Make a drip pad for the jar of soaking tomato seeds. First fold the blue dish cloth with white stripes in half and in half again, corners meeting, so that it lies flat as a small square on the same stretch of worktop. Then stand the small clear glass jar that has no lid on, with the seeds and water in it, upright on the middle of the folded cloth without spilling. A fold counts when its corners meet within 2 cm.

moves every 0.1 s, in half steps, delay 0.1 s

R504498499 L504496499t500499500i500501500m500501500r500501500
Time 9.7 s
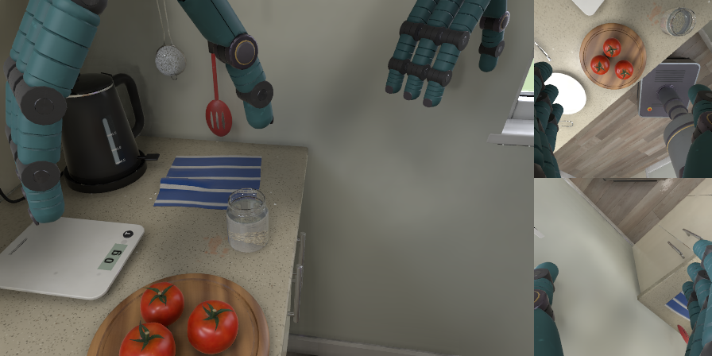C533 R582551412501600500419500442201t500381732i537616735m500616735r463616735e668398384 L473542335501600500581499559202t500620732i537383734m500383734r463383734e540395268

R499498498500506500500t500506500i500494500m500494500r500494500 L504498499500504500500t500494500i500506500m500506500r500506500
R491500497500514500500t500511500i500489500m500489500r500489500 L504500502500510500500t500488500i500512500m500512500r500512500
R479502494500522500500t500511500i500489500m500489500r500489500 L504502502500520500500t500489500i500512500m500512500r500512500
R473506492500530500500t500509499i500489499m500489499r500489499 L504504502500526500500t500490500i500511500m500511500r500511500
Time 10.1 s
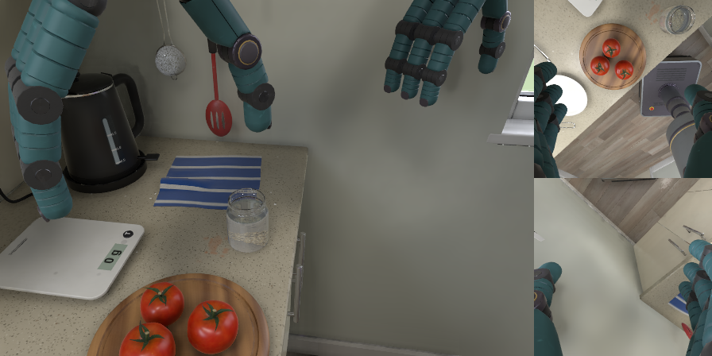C533 R579552412501600500414500449187t500391732i537606735m500606735r463606735e665398384 L473542335501600500585499552186t500609732i537394735m500394735r463394735e539396268

R467506491501536502500t500507499i500489499m500489499r500489499 L507506503500532500500t500493500i500511500m500511500r500511500
R464508490501540502500t500506500i500489500m500489500r500489500 L507508503500538500500t500494500i500511500m500511500r500511500
R462508489501542502500t500507500i500488500m500488500r500488500 L507510503501542502500t500494500i500511500m500511500r500511500
R460510491499544503500t500508500i500487500m500487500r500487500 L506510506501546502500t500493500i500511500m500511500r500511500
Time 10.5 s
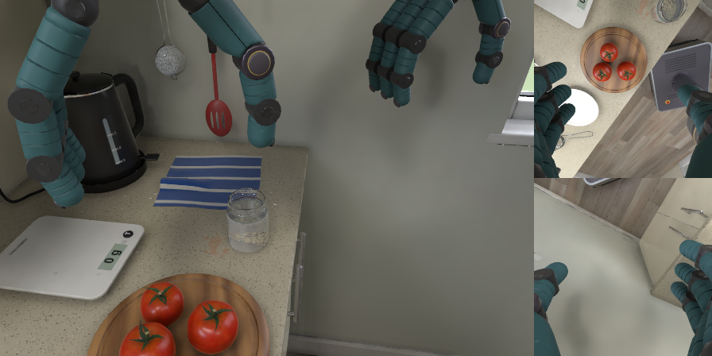C533 R573553410501600500404501472169t500397732i537594734m500594734r463594734e660399384 L474544336501600500595499532168t500602732i537406735m500406735r463406735e539396269

R458510492499544503500t500508500i500488500m500488500r500488500 L507510507498546501500t500492500i500511500m500511500r500511500
R458510492501544502500t500509500i500488500m500488500r500488500 L506510506498546501500t500491499i500511500m500511500r500511500
R457510493501544502500t500509499i500488500m500488500r500488500 L506510506500546500500t500491499i500512500m500512500r500512500
R458510494501546502500t500510499i500488500m500488500r500488500 L508510504500546500500t500491499i500512500m500512500r500512500
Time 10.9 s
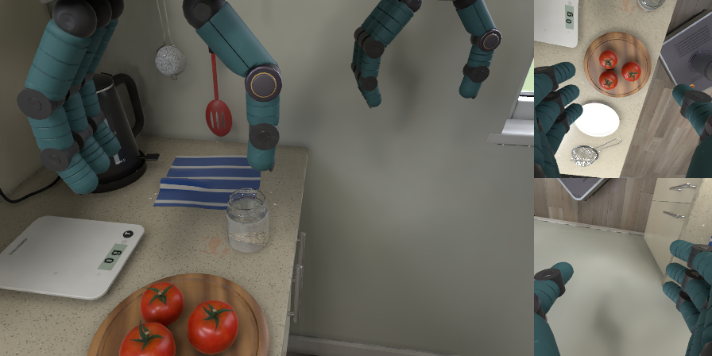C533 R562557408501600500400501509141t500408732i537578734m500578734r463578734e648401383 L474548337500600500600500493142t500592732i537421735m500421735r463421735e537397270

R459512496499546503500t500510500i500488500m500488500r500488500 L508510504500546500500t500490500i500512500m500512500r500512500
R459514496499544503500t500511500i500488500m500488500r500488500 L509510506501546502500t500490500i500512500m500512500r500512500
R460514498502544503500t500511500i500488500m500488500r500488500 L507510507501546502500t500489500i500512500m500512500r500512500
R460514498502544503500t500512500i500488500m500488500r500488500 L507510507500546500500t500489500i500512500m500512500r500512500
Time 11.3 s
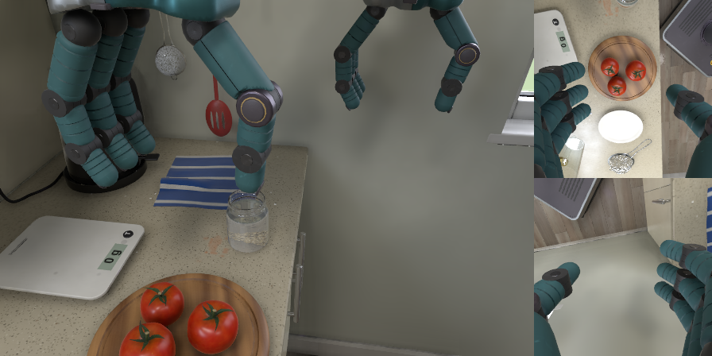C533 R553560408501600500409501542115t500420732i537563734m500563734r463563734e638404382 L475551339500600500592500460117t500581732i537435735m500435735r463435735e535398270

R458514499501544502500t500512500i500488500m500488500r500488500 L506510506498546501500t500488500i500512500m500512500r500512500
R460516501501544502500t500511500i500488500m500488500r500488500 L506510506498546501500t500489500i500512500m500512500r500512500
R461516502501546502500t500512500i500488500m500488500r500488500 L508510509500546500500t500488500i500512500m500512500r500512500
R462514504502546503500t500512500i500488500m500488500r500488500 L508508509500546500500t500488500i500505500m500505500r500505500
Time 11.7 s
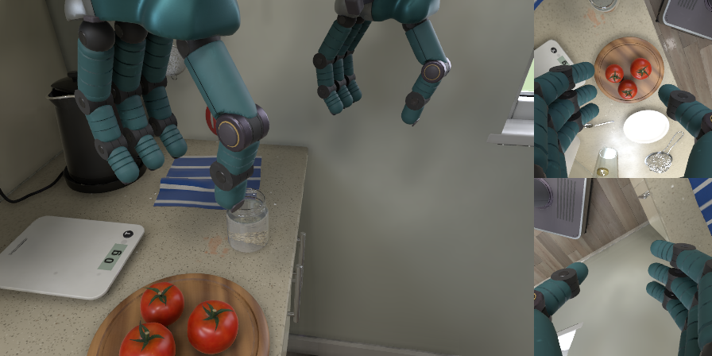C533 R544564408501600500428501570088t500433732i537549735m500549735r463549735e627407380 L476554340500600500573500431091t500568732i537449735m500449735r463449735e533400271

R461516502501544504500t500512500i500488500m500488500r500488500 L509508506501546502500t500488500i500505500m500505500r500505500
R460516505502544503500t500512500i500488500m500488500r500488500 L509508506501546502500t500488500i500503500m500503500r500503500
R460516505501546502500t500512500i500495500m500495500r500495500 L507508507500546500500t500488500
R460518505501546502500t500512500i500495500m500495500r500495500 L506508508500546500500t500499500
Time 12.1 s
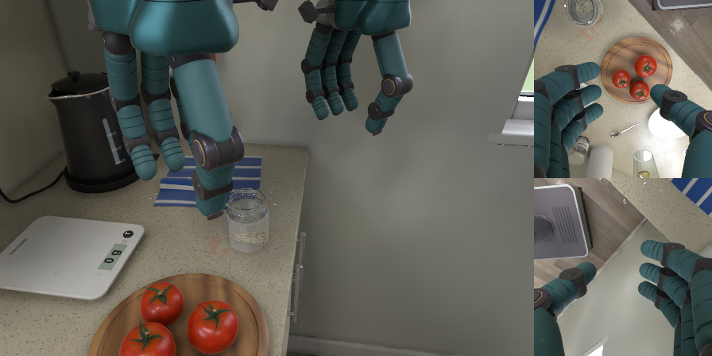C533 R536567409501600500452501587064t500444732i537537735m500537735r463537735e620410378 L477556341500600500549500413074t500557732i537454735m500454735r463454735e532400271

R461520507502544503500t500512500i500497500m500497500r500497500 L506510508500546500500t500494499i500505499m500505499r500505499
R461518507502544503500t500512500 L510510508500546500500t500497500i500501500m500501500r500501500
R462516508502546503500t500512500 L510508508500546500500t500495500
R461518507502546503500t500506498i500496499m500496499r500496499 L508508509500546500500t500499500i500499500m500499500r500499500
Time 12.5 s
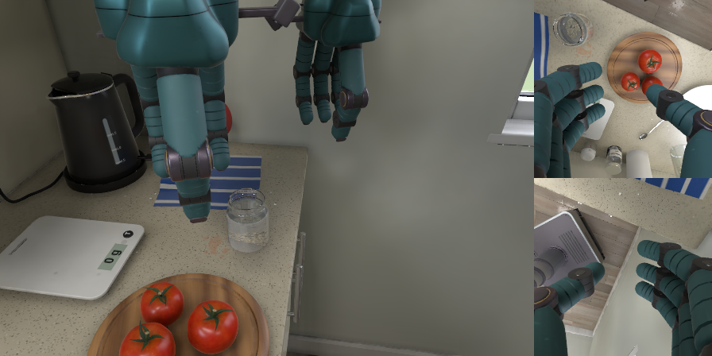C533 R527572410501600500487501599045t500460732i537533734m500533734r463533734e608417374 L478559343500600500513500401066t500550732i537456735m500456735r463456735e529402272

R462520511502546503500t500502500i500499500m500499500r500499500 L508508509501548502500t500493498i500503499m500503499r500503499
R461520509501546502500t500502500 L507508507501548502500t500498500i500499500m500499500r500499500
R463518510501544502500t500509498i500497499m500497499r500497499 L507508507500546500500
R463518510502544503500t500501500i500501500m500501500r500501500 L507508510500546500500
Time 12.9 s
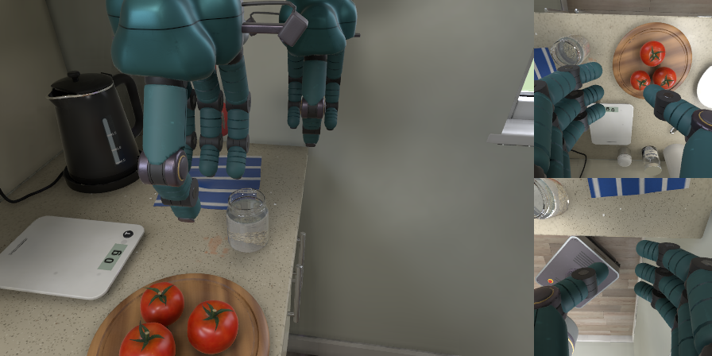C533 R518577412502600499521500598039t500464731i537531734m500531734r463531734e598424371 L479561345500600500478500403063t500547731i537456734m500456734r463456734e527404273

R462520511502546503500t500502500i500499500m500499500r500499500 L507510510500546500500
R462520511502546503500t500498501i500502501m500502501r500502501 L508510509501546502500
R463520510501546502500 L507508507501546502500
R465518512502546503500 L508508509500546500500
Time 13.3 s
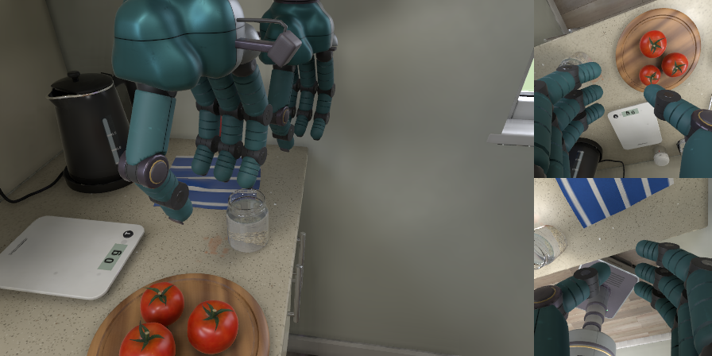C533 R511581414501600500549500587038t500465731i537532734m500532734r463532734e592430369 L479564347500600500450500414064t500548732i537456735m500456735r463456735e525405273

R462518511502544503500i500501500m500501500r500501500 L507508507500546500500
R462518511502544503500 L507510510500546500500
R462520508501546502500 L506510508501548502500
R462520511502546503500 L506508508501548502500
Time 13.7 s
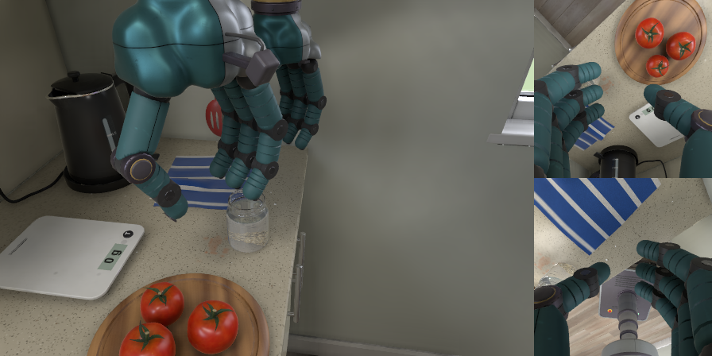C533 R501586417501600499578500563039t500465731i537533735m500533735r463533735e583441367 L480567349501600500421500439064t500548732i537455735m500456735r463455735e522408274

R463520510502546503500 L507508507501546502500
R463518510502546503500 L508508509500546500500
R462520508501546502500 L508510509500546500500
R461520509501544502500 L506510508500546500500
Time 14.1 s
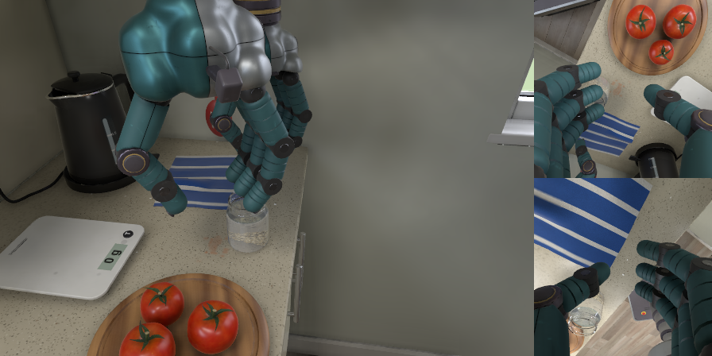C533 R493591419501600499594499533039t500465731i537533735m500533735r463533735e576452365 L481569351500600500405500470064t500548732i537455735m500456735r463455735e519410274

R463520510502542503500 L506508508500542500500
R465518509502542503500 L504506507500538500500
R469514508502538503500 L506504506501532502500
R473512506501534502500 L505504504501526502500e482516498
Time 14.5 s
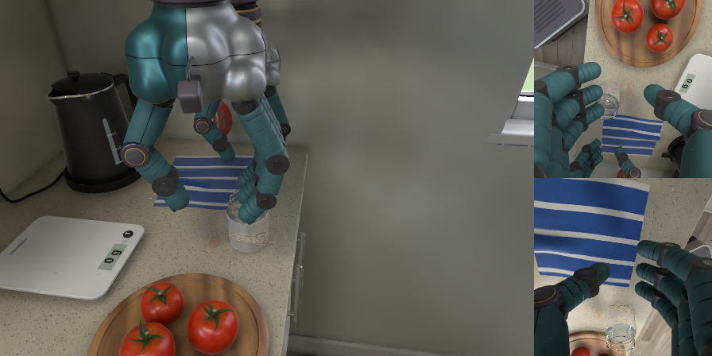C533 R486595420501600499600499506039t500465731i537533735m500533735r463533735e572460365 L481571352501600499400500495064t500548732i537455735m500456735r463455735e517412275

R477510506502526503500 L505500504502520499500
R483508504502520503500 L504500502502514499500
R491504501502512503500 L504498502
L506496501500502500500
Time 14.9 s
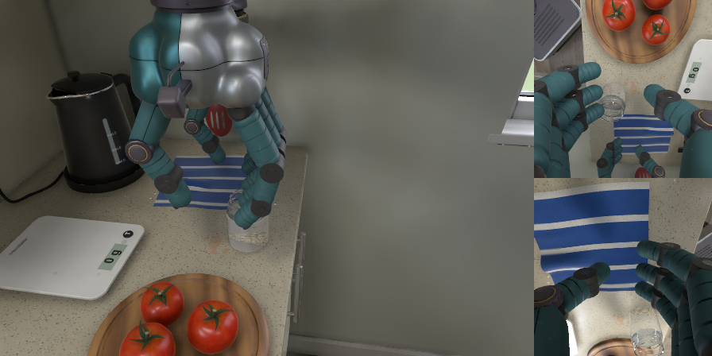C533 R481597421501600500599499487039t500465731i537533735m500533735r463533735e569470365 L482573353501600500400501509064t500548732i537455735m500455735r463455735e515414274

R504496499
hold
L502498499
hold
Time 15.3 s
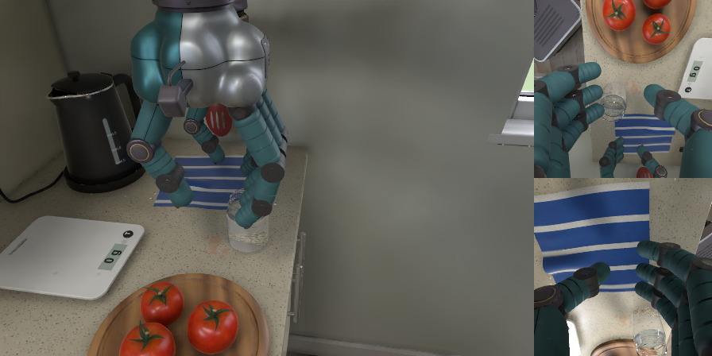C533 R481597421500600500599500487039t500465731i537533735m500533735r463533735e569469365 L482572353501600500400501509064t500548732i537455735m500455735r463455735e515414274

hold
R506492498 L504494499
hold
hold
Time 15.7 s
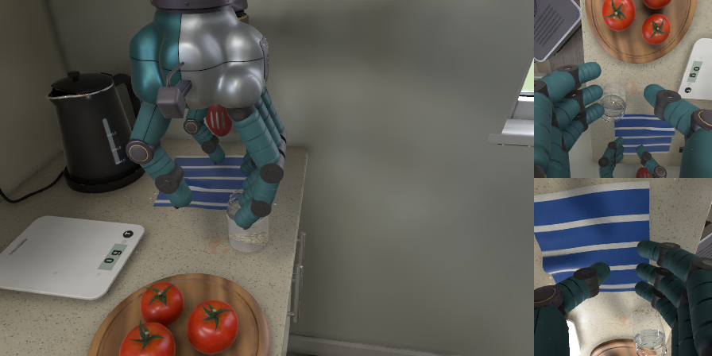C533 R481597421500600500599500487039t500465731i537533735m500533735r463533735e569468365 L482572353501600500400501509064t500548732i537455735m500455735r463455735e515414274

R504496499 L503496498
hold
R504498499
R504508499
R503522498
R503536498
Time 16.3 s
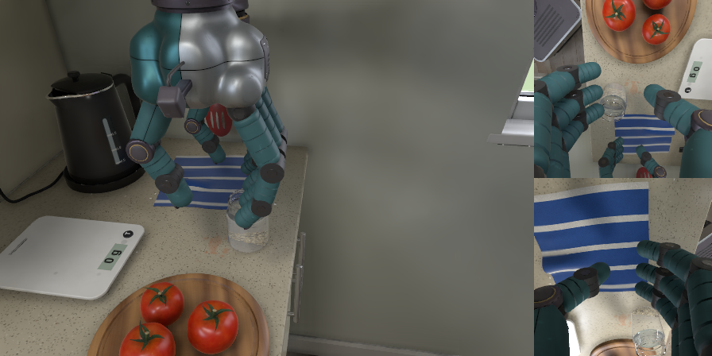C533 R481598421500600500599500487039t500465731i537533735m500533735r463533735e569470365 L482572353501600500400501509064t500548732i537455735m500455735r463455735e515414274

R503542498498500501500
R504540499
R504534499
R503526501
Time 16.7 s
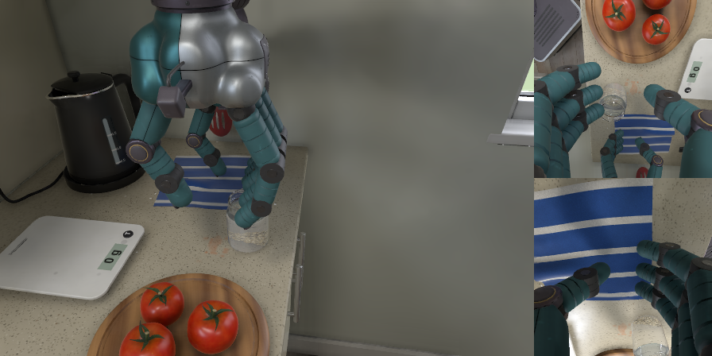C533 R481606421501600499599499487039t500465731i537533735m500533735r463533735e568474366 L482572353501600500400501509064t500548732i537455735m500455735r463455735e515414274

R503520501
R504512499
R506510498500500500500 L503496501
Rt500499501
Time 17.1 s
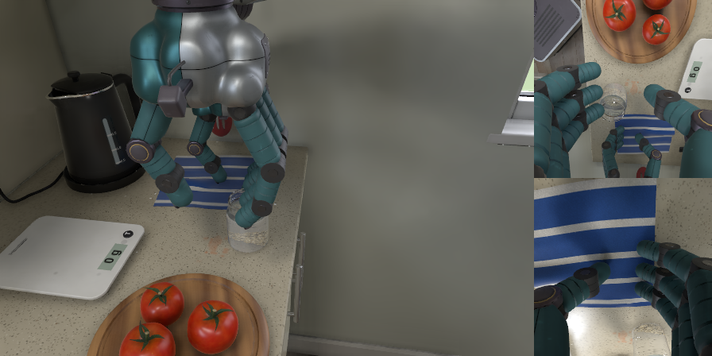C533 R481610421500600500599500487039t500465731i537532734m500532734r463532734e568477367 L482572353501600500400501509064t500548732i537455735m500455735r463455735e515414274

hold
R508510497
R519506492t500498501i500501501
R536504486500502500500m500501501
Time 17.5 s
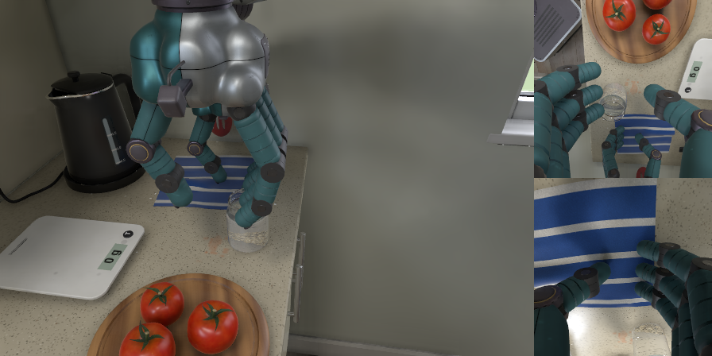C533 R481610421500600500599500487038t500465731i537532734m500532734r463532734e568477367 L482572353501600500400501509064t500548732i537455735m500455735r463455735e515414274

R550504481r500501501
R559504480499504498500
R560504479r500502501
R560504479498504497500i500503501m500503501
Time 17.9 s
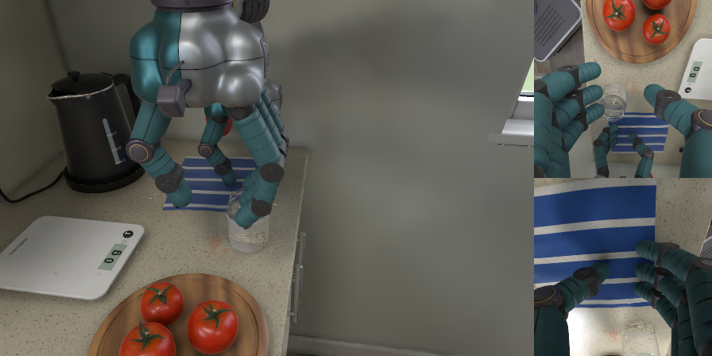C533 R490610418499600500599501485039t500464732i537531734m500531734r463531734e570463363 L482572353501600500400501509064t500548732i537455735m500455735r463455735e515414274

R559504477501504497500
R558504478501504497500r500503501
R553504479i500504501
R545502484498504497500t500501500m500504501
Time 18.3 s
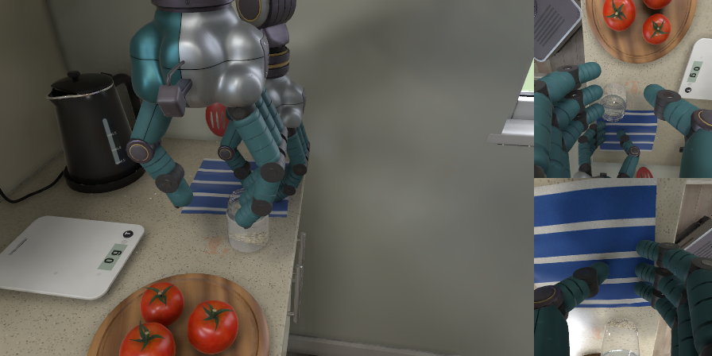C533 R500610414499600500599501483039t500464732i537532734m500532734r463531734e573454360 L482572353501600500400501509064t500548732i537455735m500455735r463455735e515414274

R528490491r500504501
R515478497
R504476499i500501500m500501500r500501500
Ri500498500m500498500r500499500
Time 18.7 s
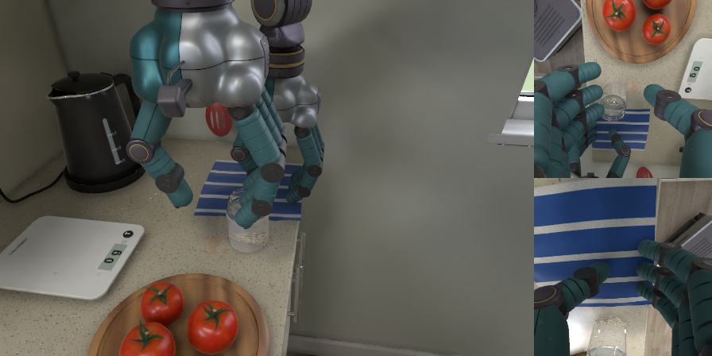C533 R504608413500600500598500482042t500465732i537535735m500535735r463535735e574450359 L482572353501600500400501509064t500548732i537455735m500455735r463455735e515414274

hold
Rr500498500
R504494502t500498500i500501500m500501500r500501500 L504496502
R501478509500498500500t500492500i500507500m500507500r500507500 L507498514
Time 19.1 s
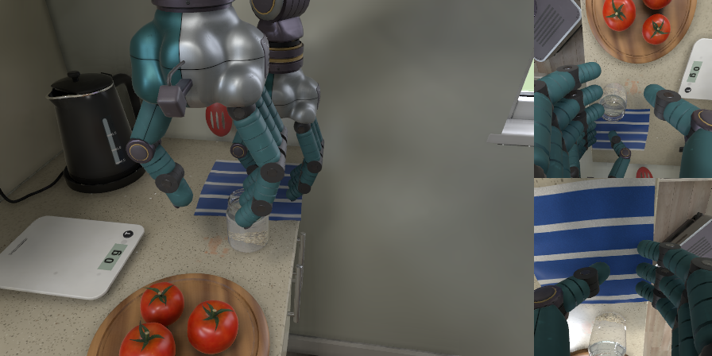C533 R504607413501600500598499482040t500465732i537533735m500533735r463534735e574451359 L482572353501600500400501509064t500548732i537455735m500455735r463455735e515414274

R495460518500496500500t500488500i500512500m500512500r500511500 L509502532
R483444540500494500500 L513506556
R475442560500492500500 L518510574
R467452577500492500500i500502499 L519512586
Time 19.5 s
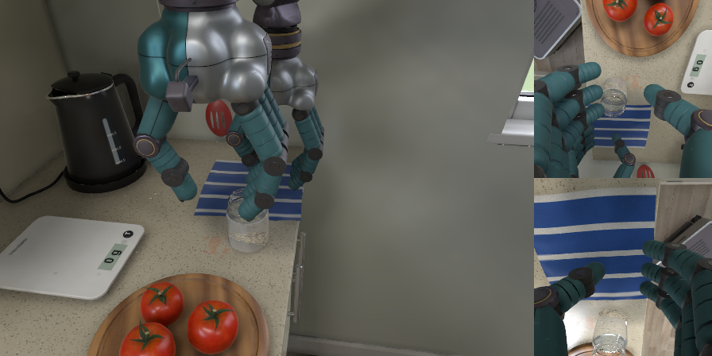C533 R502599418501600500599499485061t500454732i537544735m500544735r463543735e575450362 L483573361501600500400501509064t500548732i537455735m500455735r463455735e512417281

R464466579498492501500 L519512590
R470480566498494501500 L518512589
R479484548501496502500 L520514588
R491492523 L522518584
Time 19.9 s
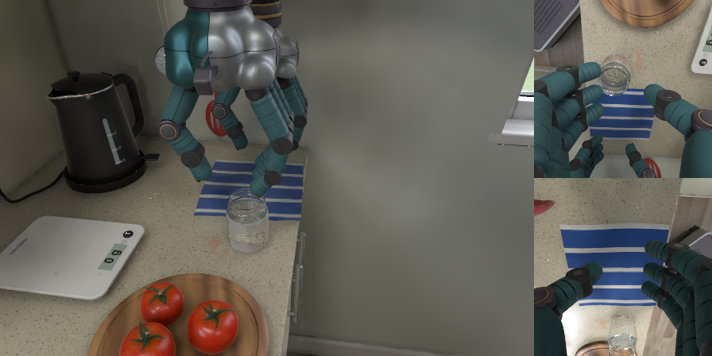C533 R495593433502600499599498490064t500453732i537545734m500545735r463544735e575460371 L486577380501600499400501509064t500548732i537455735m500455735r463455735e509425295

R498494508502498503500 L522524579
L518530574
L514534565
L512530550
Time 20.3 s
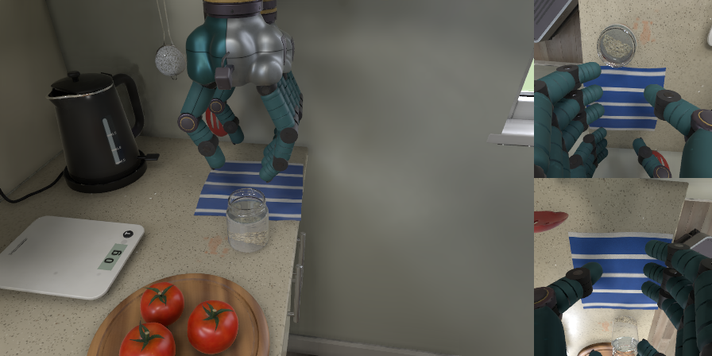C533 R494592435500600499600499491064t500453732i537545734m500545735r463544735e575460372 L490583396501600498400502509064t500548732i537455735m500455735r463455735e507433308

R503496498 L509522532
L506508516
hold
L503496498
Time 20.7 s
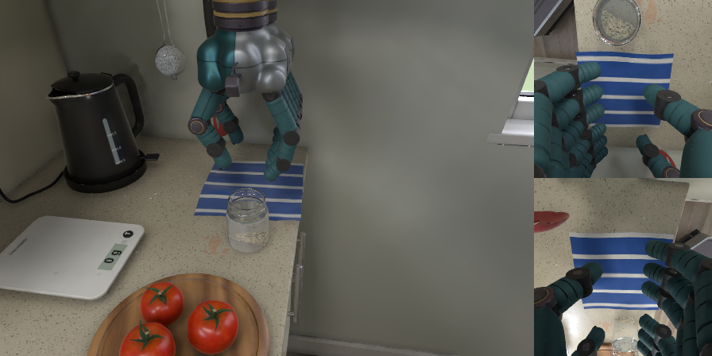C533 R493592435500600500600500491064t500453732i537545734m500545735r463544735e575460372 L491587402501600499400501509064t500548732i537455735m500455735r463455735e507437312

hold
hold
hold
R504496499 L502494499
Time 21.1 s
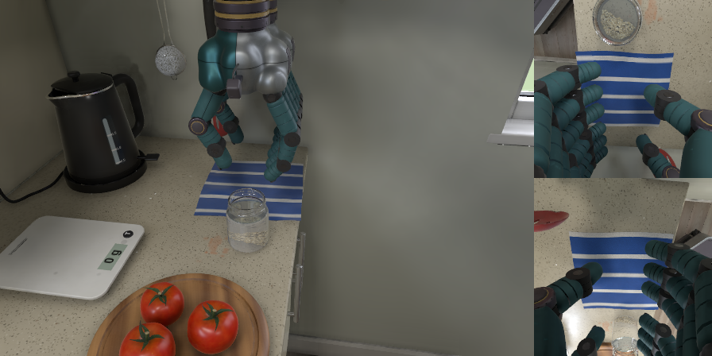C533 R494592435500600500600500491064t500453732i537545734m500545735r463544735e575460372 L491587402501600500400501509064t500548732i537455735m500455735r463455735e507436312

hold
L503494501
hold
hold
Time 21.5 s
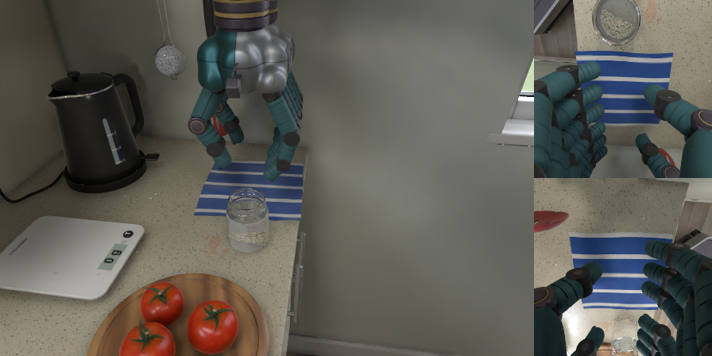C533 R494592435500600500600500491064t500453732i537545734m500545735r463544735e575460372 L491587402501600500400501509064t500548732i537455735m500455735r463455735e507436312

hold
R503514501500502500500 L503518498
R503532501 L502542496
R503554501500502500500 L499568496500502500500
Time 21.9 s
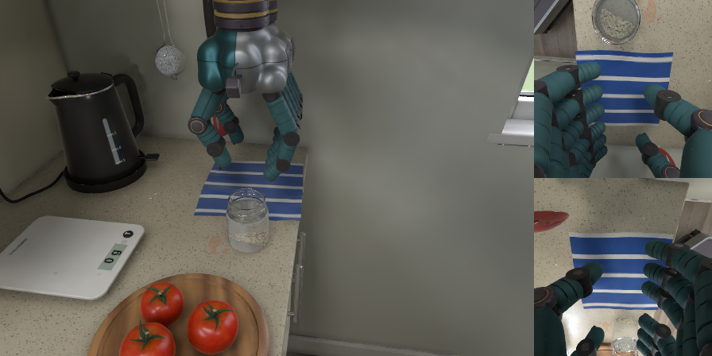C533 R494594435501600500600499490064t500453732i537545734m500545735r463544735e574463372 L491589402501600500400501509064t500548732i537455735m500455735r463455735e506438313

R501558502501502502500 L498578497501504502500
R503552501501502502500 L501570494
R504538499501502502500 L504554495
R504528499 L505538497
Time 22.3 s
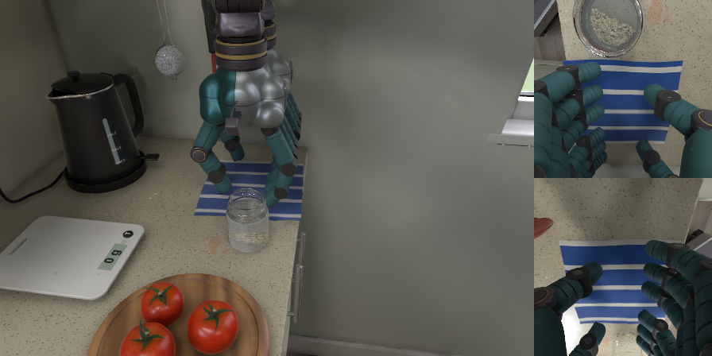C533 R493606435501600500599499489064t500453732i537545734m500545735r463544735e573469373 L490605401501600499401501511064t500548732i537455735m500455735r463455735e503446317

R504524499 L503532498
R503516501 L502520499
hold
Rr500501500 L502508499
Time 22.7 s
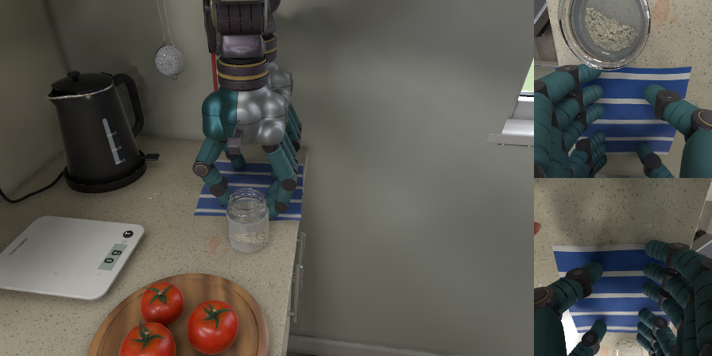C533 R494610435501600500599499489064t500453732i537545734m500545735r463544735e572472374 L490609401500600500401500511064t500548732i537456734m500456734r463456734e503448319

hold
R503504498t500503500i500498501m500496500r500497500 Lt500498500i500502500m500502500r500502500
R503502498t500505500i500496501m500494500r500495500 L502504499t500495500i500504500m500504500r500505500
Ri500495500r500495500 L502502499
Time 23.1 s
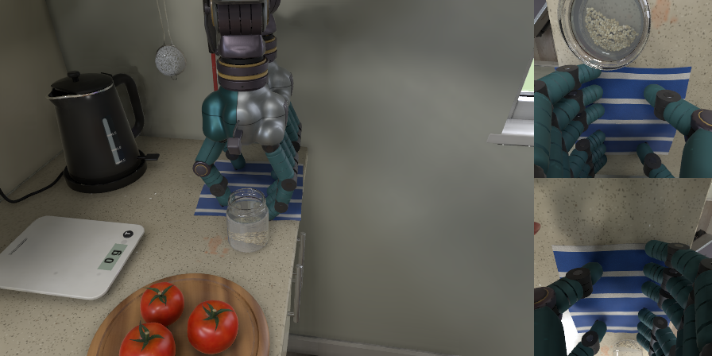C533 R494610435501600500599499489062t500454732i537544735m500544735r463544735e572472374 L490609401500600500401500511063t500548732i537456734m500456734r463456734e503448319

Rt500505500i500494500m500494500r500495500 Li500504500m500504500r500505500
Rt500505500i500494500m500495500r500495500 Lt500496500i500504500m500504500r500504500
R504500499t500505500i500495500m500495500r500495500 Lt500496500m500504500r500504500
Rt500505500i500495500m500495500r500495500 Lt500496500i500504500m500504500r500504500
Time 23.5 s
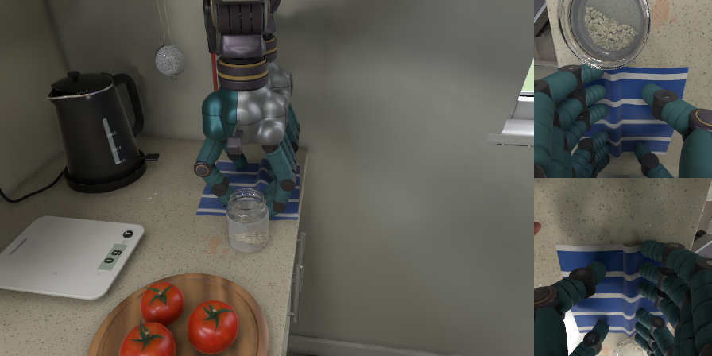C533 R493610435500600500599500489048t500460732i537537735m500536735r463537735e572471374 L490609401500600500401500511052t500542732i537461734m500462734r463463734e503448319

Rt500505500i500495500m500495500r500495500 Lt500496500m500504500r500504500
Rt500505500i500495500m500495500r500495500 Lt500496501i500503501m500504501r500504501
Rt500505500i500495500m500495500r500495500 L503500498t500496501i500503501m500504501r500504501
Rt500505500i500495500m500495500r500495500 Lt500496500i500503500m500504500r500504500
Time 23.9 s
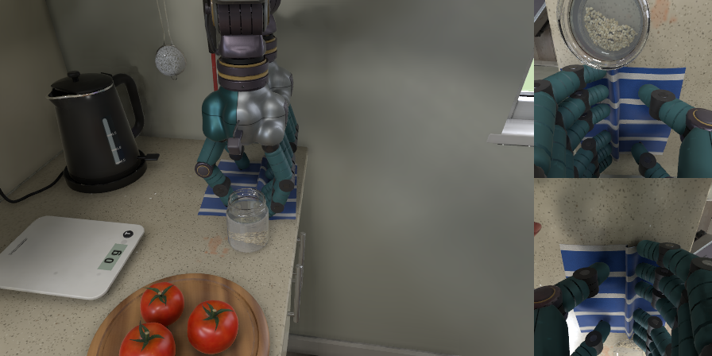C533 R493610435500600500599500489037t500465732i537531734m500531735r463531734e572471374 L490609401500600500401500511044t500538732i537464734m500466735r463467735e503448319

Rt500505500i500495500m500495500r500495500 Lt500495500i500504500m500505500r500506500
Rt500505500i500495500m500495500r500495500 Lt500494500i500505500m500505500r500506500
Rt500504500i500495500m500495500r500495500 Lm500505500r500505500
Rt500504500i500495500m500495500r500495500 Lt500495500i500504500m500505500r500505500
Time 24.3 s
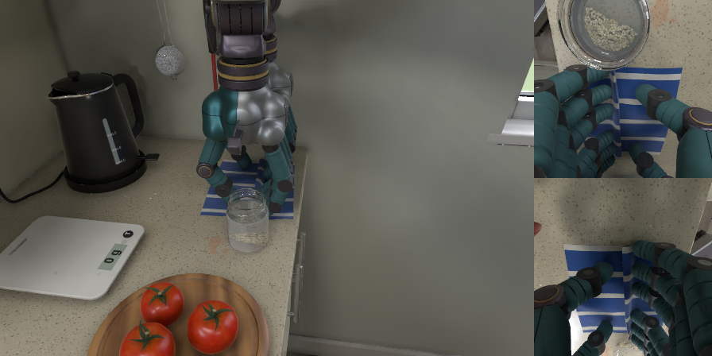C533 R493610435500600500599500489026t500471732i537525734m500525734r463525734e572471374 L490609401500600500401500511033t500533732i537469734m500472735r463473735e503448319

Rt500504500i500495500m500495500r500495500 Lt500495500i500504500m500505500r500505500
Rt500504500i500496500m500495500r500495500 Lt500495500i500504500m500505500r500505500
Rt500504500i500496500m500495500r500495500 Lt500495500i500504501m500505500r500505500
Rt500504500i500496500m500495500r500495500 Lt500495500i500504501m500505500r500505500
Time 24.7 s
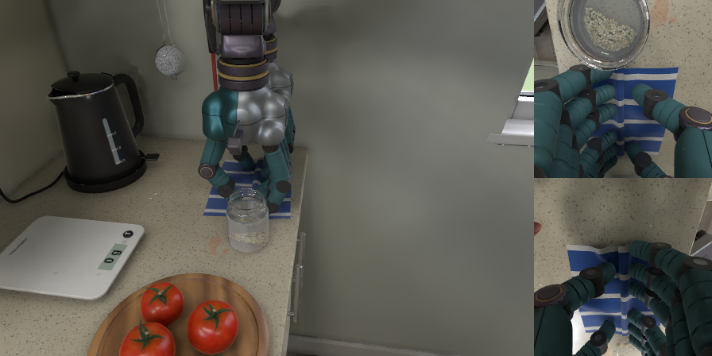C533 R493610435500600500599500489017t500474731i537521734m500520734r463520734e572471374 L490609401500600500401500511023t500528732i537473734m500477734r463478735e503448319

Rt500504500i500496500m500495500r500495500 Lt500495500i500504500m500505500r500505500
Rt500504500i500496500m500495500r500495500 Lt500495500i500505500m500505500r500505500
Rt500504500i500496500m500495500r500495500 Lt500496500i500504500m500505500r500505500
Rt500504500i500496500m500495500r500495500 Lt500496500i500504500m500505500r500505500
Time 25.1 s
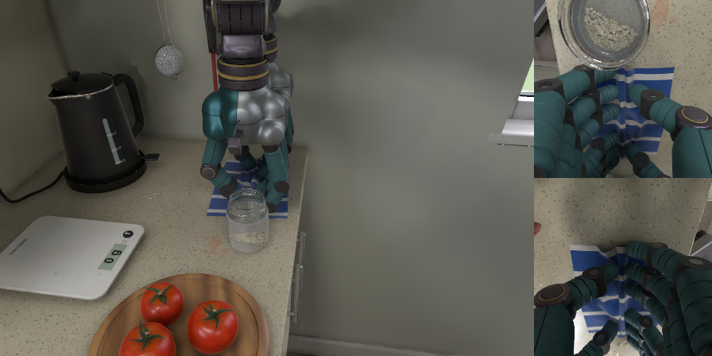C533 R493610435500600500599500489006t500479731i537515734m500513734r463514734e572471374 L490609401500600500401500511011t500522732i537479734m500483734r463485735e503448319

Ri500496500m500495500r500495500 Lt500496500i500504500m500505500r500505500
Rt500504500i500496500m500495500r500495500 Lt500496500i500504500m500505500r500505500
Ri500496500m500495500r500495500 Lt500496500i500504500m500505500r500505500
Rt500504500i500496500m500495500r500495500 Lt500496501i500504501m500505500r500505500
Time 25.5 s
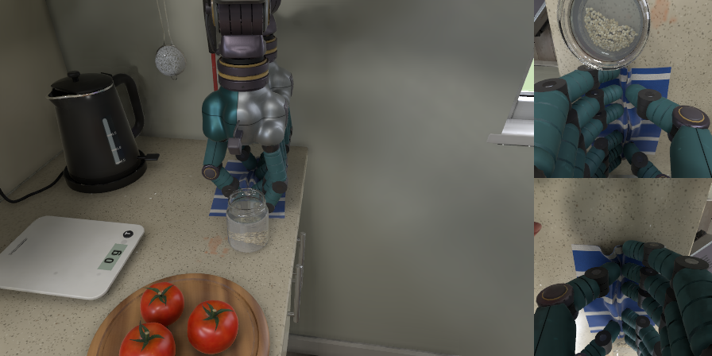C533 R493610435500600500599500489000t500481732i537511734m500510735r463508735e572471374 L490609401500600500401500511001t500518731i537484734m500489734r463490735e503448319

Rt500499500i500496500m500499499r500497500 Lt500496501i500504501m500505500r500505500
Ri500496500 Lt500496500i500504500m500505500
Rt500503499i500500499m500496499 Lt500500499i500505500m500502500
Rt500506498i500500499m500495498r500498499 Li500505500m500502499
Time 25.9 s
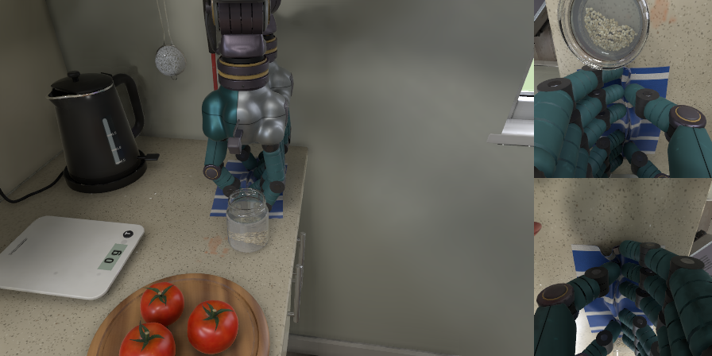C533 R493610435500600500599500489000t500481732i537507734m500510735r463505735e572471374 L490609401500600500401500511000t500517733i537489735m500490736r463494735e503447319

Rt500508498i500500499m500494498r500497499 Lt500500499i500505500
Lt500498500i500500499m500502499
Ri500499500 L502502499t500496499i500500499m500504499r500502499
Lt500493498i500501499m500505498r500503499
Lt500493497
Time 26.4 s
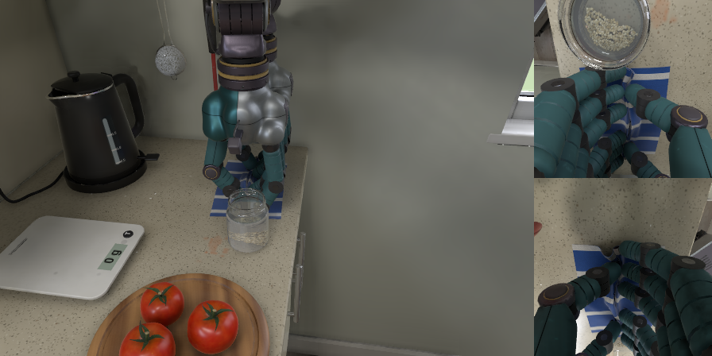C533 R493610435500600500599500489000t500482732i537507733m500510735r463503734e572471374 L490609401500600500401500511000t500517732i537492734m500490735r463496734e503448319

Lr500503499
Rm500493498
L503500498
R506490498 L503492498
R506480498 L503480498
R504470499 L503470498
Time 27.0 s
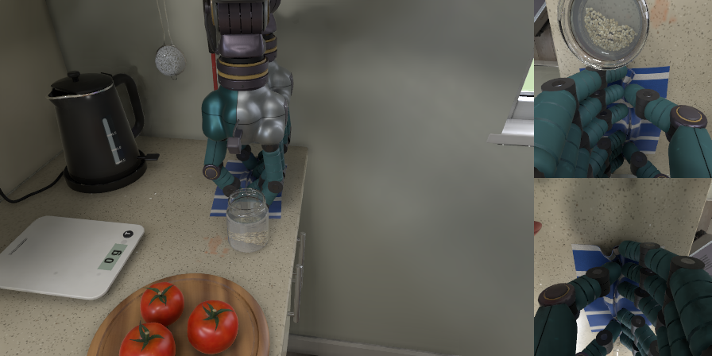C533 R493609435500600500599500489000t500483732i537506733m500510736r463503734e572470373 L490608401500600500401500511000t500516732i537493733m500489735r463497734e503447318

R504466499 L504466499
R504468499 L502468499
R503474501 L502474499
R502482499 L502484499
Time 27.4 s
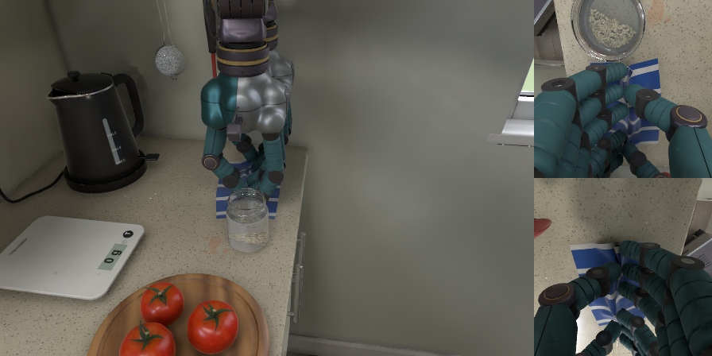C533 R494603435500600500599500489000t500483732i537506733m500510736r463503734e573466373 L490602401500600500401500511000t500516731i537494733m500489735r463498734e504443316

hold
L503496501
hold
hold
hold
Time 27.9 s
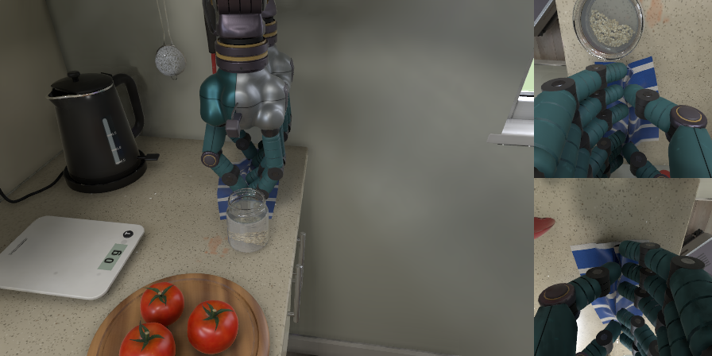C533 R494602435500600500599500489000t500483732i537506733m500510736r463503734e573466373 L490602401500600500401500511000t500516731i537494733m500489735r463498734e504443316

L504496499
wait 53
Ri500499500
hold
hold
hold
hold
hold
hold
hold
hold
hold
hold
hold
hold
hold
hold
hold
hold
hold
hold
hold
hold
hold
hold
hold
hold
hold
hold
hold
R503508501 L504506499
R503518501 L504518499
R504526499 L503526498
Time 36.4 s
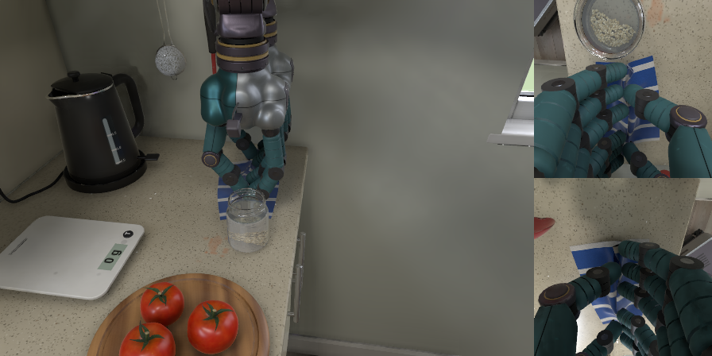C533 R493604435501600500599499489000t500483732i537506733m500510736r463503734e573468373 L490603401500600500401500511000t500515731i537494733m500489735r463498734e504444317

R504526499 L502526499
R504524499 L502522499
R504520499 L503520498
R504510499 L503512498
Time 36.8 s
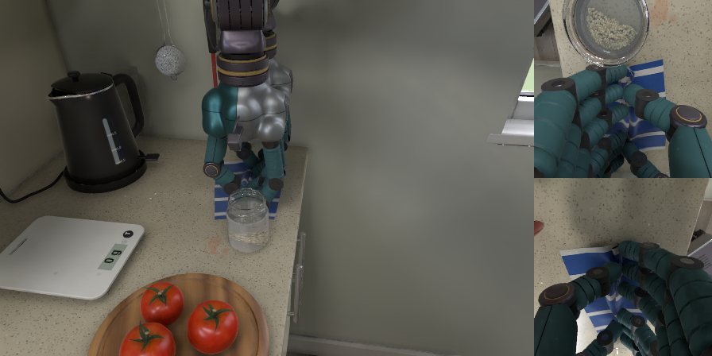C533 R494609435501600500599499489000t500483732i537506733m500510736r463503734e572471374 L490608401500600500401500511000t500515731i537494733m500489735r463498734e503447318

R503504498
hold
hold
hold
hold
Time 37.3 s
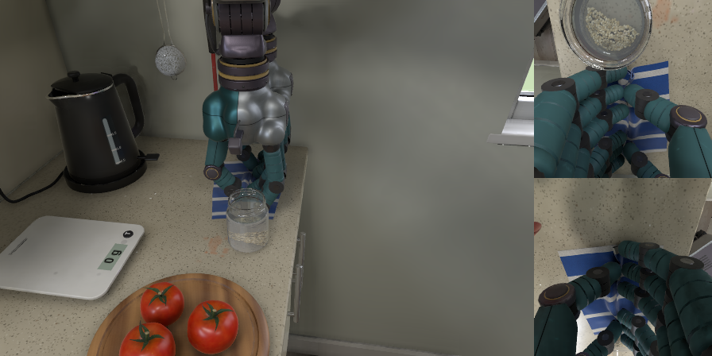C533 R493610435500600500599500489000t500483732i537506733m500510736r463503734e572471374 L490609401500600500401500511000t500515731i537494733m500490735r463499733e503448319

Rt500505498i500501500m500494498r500501500 Lt500496499i500499500m500504499r500498500
Rt500494499i500513501m500506499r500514501 Lt500507500i500487501m500492500r500485502
Rt500478500i500530502m500517499r500524501 Lt500524501i500481501m500481500r500470502
Rt500473500i500536501m500526499r500530500 Lt500532501i500473501m500472500r500465501
Rt500469501i500529501m500525500r500537501 Lt500532501i500476501m500473501r500470501
Rt500474500i500523500m500530499r500524500 Lt500526500i500470500m500470500r500469500
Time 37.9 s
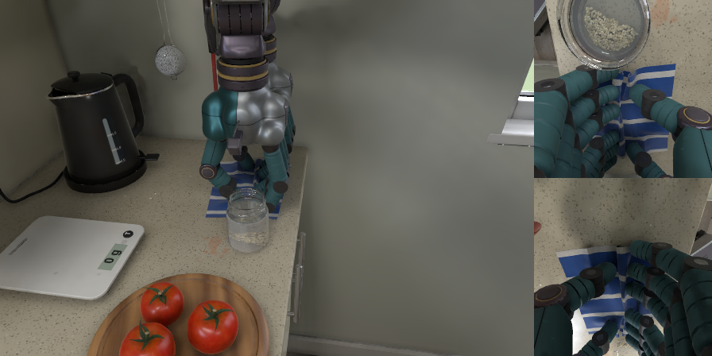C533 R493610435500600500599500489034t500465731i537533734m500528734r463527734e572471374 L490609401500600500401500511035t500535731i537473734m500471734r463471734e503448319

Rt500480500i500516500m500525499 Lt500519500i500473500m500476500r500485500
Rt500486500i500513500m500520499r500507501 Lt500513499i500477499m500480500r500490500
Rt500490499m500506500 Lt500510499m500486500r500495500
Rt500508499i500497500m500493500r500498500 Lt500492499i500505500m500503500r500502500
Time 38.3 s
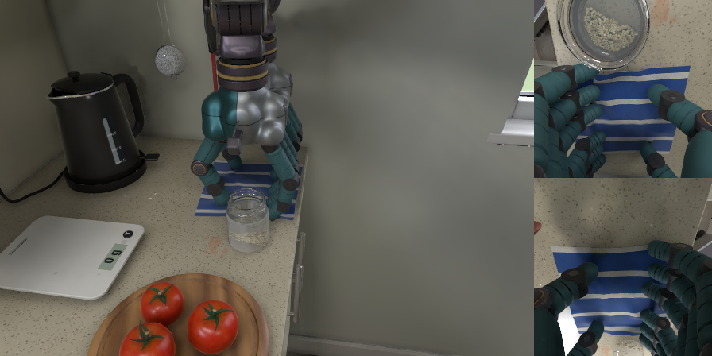C533 R493610435501600500599499489082t500444731i537550734m500554733r463545734e572471374 L490609401500600500401500511078t500555731i537447733m500449733r463452734e503448319

Rt500522497i500488499m500485500r500492499 Lt500478497i500517500m500514500r500509499
Rt500532494i500482497m500482498r500487497 Lt500468494i500523499m500520499r500514498
Ri500486498r500489498
Rt500516497i500489499m500490499r500490499 Lt500507503i500497502m500498502r500496502
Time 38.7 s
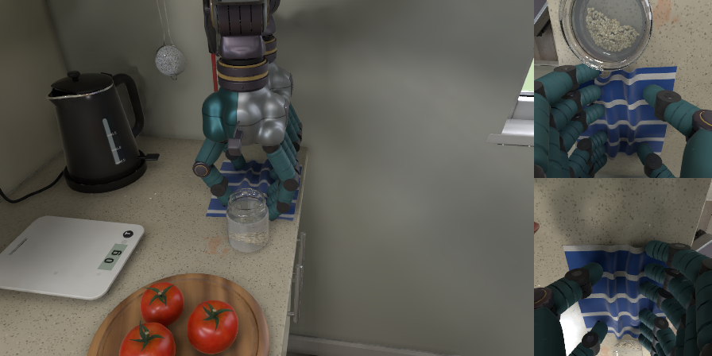C533 R494610435501600500599499488049t500464728i537539732m500541733r463536732e572472374 L491610401501600500401501511048t500536728i537460733m500459733r463461733e503448319

Rt500484505i500509503m500507503r500512503 Li500490502m500491502
Ri500513503m500510503r500516503 Li500487503m500489503
R504498499i500516503m500512503r500519503 Lt500508502i500490502m500491502r500494501
Ri500511502m500508502r500513502 Lt500504501m500493502
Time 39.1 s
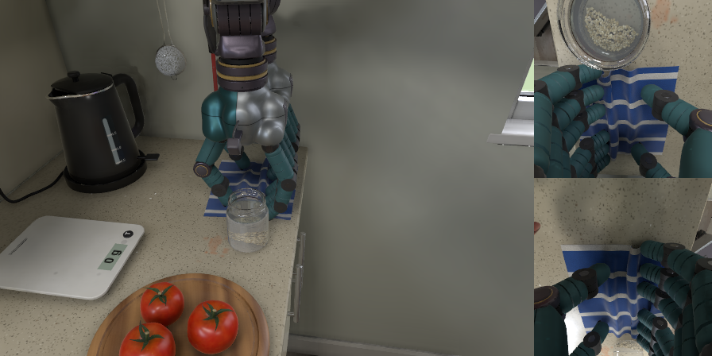C533 R493610435501600500599499489058t500457731i537543734m500543734r463543734e572472374 L490609401501600500401501511062t500546731i537455734m500455734r463456735e503448319

Rr500509501 Lt500503500r500496500
Rr500505501 Lt500503500
Rm500502500 Lr500500499
Ri500502500r500501500 Li500498501r500501500
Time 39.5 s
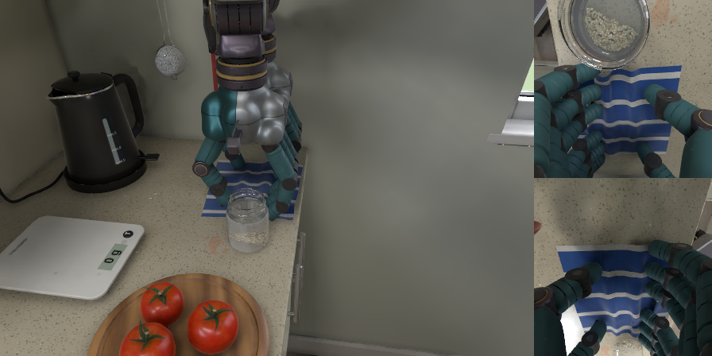C533 R493610435501600500599499489068t500452732i537550735m500549735r463552735e572472374 L490609401501600500401501511068t500550732i537452735m500453735r463453734e503448319

Ri500501500m500501500r500499500 Lm500497501r500502500
Ri500499500m500499500r500498500
Rr500497500 Lt500500501i500499501
Ri500498500m500498499r500496500
Rr500496500 Li500499500
Ri500498500r500496500 Lt500499500i500499500m500498501
Ri500497500m500499500 Li500500501
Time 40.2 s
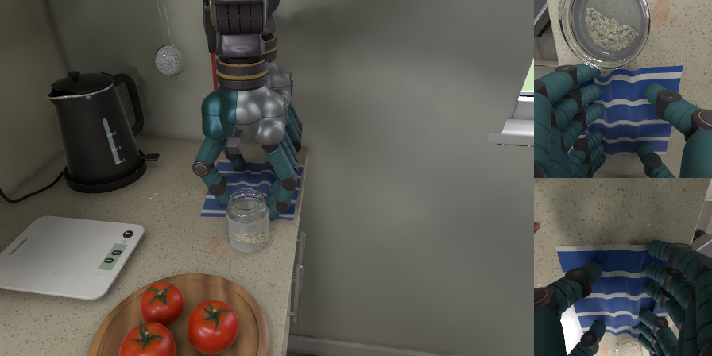C533 R494610435501600500599499489067t500452732i537549735m500547734r463548735e572472374 L490609401501600500401501511068t500550732i537453735m500453735r463454734e503448319

Rr500497500 Li500501500m500499501
Lt500499500
Ri500498499r500498499
Rt500495500i500502499m500504500r500503499 Lt500503500i500496500m500494501r500496500
Rt500488500i500510500m500509500r500510499 Lt500510500i500489500m500487501r500490500
Rt500485500i500512500m500510500r500513500 Lt500518499i500482499m500480500r500485500
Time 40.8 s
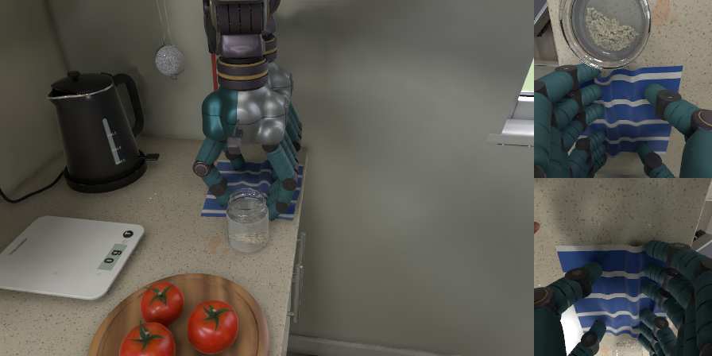C533 R494610435501600500599499489066t500452732i537546734m500546734r463545734e572472374 L490609401501600500401501511068t500549732i537453735m500453735r463454734e503448319

Rt500486500i500512500m500510500r500512500 Lt500520499i500481499m500478500r500487500
Ri500509500m500508500r500509500 Lt500517499i500484499m500481499
Rm500506501 Lm500486500
Rt500500501i500501501m500501501r500501501 Lt500506500i500493500m500490500r500498500
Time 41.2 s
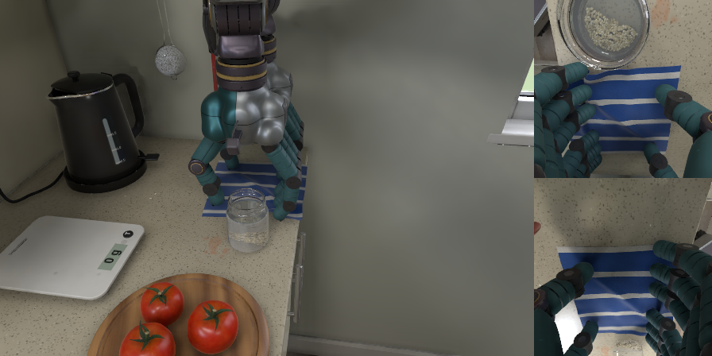C533 R493610435501600500599499489090t500438732i537557734m500556734r463558734e572472374 L490609401501600500401501511103t500568731i537434734m500436734r463440734e503448318

Rt500510499i500495500m500495500r500494500 Lt500493500i500504501m500503501r500503500
Rt500520497i500489499m500489499r500488499 Lt500482499i500511500m500511500r500508499
Rt500526495i500486498m500486498r500486498 Lt500471498i500517500m500517500r500513499
Rt500520497i500488499m500488499r500488499 Lt500474497i500516499m500516499r500513499
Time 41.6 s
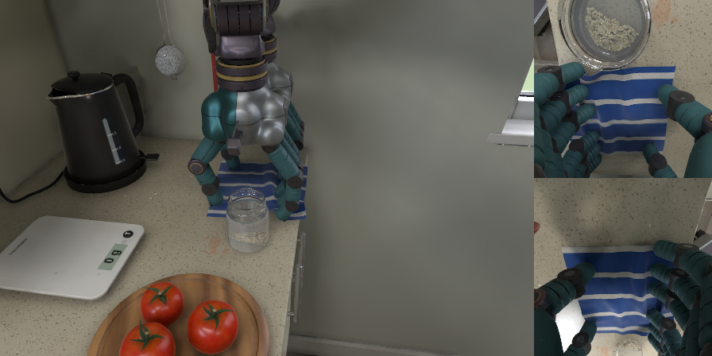C533 R494610435501600500599499489075t500448730i537552733m500551734r463552733e572472374 L490609401501600500401501511097t500562731i537435734m500437734r463443734e503448318

Rt500494502i500501501m500502501r500501501 L502502499i500513499m500514499r500511499
Rt500483504i500511502m500512502r500510502 Lt500492499i500511500m500511500r500510500
Ri500514502m500515502r500514502 Lt500499501
Ri500512502m500514502r500512502 Lt500502502m500505501
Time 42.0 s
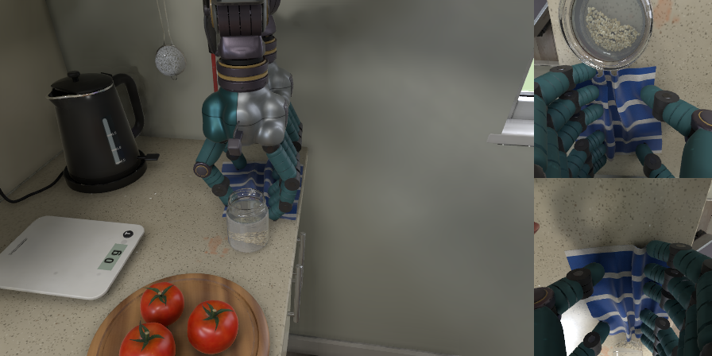C533 R493610435501600500599499489074t500449731i537551734m500551734r463551734e572472374 L491610401501600500401501511060t500541729i537451733m500453733r463457733e503448319

Rt500494500i500508501m500509501r500508501 Lt500503502i500502501r500502501
Rt500495500 Lt500503502
Rt500498500 Lm500501501
Ri500501500m500501500r500502500 Lt500502501
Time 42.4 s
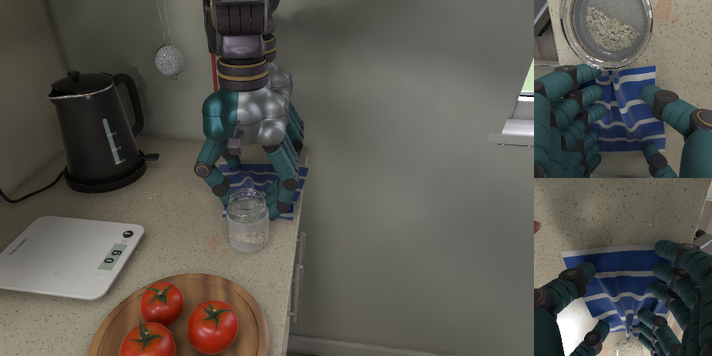C533 R493610435501600500599499488091t500441732i537560735m500561735r463559735e572472374 L491609401501600500401501511059t500544731i537454734m500456734r463459734e503448319

R506500501t500501500m500499500r500501500 L501500497t500502501
R506490501i500499500r500499500 L501490497
R503478501i500498500m500498500 L502478499
R502470499i500497500m500496500r500497500 L503470501r500501500
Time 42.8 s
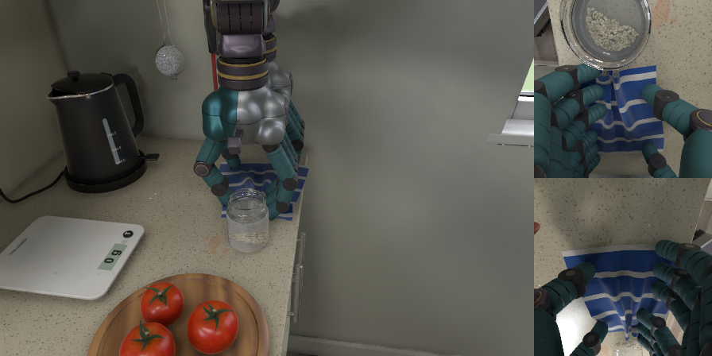C533 R494609435501600500599499488091t500441732i537560735m500560735r463560735e572471374 L490609401500600500401500511061t500545731i537454734m500456734r463459734e503448318

R503470498i500496500r500497500 L504472499t500504500i500499500m500497500r500493500
L503484498t500510500i500493500m500491500r500488500
Rr500498500 Lt500515500i500488500m500486500r500483500
R503498501 Lt500516500i500485500m500485500r500484500
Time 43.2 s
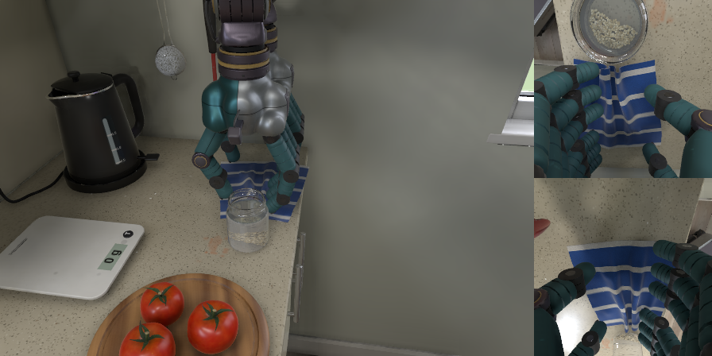C533 R494605435500600500599500489087t500441732i537556735m500557735r463557735e573468373 L491605401500600500401500511075t500553732i537449734m500449734r463449734e504445317

hold
hold
Rt500501500i500498499m500498499r500498499 Lt500499500i500501500m500501500r500501500
Rt500507500i500493499m500493499r500493499 Lt500492500i500508500m500508500r500508500
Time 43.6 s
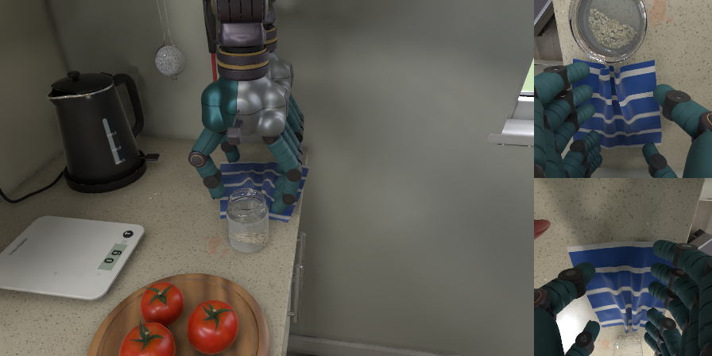C533 R494605435500600500599500489087t500441732i537556735m500556735r463556735e573468373 L490605401500600500401500511096t500563732i537439734m500439734r463439734e504445317

Rt500512500i500488500m500488500r500488500 Lt500488500i500512500m500512500r500512500
Rt500512500i500488500m500488500r500488500 Lt500488500i500512500m500512500r500512500
Rt500512500i500488500m500488500r500488500 Lt500488500i500512500m500512500r500512500
Rt500505499i500498500m500498500r500498500 Lt500488500i500511500m500512500r500512500
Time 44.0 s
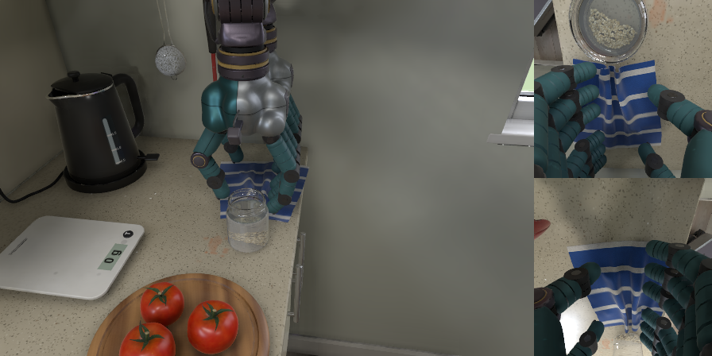C533 R493605435500600500599500489065t500451732i537544734m500545735r463544735e573468373 L490605401500600500401500511073t500552732i537450734m500451734r463451735e504445317

Rt500501500i500499500m500499500r500499500 Lt500497500i500501500m500501500r500502500
Rt500503500i500498500m500497500r500498500 Lt500499500i500500501m500500501r500501500
Rt500509498i500495499m500494499r500495499 Lt500496500i500504500m500503500r500503500
Rt500501500i500499500m500499500r500499500 Lt500492498i500505499m500505499r500505499
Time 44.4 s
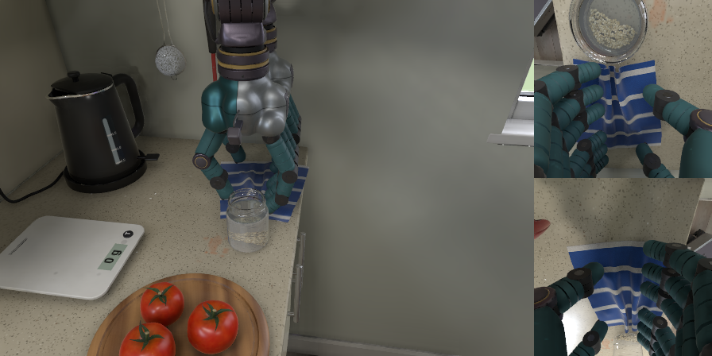C533 R493605435500600500599500489057t500456732i537541734m500541734r463541734e573468373 L490605401500600500401500511062t500546732i537455735m500456735r463457735e504445317

Rt500502500i500499500m500499500r500499500 Lt500499500i500501500m500501500r500501500
Rt500507498i500496499m500496499r500496499 Lt500499500i500500501m500501500r500500501
Rt500500501i500501500m500500501r500501500 Lt500493499i500504500m500504500r500504500
Ri500500501r500500501 Lt500499500i500503500m500502500r500502500
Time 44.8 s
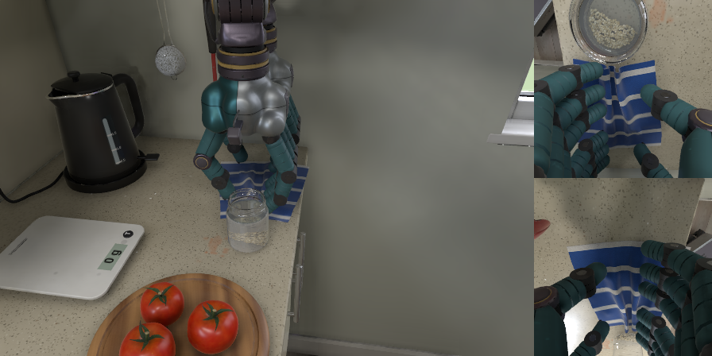C533 R493605435500600500599500489047t500462731i537538734m500538734r463538734e573468373 L490605401500600500401500511055t500542731i537458735m500459735r463459735e504445317

Rm500502501 Lt500495499i500503499m500503499r500503499
Lt500503501i500500501m500499500r500499500
Li500499500
Rt500499500
hold
hold
hold
Li500501500
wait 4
R517490496 L519488497
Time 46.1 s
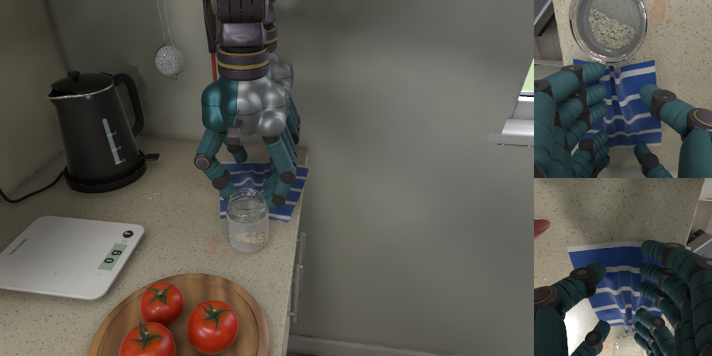C533 R493605435500600500599500489052t500459732i537539735m500539735r463539735e573468373 L490605401500600500401500511051t500541732i537461734m500462734r463462734e504445317

R527488494 L535484496
R528498496 L538496496
R519516497 L529518497
R509530499 L513530498
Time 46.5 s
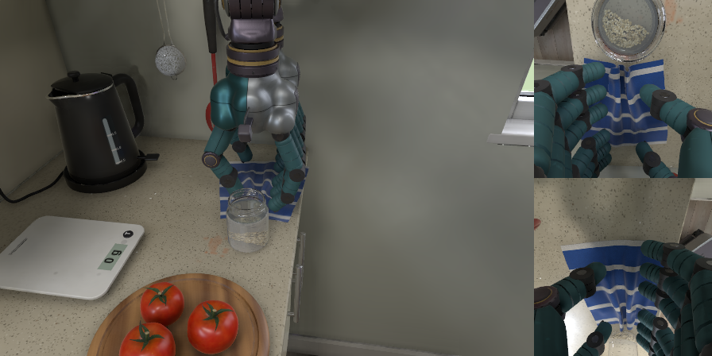C533 R498605434500600500599500489052t500459732i537539735m500539735r463539735e574464373 L496604400500600500401500511051t500541732i537462734m500461734r463462734e506443318

R502528499 L504530499
R502514499 L502516499
hold
hold
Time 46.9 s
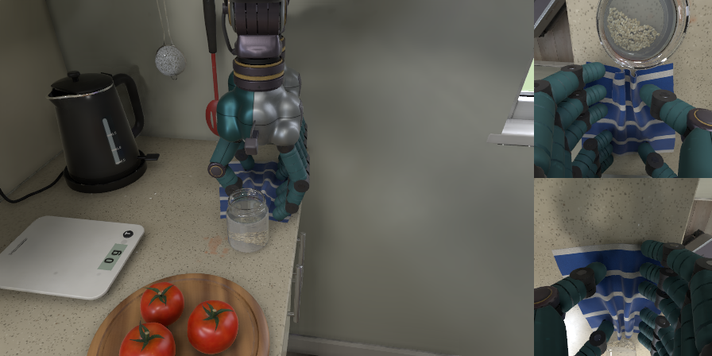C533 R498610434501600500599499489052t500459732i537539735m500539735r463539735e573467373 L496609401500600500401500511051t500541732i537462734m500461734r463461734e505445320

R504500499
Rt500497500i500503500m500502500r500503500 Lt500504500i500495501m500497500r500497500
R500500500t500490500i500510500m500509500r500510500 L500500500t500510500i500488501m500491500r500491500
R498500501t500489500i500511500m500510500r500511500 Lt500518500i500480500m500484500r500486500
R497500502t500489499i500511499m500510499r500511499 L497500499t500524499i500473500m500481500r500482500
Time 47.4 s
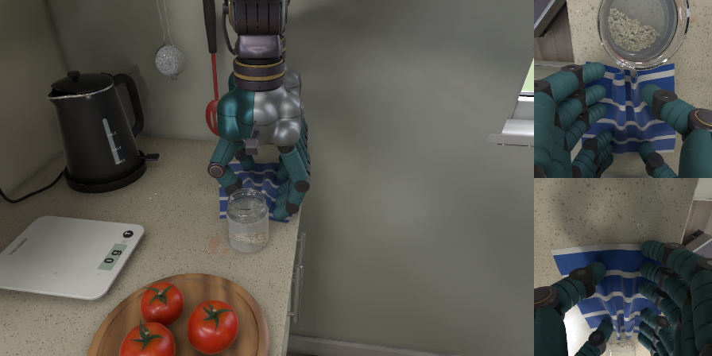C533 R497610434501600500599499489060t500455732i537543735m500543735r463543735e573467373 L496609401500600500401500511061t500546732i537458734m500457734r463457734e505446320

R498500501m500507499 L497500499t500522500i500469499m500481500r500481500
R498500501t500495500 L497500499t500522500i500468499m500478500r500477500
R497498499t500502500i500499500m500499500r500499500 L500500500t500511500i500475498m500481499r500479499
Rt500511499i500494500m500493500r500493500 L500500500t500504500m500484499r500483499
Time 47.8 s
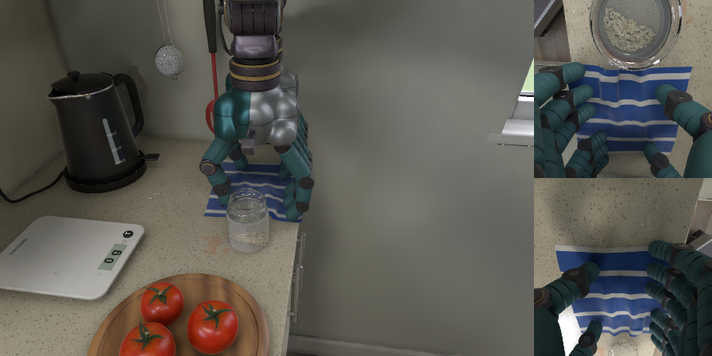C533 R496610435501600500599499489075t500447731i537550734m500551734r463551734e573469373 L495609401501600500401501511110t500572732i537422734m500433734r463434734e504446319

Rt500521496i500488499m500488499r500488499 L498498501i500505500
R503498501t500524494i500487498m500486498r500486498 L497498499t500495500i500506502m500503501r500502501
Rt500517496i500490499 L497498499t500488500i500511502m500512501r500512501
Rt500486504i500507502m500506502r500506502 L497498499t500481499i500512502m500517501r500517501
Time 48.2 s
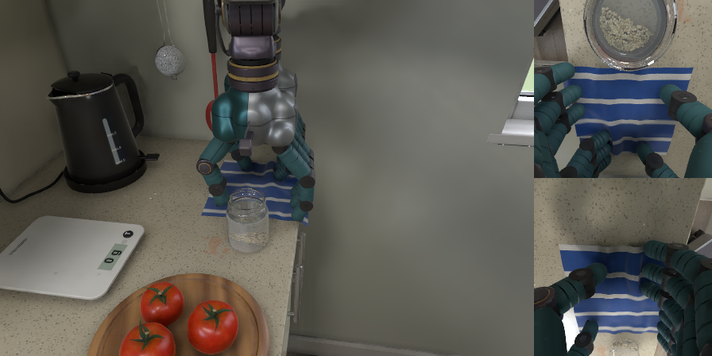C533 R496610435501600500599499489048t500464728i537540733m500540733r463541733e573469373 L494610401500600500401500511122t500573732i537419733m500422733r463423734e504446319

L497498499t500481499i500513501m500515500r500515500
Rm500510502 L497500499t500487499i500511501m500511500r500511500
Ri500506501m500506501r500505501 L497500502i500510500m500509500r500509500
Ri500504500m500504500r500504500 L497500502i500509500m500508500r500508500e494514502
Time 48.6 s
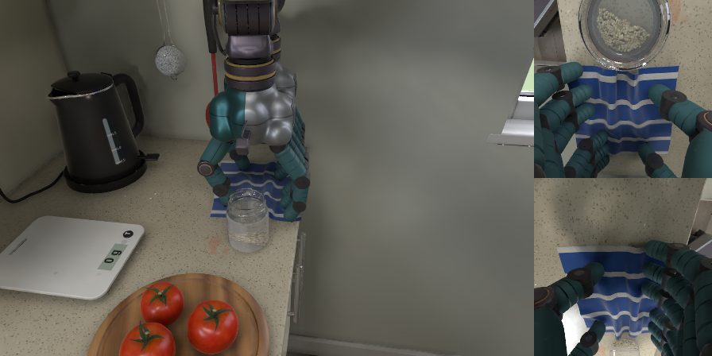C533 R495610435501600500599499489063t500453732i537545734m500545734r463545734e573469373 L493609401501600500401501511086t500554731i537430735m500440734r463440734e504447319

L496500501i500508500
L496500501t500500501m500504500r500505500
L494498499i500504500m500503500
Rt500498500 L496500501
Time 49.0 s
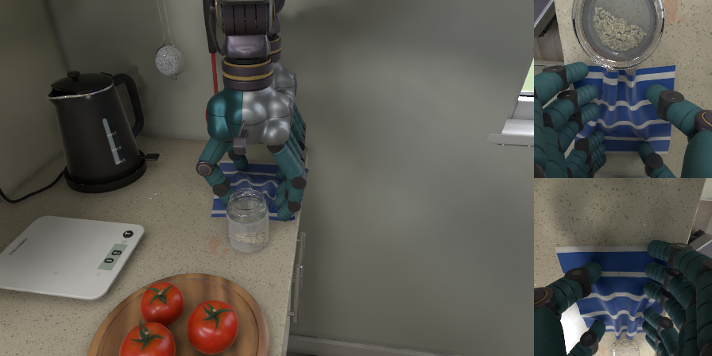C533 R495610435500600500599500489068t500451732i537548734m500548734r463548734e573469373 L492609401501600500401501511076t500552731i537438734m500447734r463448734e503448319

Ri500500501r500501501 L496500501r500502500
Li500502500
Rr500500501 Lm500501500
Rm500499500 L501500497
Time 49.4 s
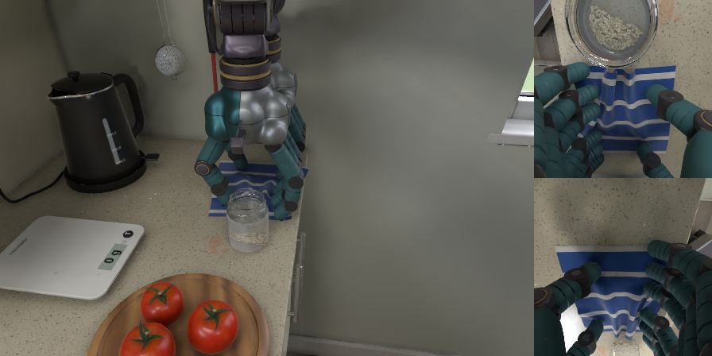C533 R495610435500600500599500489069t500450732i537548735m500548734r463548735e573469373 L491609402501600500401501511074t500552731i537439734m500449734r463449734e503448319

Rt500501500i500499500
Lt500501500
R504498499 L502498499
Rr500499500 L502496499
R504496499
R504494499 L502494499
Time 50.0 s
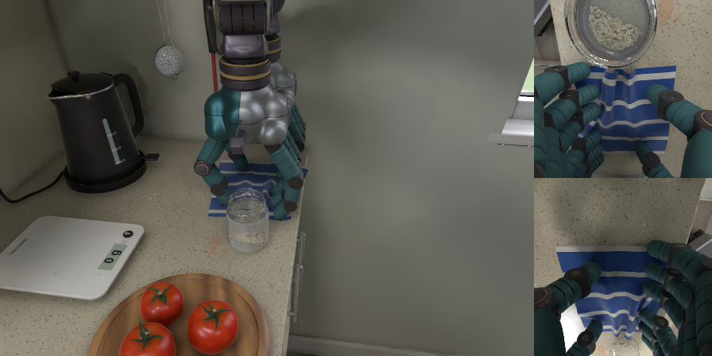C533 R496610435501600500599499489068t500451732i537547735m500547734r463547735e573469373 L491609402500600500401500511075t500552731i537440734m500449734r463450734e503448318

R503492501i500499499 L503492498
R502490499 L503490498t500505500i500506500m500496500r500496500
R502488499 L502490499t500510500i500499500m500491500r500490500
R504488499 L503488501t500515500i500493500m500486500r500485500
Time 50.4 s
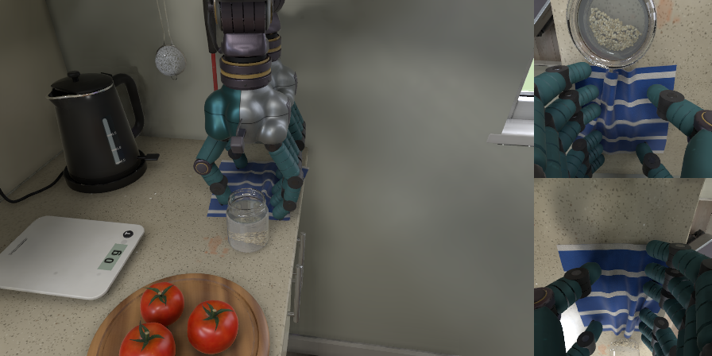C533 R495609435500600500599500489068t500451732i537546734m500547734r463547735e573468373 L491608401500600500401500511081t500556731i537443734m500446734r463447734e503447318

R504484499 L503484501t500517500i500487500m500484500r500483500
R504482499 L503480501
R502478499 L502478499
R502478499 L502478499r500498500
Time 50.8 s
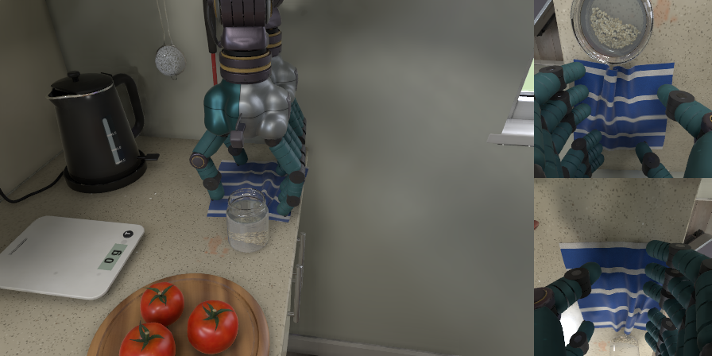C533 R496607435500600500599500489068t500451732i537546734m500547734r463547735e573466373 L491606401500600500401500511110t500570731i537431734m500432734r463431735e504446317

R502484499 L502484499
hold
hold
R504496499
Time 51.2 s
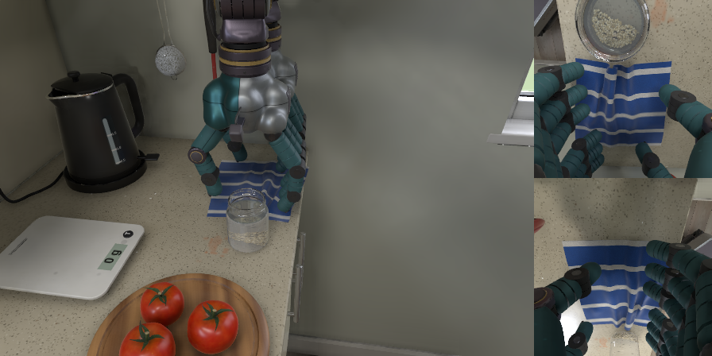C533 R495605435500600500599500489068t500451732i537546734m500547734r463547735e574465373 L491604401500600500401500511113t500572731i537431734m500431734r463430735e504444316

L504496499499500498500
L511496498498500489500
L515496497497500478500
L514500496498500475500
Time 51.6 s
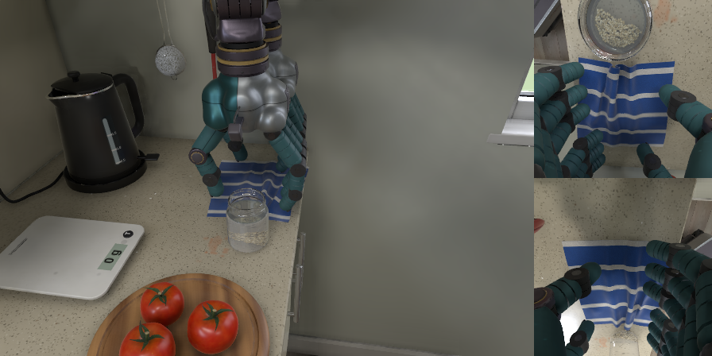C533 R496604435500600500599500489068t500451732i537546734m500547734r463547735e574465373 L493604401507600499401507511113t500572731i537430734m500431734r463430735e501448315

R502498499 L509506496498500479500
L509514499498500487500
R504496499 L504516499
L496510501
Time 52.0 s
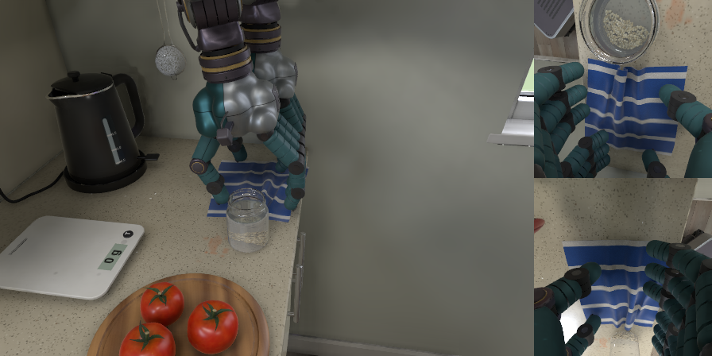C533 R495605435500600500599500489068t500451732i537546734m500547734r463547735e574465373 L494606401518598497402518511113t500572731i537430734m500431734r463430735e497455314

L481502501
L474502501t500501501
L472500502t500502501
L474500501
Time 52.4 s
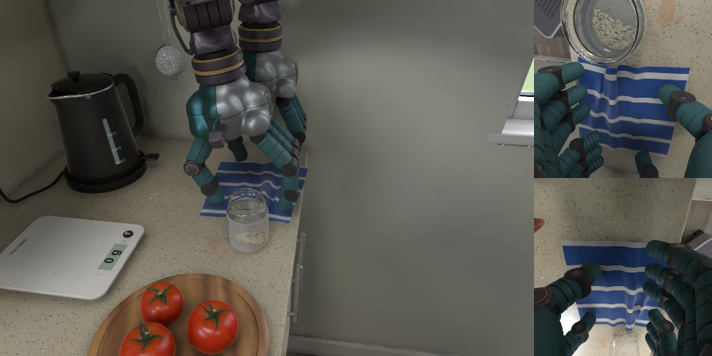C533 R496604435500600500599500489068t500451732i537546734m500547734r463547735e574465373 L489606401517599498402517511112t500571732i537430734m500431734r463430735e496456314

L475502502
L477502501t500503501
L477502501
L476502499
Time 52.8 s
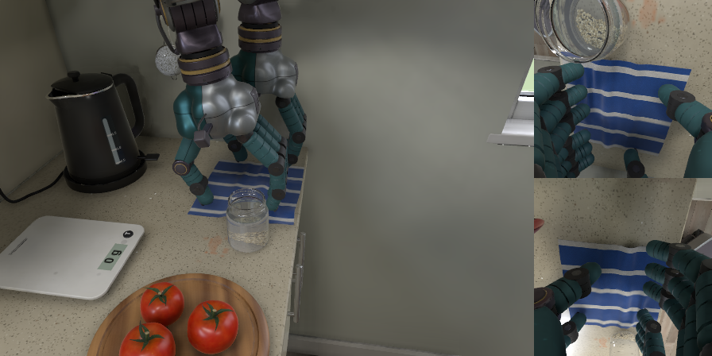C533 R496604435500600500599500489068t500451732i537546734m500547734r463547735e574465373 L484606402517599498402517511112t500571732i537430734m500431734r463430735e496459314

L476500499t500504500
L486490500t500504500
L497480499t500504500
L504470499t500502500
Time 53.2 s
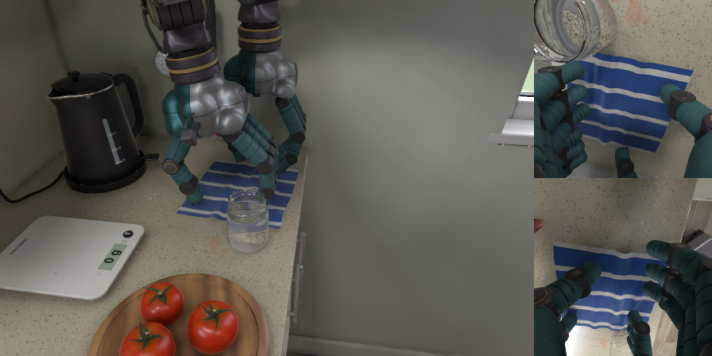C533 R495605435500600500599500489068t500451732i537546734m500547734r463547735e574465373 L480605403517598498402517511115t500574732i537430734m500431734r463430735e495460314

L503470498t500499500
L502478499
hold
hold
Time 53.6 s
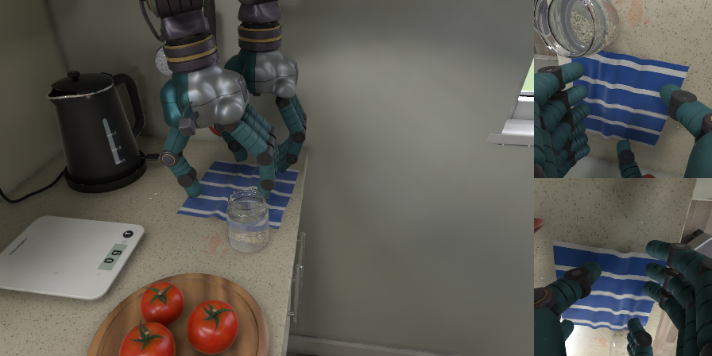C533 R496604435500600500599500489068t500451732i537546734m500547734r463547735e574465373 L480601402517598498402517511115t500574732i537430734m500431734r463430735e495457313

hold
R502496499500502500500t500503500i500498501m500498500r500496500 L506498498501500502500t500498499i500503500m500503500r500503500
R500498500t500505500i500493501m500492500r500494500 L507498500501502504500t500492499i500509500m500509500r500508500
R500498500500504500500t500505500i500491500m500490500 L507500500502504506500t500488500i500512500m500512500r500512500
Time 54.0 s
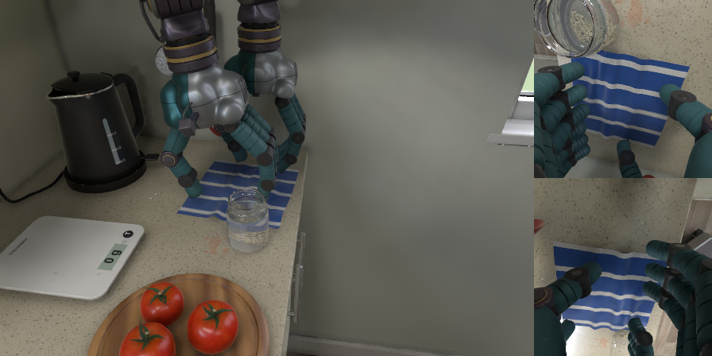C533 R495605435501600500599499488064t500453732i537545735m500545734r463544735e573466373 L481602402516599498402516512110t500571732i537433734m500433734r463433735e496457313

R500498500501504502500t500505500i500495500m500495500r500494500 L507500503502504506500t500488500i500512500m500512500r500512500
R500498500501504502500t500505500i500496500m500495500r500495500 L506500498502504506500t500488500i500512500m500512500r500512500
R499498498500504500500t500501500i500499500m500501500r500499500 L507498500502504506500t500488500i500512500m500512500r500512500
R497498499500504500500t500505499i500496499m500497500r500497499 L507498500501504504500t500488500i500512500m500512500r500512500
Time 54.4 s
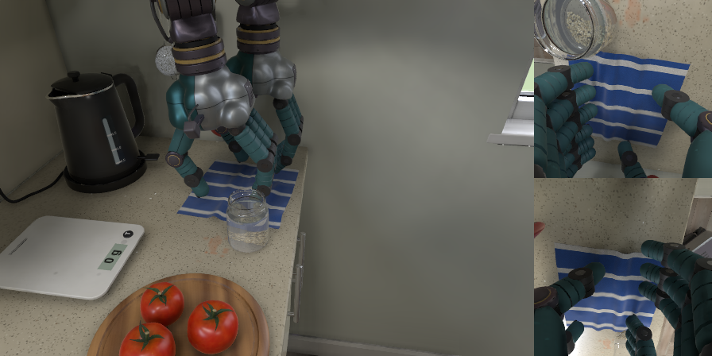C533 R495605435501600500599499485052t500458732i537538735m500538734r463538735e573467373 L481603402512599499402512515081t500558732i537448734m500448734r463447735e497455313

Rt500502500i500499500m500499500r500499500 L508500502501504504500t500488500i500512500m500512500r500512500
R498498501501504502500t500504499i500498499r500497499 L507500500502504506500t500488500i500512500m500512500r500512500
R500498500t500508498i500496499m500496499r500495499 L507500500502504506500t500489500i500505500m500505500r500505500
R500498500500504500500t500501500i500499500m500499500r500499500 L506498498501504504500t500495500i500505500m500504500r500505500
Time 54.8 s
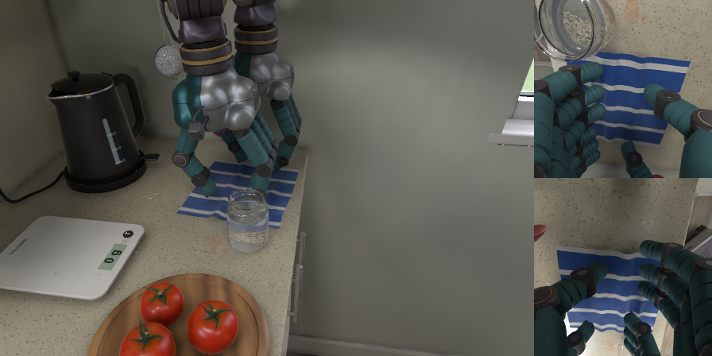C533 R494605435500600500598500482047t500462731i537536734m500537734r463536734e573468373 L482603403508600499402508518055t500544732i537461734m500461734r463461735e498453314

R500498500t500499501i500501501r500501501 L506500498501502504500t500495500i500502500m500502500
R500498500500502500500 L506500501501502504500t500497499i500503500m500503500r500503500
R502498499500504500500 L507500500501504504500t500498500i500501500m500501500r500501500
R501498502m500501500r500501500 L507498500501504504500t500497500i500502500m500502500r500502500
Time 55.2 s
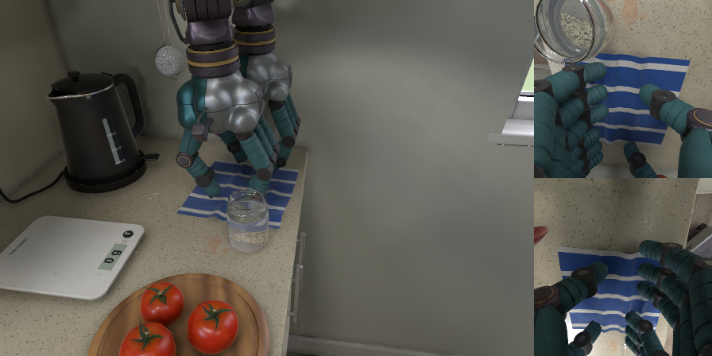C533 R493606435501600500598499480046t500461732i537536735m500536734r463536735e572469373 L482604403506600499402506520048t500540731i537464734m500463734r463463735e499452315

R501498502501504502500 L507498500501504504500t500499500i500499500m500499500r500499500
R500496500 L507500500501502504500r500499500
R500496500 L506500498501502504500t500501500i500499500m500499500r500499500
R500496500500502500500 L506500498502504506500
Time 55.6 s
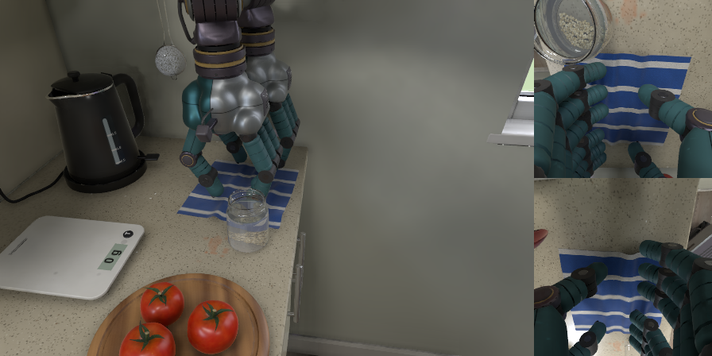C533 R492606435500600500598500478047t500461732i537536735m500537734r463537735e572470373 L483605403503600500402503521048t500539732i537463734m500463734r463463735e500451315

R502500499500504500500 L506500501502504506500
R502506499 L506506501
R503514501 L504512499
R504518499 L502518499
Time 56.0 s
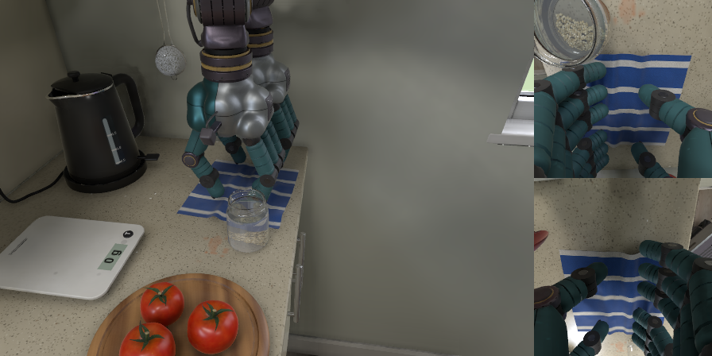C533 R492607435501600500597499476047t500461732i537536735m500537734r463537735e572471373 L484606403500600500403500523048t500539732i537463734m500463734r463463735e501450316

R504518499 L502516499
L503508498
R504500499
hold
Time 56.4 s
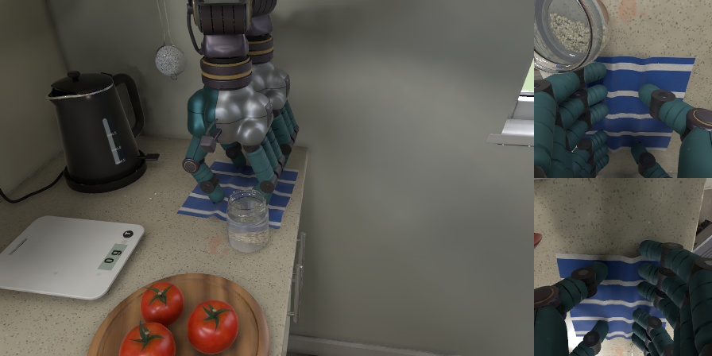C533 R492610436500600500597500477047t500461732i537536735m500537734r463537734e571473373 L483609403500600500403500523048t500540732i537463734m500463734r463463734e500452317

Rt500499500
Rt500502500i500497500m500498500r500497500 L502500499t500498500i500502500m500502500r500503500
R500500500t500505500i500495500m500496500r500495500 L497500499t500496500i500504500m500504500r500505500
R494500502i500495500 L493500500
R491500501t500505500i500495500m500496500r500495500 L491500501t500496500i500504500m500504500r500505500
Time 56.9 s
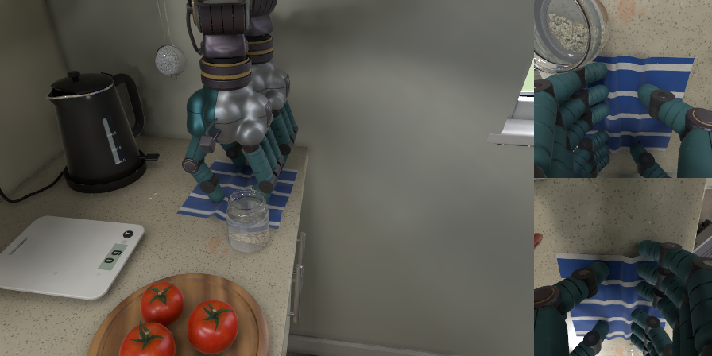C533 R491610436500600500597500476041t500465732i537532735m500534734r463533734e571474374 L483609403500600500403500523042t500537731i537466734m500466734r463467734e500452317

R491500501t500504500i500495500m500496500r500496500 L491500501t500496500i500504500m500504500r500505500
R491500501t500504500i500495500m500496500r500496500 L491500501t500497501m500504501
R493500500t500504501i500495500m500496501r500496501 L493500500t500497501i500503501m500504501r500504501
R493500500t500503501i500495500m500496501r500496501 L493500500t500497501i500503501m500504500r500504500
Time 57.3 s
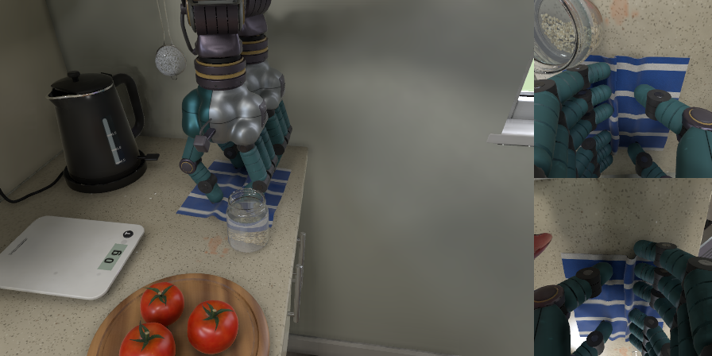C533 R489610436501600500597499476030t500471731i537527735m500529734r463528734e571478374 L481609404500600500403500523033t500531731i537470734m500470735r463472735e500453317

R493500500t500503501i500495500m500496500r500496500 L491500501t500496501i500504501m500505500r500505500
R494500502t500504500i500495500m500494500r500494500 L490502499t500496500i500505500m500505500r500506500
R496502501t500504500i500495500m500494500r500494500 L493502500t500496500i500505500m500505500r500505500
R497500499t500504500i500495500m500495500 L494502499t500496500i500505500m500505500r500505500
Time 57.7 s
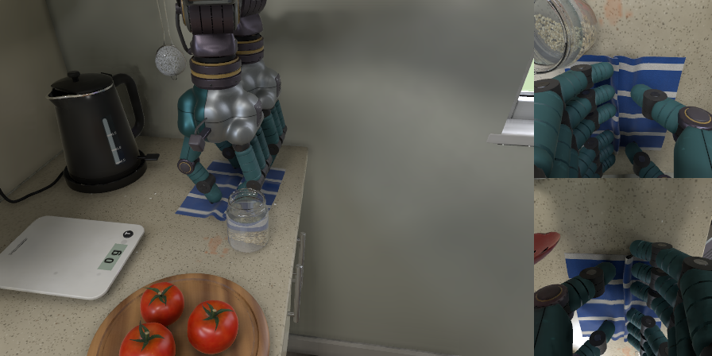C533 R487610436501600500597499476019t500475731i537521735m500523735r463522735e571480375 L479609404500600500403500523021t500526731i537475734m500476735r463478735e499454317

Rt500504501i500495500m500495500r500495500 Lt500496501i500505500m500505500r500505500
R500500500t500504501i500495500m500495500r500495500 L499500498i500504500m500505500r500505500
Rt500504501i500495500m500495500r500495500 Lt500497501i500504500m500505500r500505500
Rt500505500i500494500m500495500r500495500 Lt500496500i500504500m500505500r500505500
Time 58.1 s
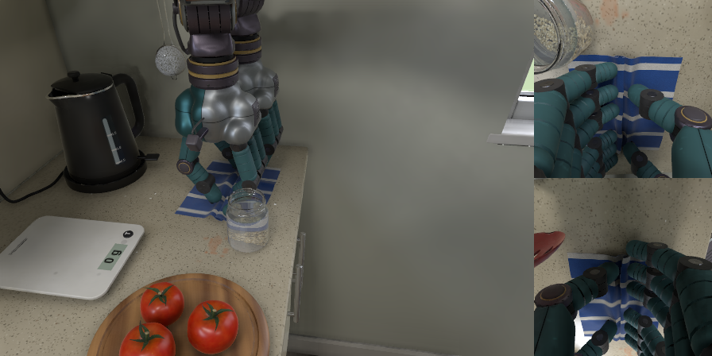C533 R486610436500600500597500476009t500480732i537515735m500518735r463516735e570481375 L478609404500600501403500523012t500522732i537480734m500482734r463483735e499454317

Rt500505500i500494500m500495500r500495500 Lt500495500i500504500m500505500r500505500
Rt500505500i500494500m500495500r500495500 Lt500495500i500504500m500505500r500505500
Rt500505500i500494500m500495500r500495500 Lt500496500i500504500m500505500r500505500
Rt500505500i500495500m500494500r500495500 Lt500496500i500504500m500505500r500505500
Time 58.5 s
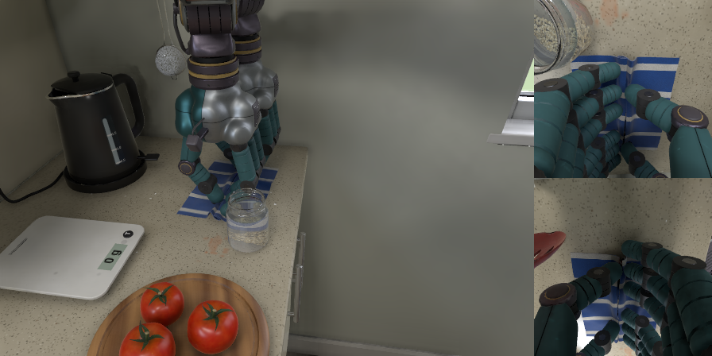C533 R486610437500600500597500476000t500485732i537509735m500513735r463511735e571481375 L478609404500600501403500523001t500516731i537485734m500487735r463489735e499454317

Rt500505500m500494500r500495500 Lt500496500i500504500m500505500r500505500
Rt500502499m500497499r500499499 Lt500496501i500504501m500505500r500505500
Rt500506498i500497499m500495498r500498499 Lt500496501i500504501m500506500
Rt500509496i500496498m500493497r500497499 Lt500501500i500505500m500502499
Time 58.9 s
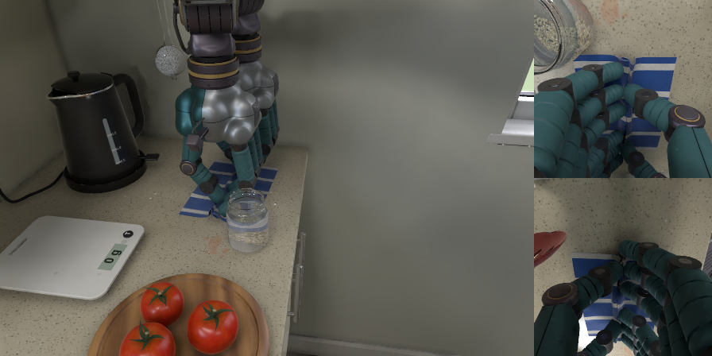C533 R486610436500600500597500476000t500486733i537505735m500513736r463507734e570481375 L478609404500600501403500523000t500514733i537490735m500490736r463494735e499454317

Lt500498499i500502499m500503498
Lt500494498i500502499m500505498r500502499
Lt500492497i500502498m500507498r500503498
Lt500491497
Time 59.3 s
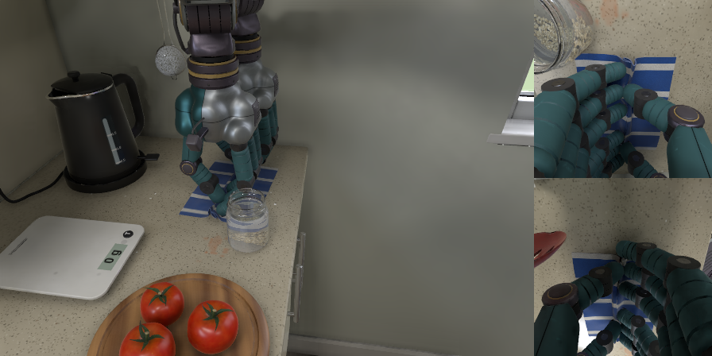C533 R486610436500600500597500476000t500486732i537502733m500513736r463505734e570481375 L478609404500600501403500523000t500513732i537493734m500489736r463496734e499454317

Lt500492497i500502499
Lr500502500
hold
hold
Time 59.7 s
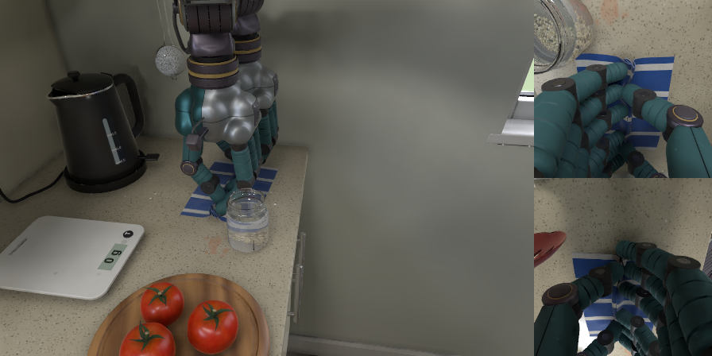C533 R486610436500600500597500476000t500486732i537502733m500513736r463505734e570481375 L478609404500600500403500523000t500512732i537494733m500489736r463498734e499454317

hold
hold
hold
hold
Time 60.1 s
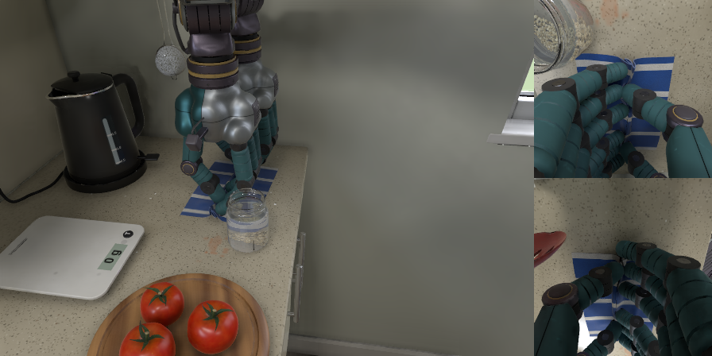C533 R486610436500600500597500476000t500486732i537502733m500513736r463505734e570481375 L478609404500600500403500523000t500512732i537494733m500489736r463498734e499454317

hold
hold
hold
hold
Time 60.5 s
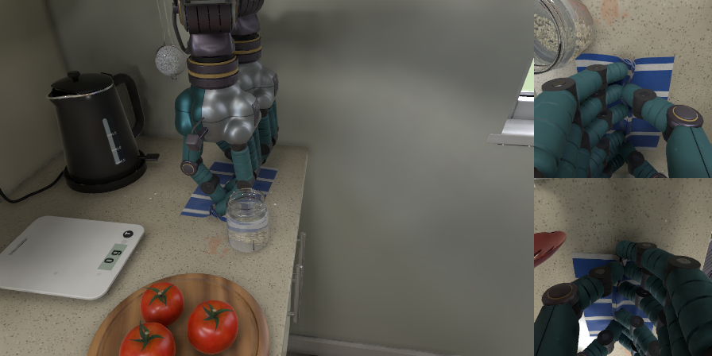C533 R486610436500600500597500476000t500486732i537502733m500513736r463505734e570481375 L478609404500600500403500523000t500512732i537494733m500489736r463498734e499454317

hold
hold
hold
hold
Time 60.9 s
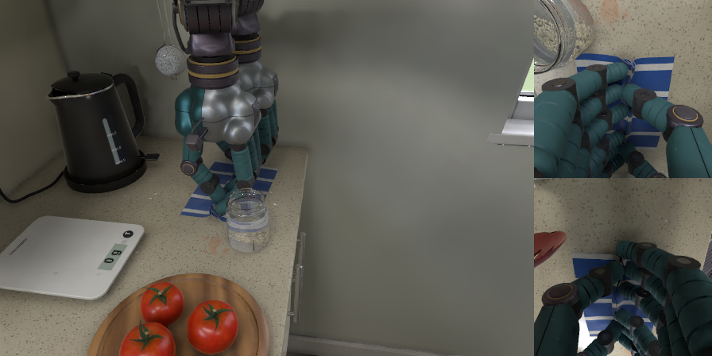C533 R486610436500600500597500476000t500486732i537502733m500513736r463505734e570481375 L478609404500600500403500523000t500512732i537494733m500489736r463498734e499454317

hold
hold
hold
hold
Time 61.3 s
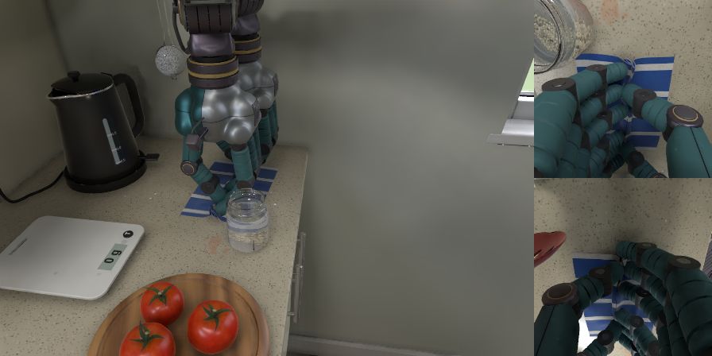C533 R486610436500600500597500476000t500486732i537502733m500513736r463505734e570481375 L478609404500600500403500523000t500512732i537494733m500489736r463498734e499454317

hold
hold
hold
hold
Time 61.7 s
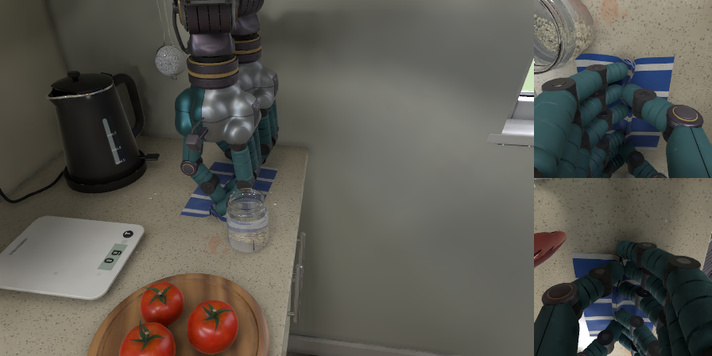C533 R486610436500600500597500476000t500486732i537502733m500513736r463505734e570481375 L478609404500600500403500523000t500512732i537494733m500489736r463498734e499454317

hold
hold
hold
hold
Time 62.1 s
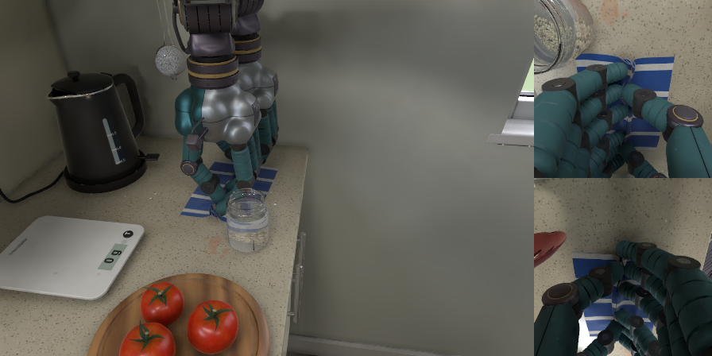C533 R486610436500600500597500476000t500486732i537502733m500513736r463505734e570481375 L478609404500600500403500523000t500512732i537494733m500489736r463498734e499454317

hold
hold
hold
hold
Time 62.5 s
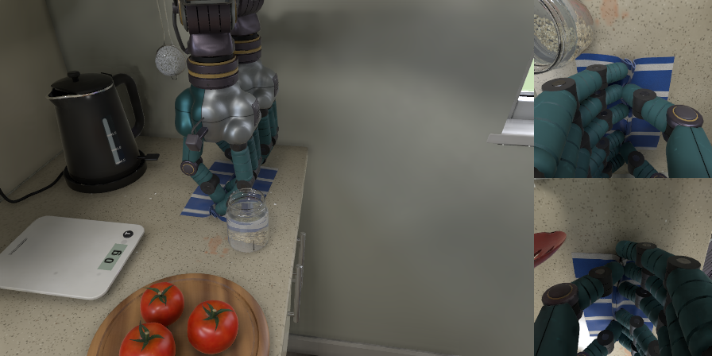C533 R486610436500600500597500476000t500486732i537502733m500513736r463505734e570481375 L478609404500600500403500523000t500512732i537494733m500489736r463498734e499454317

hold
hold
hold
hold
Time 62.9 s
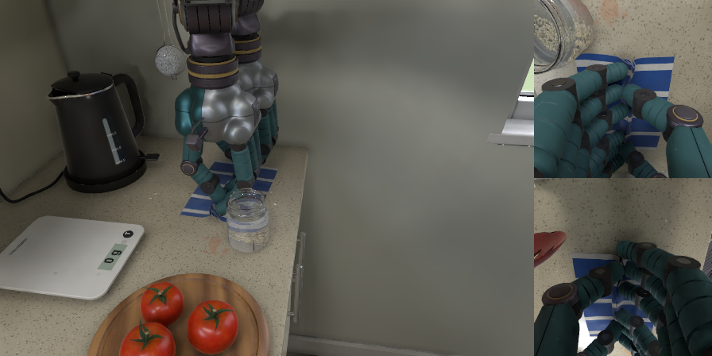C533 R486610436500600500597500476000t500486732i537502733m500513736r463505734e570481375 L478609404500600500403500523000t500512732i537494733m500489736r463498734e499454317

hold
hold
hold
hold
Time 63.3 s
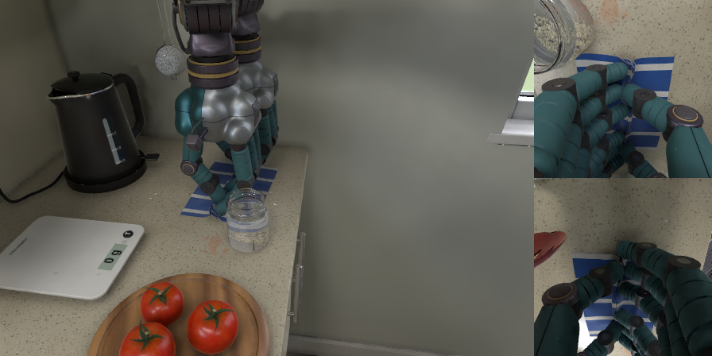C533 R486610436500600500597500476000t500486732i537502733m500513736r463505734e570481375 L478609404500600500403500523000t500512732i537494733m500489736r463498734e499454317

hold
hold
hold
hold
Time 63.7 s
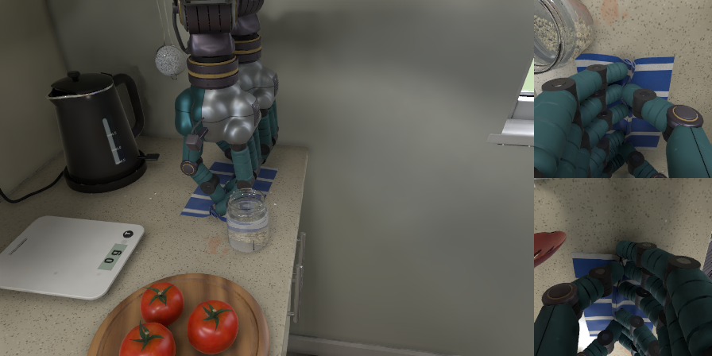C533 R486610436500600500597500476000t500486732i537502733m500513736r463505734e570481375 L478609404500600500403500523000t500512732i537494733m500489736r463498734e499454317

hold
hold
hold
hold
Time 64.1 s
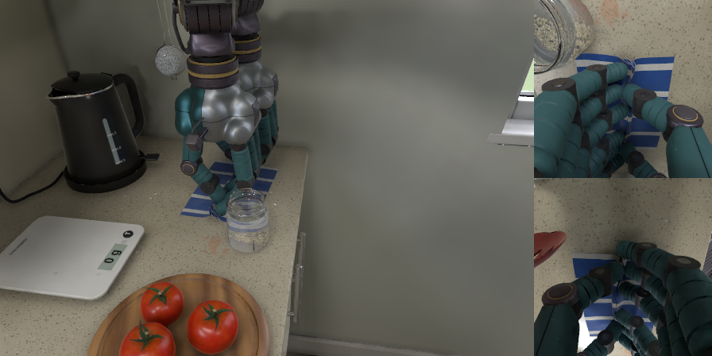C533 R486610436500600500597500476000t500486732i537502733m500513736r463505734e570481375 L478609404500600500403500523000t500512732i537494733m500489736r463498734e499454317

hold
hold
hold
hold
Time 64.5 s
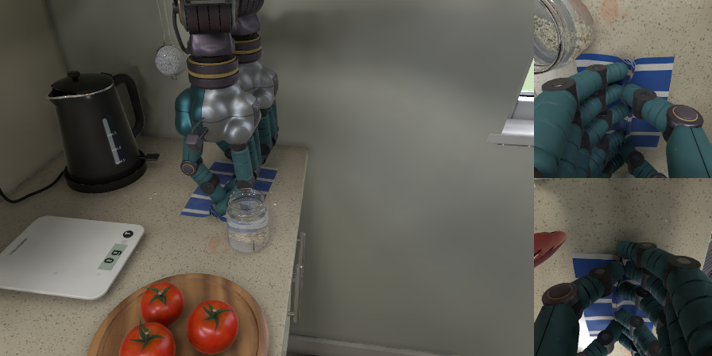C533 R486610436500600500597500476000t500486732i537502733m500513736r463505734e570481375 L478609404500600500403500523000t500512732i537494733m500489736r463498734e499454317

hold
hold
hold
hold
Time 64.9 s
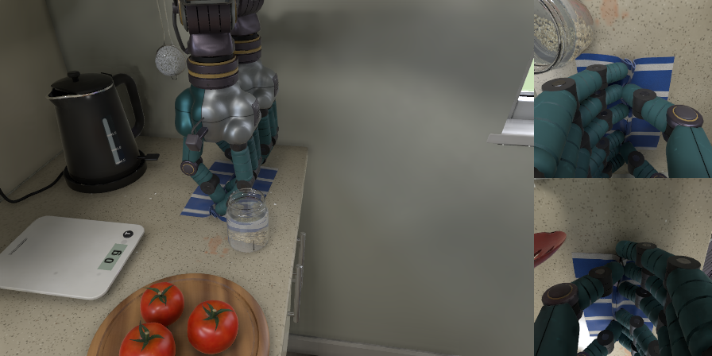C533 R486610436500600500597500476000t500486732i537502733m500513736r463505734e570481375 L478609404500600500403500523000t500512732i537494733m500489736r463498734e499454317

hold
hold
hold
hold
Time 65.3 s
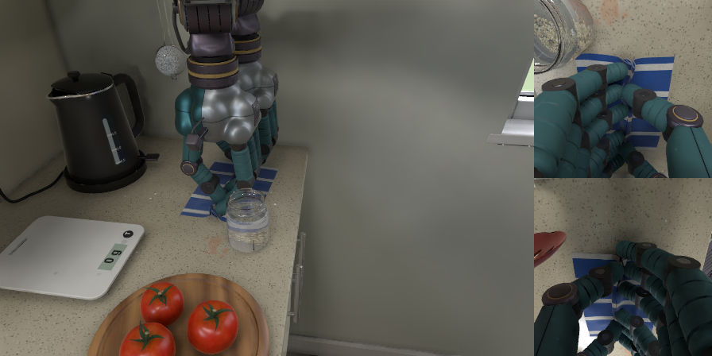C533 R486610436500600500597500476000t500486732i537502733m500513736r463505734e570481375 L478609404500600500403500523000t500512732i537494733m500489736r463498734e499454317

Rt500510496i500498500m500492497r500498499 L503500498t500494498i500499501m500506498r500499500
Rt500518492i500495498m500488495r500495497 L503496498t500503499i500492501m500498499r500490501
Rt500526487i500491496m500483493r500490495 L503492498t500513499i500482501m500490499r500482500
Rt500526487i500492496 L503488498t500516500i500481501r500477501
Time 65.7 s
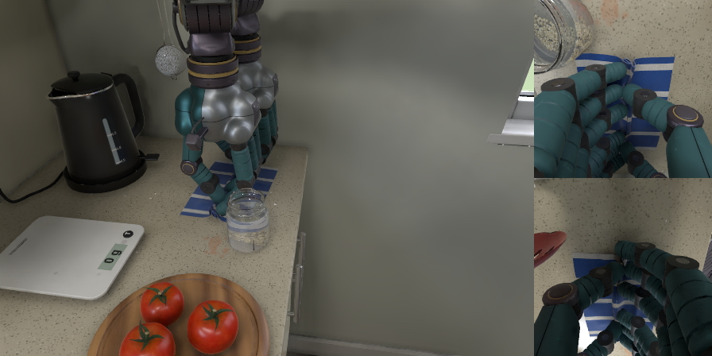C533 R486610437500600500597500476000t500488732i537499732m500514736r463502732e570481375 L478609404500600500403500523000t500513732i537491734m500488736r463494734e499454317

L502480499t500516501i500484501m500485500r500481501
L502476499m500489500
R509502506504500499500t500519490 L503474501t500505500r500495500
R509500513509500499500 L504476499
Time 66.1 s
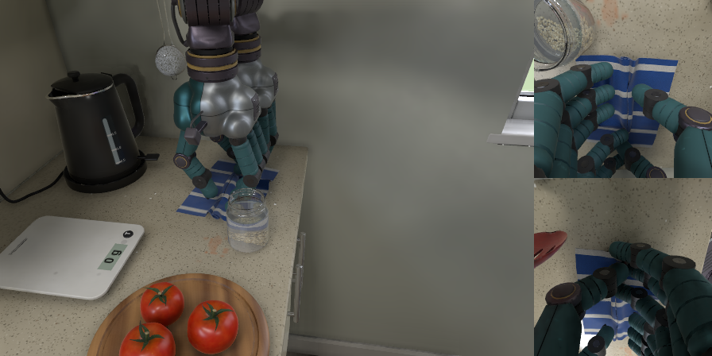C533 R486609437501600501597500476000t500495729i537493729m500517737r463495729e570481375 L478605404500600500403500523029t500530732i537472735m500473735r463472735e500451316

R509496518513500498500 L503474501
R507492514513500498500t500514492m500479492 L503476501
R506492508 L503480501
R505494504504500499500 L502486499
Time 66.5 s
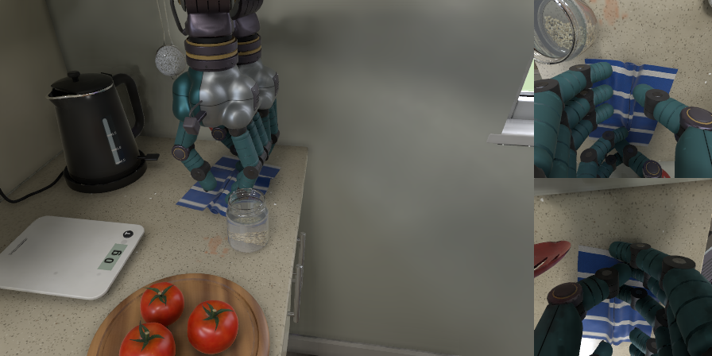C533 R487609440502600508597500476000t500498728i537493729m500517738r463495729e569479372 L478601404500600501403500523030t500531732i537472735m500472735r463472734e500449315

L502490499
hold
hold
hold
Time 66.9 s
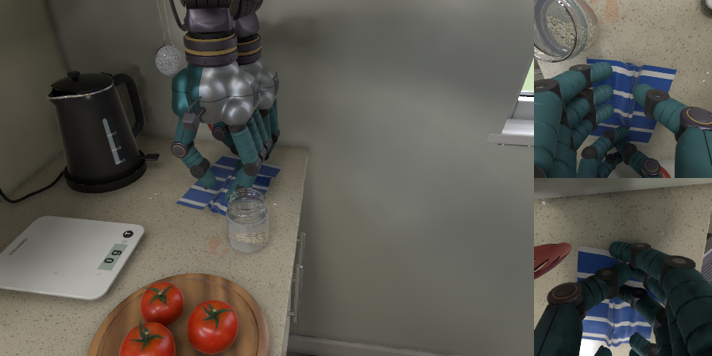C533 R487609441502600509597500477000t500498728i537493729m500518738r463495729e569479371 L478600404500600500403500523031t500531732i537472735m500472735r463472734e500449314

Rt500511494i500503501m500481492r500503501
Rt500495500i500516504m500494496r500515504
Rt500482502i500526504m500509498r500527505
Rt500473504i500532504m500510498r500522503
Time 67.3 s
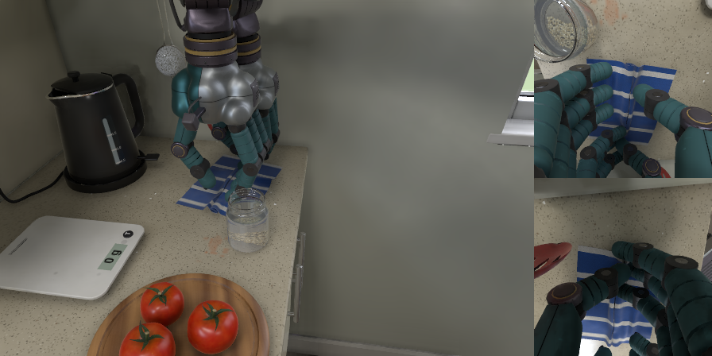C533 R487609441502600509597500477000t500494728i537505732m500518736r463507732e569479371 L478600404500600500403500523031t500531732i537472735m500472735r463472734e500449314

Rt500475504i500521502m500510498r500521502
Ri500513502
Ri500505501r500508501
hold
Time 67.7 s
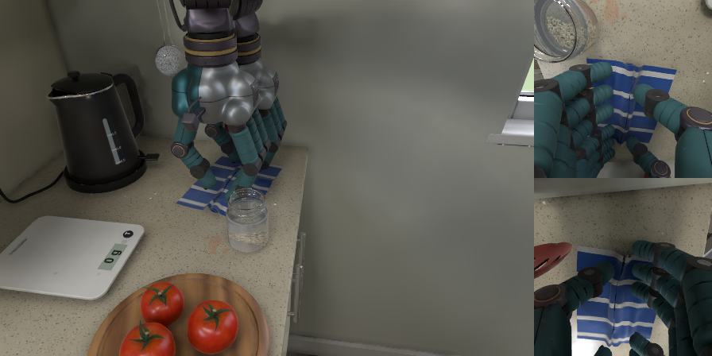C533 R487609441502600509597500477029t500470732i537527735m500528734r463527734e569479371 L478600404500600500403500523031t500531732i537472735m500472735r463472734e500449314

hold
hold
hold
hold
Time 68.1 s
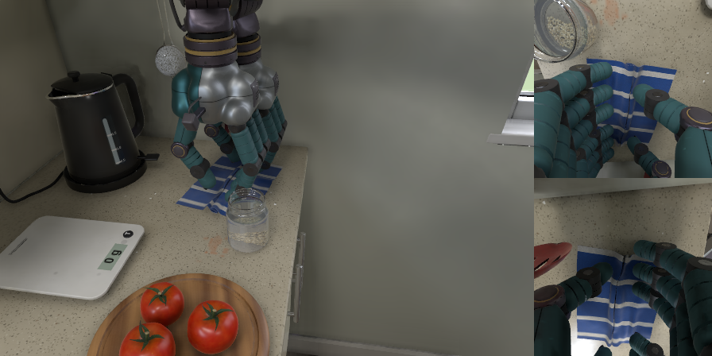C533 R487609441502600509597500477030t500469732i537528735m500528734r463528734e569479371 L478600404500600500403500523031t500531732i537472735m500472735r463472734e500449314

R504488499
R504476499
R502466496498500501500
R503464491496500501500
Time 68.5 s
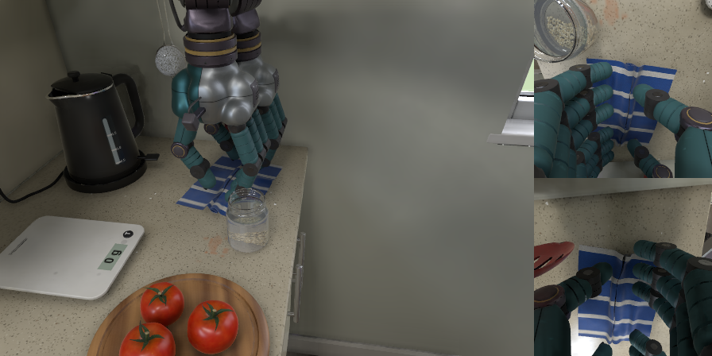C533 R487606440502600509597501477031t500469732i537528735m500528734r463528734e569476370 L478600404500600500403500523031t500531732i537472735m500472735r463472734e500449314

R503468486491500501500
R501476480485500503500
R502486482485500503500
hold
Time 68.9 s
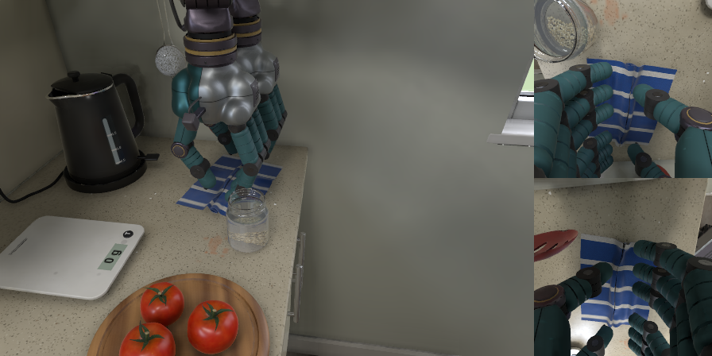C533 R486601437500600501597500477031t500469732i537528735m500528734r463528734e571474373 L478600404500600500403500523031t500531732i537472735m500472735r463472734e500449314

hold
hold
hold
R519498497500504500500 L518500498498504501500
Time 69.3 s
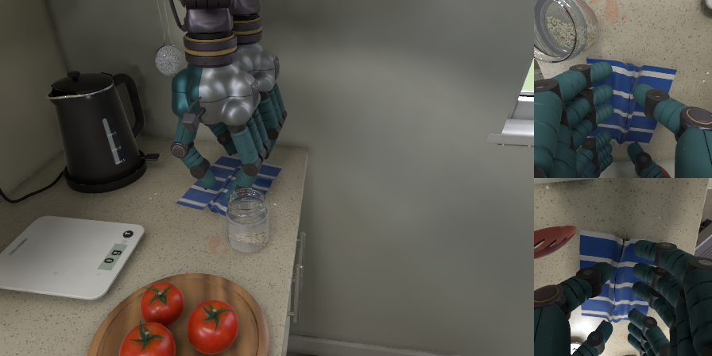C533 R486601436500600500597500477031t500469732i537528735m500528734r463528734e571474374 L478600404500600500403500523031t500531732i537472735m500472735r463472734e500449314

R535502496500508500500 L532504498498508501500
R549504494500510500500 L544508497500512500500
R550506493500512500500 L541508497500512500500
R545510492500512500500 L534512497500512500500
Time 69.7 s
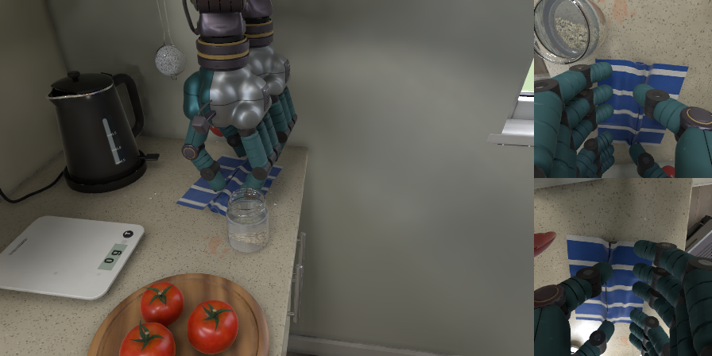C533 R494603436500600500595500470031t500469732i537528735m500528734r463528734e573466372 L484602403500600500405500530031t500531732i537472735m500472735r463472734e501448315

R538514492499510498500 L528516498500508500500
R527518497 L518520498500504500500
R515522497 L512520499
R507524500 L506520498
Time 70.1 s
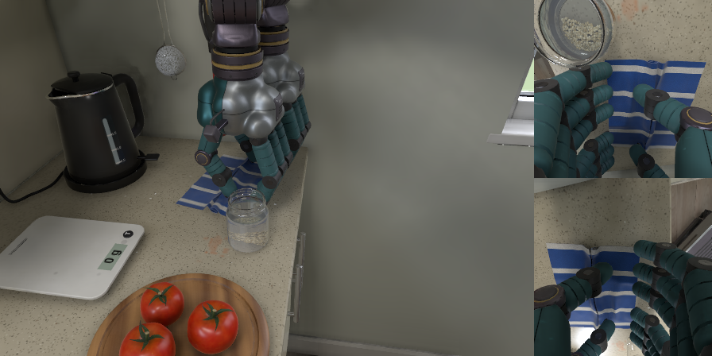C533 R499607435500600500594500466031t500469732i537528735m500528734r463528734e573464371 L488607403500600500406500534031t500531732i537472735m500472735r463472734e502449317

R504522499 L503518498
R503512501
L502502499
hold
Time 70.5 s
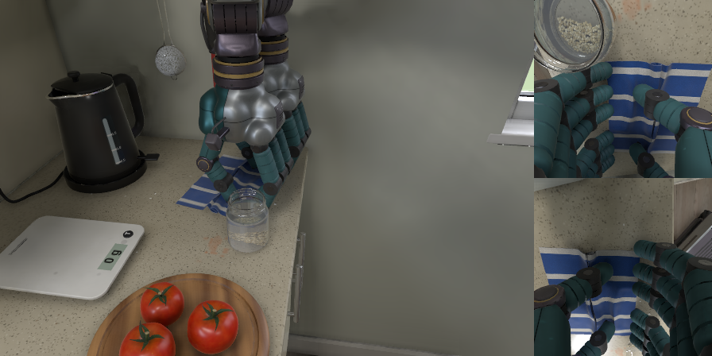C533 R499610435500600500594499466030t500470731i537528735m500528734r463528734e573466372 L488609403500600500406500534030t500530732i537472735m500472735r463472734e501451318

Rt500499501
Rt500501501i500497500m500498501r500498501 Lt500498500i500503500m500503500r500502500
Rt500504501i500495500m500496501r500496501 Lt500495500i500505500m500505500r500504500
Ri500495500 Lm500505500
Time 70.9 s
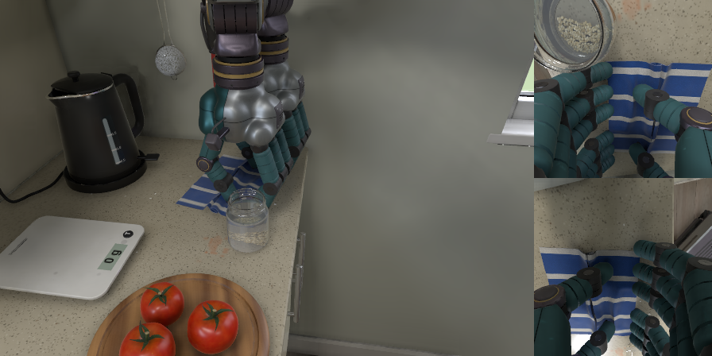C533 R499610435500600500594500466028t500470732i537526735m500527735r463527735e573466372 L488609403500600500406500534027t500529732i537474734m500474735r463474734e501451318

Rt500505500i500495500m500494500r500494500 Lt500496500i500505500m500505500r500504500
Rt500505500i500495500m500494500r500494500 Lt500496500i500504500m500505500r500504500
Rt500505500i500495500m500494500r500494500 Lt500496500i500504500m500505500r500504500
Rt500505500i500494500m500495500r500495500 L503500498i500504501m500505500r500504501
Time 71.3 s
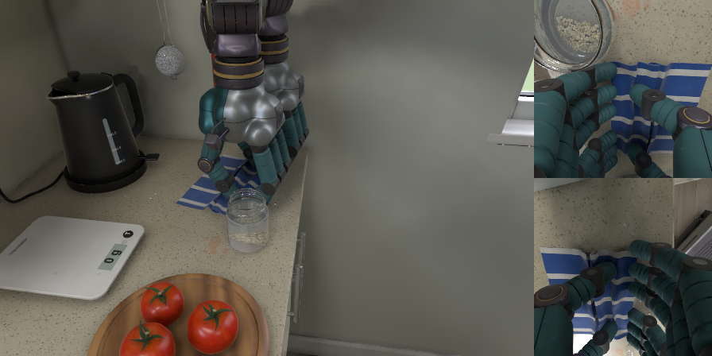C533 R499610435500600500594500466015t500476732i537520735m500520735r463520735e573466372 L488609403500600500406500534016t500524731i537480734m500480735r463479734e501451318

Rt500505500i500494500m500495500r500495500 Lt500496501i500504501m500505500r500504501
Rt500505500i500494500m500495500r500495500 Lt500496501i500504501m500505500r500504501
Rt500504500i500494500m500495500r500495500 Lt500496500i500505500m500505500r500505500
Rt500504500i500494500m500495500r500495500 Lt500495500i500506500m500505500r500506500
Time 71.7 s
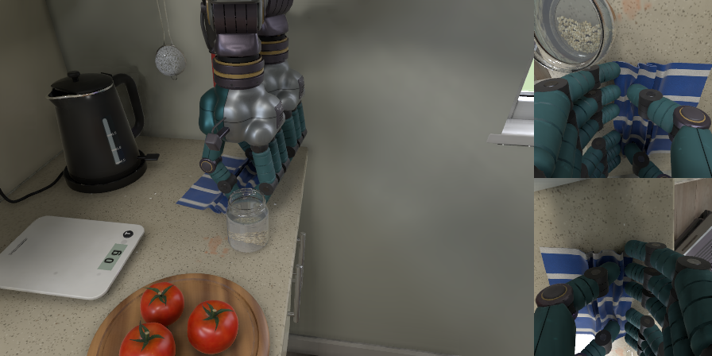C533 R499610435500600500594500466003t500482732i537513735m500514735r463514735e573466372 L488609403500600500406500534006t500520732i537485735m500485735r463483735e501451318

Rt500504500i500494500m500495500r500495500 Lt500495500i500506500m500505500r500506500
Rt500504500i500494499m500495500r500495500 L503502498t500495500i500505500m500506500r500505500
Rt500504500i500495500m500495500r500495500 Lt500495500i500505500m500506500r500505500
Rt500501500i500499500m500498500r500499500 Lt500495500i500505500m500506500r500505500
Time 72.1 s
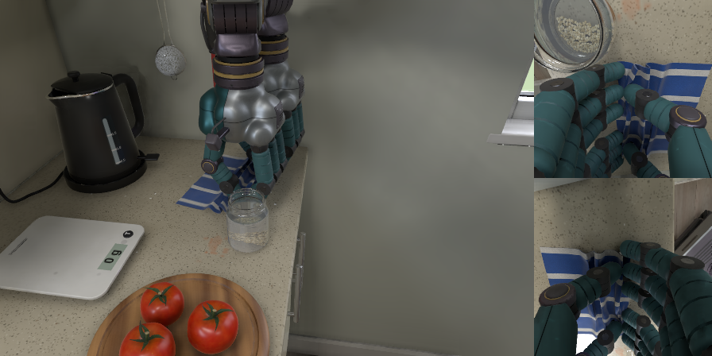C533 R499610435500600500594500466000t500484732i537507735m500511735r463509735e573466372 L488609403500600500406500534000t500515732i537491735m500490735r463489735e501451318

Rt500504498i500498499m500496498r500499499 Lt500499500m500505499r500505500
Rt500508497i500497499m500494498r500498499 Lt500496498i500501499r500501499
Ri500497499r500497499 Lt500493497i500502499m500507497r500502499
Rm500494498 Lt500491497i500503499r500502499
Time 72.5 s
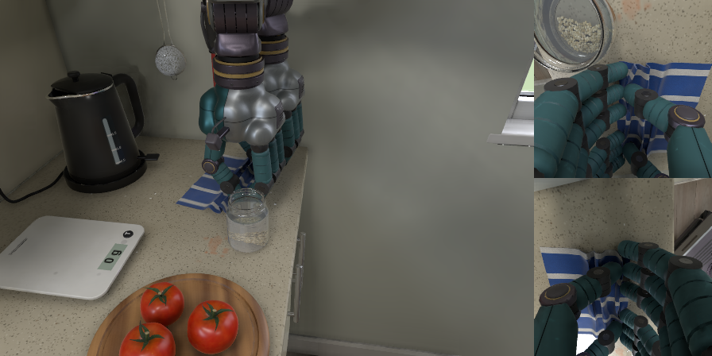C533 R499610435500600500594500466000t500485732i537504734m500511735r463506734e573466372 L488609403500600500406500534000t500514732i537495734m500491736r463494734e501451318

hold
hold
hold
hold
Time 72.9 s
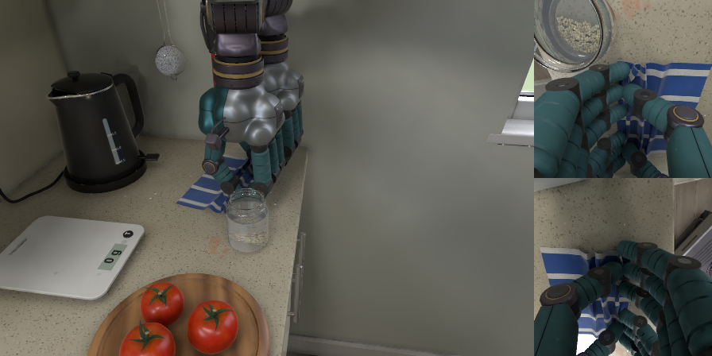C533 R499610435500600500594499466000t500485732i537503734m500511735r463505733e573466372 L488609403500600500406500534000t500513732i537498734m500490736r463496734e501451318

hold
hold
hold
hold
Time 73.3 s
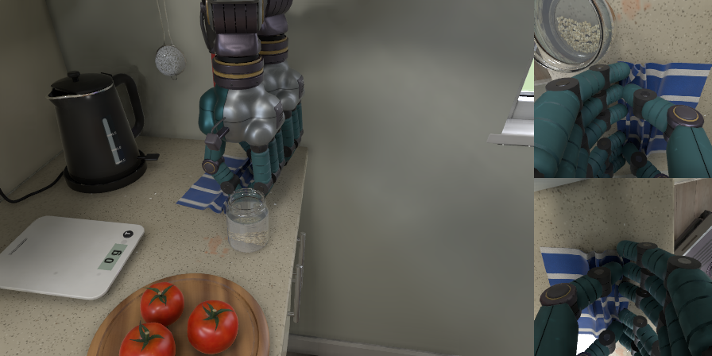C533 R499610435500600500594499466000t500485732i537503734m500511735r463505733e573466372 L488609403500600500406500534000t500513732i537498734m500490736r463496734e501451318

hold
hold
hold
hold
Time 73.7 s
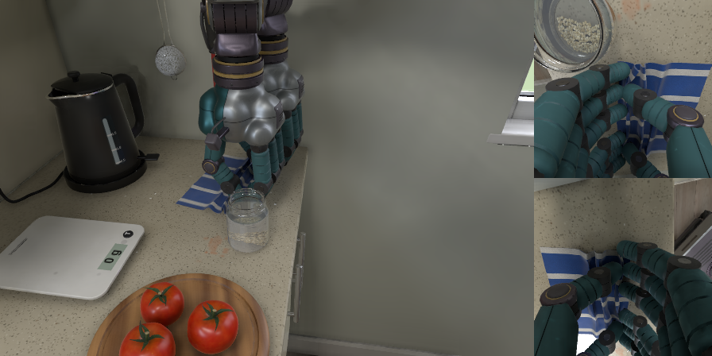C533 R499610435500600500594499466000t500485732i537503734m500511735r463505733e573466372 L488609403500600500406500534000t500513732i537498734m500490736r463496734e501451318

hold
hold
hold
hold
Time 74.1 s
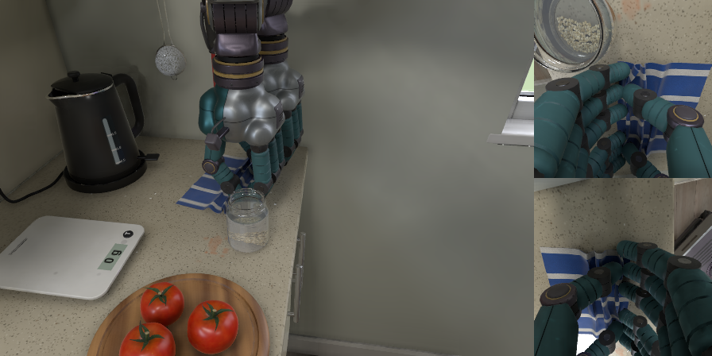C533 R499610435500600500594499466000t500485732i537503734m500511735r463505733e573466372 L488609403500600500406500534000t500513732i537498734m500490736r463496734e501451318

hold
hold
hold
hold
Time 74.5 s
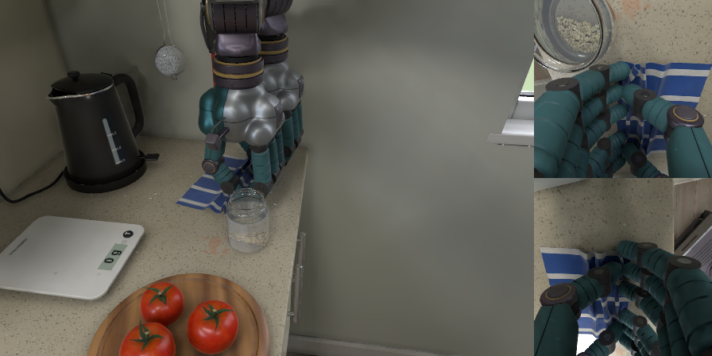C533 R499610435500600500594499466000t500485732i537503734m500511735r463505733e573466372 L488609403500600500406500534000t500513732i537498734m500490736r463496734e501451318

hold
hold
hold
hold
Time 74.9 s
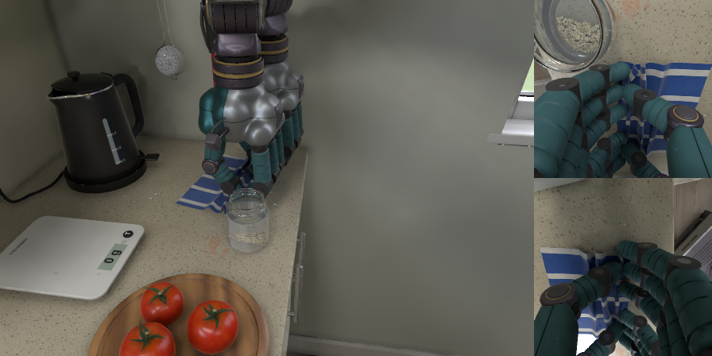C533 R499610435500600500594499466000t500485732i537503734m500511735r463505733e573466372 L488609403500600500406500534000t500513732i537498734m500490736r463496734e501451318

hold
hold
R504488499 L503494498
R504474499 L503484498
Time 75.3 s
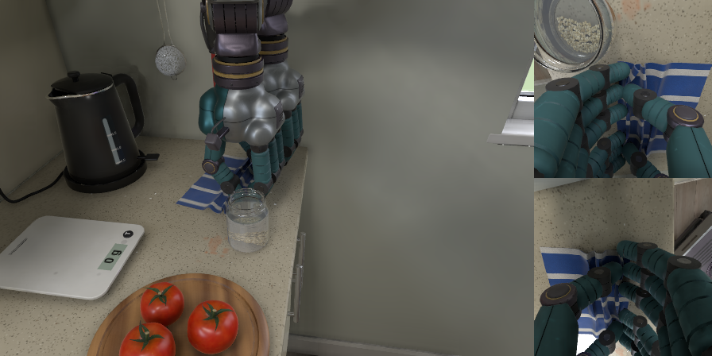C533 R499609435501600500594499466000t500485732i537503734m500512736r463505733e573466372 L488609403500600500406500534000t500513732i537498734m500490736r463496734e501450318

R503464498 L503478498m500508497
R505462497 L504474499
R505476497 L504482499
hold
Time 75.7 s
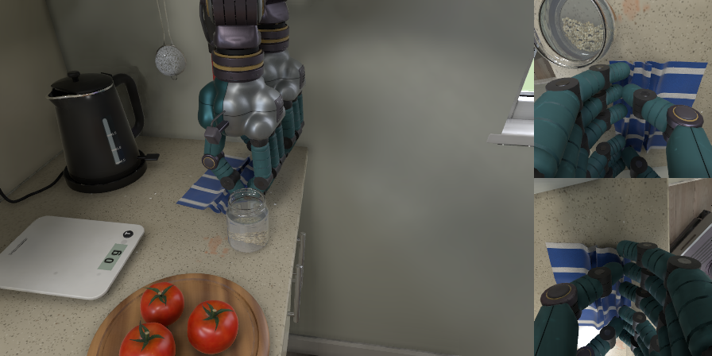C533 R499603435500600500594500466000t500486732i537503734m500512736r463505733e574462371 L488605403500600500406500534000t500512732i537498734m500489736r463496734e502448317

hold
Lt500499500i500493501m500502498r500496501
Lt500499500
Lt500499500i500494501r500496501
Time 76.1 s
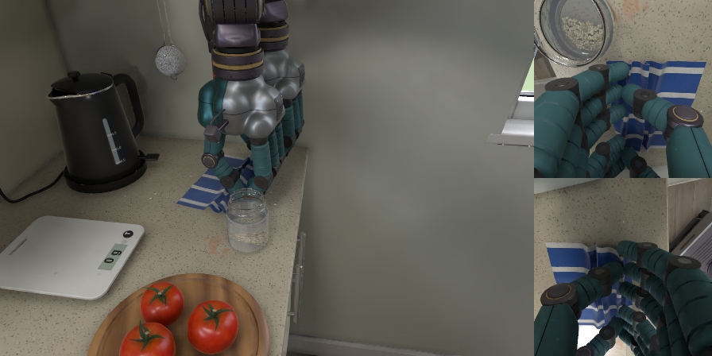C533 R499604435501600500594499466000t500486732i537503734m500512736r463505733e574462371 L488606403500600500406500534000t500513732i537493734m500488736r463493734e502448317

Lt500497499i500499500m500504498r500499500
Lt500496498
R503496501 Lt500500499i500498500m500501499r500497500
Lt500508499i500490500m500494498r500490500
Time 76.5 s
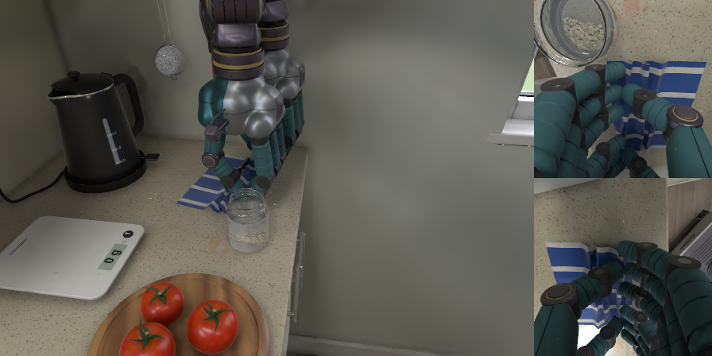C533 R499604435501600500594499466000t500486732i537503734m500512736r463505733e574462371 L488605403500600500406500534000t500512732i537492734m500488736r463492734e502448317

Lt500514500i500484500m500490499r500484500
Lt500514500i500486500m500490499r500486500
Lm500491500
hold
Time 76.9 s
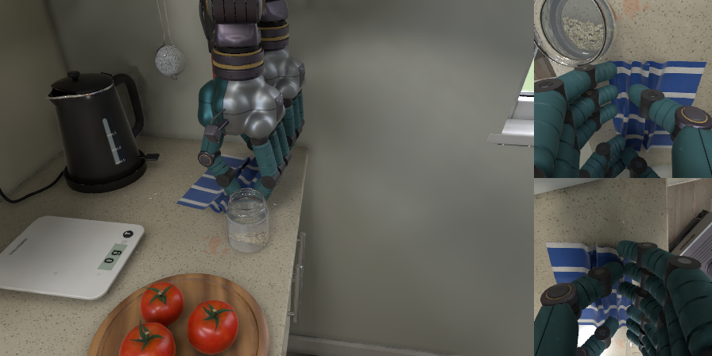C533 R499604435501600500594499466000t500486732i537503734m500512736r463505733e574462371 L488605403500600500406500534020t500526732i537477734m500478734r463476734e502448317

hold
hold
hold
hold
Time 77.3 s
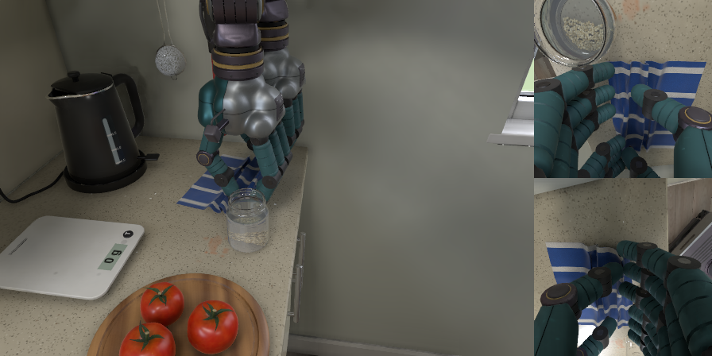C533 R499604435501600500594499466000t500486732i537503734m500512736r463505733e574462371 L488606403500600500406500534024t500527732i537476734m500475734r463475734e502448317

hold
hold
hold
hold
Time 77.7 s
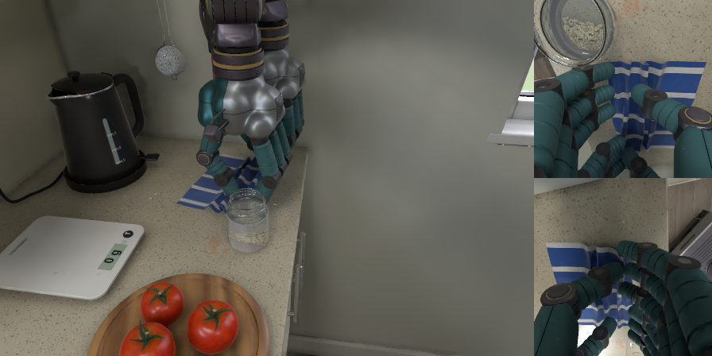C533 R499604435501600500594499466000t500486732i537503734m500512736r463505733e574462371 L488606403500600500406500534024t500527732i537476734m500475734r463475734e502448317

hold
hold
hold
hold
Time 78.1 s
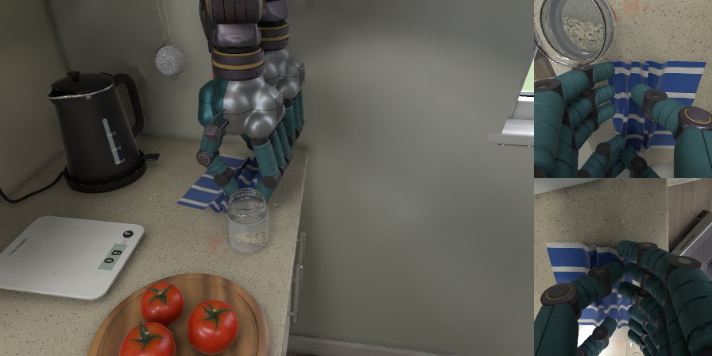C533 R499604435501600500594499466000t500486732i537503734m500512736r463505733e574462371 L488606403500600500406500534024t500527732i537476734m500475734r463475734e502448317

hold
hold
hold
hold
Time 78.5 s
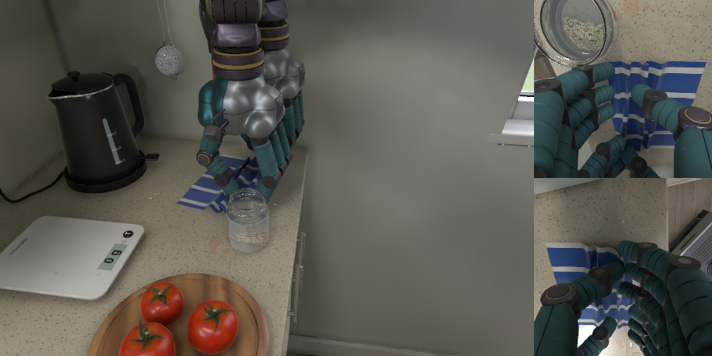C533 R499604435501600500594499466000t500486732i537503734m500512736r463505733e574462371 L488606403500600500406500534024t500527732i537476734m500475734r463475734e502448317

hold
hold
hold
hold
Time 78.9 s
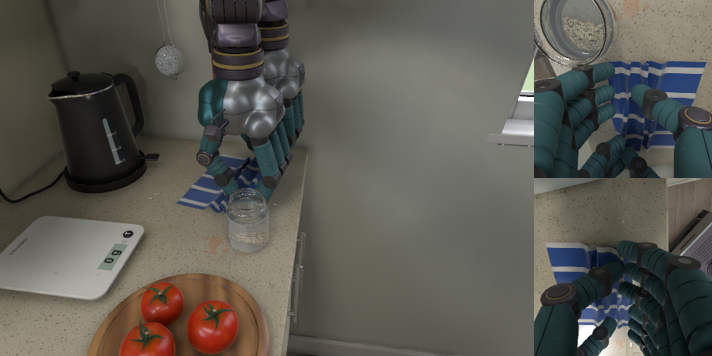C533 R499604435501600500594499466000t500486732i537503734m500513736r463505733e574462371 L488606403500600500406500534024t500527732i537476734m500475734r463475734e502448317

hold
hold
hold
hold
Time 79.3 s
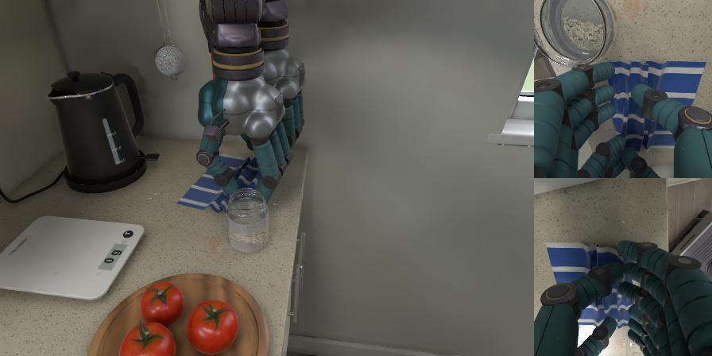C533 R499604435501600500594499466000t500486732i537503734m500513736r463505733e574462371 L488606403500600500406500534024t500527732i537476734m500475734r463475734e502448317

hold
hold
hold
hold
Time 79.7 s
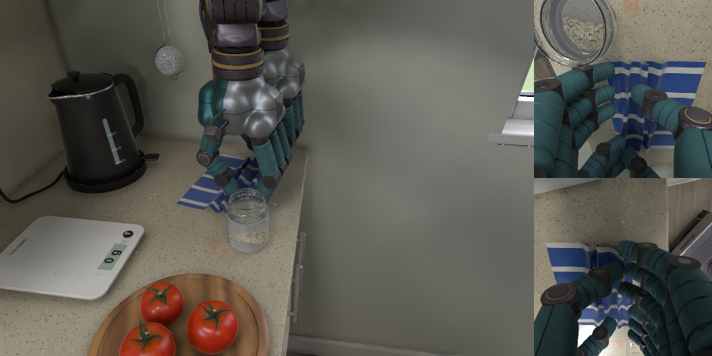C533 R499604435501600500594499466000t500486732i537503734m500513736r463505733e574462371 L488606403500600500406500534024t500527732i537476734m500475734r463475734e502448317

hold
hold
hold
hold
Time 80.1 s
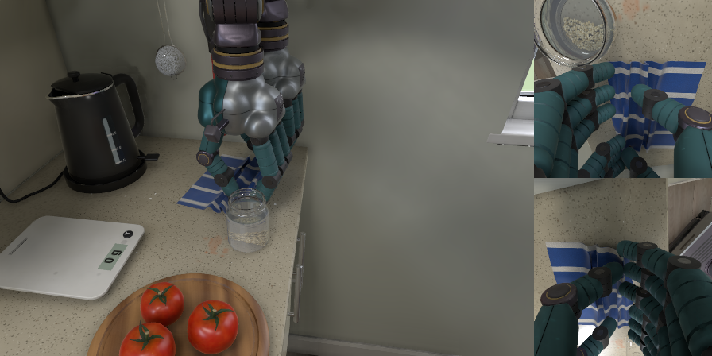C533 R499604435501600500594499466000t500486732i537503734m500513736r463505733e574462371 L488606403500600500406500534024t500527732i537476734m500475734r463475734e502448317

hold
hold
hold
hold
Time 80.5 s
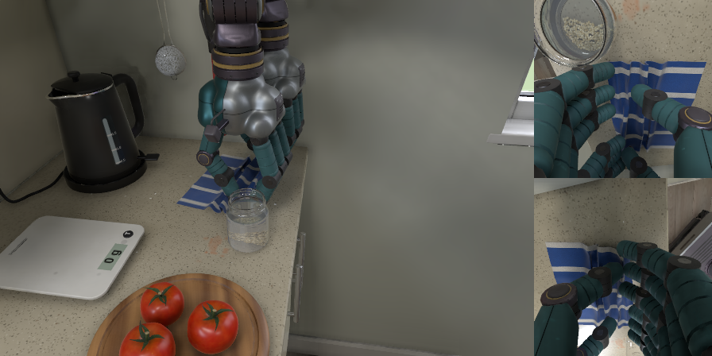C533 R499604435501600500594499466000t500486732i537503734m500513736r463505733e574462371 L488606403500600500406500534024t500527732i537476734m500475734r463475734e502448317

L496502501
L489510502
L489518502e484534506
L497518502e487530506
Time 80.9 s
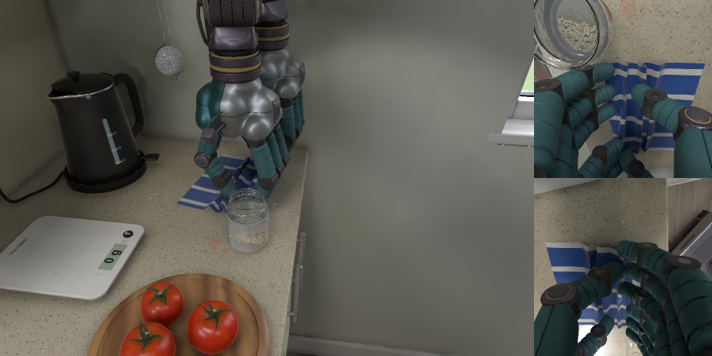C533 R499604435500600500594499466000t500486732i537503734m500513736r463505733e574462371 L486608403500600499406500534024t500527732i537476734m500475734r463475734e501451317

L503510501
hold
hold
hold
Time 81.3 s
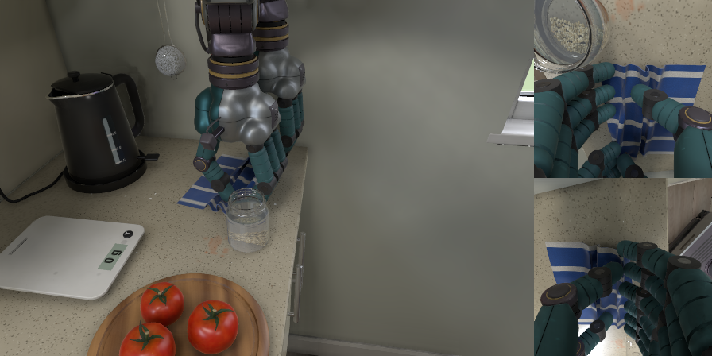C533 R499604435501600500594499466000t500486732i537503734m500513736r463505733e574462371 L486609403500600500406500534023t500527731i537476734m500475734r463476734e500452317

L503500498t500501501
Li500499501m500500501r500499501
hold
hold
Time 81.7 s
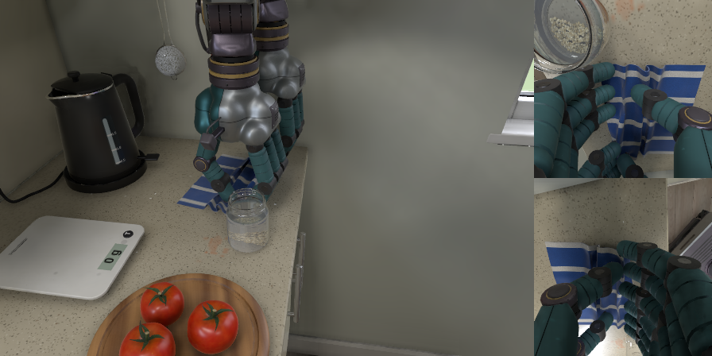C533 R499604435501600500594499466000t500486732i537503734m500513736r463505733e574462371 L486609403500600500406500534023t500527732i537476734m500475734r463475734e500452317

Lt500497500i500503500m500503500r500503500
Lt500495500i500505500m500505500r500505500
Li500505500m500505500r500505500
Lt500495500i500504500m500504500r500505500
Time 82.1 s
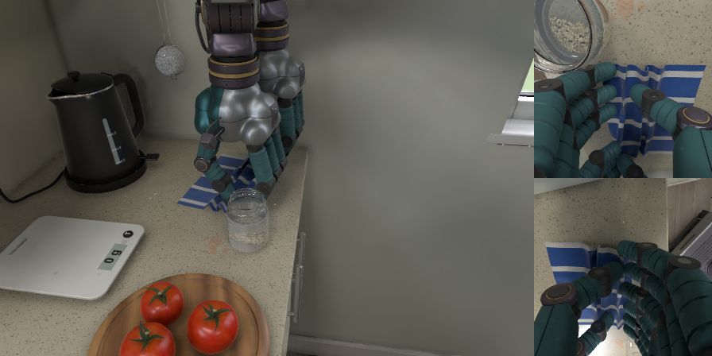C533 R499604435501600500594499466000t500486732i537503734m500513736r463505733e574462371 L486609403500600500406500534017t500524732i537479735m500479735r463479735e500452317

Lt500498500i500501500m500501500r500501500
Lt500496498i500502499m500502499r500502499
Lt500495498i500503499m500503499r500503499
hold
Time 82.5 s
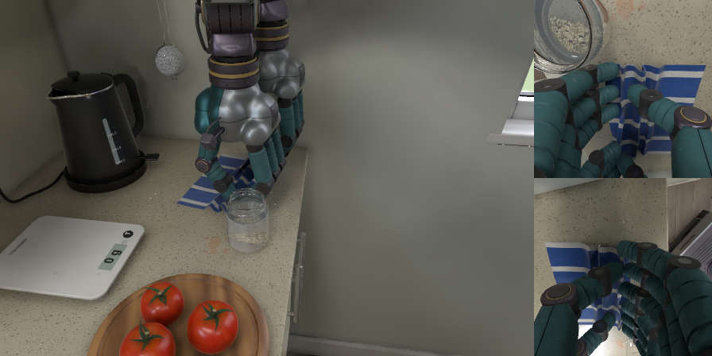C533 R499604435501600500594499466000t500486732i537503734m500513736r463505733e574462371 L486609403500600500406500534010t500520731i537482734m500482734r463482734e500452317

hold
hold
Lt500498500i500501500m500501500
hold
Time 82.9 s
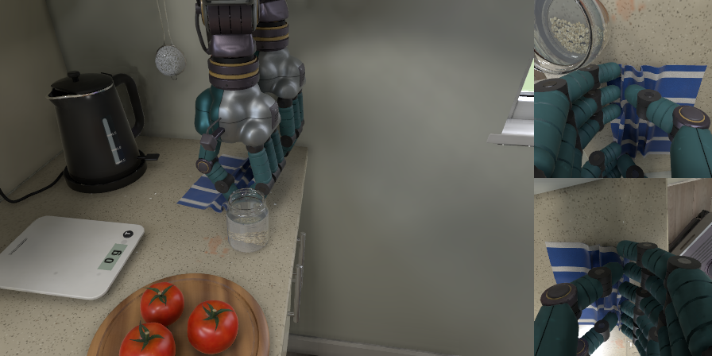C533 R499604435501600500594499466000t500486732i537503734m500513736r463505733e574462371 L486609403500600500406500534004t500517730i537484733m500484733r463484733e500452317

hold
hold
Lt500501500
Lt500502501
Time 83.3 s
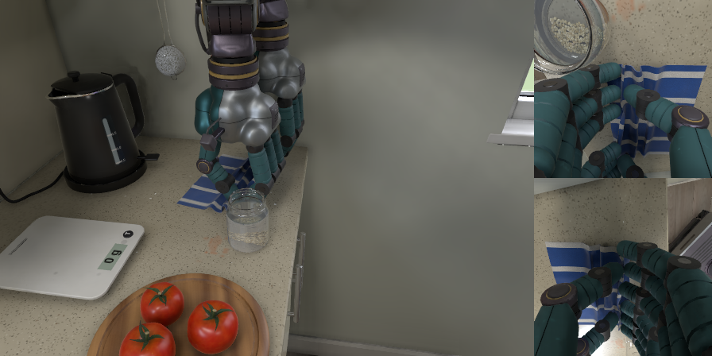C533 R499604435501600500594499466000t500486732i537503734m500513736r463505733e574462371 L486609403500600500406500534003t500516730i537485733m500485733r463484733e500452317

Lt500503501i500499501m500499501
Lr500499501
Lt500503501
hold
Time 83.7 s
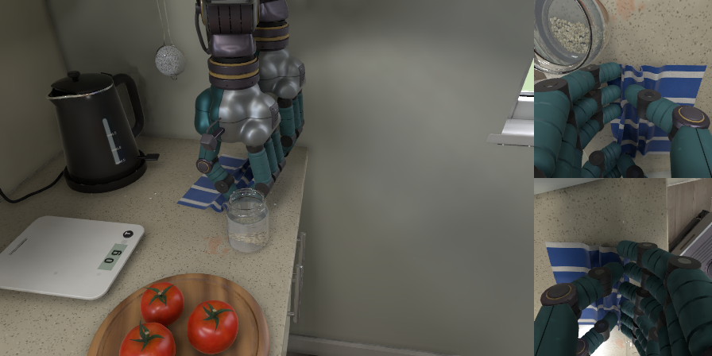C533 R499604435501600500594499466000t500486732i537503734m500513736r463505733e574462371 L486609403500600500406500534005t500518731i537485734m500484734r463484734e500452317

hold
hold
hold
Li500499501
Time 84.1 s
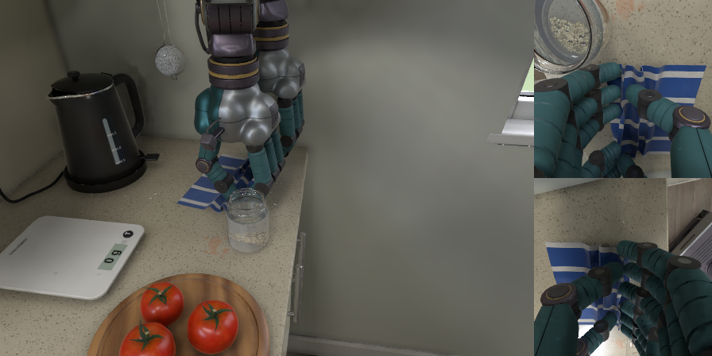C533 R499604435501600500594499466000t500486732i537503734m500513736r463505733e574462371 L486609403500600500406500534006t500519731i537484734m500484734r463484734e500452317

hold
Lt500502501
Lt500499500
Lt500497499i500501499m500501499r500501499
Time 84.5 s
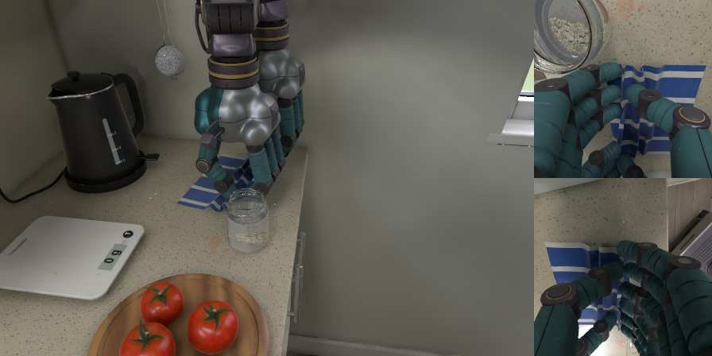C533 R499604435501600500594499466000t500486732i537503734m500513736r463505733e574462371 L486609403500600500406500534006t500519731i537484734m500484734r463484734e500452317

Lt500496498i500502499m500502499r500502499
hold
Lt500497499
hold
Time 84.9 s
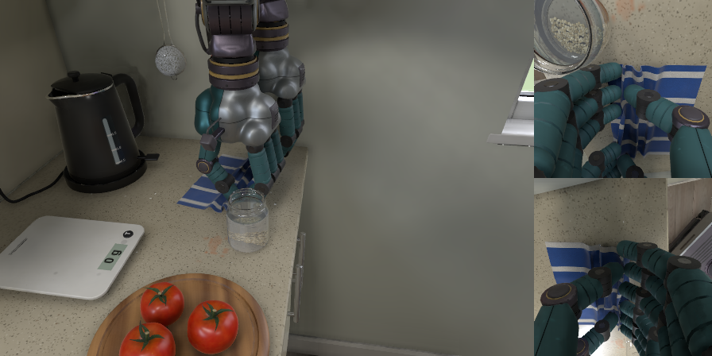C533 R499604435501600500594499466000t500486732i537503734m500513736r463505733e574462371 L486609403500600500406500534002t500516729i537486733m500486733r463485733e500452317

hold
hold
hold
hold
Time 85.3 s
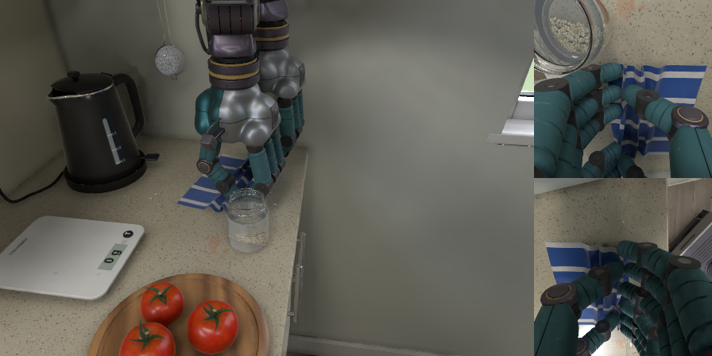C533 R499604435501600500594499466000t500486732i537503734m500513736r463505733e574462371 L486610403500600500406500534000t500515729i537486733m500486733r463486733e500452317

hold
hold
hold
hold
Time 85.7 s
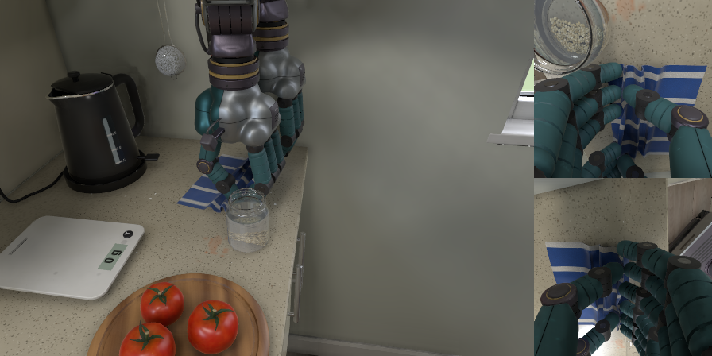C533 R499604435501600500594499466000t500486732i537503734m500513737r463505733e574462371 L486610403500600500406500534000t500515729i537486733m500486733r463486733e500452317

hold
hold
hold
hold
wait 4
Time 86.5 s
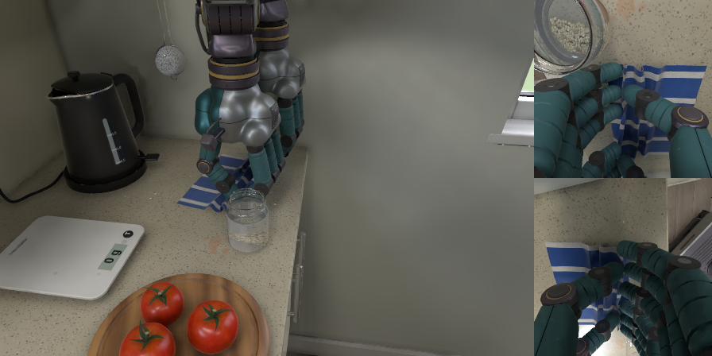C533 R499604435501600500594499466000t500486732i537503734m500514737r463505733e574462371 L486610403500600500406500534000t500515729i537486733m500486733r463486733e500452317

hold
hold
hold
hold
L503490501
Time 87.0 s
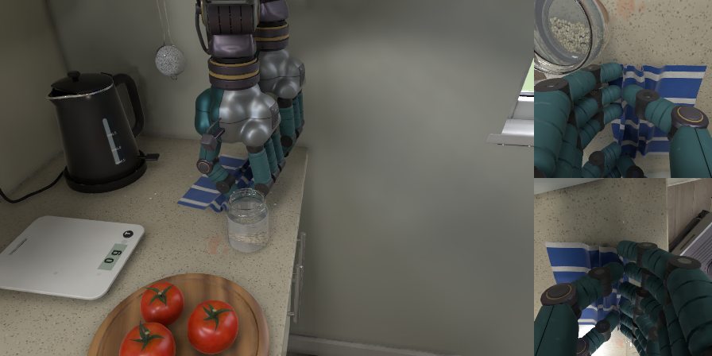C533 R499604435501600500594499466000t500486732i537503734m500514737r463505733e574462371 L486610403500600500406500534000t500515729i537486733m500486733r463486733e500452317

L503480501
L503474501
L503472498
L502474499
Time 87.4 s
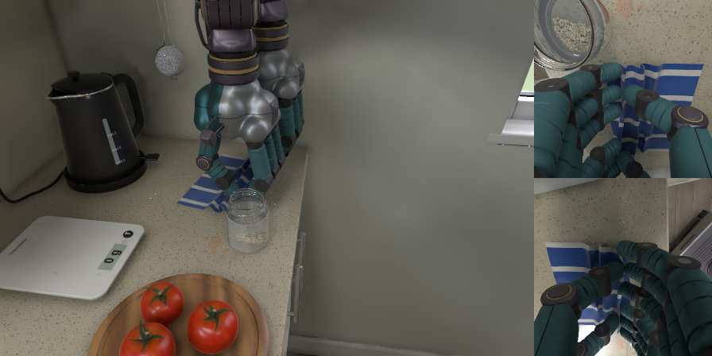C533 R499604435501600500594499466000t500486732i537503734m500514737r463505733e574462371 L486606403500600500406500534000t500515729i537486733m500486733r463486733e501450316

L503476501
L503484501
hold
hold
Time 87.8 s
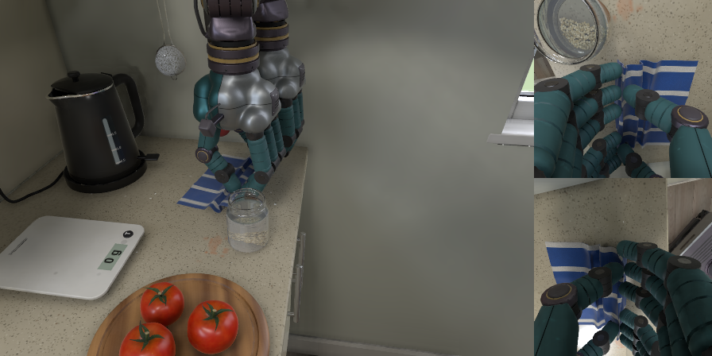C533 R499604435501600500594499466000t500486732i537503734m500514737r463505733e574462371 L486603403500600500406500534000t500515729i537486733m500486733r463486733e501448315

hold
hold
hold
hold
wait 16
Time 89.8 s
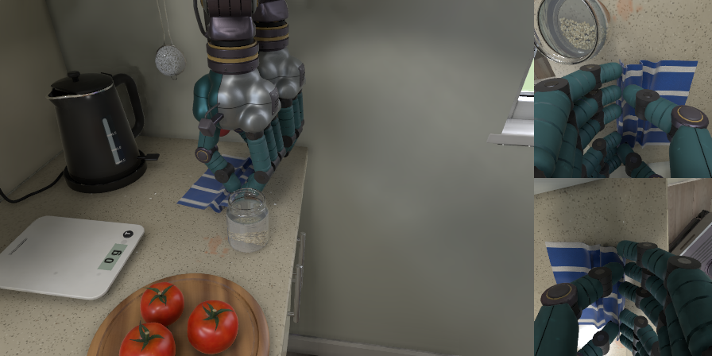C533 R499604435501600500594499466000t500486732i537503734m500514737r463505733e574462371 L486603403500600500406500534000t500515729i537486733m500486733r463486733e501448315

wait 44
R508480497502498503500 L511478498502498503500
R512462497503496508500 L517460496503496508500
R518446495502494511500 L526444495502496511500
R521444496502494511500 L527440494502494511500
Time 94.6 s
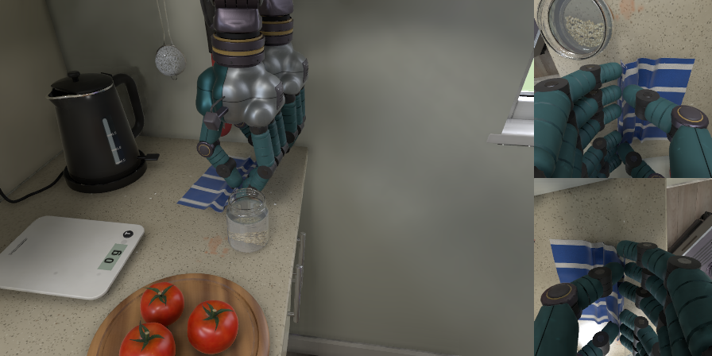C533 R500598434496600501595504468000t500486731i537503734m500514737r463505733e577453370 L488597403496600501405495532000t500515729i537486733m500486733r463486733e505441314

R521446496502494511500 L528442496502494511500
R519446497502494511500 L526444495502494511500
R523444494502494511500 L533446495501494512500
R526444495502494511500 L536446493501492512500
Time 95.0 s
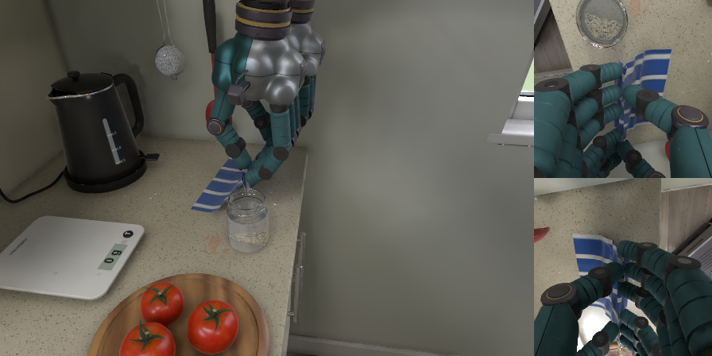C533 R504588434487599503595513473000t500486732i537503734m500514737r463505733e585439368 L493586402487599504405487527000t500515729i537486733m500486733r463486733e512429312

R529444493502492511500 L542444494501492512500
R530444494502492511500 L540446492501492512500
R530444494502494511500 L543448493501494512500
R530446494501494509500 L545448492501494509500
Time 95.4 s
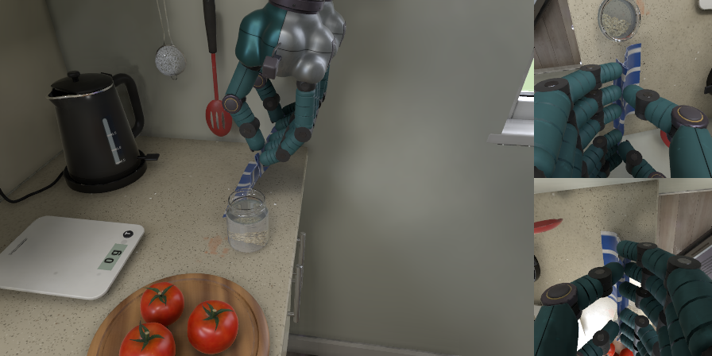C533 R509577433478598505595522478000t500486731i537503734m500514737r463505733e595425368 L501576400479598505405478521000t500514729i537486733m500486733r463486733e522419311

R532448493501494509500 L544448490502494511500
R530450494501494509500 L542450491501494512500
R527456494500494507500 L538458492499494510500
R522464497499494506500 L531464496500494507500
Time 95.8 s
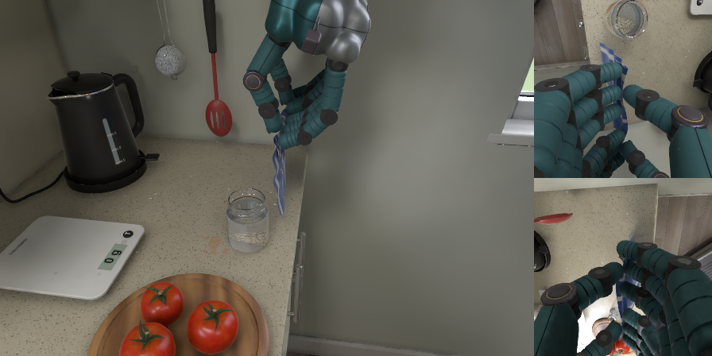C533 R513568432472596506594529482000t500486731i537503734m500514737r463505733e604417369 L508567399472596506406471517000t500514729i537486733m500486733r463486733e528412309

R513478498499496503500 L517480496
hold
hold
hold
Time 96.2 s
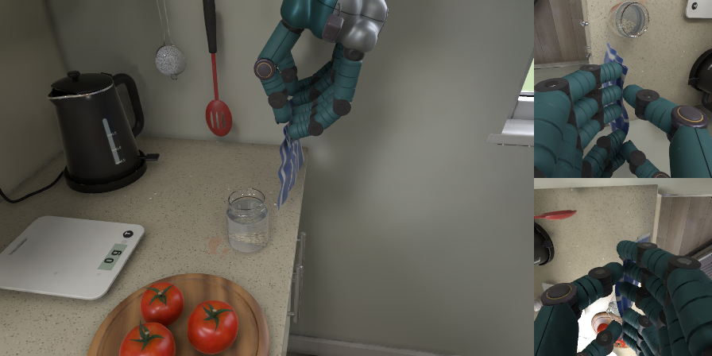C533 R515565432470595505594530484000t500486731i537503734m500514737r463505733e609413369 L510564398469595505406469515000t500514729i537486733m500486733r463486733e532409308

hold
hold
hold
R503494498 L503496501
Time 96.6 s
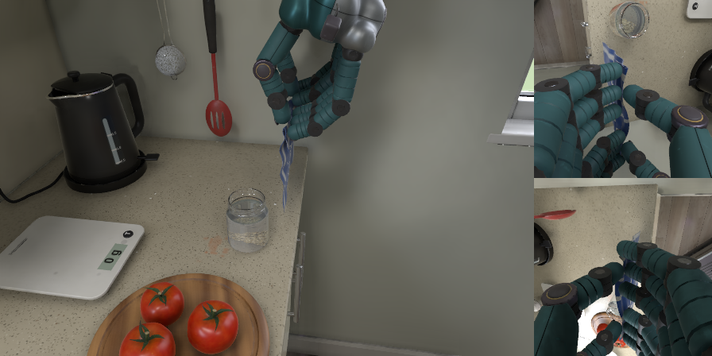C533 R515565431470595505594530484000t500486731i537503734m500514737r463505733e609413369 L510564398470595505406469516000t500514729i537486733m500486733r463486733e532409308

hold
hold
hold
hold
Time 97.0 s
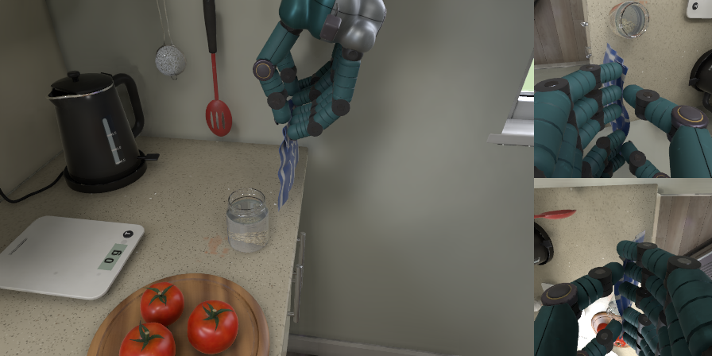C533 R515565431470595505594530484000t500486731i537503734m500514737r463505733e609413369 L510564398470595505406469515000t500514729i537486733m500486733r463486733e532410309

hold
hold
hold
hold
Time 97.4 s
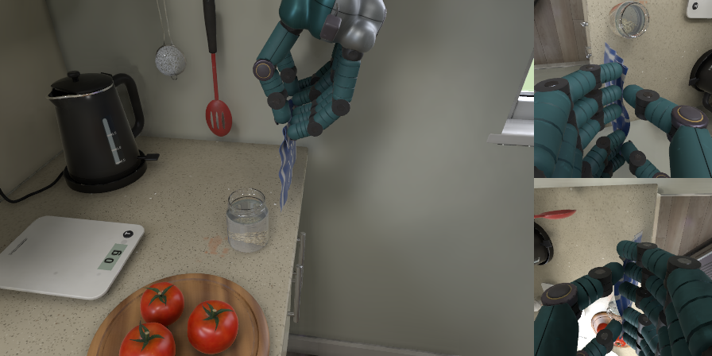C533 R515565431470595505594530484000t500487731i537503734m500514737r463505733e609413369 L510564398470595505406469515000t500514729i537486733m500486733r463486733e532409309

R503496501501500502500
hold
hold
hold
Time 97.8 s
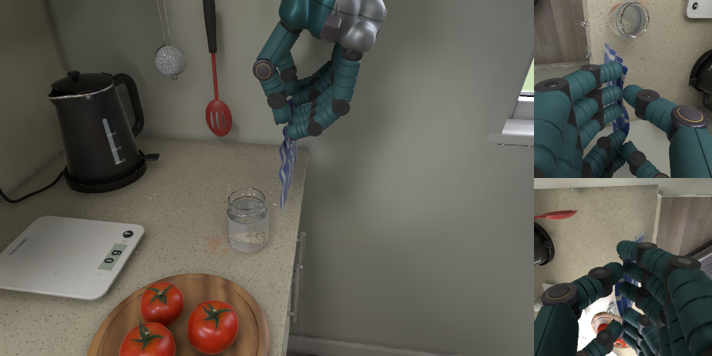C533 R515565432470595505594531485000t500487731i537503734m500514737r463505733e610413369 L510564398470595505406469516000t500514729i537486733m500486733r463486733e532409308

hold
hold
hold
hold
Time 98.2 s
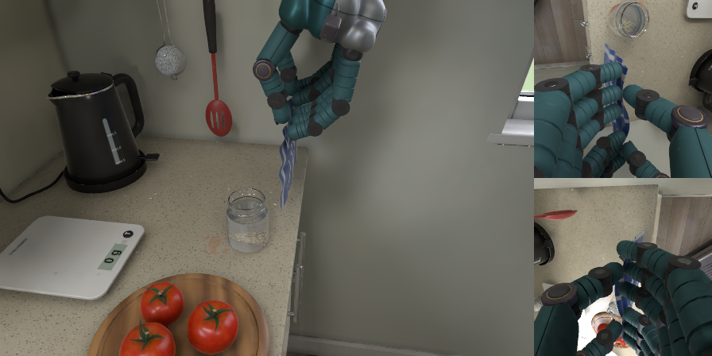C533 R515565431470595505594531485000t500487731i537503734m500514737r463505733e610413369 L510564398470595505406469516000t500514729i537486733m500486733r463486733e532410309

hold
hold
hold
hold
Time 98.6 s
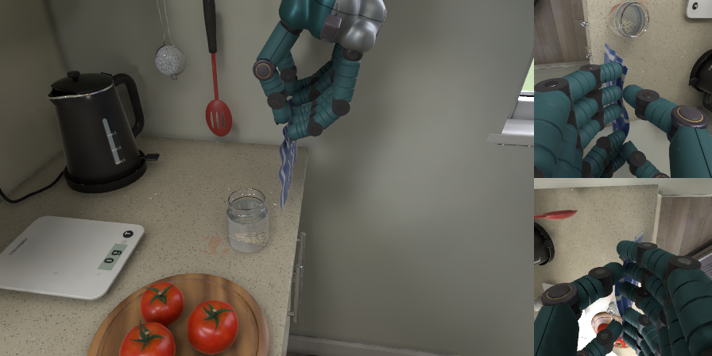C533 R515565431470595505594531485000t500487731i537503734m500514737r463505733e610413369 L510564398470595505406469516000t500514729i537486733m500486733r463486733e532410309

hold
hold
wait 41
R503512498 L503512498
R502528499 L500528500
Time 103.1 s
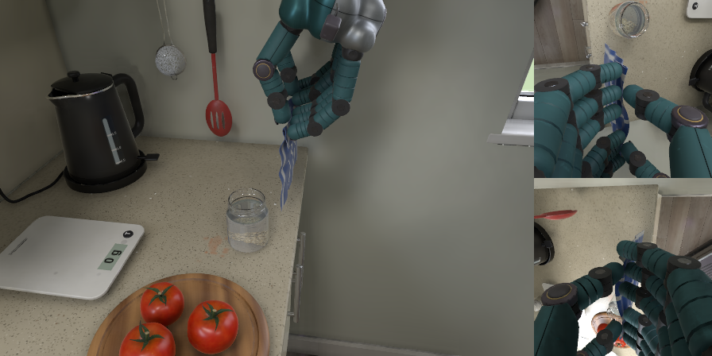C533 R515565431470595505594531485000t500487731i537503734m500514737r463505733e609413370 L510565398470595505406469515000t500514729i537486733m500486733r463486733e532410309

R489536502 L488534501
R476526507 L476528504
R467522505 L469522504
R467520505 L469520504
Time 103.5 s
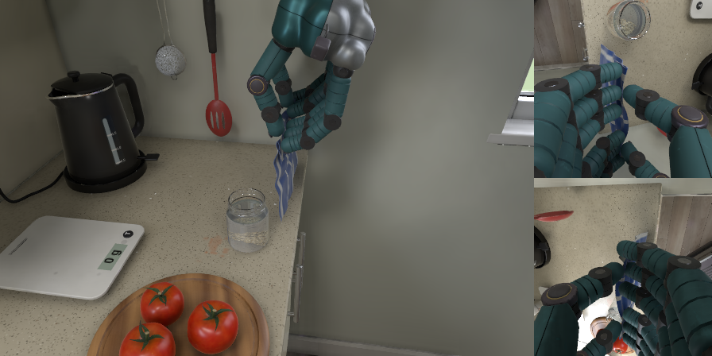C533 R511572432470595505594530484000t500487731i537503734m500514737r463505733e604419372 L506572399470595505406469515000t500514729i537486733m500486733r463486733e529414313

R469526504500500500500 L469524504500500500500
R467528505502500499500 L465530504500500500500
R465532504 L463532506501500497500
R463532506502502499500 L465534504
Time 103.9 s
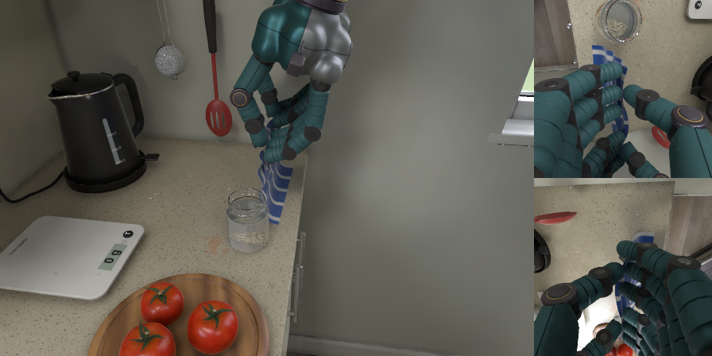C533 R504578433472596504595529485000t500487731i537503734m500514737r463505733e599424372 L499578400470595504406470516000t500514729i537486733m500486733r463486733e526417315

R466532506 L465532504502500499500
R466532506500500500500 L467532505502500499500
R467532508500500500500 L467530505
R466532506500500500500 L466532506501500497500
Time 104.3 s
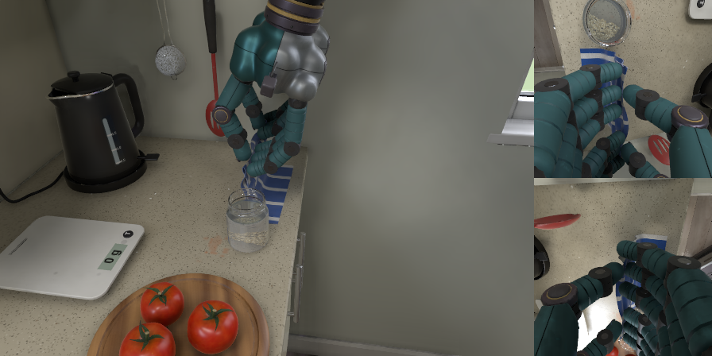C533 R496586435474596504595526484000t500487731i537503734m500514737r463505733e589436373 L491586401473596504405473515000t500514729i537486733m500486733r463486733e520425318

R465534504502500499500 L466534506
R466534506 L465532504e468544509
R466532506500500500500 L466532503502502499500e470542508
R468530507500500500500 L467530505
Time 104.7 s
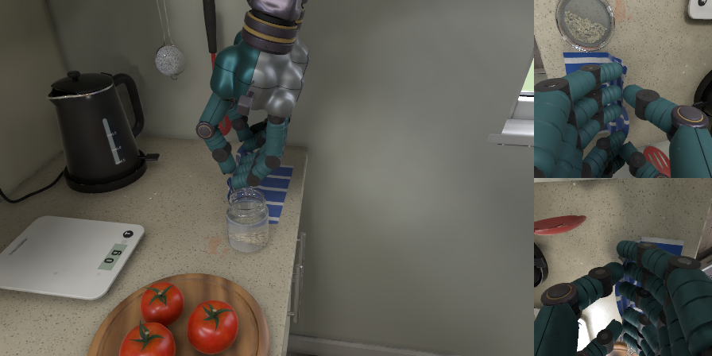C533 R488594436476597504596524484000t500487731i537503734m500514737r463505733e582447374 L483594403475597503405475516000t500514729i537486733m500486733r463486733e514432319

R471528507 L468528507502500499500
R474526505503500501500 L475524502
R487514502 L486514500
hold
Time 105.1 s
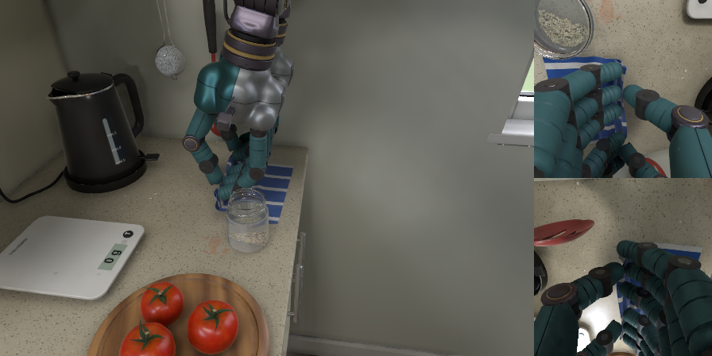C533 R482600437478597504596523484000t500487731i537503734m500514737r463505733e578456374 L477600404476597503404476516000t500514729i537486733m500486733r463486733e511438321

hold
R504492499
R503496501 L503496501500500500500
hold
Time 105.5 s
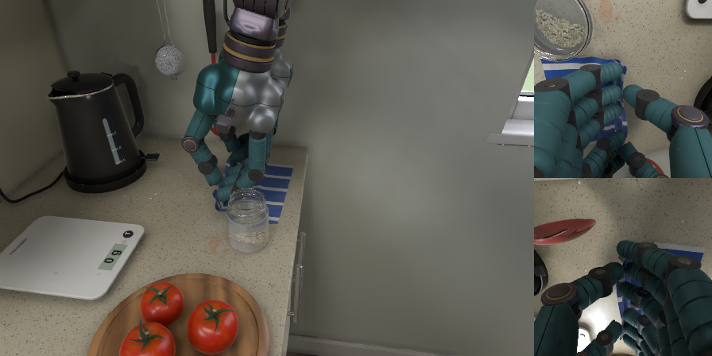C533 R482600437477597504596524484000t500487731i537503734m500514737r463505733e578455374 L477599404476597504404475516000t500514729i537486733m500486733r463486733e511437321

R501498502
R501498502
hold
hold
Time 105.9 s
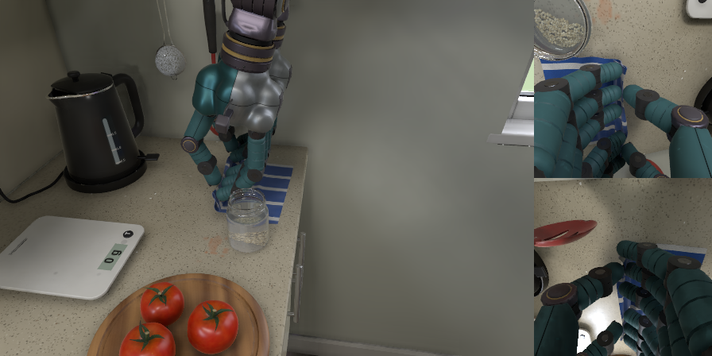C533 R482600437477597504596524484000t500487731i537503734m500514737r463505733e578456374 L477599404476597504404476516000t500514729i537486733m500486733r463486733e511437321

hold
hold
R503496501
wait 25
R517496496497500492500 L515496497499500491500
R530496494496500483500 L527496494498500482500
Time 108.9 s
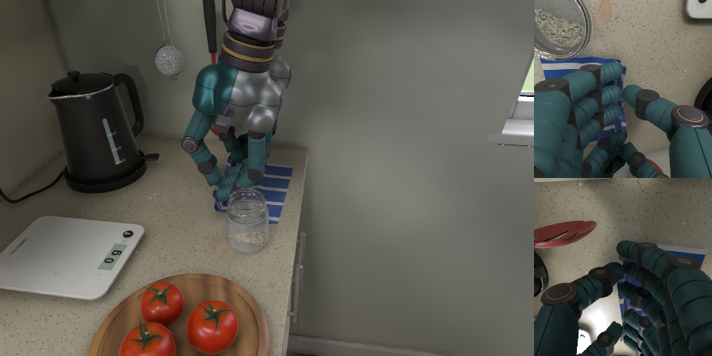C533 R482600437477597504596524484000t500487731i537503734m500514737r463505733e578457374 L477599404476597504404476516000t500514729i537486733m500486733r463486733e510438320

R536496493496500476500 L533498492496500476500
R535498491495500474500 L536500493495500474500
R533500492496500476500 L536500493496500476500
R529502497497500478500 L530500494497500478500
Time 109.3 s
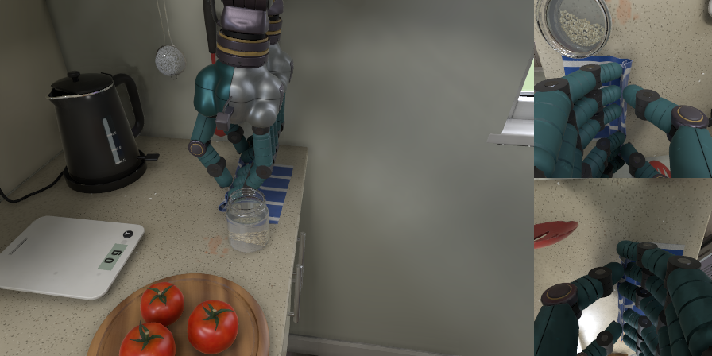C533 R489600436492600501598508483000t500487731i537503734m500514737r463505733e574463372 L484600403492600501402492516000t500514729i537486733m500486733r463486733e505442316

R514506496 L515504497
R497512499 L497512499
R488516501 L488518501
R486518504 L484516501
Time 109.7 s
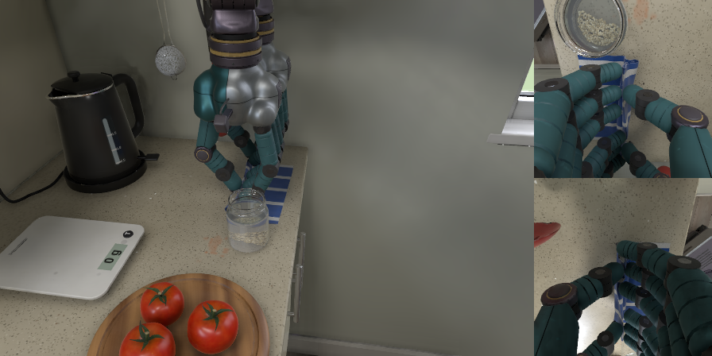C533 R491602436500600500599500483000t500487731i537503734m500514737r463505733e572470373 L486602402499600500401499517000t500514729i537486733m500486733r463486733e502447315

R485516503 L484514501
R487514502 L485512503
R485512503 L487512502500500500500
R487512502 L487510502
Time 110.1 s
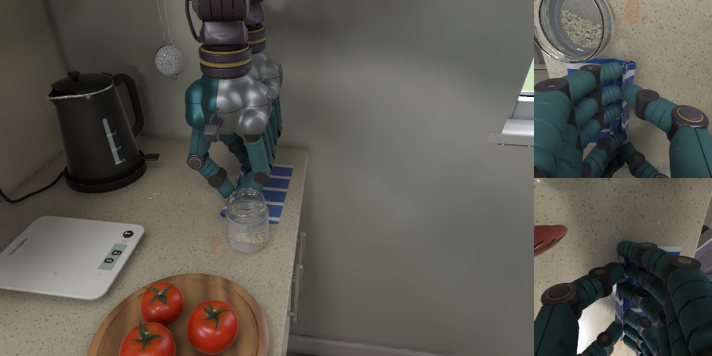C533 R488606436501600500599499483000t500487731i537503734m500514737r463505733e571476374 L483605403500600500401500516000t500514729i537486733m500486733r463486733e500450316

L491506501
R500500500
hold
hold
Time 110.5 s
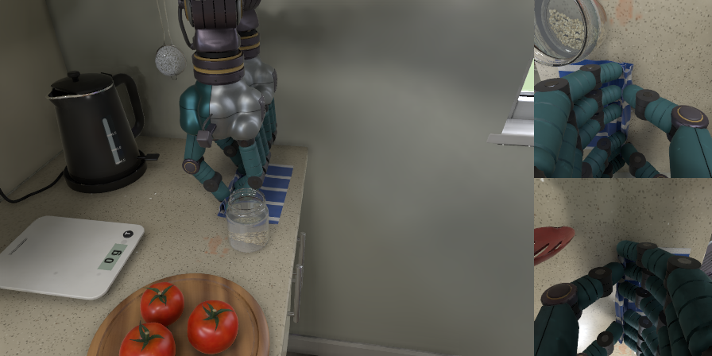C533 R485608437500600500599500483000t500487731i537503734m500514737r463505733e571480375 L480607403500600500401500516000t500514729i537486733m500486733r463486733e500452316

hold
hold
hold
R505496497
hold
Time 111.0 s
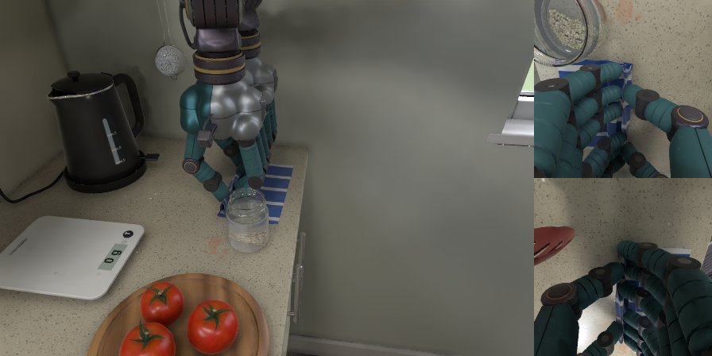C533 R485608437500600500599500483000t500487731i537503734m500514737r463505733e571480375 L480607403500600500401500516000t500514729i537486733m500486733r463486733e500452316

R505494497
hold
hold
R504496499
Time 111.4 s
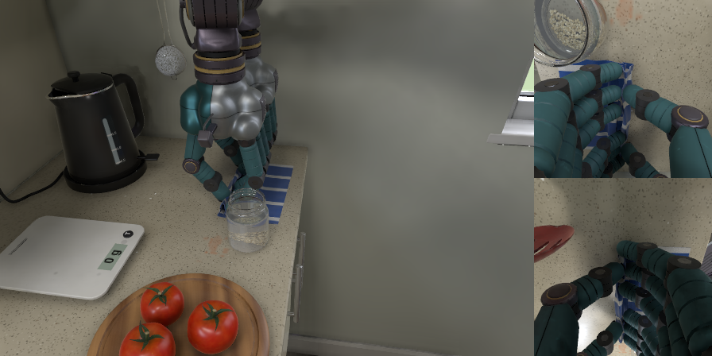C533 R486608437500600500599500483000t500487731i537503734m500514737r463505733e571479375 L480607403500600500401500516000t500514729i537486733m500486733r463486733e500452316

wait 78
R506482498 L506480498
R511468498 L509466499
R512454497 L512456499
R514456496499500498500 L513458498499500498500
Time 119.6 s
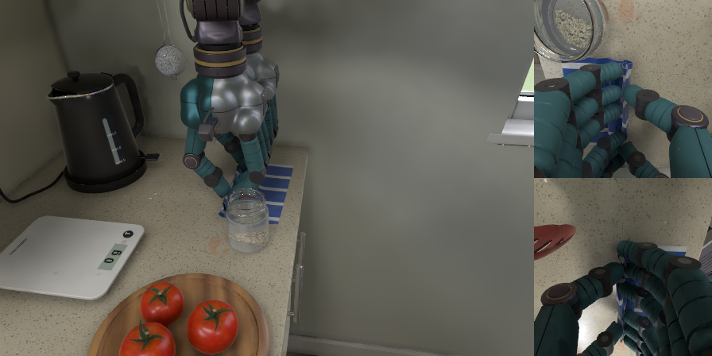C533 R486604437500600500599500483000t500487731i537503734m500514737r463505733e571476374 L481603403500600500401500516000t500514729i537486733m500486733r463486733e500450315

R521464496498500489500 L519466497499500491500
R528476496497500481500 L526476495498500482500
R533490495495500474500 L530488494496500476500
R534498494494500473500 L532496493494500473500
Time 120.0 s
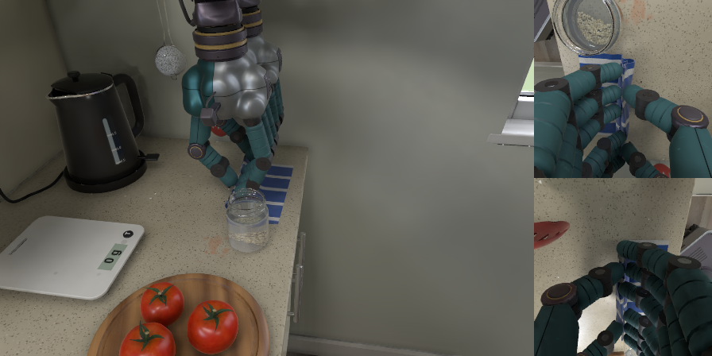C533 R491598436510600499598490483000t500487731i537503734m500514737r463505733e571478375 L486597402509600499402509517000t500514729i537486733m500486733r463486733e499449312

R533504492493500476500 L533500495495500474500
R530502494495500482500 L528500496496500479500
R528500491498500487500e519646543 L522498497497500485500
R525500491e516606530 L515498497498500489500
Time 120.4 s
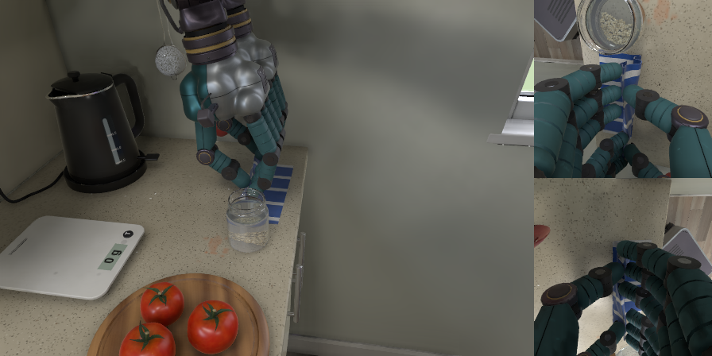C533 R495598436523597497596477483000t500487731i537503734m500514737r463505733e572501382 L492598401523597496404524516000t500514729i537486733m500486733r463486733e496456311

Re509558518
R519500492497500499500
hold
L503498498
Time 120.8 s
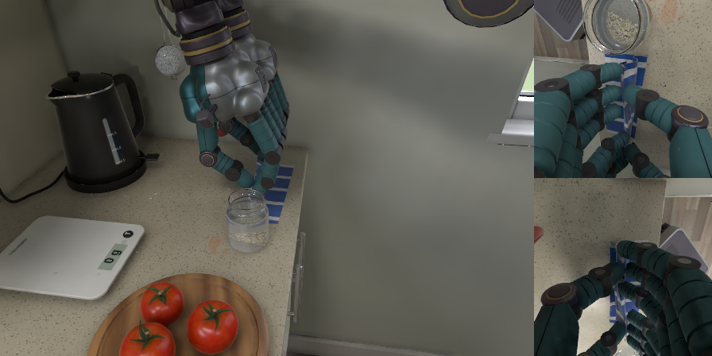C533 R496598435524597496596476484000t500487731i537503734m500514737r463505733e574508384 L493598401526596495405526516000t500514729i537486733m500486733r463486733e495457312

hold
R512496492
hold
hold
hold
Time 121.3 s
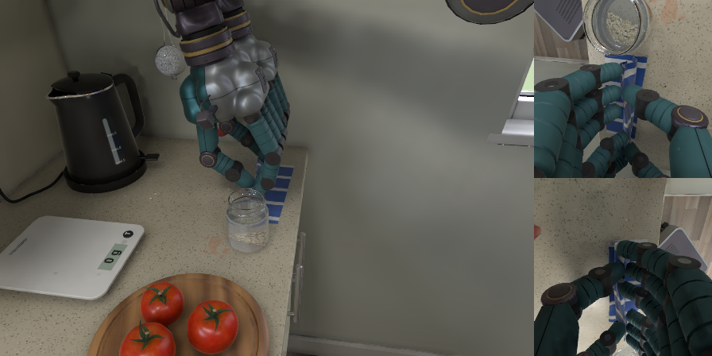C533 R496599435524597496596475484000t500487731i537503734m500514737r463505733e573508384 L493598401526597495405526516000t500514729i537486733m500486733r463486733e495457311

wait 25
R504496499501500504500e493452486 L498496501502500506500
R500494500501500509500 L496496501502500511500
R503490493503500512500 L494494499502500511500
R501490494504500514500 L493494500502500511500
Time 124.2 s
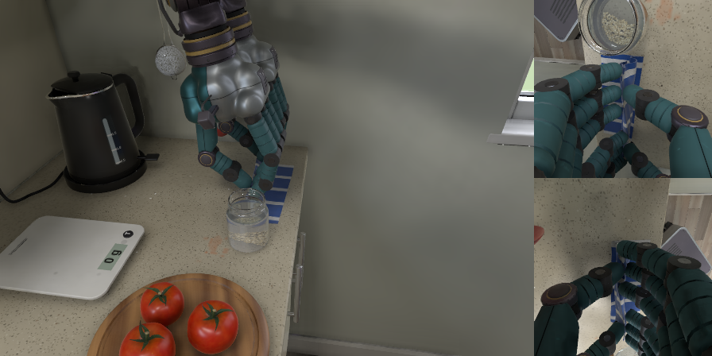C533 R495599435520598496596479484000t500487731i537503734m500514737r463505733e571491379 L491598401521598496404521516000t500514729i537486733m500486733r463486733e496454311

R496490498504500514500 L491494501502500511500
R488492503505500518500 L488496503502500518500
R479494504505500526500 L481496503504500528500
R476494504508500533500 L477494506506500534500
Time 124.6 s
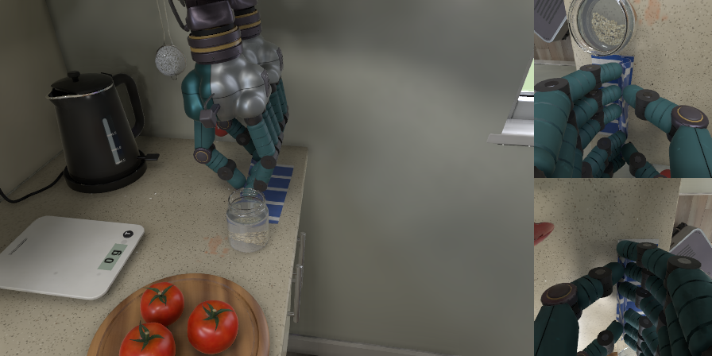C533 R493599435511599498598489483000t500487731i537503734m500514737r463505733e571479375 L488598402512599498402512516000t500514729i537486733m500486733r463486733e498451312

R476496504507500536500 L474496505506500537500
R475498502509500535500 L474500505506500534500
R473504503507500532500i500499500 L474506505506500530500
R472508504505500526500 L472510504503500527500
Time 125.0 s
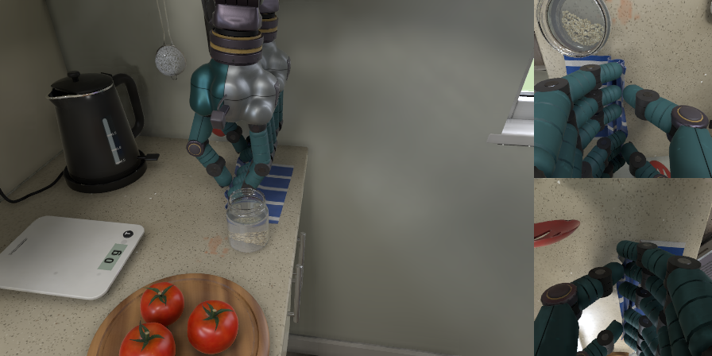C533 R485600436485599503597515484000t500487731i537503734m500514737r463505733e576459373 L481599403487599503402486516000t500514729i537486733m500486733r463486733e507440317

R473512506504500521500 L473512506504500524500
R474516505504500521500 L477516506503502522500
R477520506504500521500 L478518503503500522500
R479518504503500522500 L481518503502500521500e521512542
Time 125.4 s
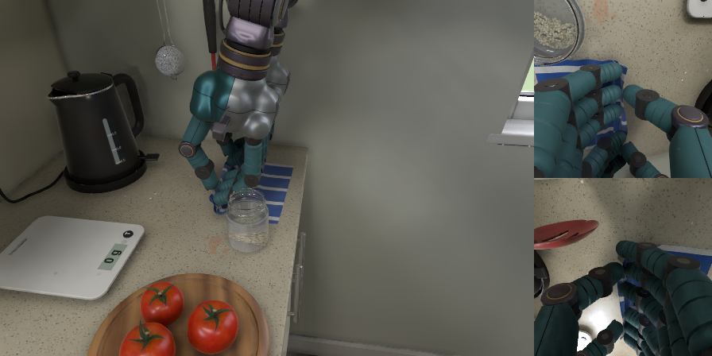C533 R479604437471596505594529484000t500487731i537502734m500514737r463505733e579457376 L474603404472596505405472516000t500514729i537486733m500486733r463486733e512439324

R480516506503500519500 L481516503503500519500
R488510503502500513500 L487510502503500515500
R494502499500500507500 L496504501
hold
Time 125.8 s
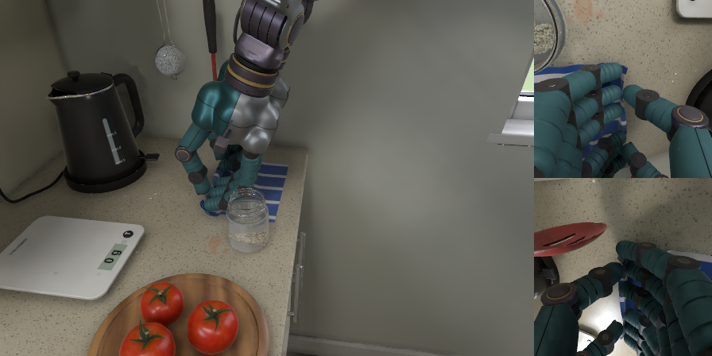C533 R475607438463592507591538485000t500487731i537502734m500514737r463505733e581457380 L470607405463593506408463515000t500514729i537486733m500486733r463486733e516440329

hold
hold
hold
R503498501t500502498i500503500m500494497r500503500 L503496501t500502501i500498501m500499501r500499501
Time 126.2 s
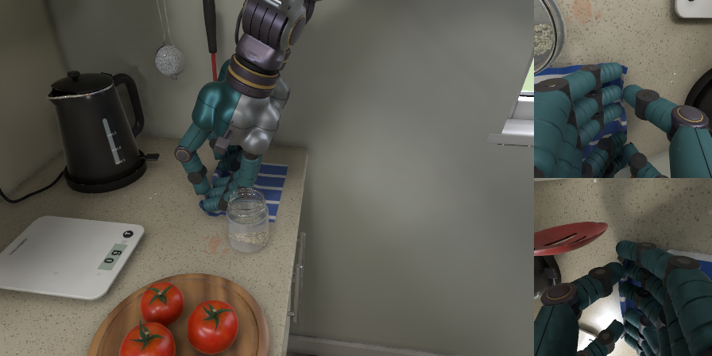C533 R475607438462592506591538485000t500487731i537502734m500514737r463505733e581457381 L470606405463593506408463515000t500514729i537486733m500486733r463486733e516439329

Rt500494500i500513501m500503498r500512501 Lt500508502i500493501m500493501r500493501
Rt500485501i500523501m500512498r500519501 Lt500514502i500487501m500488501r500488501
Rt500483501i500523501m500514499r500520501 Lt500515502i500487501m500487501r500487501
Rt500486501m500513500r500514501
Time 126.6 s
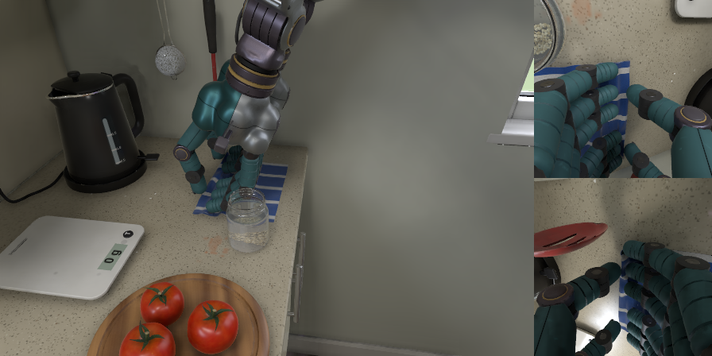C533 R475607438462592506591538485018t500476732i537521734m500522735r463521734e581458381 L470606405463593506408463515021t500525731i537476734m500476734r463476734e516440329

Rt500493500m500506500 Lr500496500
Rr500503500 Lm500499500r500499500
hold
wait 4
R504486499 L503486498
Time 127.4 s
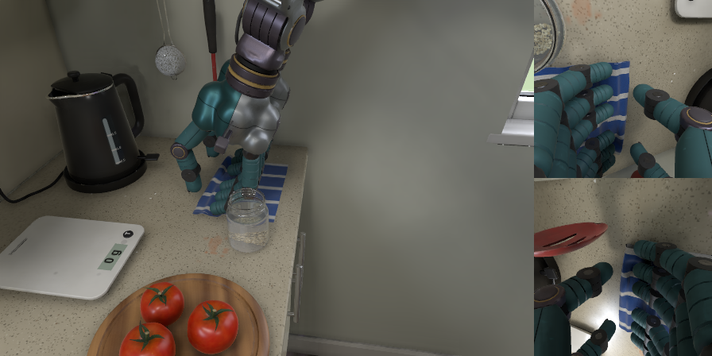C533 R475607438462592506591538485030t500469732i537528735m500528735r463528734e581458381 L470606405463593506408463515031t500531732i537472735m500472735r463472735e516440329

R504470499499500498500 L503470498499500498500
R506456498499500496500 L506456498499500496500
R509452496 L511454498498500494500
R516462494498500487500 L515464497498500487500
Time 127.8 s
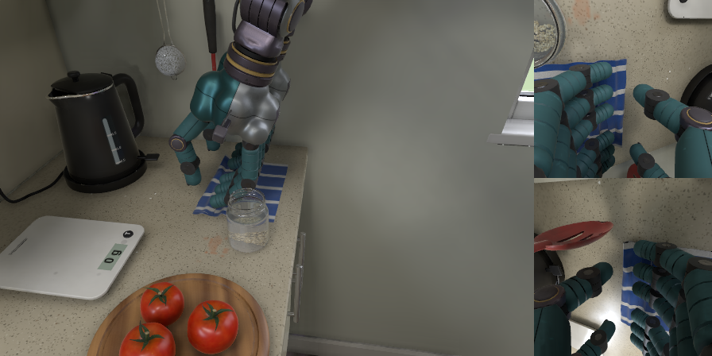C533 R476601438464593506592537485030t500469732i537528735m500528735r463528734e582455380 L471601405465593506408464515031t500531732i537472735m500472735r463472735e516437327

R524478496495500474500 L521478496495500474500
R526492495494500466500 L526492495494500466500
R530502494494500463500 L530500494494500463500
R532504493496500465500 L533502495496500465500
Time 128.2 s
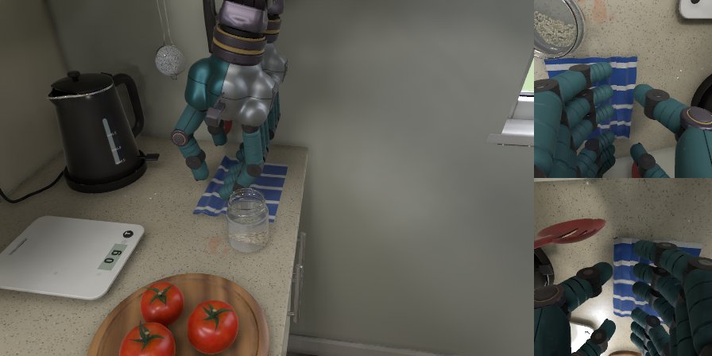C533 R481598437483599503597517484030t500469732i537528735m500528735r463528734e576461374 L477597404484599502403484517031t500531732i537472735m500472735r463472735e508440318

R532502493496500469500 L530500494496498469500
R523500494496500479500 L522500497497500478500
R515500497498500489500
L507500500
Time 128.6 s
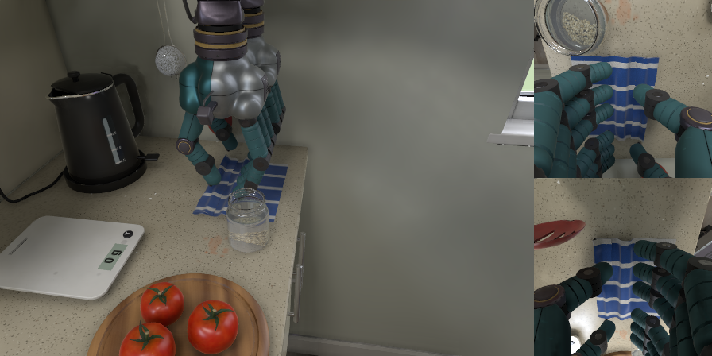C533 R486598436498600500599502483031t500469732i537528735m500528735r463528734e573470373 L481598403499600500401499517031t500531732i537472735m500472735r463472735e503445315

hold
Rr500501500
R504508499501502502500t500497500i500502500m500503500r500503500 L502506499t500503500i500498500m500497500r500497500
R503526501501504504500 L497526499501502504500
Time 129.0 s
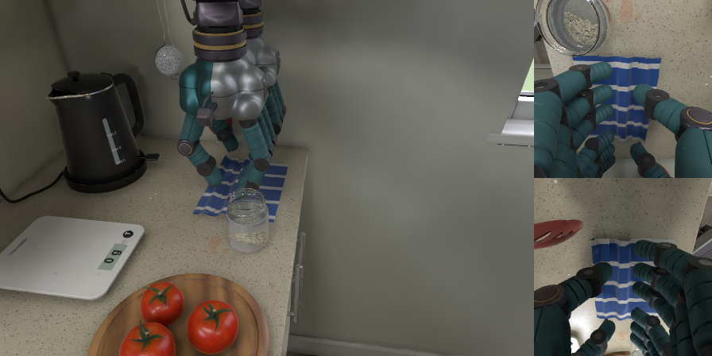C533 R486599436499600501599502483031t500469732i537528735m500529735r463529735e572471374 L481599403500600500401500517031t500531732i537471735m500472735r463471735e502446314

R502538499501504504500i500502500r500502500 L496538501501504504500t500502500i500498500r500498500
R503538501t500499500 L499538503m500499500
R503532498 L500530500501502502500
R503526498 L502528496
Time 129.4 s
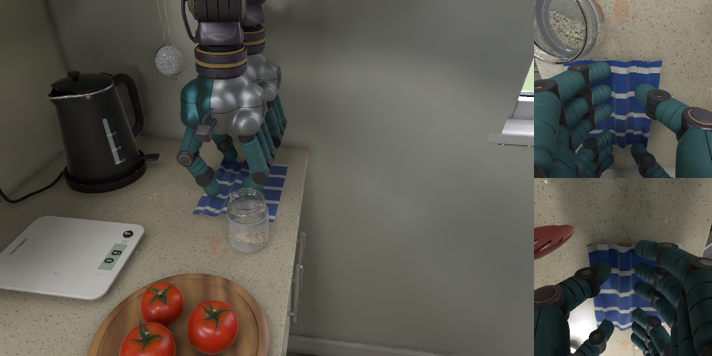C533 R486607436497600501598503481036t500467732i537530735m500531735r463531735e572474374 L480606403498600500402499519036t500533732i537470735m500469735r463469735e501449317

R503516498499500503500 L503518498
R503506498
hold
Ri500501500 Li500498500
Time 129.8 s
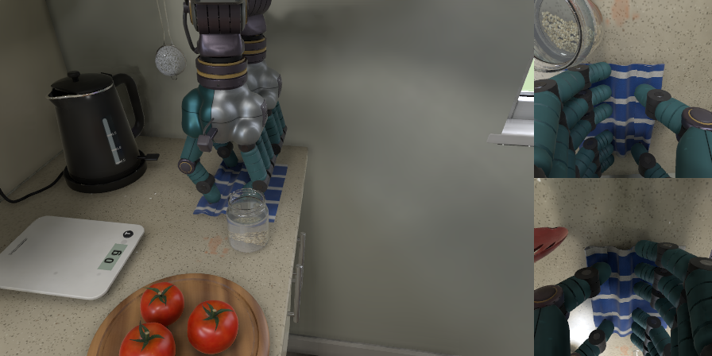C533 R486610436496600500598504481036t500467732i537530734m500531734r463531734e571476375 L480609403498600500402498519035t500533732i537470734m500469735r463470734e501452318

Rt500501500i500500501m500499500 Lt500499500i500499500m500501500
Rt500505500i500495500m500495500r500495500 Lt500495500i500504500m500505500r500505500
hold
Rt500505500i500495500m500495500 Lt500495500m500505500r500505500
Rt500505500i500495500m500495500r500495500 Lt500495500i500504501m500505500r500505500
Rt500505500i500496500m500496500r500496500 Lt500495500i500504501m500505500r500505500
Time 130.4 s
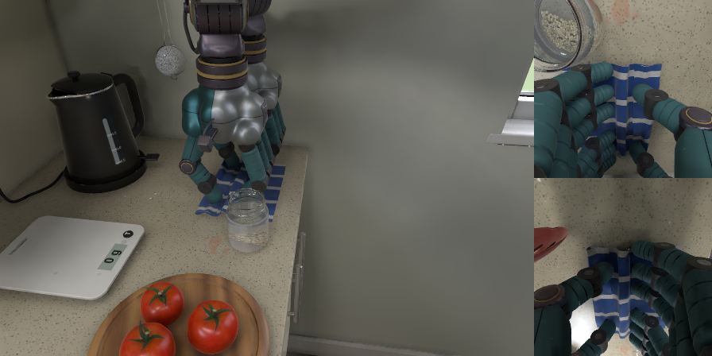C533 R486610436496600500598504481027t500471732i537525734m500526734r463526734e571476375 L480609403498600500402498519027t500529732i537474734m500474734r463474734e501452318

Rt500505500i500495500m500496500r500496500 Lt500495500m500505500r500505500
Rt500505500i500496500m500496500r500496500 Lt500495500i500504500m500505500r500505500
Rt500505500i500496500m500496500r500496500 Lt500495500i500505500m500505500r500505500
Rt500505500i500496500m500496500r500496500 Lt500495500m500505500r500505500
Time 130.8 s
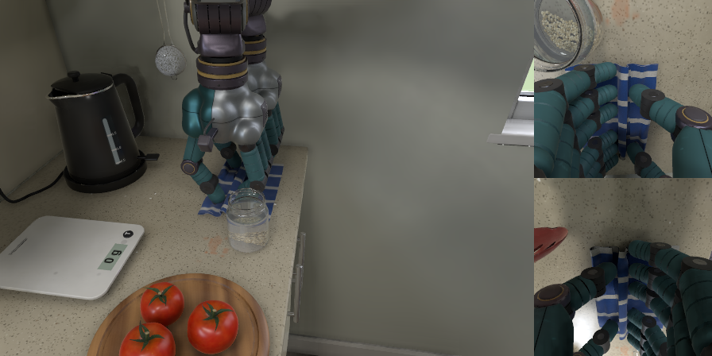C533 R486610436496600500598504481015t500477732i537519734m500521734r463521734e571476375 L480609403498600500402498519014t500523732i537479734m500480734r463480734e501452318

Rt500505500i500496500m500496500r500496500 Lt500495500i500504500m500505500r500505500
Rt500505500i500496500m500496500r500496500 Lt500495500i500504500m500505500r500505500
Rt500505500i500496500m500496500r500496500 Lt500496500i500504500m500505500r500505500
Rt500505500i500496500m500496500r500496500 Lt500496500i500504500m500505500r500505500
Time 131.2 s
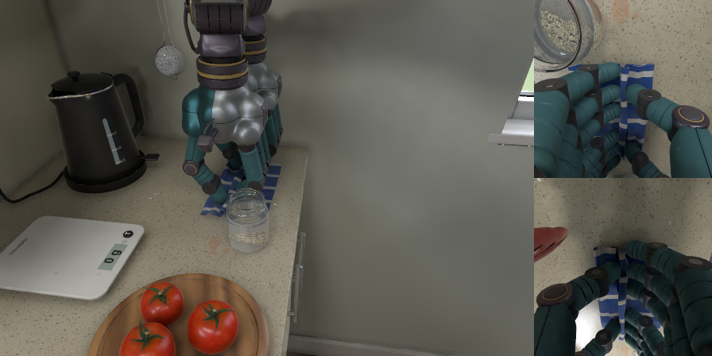C533 R486610436496600500598504481005t500482732i537515734m500516734r463516734e571476375 L480609403498600501402498519003t500517732i537485734m500486735r463486735e501451318

Rt500505500i500496500m500496500r500496500 Lt500496500i500504500m500505500r500505500
Rt500505500i500496500m500495500r500496500 Lt500495500i500504501m500506500r500505500
Rt500505500i500496501m500495500r500496501 Lt500500499i500504501m500501500r500505500
Rt500501499i500496500m500494499r500496500 Lt500500499i500504500m500501499r500504500
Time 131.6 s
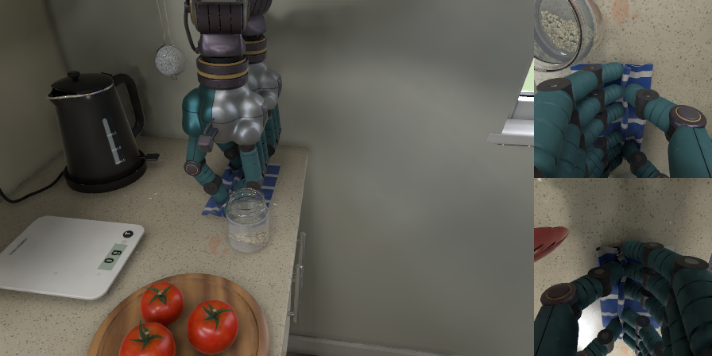C533 R486610436496600500598504481001t500485732i537511734m500514735r463512734e571476375 L480609403498600501402497519000t500516732i537489734m500488736r463491735e501451318

Rt500501499i500495500m500498499r500495500 Lt500498499i500501500m500503499r500501500
Rt500504499i500499500m500497499r500499500 Lt500495499i500501499m500504499r500501499
Rt500507498i500499499m500496498r500499499 Lt500492498i500501499m500506499r500502499
Rt500509497i500499499m500495498r500498499 Lt500492497i500502499m500506498
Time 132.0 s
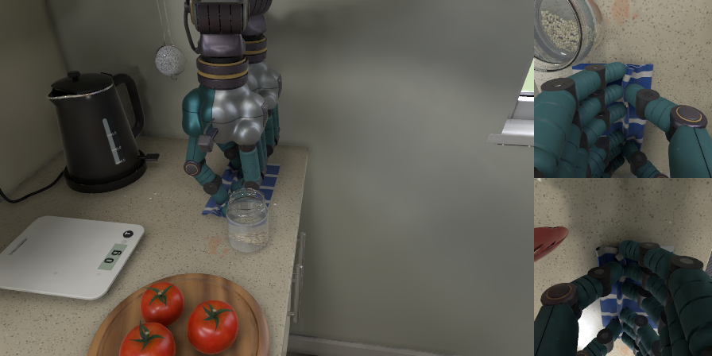C533 R486610436496600500598504481000t500486733i537506734m500514735r463509734e571476375 L480609403498600501402498519000t500516732i537492734m500488736r463495734e501451318

Rm500494498 Lt500492497r500502499
Rt500509497r500498499
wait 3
R500488500501500502500 L499488498501498504500
R497474502502500506500 L496474501500498507500
R492462503503498508500 L494462502501498509500
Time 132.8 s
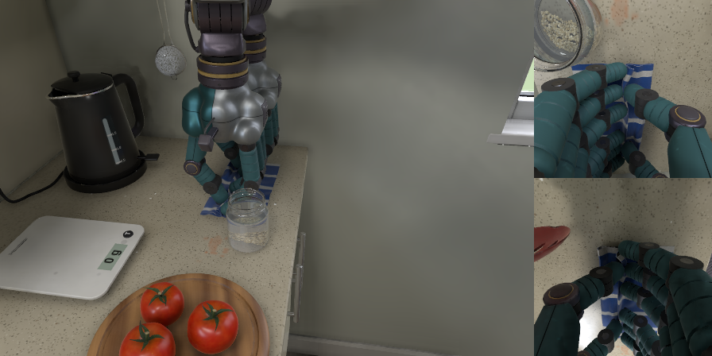C533 R485608436494600501598506481000t500487733i537506734m500515736r463507734e572474374 L479607404495600501402495518000t500516732i537493734m500488736r463495734e502449318

R492456503502498511500i500499499m500492497 L496458501501498509500
R491458501501498509500r500499500 L494460499501498509500
R492460503501498509500i500499500 L493460500501498509500
R494460502503498508500 L494458502501498509500
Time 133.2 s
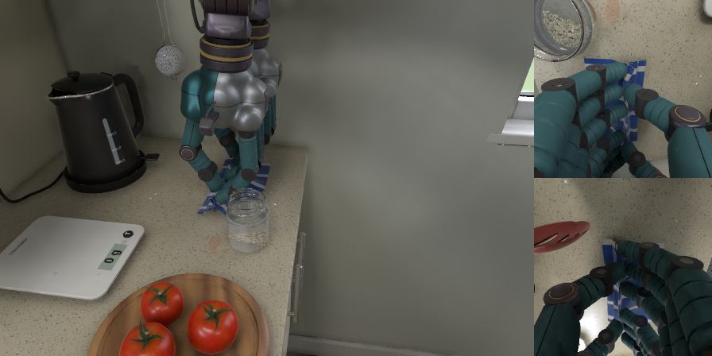C533 R482601437488599502598512483000t500488733i537505733m500515736r463507734e574466374 L477600404489599502402489517000t500515732i537493734m500488736r463495734e505443317

R496456501502498511500 L496458501501498512500
R497452499502500511500 L496454501501500512500
R498450501502500511500 L498452501501500512500
R498450501502500511500 L498450501501500512500
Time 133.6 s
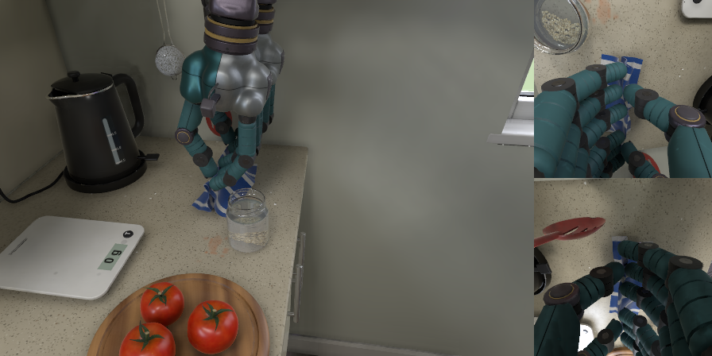C533 R480593437482598503597519484000t500488733i537505734m500515736r463507734e576458373 L476593404483598503403483516000t500515732i537493734m500488736r463495734e509437316

R500452500502500511500 L497454499499500510500
R501456502501500509500 L500458500501500509500
R501462502500500507500 L500464500501500509500
R503476501 L500476500
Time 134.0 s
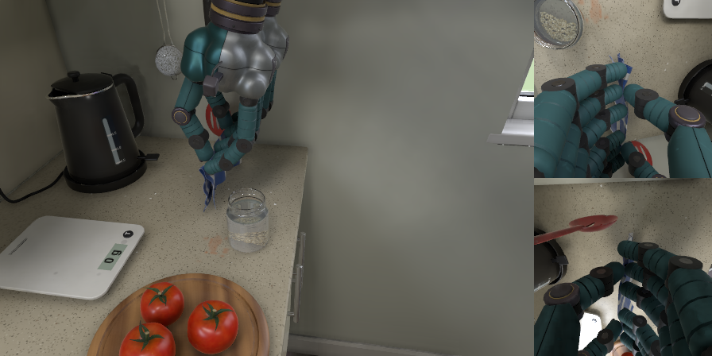C533 R479584437474596505595526484000t500488733i537505734m500515736r463507734e581448372 L474583404475597505405475516000t500515732i537493734m500488736r463495734e514429315

hold
R502498499500500500500 L502496499
hold
hold
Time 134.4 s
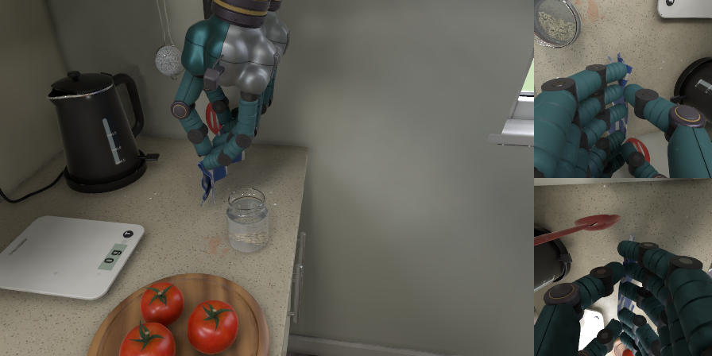C533 R479583437474596504595527484000t500488733i537505734m500515736r463507734e582447372 L474582404475597504405474516000t500515732i537493734m500488736r463495734e515428315

hold
R504496499
hold
hold
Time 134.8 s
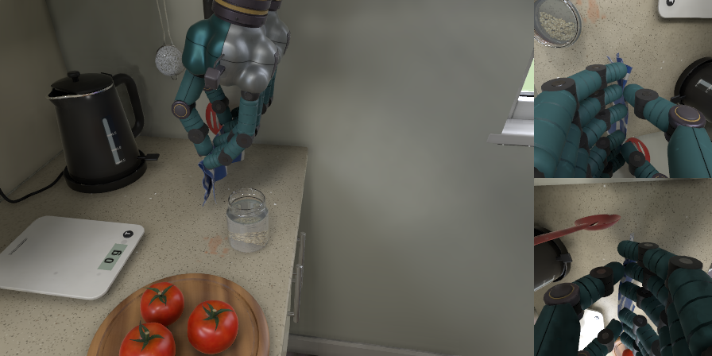C533 R479583437474596504595527484000t500488733i537505734m500515736r463507734e582447372 L474582404475597504405474516000t500515732i537493734m500488736r463495734e515428315

hold
hold
hold
hold
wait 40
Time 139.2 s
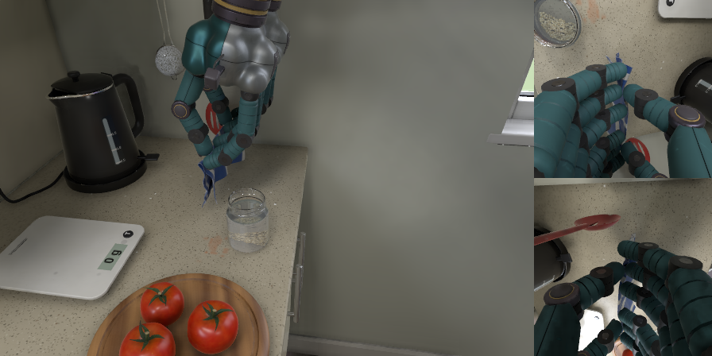C533 R479583437474596504595527484000t500488733i537505733m500516736r463507734e582447372 L474582404475597504405474516000t500515732i537493734m500487736r463495734e515428315

hold
hold
hold
hold
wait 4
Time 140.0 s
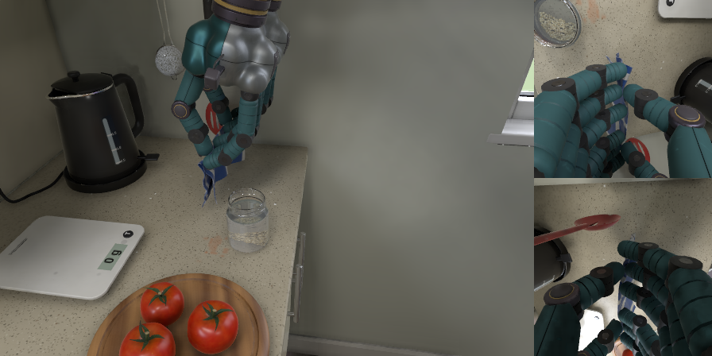C533 R479583437474596504595527484000t500488733i537505733m500516736r463507734e582447372 L474582404475597504405474516000t500514732i537493734m500487736r463495734e515428315

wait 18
R507510500 L506510498
R513522498 L511524498
R522530497501500502500 L521530496
R530524494 L530524494499500503500e499512517
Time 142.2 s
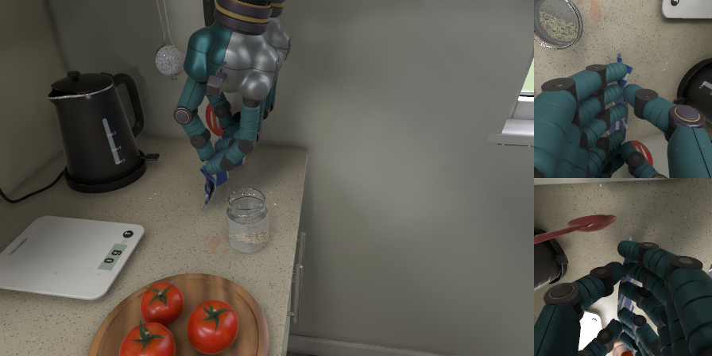C533 R481587437473596504595527484000t500488733i537505733m500516736r463507734e582448373 L476587404475597504405474516000t500514732i537493734m500487736r463495734e515430317

R540516492501500504500 L542514494501500504500
R546510493 L548510492501500504500
R549510494501502504500 L549510494501500504500
R547514491 L547514491
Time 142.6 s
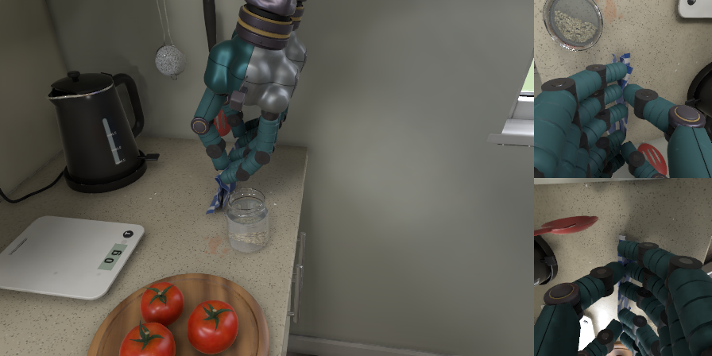C533 R489591436471595505594530484000t500488733i537505733m500516736r463507734e586442375 L484590403472596505405471516000t500514732i537493734m500487736r463495734e518428320

R545518492499500503500 L545518492501500502500
R542520491 L545520492501500502500
R543524493 L545524492499500503500
R543526493500500500500 L546526493
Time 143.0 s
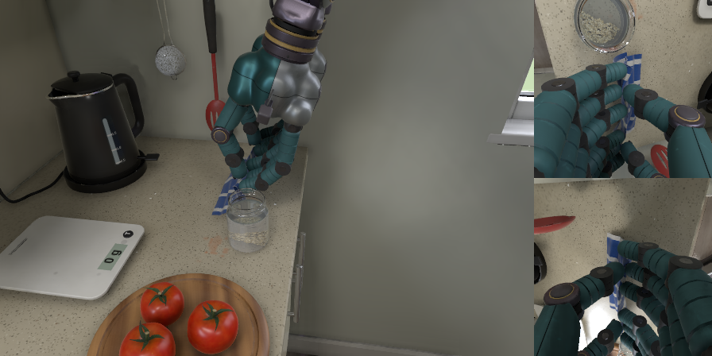C533 R497596434469595506594532484000t500488733i537505733m500516736r463507734e590438377 L492595401470595505406470515000t500514732i537493734m500487736r463495734e522428324

R543528493 L543528493498500501500
R543528493499500503500 L543528493
R543530493 L543528493499500503500
R543528493 L543528493
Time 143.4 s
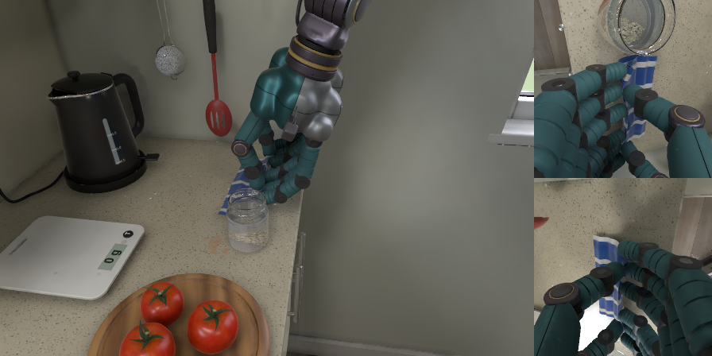C533 R505603433467594506593533485000t500488733i537505733m500516736r463506734e594437382 L501602400469595505406469515000t500514732i537493734m500487736r463496734e525429329

R539524493498500501500 L540524492501500502500
R532520493 L534520494
R522510497 L521510496
R509502496500500500500
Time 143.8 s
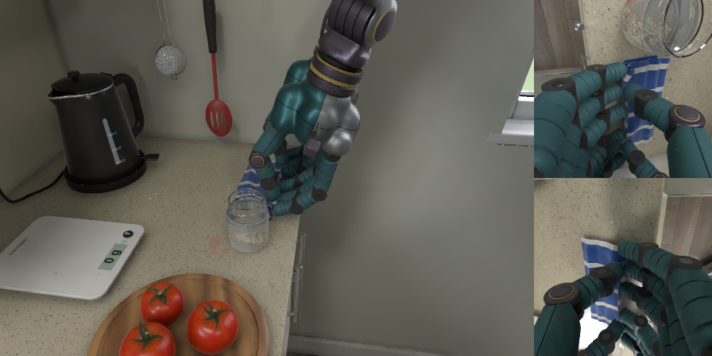C533 R512607432467594506593534485000t500488733i537505733m500516736r463506734e598437387 L507607399468595505407467515000t500514732i537493734m500487736r463496734e528431334

hold
hold
hold
hold
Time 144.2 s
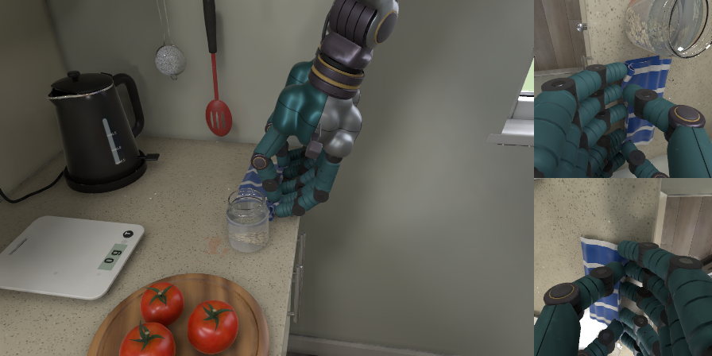C533 R512607432467594506593534484000t500488733i537505733m500516736r463506734e598437387 L507607399468595505407468515000t500514732i537493734m500487736r463496734e527431334

hold
hold
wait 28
R506478498498500494500 L506478498499500496500
R509458499498500489500 L508458497498500489500
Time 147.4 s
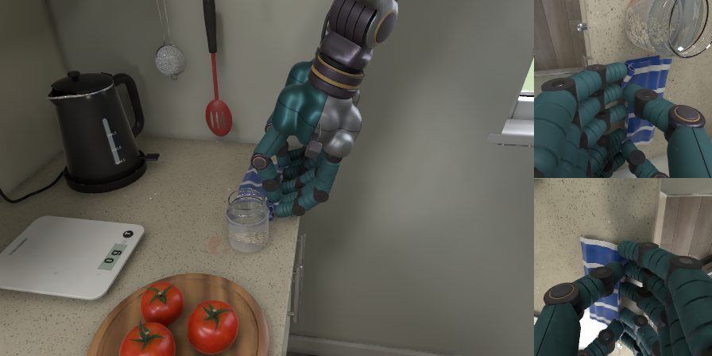C533 R512607432468595505593532484000t500488733i537505734m500516736r463506734e597437385 L507606399469595505406469515000t500514732i537493734m500487736r463496734e527430333

R509440496497500485500 L509442496497500485500
R516440494498500482500 L513440494498500482500
R519444497498500479500 L519444497497500481500
R527448497497500478500 L525448498496500479500
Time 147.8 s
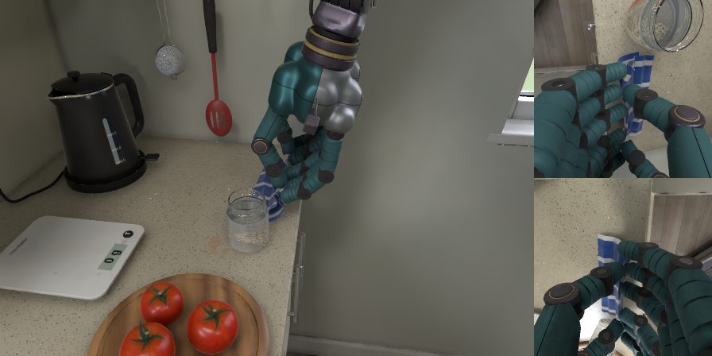C533 R514597431476597504596524484000t500488733i537505733m500516736r463506734e594433377 L510596398478598504404478516000t500514732i537493734m500487736r463496734e524426325

R533456495496500476500 L529454497496500479500
R537460494496500476500 L534460494496500476500
R542466494498500475500 L540464495496500476500
R543468493497500478500 L542468494496498476500
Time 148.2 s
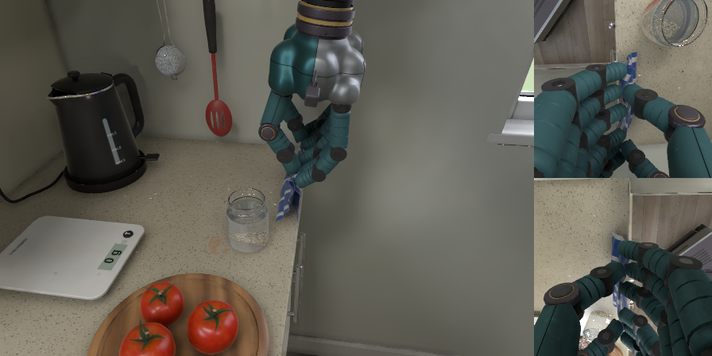C533 R521588430491600501598509483000t500488733i537505733m500516736r463506734e591431368 L516588397493600501402493517000t500514732i537493734m500487736r463496734e519424316

R539472493497500478500t500507497r500499500 L539470493496498479500
R535476496497500481500 L533476495497500481500
R521498496497500485500 L522498497497500485500
R509520499498500489500 L508520497498500489500
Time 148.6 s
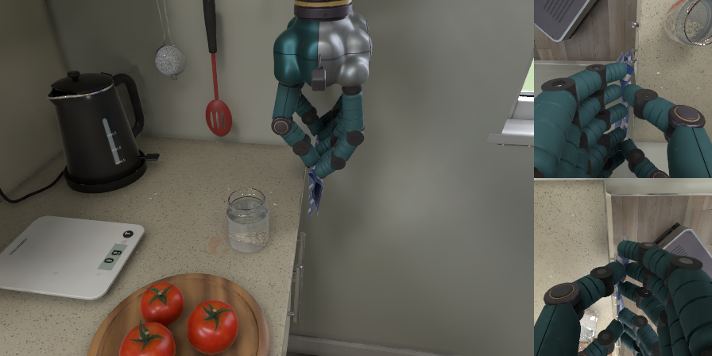C533 R529584429505600499598495483000t500488732i537505733m500516736r463506734e588432364 L524583396507600499402507516000t500514732i537493734m500487736r463496734e514426310

R503536501499500491500 L502534499499500491500
R501534502499500491500t500507497 L498534501500500493500
R502530499500500493500 L502530499500500493500
R503524498499500496500 L505524497499500496500
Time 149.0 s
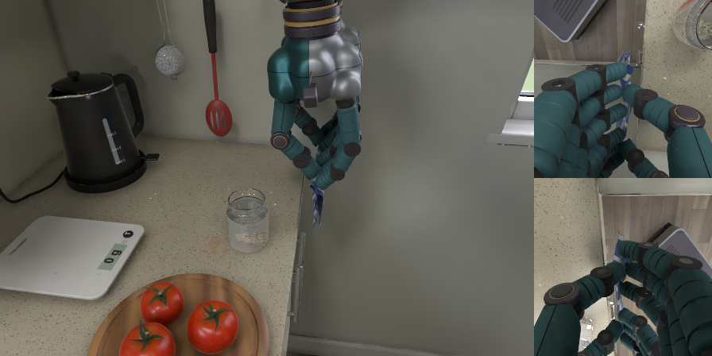C533 R528592429512599498598488483000t500489732i537505733m500516736r463506734e582440364 L524591396512599498402513517000t500514732i537493734m500487736r463496734e510433312

R504514499 L503514498501498497500
hold
hold
hold
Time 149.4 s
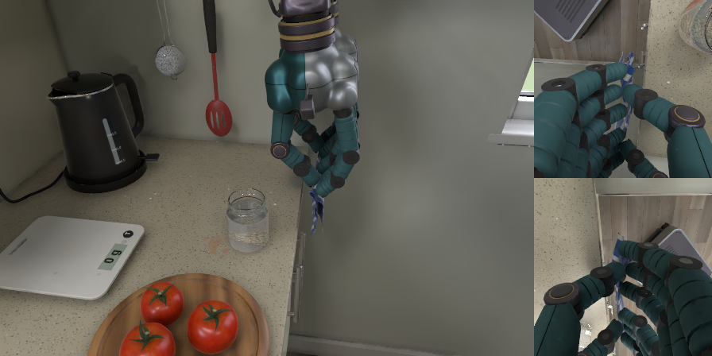C533 R529594429512599498598487483000t500489732i537505733m500516736r463506734e581442365 L524593396514599498402514516000t500514732i537493734m500487736r463496734e509435313

hold
hold
R501496502
hold
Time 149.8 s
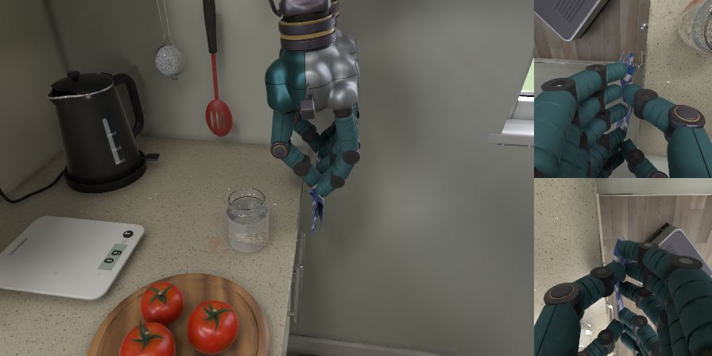C533 R529594429512599498598488483000t500489732i537505733m500516736r463506734e581442365 L524593396514599498402514516000t500514732i537493734m500487736r463496734e509434312

hold
L502496499
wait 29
R485498503 L485498503
R466500506499500498500 L466500506
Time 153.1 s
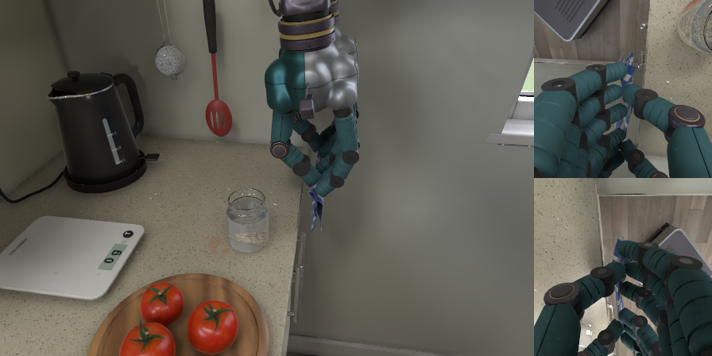C533 R528594429512599498598488483000t500489732i537505733m500516736r463506734e581442365 L523593396514599498402514516000t500514732i537493734m500487736r463496734e508435312

R452502508 L452504508499500498500
R451504509 L450506507
R451504509502500499500 L451504506499500498500
R455506508 L454504507
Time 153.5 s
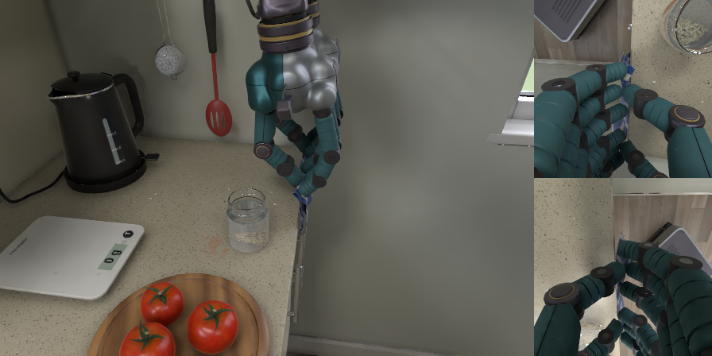C533 R520594431514599497598486483000t500489732i537505733m500516736r463506734e578450367 L515594398515599497402515516000t500514732i537493734m500487736r463496734e505438312

R455508508 L454508507500500500500
R455514508 L454514507
R455518508 L456520506
R456522510500500500500 L456522506
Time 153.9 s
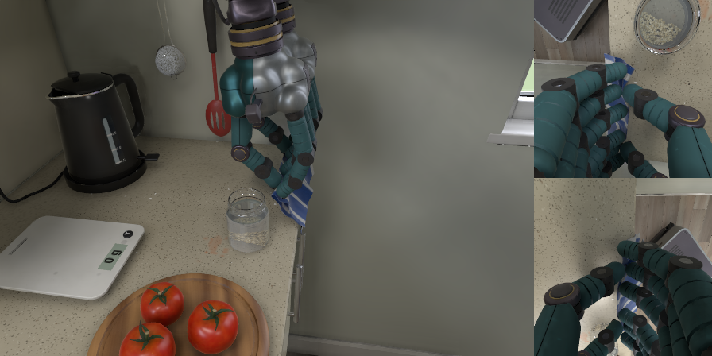C533 R508597432515599498597485483000t500489732i537505733m500516736r463506734e573464370 L504597399516599497403517516000t500514732i537493734m500487736r463496734e501446313

R458522509 L458522506
R458524509 L458522506500500500500
R458524509 L458522506
R460522508 L460522505
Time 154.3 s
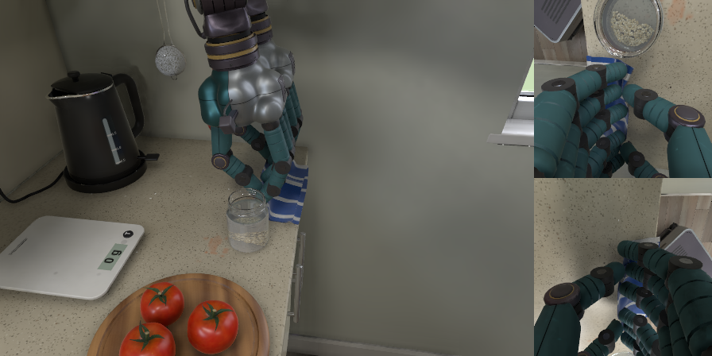C533 R499602434517599497597483483000t500489732i537505733m500516736r463506734e570481374 L494602401517598496403518516000t500514732i537493734m500487736r463496734e498453314

R466520506 L466520503
R473516506 L472516502501498502500
R483510504499500503500 L481508501
L493502500
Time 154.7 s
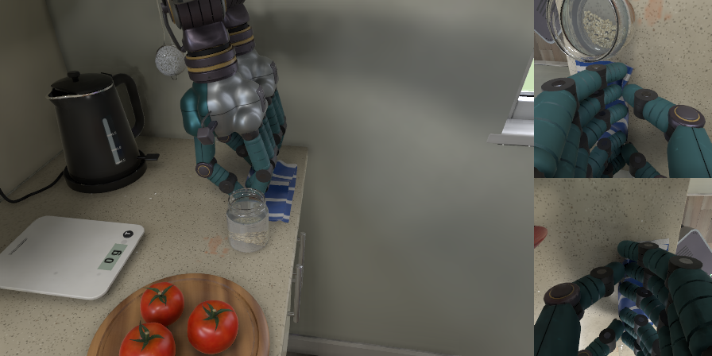C533 R491606435517599498597483483000t500489732i537505733m500516736r463506734e571500380 L487606402518598496403518516000t500514732i537493734m500487736r463495734e496459315

hold
R509496499 L504494499501500502500
hold
hold
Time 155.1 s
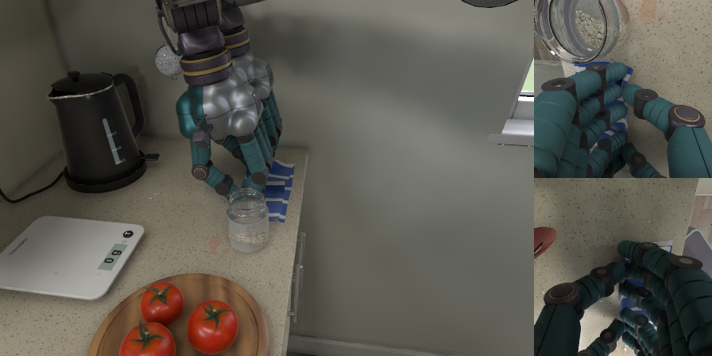C533 R490607436516599497597484483000t500489732i537505733m500516736r463506734e572502381 L486607402517598497403518516000t500514732i537493734m500487736r463495734e496458315

hold
L503496498
hold
hold
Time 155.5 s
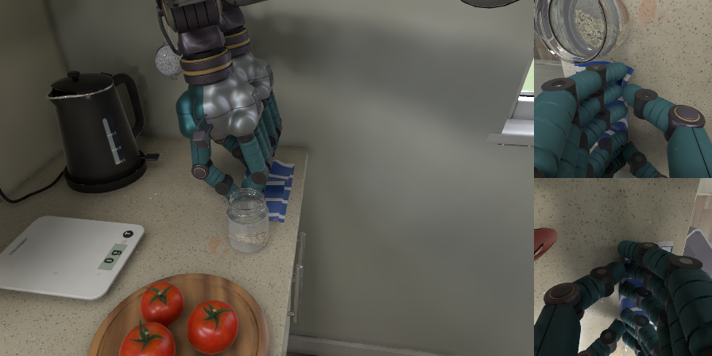C533 R490607436516599497597484483000t500489732i537505733m500516736r463506734e572502381 L486607402517598497403517516000t500514732i537493734m500487736r463495734e496458315

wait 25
Rt500502498i500504501m500494498r500503500 Lt500498498i500496500m500504497r500496500
Rt500492499i500514501m500503498r500512500 Lt500507500i500488501m500495498r500486501
Rt500483499i500519500m500510498r500519500 Lt500515500i500481501m500487498r500481500
Rt500482500i500519500m500512498r500519500 Lt500517501i500482501m500485499r500481501
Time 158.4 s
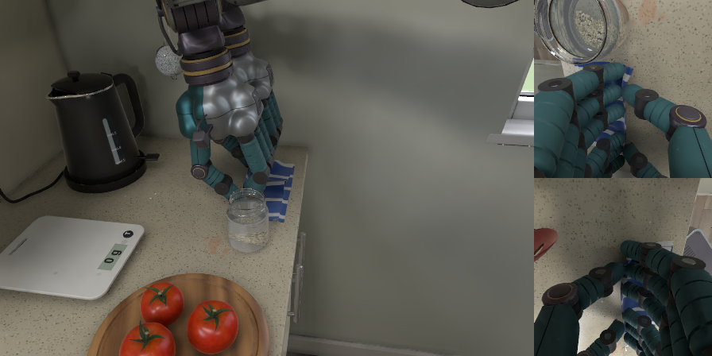C533 R490607436516599497597484483007t500483731i537515734m500518734r463516734e572502381 L486607402517598497403518516007t500519731i537484734m500483734r463485734e496458315

Rm500510500r500512501 Lt500512500m500489500
Ri500507501 Lt500506500
hold
L503496501
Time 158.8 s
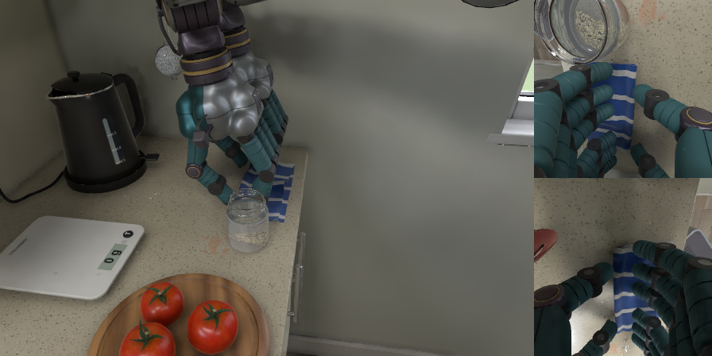C533 R490607436516599497597484483029t500470732i537527734m500527734r463527735e572502381 L486607402517598497403517516030t500530732i537472735m500472734r463473735e496458315

R503494498501500504500 L497496502501500504500
R496494498501500509500 L489494502501500509500
R492492498503500512500 L487492502503500512500
R490492499503498512500 L487492502503500512500
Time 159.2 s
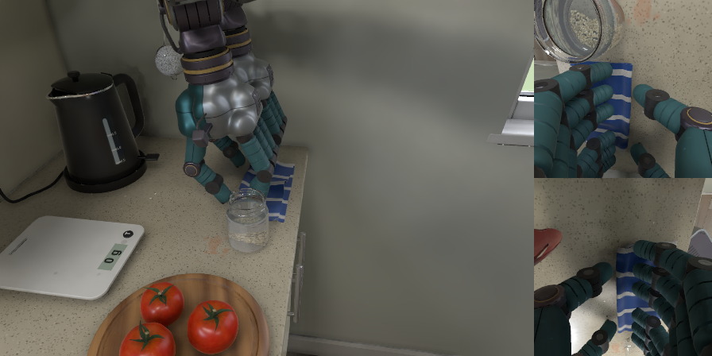C533 R488607436511599497598488483030t500469732i537528735m500528734r463527735e571494379 L484606403513599498402513516030t500531732i537472735m500472734r463473735e497456315

R488488501503498512500 L486492500502500513500
R489484502503500512500 L486486504502500513500
R493470500503500512500 L492472503501500512500
R501456497502500511500 L497458499501500509500
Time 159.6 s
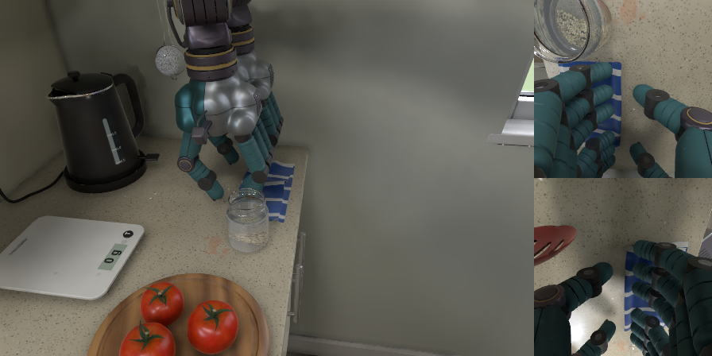C533 R485605437503600499599496484030t500469732i537528735m500528734r463527735e571483376 L480604403504600499401504516030t500531732i537472735m500472734r463473735e500451316

R502450496503500508500 L502452499500500507500
R506454498502500506500 L503458498502502506500
R518464498 L503474501501502504500
R534470494 L502488499
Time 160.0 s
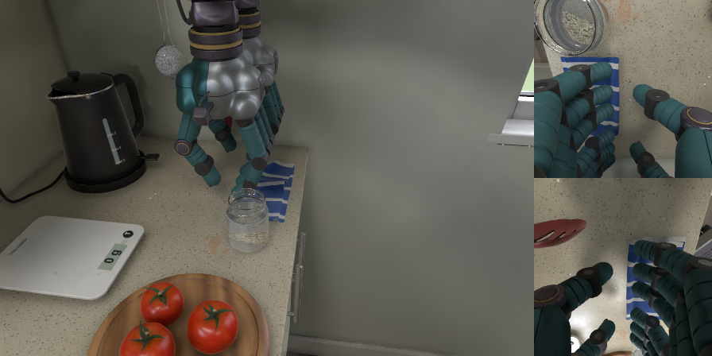C533 R485598436498600500599502484030t500469732i537528735m500528734r463527735e572473374 L480597403500600500401500517030t500531732i537472735m500472734r463473735e502446315

R556468487
R576458481
R591448478 L506494498500494500500
R597448476 L510492501500488500500
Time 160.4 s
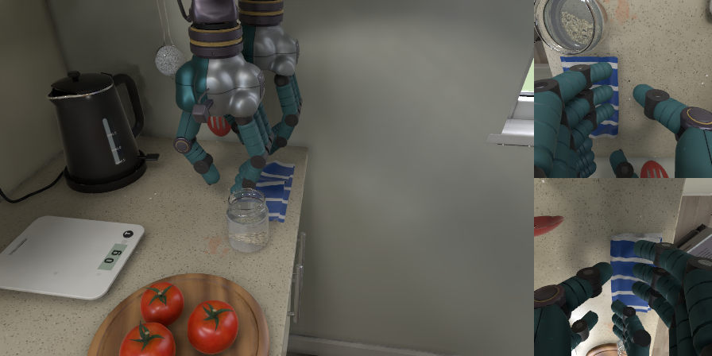C533 R499590433497600501599503484030t500469732i537528735m500528734r463527735e578450368 L480597403500600500401500515030t500531732i537472735m500472734r463473735e503445315

R601454475 L514488503500480500500
R600460474 L517486503501474502500e506498508
R602464473 L521482503501466502500
R604468472 L524480503500464500500
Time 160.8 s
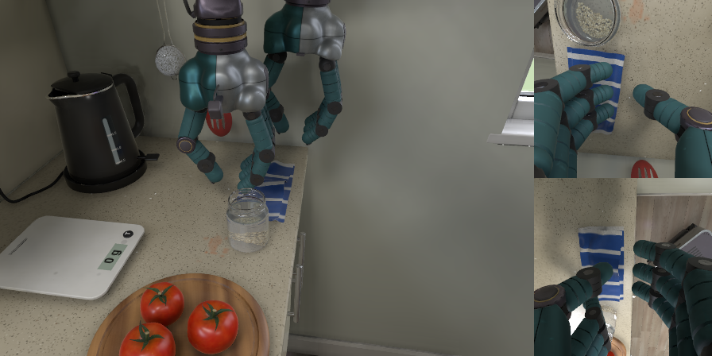C533 R517583429496600501599504484030t500469732i537528735m500528734r463527735e586434365 L482595404500600500400500501030t500531732i537472735m500472734r463473735e504443315

R604470472 L522478504500462500500
R605470473 L522480504500462500500
R602470473 L523484506500462500500
R604470472 L524484508500462500500
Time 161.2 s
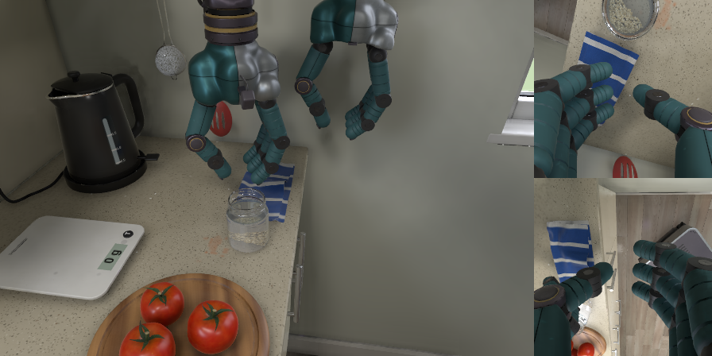C533 R538577423496600501599504484030t500469732i537528735m500528734r463527735e598419361 L487592405500600500404500473030t500531732i537472735m500472734r463473735e507439316

R604470472 L523484509500462500500
R602470473 L523484509500462500500
R596472474 L523486509500462500500
R588474477 L524488511500462500500
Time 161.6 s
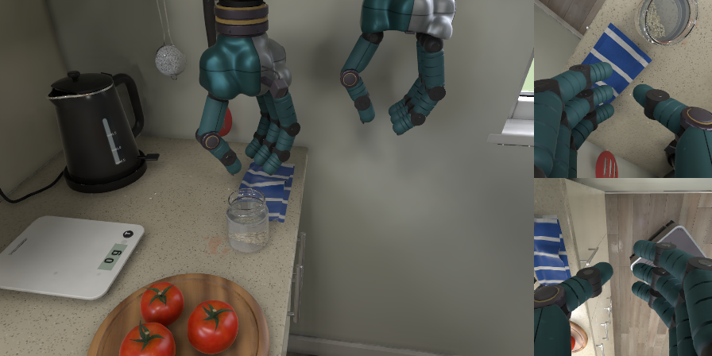C533 R560571417496600501599504484030t500469732i537528735m500528734r463527735e615404357 L491589407500600500417500444030t500531732i537472735m500472734r463473735e512435320

R570480482 L523490513500462500500
R552484487 L524492515500464500500
R527490494 L524494515500464500500
R512494499 L523494513500462500500
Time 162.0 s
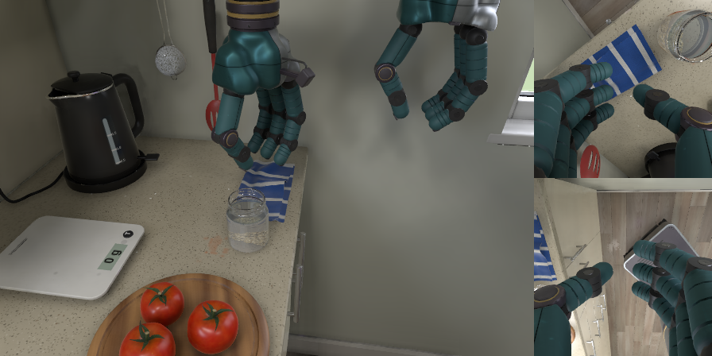C533 R571569414497600501599503484030t500469732i537528735m500528734r463527735e623399355 L496588410500600500435500424030t500531732i537472735m500472734r463473735e517433323

L523494513500462500500
L523494513500462500500
L523496513500462500500
L523498513500462500500
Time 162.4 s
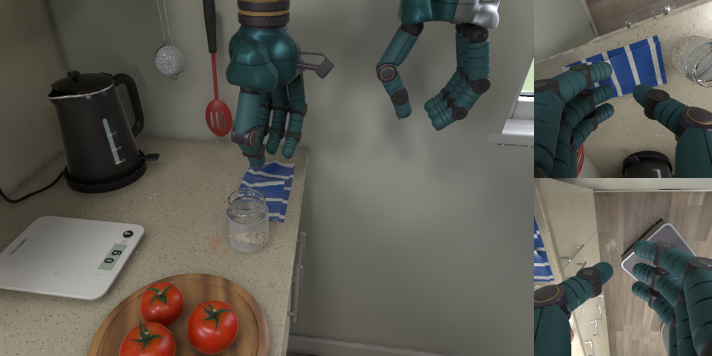C533 R571568414499600500599501484030t500469732i537528735m500528734r463527735e622399355 L500588413500600500460500408030t500531732i537472735m500472734r463473735e521431328

L522500514500466500500
L518500512500472500500
L514498510500478500500
L509496503500486500500
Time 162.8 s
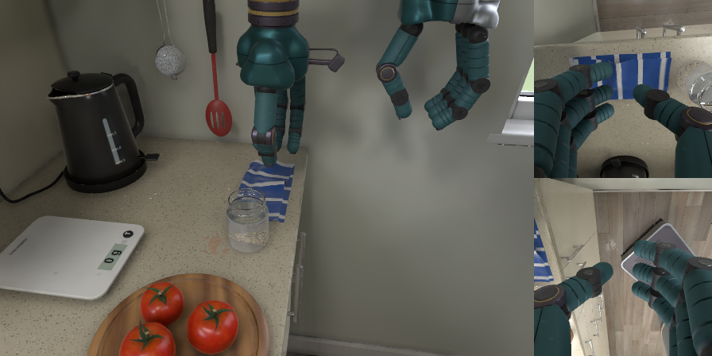C533 R571568414499600500599501484030t500469732i537528735m500528734r463527735e621399355 L503589415500600500481500402030t500531732i537472735m500472734r463473735e525431331

L508496502500494500500
L504496499
hold
hold
L494512502t500502500i500498500m500498500r500498500
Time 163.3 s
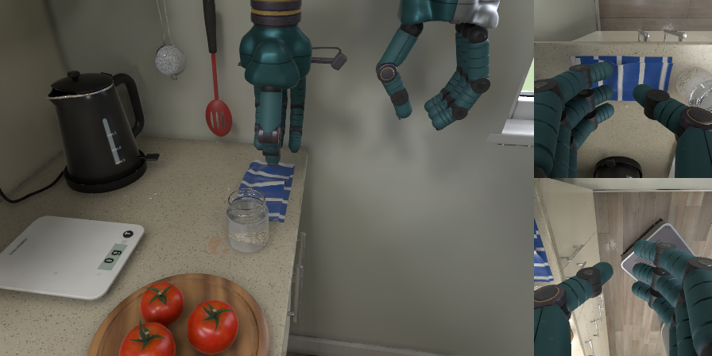C533 R571568414499600500599501484030t500469732i537528735m500528734r463527735e621399355 L504589416500600500483500401030t500531732i537472735m500472734r463473735e525431332

L486530504t500507500i500493500m500492500r500492500
L480548506t500510500i500490500m500490500r500490500
L478554510t500508500i500492500
L481550508
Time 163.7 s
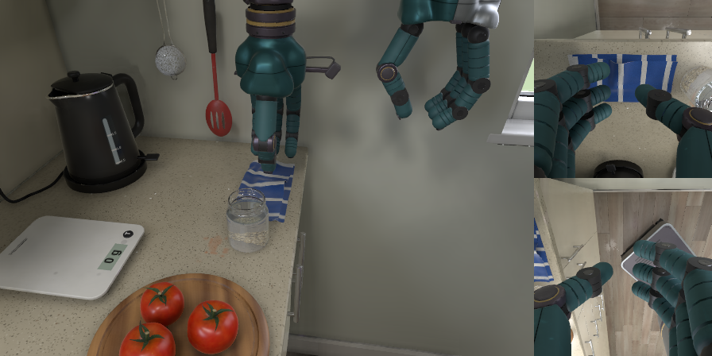C533 R571568414499600500599501484030t500469732i537528735m500528734r463527735e622399355 L500596417500600499483499401044t500537732i537465735m500465734r463465735e522438336

L486542504
L492532503
L497528499
L500524500
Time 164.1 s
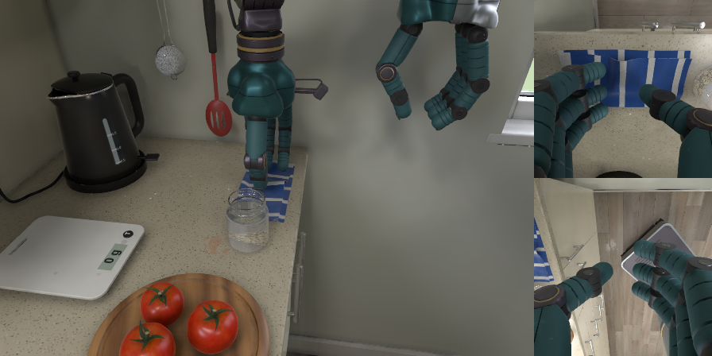C533 R571568414499600500599501484030t500469732i537528735m500528734r463527735e622399355 L497605418501600499483499401050t500540732i537462735m500462734r463462735e520444339

L502522499
L502514499
L502502499
hold
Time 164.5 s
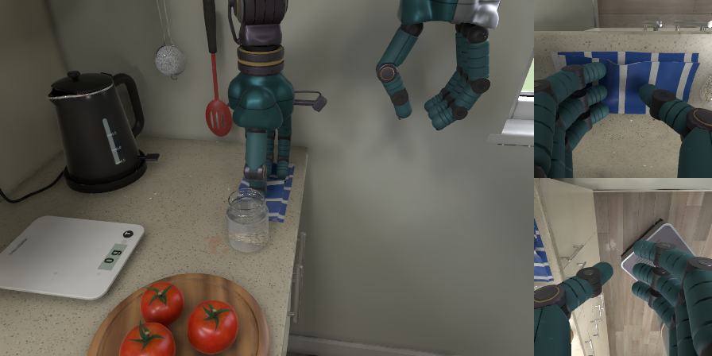C533 R571568414499600500599501484030t500469732i537528735m500528734r463527735e622399355 L497609418500600500483500401050t500540732i537463734m500462734r463463734e520446340

hold
L503502498r500499500
L503506498
Lr500498500
hold
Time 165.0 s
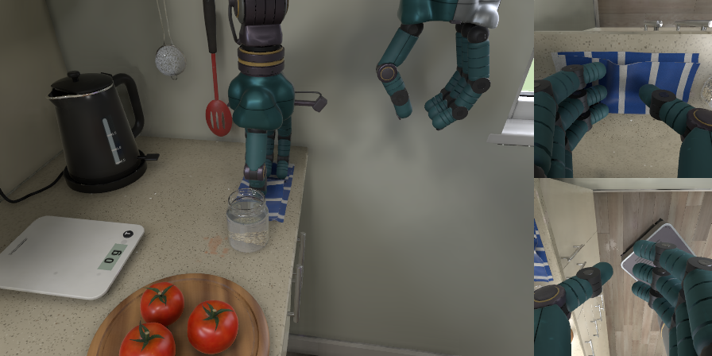C533 R572568414499600500599501484030t500469732i537528735m500528734r463527735e621399355 L497609418500600500483500401050t500540731i537463734m500462734r463463734e520446340

Lt500501501
hold
Lt500498501i500502501m500502501r500501501
L502504499t500493500i500508500m500508500r500507500
L502502499t500489500i500511500m500512500r500511500
Lt500498500i500501500m500501500r500501500
L503502498t500495499i500501500m500501500r500501500
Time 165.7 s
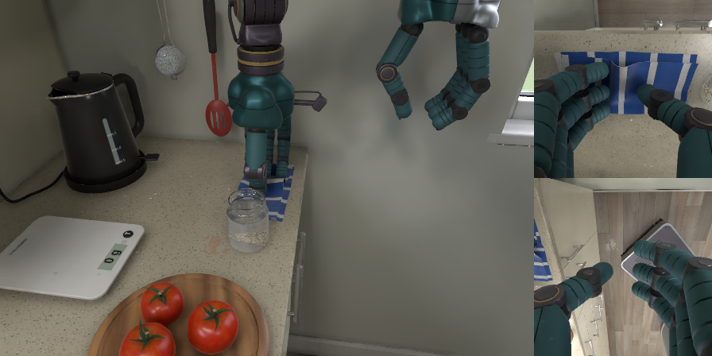C533 R572569414499600500599501484030t500469732i537528735m500528734r463527735e621399355 L497609418500600500483500401035t500534732i537470734m500470734r463470734e520446340

Lt500493498i500503499m500502499r500503499
hold
Lt500495499
hold
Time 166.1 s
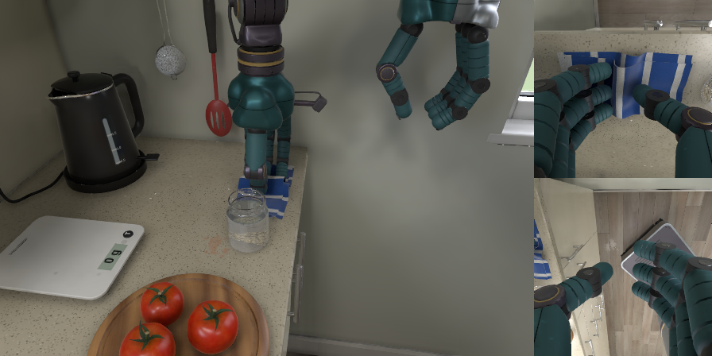C533 R571568414499600500599501484030t500469732i537528735m500528734r463527735e621399355 L497609419500600500483500401028t500528730i537473733m500472734r463472734e520446340

Lt500498500m500502500
hold
Li500501500r500501500
hold
Lt500499500i500502500m500501500r500502500
hold
hold
Lt500499500m500501500
hold
hold
Lt500499500r500501500
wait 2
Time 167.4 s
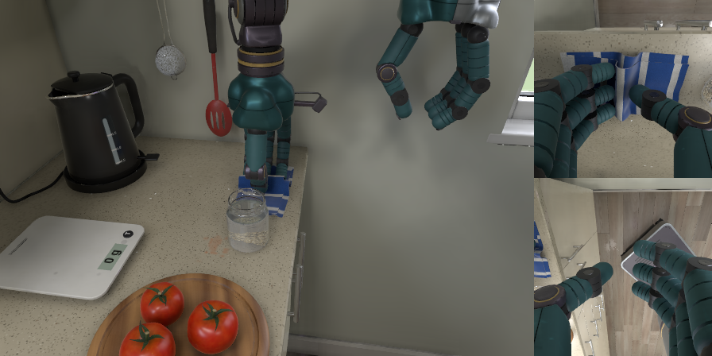C533 R571568414499600500599501484030t500469732i537528735m500528734r463527735e621399355 L497609418500600500483500401020t500524730i537476733m500476733r463475733e520446340

Li500501500m500501500
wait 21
L503488498
L503478498
L502470499t500499500
L503468498
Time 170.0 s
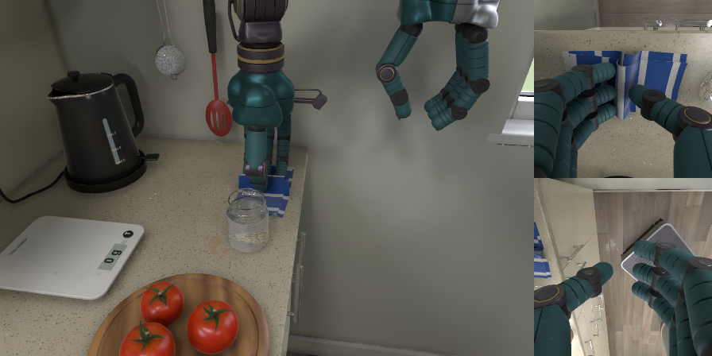C533 R571569414499600500599501484030t500469732i537528735m500528734r463527735e621399355 L497606418500600500483500401019t500524730i537476733m500476733r463475733e521444339

L504468499r500501500
L503472501
L502482499t500500502i500502501m500502501r500502501
hold
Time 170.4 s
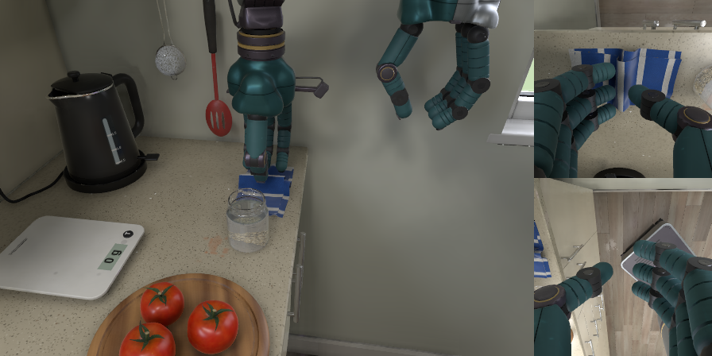C533 R572568414499600500599501484030t500469732i537528735m500528734r463527735e621399355 L497602418500600500483500401019t500523730i537476733m500476733r463476733e521441337

Li500502501m500502501r500502501
Lt500497501i500503501m500504501r500504501
Lt500496500i500504500m500504500r500504500
Lt500496500i500504500m500505500r500505500
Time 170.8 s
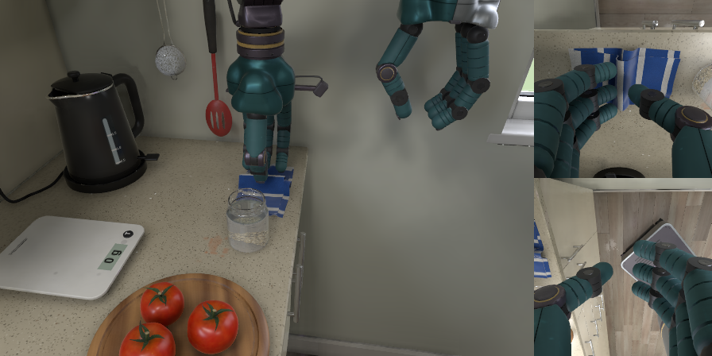C533 R571568414499600500599501484030t500469732i537528735m500528734r463527735e621399355 L497602418500600500483500401013t500521732i537480735m500480735r463480735e521441337

Lt500495500i500505500m500506500r500505500
Li500504500r500505500
Lt500496500i500505500m500505500r500505500
Lt500496500i500505500m500506500r500505500
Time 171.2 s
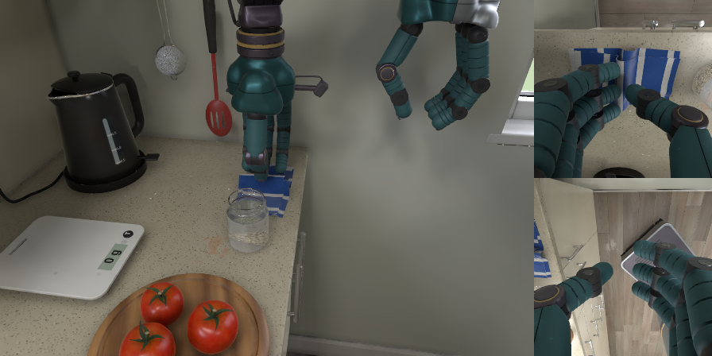C533 R571568414499600500599501484030t500469732i537528735m500528734r463527735e621399355 L497602418500600500483500401003t500517732i537485734m500485735r463485735e521441337

Lt500503500i500498500m500497500r500498500
Lt500510500i500491500m500490500r500491500
Lt500514500i500486500m500485500r500486500
Lm500489500
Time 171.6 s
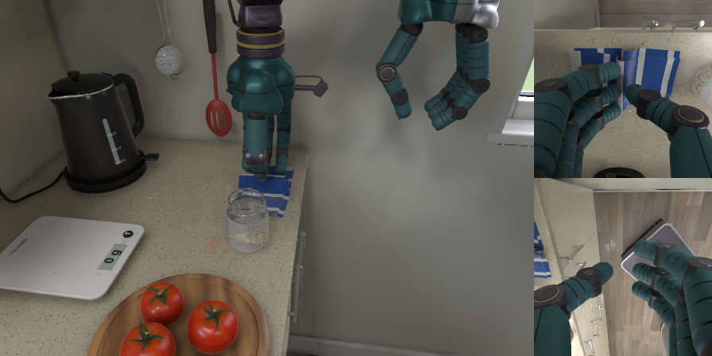C533 R571568414499600500599501484030t500469732i537528735m500528734r463527735e621399355 L497602418500600500483500401011t500521732i537482734m500482735r463482735e521441337

Li500494500
hold
hold
L502506499
L502516499
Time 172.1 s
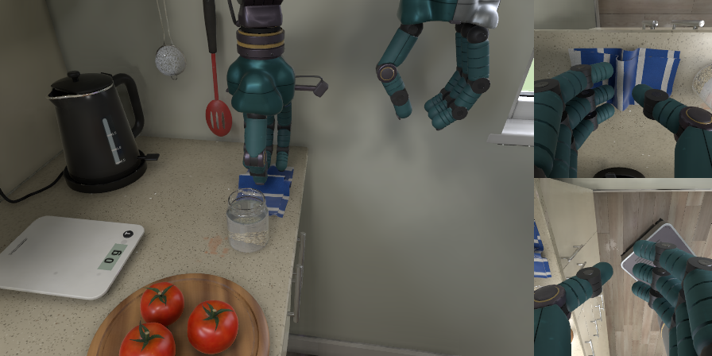C533 R571568414499600500599501484030t500469732i537528735m500528734r463527735e621399355 L497602418500600500483500401028t500529732i537473734m500473735r463473735e521441337

L503524498
L502522499
L502520499
L502518499
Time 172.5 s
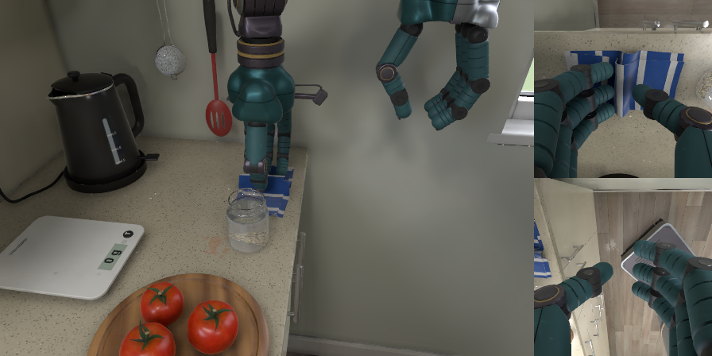C533 R571569414499600500599501484030t500469732i537528735m500528734r463527735e621399355 L497606418500600500483500401028t500529732i537473734m500473735r463473735e521444339

L503512498
hold
hold
hold
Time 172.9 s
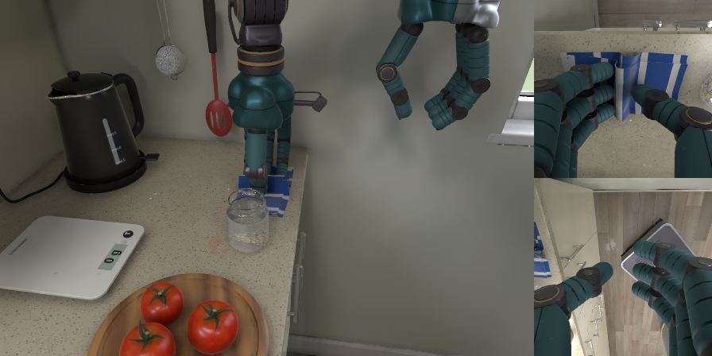C533 R571568414499600500599501484030t500469732i537528735m500528734r463527735e621399355 L497609418500600500483500401027t500529731i537474734m500474735r463474734e520446340

hold
Lt500496500i500504500m500505500r500505500
hold
Li500504500m500505500r500505500
Lt500496500i500504500m500505500r500505500
Li500504500m500505500r500505500
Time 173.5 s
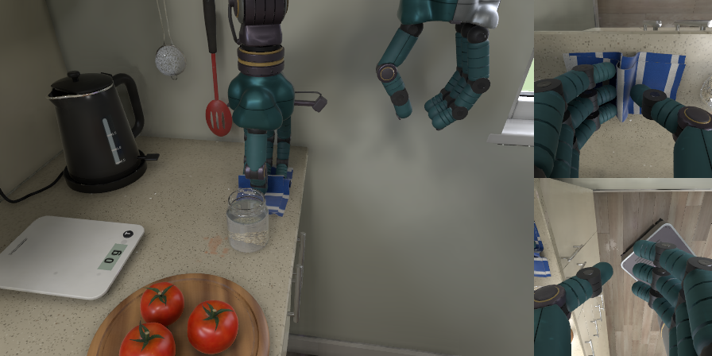C533 R571568414499600500599501484030t500469732i537528735m500528734r463527735e621399355 L497609418500600500483500401019t500526731i537477734m500478734r463478734e520446340

Lt500496500i500504500m500505500r500505500
Li500504500m500505500r500505500
Lt500497500i500504500m500505500r500505500
Lt500497501i500504501m500505500r500505500
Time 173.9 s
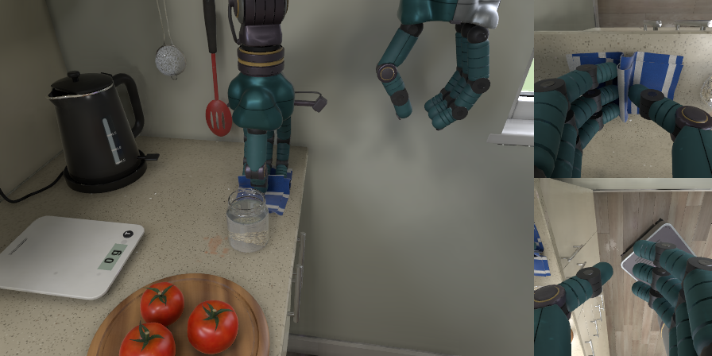C533 R571568414499600500599501484030t500469732i537528735m500528734r463527735e621399355 L497609418500600500483500401009t500522731i537482734m500484734r463484734e520446340

Lt500497501i500504501m500505500r500505500
Lt500496500i500504500m500505500r500505500
Lt500495500i500505500m500505500r500505500
Lt500495500i500505500m500505500r500505500
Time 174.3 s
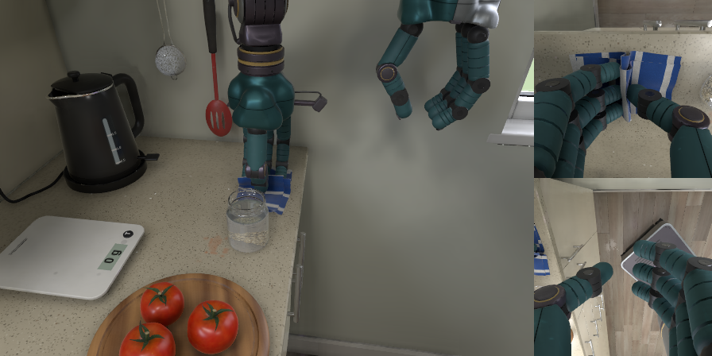C533 R571568414499600500599501484030t500469732i537528735m500528734r463527735e621399355 L497609418500600500483500401002t500519732i537487735m500489735r463490735e520446340

Lt500501500i500505500m500502499r500505500
Lt500500499i500505500
Lt500496498i500501499m500504498r500501499
Lt500492498i500501499m500506499r500501499
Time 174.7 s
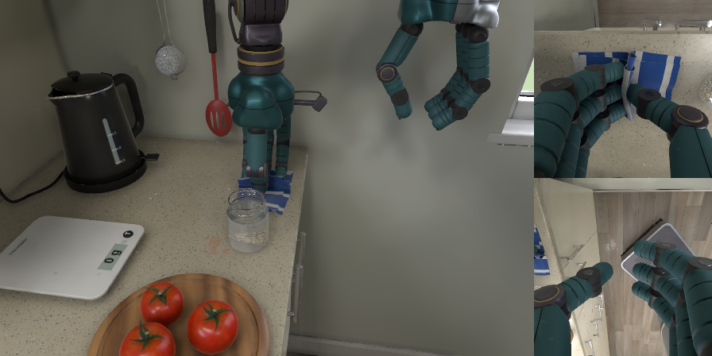C533 R572568414499600500599501484030t500469732i537528735m500528734r463527735e621399355 L497609418500600500483500401001t500519732i537492735m500489735r463494735e520446340

Lt500489496i500502498m500507498r500503498
Lt500488496i500503498m500508497
Li500503499
hold
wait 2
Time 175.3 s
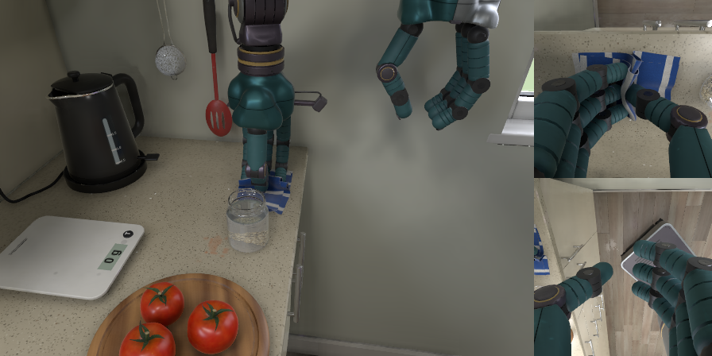C533 R571568414499600500599501484030t500469732i537528735m500528734r463527735e621399355 L497609418500600500483500401000t500517732i537495733m500488735r463497733e520446340

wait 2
L503490501
L503480501
L503472501
L503470498
L503470498
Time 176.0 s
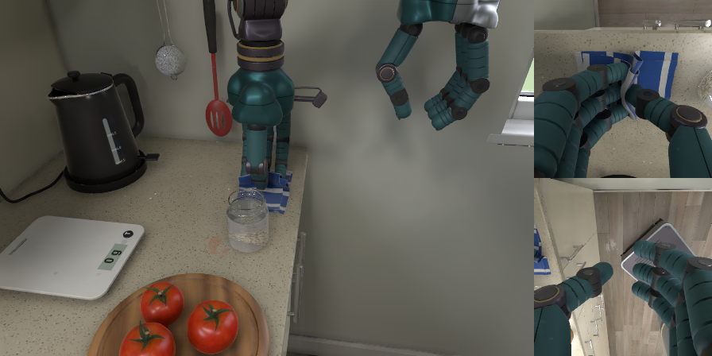C533 R571569414499600500599501484030t500469732i537528735m500528734r463527735e621399355 L497606418500600500483500401000t500517732i537496733m500488735r463497733e521443338

L502472499
L503482501
hold
hold
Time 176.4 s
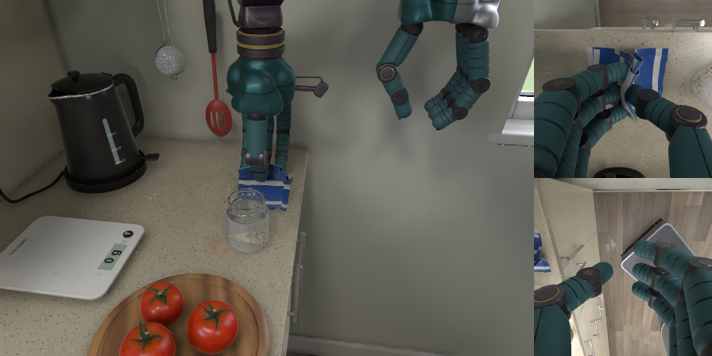C533 R571568414499600500599501484030t500469732i537528735m500528734r463527735e621399355 L497602418500600500483500401000t500516732i537496733m500488735r463497733e521441337

L502496499
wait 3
L503496498
hold
hold
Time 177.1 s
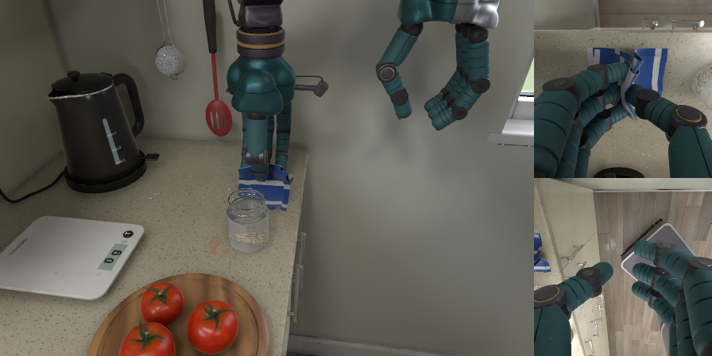C533 R571568414499600500599501484030t500469732i537528735m500528734r463527735e621399355 L497602418500600500483500401000t500516732i537496733m500488735r463497733e521441337

L502496499
hold
hold
L502496499
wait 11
L506478498
L508458497500502500500
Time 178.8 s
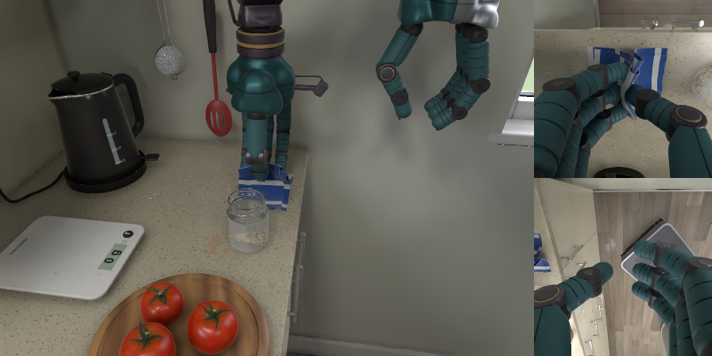C533 R571569414499600500599501484030t500469732i537528735m500528734r463527735e621399355 L497601418500600500483500401000t500516732i537496733m500488735r463497733e521440337

L509440499
L509438499500502500500
L511440498500504500500
L515446497498506501500
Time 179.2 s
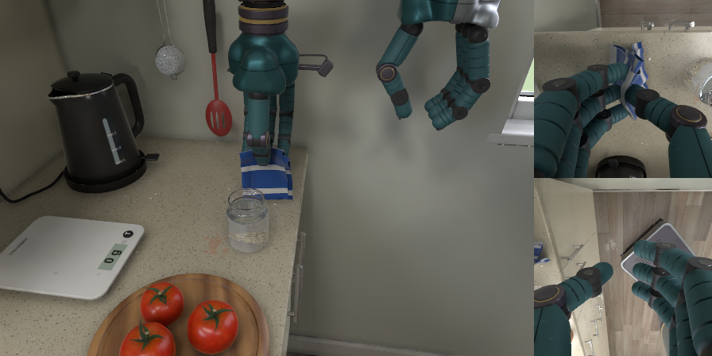C533 R572568414499600500599501484030t500469732i537528735m500528734r463527735e621399355 L499589418500600501481501402000t500516732i537496733m500488736r463497733e524433332

L518458498497514499500
L522472497497526499500
L521484496499534498500
L523490494500536500500
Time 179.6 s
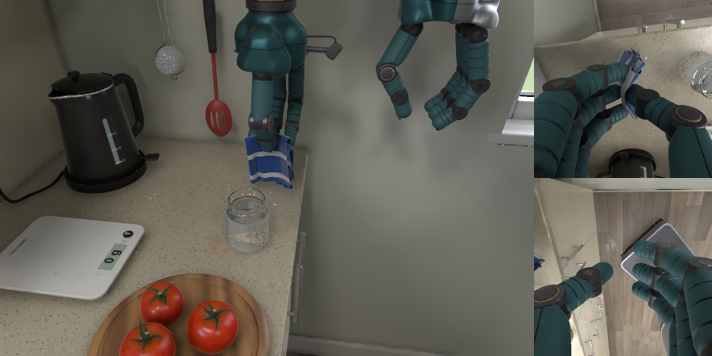C533 R571569414499600500599501484030t500469732i537528735m500528734r463527735e621399355 L502583417499600500469500405000t500516732i537496733m500488736r463498733e525430330

L526494495500538500500
L527494494500538500500
L528494496499536498500
L527494494497536499500
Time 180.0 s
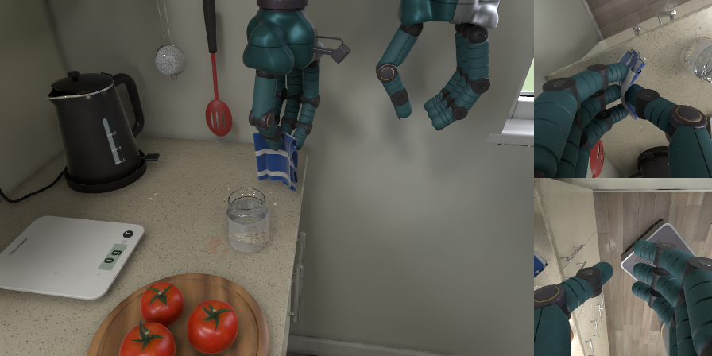C533 R571568414499600500599501484030t500469732i537528735m500528734r463527735e621399355 L507583416500600501442500419000t500516732i537496733m500488736r463498733e524429328

L527494497499538498500
L527494497500538500500
L527496494500536500500e487510494
L527496494501536497500e484512494
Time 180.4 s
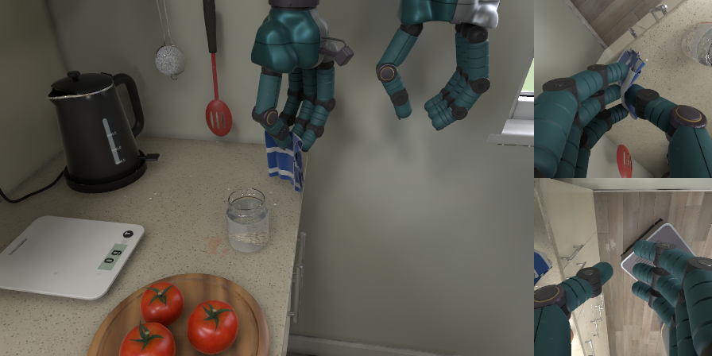C533 R571569414499600500599501484030t500469732i537528735m500528734r463527735e621399355 L513582416500600500422500438000t500516732i537496733m500488736r463498733e523429326

L524496493499536496500e481514493
L524498493501536494500
L526500495502536492500
L526500495502538492500
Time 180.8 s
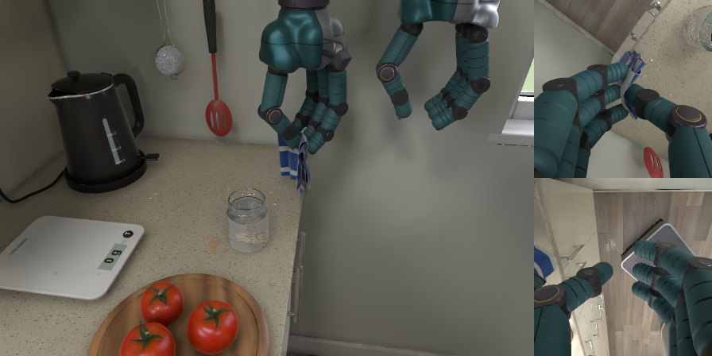C533 R571569414499600500599501484030t500469732i537528735m500528734r463527735e621399355 L517583415503600500408503460000t500516732i537496733m500487736r463498733e519430324

L524498496502536492500
L527498497502536492500
L526498495502536492500
L526500495502538492500
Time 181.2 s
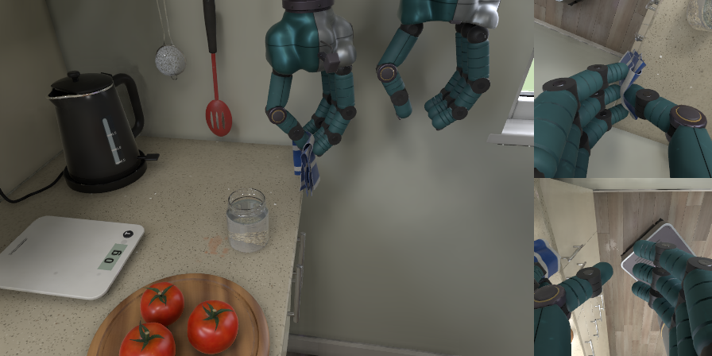C533 R571568414499600500599501484030t500469732i537528735m500528734r463527735e621399355 L522583414508600500401508487000t500516732i537496733m500487736r463498733e516433322

L523502494502536492500
L524504496502534492500
L518512495500528493500
L516520499500520493500
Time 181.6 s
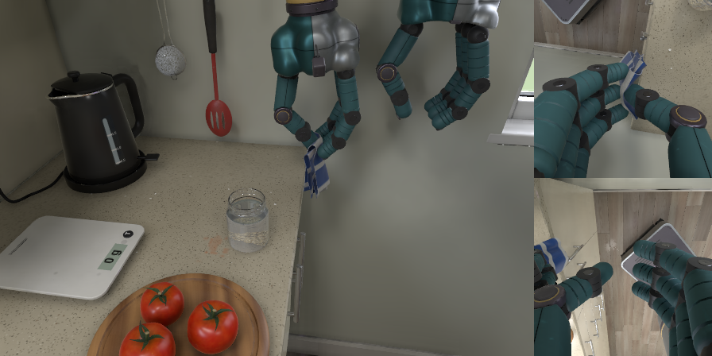C533 R571568414499600500599501484030t500469732i537528735m500528734r463527735e621399355 L527584413513599498402514511000t500516732i537496733m500487736r463498733e512437321

L511530498499510491500
L506536498499504491500
L501538497500500493500
L500532500501498494500
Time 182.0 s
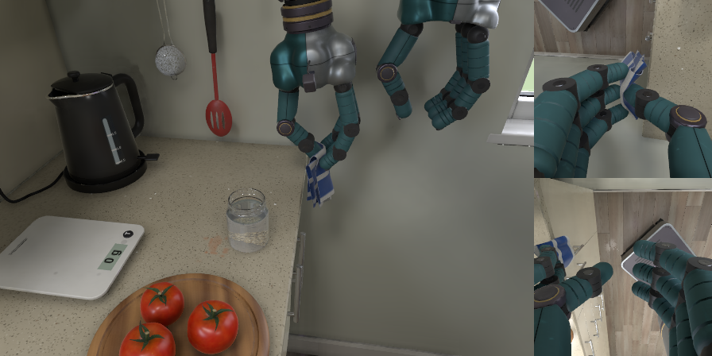C533 R571569414499600500599501484030t500469732i537528735m500528734r463527735e622399355 L528592413519598496403519516000t500516732i537496733m500487736r463498733e508444324

L501518497
L503504498502500499500
hold
hold
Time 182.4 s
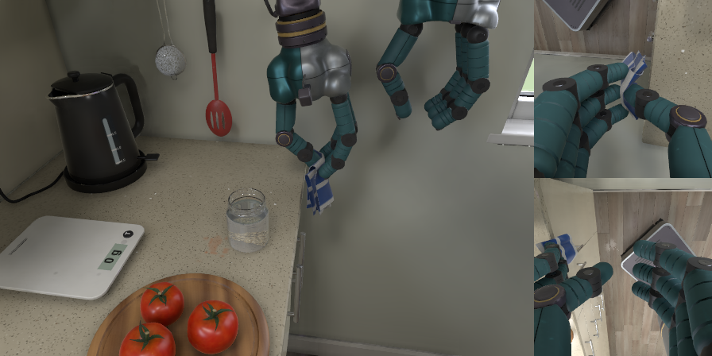C533 R571568414499600500599501484030t500469732i537528735m500528734r463527735e622399355 L528594413521598496404521516000t500516732i537496733m500487736r463498733e507446324

hold
R503498501
hold
hold
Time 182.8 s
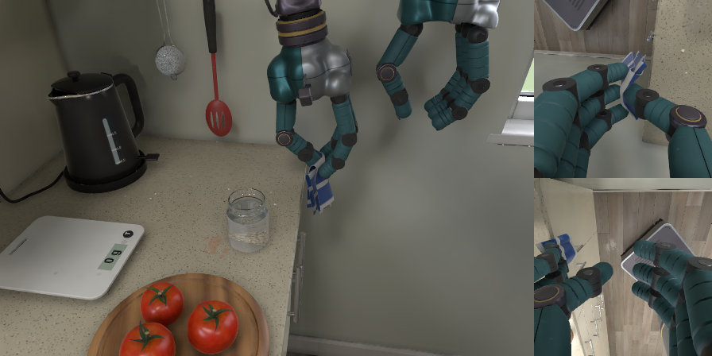C533 R571569414499600500599501484030t500469732i537528735m500528734r463527735e621399355 L528594413521598497403521516000t500516732i537496733m500487736r463498733e507446323

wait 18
L487502502499500498500
L473508503498500494500
L460510505499500491500
L456508506500500493500
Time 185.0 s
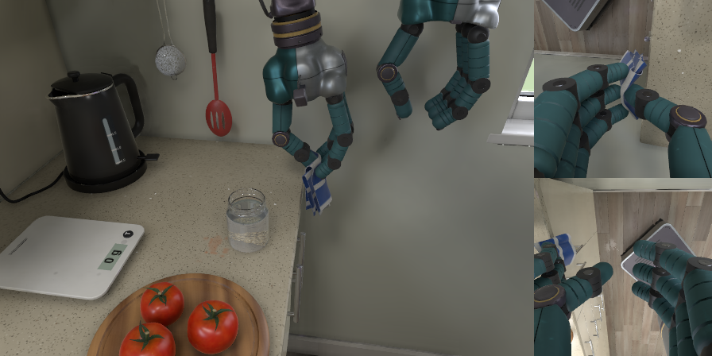C533 R572569414499600500599501484030t500469732i537528735m500528734r463527735e621399355 L524596414523597496404523516000t500516732i537496733m500487736r463498733e504451323

L453504505501500494500
L454502507499500496500
L454502507499500496500
L455504508499500496500
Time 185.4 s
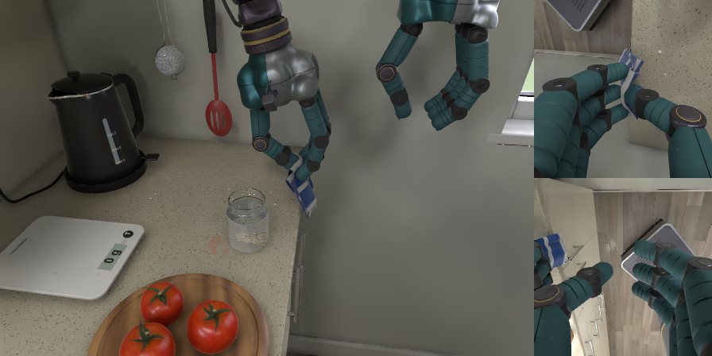C533 R572569414499600500599501484030t500469732i537528735m500528734r463527735e622399355 L514597415528596495405528516000t500516732i537496733m500487736r463498733e501458323

L453508505499500496500
L453510505499498496500
L456512506501498497500
L457514507501500497500
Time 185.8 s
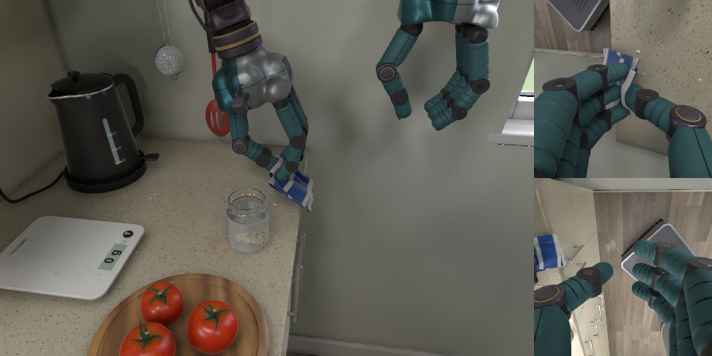C533 R571569414499600500599501484030t500469732i537528735m500528734r463527735e622399355 L504599417532595494407533515000t500516732i537496733m500487736r463498733e498466324

L457516507501500497500
L457516507499500498500
L458518506499500498500
L460516505499500498500
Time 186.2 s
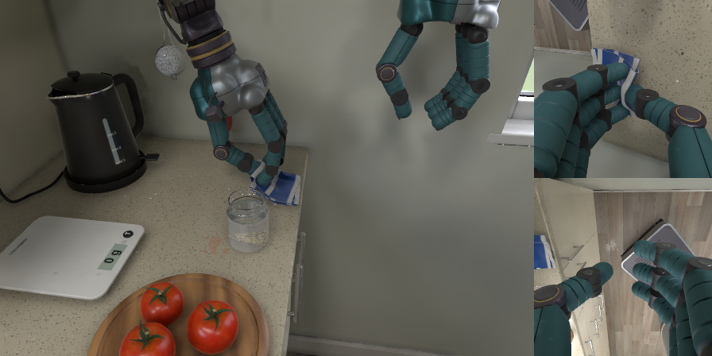C533 R571569414499600500599501484030t500469732i537528735m500528734r463527735e622399355 L495603418535593494408536516000t500516732i537496733m500487736r463498733e497476328

L463516506
L470510506502498499500
L485506503
L496500501501500502500
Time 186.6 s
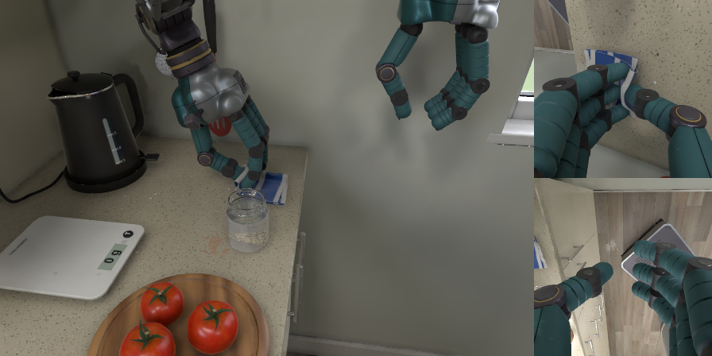C533 R571569414499600500599501484030t500469732i537528735m500528734r463527735e622399355 L487606420538592494409539515000t500516732i537496733m500487736r463498733e497484330

L503496501
hold
hold
hold
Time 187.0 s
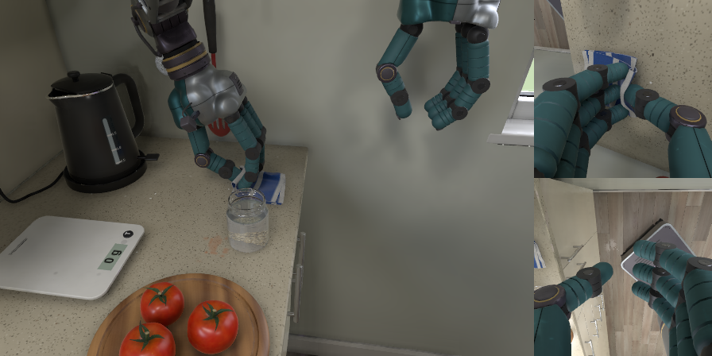C533 R572569414499600500599501484030t500469732i537528735m500528734r463527735e622399355 L487606420537593494409538515000t500516732i537496733m500487736r463498733e497483330

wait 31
Lt500492497i500499500m500509497
Lt500501498i500490501m500500498r500490501
Lt500517500i500474502m500483499r500481501
Lt500526500i500467502m500478498r500473501
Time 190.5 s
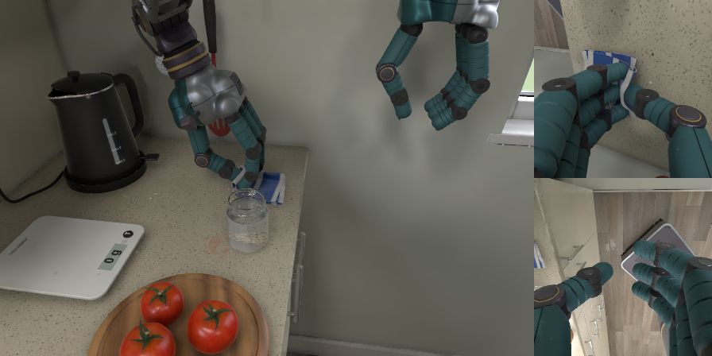C533 R571569414499600500599501484030t500469732i537528735m500528734r463527735e622399355 L487606420537593494409538515001t500516731i537491733m500486735r463494733e497483330

Lt500526501m500481499
Lt500516500i500485500m500484500r500478501
Lt500509501
Lt500507501
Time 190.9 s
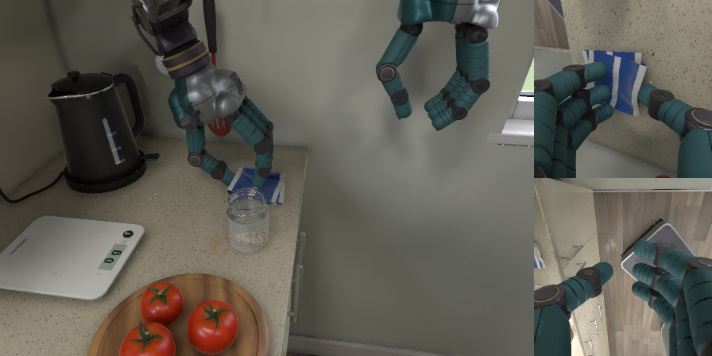C533 R572569414499600500599501484030t500469732i537528735m500528734r463527735e621399355 L487606420537593494409538515047t500539731i537461735m500464734r463466734e497483330

Lt500507501
Lt500507501
Lt500508501
L493500500499500503500t500508502
L484500501502500506500
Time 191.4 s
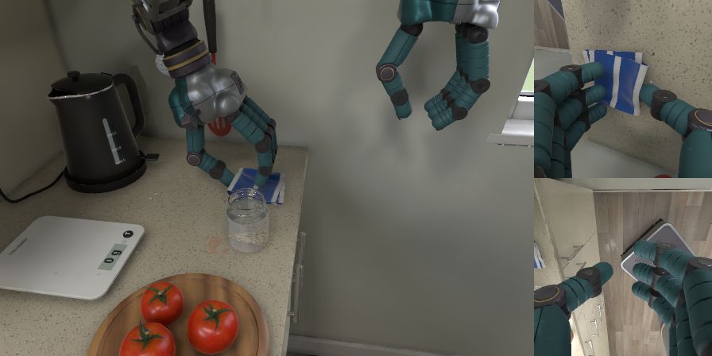C533 R571569414499600500599501484030t500469732i537528735m500528734r463527735e621399355 L487606420537593494409538515053t500541731i537460734m500460734r463460735e497483330

L479500502500500507500
L479500502500500507500t500507502
L482496502501500509500
L483490499501500509500
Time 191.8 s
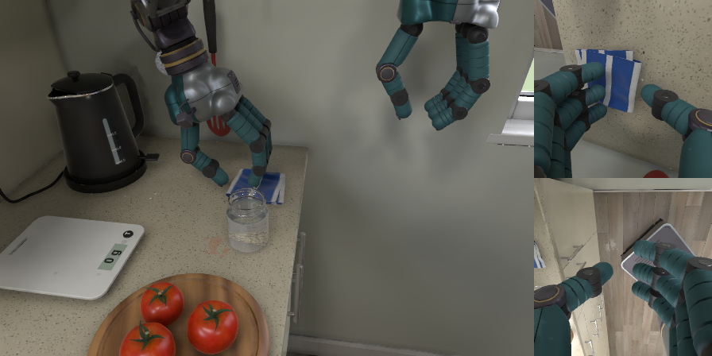C533 R571569414499600500599501484030t500469732i537528735m500528734r463527735e621399355 L483606421533594494407533515055t500544732i537460734m500460734r463460735e498481331

L490472499502500511500
L496452501503500512500t500500501
L508440504504500517500t500496499
L521440506503500519500t500495499
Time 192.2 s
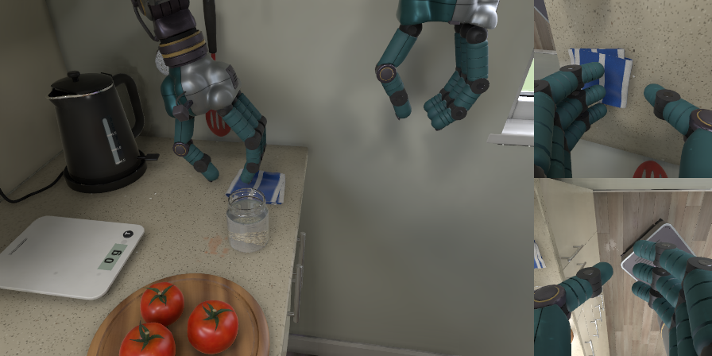C533 R571569414499600500599501484030t500469732i537528735m500528734r463527735e621399355 L480600421525597496405525516060t500548733i537460734m500460734r463460735e498471328

L543446514502500521500
L559450520502502521500
L572456524502502521500
L569458521503500519500e540442517
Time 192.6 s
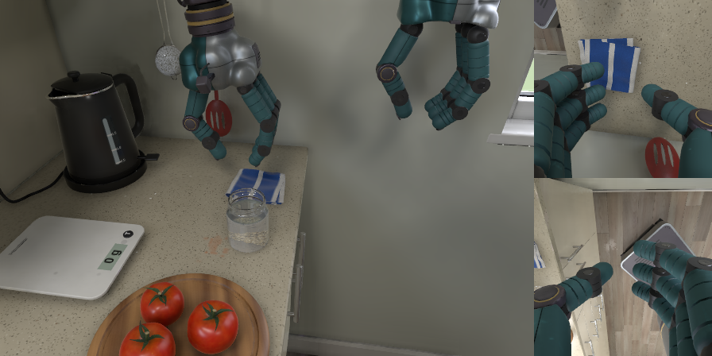C533 R572569414499600500599501484030t500469732i537528735m500528734r463527735e621399355 L487591424513599498402513516056t500544732i537460734m500460734r463460735e503458327

L557466517503500515500e532460515
L539474512501500512500
L521486506
hold
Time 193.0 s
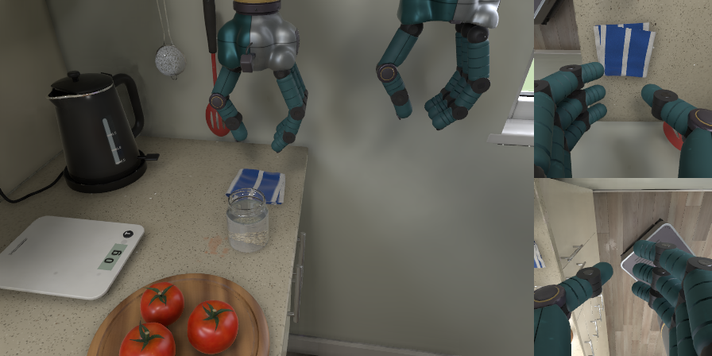C533 R572568414499600500599501484030t500469732i537528735m500528734r463527735e621399355 L497585427500600500401500516056t500544732i537460734m500460734r463460735e511446329

hold
R501496497
hold
L504496499
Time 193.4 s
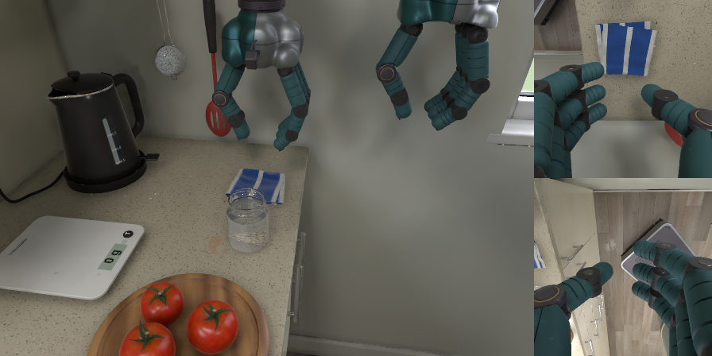C533 R571569414499600500599501484030t500469732i537528735m500528734r463527735e621399355 L498585428500600500401500516056t500544732i537460734m500460734r463460735e511446329

L501502487501500497500
R503498501 L496512472499500491500
L489524452498500487500
L487530441498500482500
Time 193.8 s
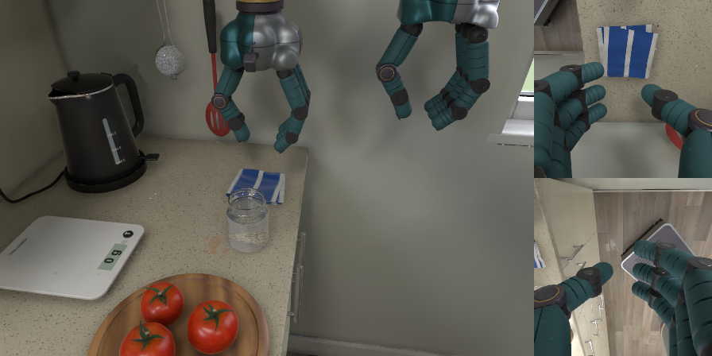C533 R572569414499600500599501484030t500469732i537528735m500528734r463527735e621399355 L497587424503600499401503516056t500544732i537460734m500460734r463460735e508447326

L486534435498500482500
R503496498 L486534435497500481500
L488534438497500481500
L488534443498500482500
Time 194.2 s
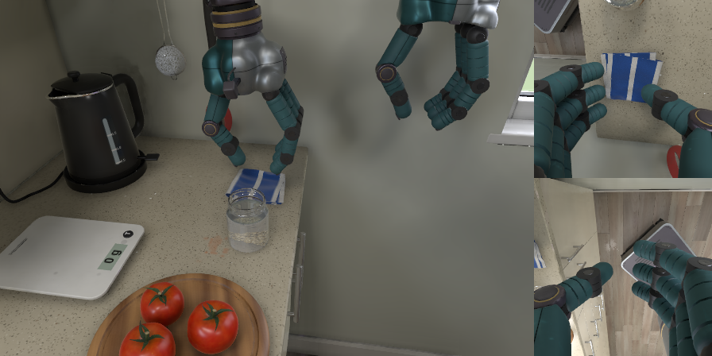C533 R571569414499600500599501484030t500469732i537528735m500528734r463527735e621399355 L495593413514599498402514516056t500544732i537460734m500460734r463460735e502451320

L493530457498500487500
L497526471497500492500
L501524487
L502524496
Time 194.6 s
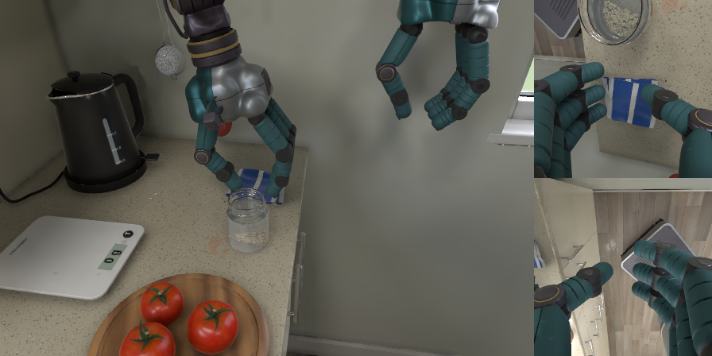C533 R571569414499600500599501484030t500469732i537528735m500528734r463527735e621399355 L493601404524597496404524516056t500544732i537460734m500460734r463460735e496458314

L502524499
L503522498
L503516498
hold
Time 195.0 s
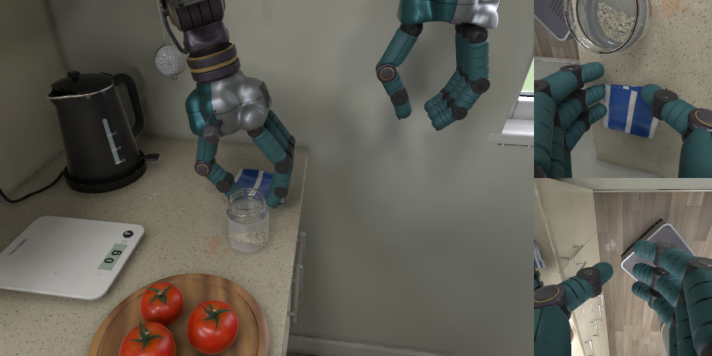C533 R571569414499600500599501484030t500469732i537528735m500528734r463527735e621399355 L493606403524597496404524516055t500543732i537460734m500460734r463460735e495461316

hold
hold
L497500499
L491500501
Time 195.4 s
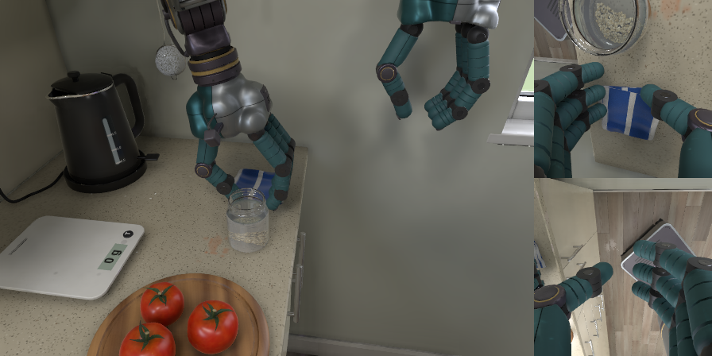C533 R571569414499600500599501484030t500469732i537528735m500528734r463527735e621399355 L493606403523597496404523516054t500542732i537460734m500460734r463460735e495461316

L486500500
L486500500
L486500500t500503501
L487500499
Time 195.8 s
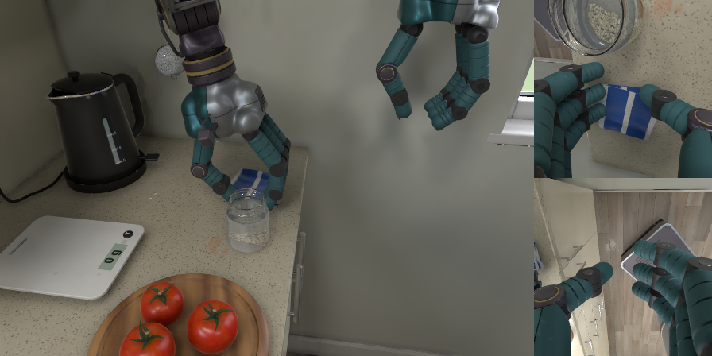C533 R571569414499600500599501484030t500469732i537528735m500528734r463527735e621399355 L490607404523597496404524516053t500541731i537460734m500460734r463460735e495462316

L487500499t500504501
L488496501
L491482501t500505501
L498464501
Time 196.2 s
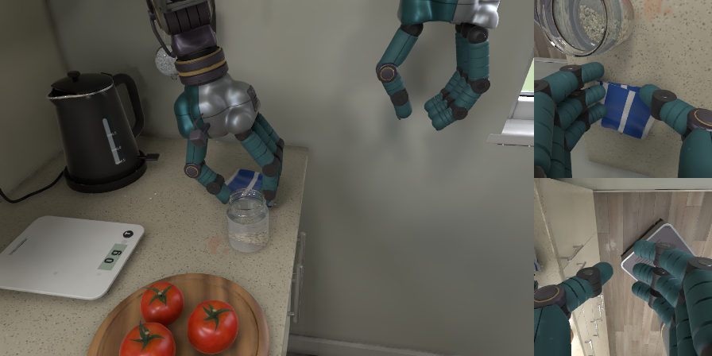C533 R571569414499600500599501484030t500469732i537528735m500528734r463527735e621399355 L487606404523597496404524516053t500541731i537460734m500460734r463460735e494463316

L507450507501500502500t500502500
L513446516502500506500t500499500
L521446534502500513500
L527446552502500521500t500498500
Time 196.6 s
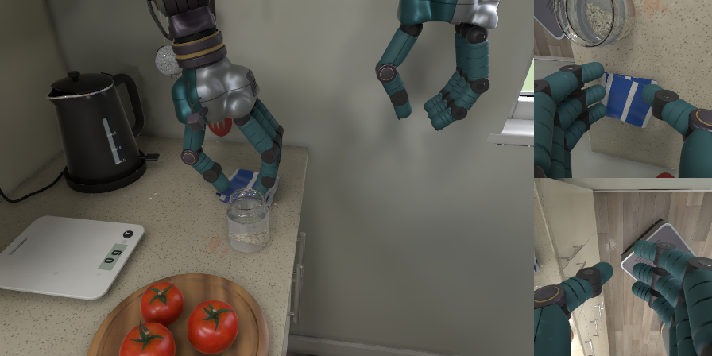C533 R571568414499600500599501484030t500469732i537528735m500528734r463527735e621399355 L488598406521598497404521516056t500545732i537460734m500460734r463460735e497456316

L536444565502500525500
L535446563502500525500
L529454550503500519500
L522466536503502515500
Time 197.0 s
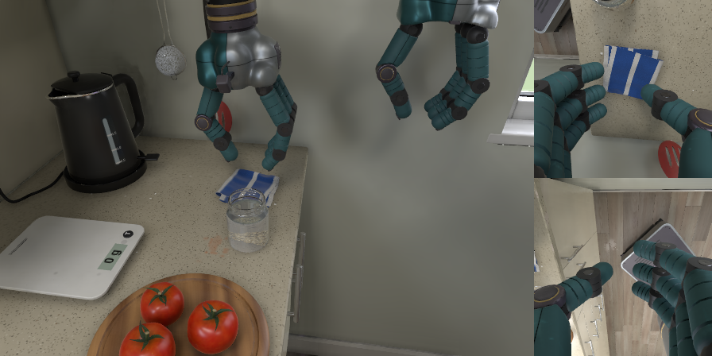C533 R571569414499600500599501484030t500469732i537528735m500528734r463527735e621399355 L493588418505600499401505516055t500543732i537460734m500460734r463460735e507445323

L511480517501502509500
L506492506
hold
hold
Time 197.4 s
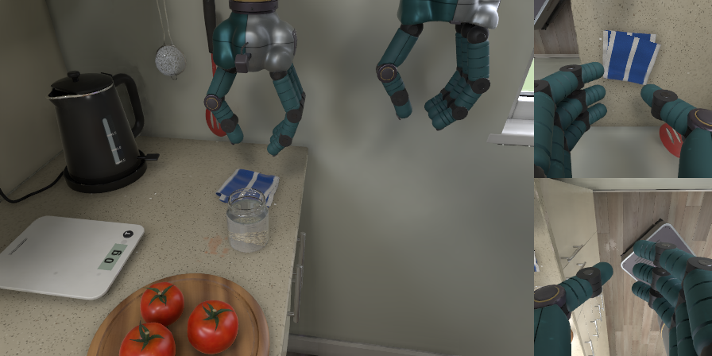C533 R572569414499600500599501484030t500469732i537528735m500528734r463527735e621399355 L494585422500600499401500517055t500543732i537460734m500460734r463460735e510443325

R502496499
hold
L502500496t500505500i500494500m500494500r500495500
L498508489500504500500t500511500i500489500m500489500r500489500
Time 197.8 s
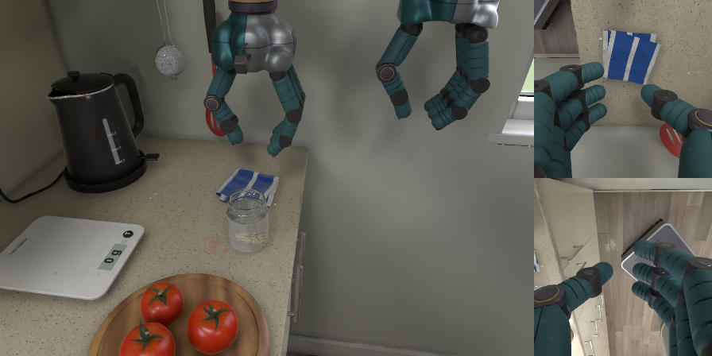C533 R571568414499600500599501484030t500469732i537528735m500528734r463527735e621399355 L494585422500600500401500517056t500544732i537459734m500459735r463459735e510443325

L493516483500508500500t500516500i500484500m500484500r500484500
L492518481500508500500t500518500i500483500m500483500r500482500
L493518478500510500500
L492522477500510500500
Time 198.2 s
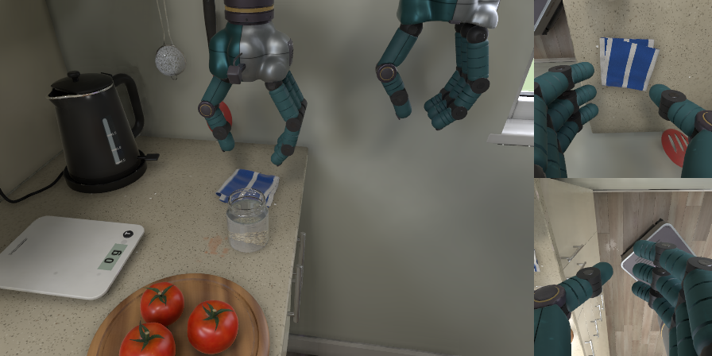C533 R571568414499600500599501484030t500469732i537528735m500528734r463527735e621399355 L493589418500600499403500522092t500561732i537441735m500441735r463440735e508445323

L489526473500512500500i500497500m500497500
L489526473502510499500e479522487
L489524473502510499500e481520486
L489524473500510500500e482520488
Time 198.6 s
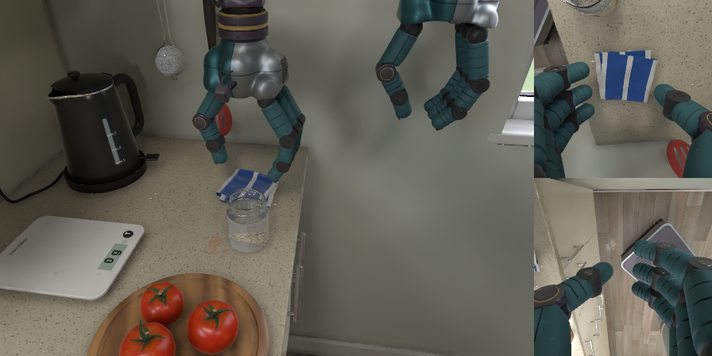C533 R571569414499600500599501484030t500469732i537528735m500528734r463527735e621399355 L490595413501600500405501530098t500564732i537438735m500438735r463438735e504447320

L492522477501512502500
L491518479500510500500
L492514481500506500500
L494512484500506500500
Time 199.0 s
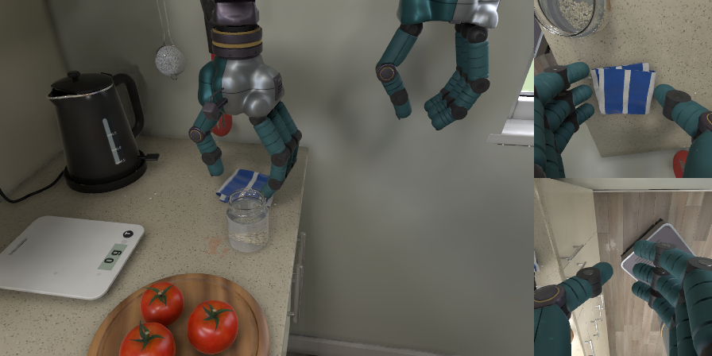C533 R571568414499600500599501484030t500469732i537528735m500528734r463527735e621399355 L488600409501600500407501537098t500564732i537438735m500438735r463438735e502449318

L498514489
L501518494
L503522498
L503524498
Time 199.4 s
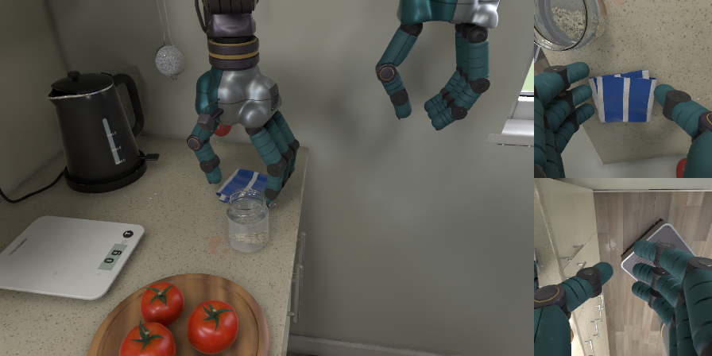C533 R571568414499600500599501484030t500469732i537528735m500528734r463527735e621399355 L487604407501600500408501538098t500564732i537438735m500438735r463438735e501451318

L504522499
L503520501
L503514501
hold
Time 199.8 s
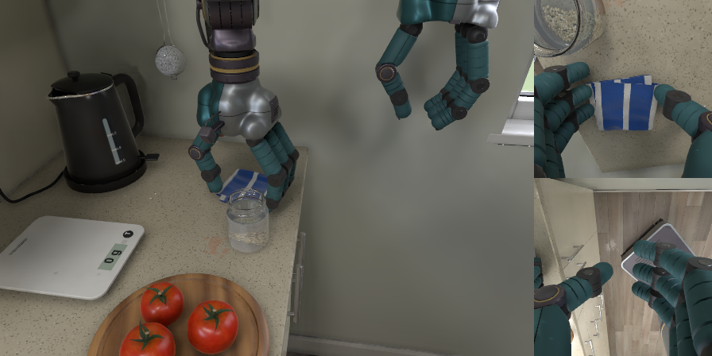C533 R571568414499600500599501484030t500469732i537528735m500528734r463527735e621399355 L487609407501600500408501538098t500564732i537438735m500438735r463438735e500454319

hold
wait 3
L500498500t500495500i500505500m500505500r500505500
L498500501
L495500503r500505500
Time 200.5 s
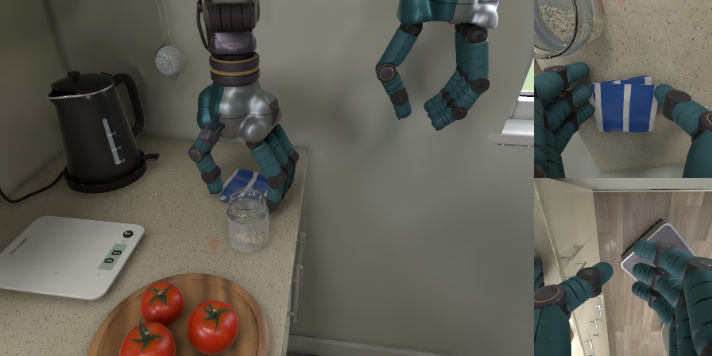C533 R571568414499600500599501484030t500469732i537528735m500528734r463527735e621399355 L487609407501600500408501538095t500563732i537439735m500440735r463440735e500455320

L497500502t500496499i500502500r500502500
L498500501t500486498i500507499m500507499r500507499
Lt500478496i500512498m500512498r500511498
Lt500482497i500511499m500510499r500510499
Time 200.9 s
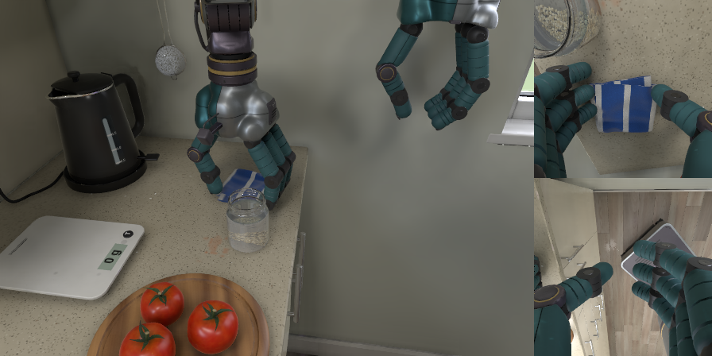C533 R571568414499600500599501484030t500469732i537528735m500528734r463527735e621399355 L486609408501600500408501538087t500558731i537442734m500443734r463443734e500455320

Lt500490499i500508500m500507500r500507500
Li500505501m500505501r500505501
Lt500501502i500504501
Lt500502502
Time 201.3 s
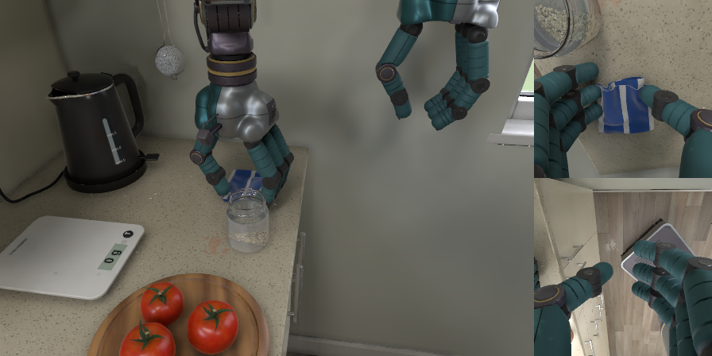C533 R571568414499600500599501484030t500469732i537528735m500528734r463527735e621399355 L486610408501600500408501538059t500542729i537453734m500454734r463454734e500455320

Li500503500m500502500r500502500
hold
Lt500502501
L500496500
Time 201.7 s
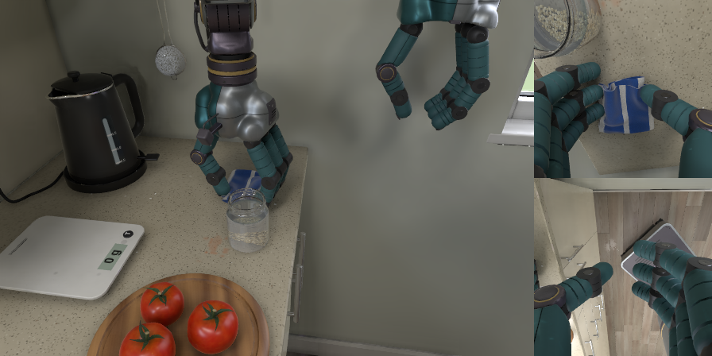C533 R571568414499600500599501484030t500469732i537528735m500528734r463527735e621399355 L486609408501600500408501538058t500542731i537455734m500456734r463456734e500455320

L500492500t500503501
L502482499
L503466501
L504452502
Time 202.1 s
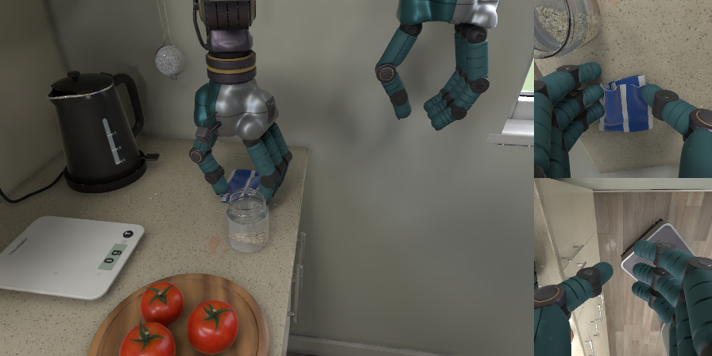C533 R571569414499600500599501484030t500469732i537528735m500528734r463527735e621399355 L485607408501600500408501538060t500544732i537456734m500456734r463456734e500453319

L507446507500498500500
L513444516500492500500t500507500i500495500m500495500r500495500
L521442527498484501500t500512500i500490500m500489500r500489500
L526440538498478501500t500513500i500489500m500488500r500488500
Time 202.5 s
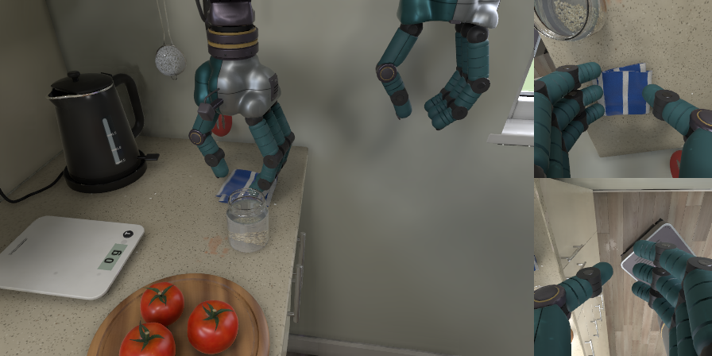C533 R571568414499600500599501484030t500469732i537528735m500528734r463527735e621399355 L487596411500600501406500533069t500549732i537452734m500452734r463452734e503447318

L532440544498476501500
L527448537498478501500
L522460529500484500500i500498501m500499501
L512474518500490500500
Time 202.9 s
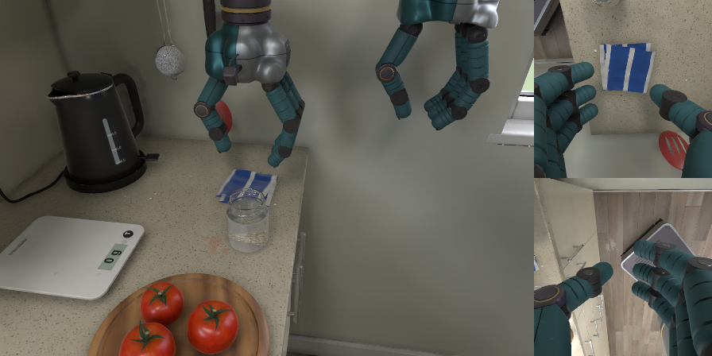C533 R571568414499600500599501484030t500469732i537528735m500528734r463527735e621399355 L492586419500600500402500518085t500558732i537445734m500444734r463444734e508443323

L507486507
hold
hold
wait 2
L503488479t500506501i500495500m500494500r500494501
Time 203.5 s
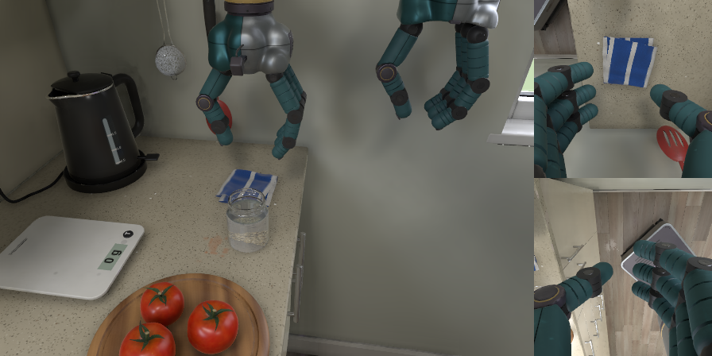C533 R571568414499600500599501484030t500469732i537528735m500528734r463527735e621399355 L493585420500600500401500516085t500558732i537444735m500444735r463444734e509443323

L500478457t500512501i500489500m500489500r500489501
L497468427t500512500m500489499r500489500
L497464408i500492500m500492500
L497470398
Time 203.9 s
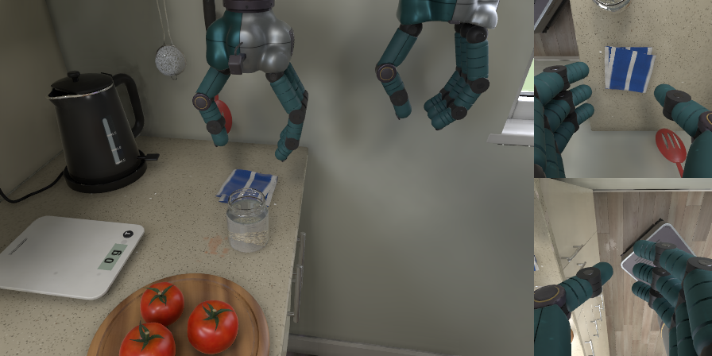C533 R571569414499600500599501484030t500469732i537528735m500528734r463527735e621399355 L492582412499600500401499516103t500567732i537436735m500436735r463436735e509437317

L498478396
L499492397
L498498403
L501502422
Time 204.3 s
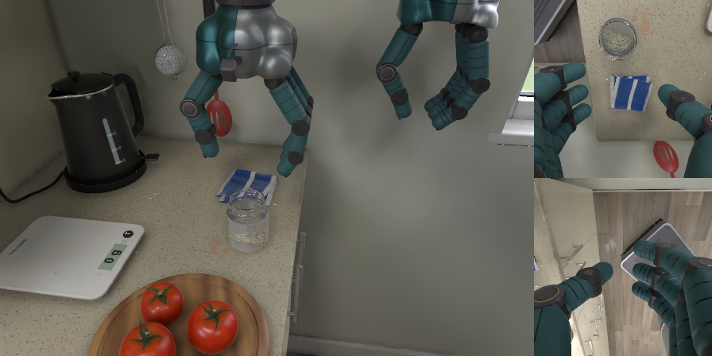C533 R571568414499600500599501484030t500469732i537528735m500528734r463527735e621400355 L492578392499600502401498517110t500571732i537432735m500432735r463433734e510426301

L501498444
L503498472
hold
hold
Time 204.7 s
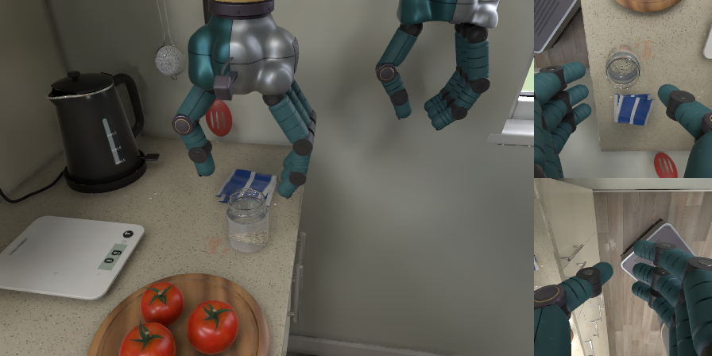C533 R571568414499600500599501484030t500469732i537528735m500528734r463527735e621400355 L492579379500600501401499516110t500571732i537432735m500432735r463433734e510422293

hold
hold
hold
hold
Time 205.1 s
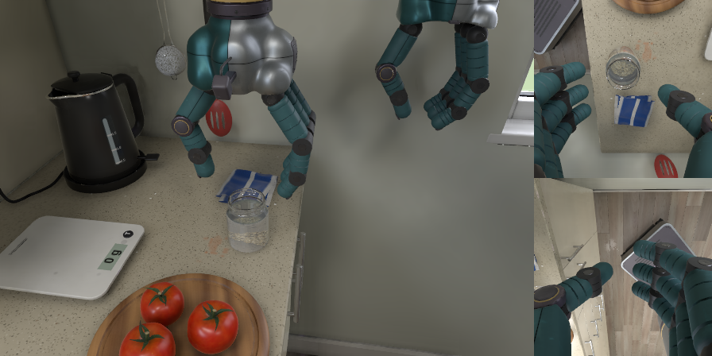C533 R571568414499600500599501484030t500469732i537528735m500528734r463527735e621400355 L491579379500600500401500516110t500571732i537432735m500432735r463433734e510423293

hold
hold
L503516493
L504536488e481524508
L504554485
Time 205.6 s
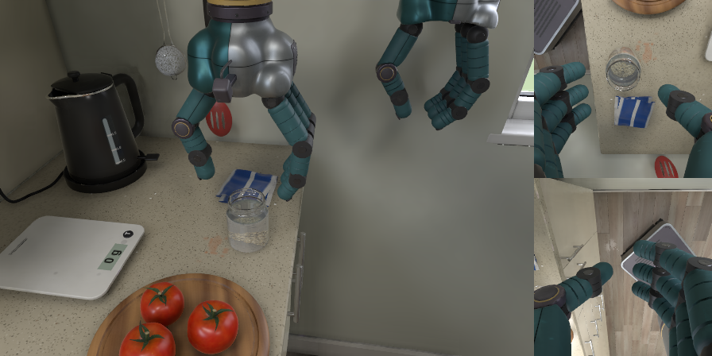C533 R571568414499600500599501484030t500469732i537528735m500528734r463527735e621399355 L492582378500600500401500516110t500571732i537432735m500432735r463433734e509424294

L502558489
L502558496
L503558498
L503548501
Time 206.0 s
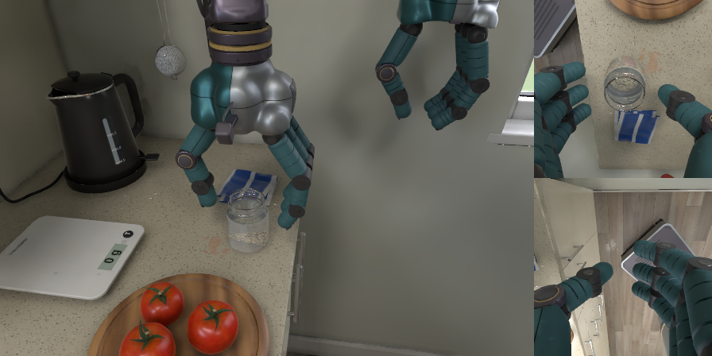C533 R571568414499600500599501484030t500469732i537528735m500528734r463527735e621399355 L491595377501600500401501516110t500571732i537432735m500432735r463433734e505431298

L503538501
L503518501
hold
hold
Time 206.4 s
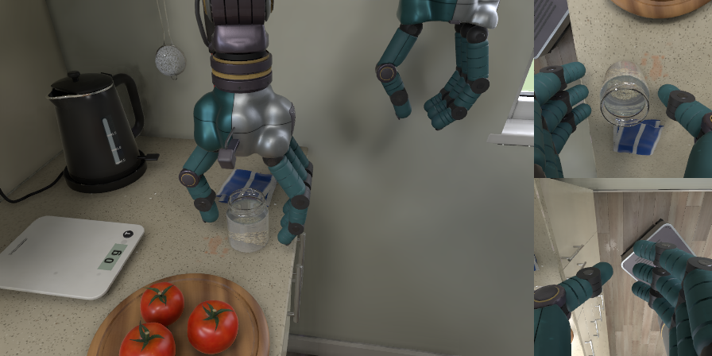C533 R571568414499600500599501484030t500469732i537528735m500528734r463527735e621399355 L491601377500600500401500516110t500571732i537432735m500432735r463433734e504434300

hold
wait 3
L502498499
hold
hold
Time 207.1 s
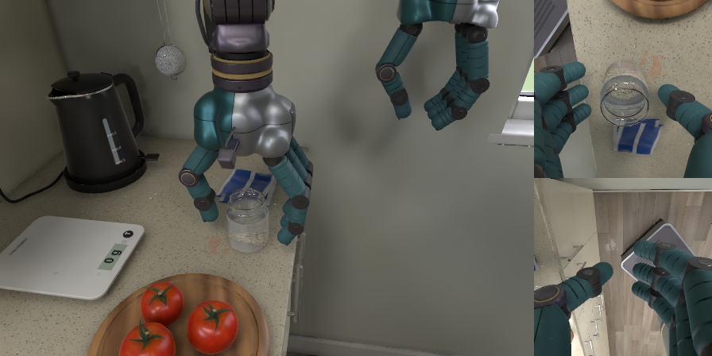C533 R571568414499600500599501484030t500469732i537528735m500528734r463527735e621399355 L491601377500600500401500516110t500571732i537432735m500432735r463433734e504434300

hold
Lt500497500i500503500m500503500r500503500
Lt500495500i500505500m500505500r500505500
Lt500495500r500505500
Lt500495500i500505500m500505500r500505500
Lt500495500i500505500m500505500r500505500
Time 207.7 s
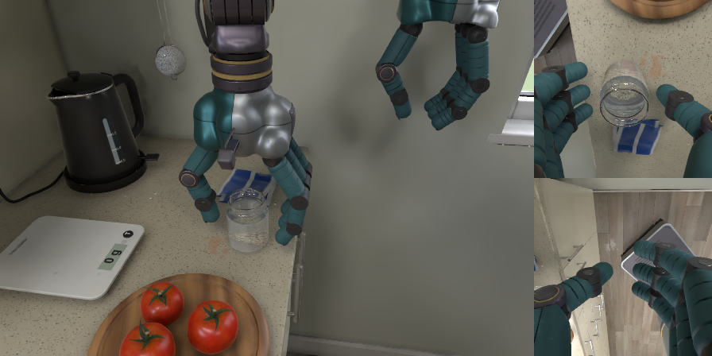C533 R571568414499600500599501484030t500469732i537528735m500528734r463527735e621399355 L491601377500600500401500516102t500567732i537436735m500436735r463437734e504434300

Lt500495500i500505500m500505500r500505500
Lt500495500i500505500m500505500r500505500
Lt500495500i500505500m500505500r500505500
Lt500495500i500505500m500505500r500505500
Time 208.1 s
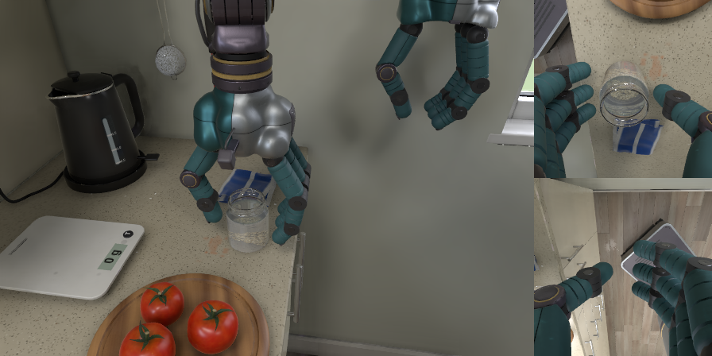C533 R571568414499600500599501484030t500469732i537528735m500528734r463527735e621399355 L491601377500600500401500516093t500562732i537441735m500441735r463442734e504434300

Lt500495500i500505500m500505500r500505500
Lt500495500i500506500m500506500r500505500
Lt500495500i500506499m500506499r500505500
Lt500495500i500506499m500506499r500505500
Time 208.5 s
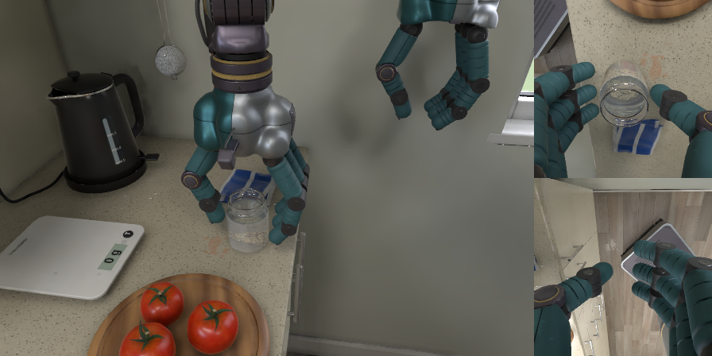C533 R571568414499600500599501484030t500469732i537528735m500528734r463527735e621399355 L491601377500600500401500516080t500556732i537448735m500448735r463448734e504434300

Lt500495500i500506500m500506500r500505500
Lt500495500r500505500
Lt500495500i500504500m500504500r500505500
Lt500500499i500505500m500499500r500505500
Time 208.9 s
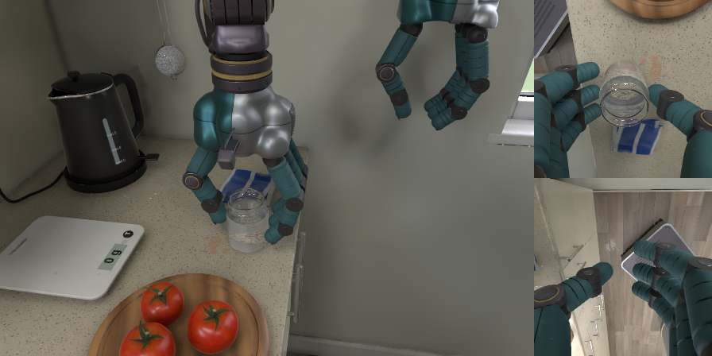C533 R571568414499600500599501484030t500469732i537528735m500528734r463527735e621399355 L491601377500600500401500516071t500552732i537454735m500453735r463453735e504434300

Lt500501500i500505500r500505500
Li500505500r500505500
Li500505500r500505500
Li500505500r500505500
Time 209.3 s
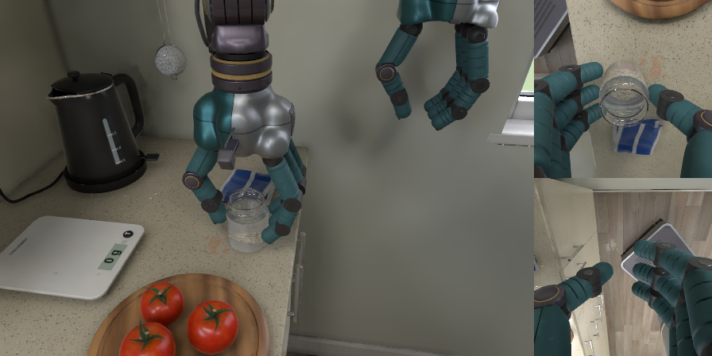C533 R571568414499600500599501484030t500469732i537528735m500528734r463527735e621399355 L491601377500600500401500516073t500553732i537460735m500452735r463459734e504434300

Li500505500r500505500
Li500505500r500505500
Li500505500r500505500
Li500505500r500505500
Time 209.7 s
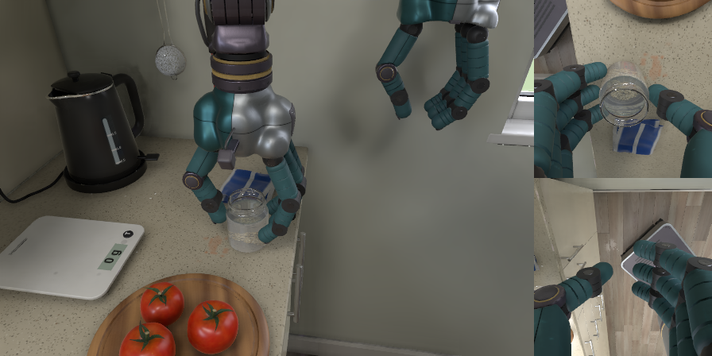C533 R571568414499600500599501484030t500469732i537528735m500528734r463527735e621399355 L491601377500600500401500516073t500553732i537466735m500452735r463465734e504434300

Li500505500r500505500
Li500505500r500505500
Li500500499r500505500
Li500499500r500505500
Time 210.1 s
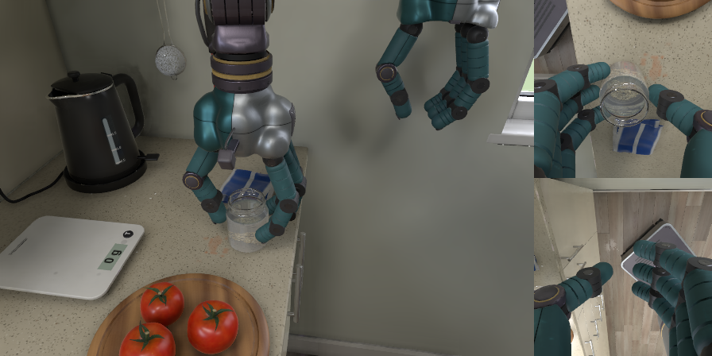C533 R571568414499600500599501484030t500469732i537528735m500528734r463527735e621399355 L491601377500600500401500516073t500553732i537469735m500452735r463470734e504434300

Li500501500m500501500r500499500
Lt500495499i500504499m500503499r500501499
Lt500490498i500507498m500505499r500503498
Lt500486497i500508498m500507499r500506498
L503492501
L503478501i500508498r500506499
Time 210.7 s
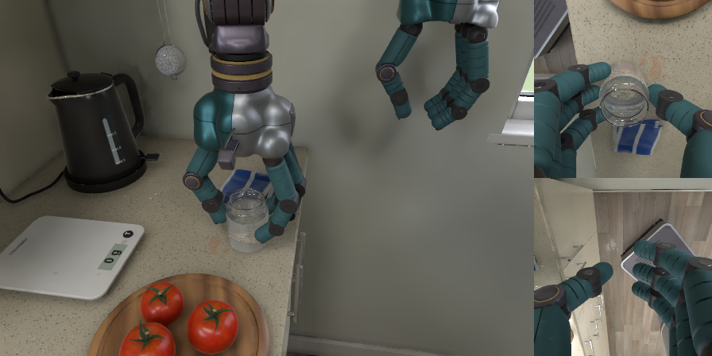C533 R571568414499600500599501484030t500469732i537528735m500528734r463527735e621399355 L491601377500600500401500516069t500551732i537470734m500454734r463472734e504434300

L503460501m500507499
L503444501
L504436502
L503440512
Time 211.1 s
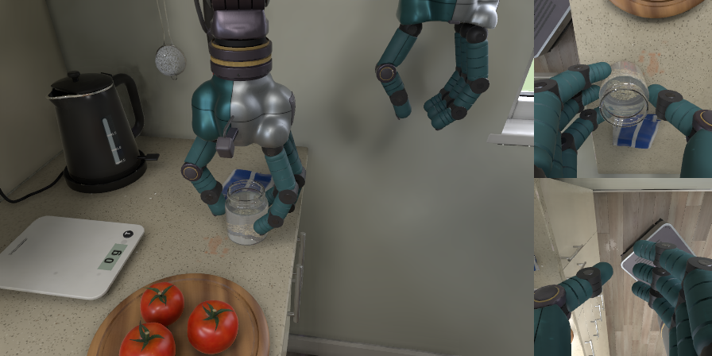C533 R571568414499600500599501484030t500469732i537528735m500528734r463527735e621399355 L491594377500600500401500516068t500551731i537471735m500454735r463473734e506429297

L503450529
L502468549
L503484565
L502494571
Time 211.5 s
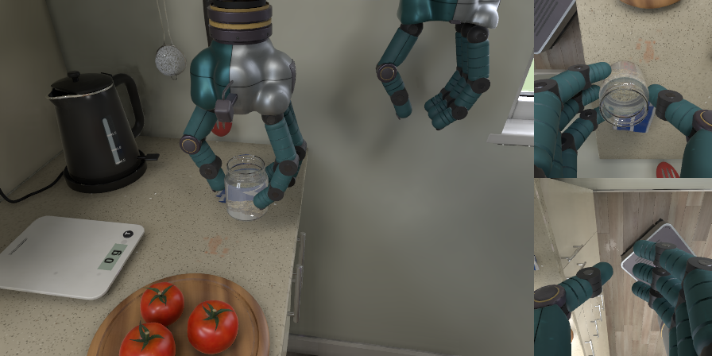C533 R571568414499600500599501484030t500469732i537528735m500528734r463527735e621399355 L491586383500600500401500516068t500551731i537471735m500454735r463473734e507428298

L503496573
L502494571
L503494573
L502494571
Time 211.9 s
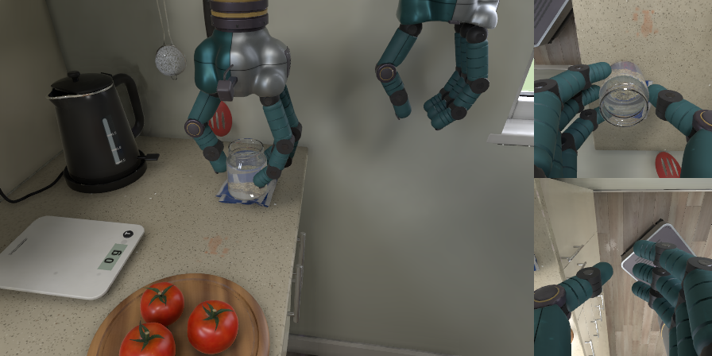C533 R571568414499600500599501484030t500469732i537528735m500528734r463527735e621399355 L491586399501600499401501516068t500551731i537471735m500454735r463473734e506436311

L503496570
L503500565
L503508555
L503522537
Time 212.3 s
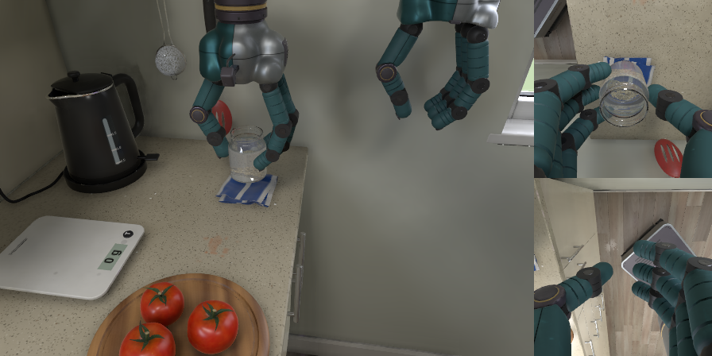C533 R571568414499600500599501484030t500469732i537528735m500528734r463527735e621399355 L491587413501600499401501516068t500551731i537471735m500454735r463473734e507443321

L502534518
L503534505
L502530499
L501522497
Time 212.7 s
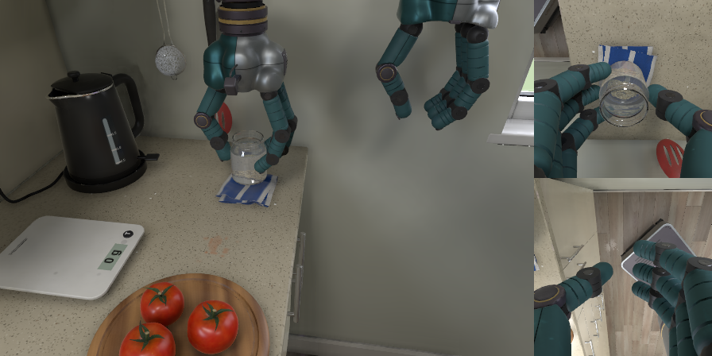C533 R571569414499600500599501484030t500469732i537528735m500528734r463527735e621399355 L491593417501600499401501516068t500551731i537471735m500454735r463473734e507447324

L502516496
L503512498
L504510499
L504506499
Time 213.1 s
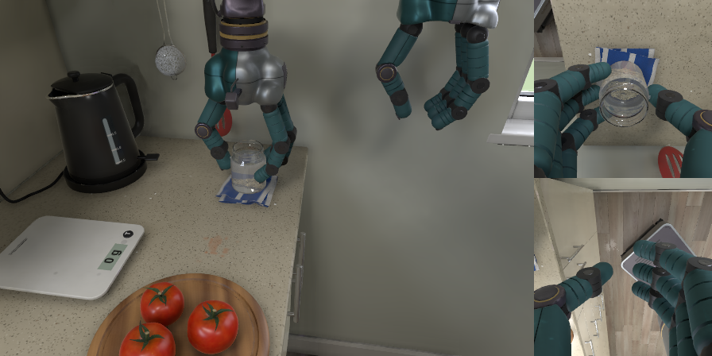C533 R571568414499600500599501484030t500469732i537528735m500528734r463527735e621399355 L490599417500600500401500516068t500551731i537471735m500454735r463473734e506450325

hold
hold
hold
hold
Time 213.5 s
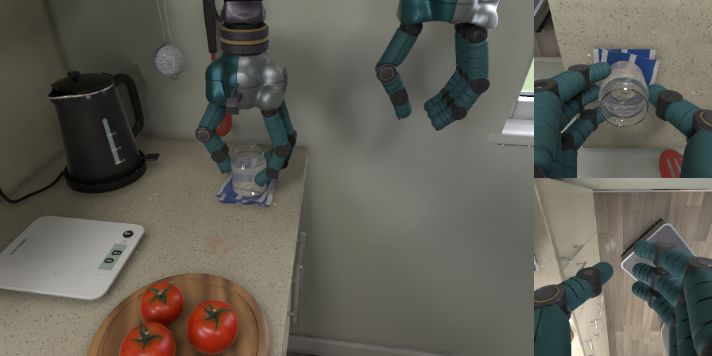C533 R571568414499600500599501484030t500469732i537528735m500528734r463527735e621399355 L490600417500600500401500516068t500551731i537471735m500454735r463473734e506450325

hold
L502496499
L502498499
hold
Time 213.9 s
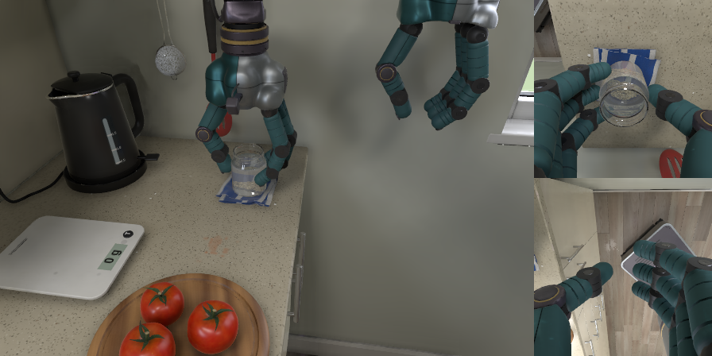C533 R571568414499600500599501484030t500469732i537528735m500528734r463527735e621399355 L490600417500600500401500516068t500551731i537471735m500454735r463473734e506450325

hold
hold
hold
hold
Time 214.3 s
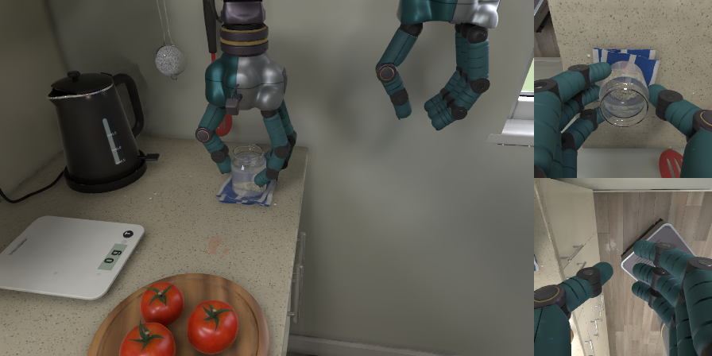C533 R571568414499600500599501484030t500469732i537528735m500528734r463527735e621399355 L490600417500600500401500516068t500551731i537471735m500454735r463473734e506450326

L504498499i500507498m500506499
Lt500495499i500503499m500503499r500502499
Lt500501500i500499500m500499500r500499500
hold
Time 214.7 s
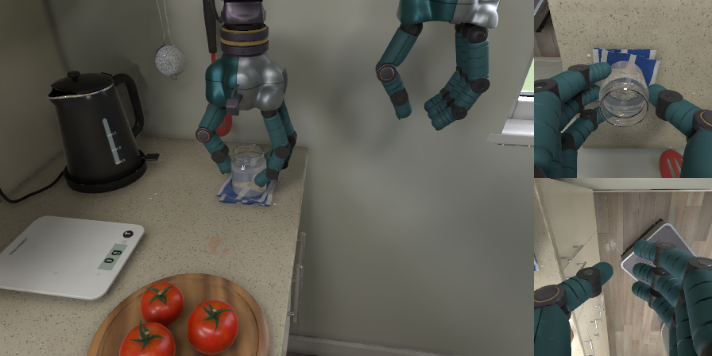C533 R571568414499600500599501484030t500469732i537528735m500528734r463527735e621399355 L490600417500600500401500516069t500551731i537470735m500454735r463473734e506450326

Lt500502500i500498500m500498500r500498500
Lt500502500i500497500m500498500r500497500
Lt500504500i500495500m500496500r500495500
Lt500511500i500484500m500491500r500484500
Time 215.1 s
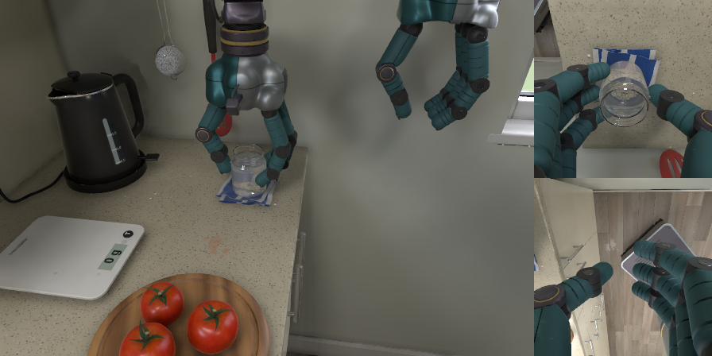C533 R571568414499600500599501484030t500469732i537528735m500528734r463527735e621399355 L490600417500600500401500516074t500553732i537468735m500452735r463471734e506450326

L502496499t500515500i500475500m500486500r500475500
Lt500518500i500474500m500483500r500474500
Lt500518500i500475500m500482500r500472500
Lt500516500i500481500m500484500r500478500
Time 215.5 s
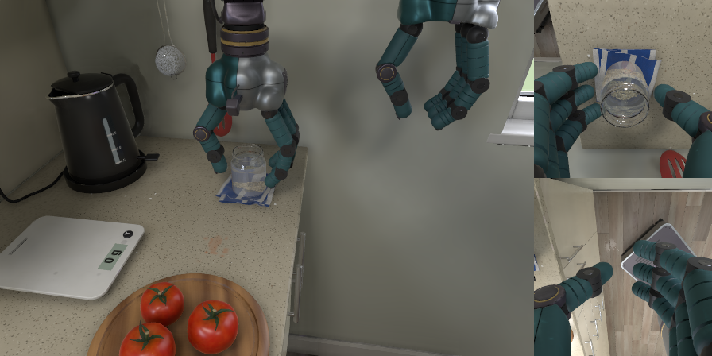C533 R571568414499600500599501484030t500469732i537528735m500528734r463527735e621399355 L490600417500600500401500516104t500569732i537443735m500436735r463446734e506451326

Lt500509500m500491500
Lt500503500m500498500
Lt500499500m500502500
Lt500497500
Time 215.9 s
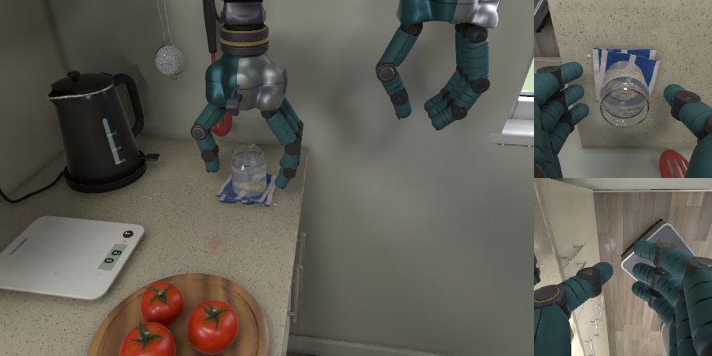C533 R571568414499600500599501484030t500469732i537528735m500528734r463527735e621399355 L490600417500600500401500516126t500580732i537428735m500425735r463428735e506451326

Lt500496500
hold
hold
hold
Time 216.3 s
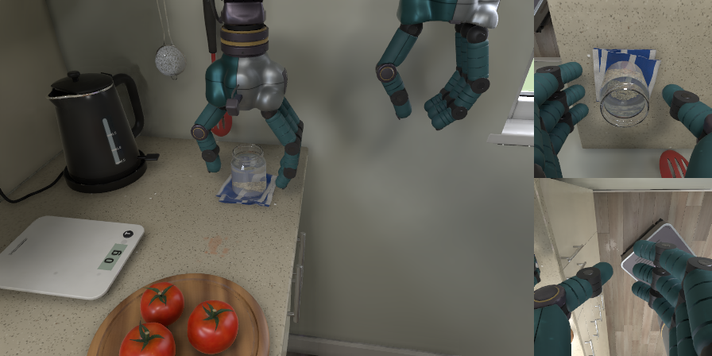C533 R571568414499600500599501484030t500469732i537528735m500528734r463527735e621399355 L490600417500600500401500516121t500577732i537428735m500427735r463428735e506450326

hold
hold
hold
L503482498
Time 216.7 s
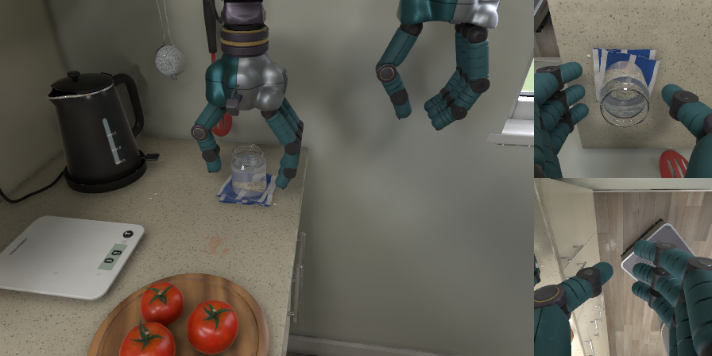C533 R571568414499600500599501484030t500469732i537528735m500528734r463527735e621399355 L490600417500600500401500516121t500576732i537428735m500427735r463428735e506450326

L503460498
L503432501
L503414501e505472482
L503404498
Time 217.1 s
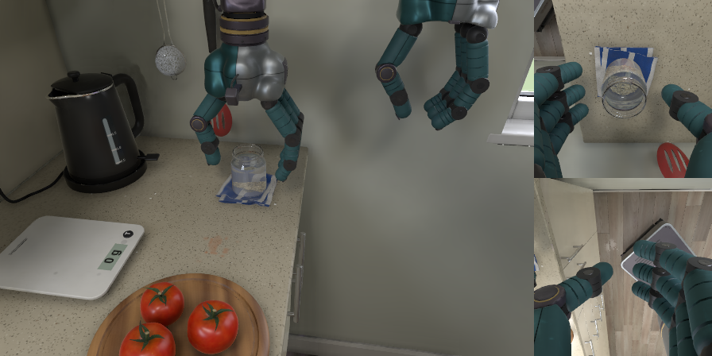C533 R571568414499600500599501484030t500469732i537528735m500528734r463527735e621399355 L491592417500600501401500517121t500576732i537428735m500427735r463428735e507444322

L504402492
L518412473
L532426447
L546444421
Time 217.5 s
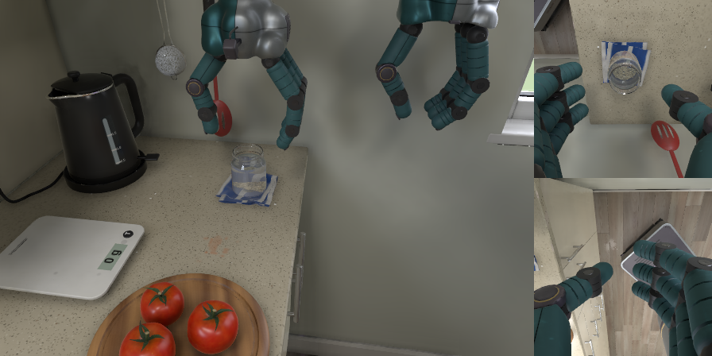C533 R571569414499600500599501484030t500469732i537528735m500528734r463527735e621399355 L492575415499600501401499517121t500576732i537428735m500427735r463428735e509436317

L553454410
L556460405
L555462403
L555462403
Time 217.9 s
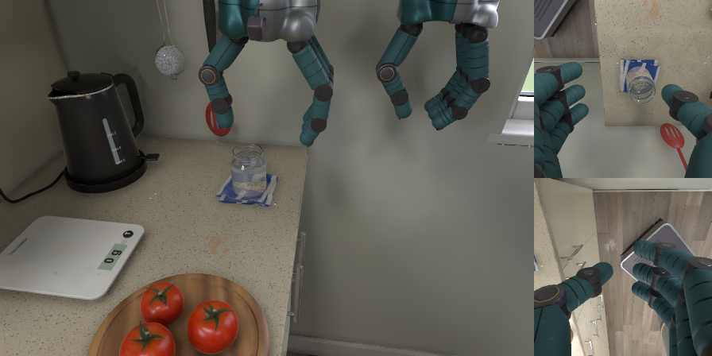C533 R571568414499600500599501484030t500469732i537528735m500528734r463527735e621400355 L503565396498600502401498516121t500576732i537428735m500427735r463428735e517417298

L555462403
L553464407
L550466413
L541472432
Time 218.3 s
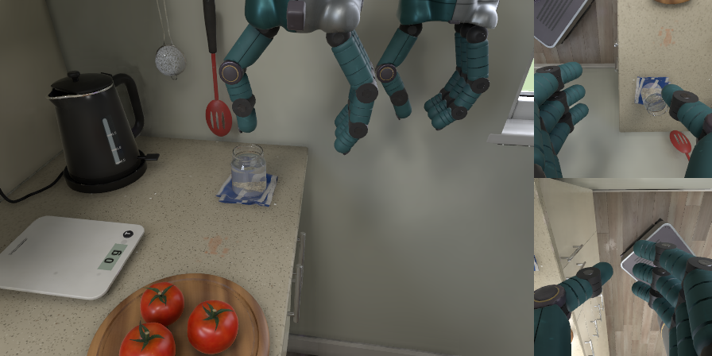C533 R571569414499600500599501484030t500469732i537528735m500528734r463527735e621400355 L512559379498600502401498516121t500576732i537428735m500427735r463428735e524408286

L530480448
L516488470
R503498501 L508494487
hold
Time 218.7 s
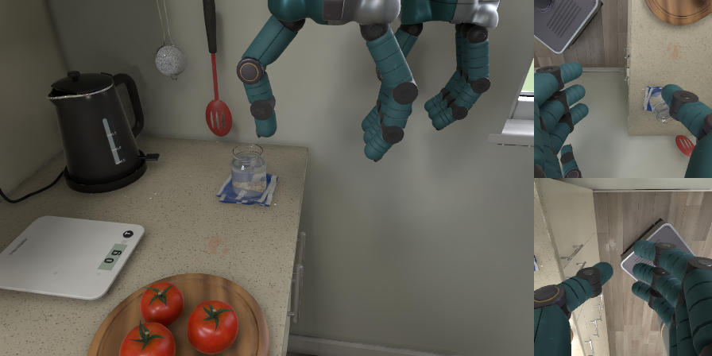C533 R571568414499600500599501484030t500469732i537528735m500528734r463527735e621400355 L518555367499600501401499516121t500576732i537428735m500427735r463427735e530402277

hold
hold
hold
hold
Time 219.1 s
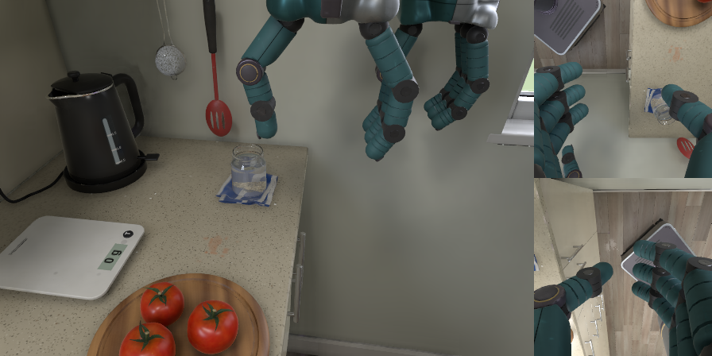C533 R571569414499600500599501484030t500469732i537528735m500528734r463527735e621399355 L518555367500600500401500516121t500576732i537428735m500427735r463427735e529402277

hold
hold
hold
hold
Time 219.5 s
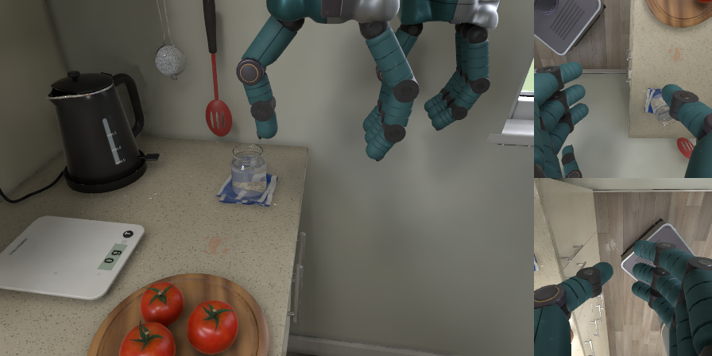C533 R571569414499600500599501484030t500469732i537528735m500528734r463527735e621399355 L518555367500600500401500516121t500576732i537428735m500427735r463427735e529402278

hold
hold
hold
hold
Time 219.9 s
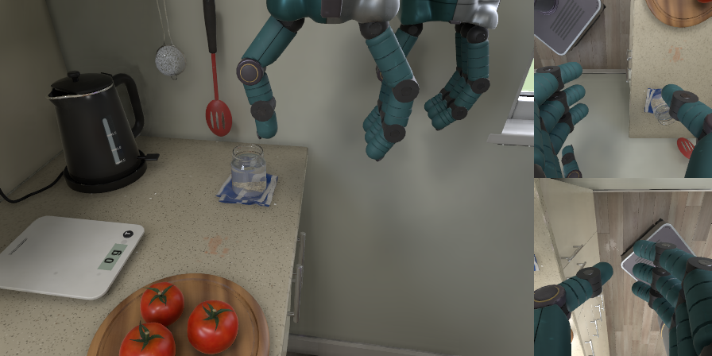C533 R571569414499600500599501484030t500469732i537528735m500528734r463527735e621399355 L518555367500600500401500516121t500576732i537428735m500427735r463427735e529402278

hold
hold
hold
hold
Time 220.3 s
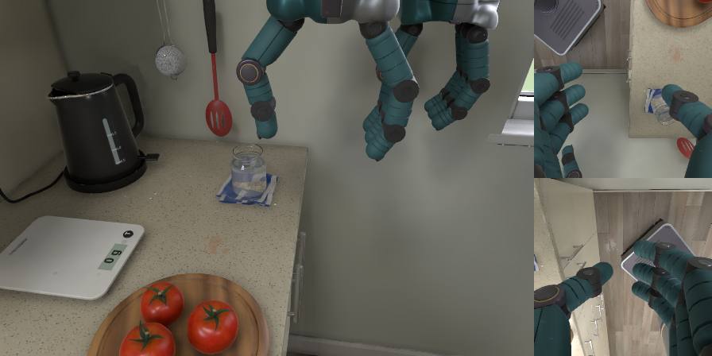C533 R571569414499600500599501484030t500469732i537528735m500528734r463527735e621399355 L518555367500600500401500516121t500576732i537428735m500427735r463427735e529402278

done
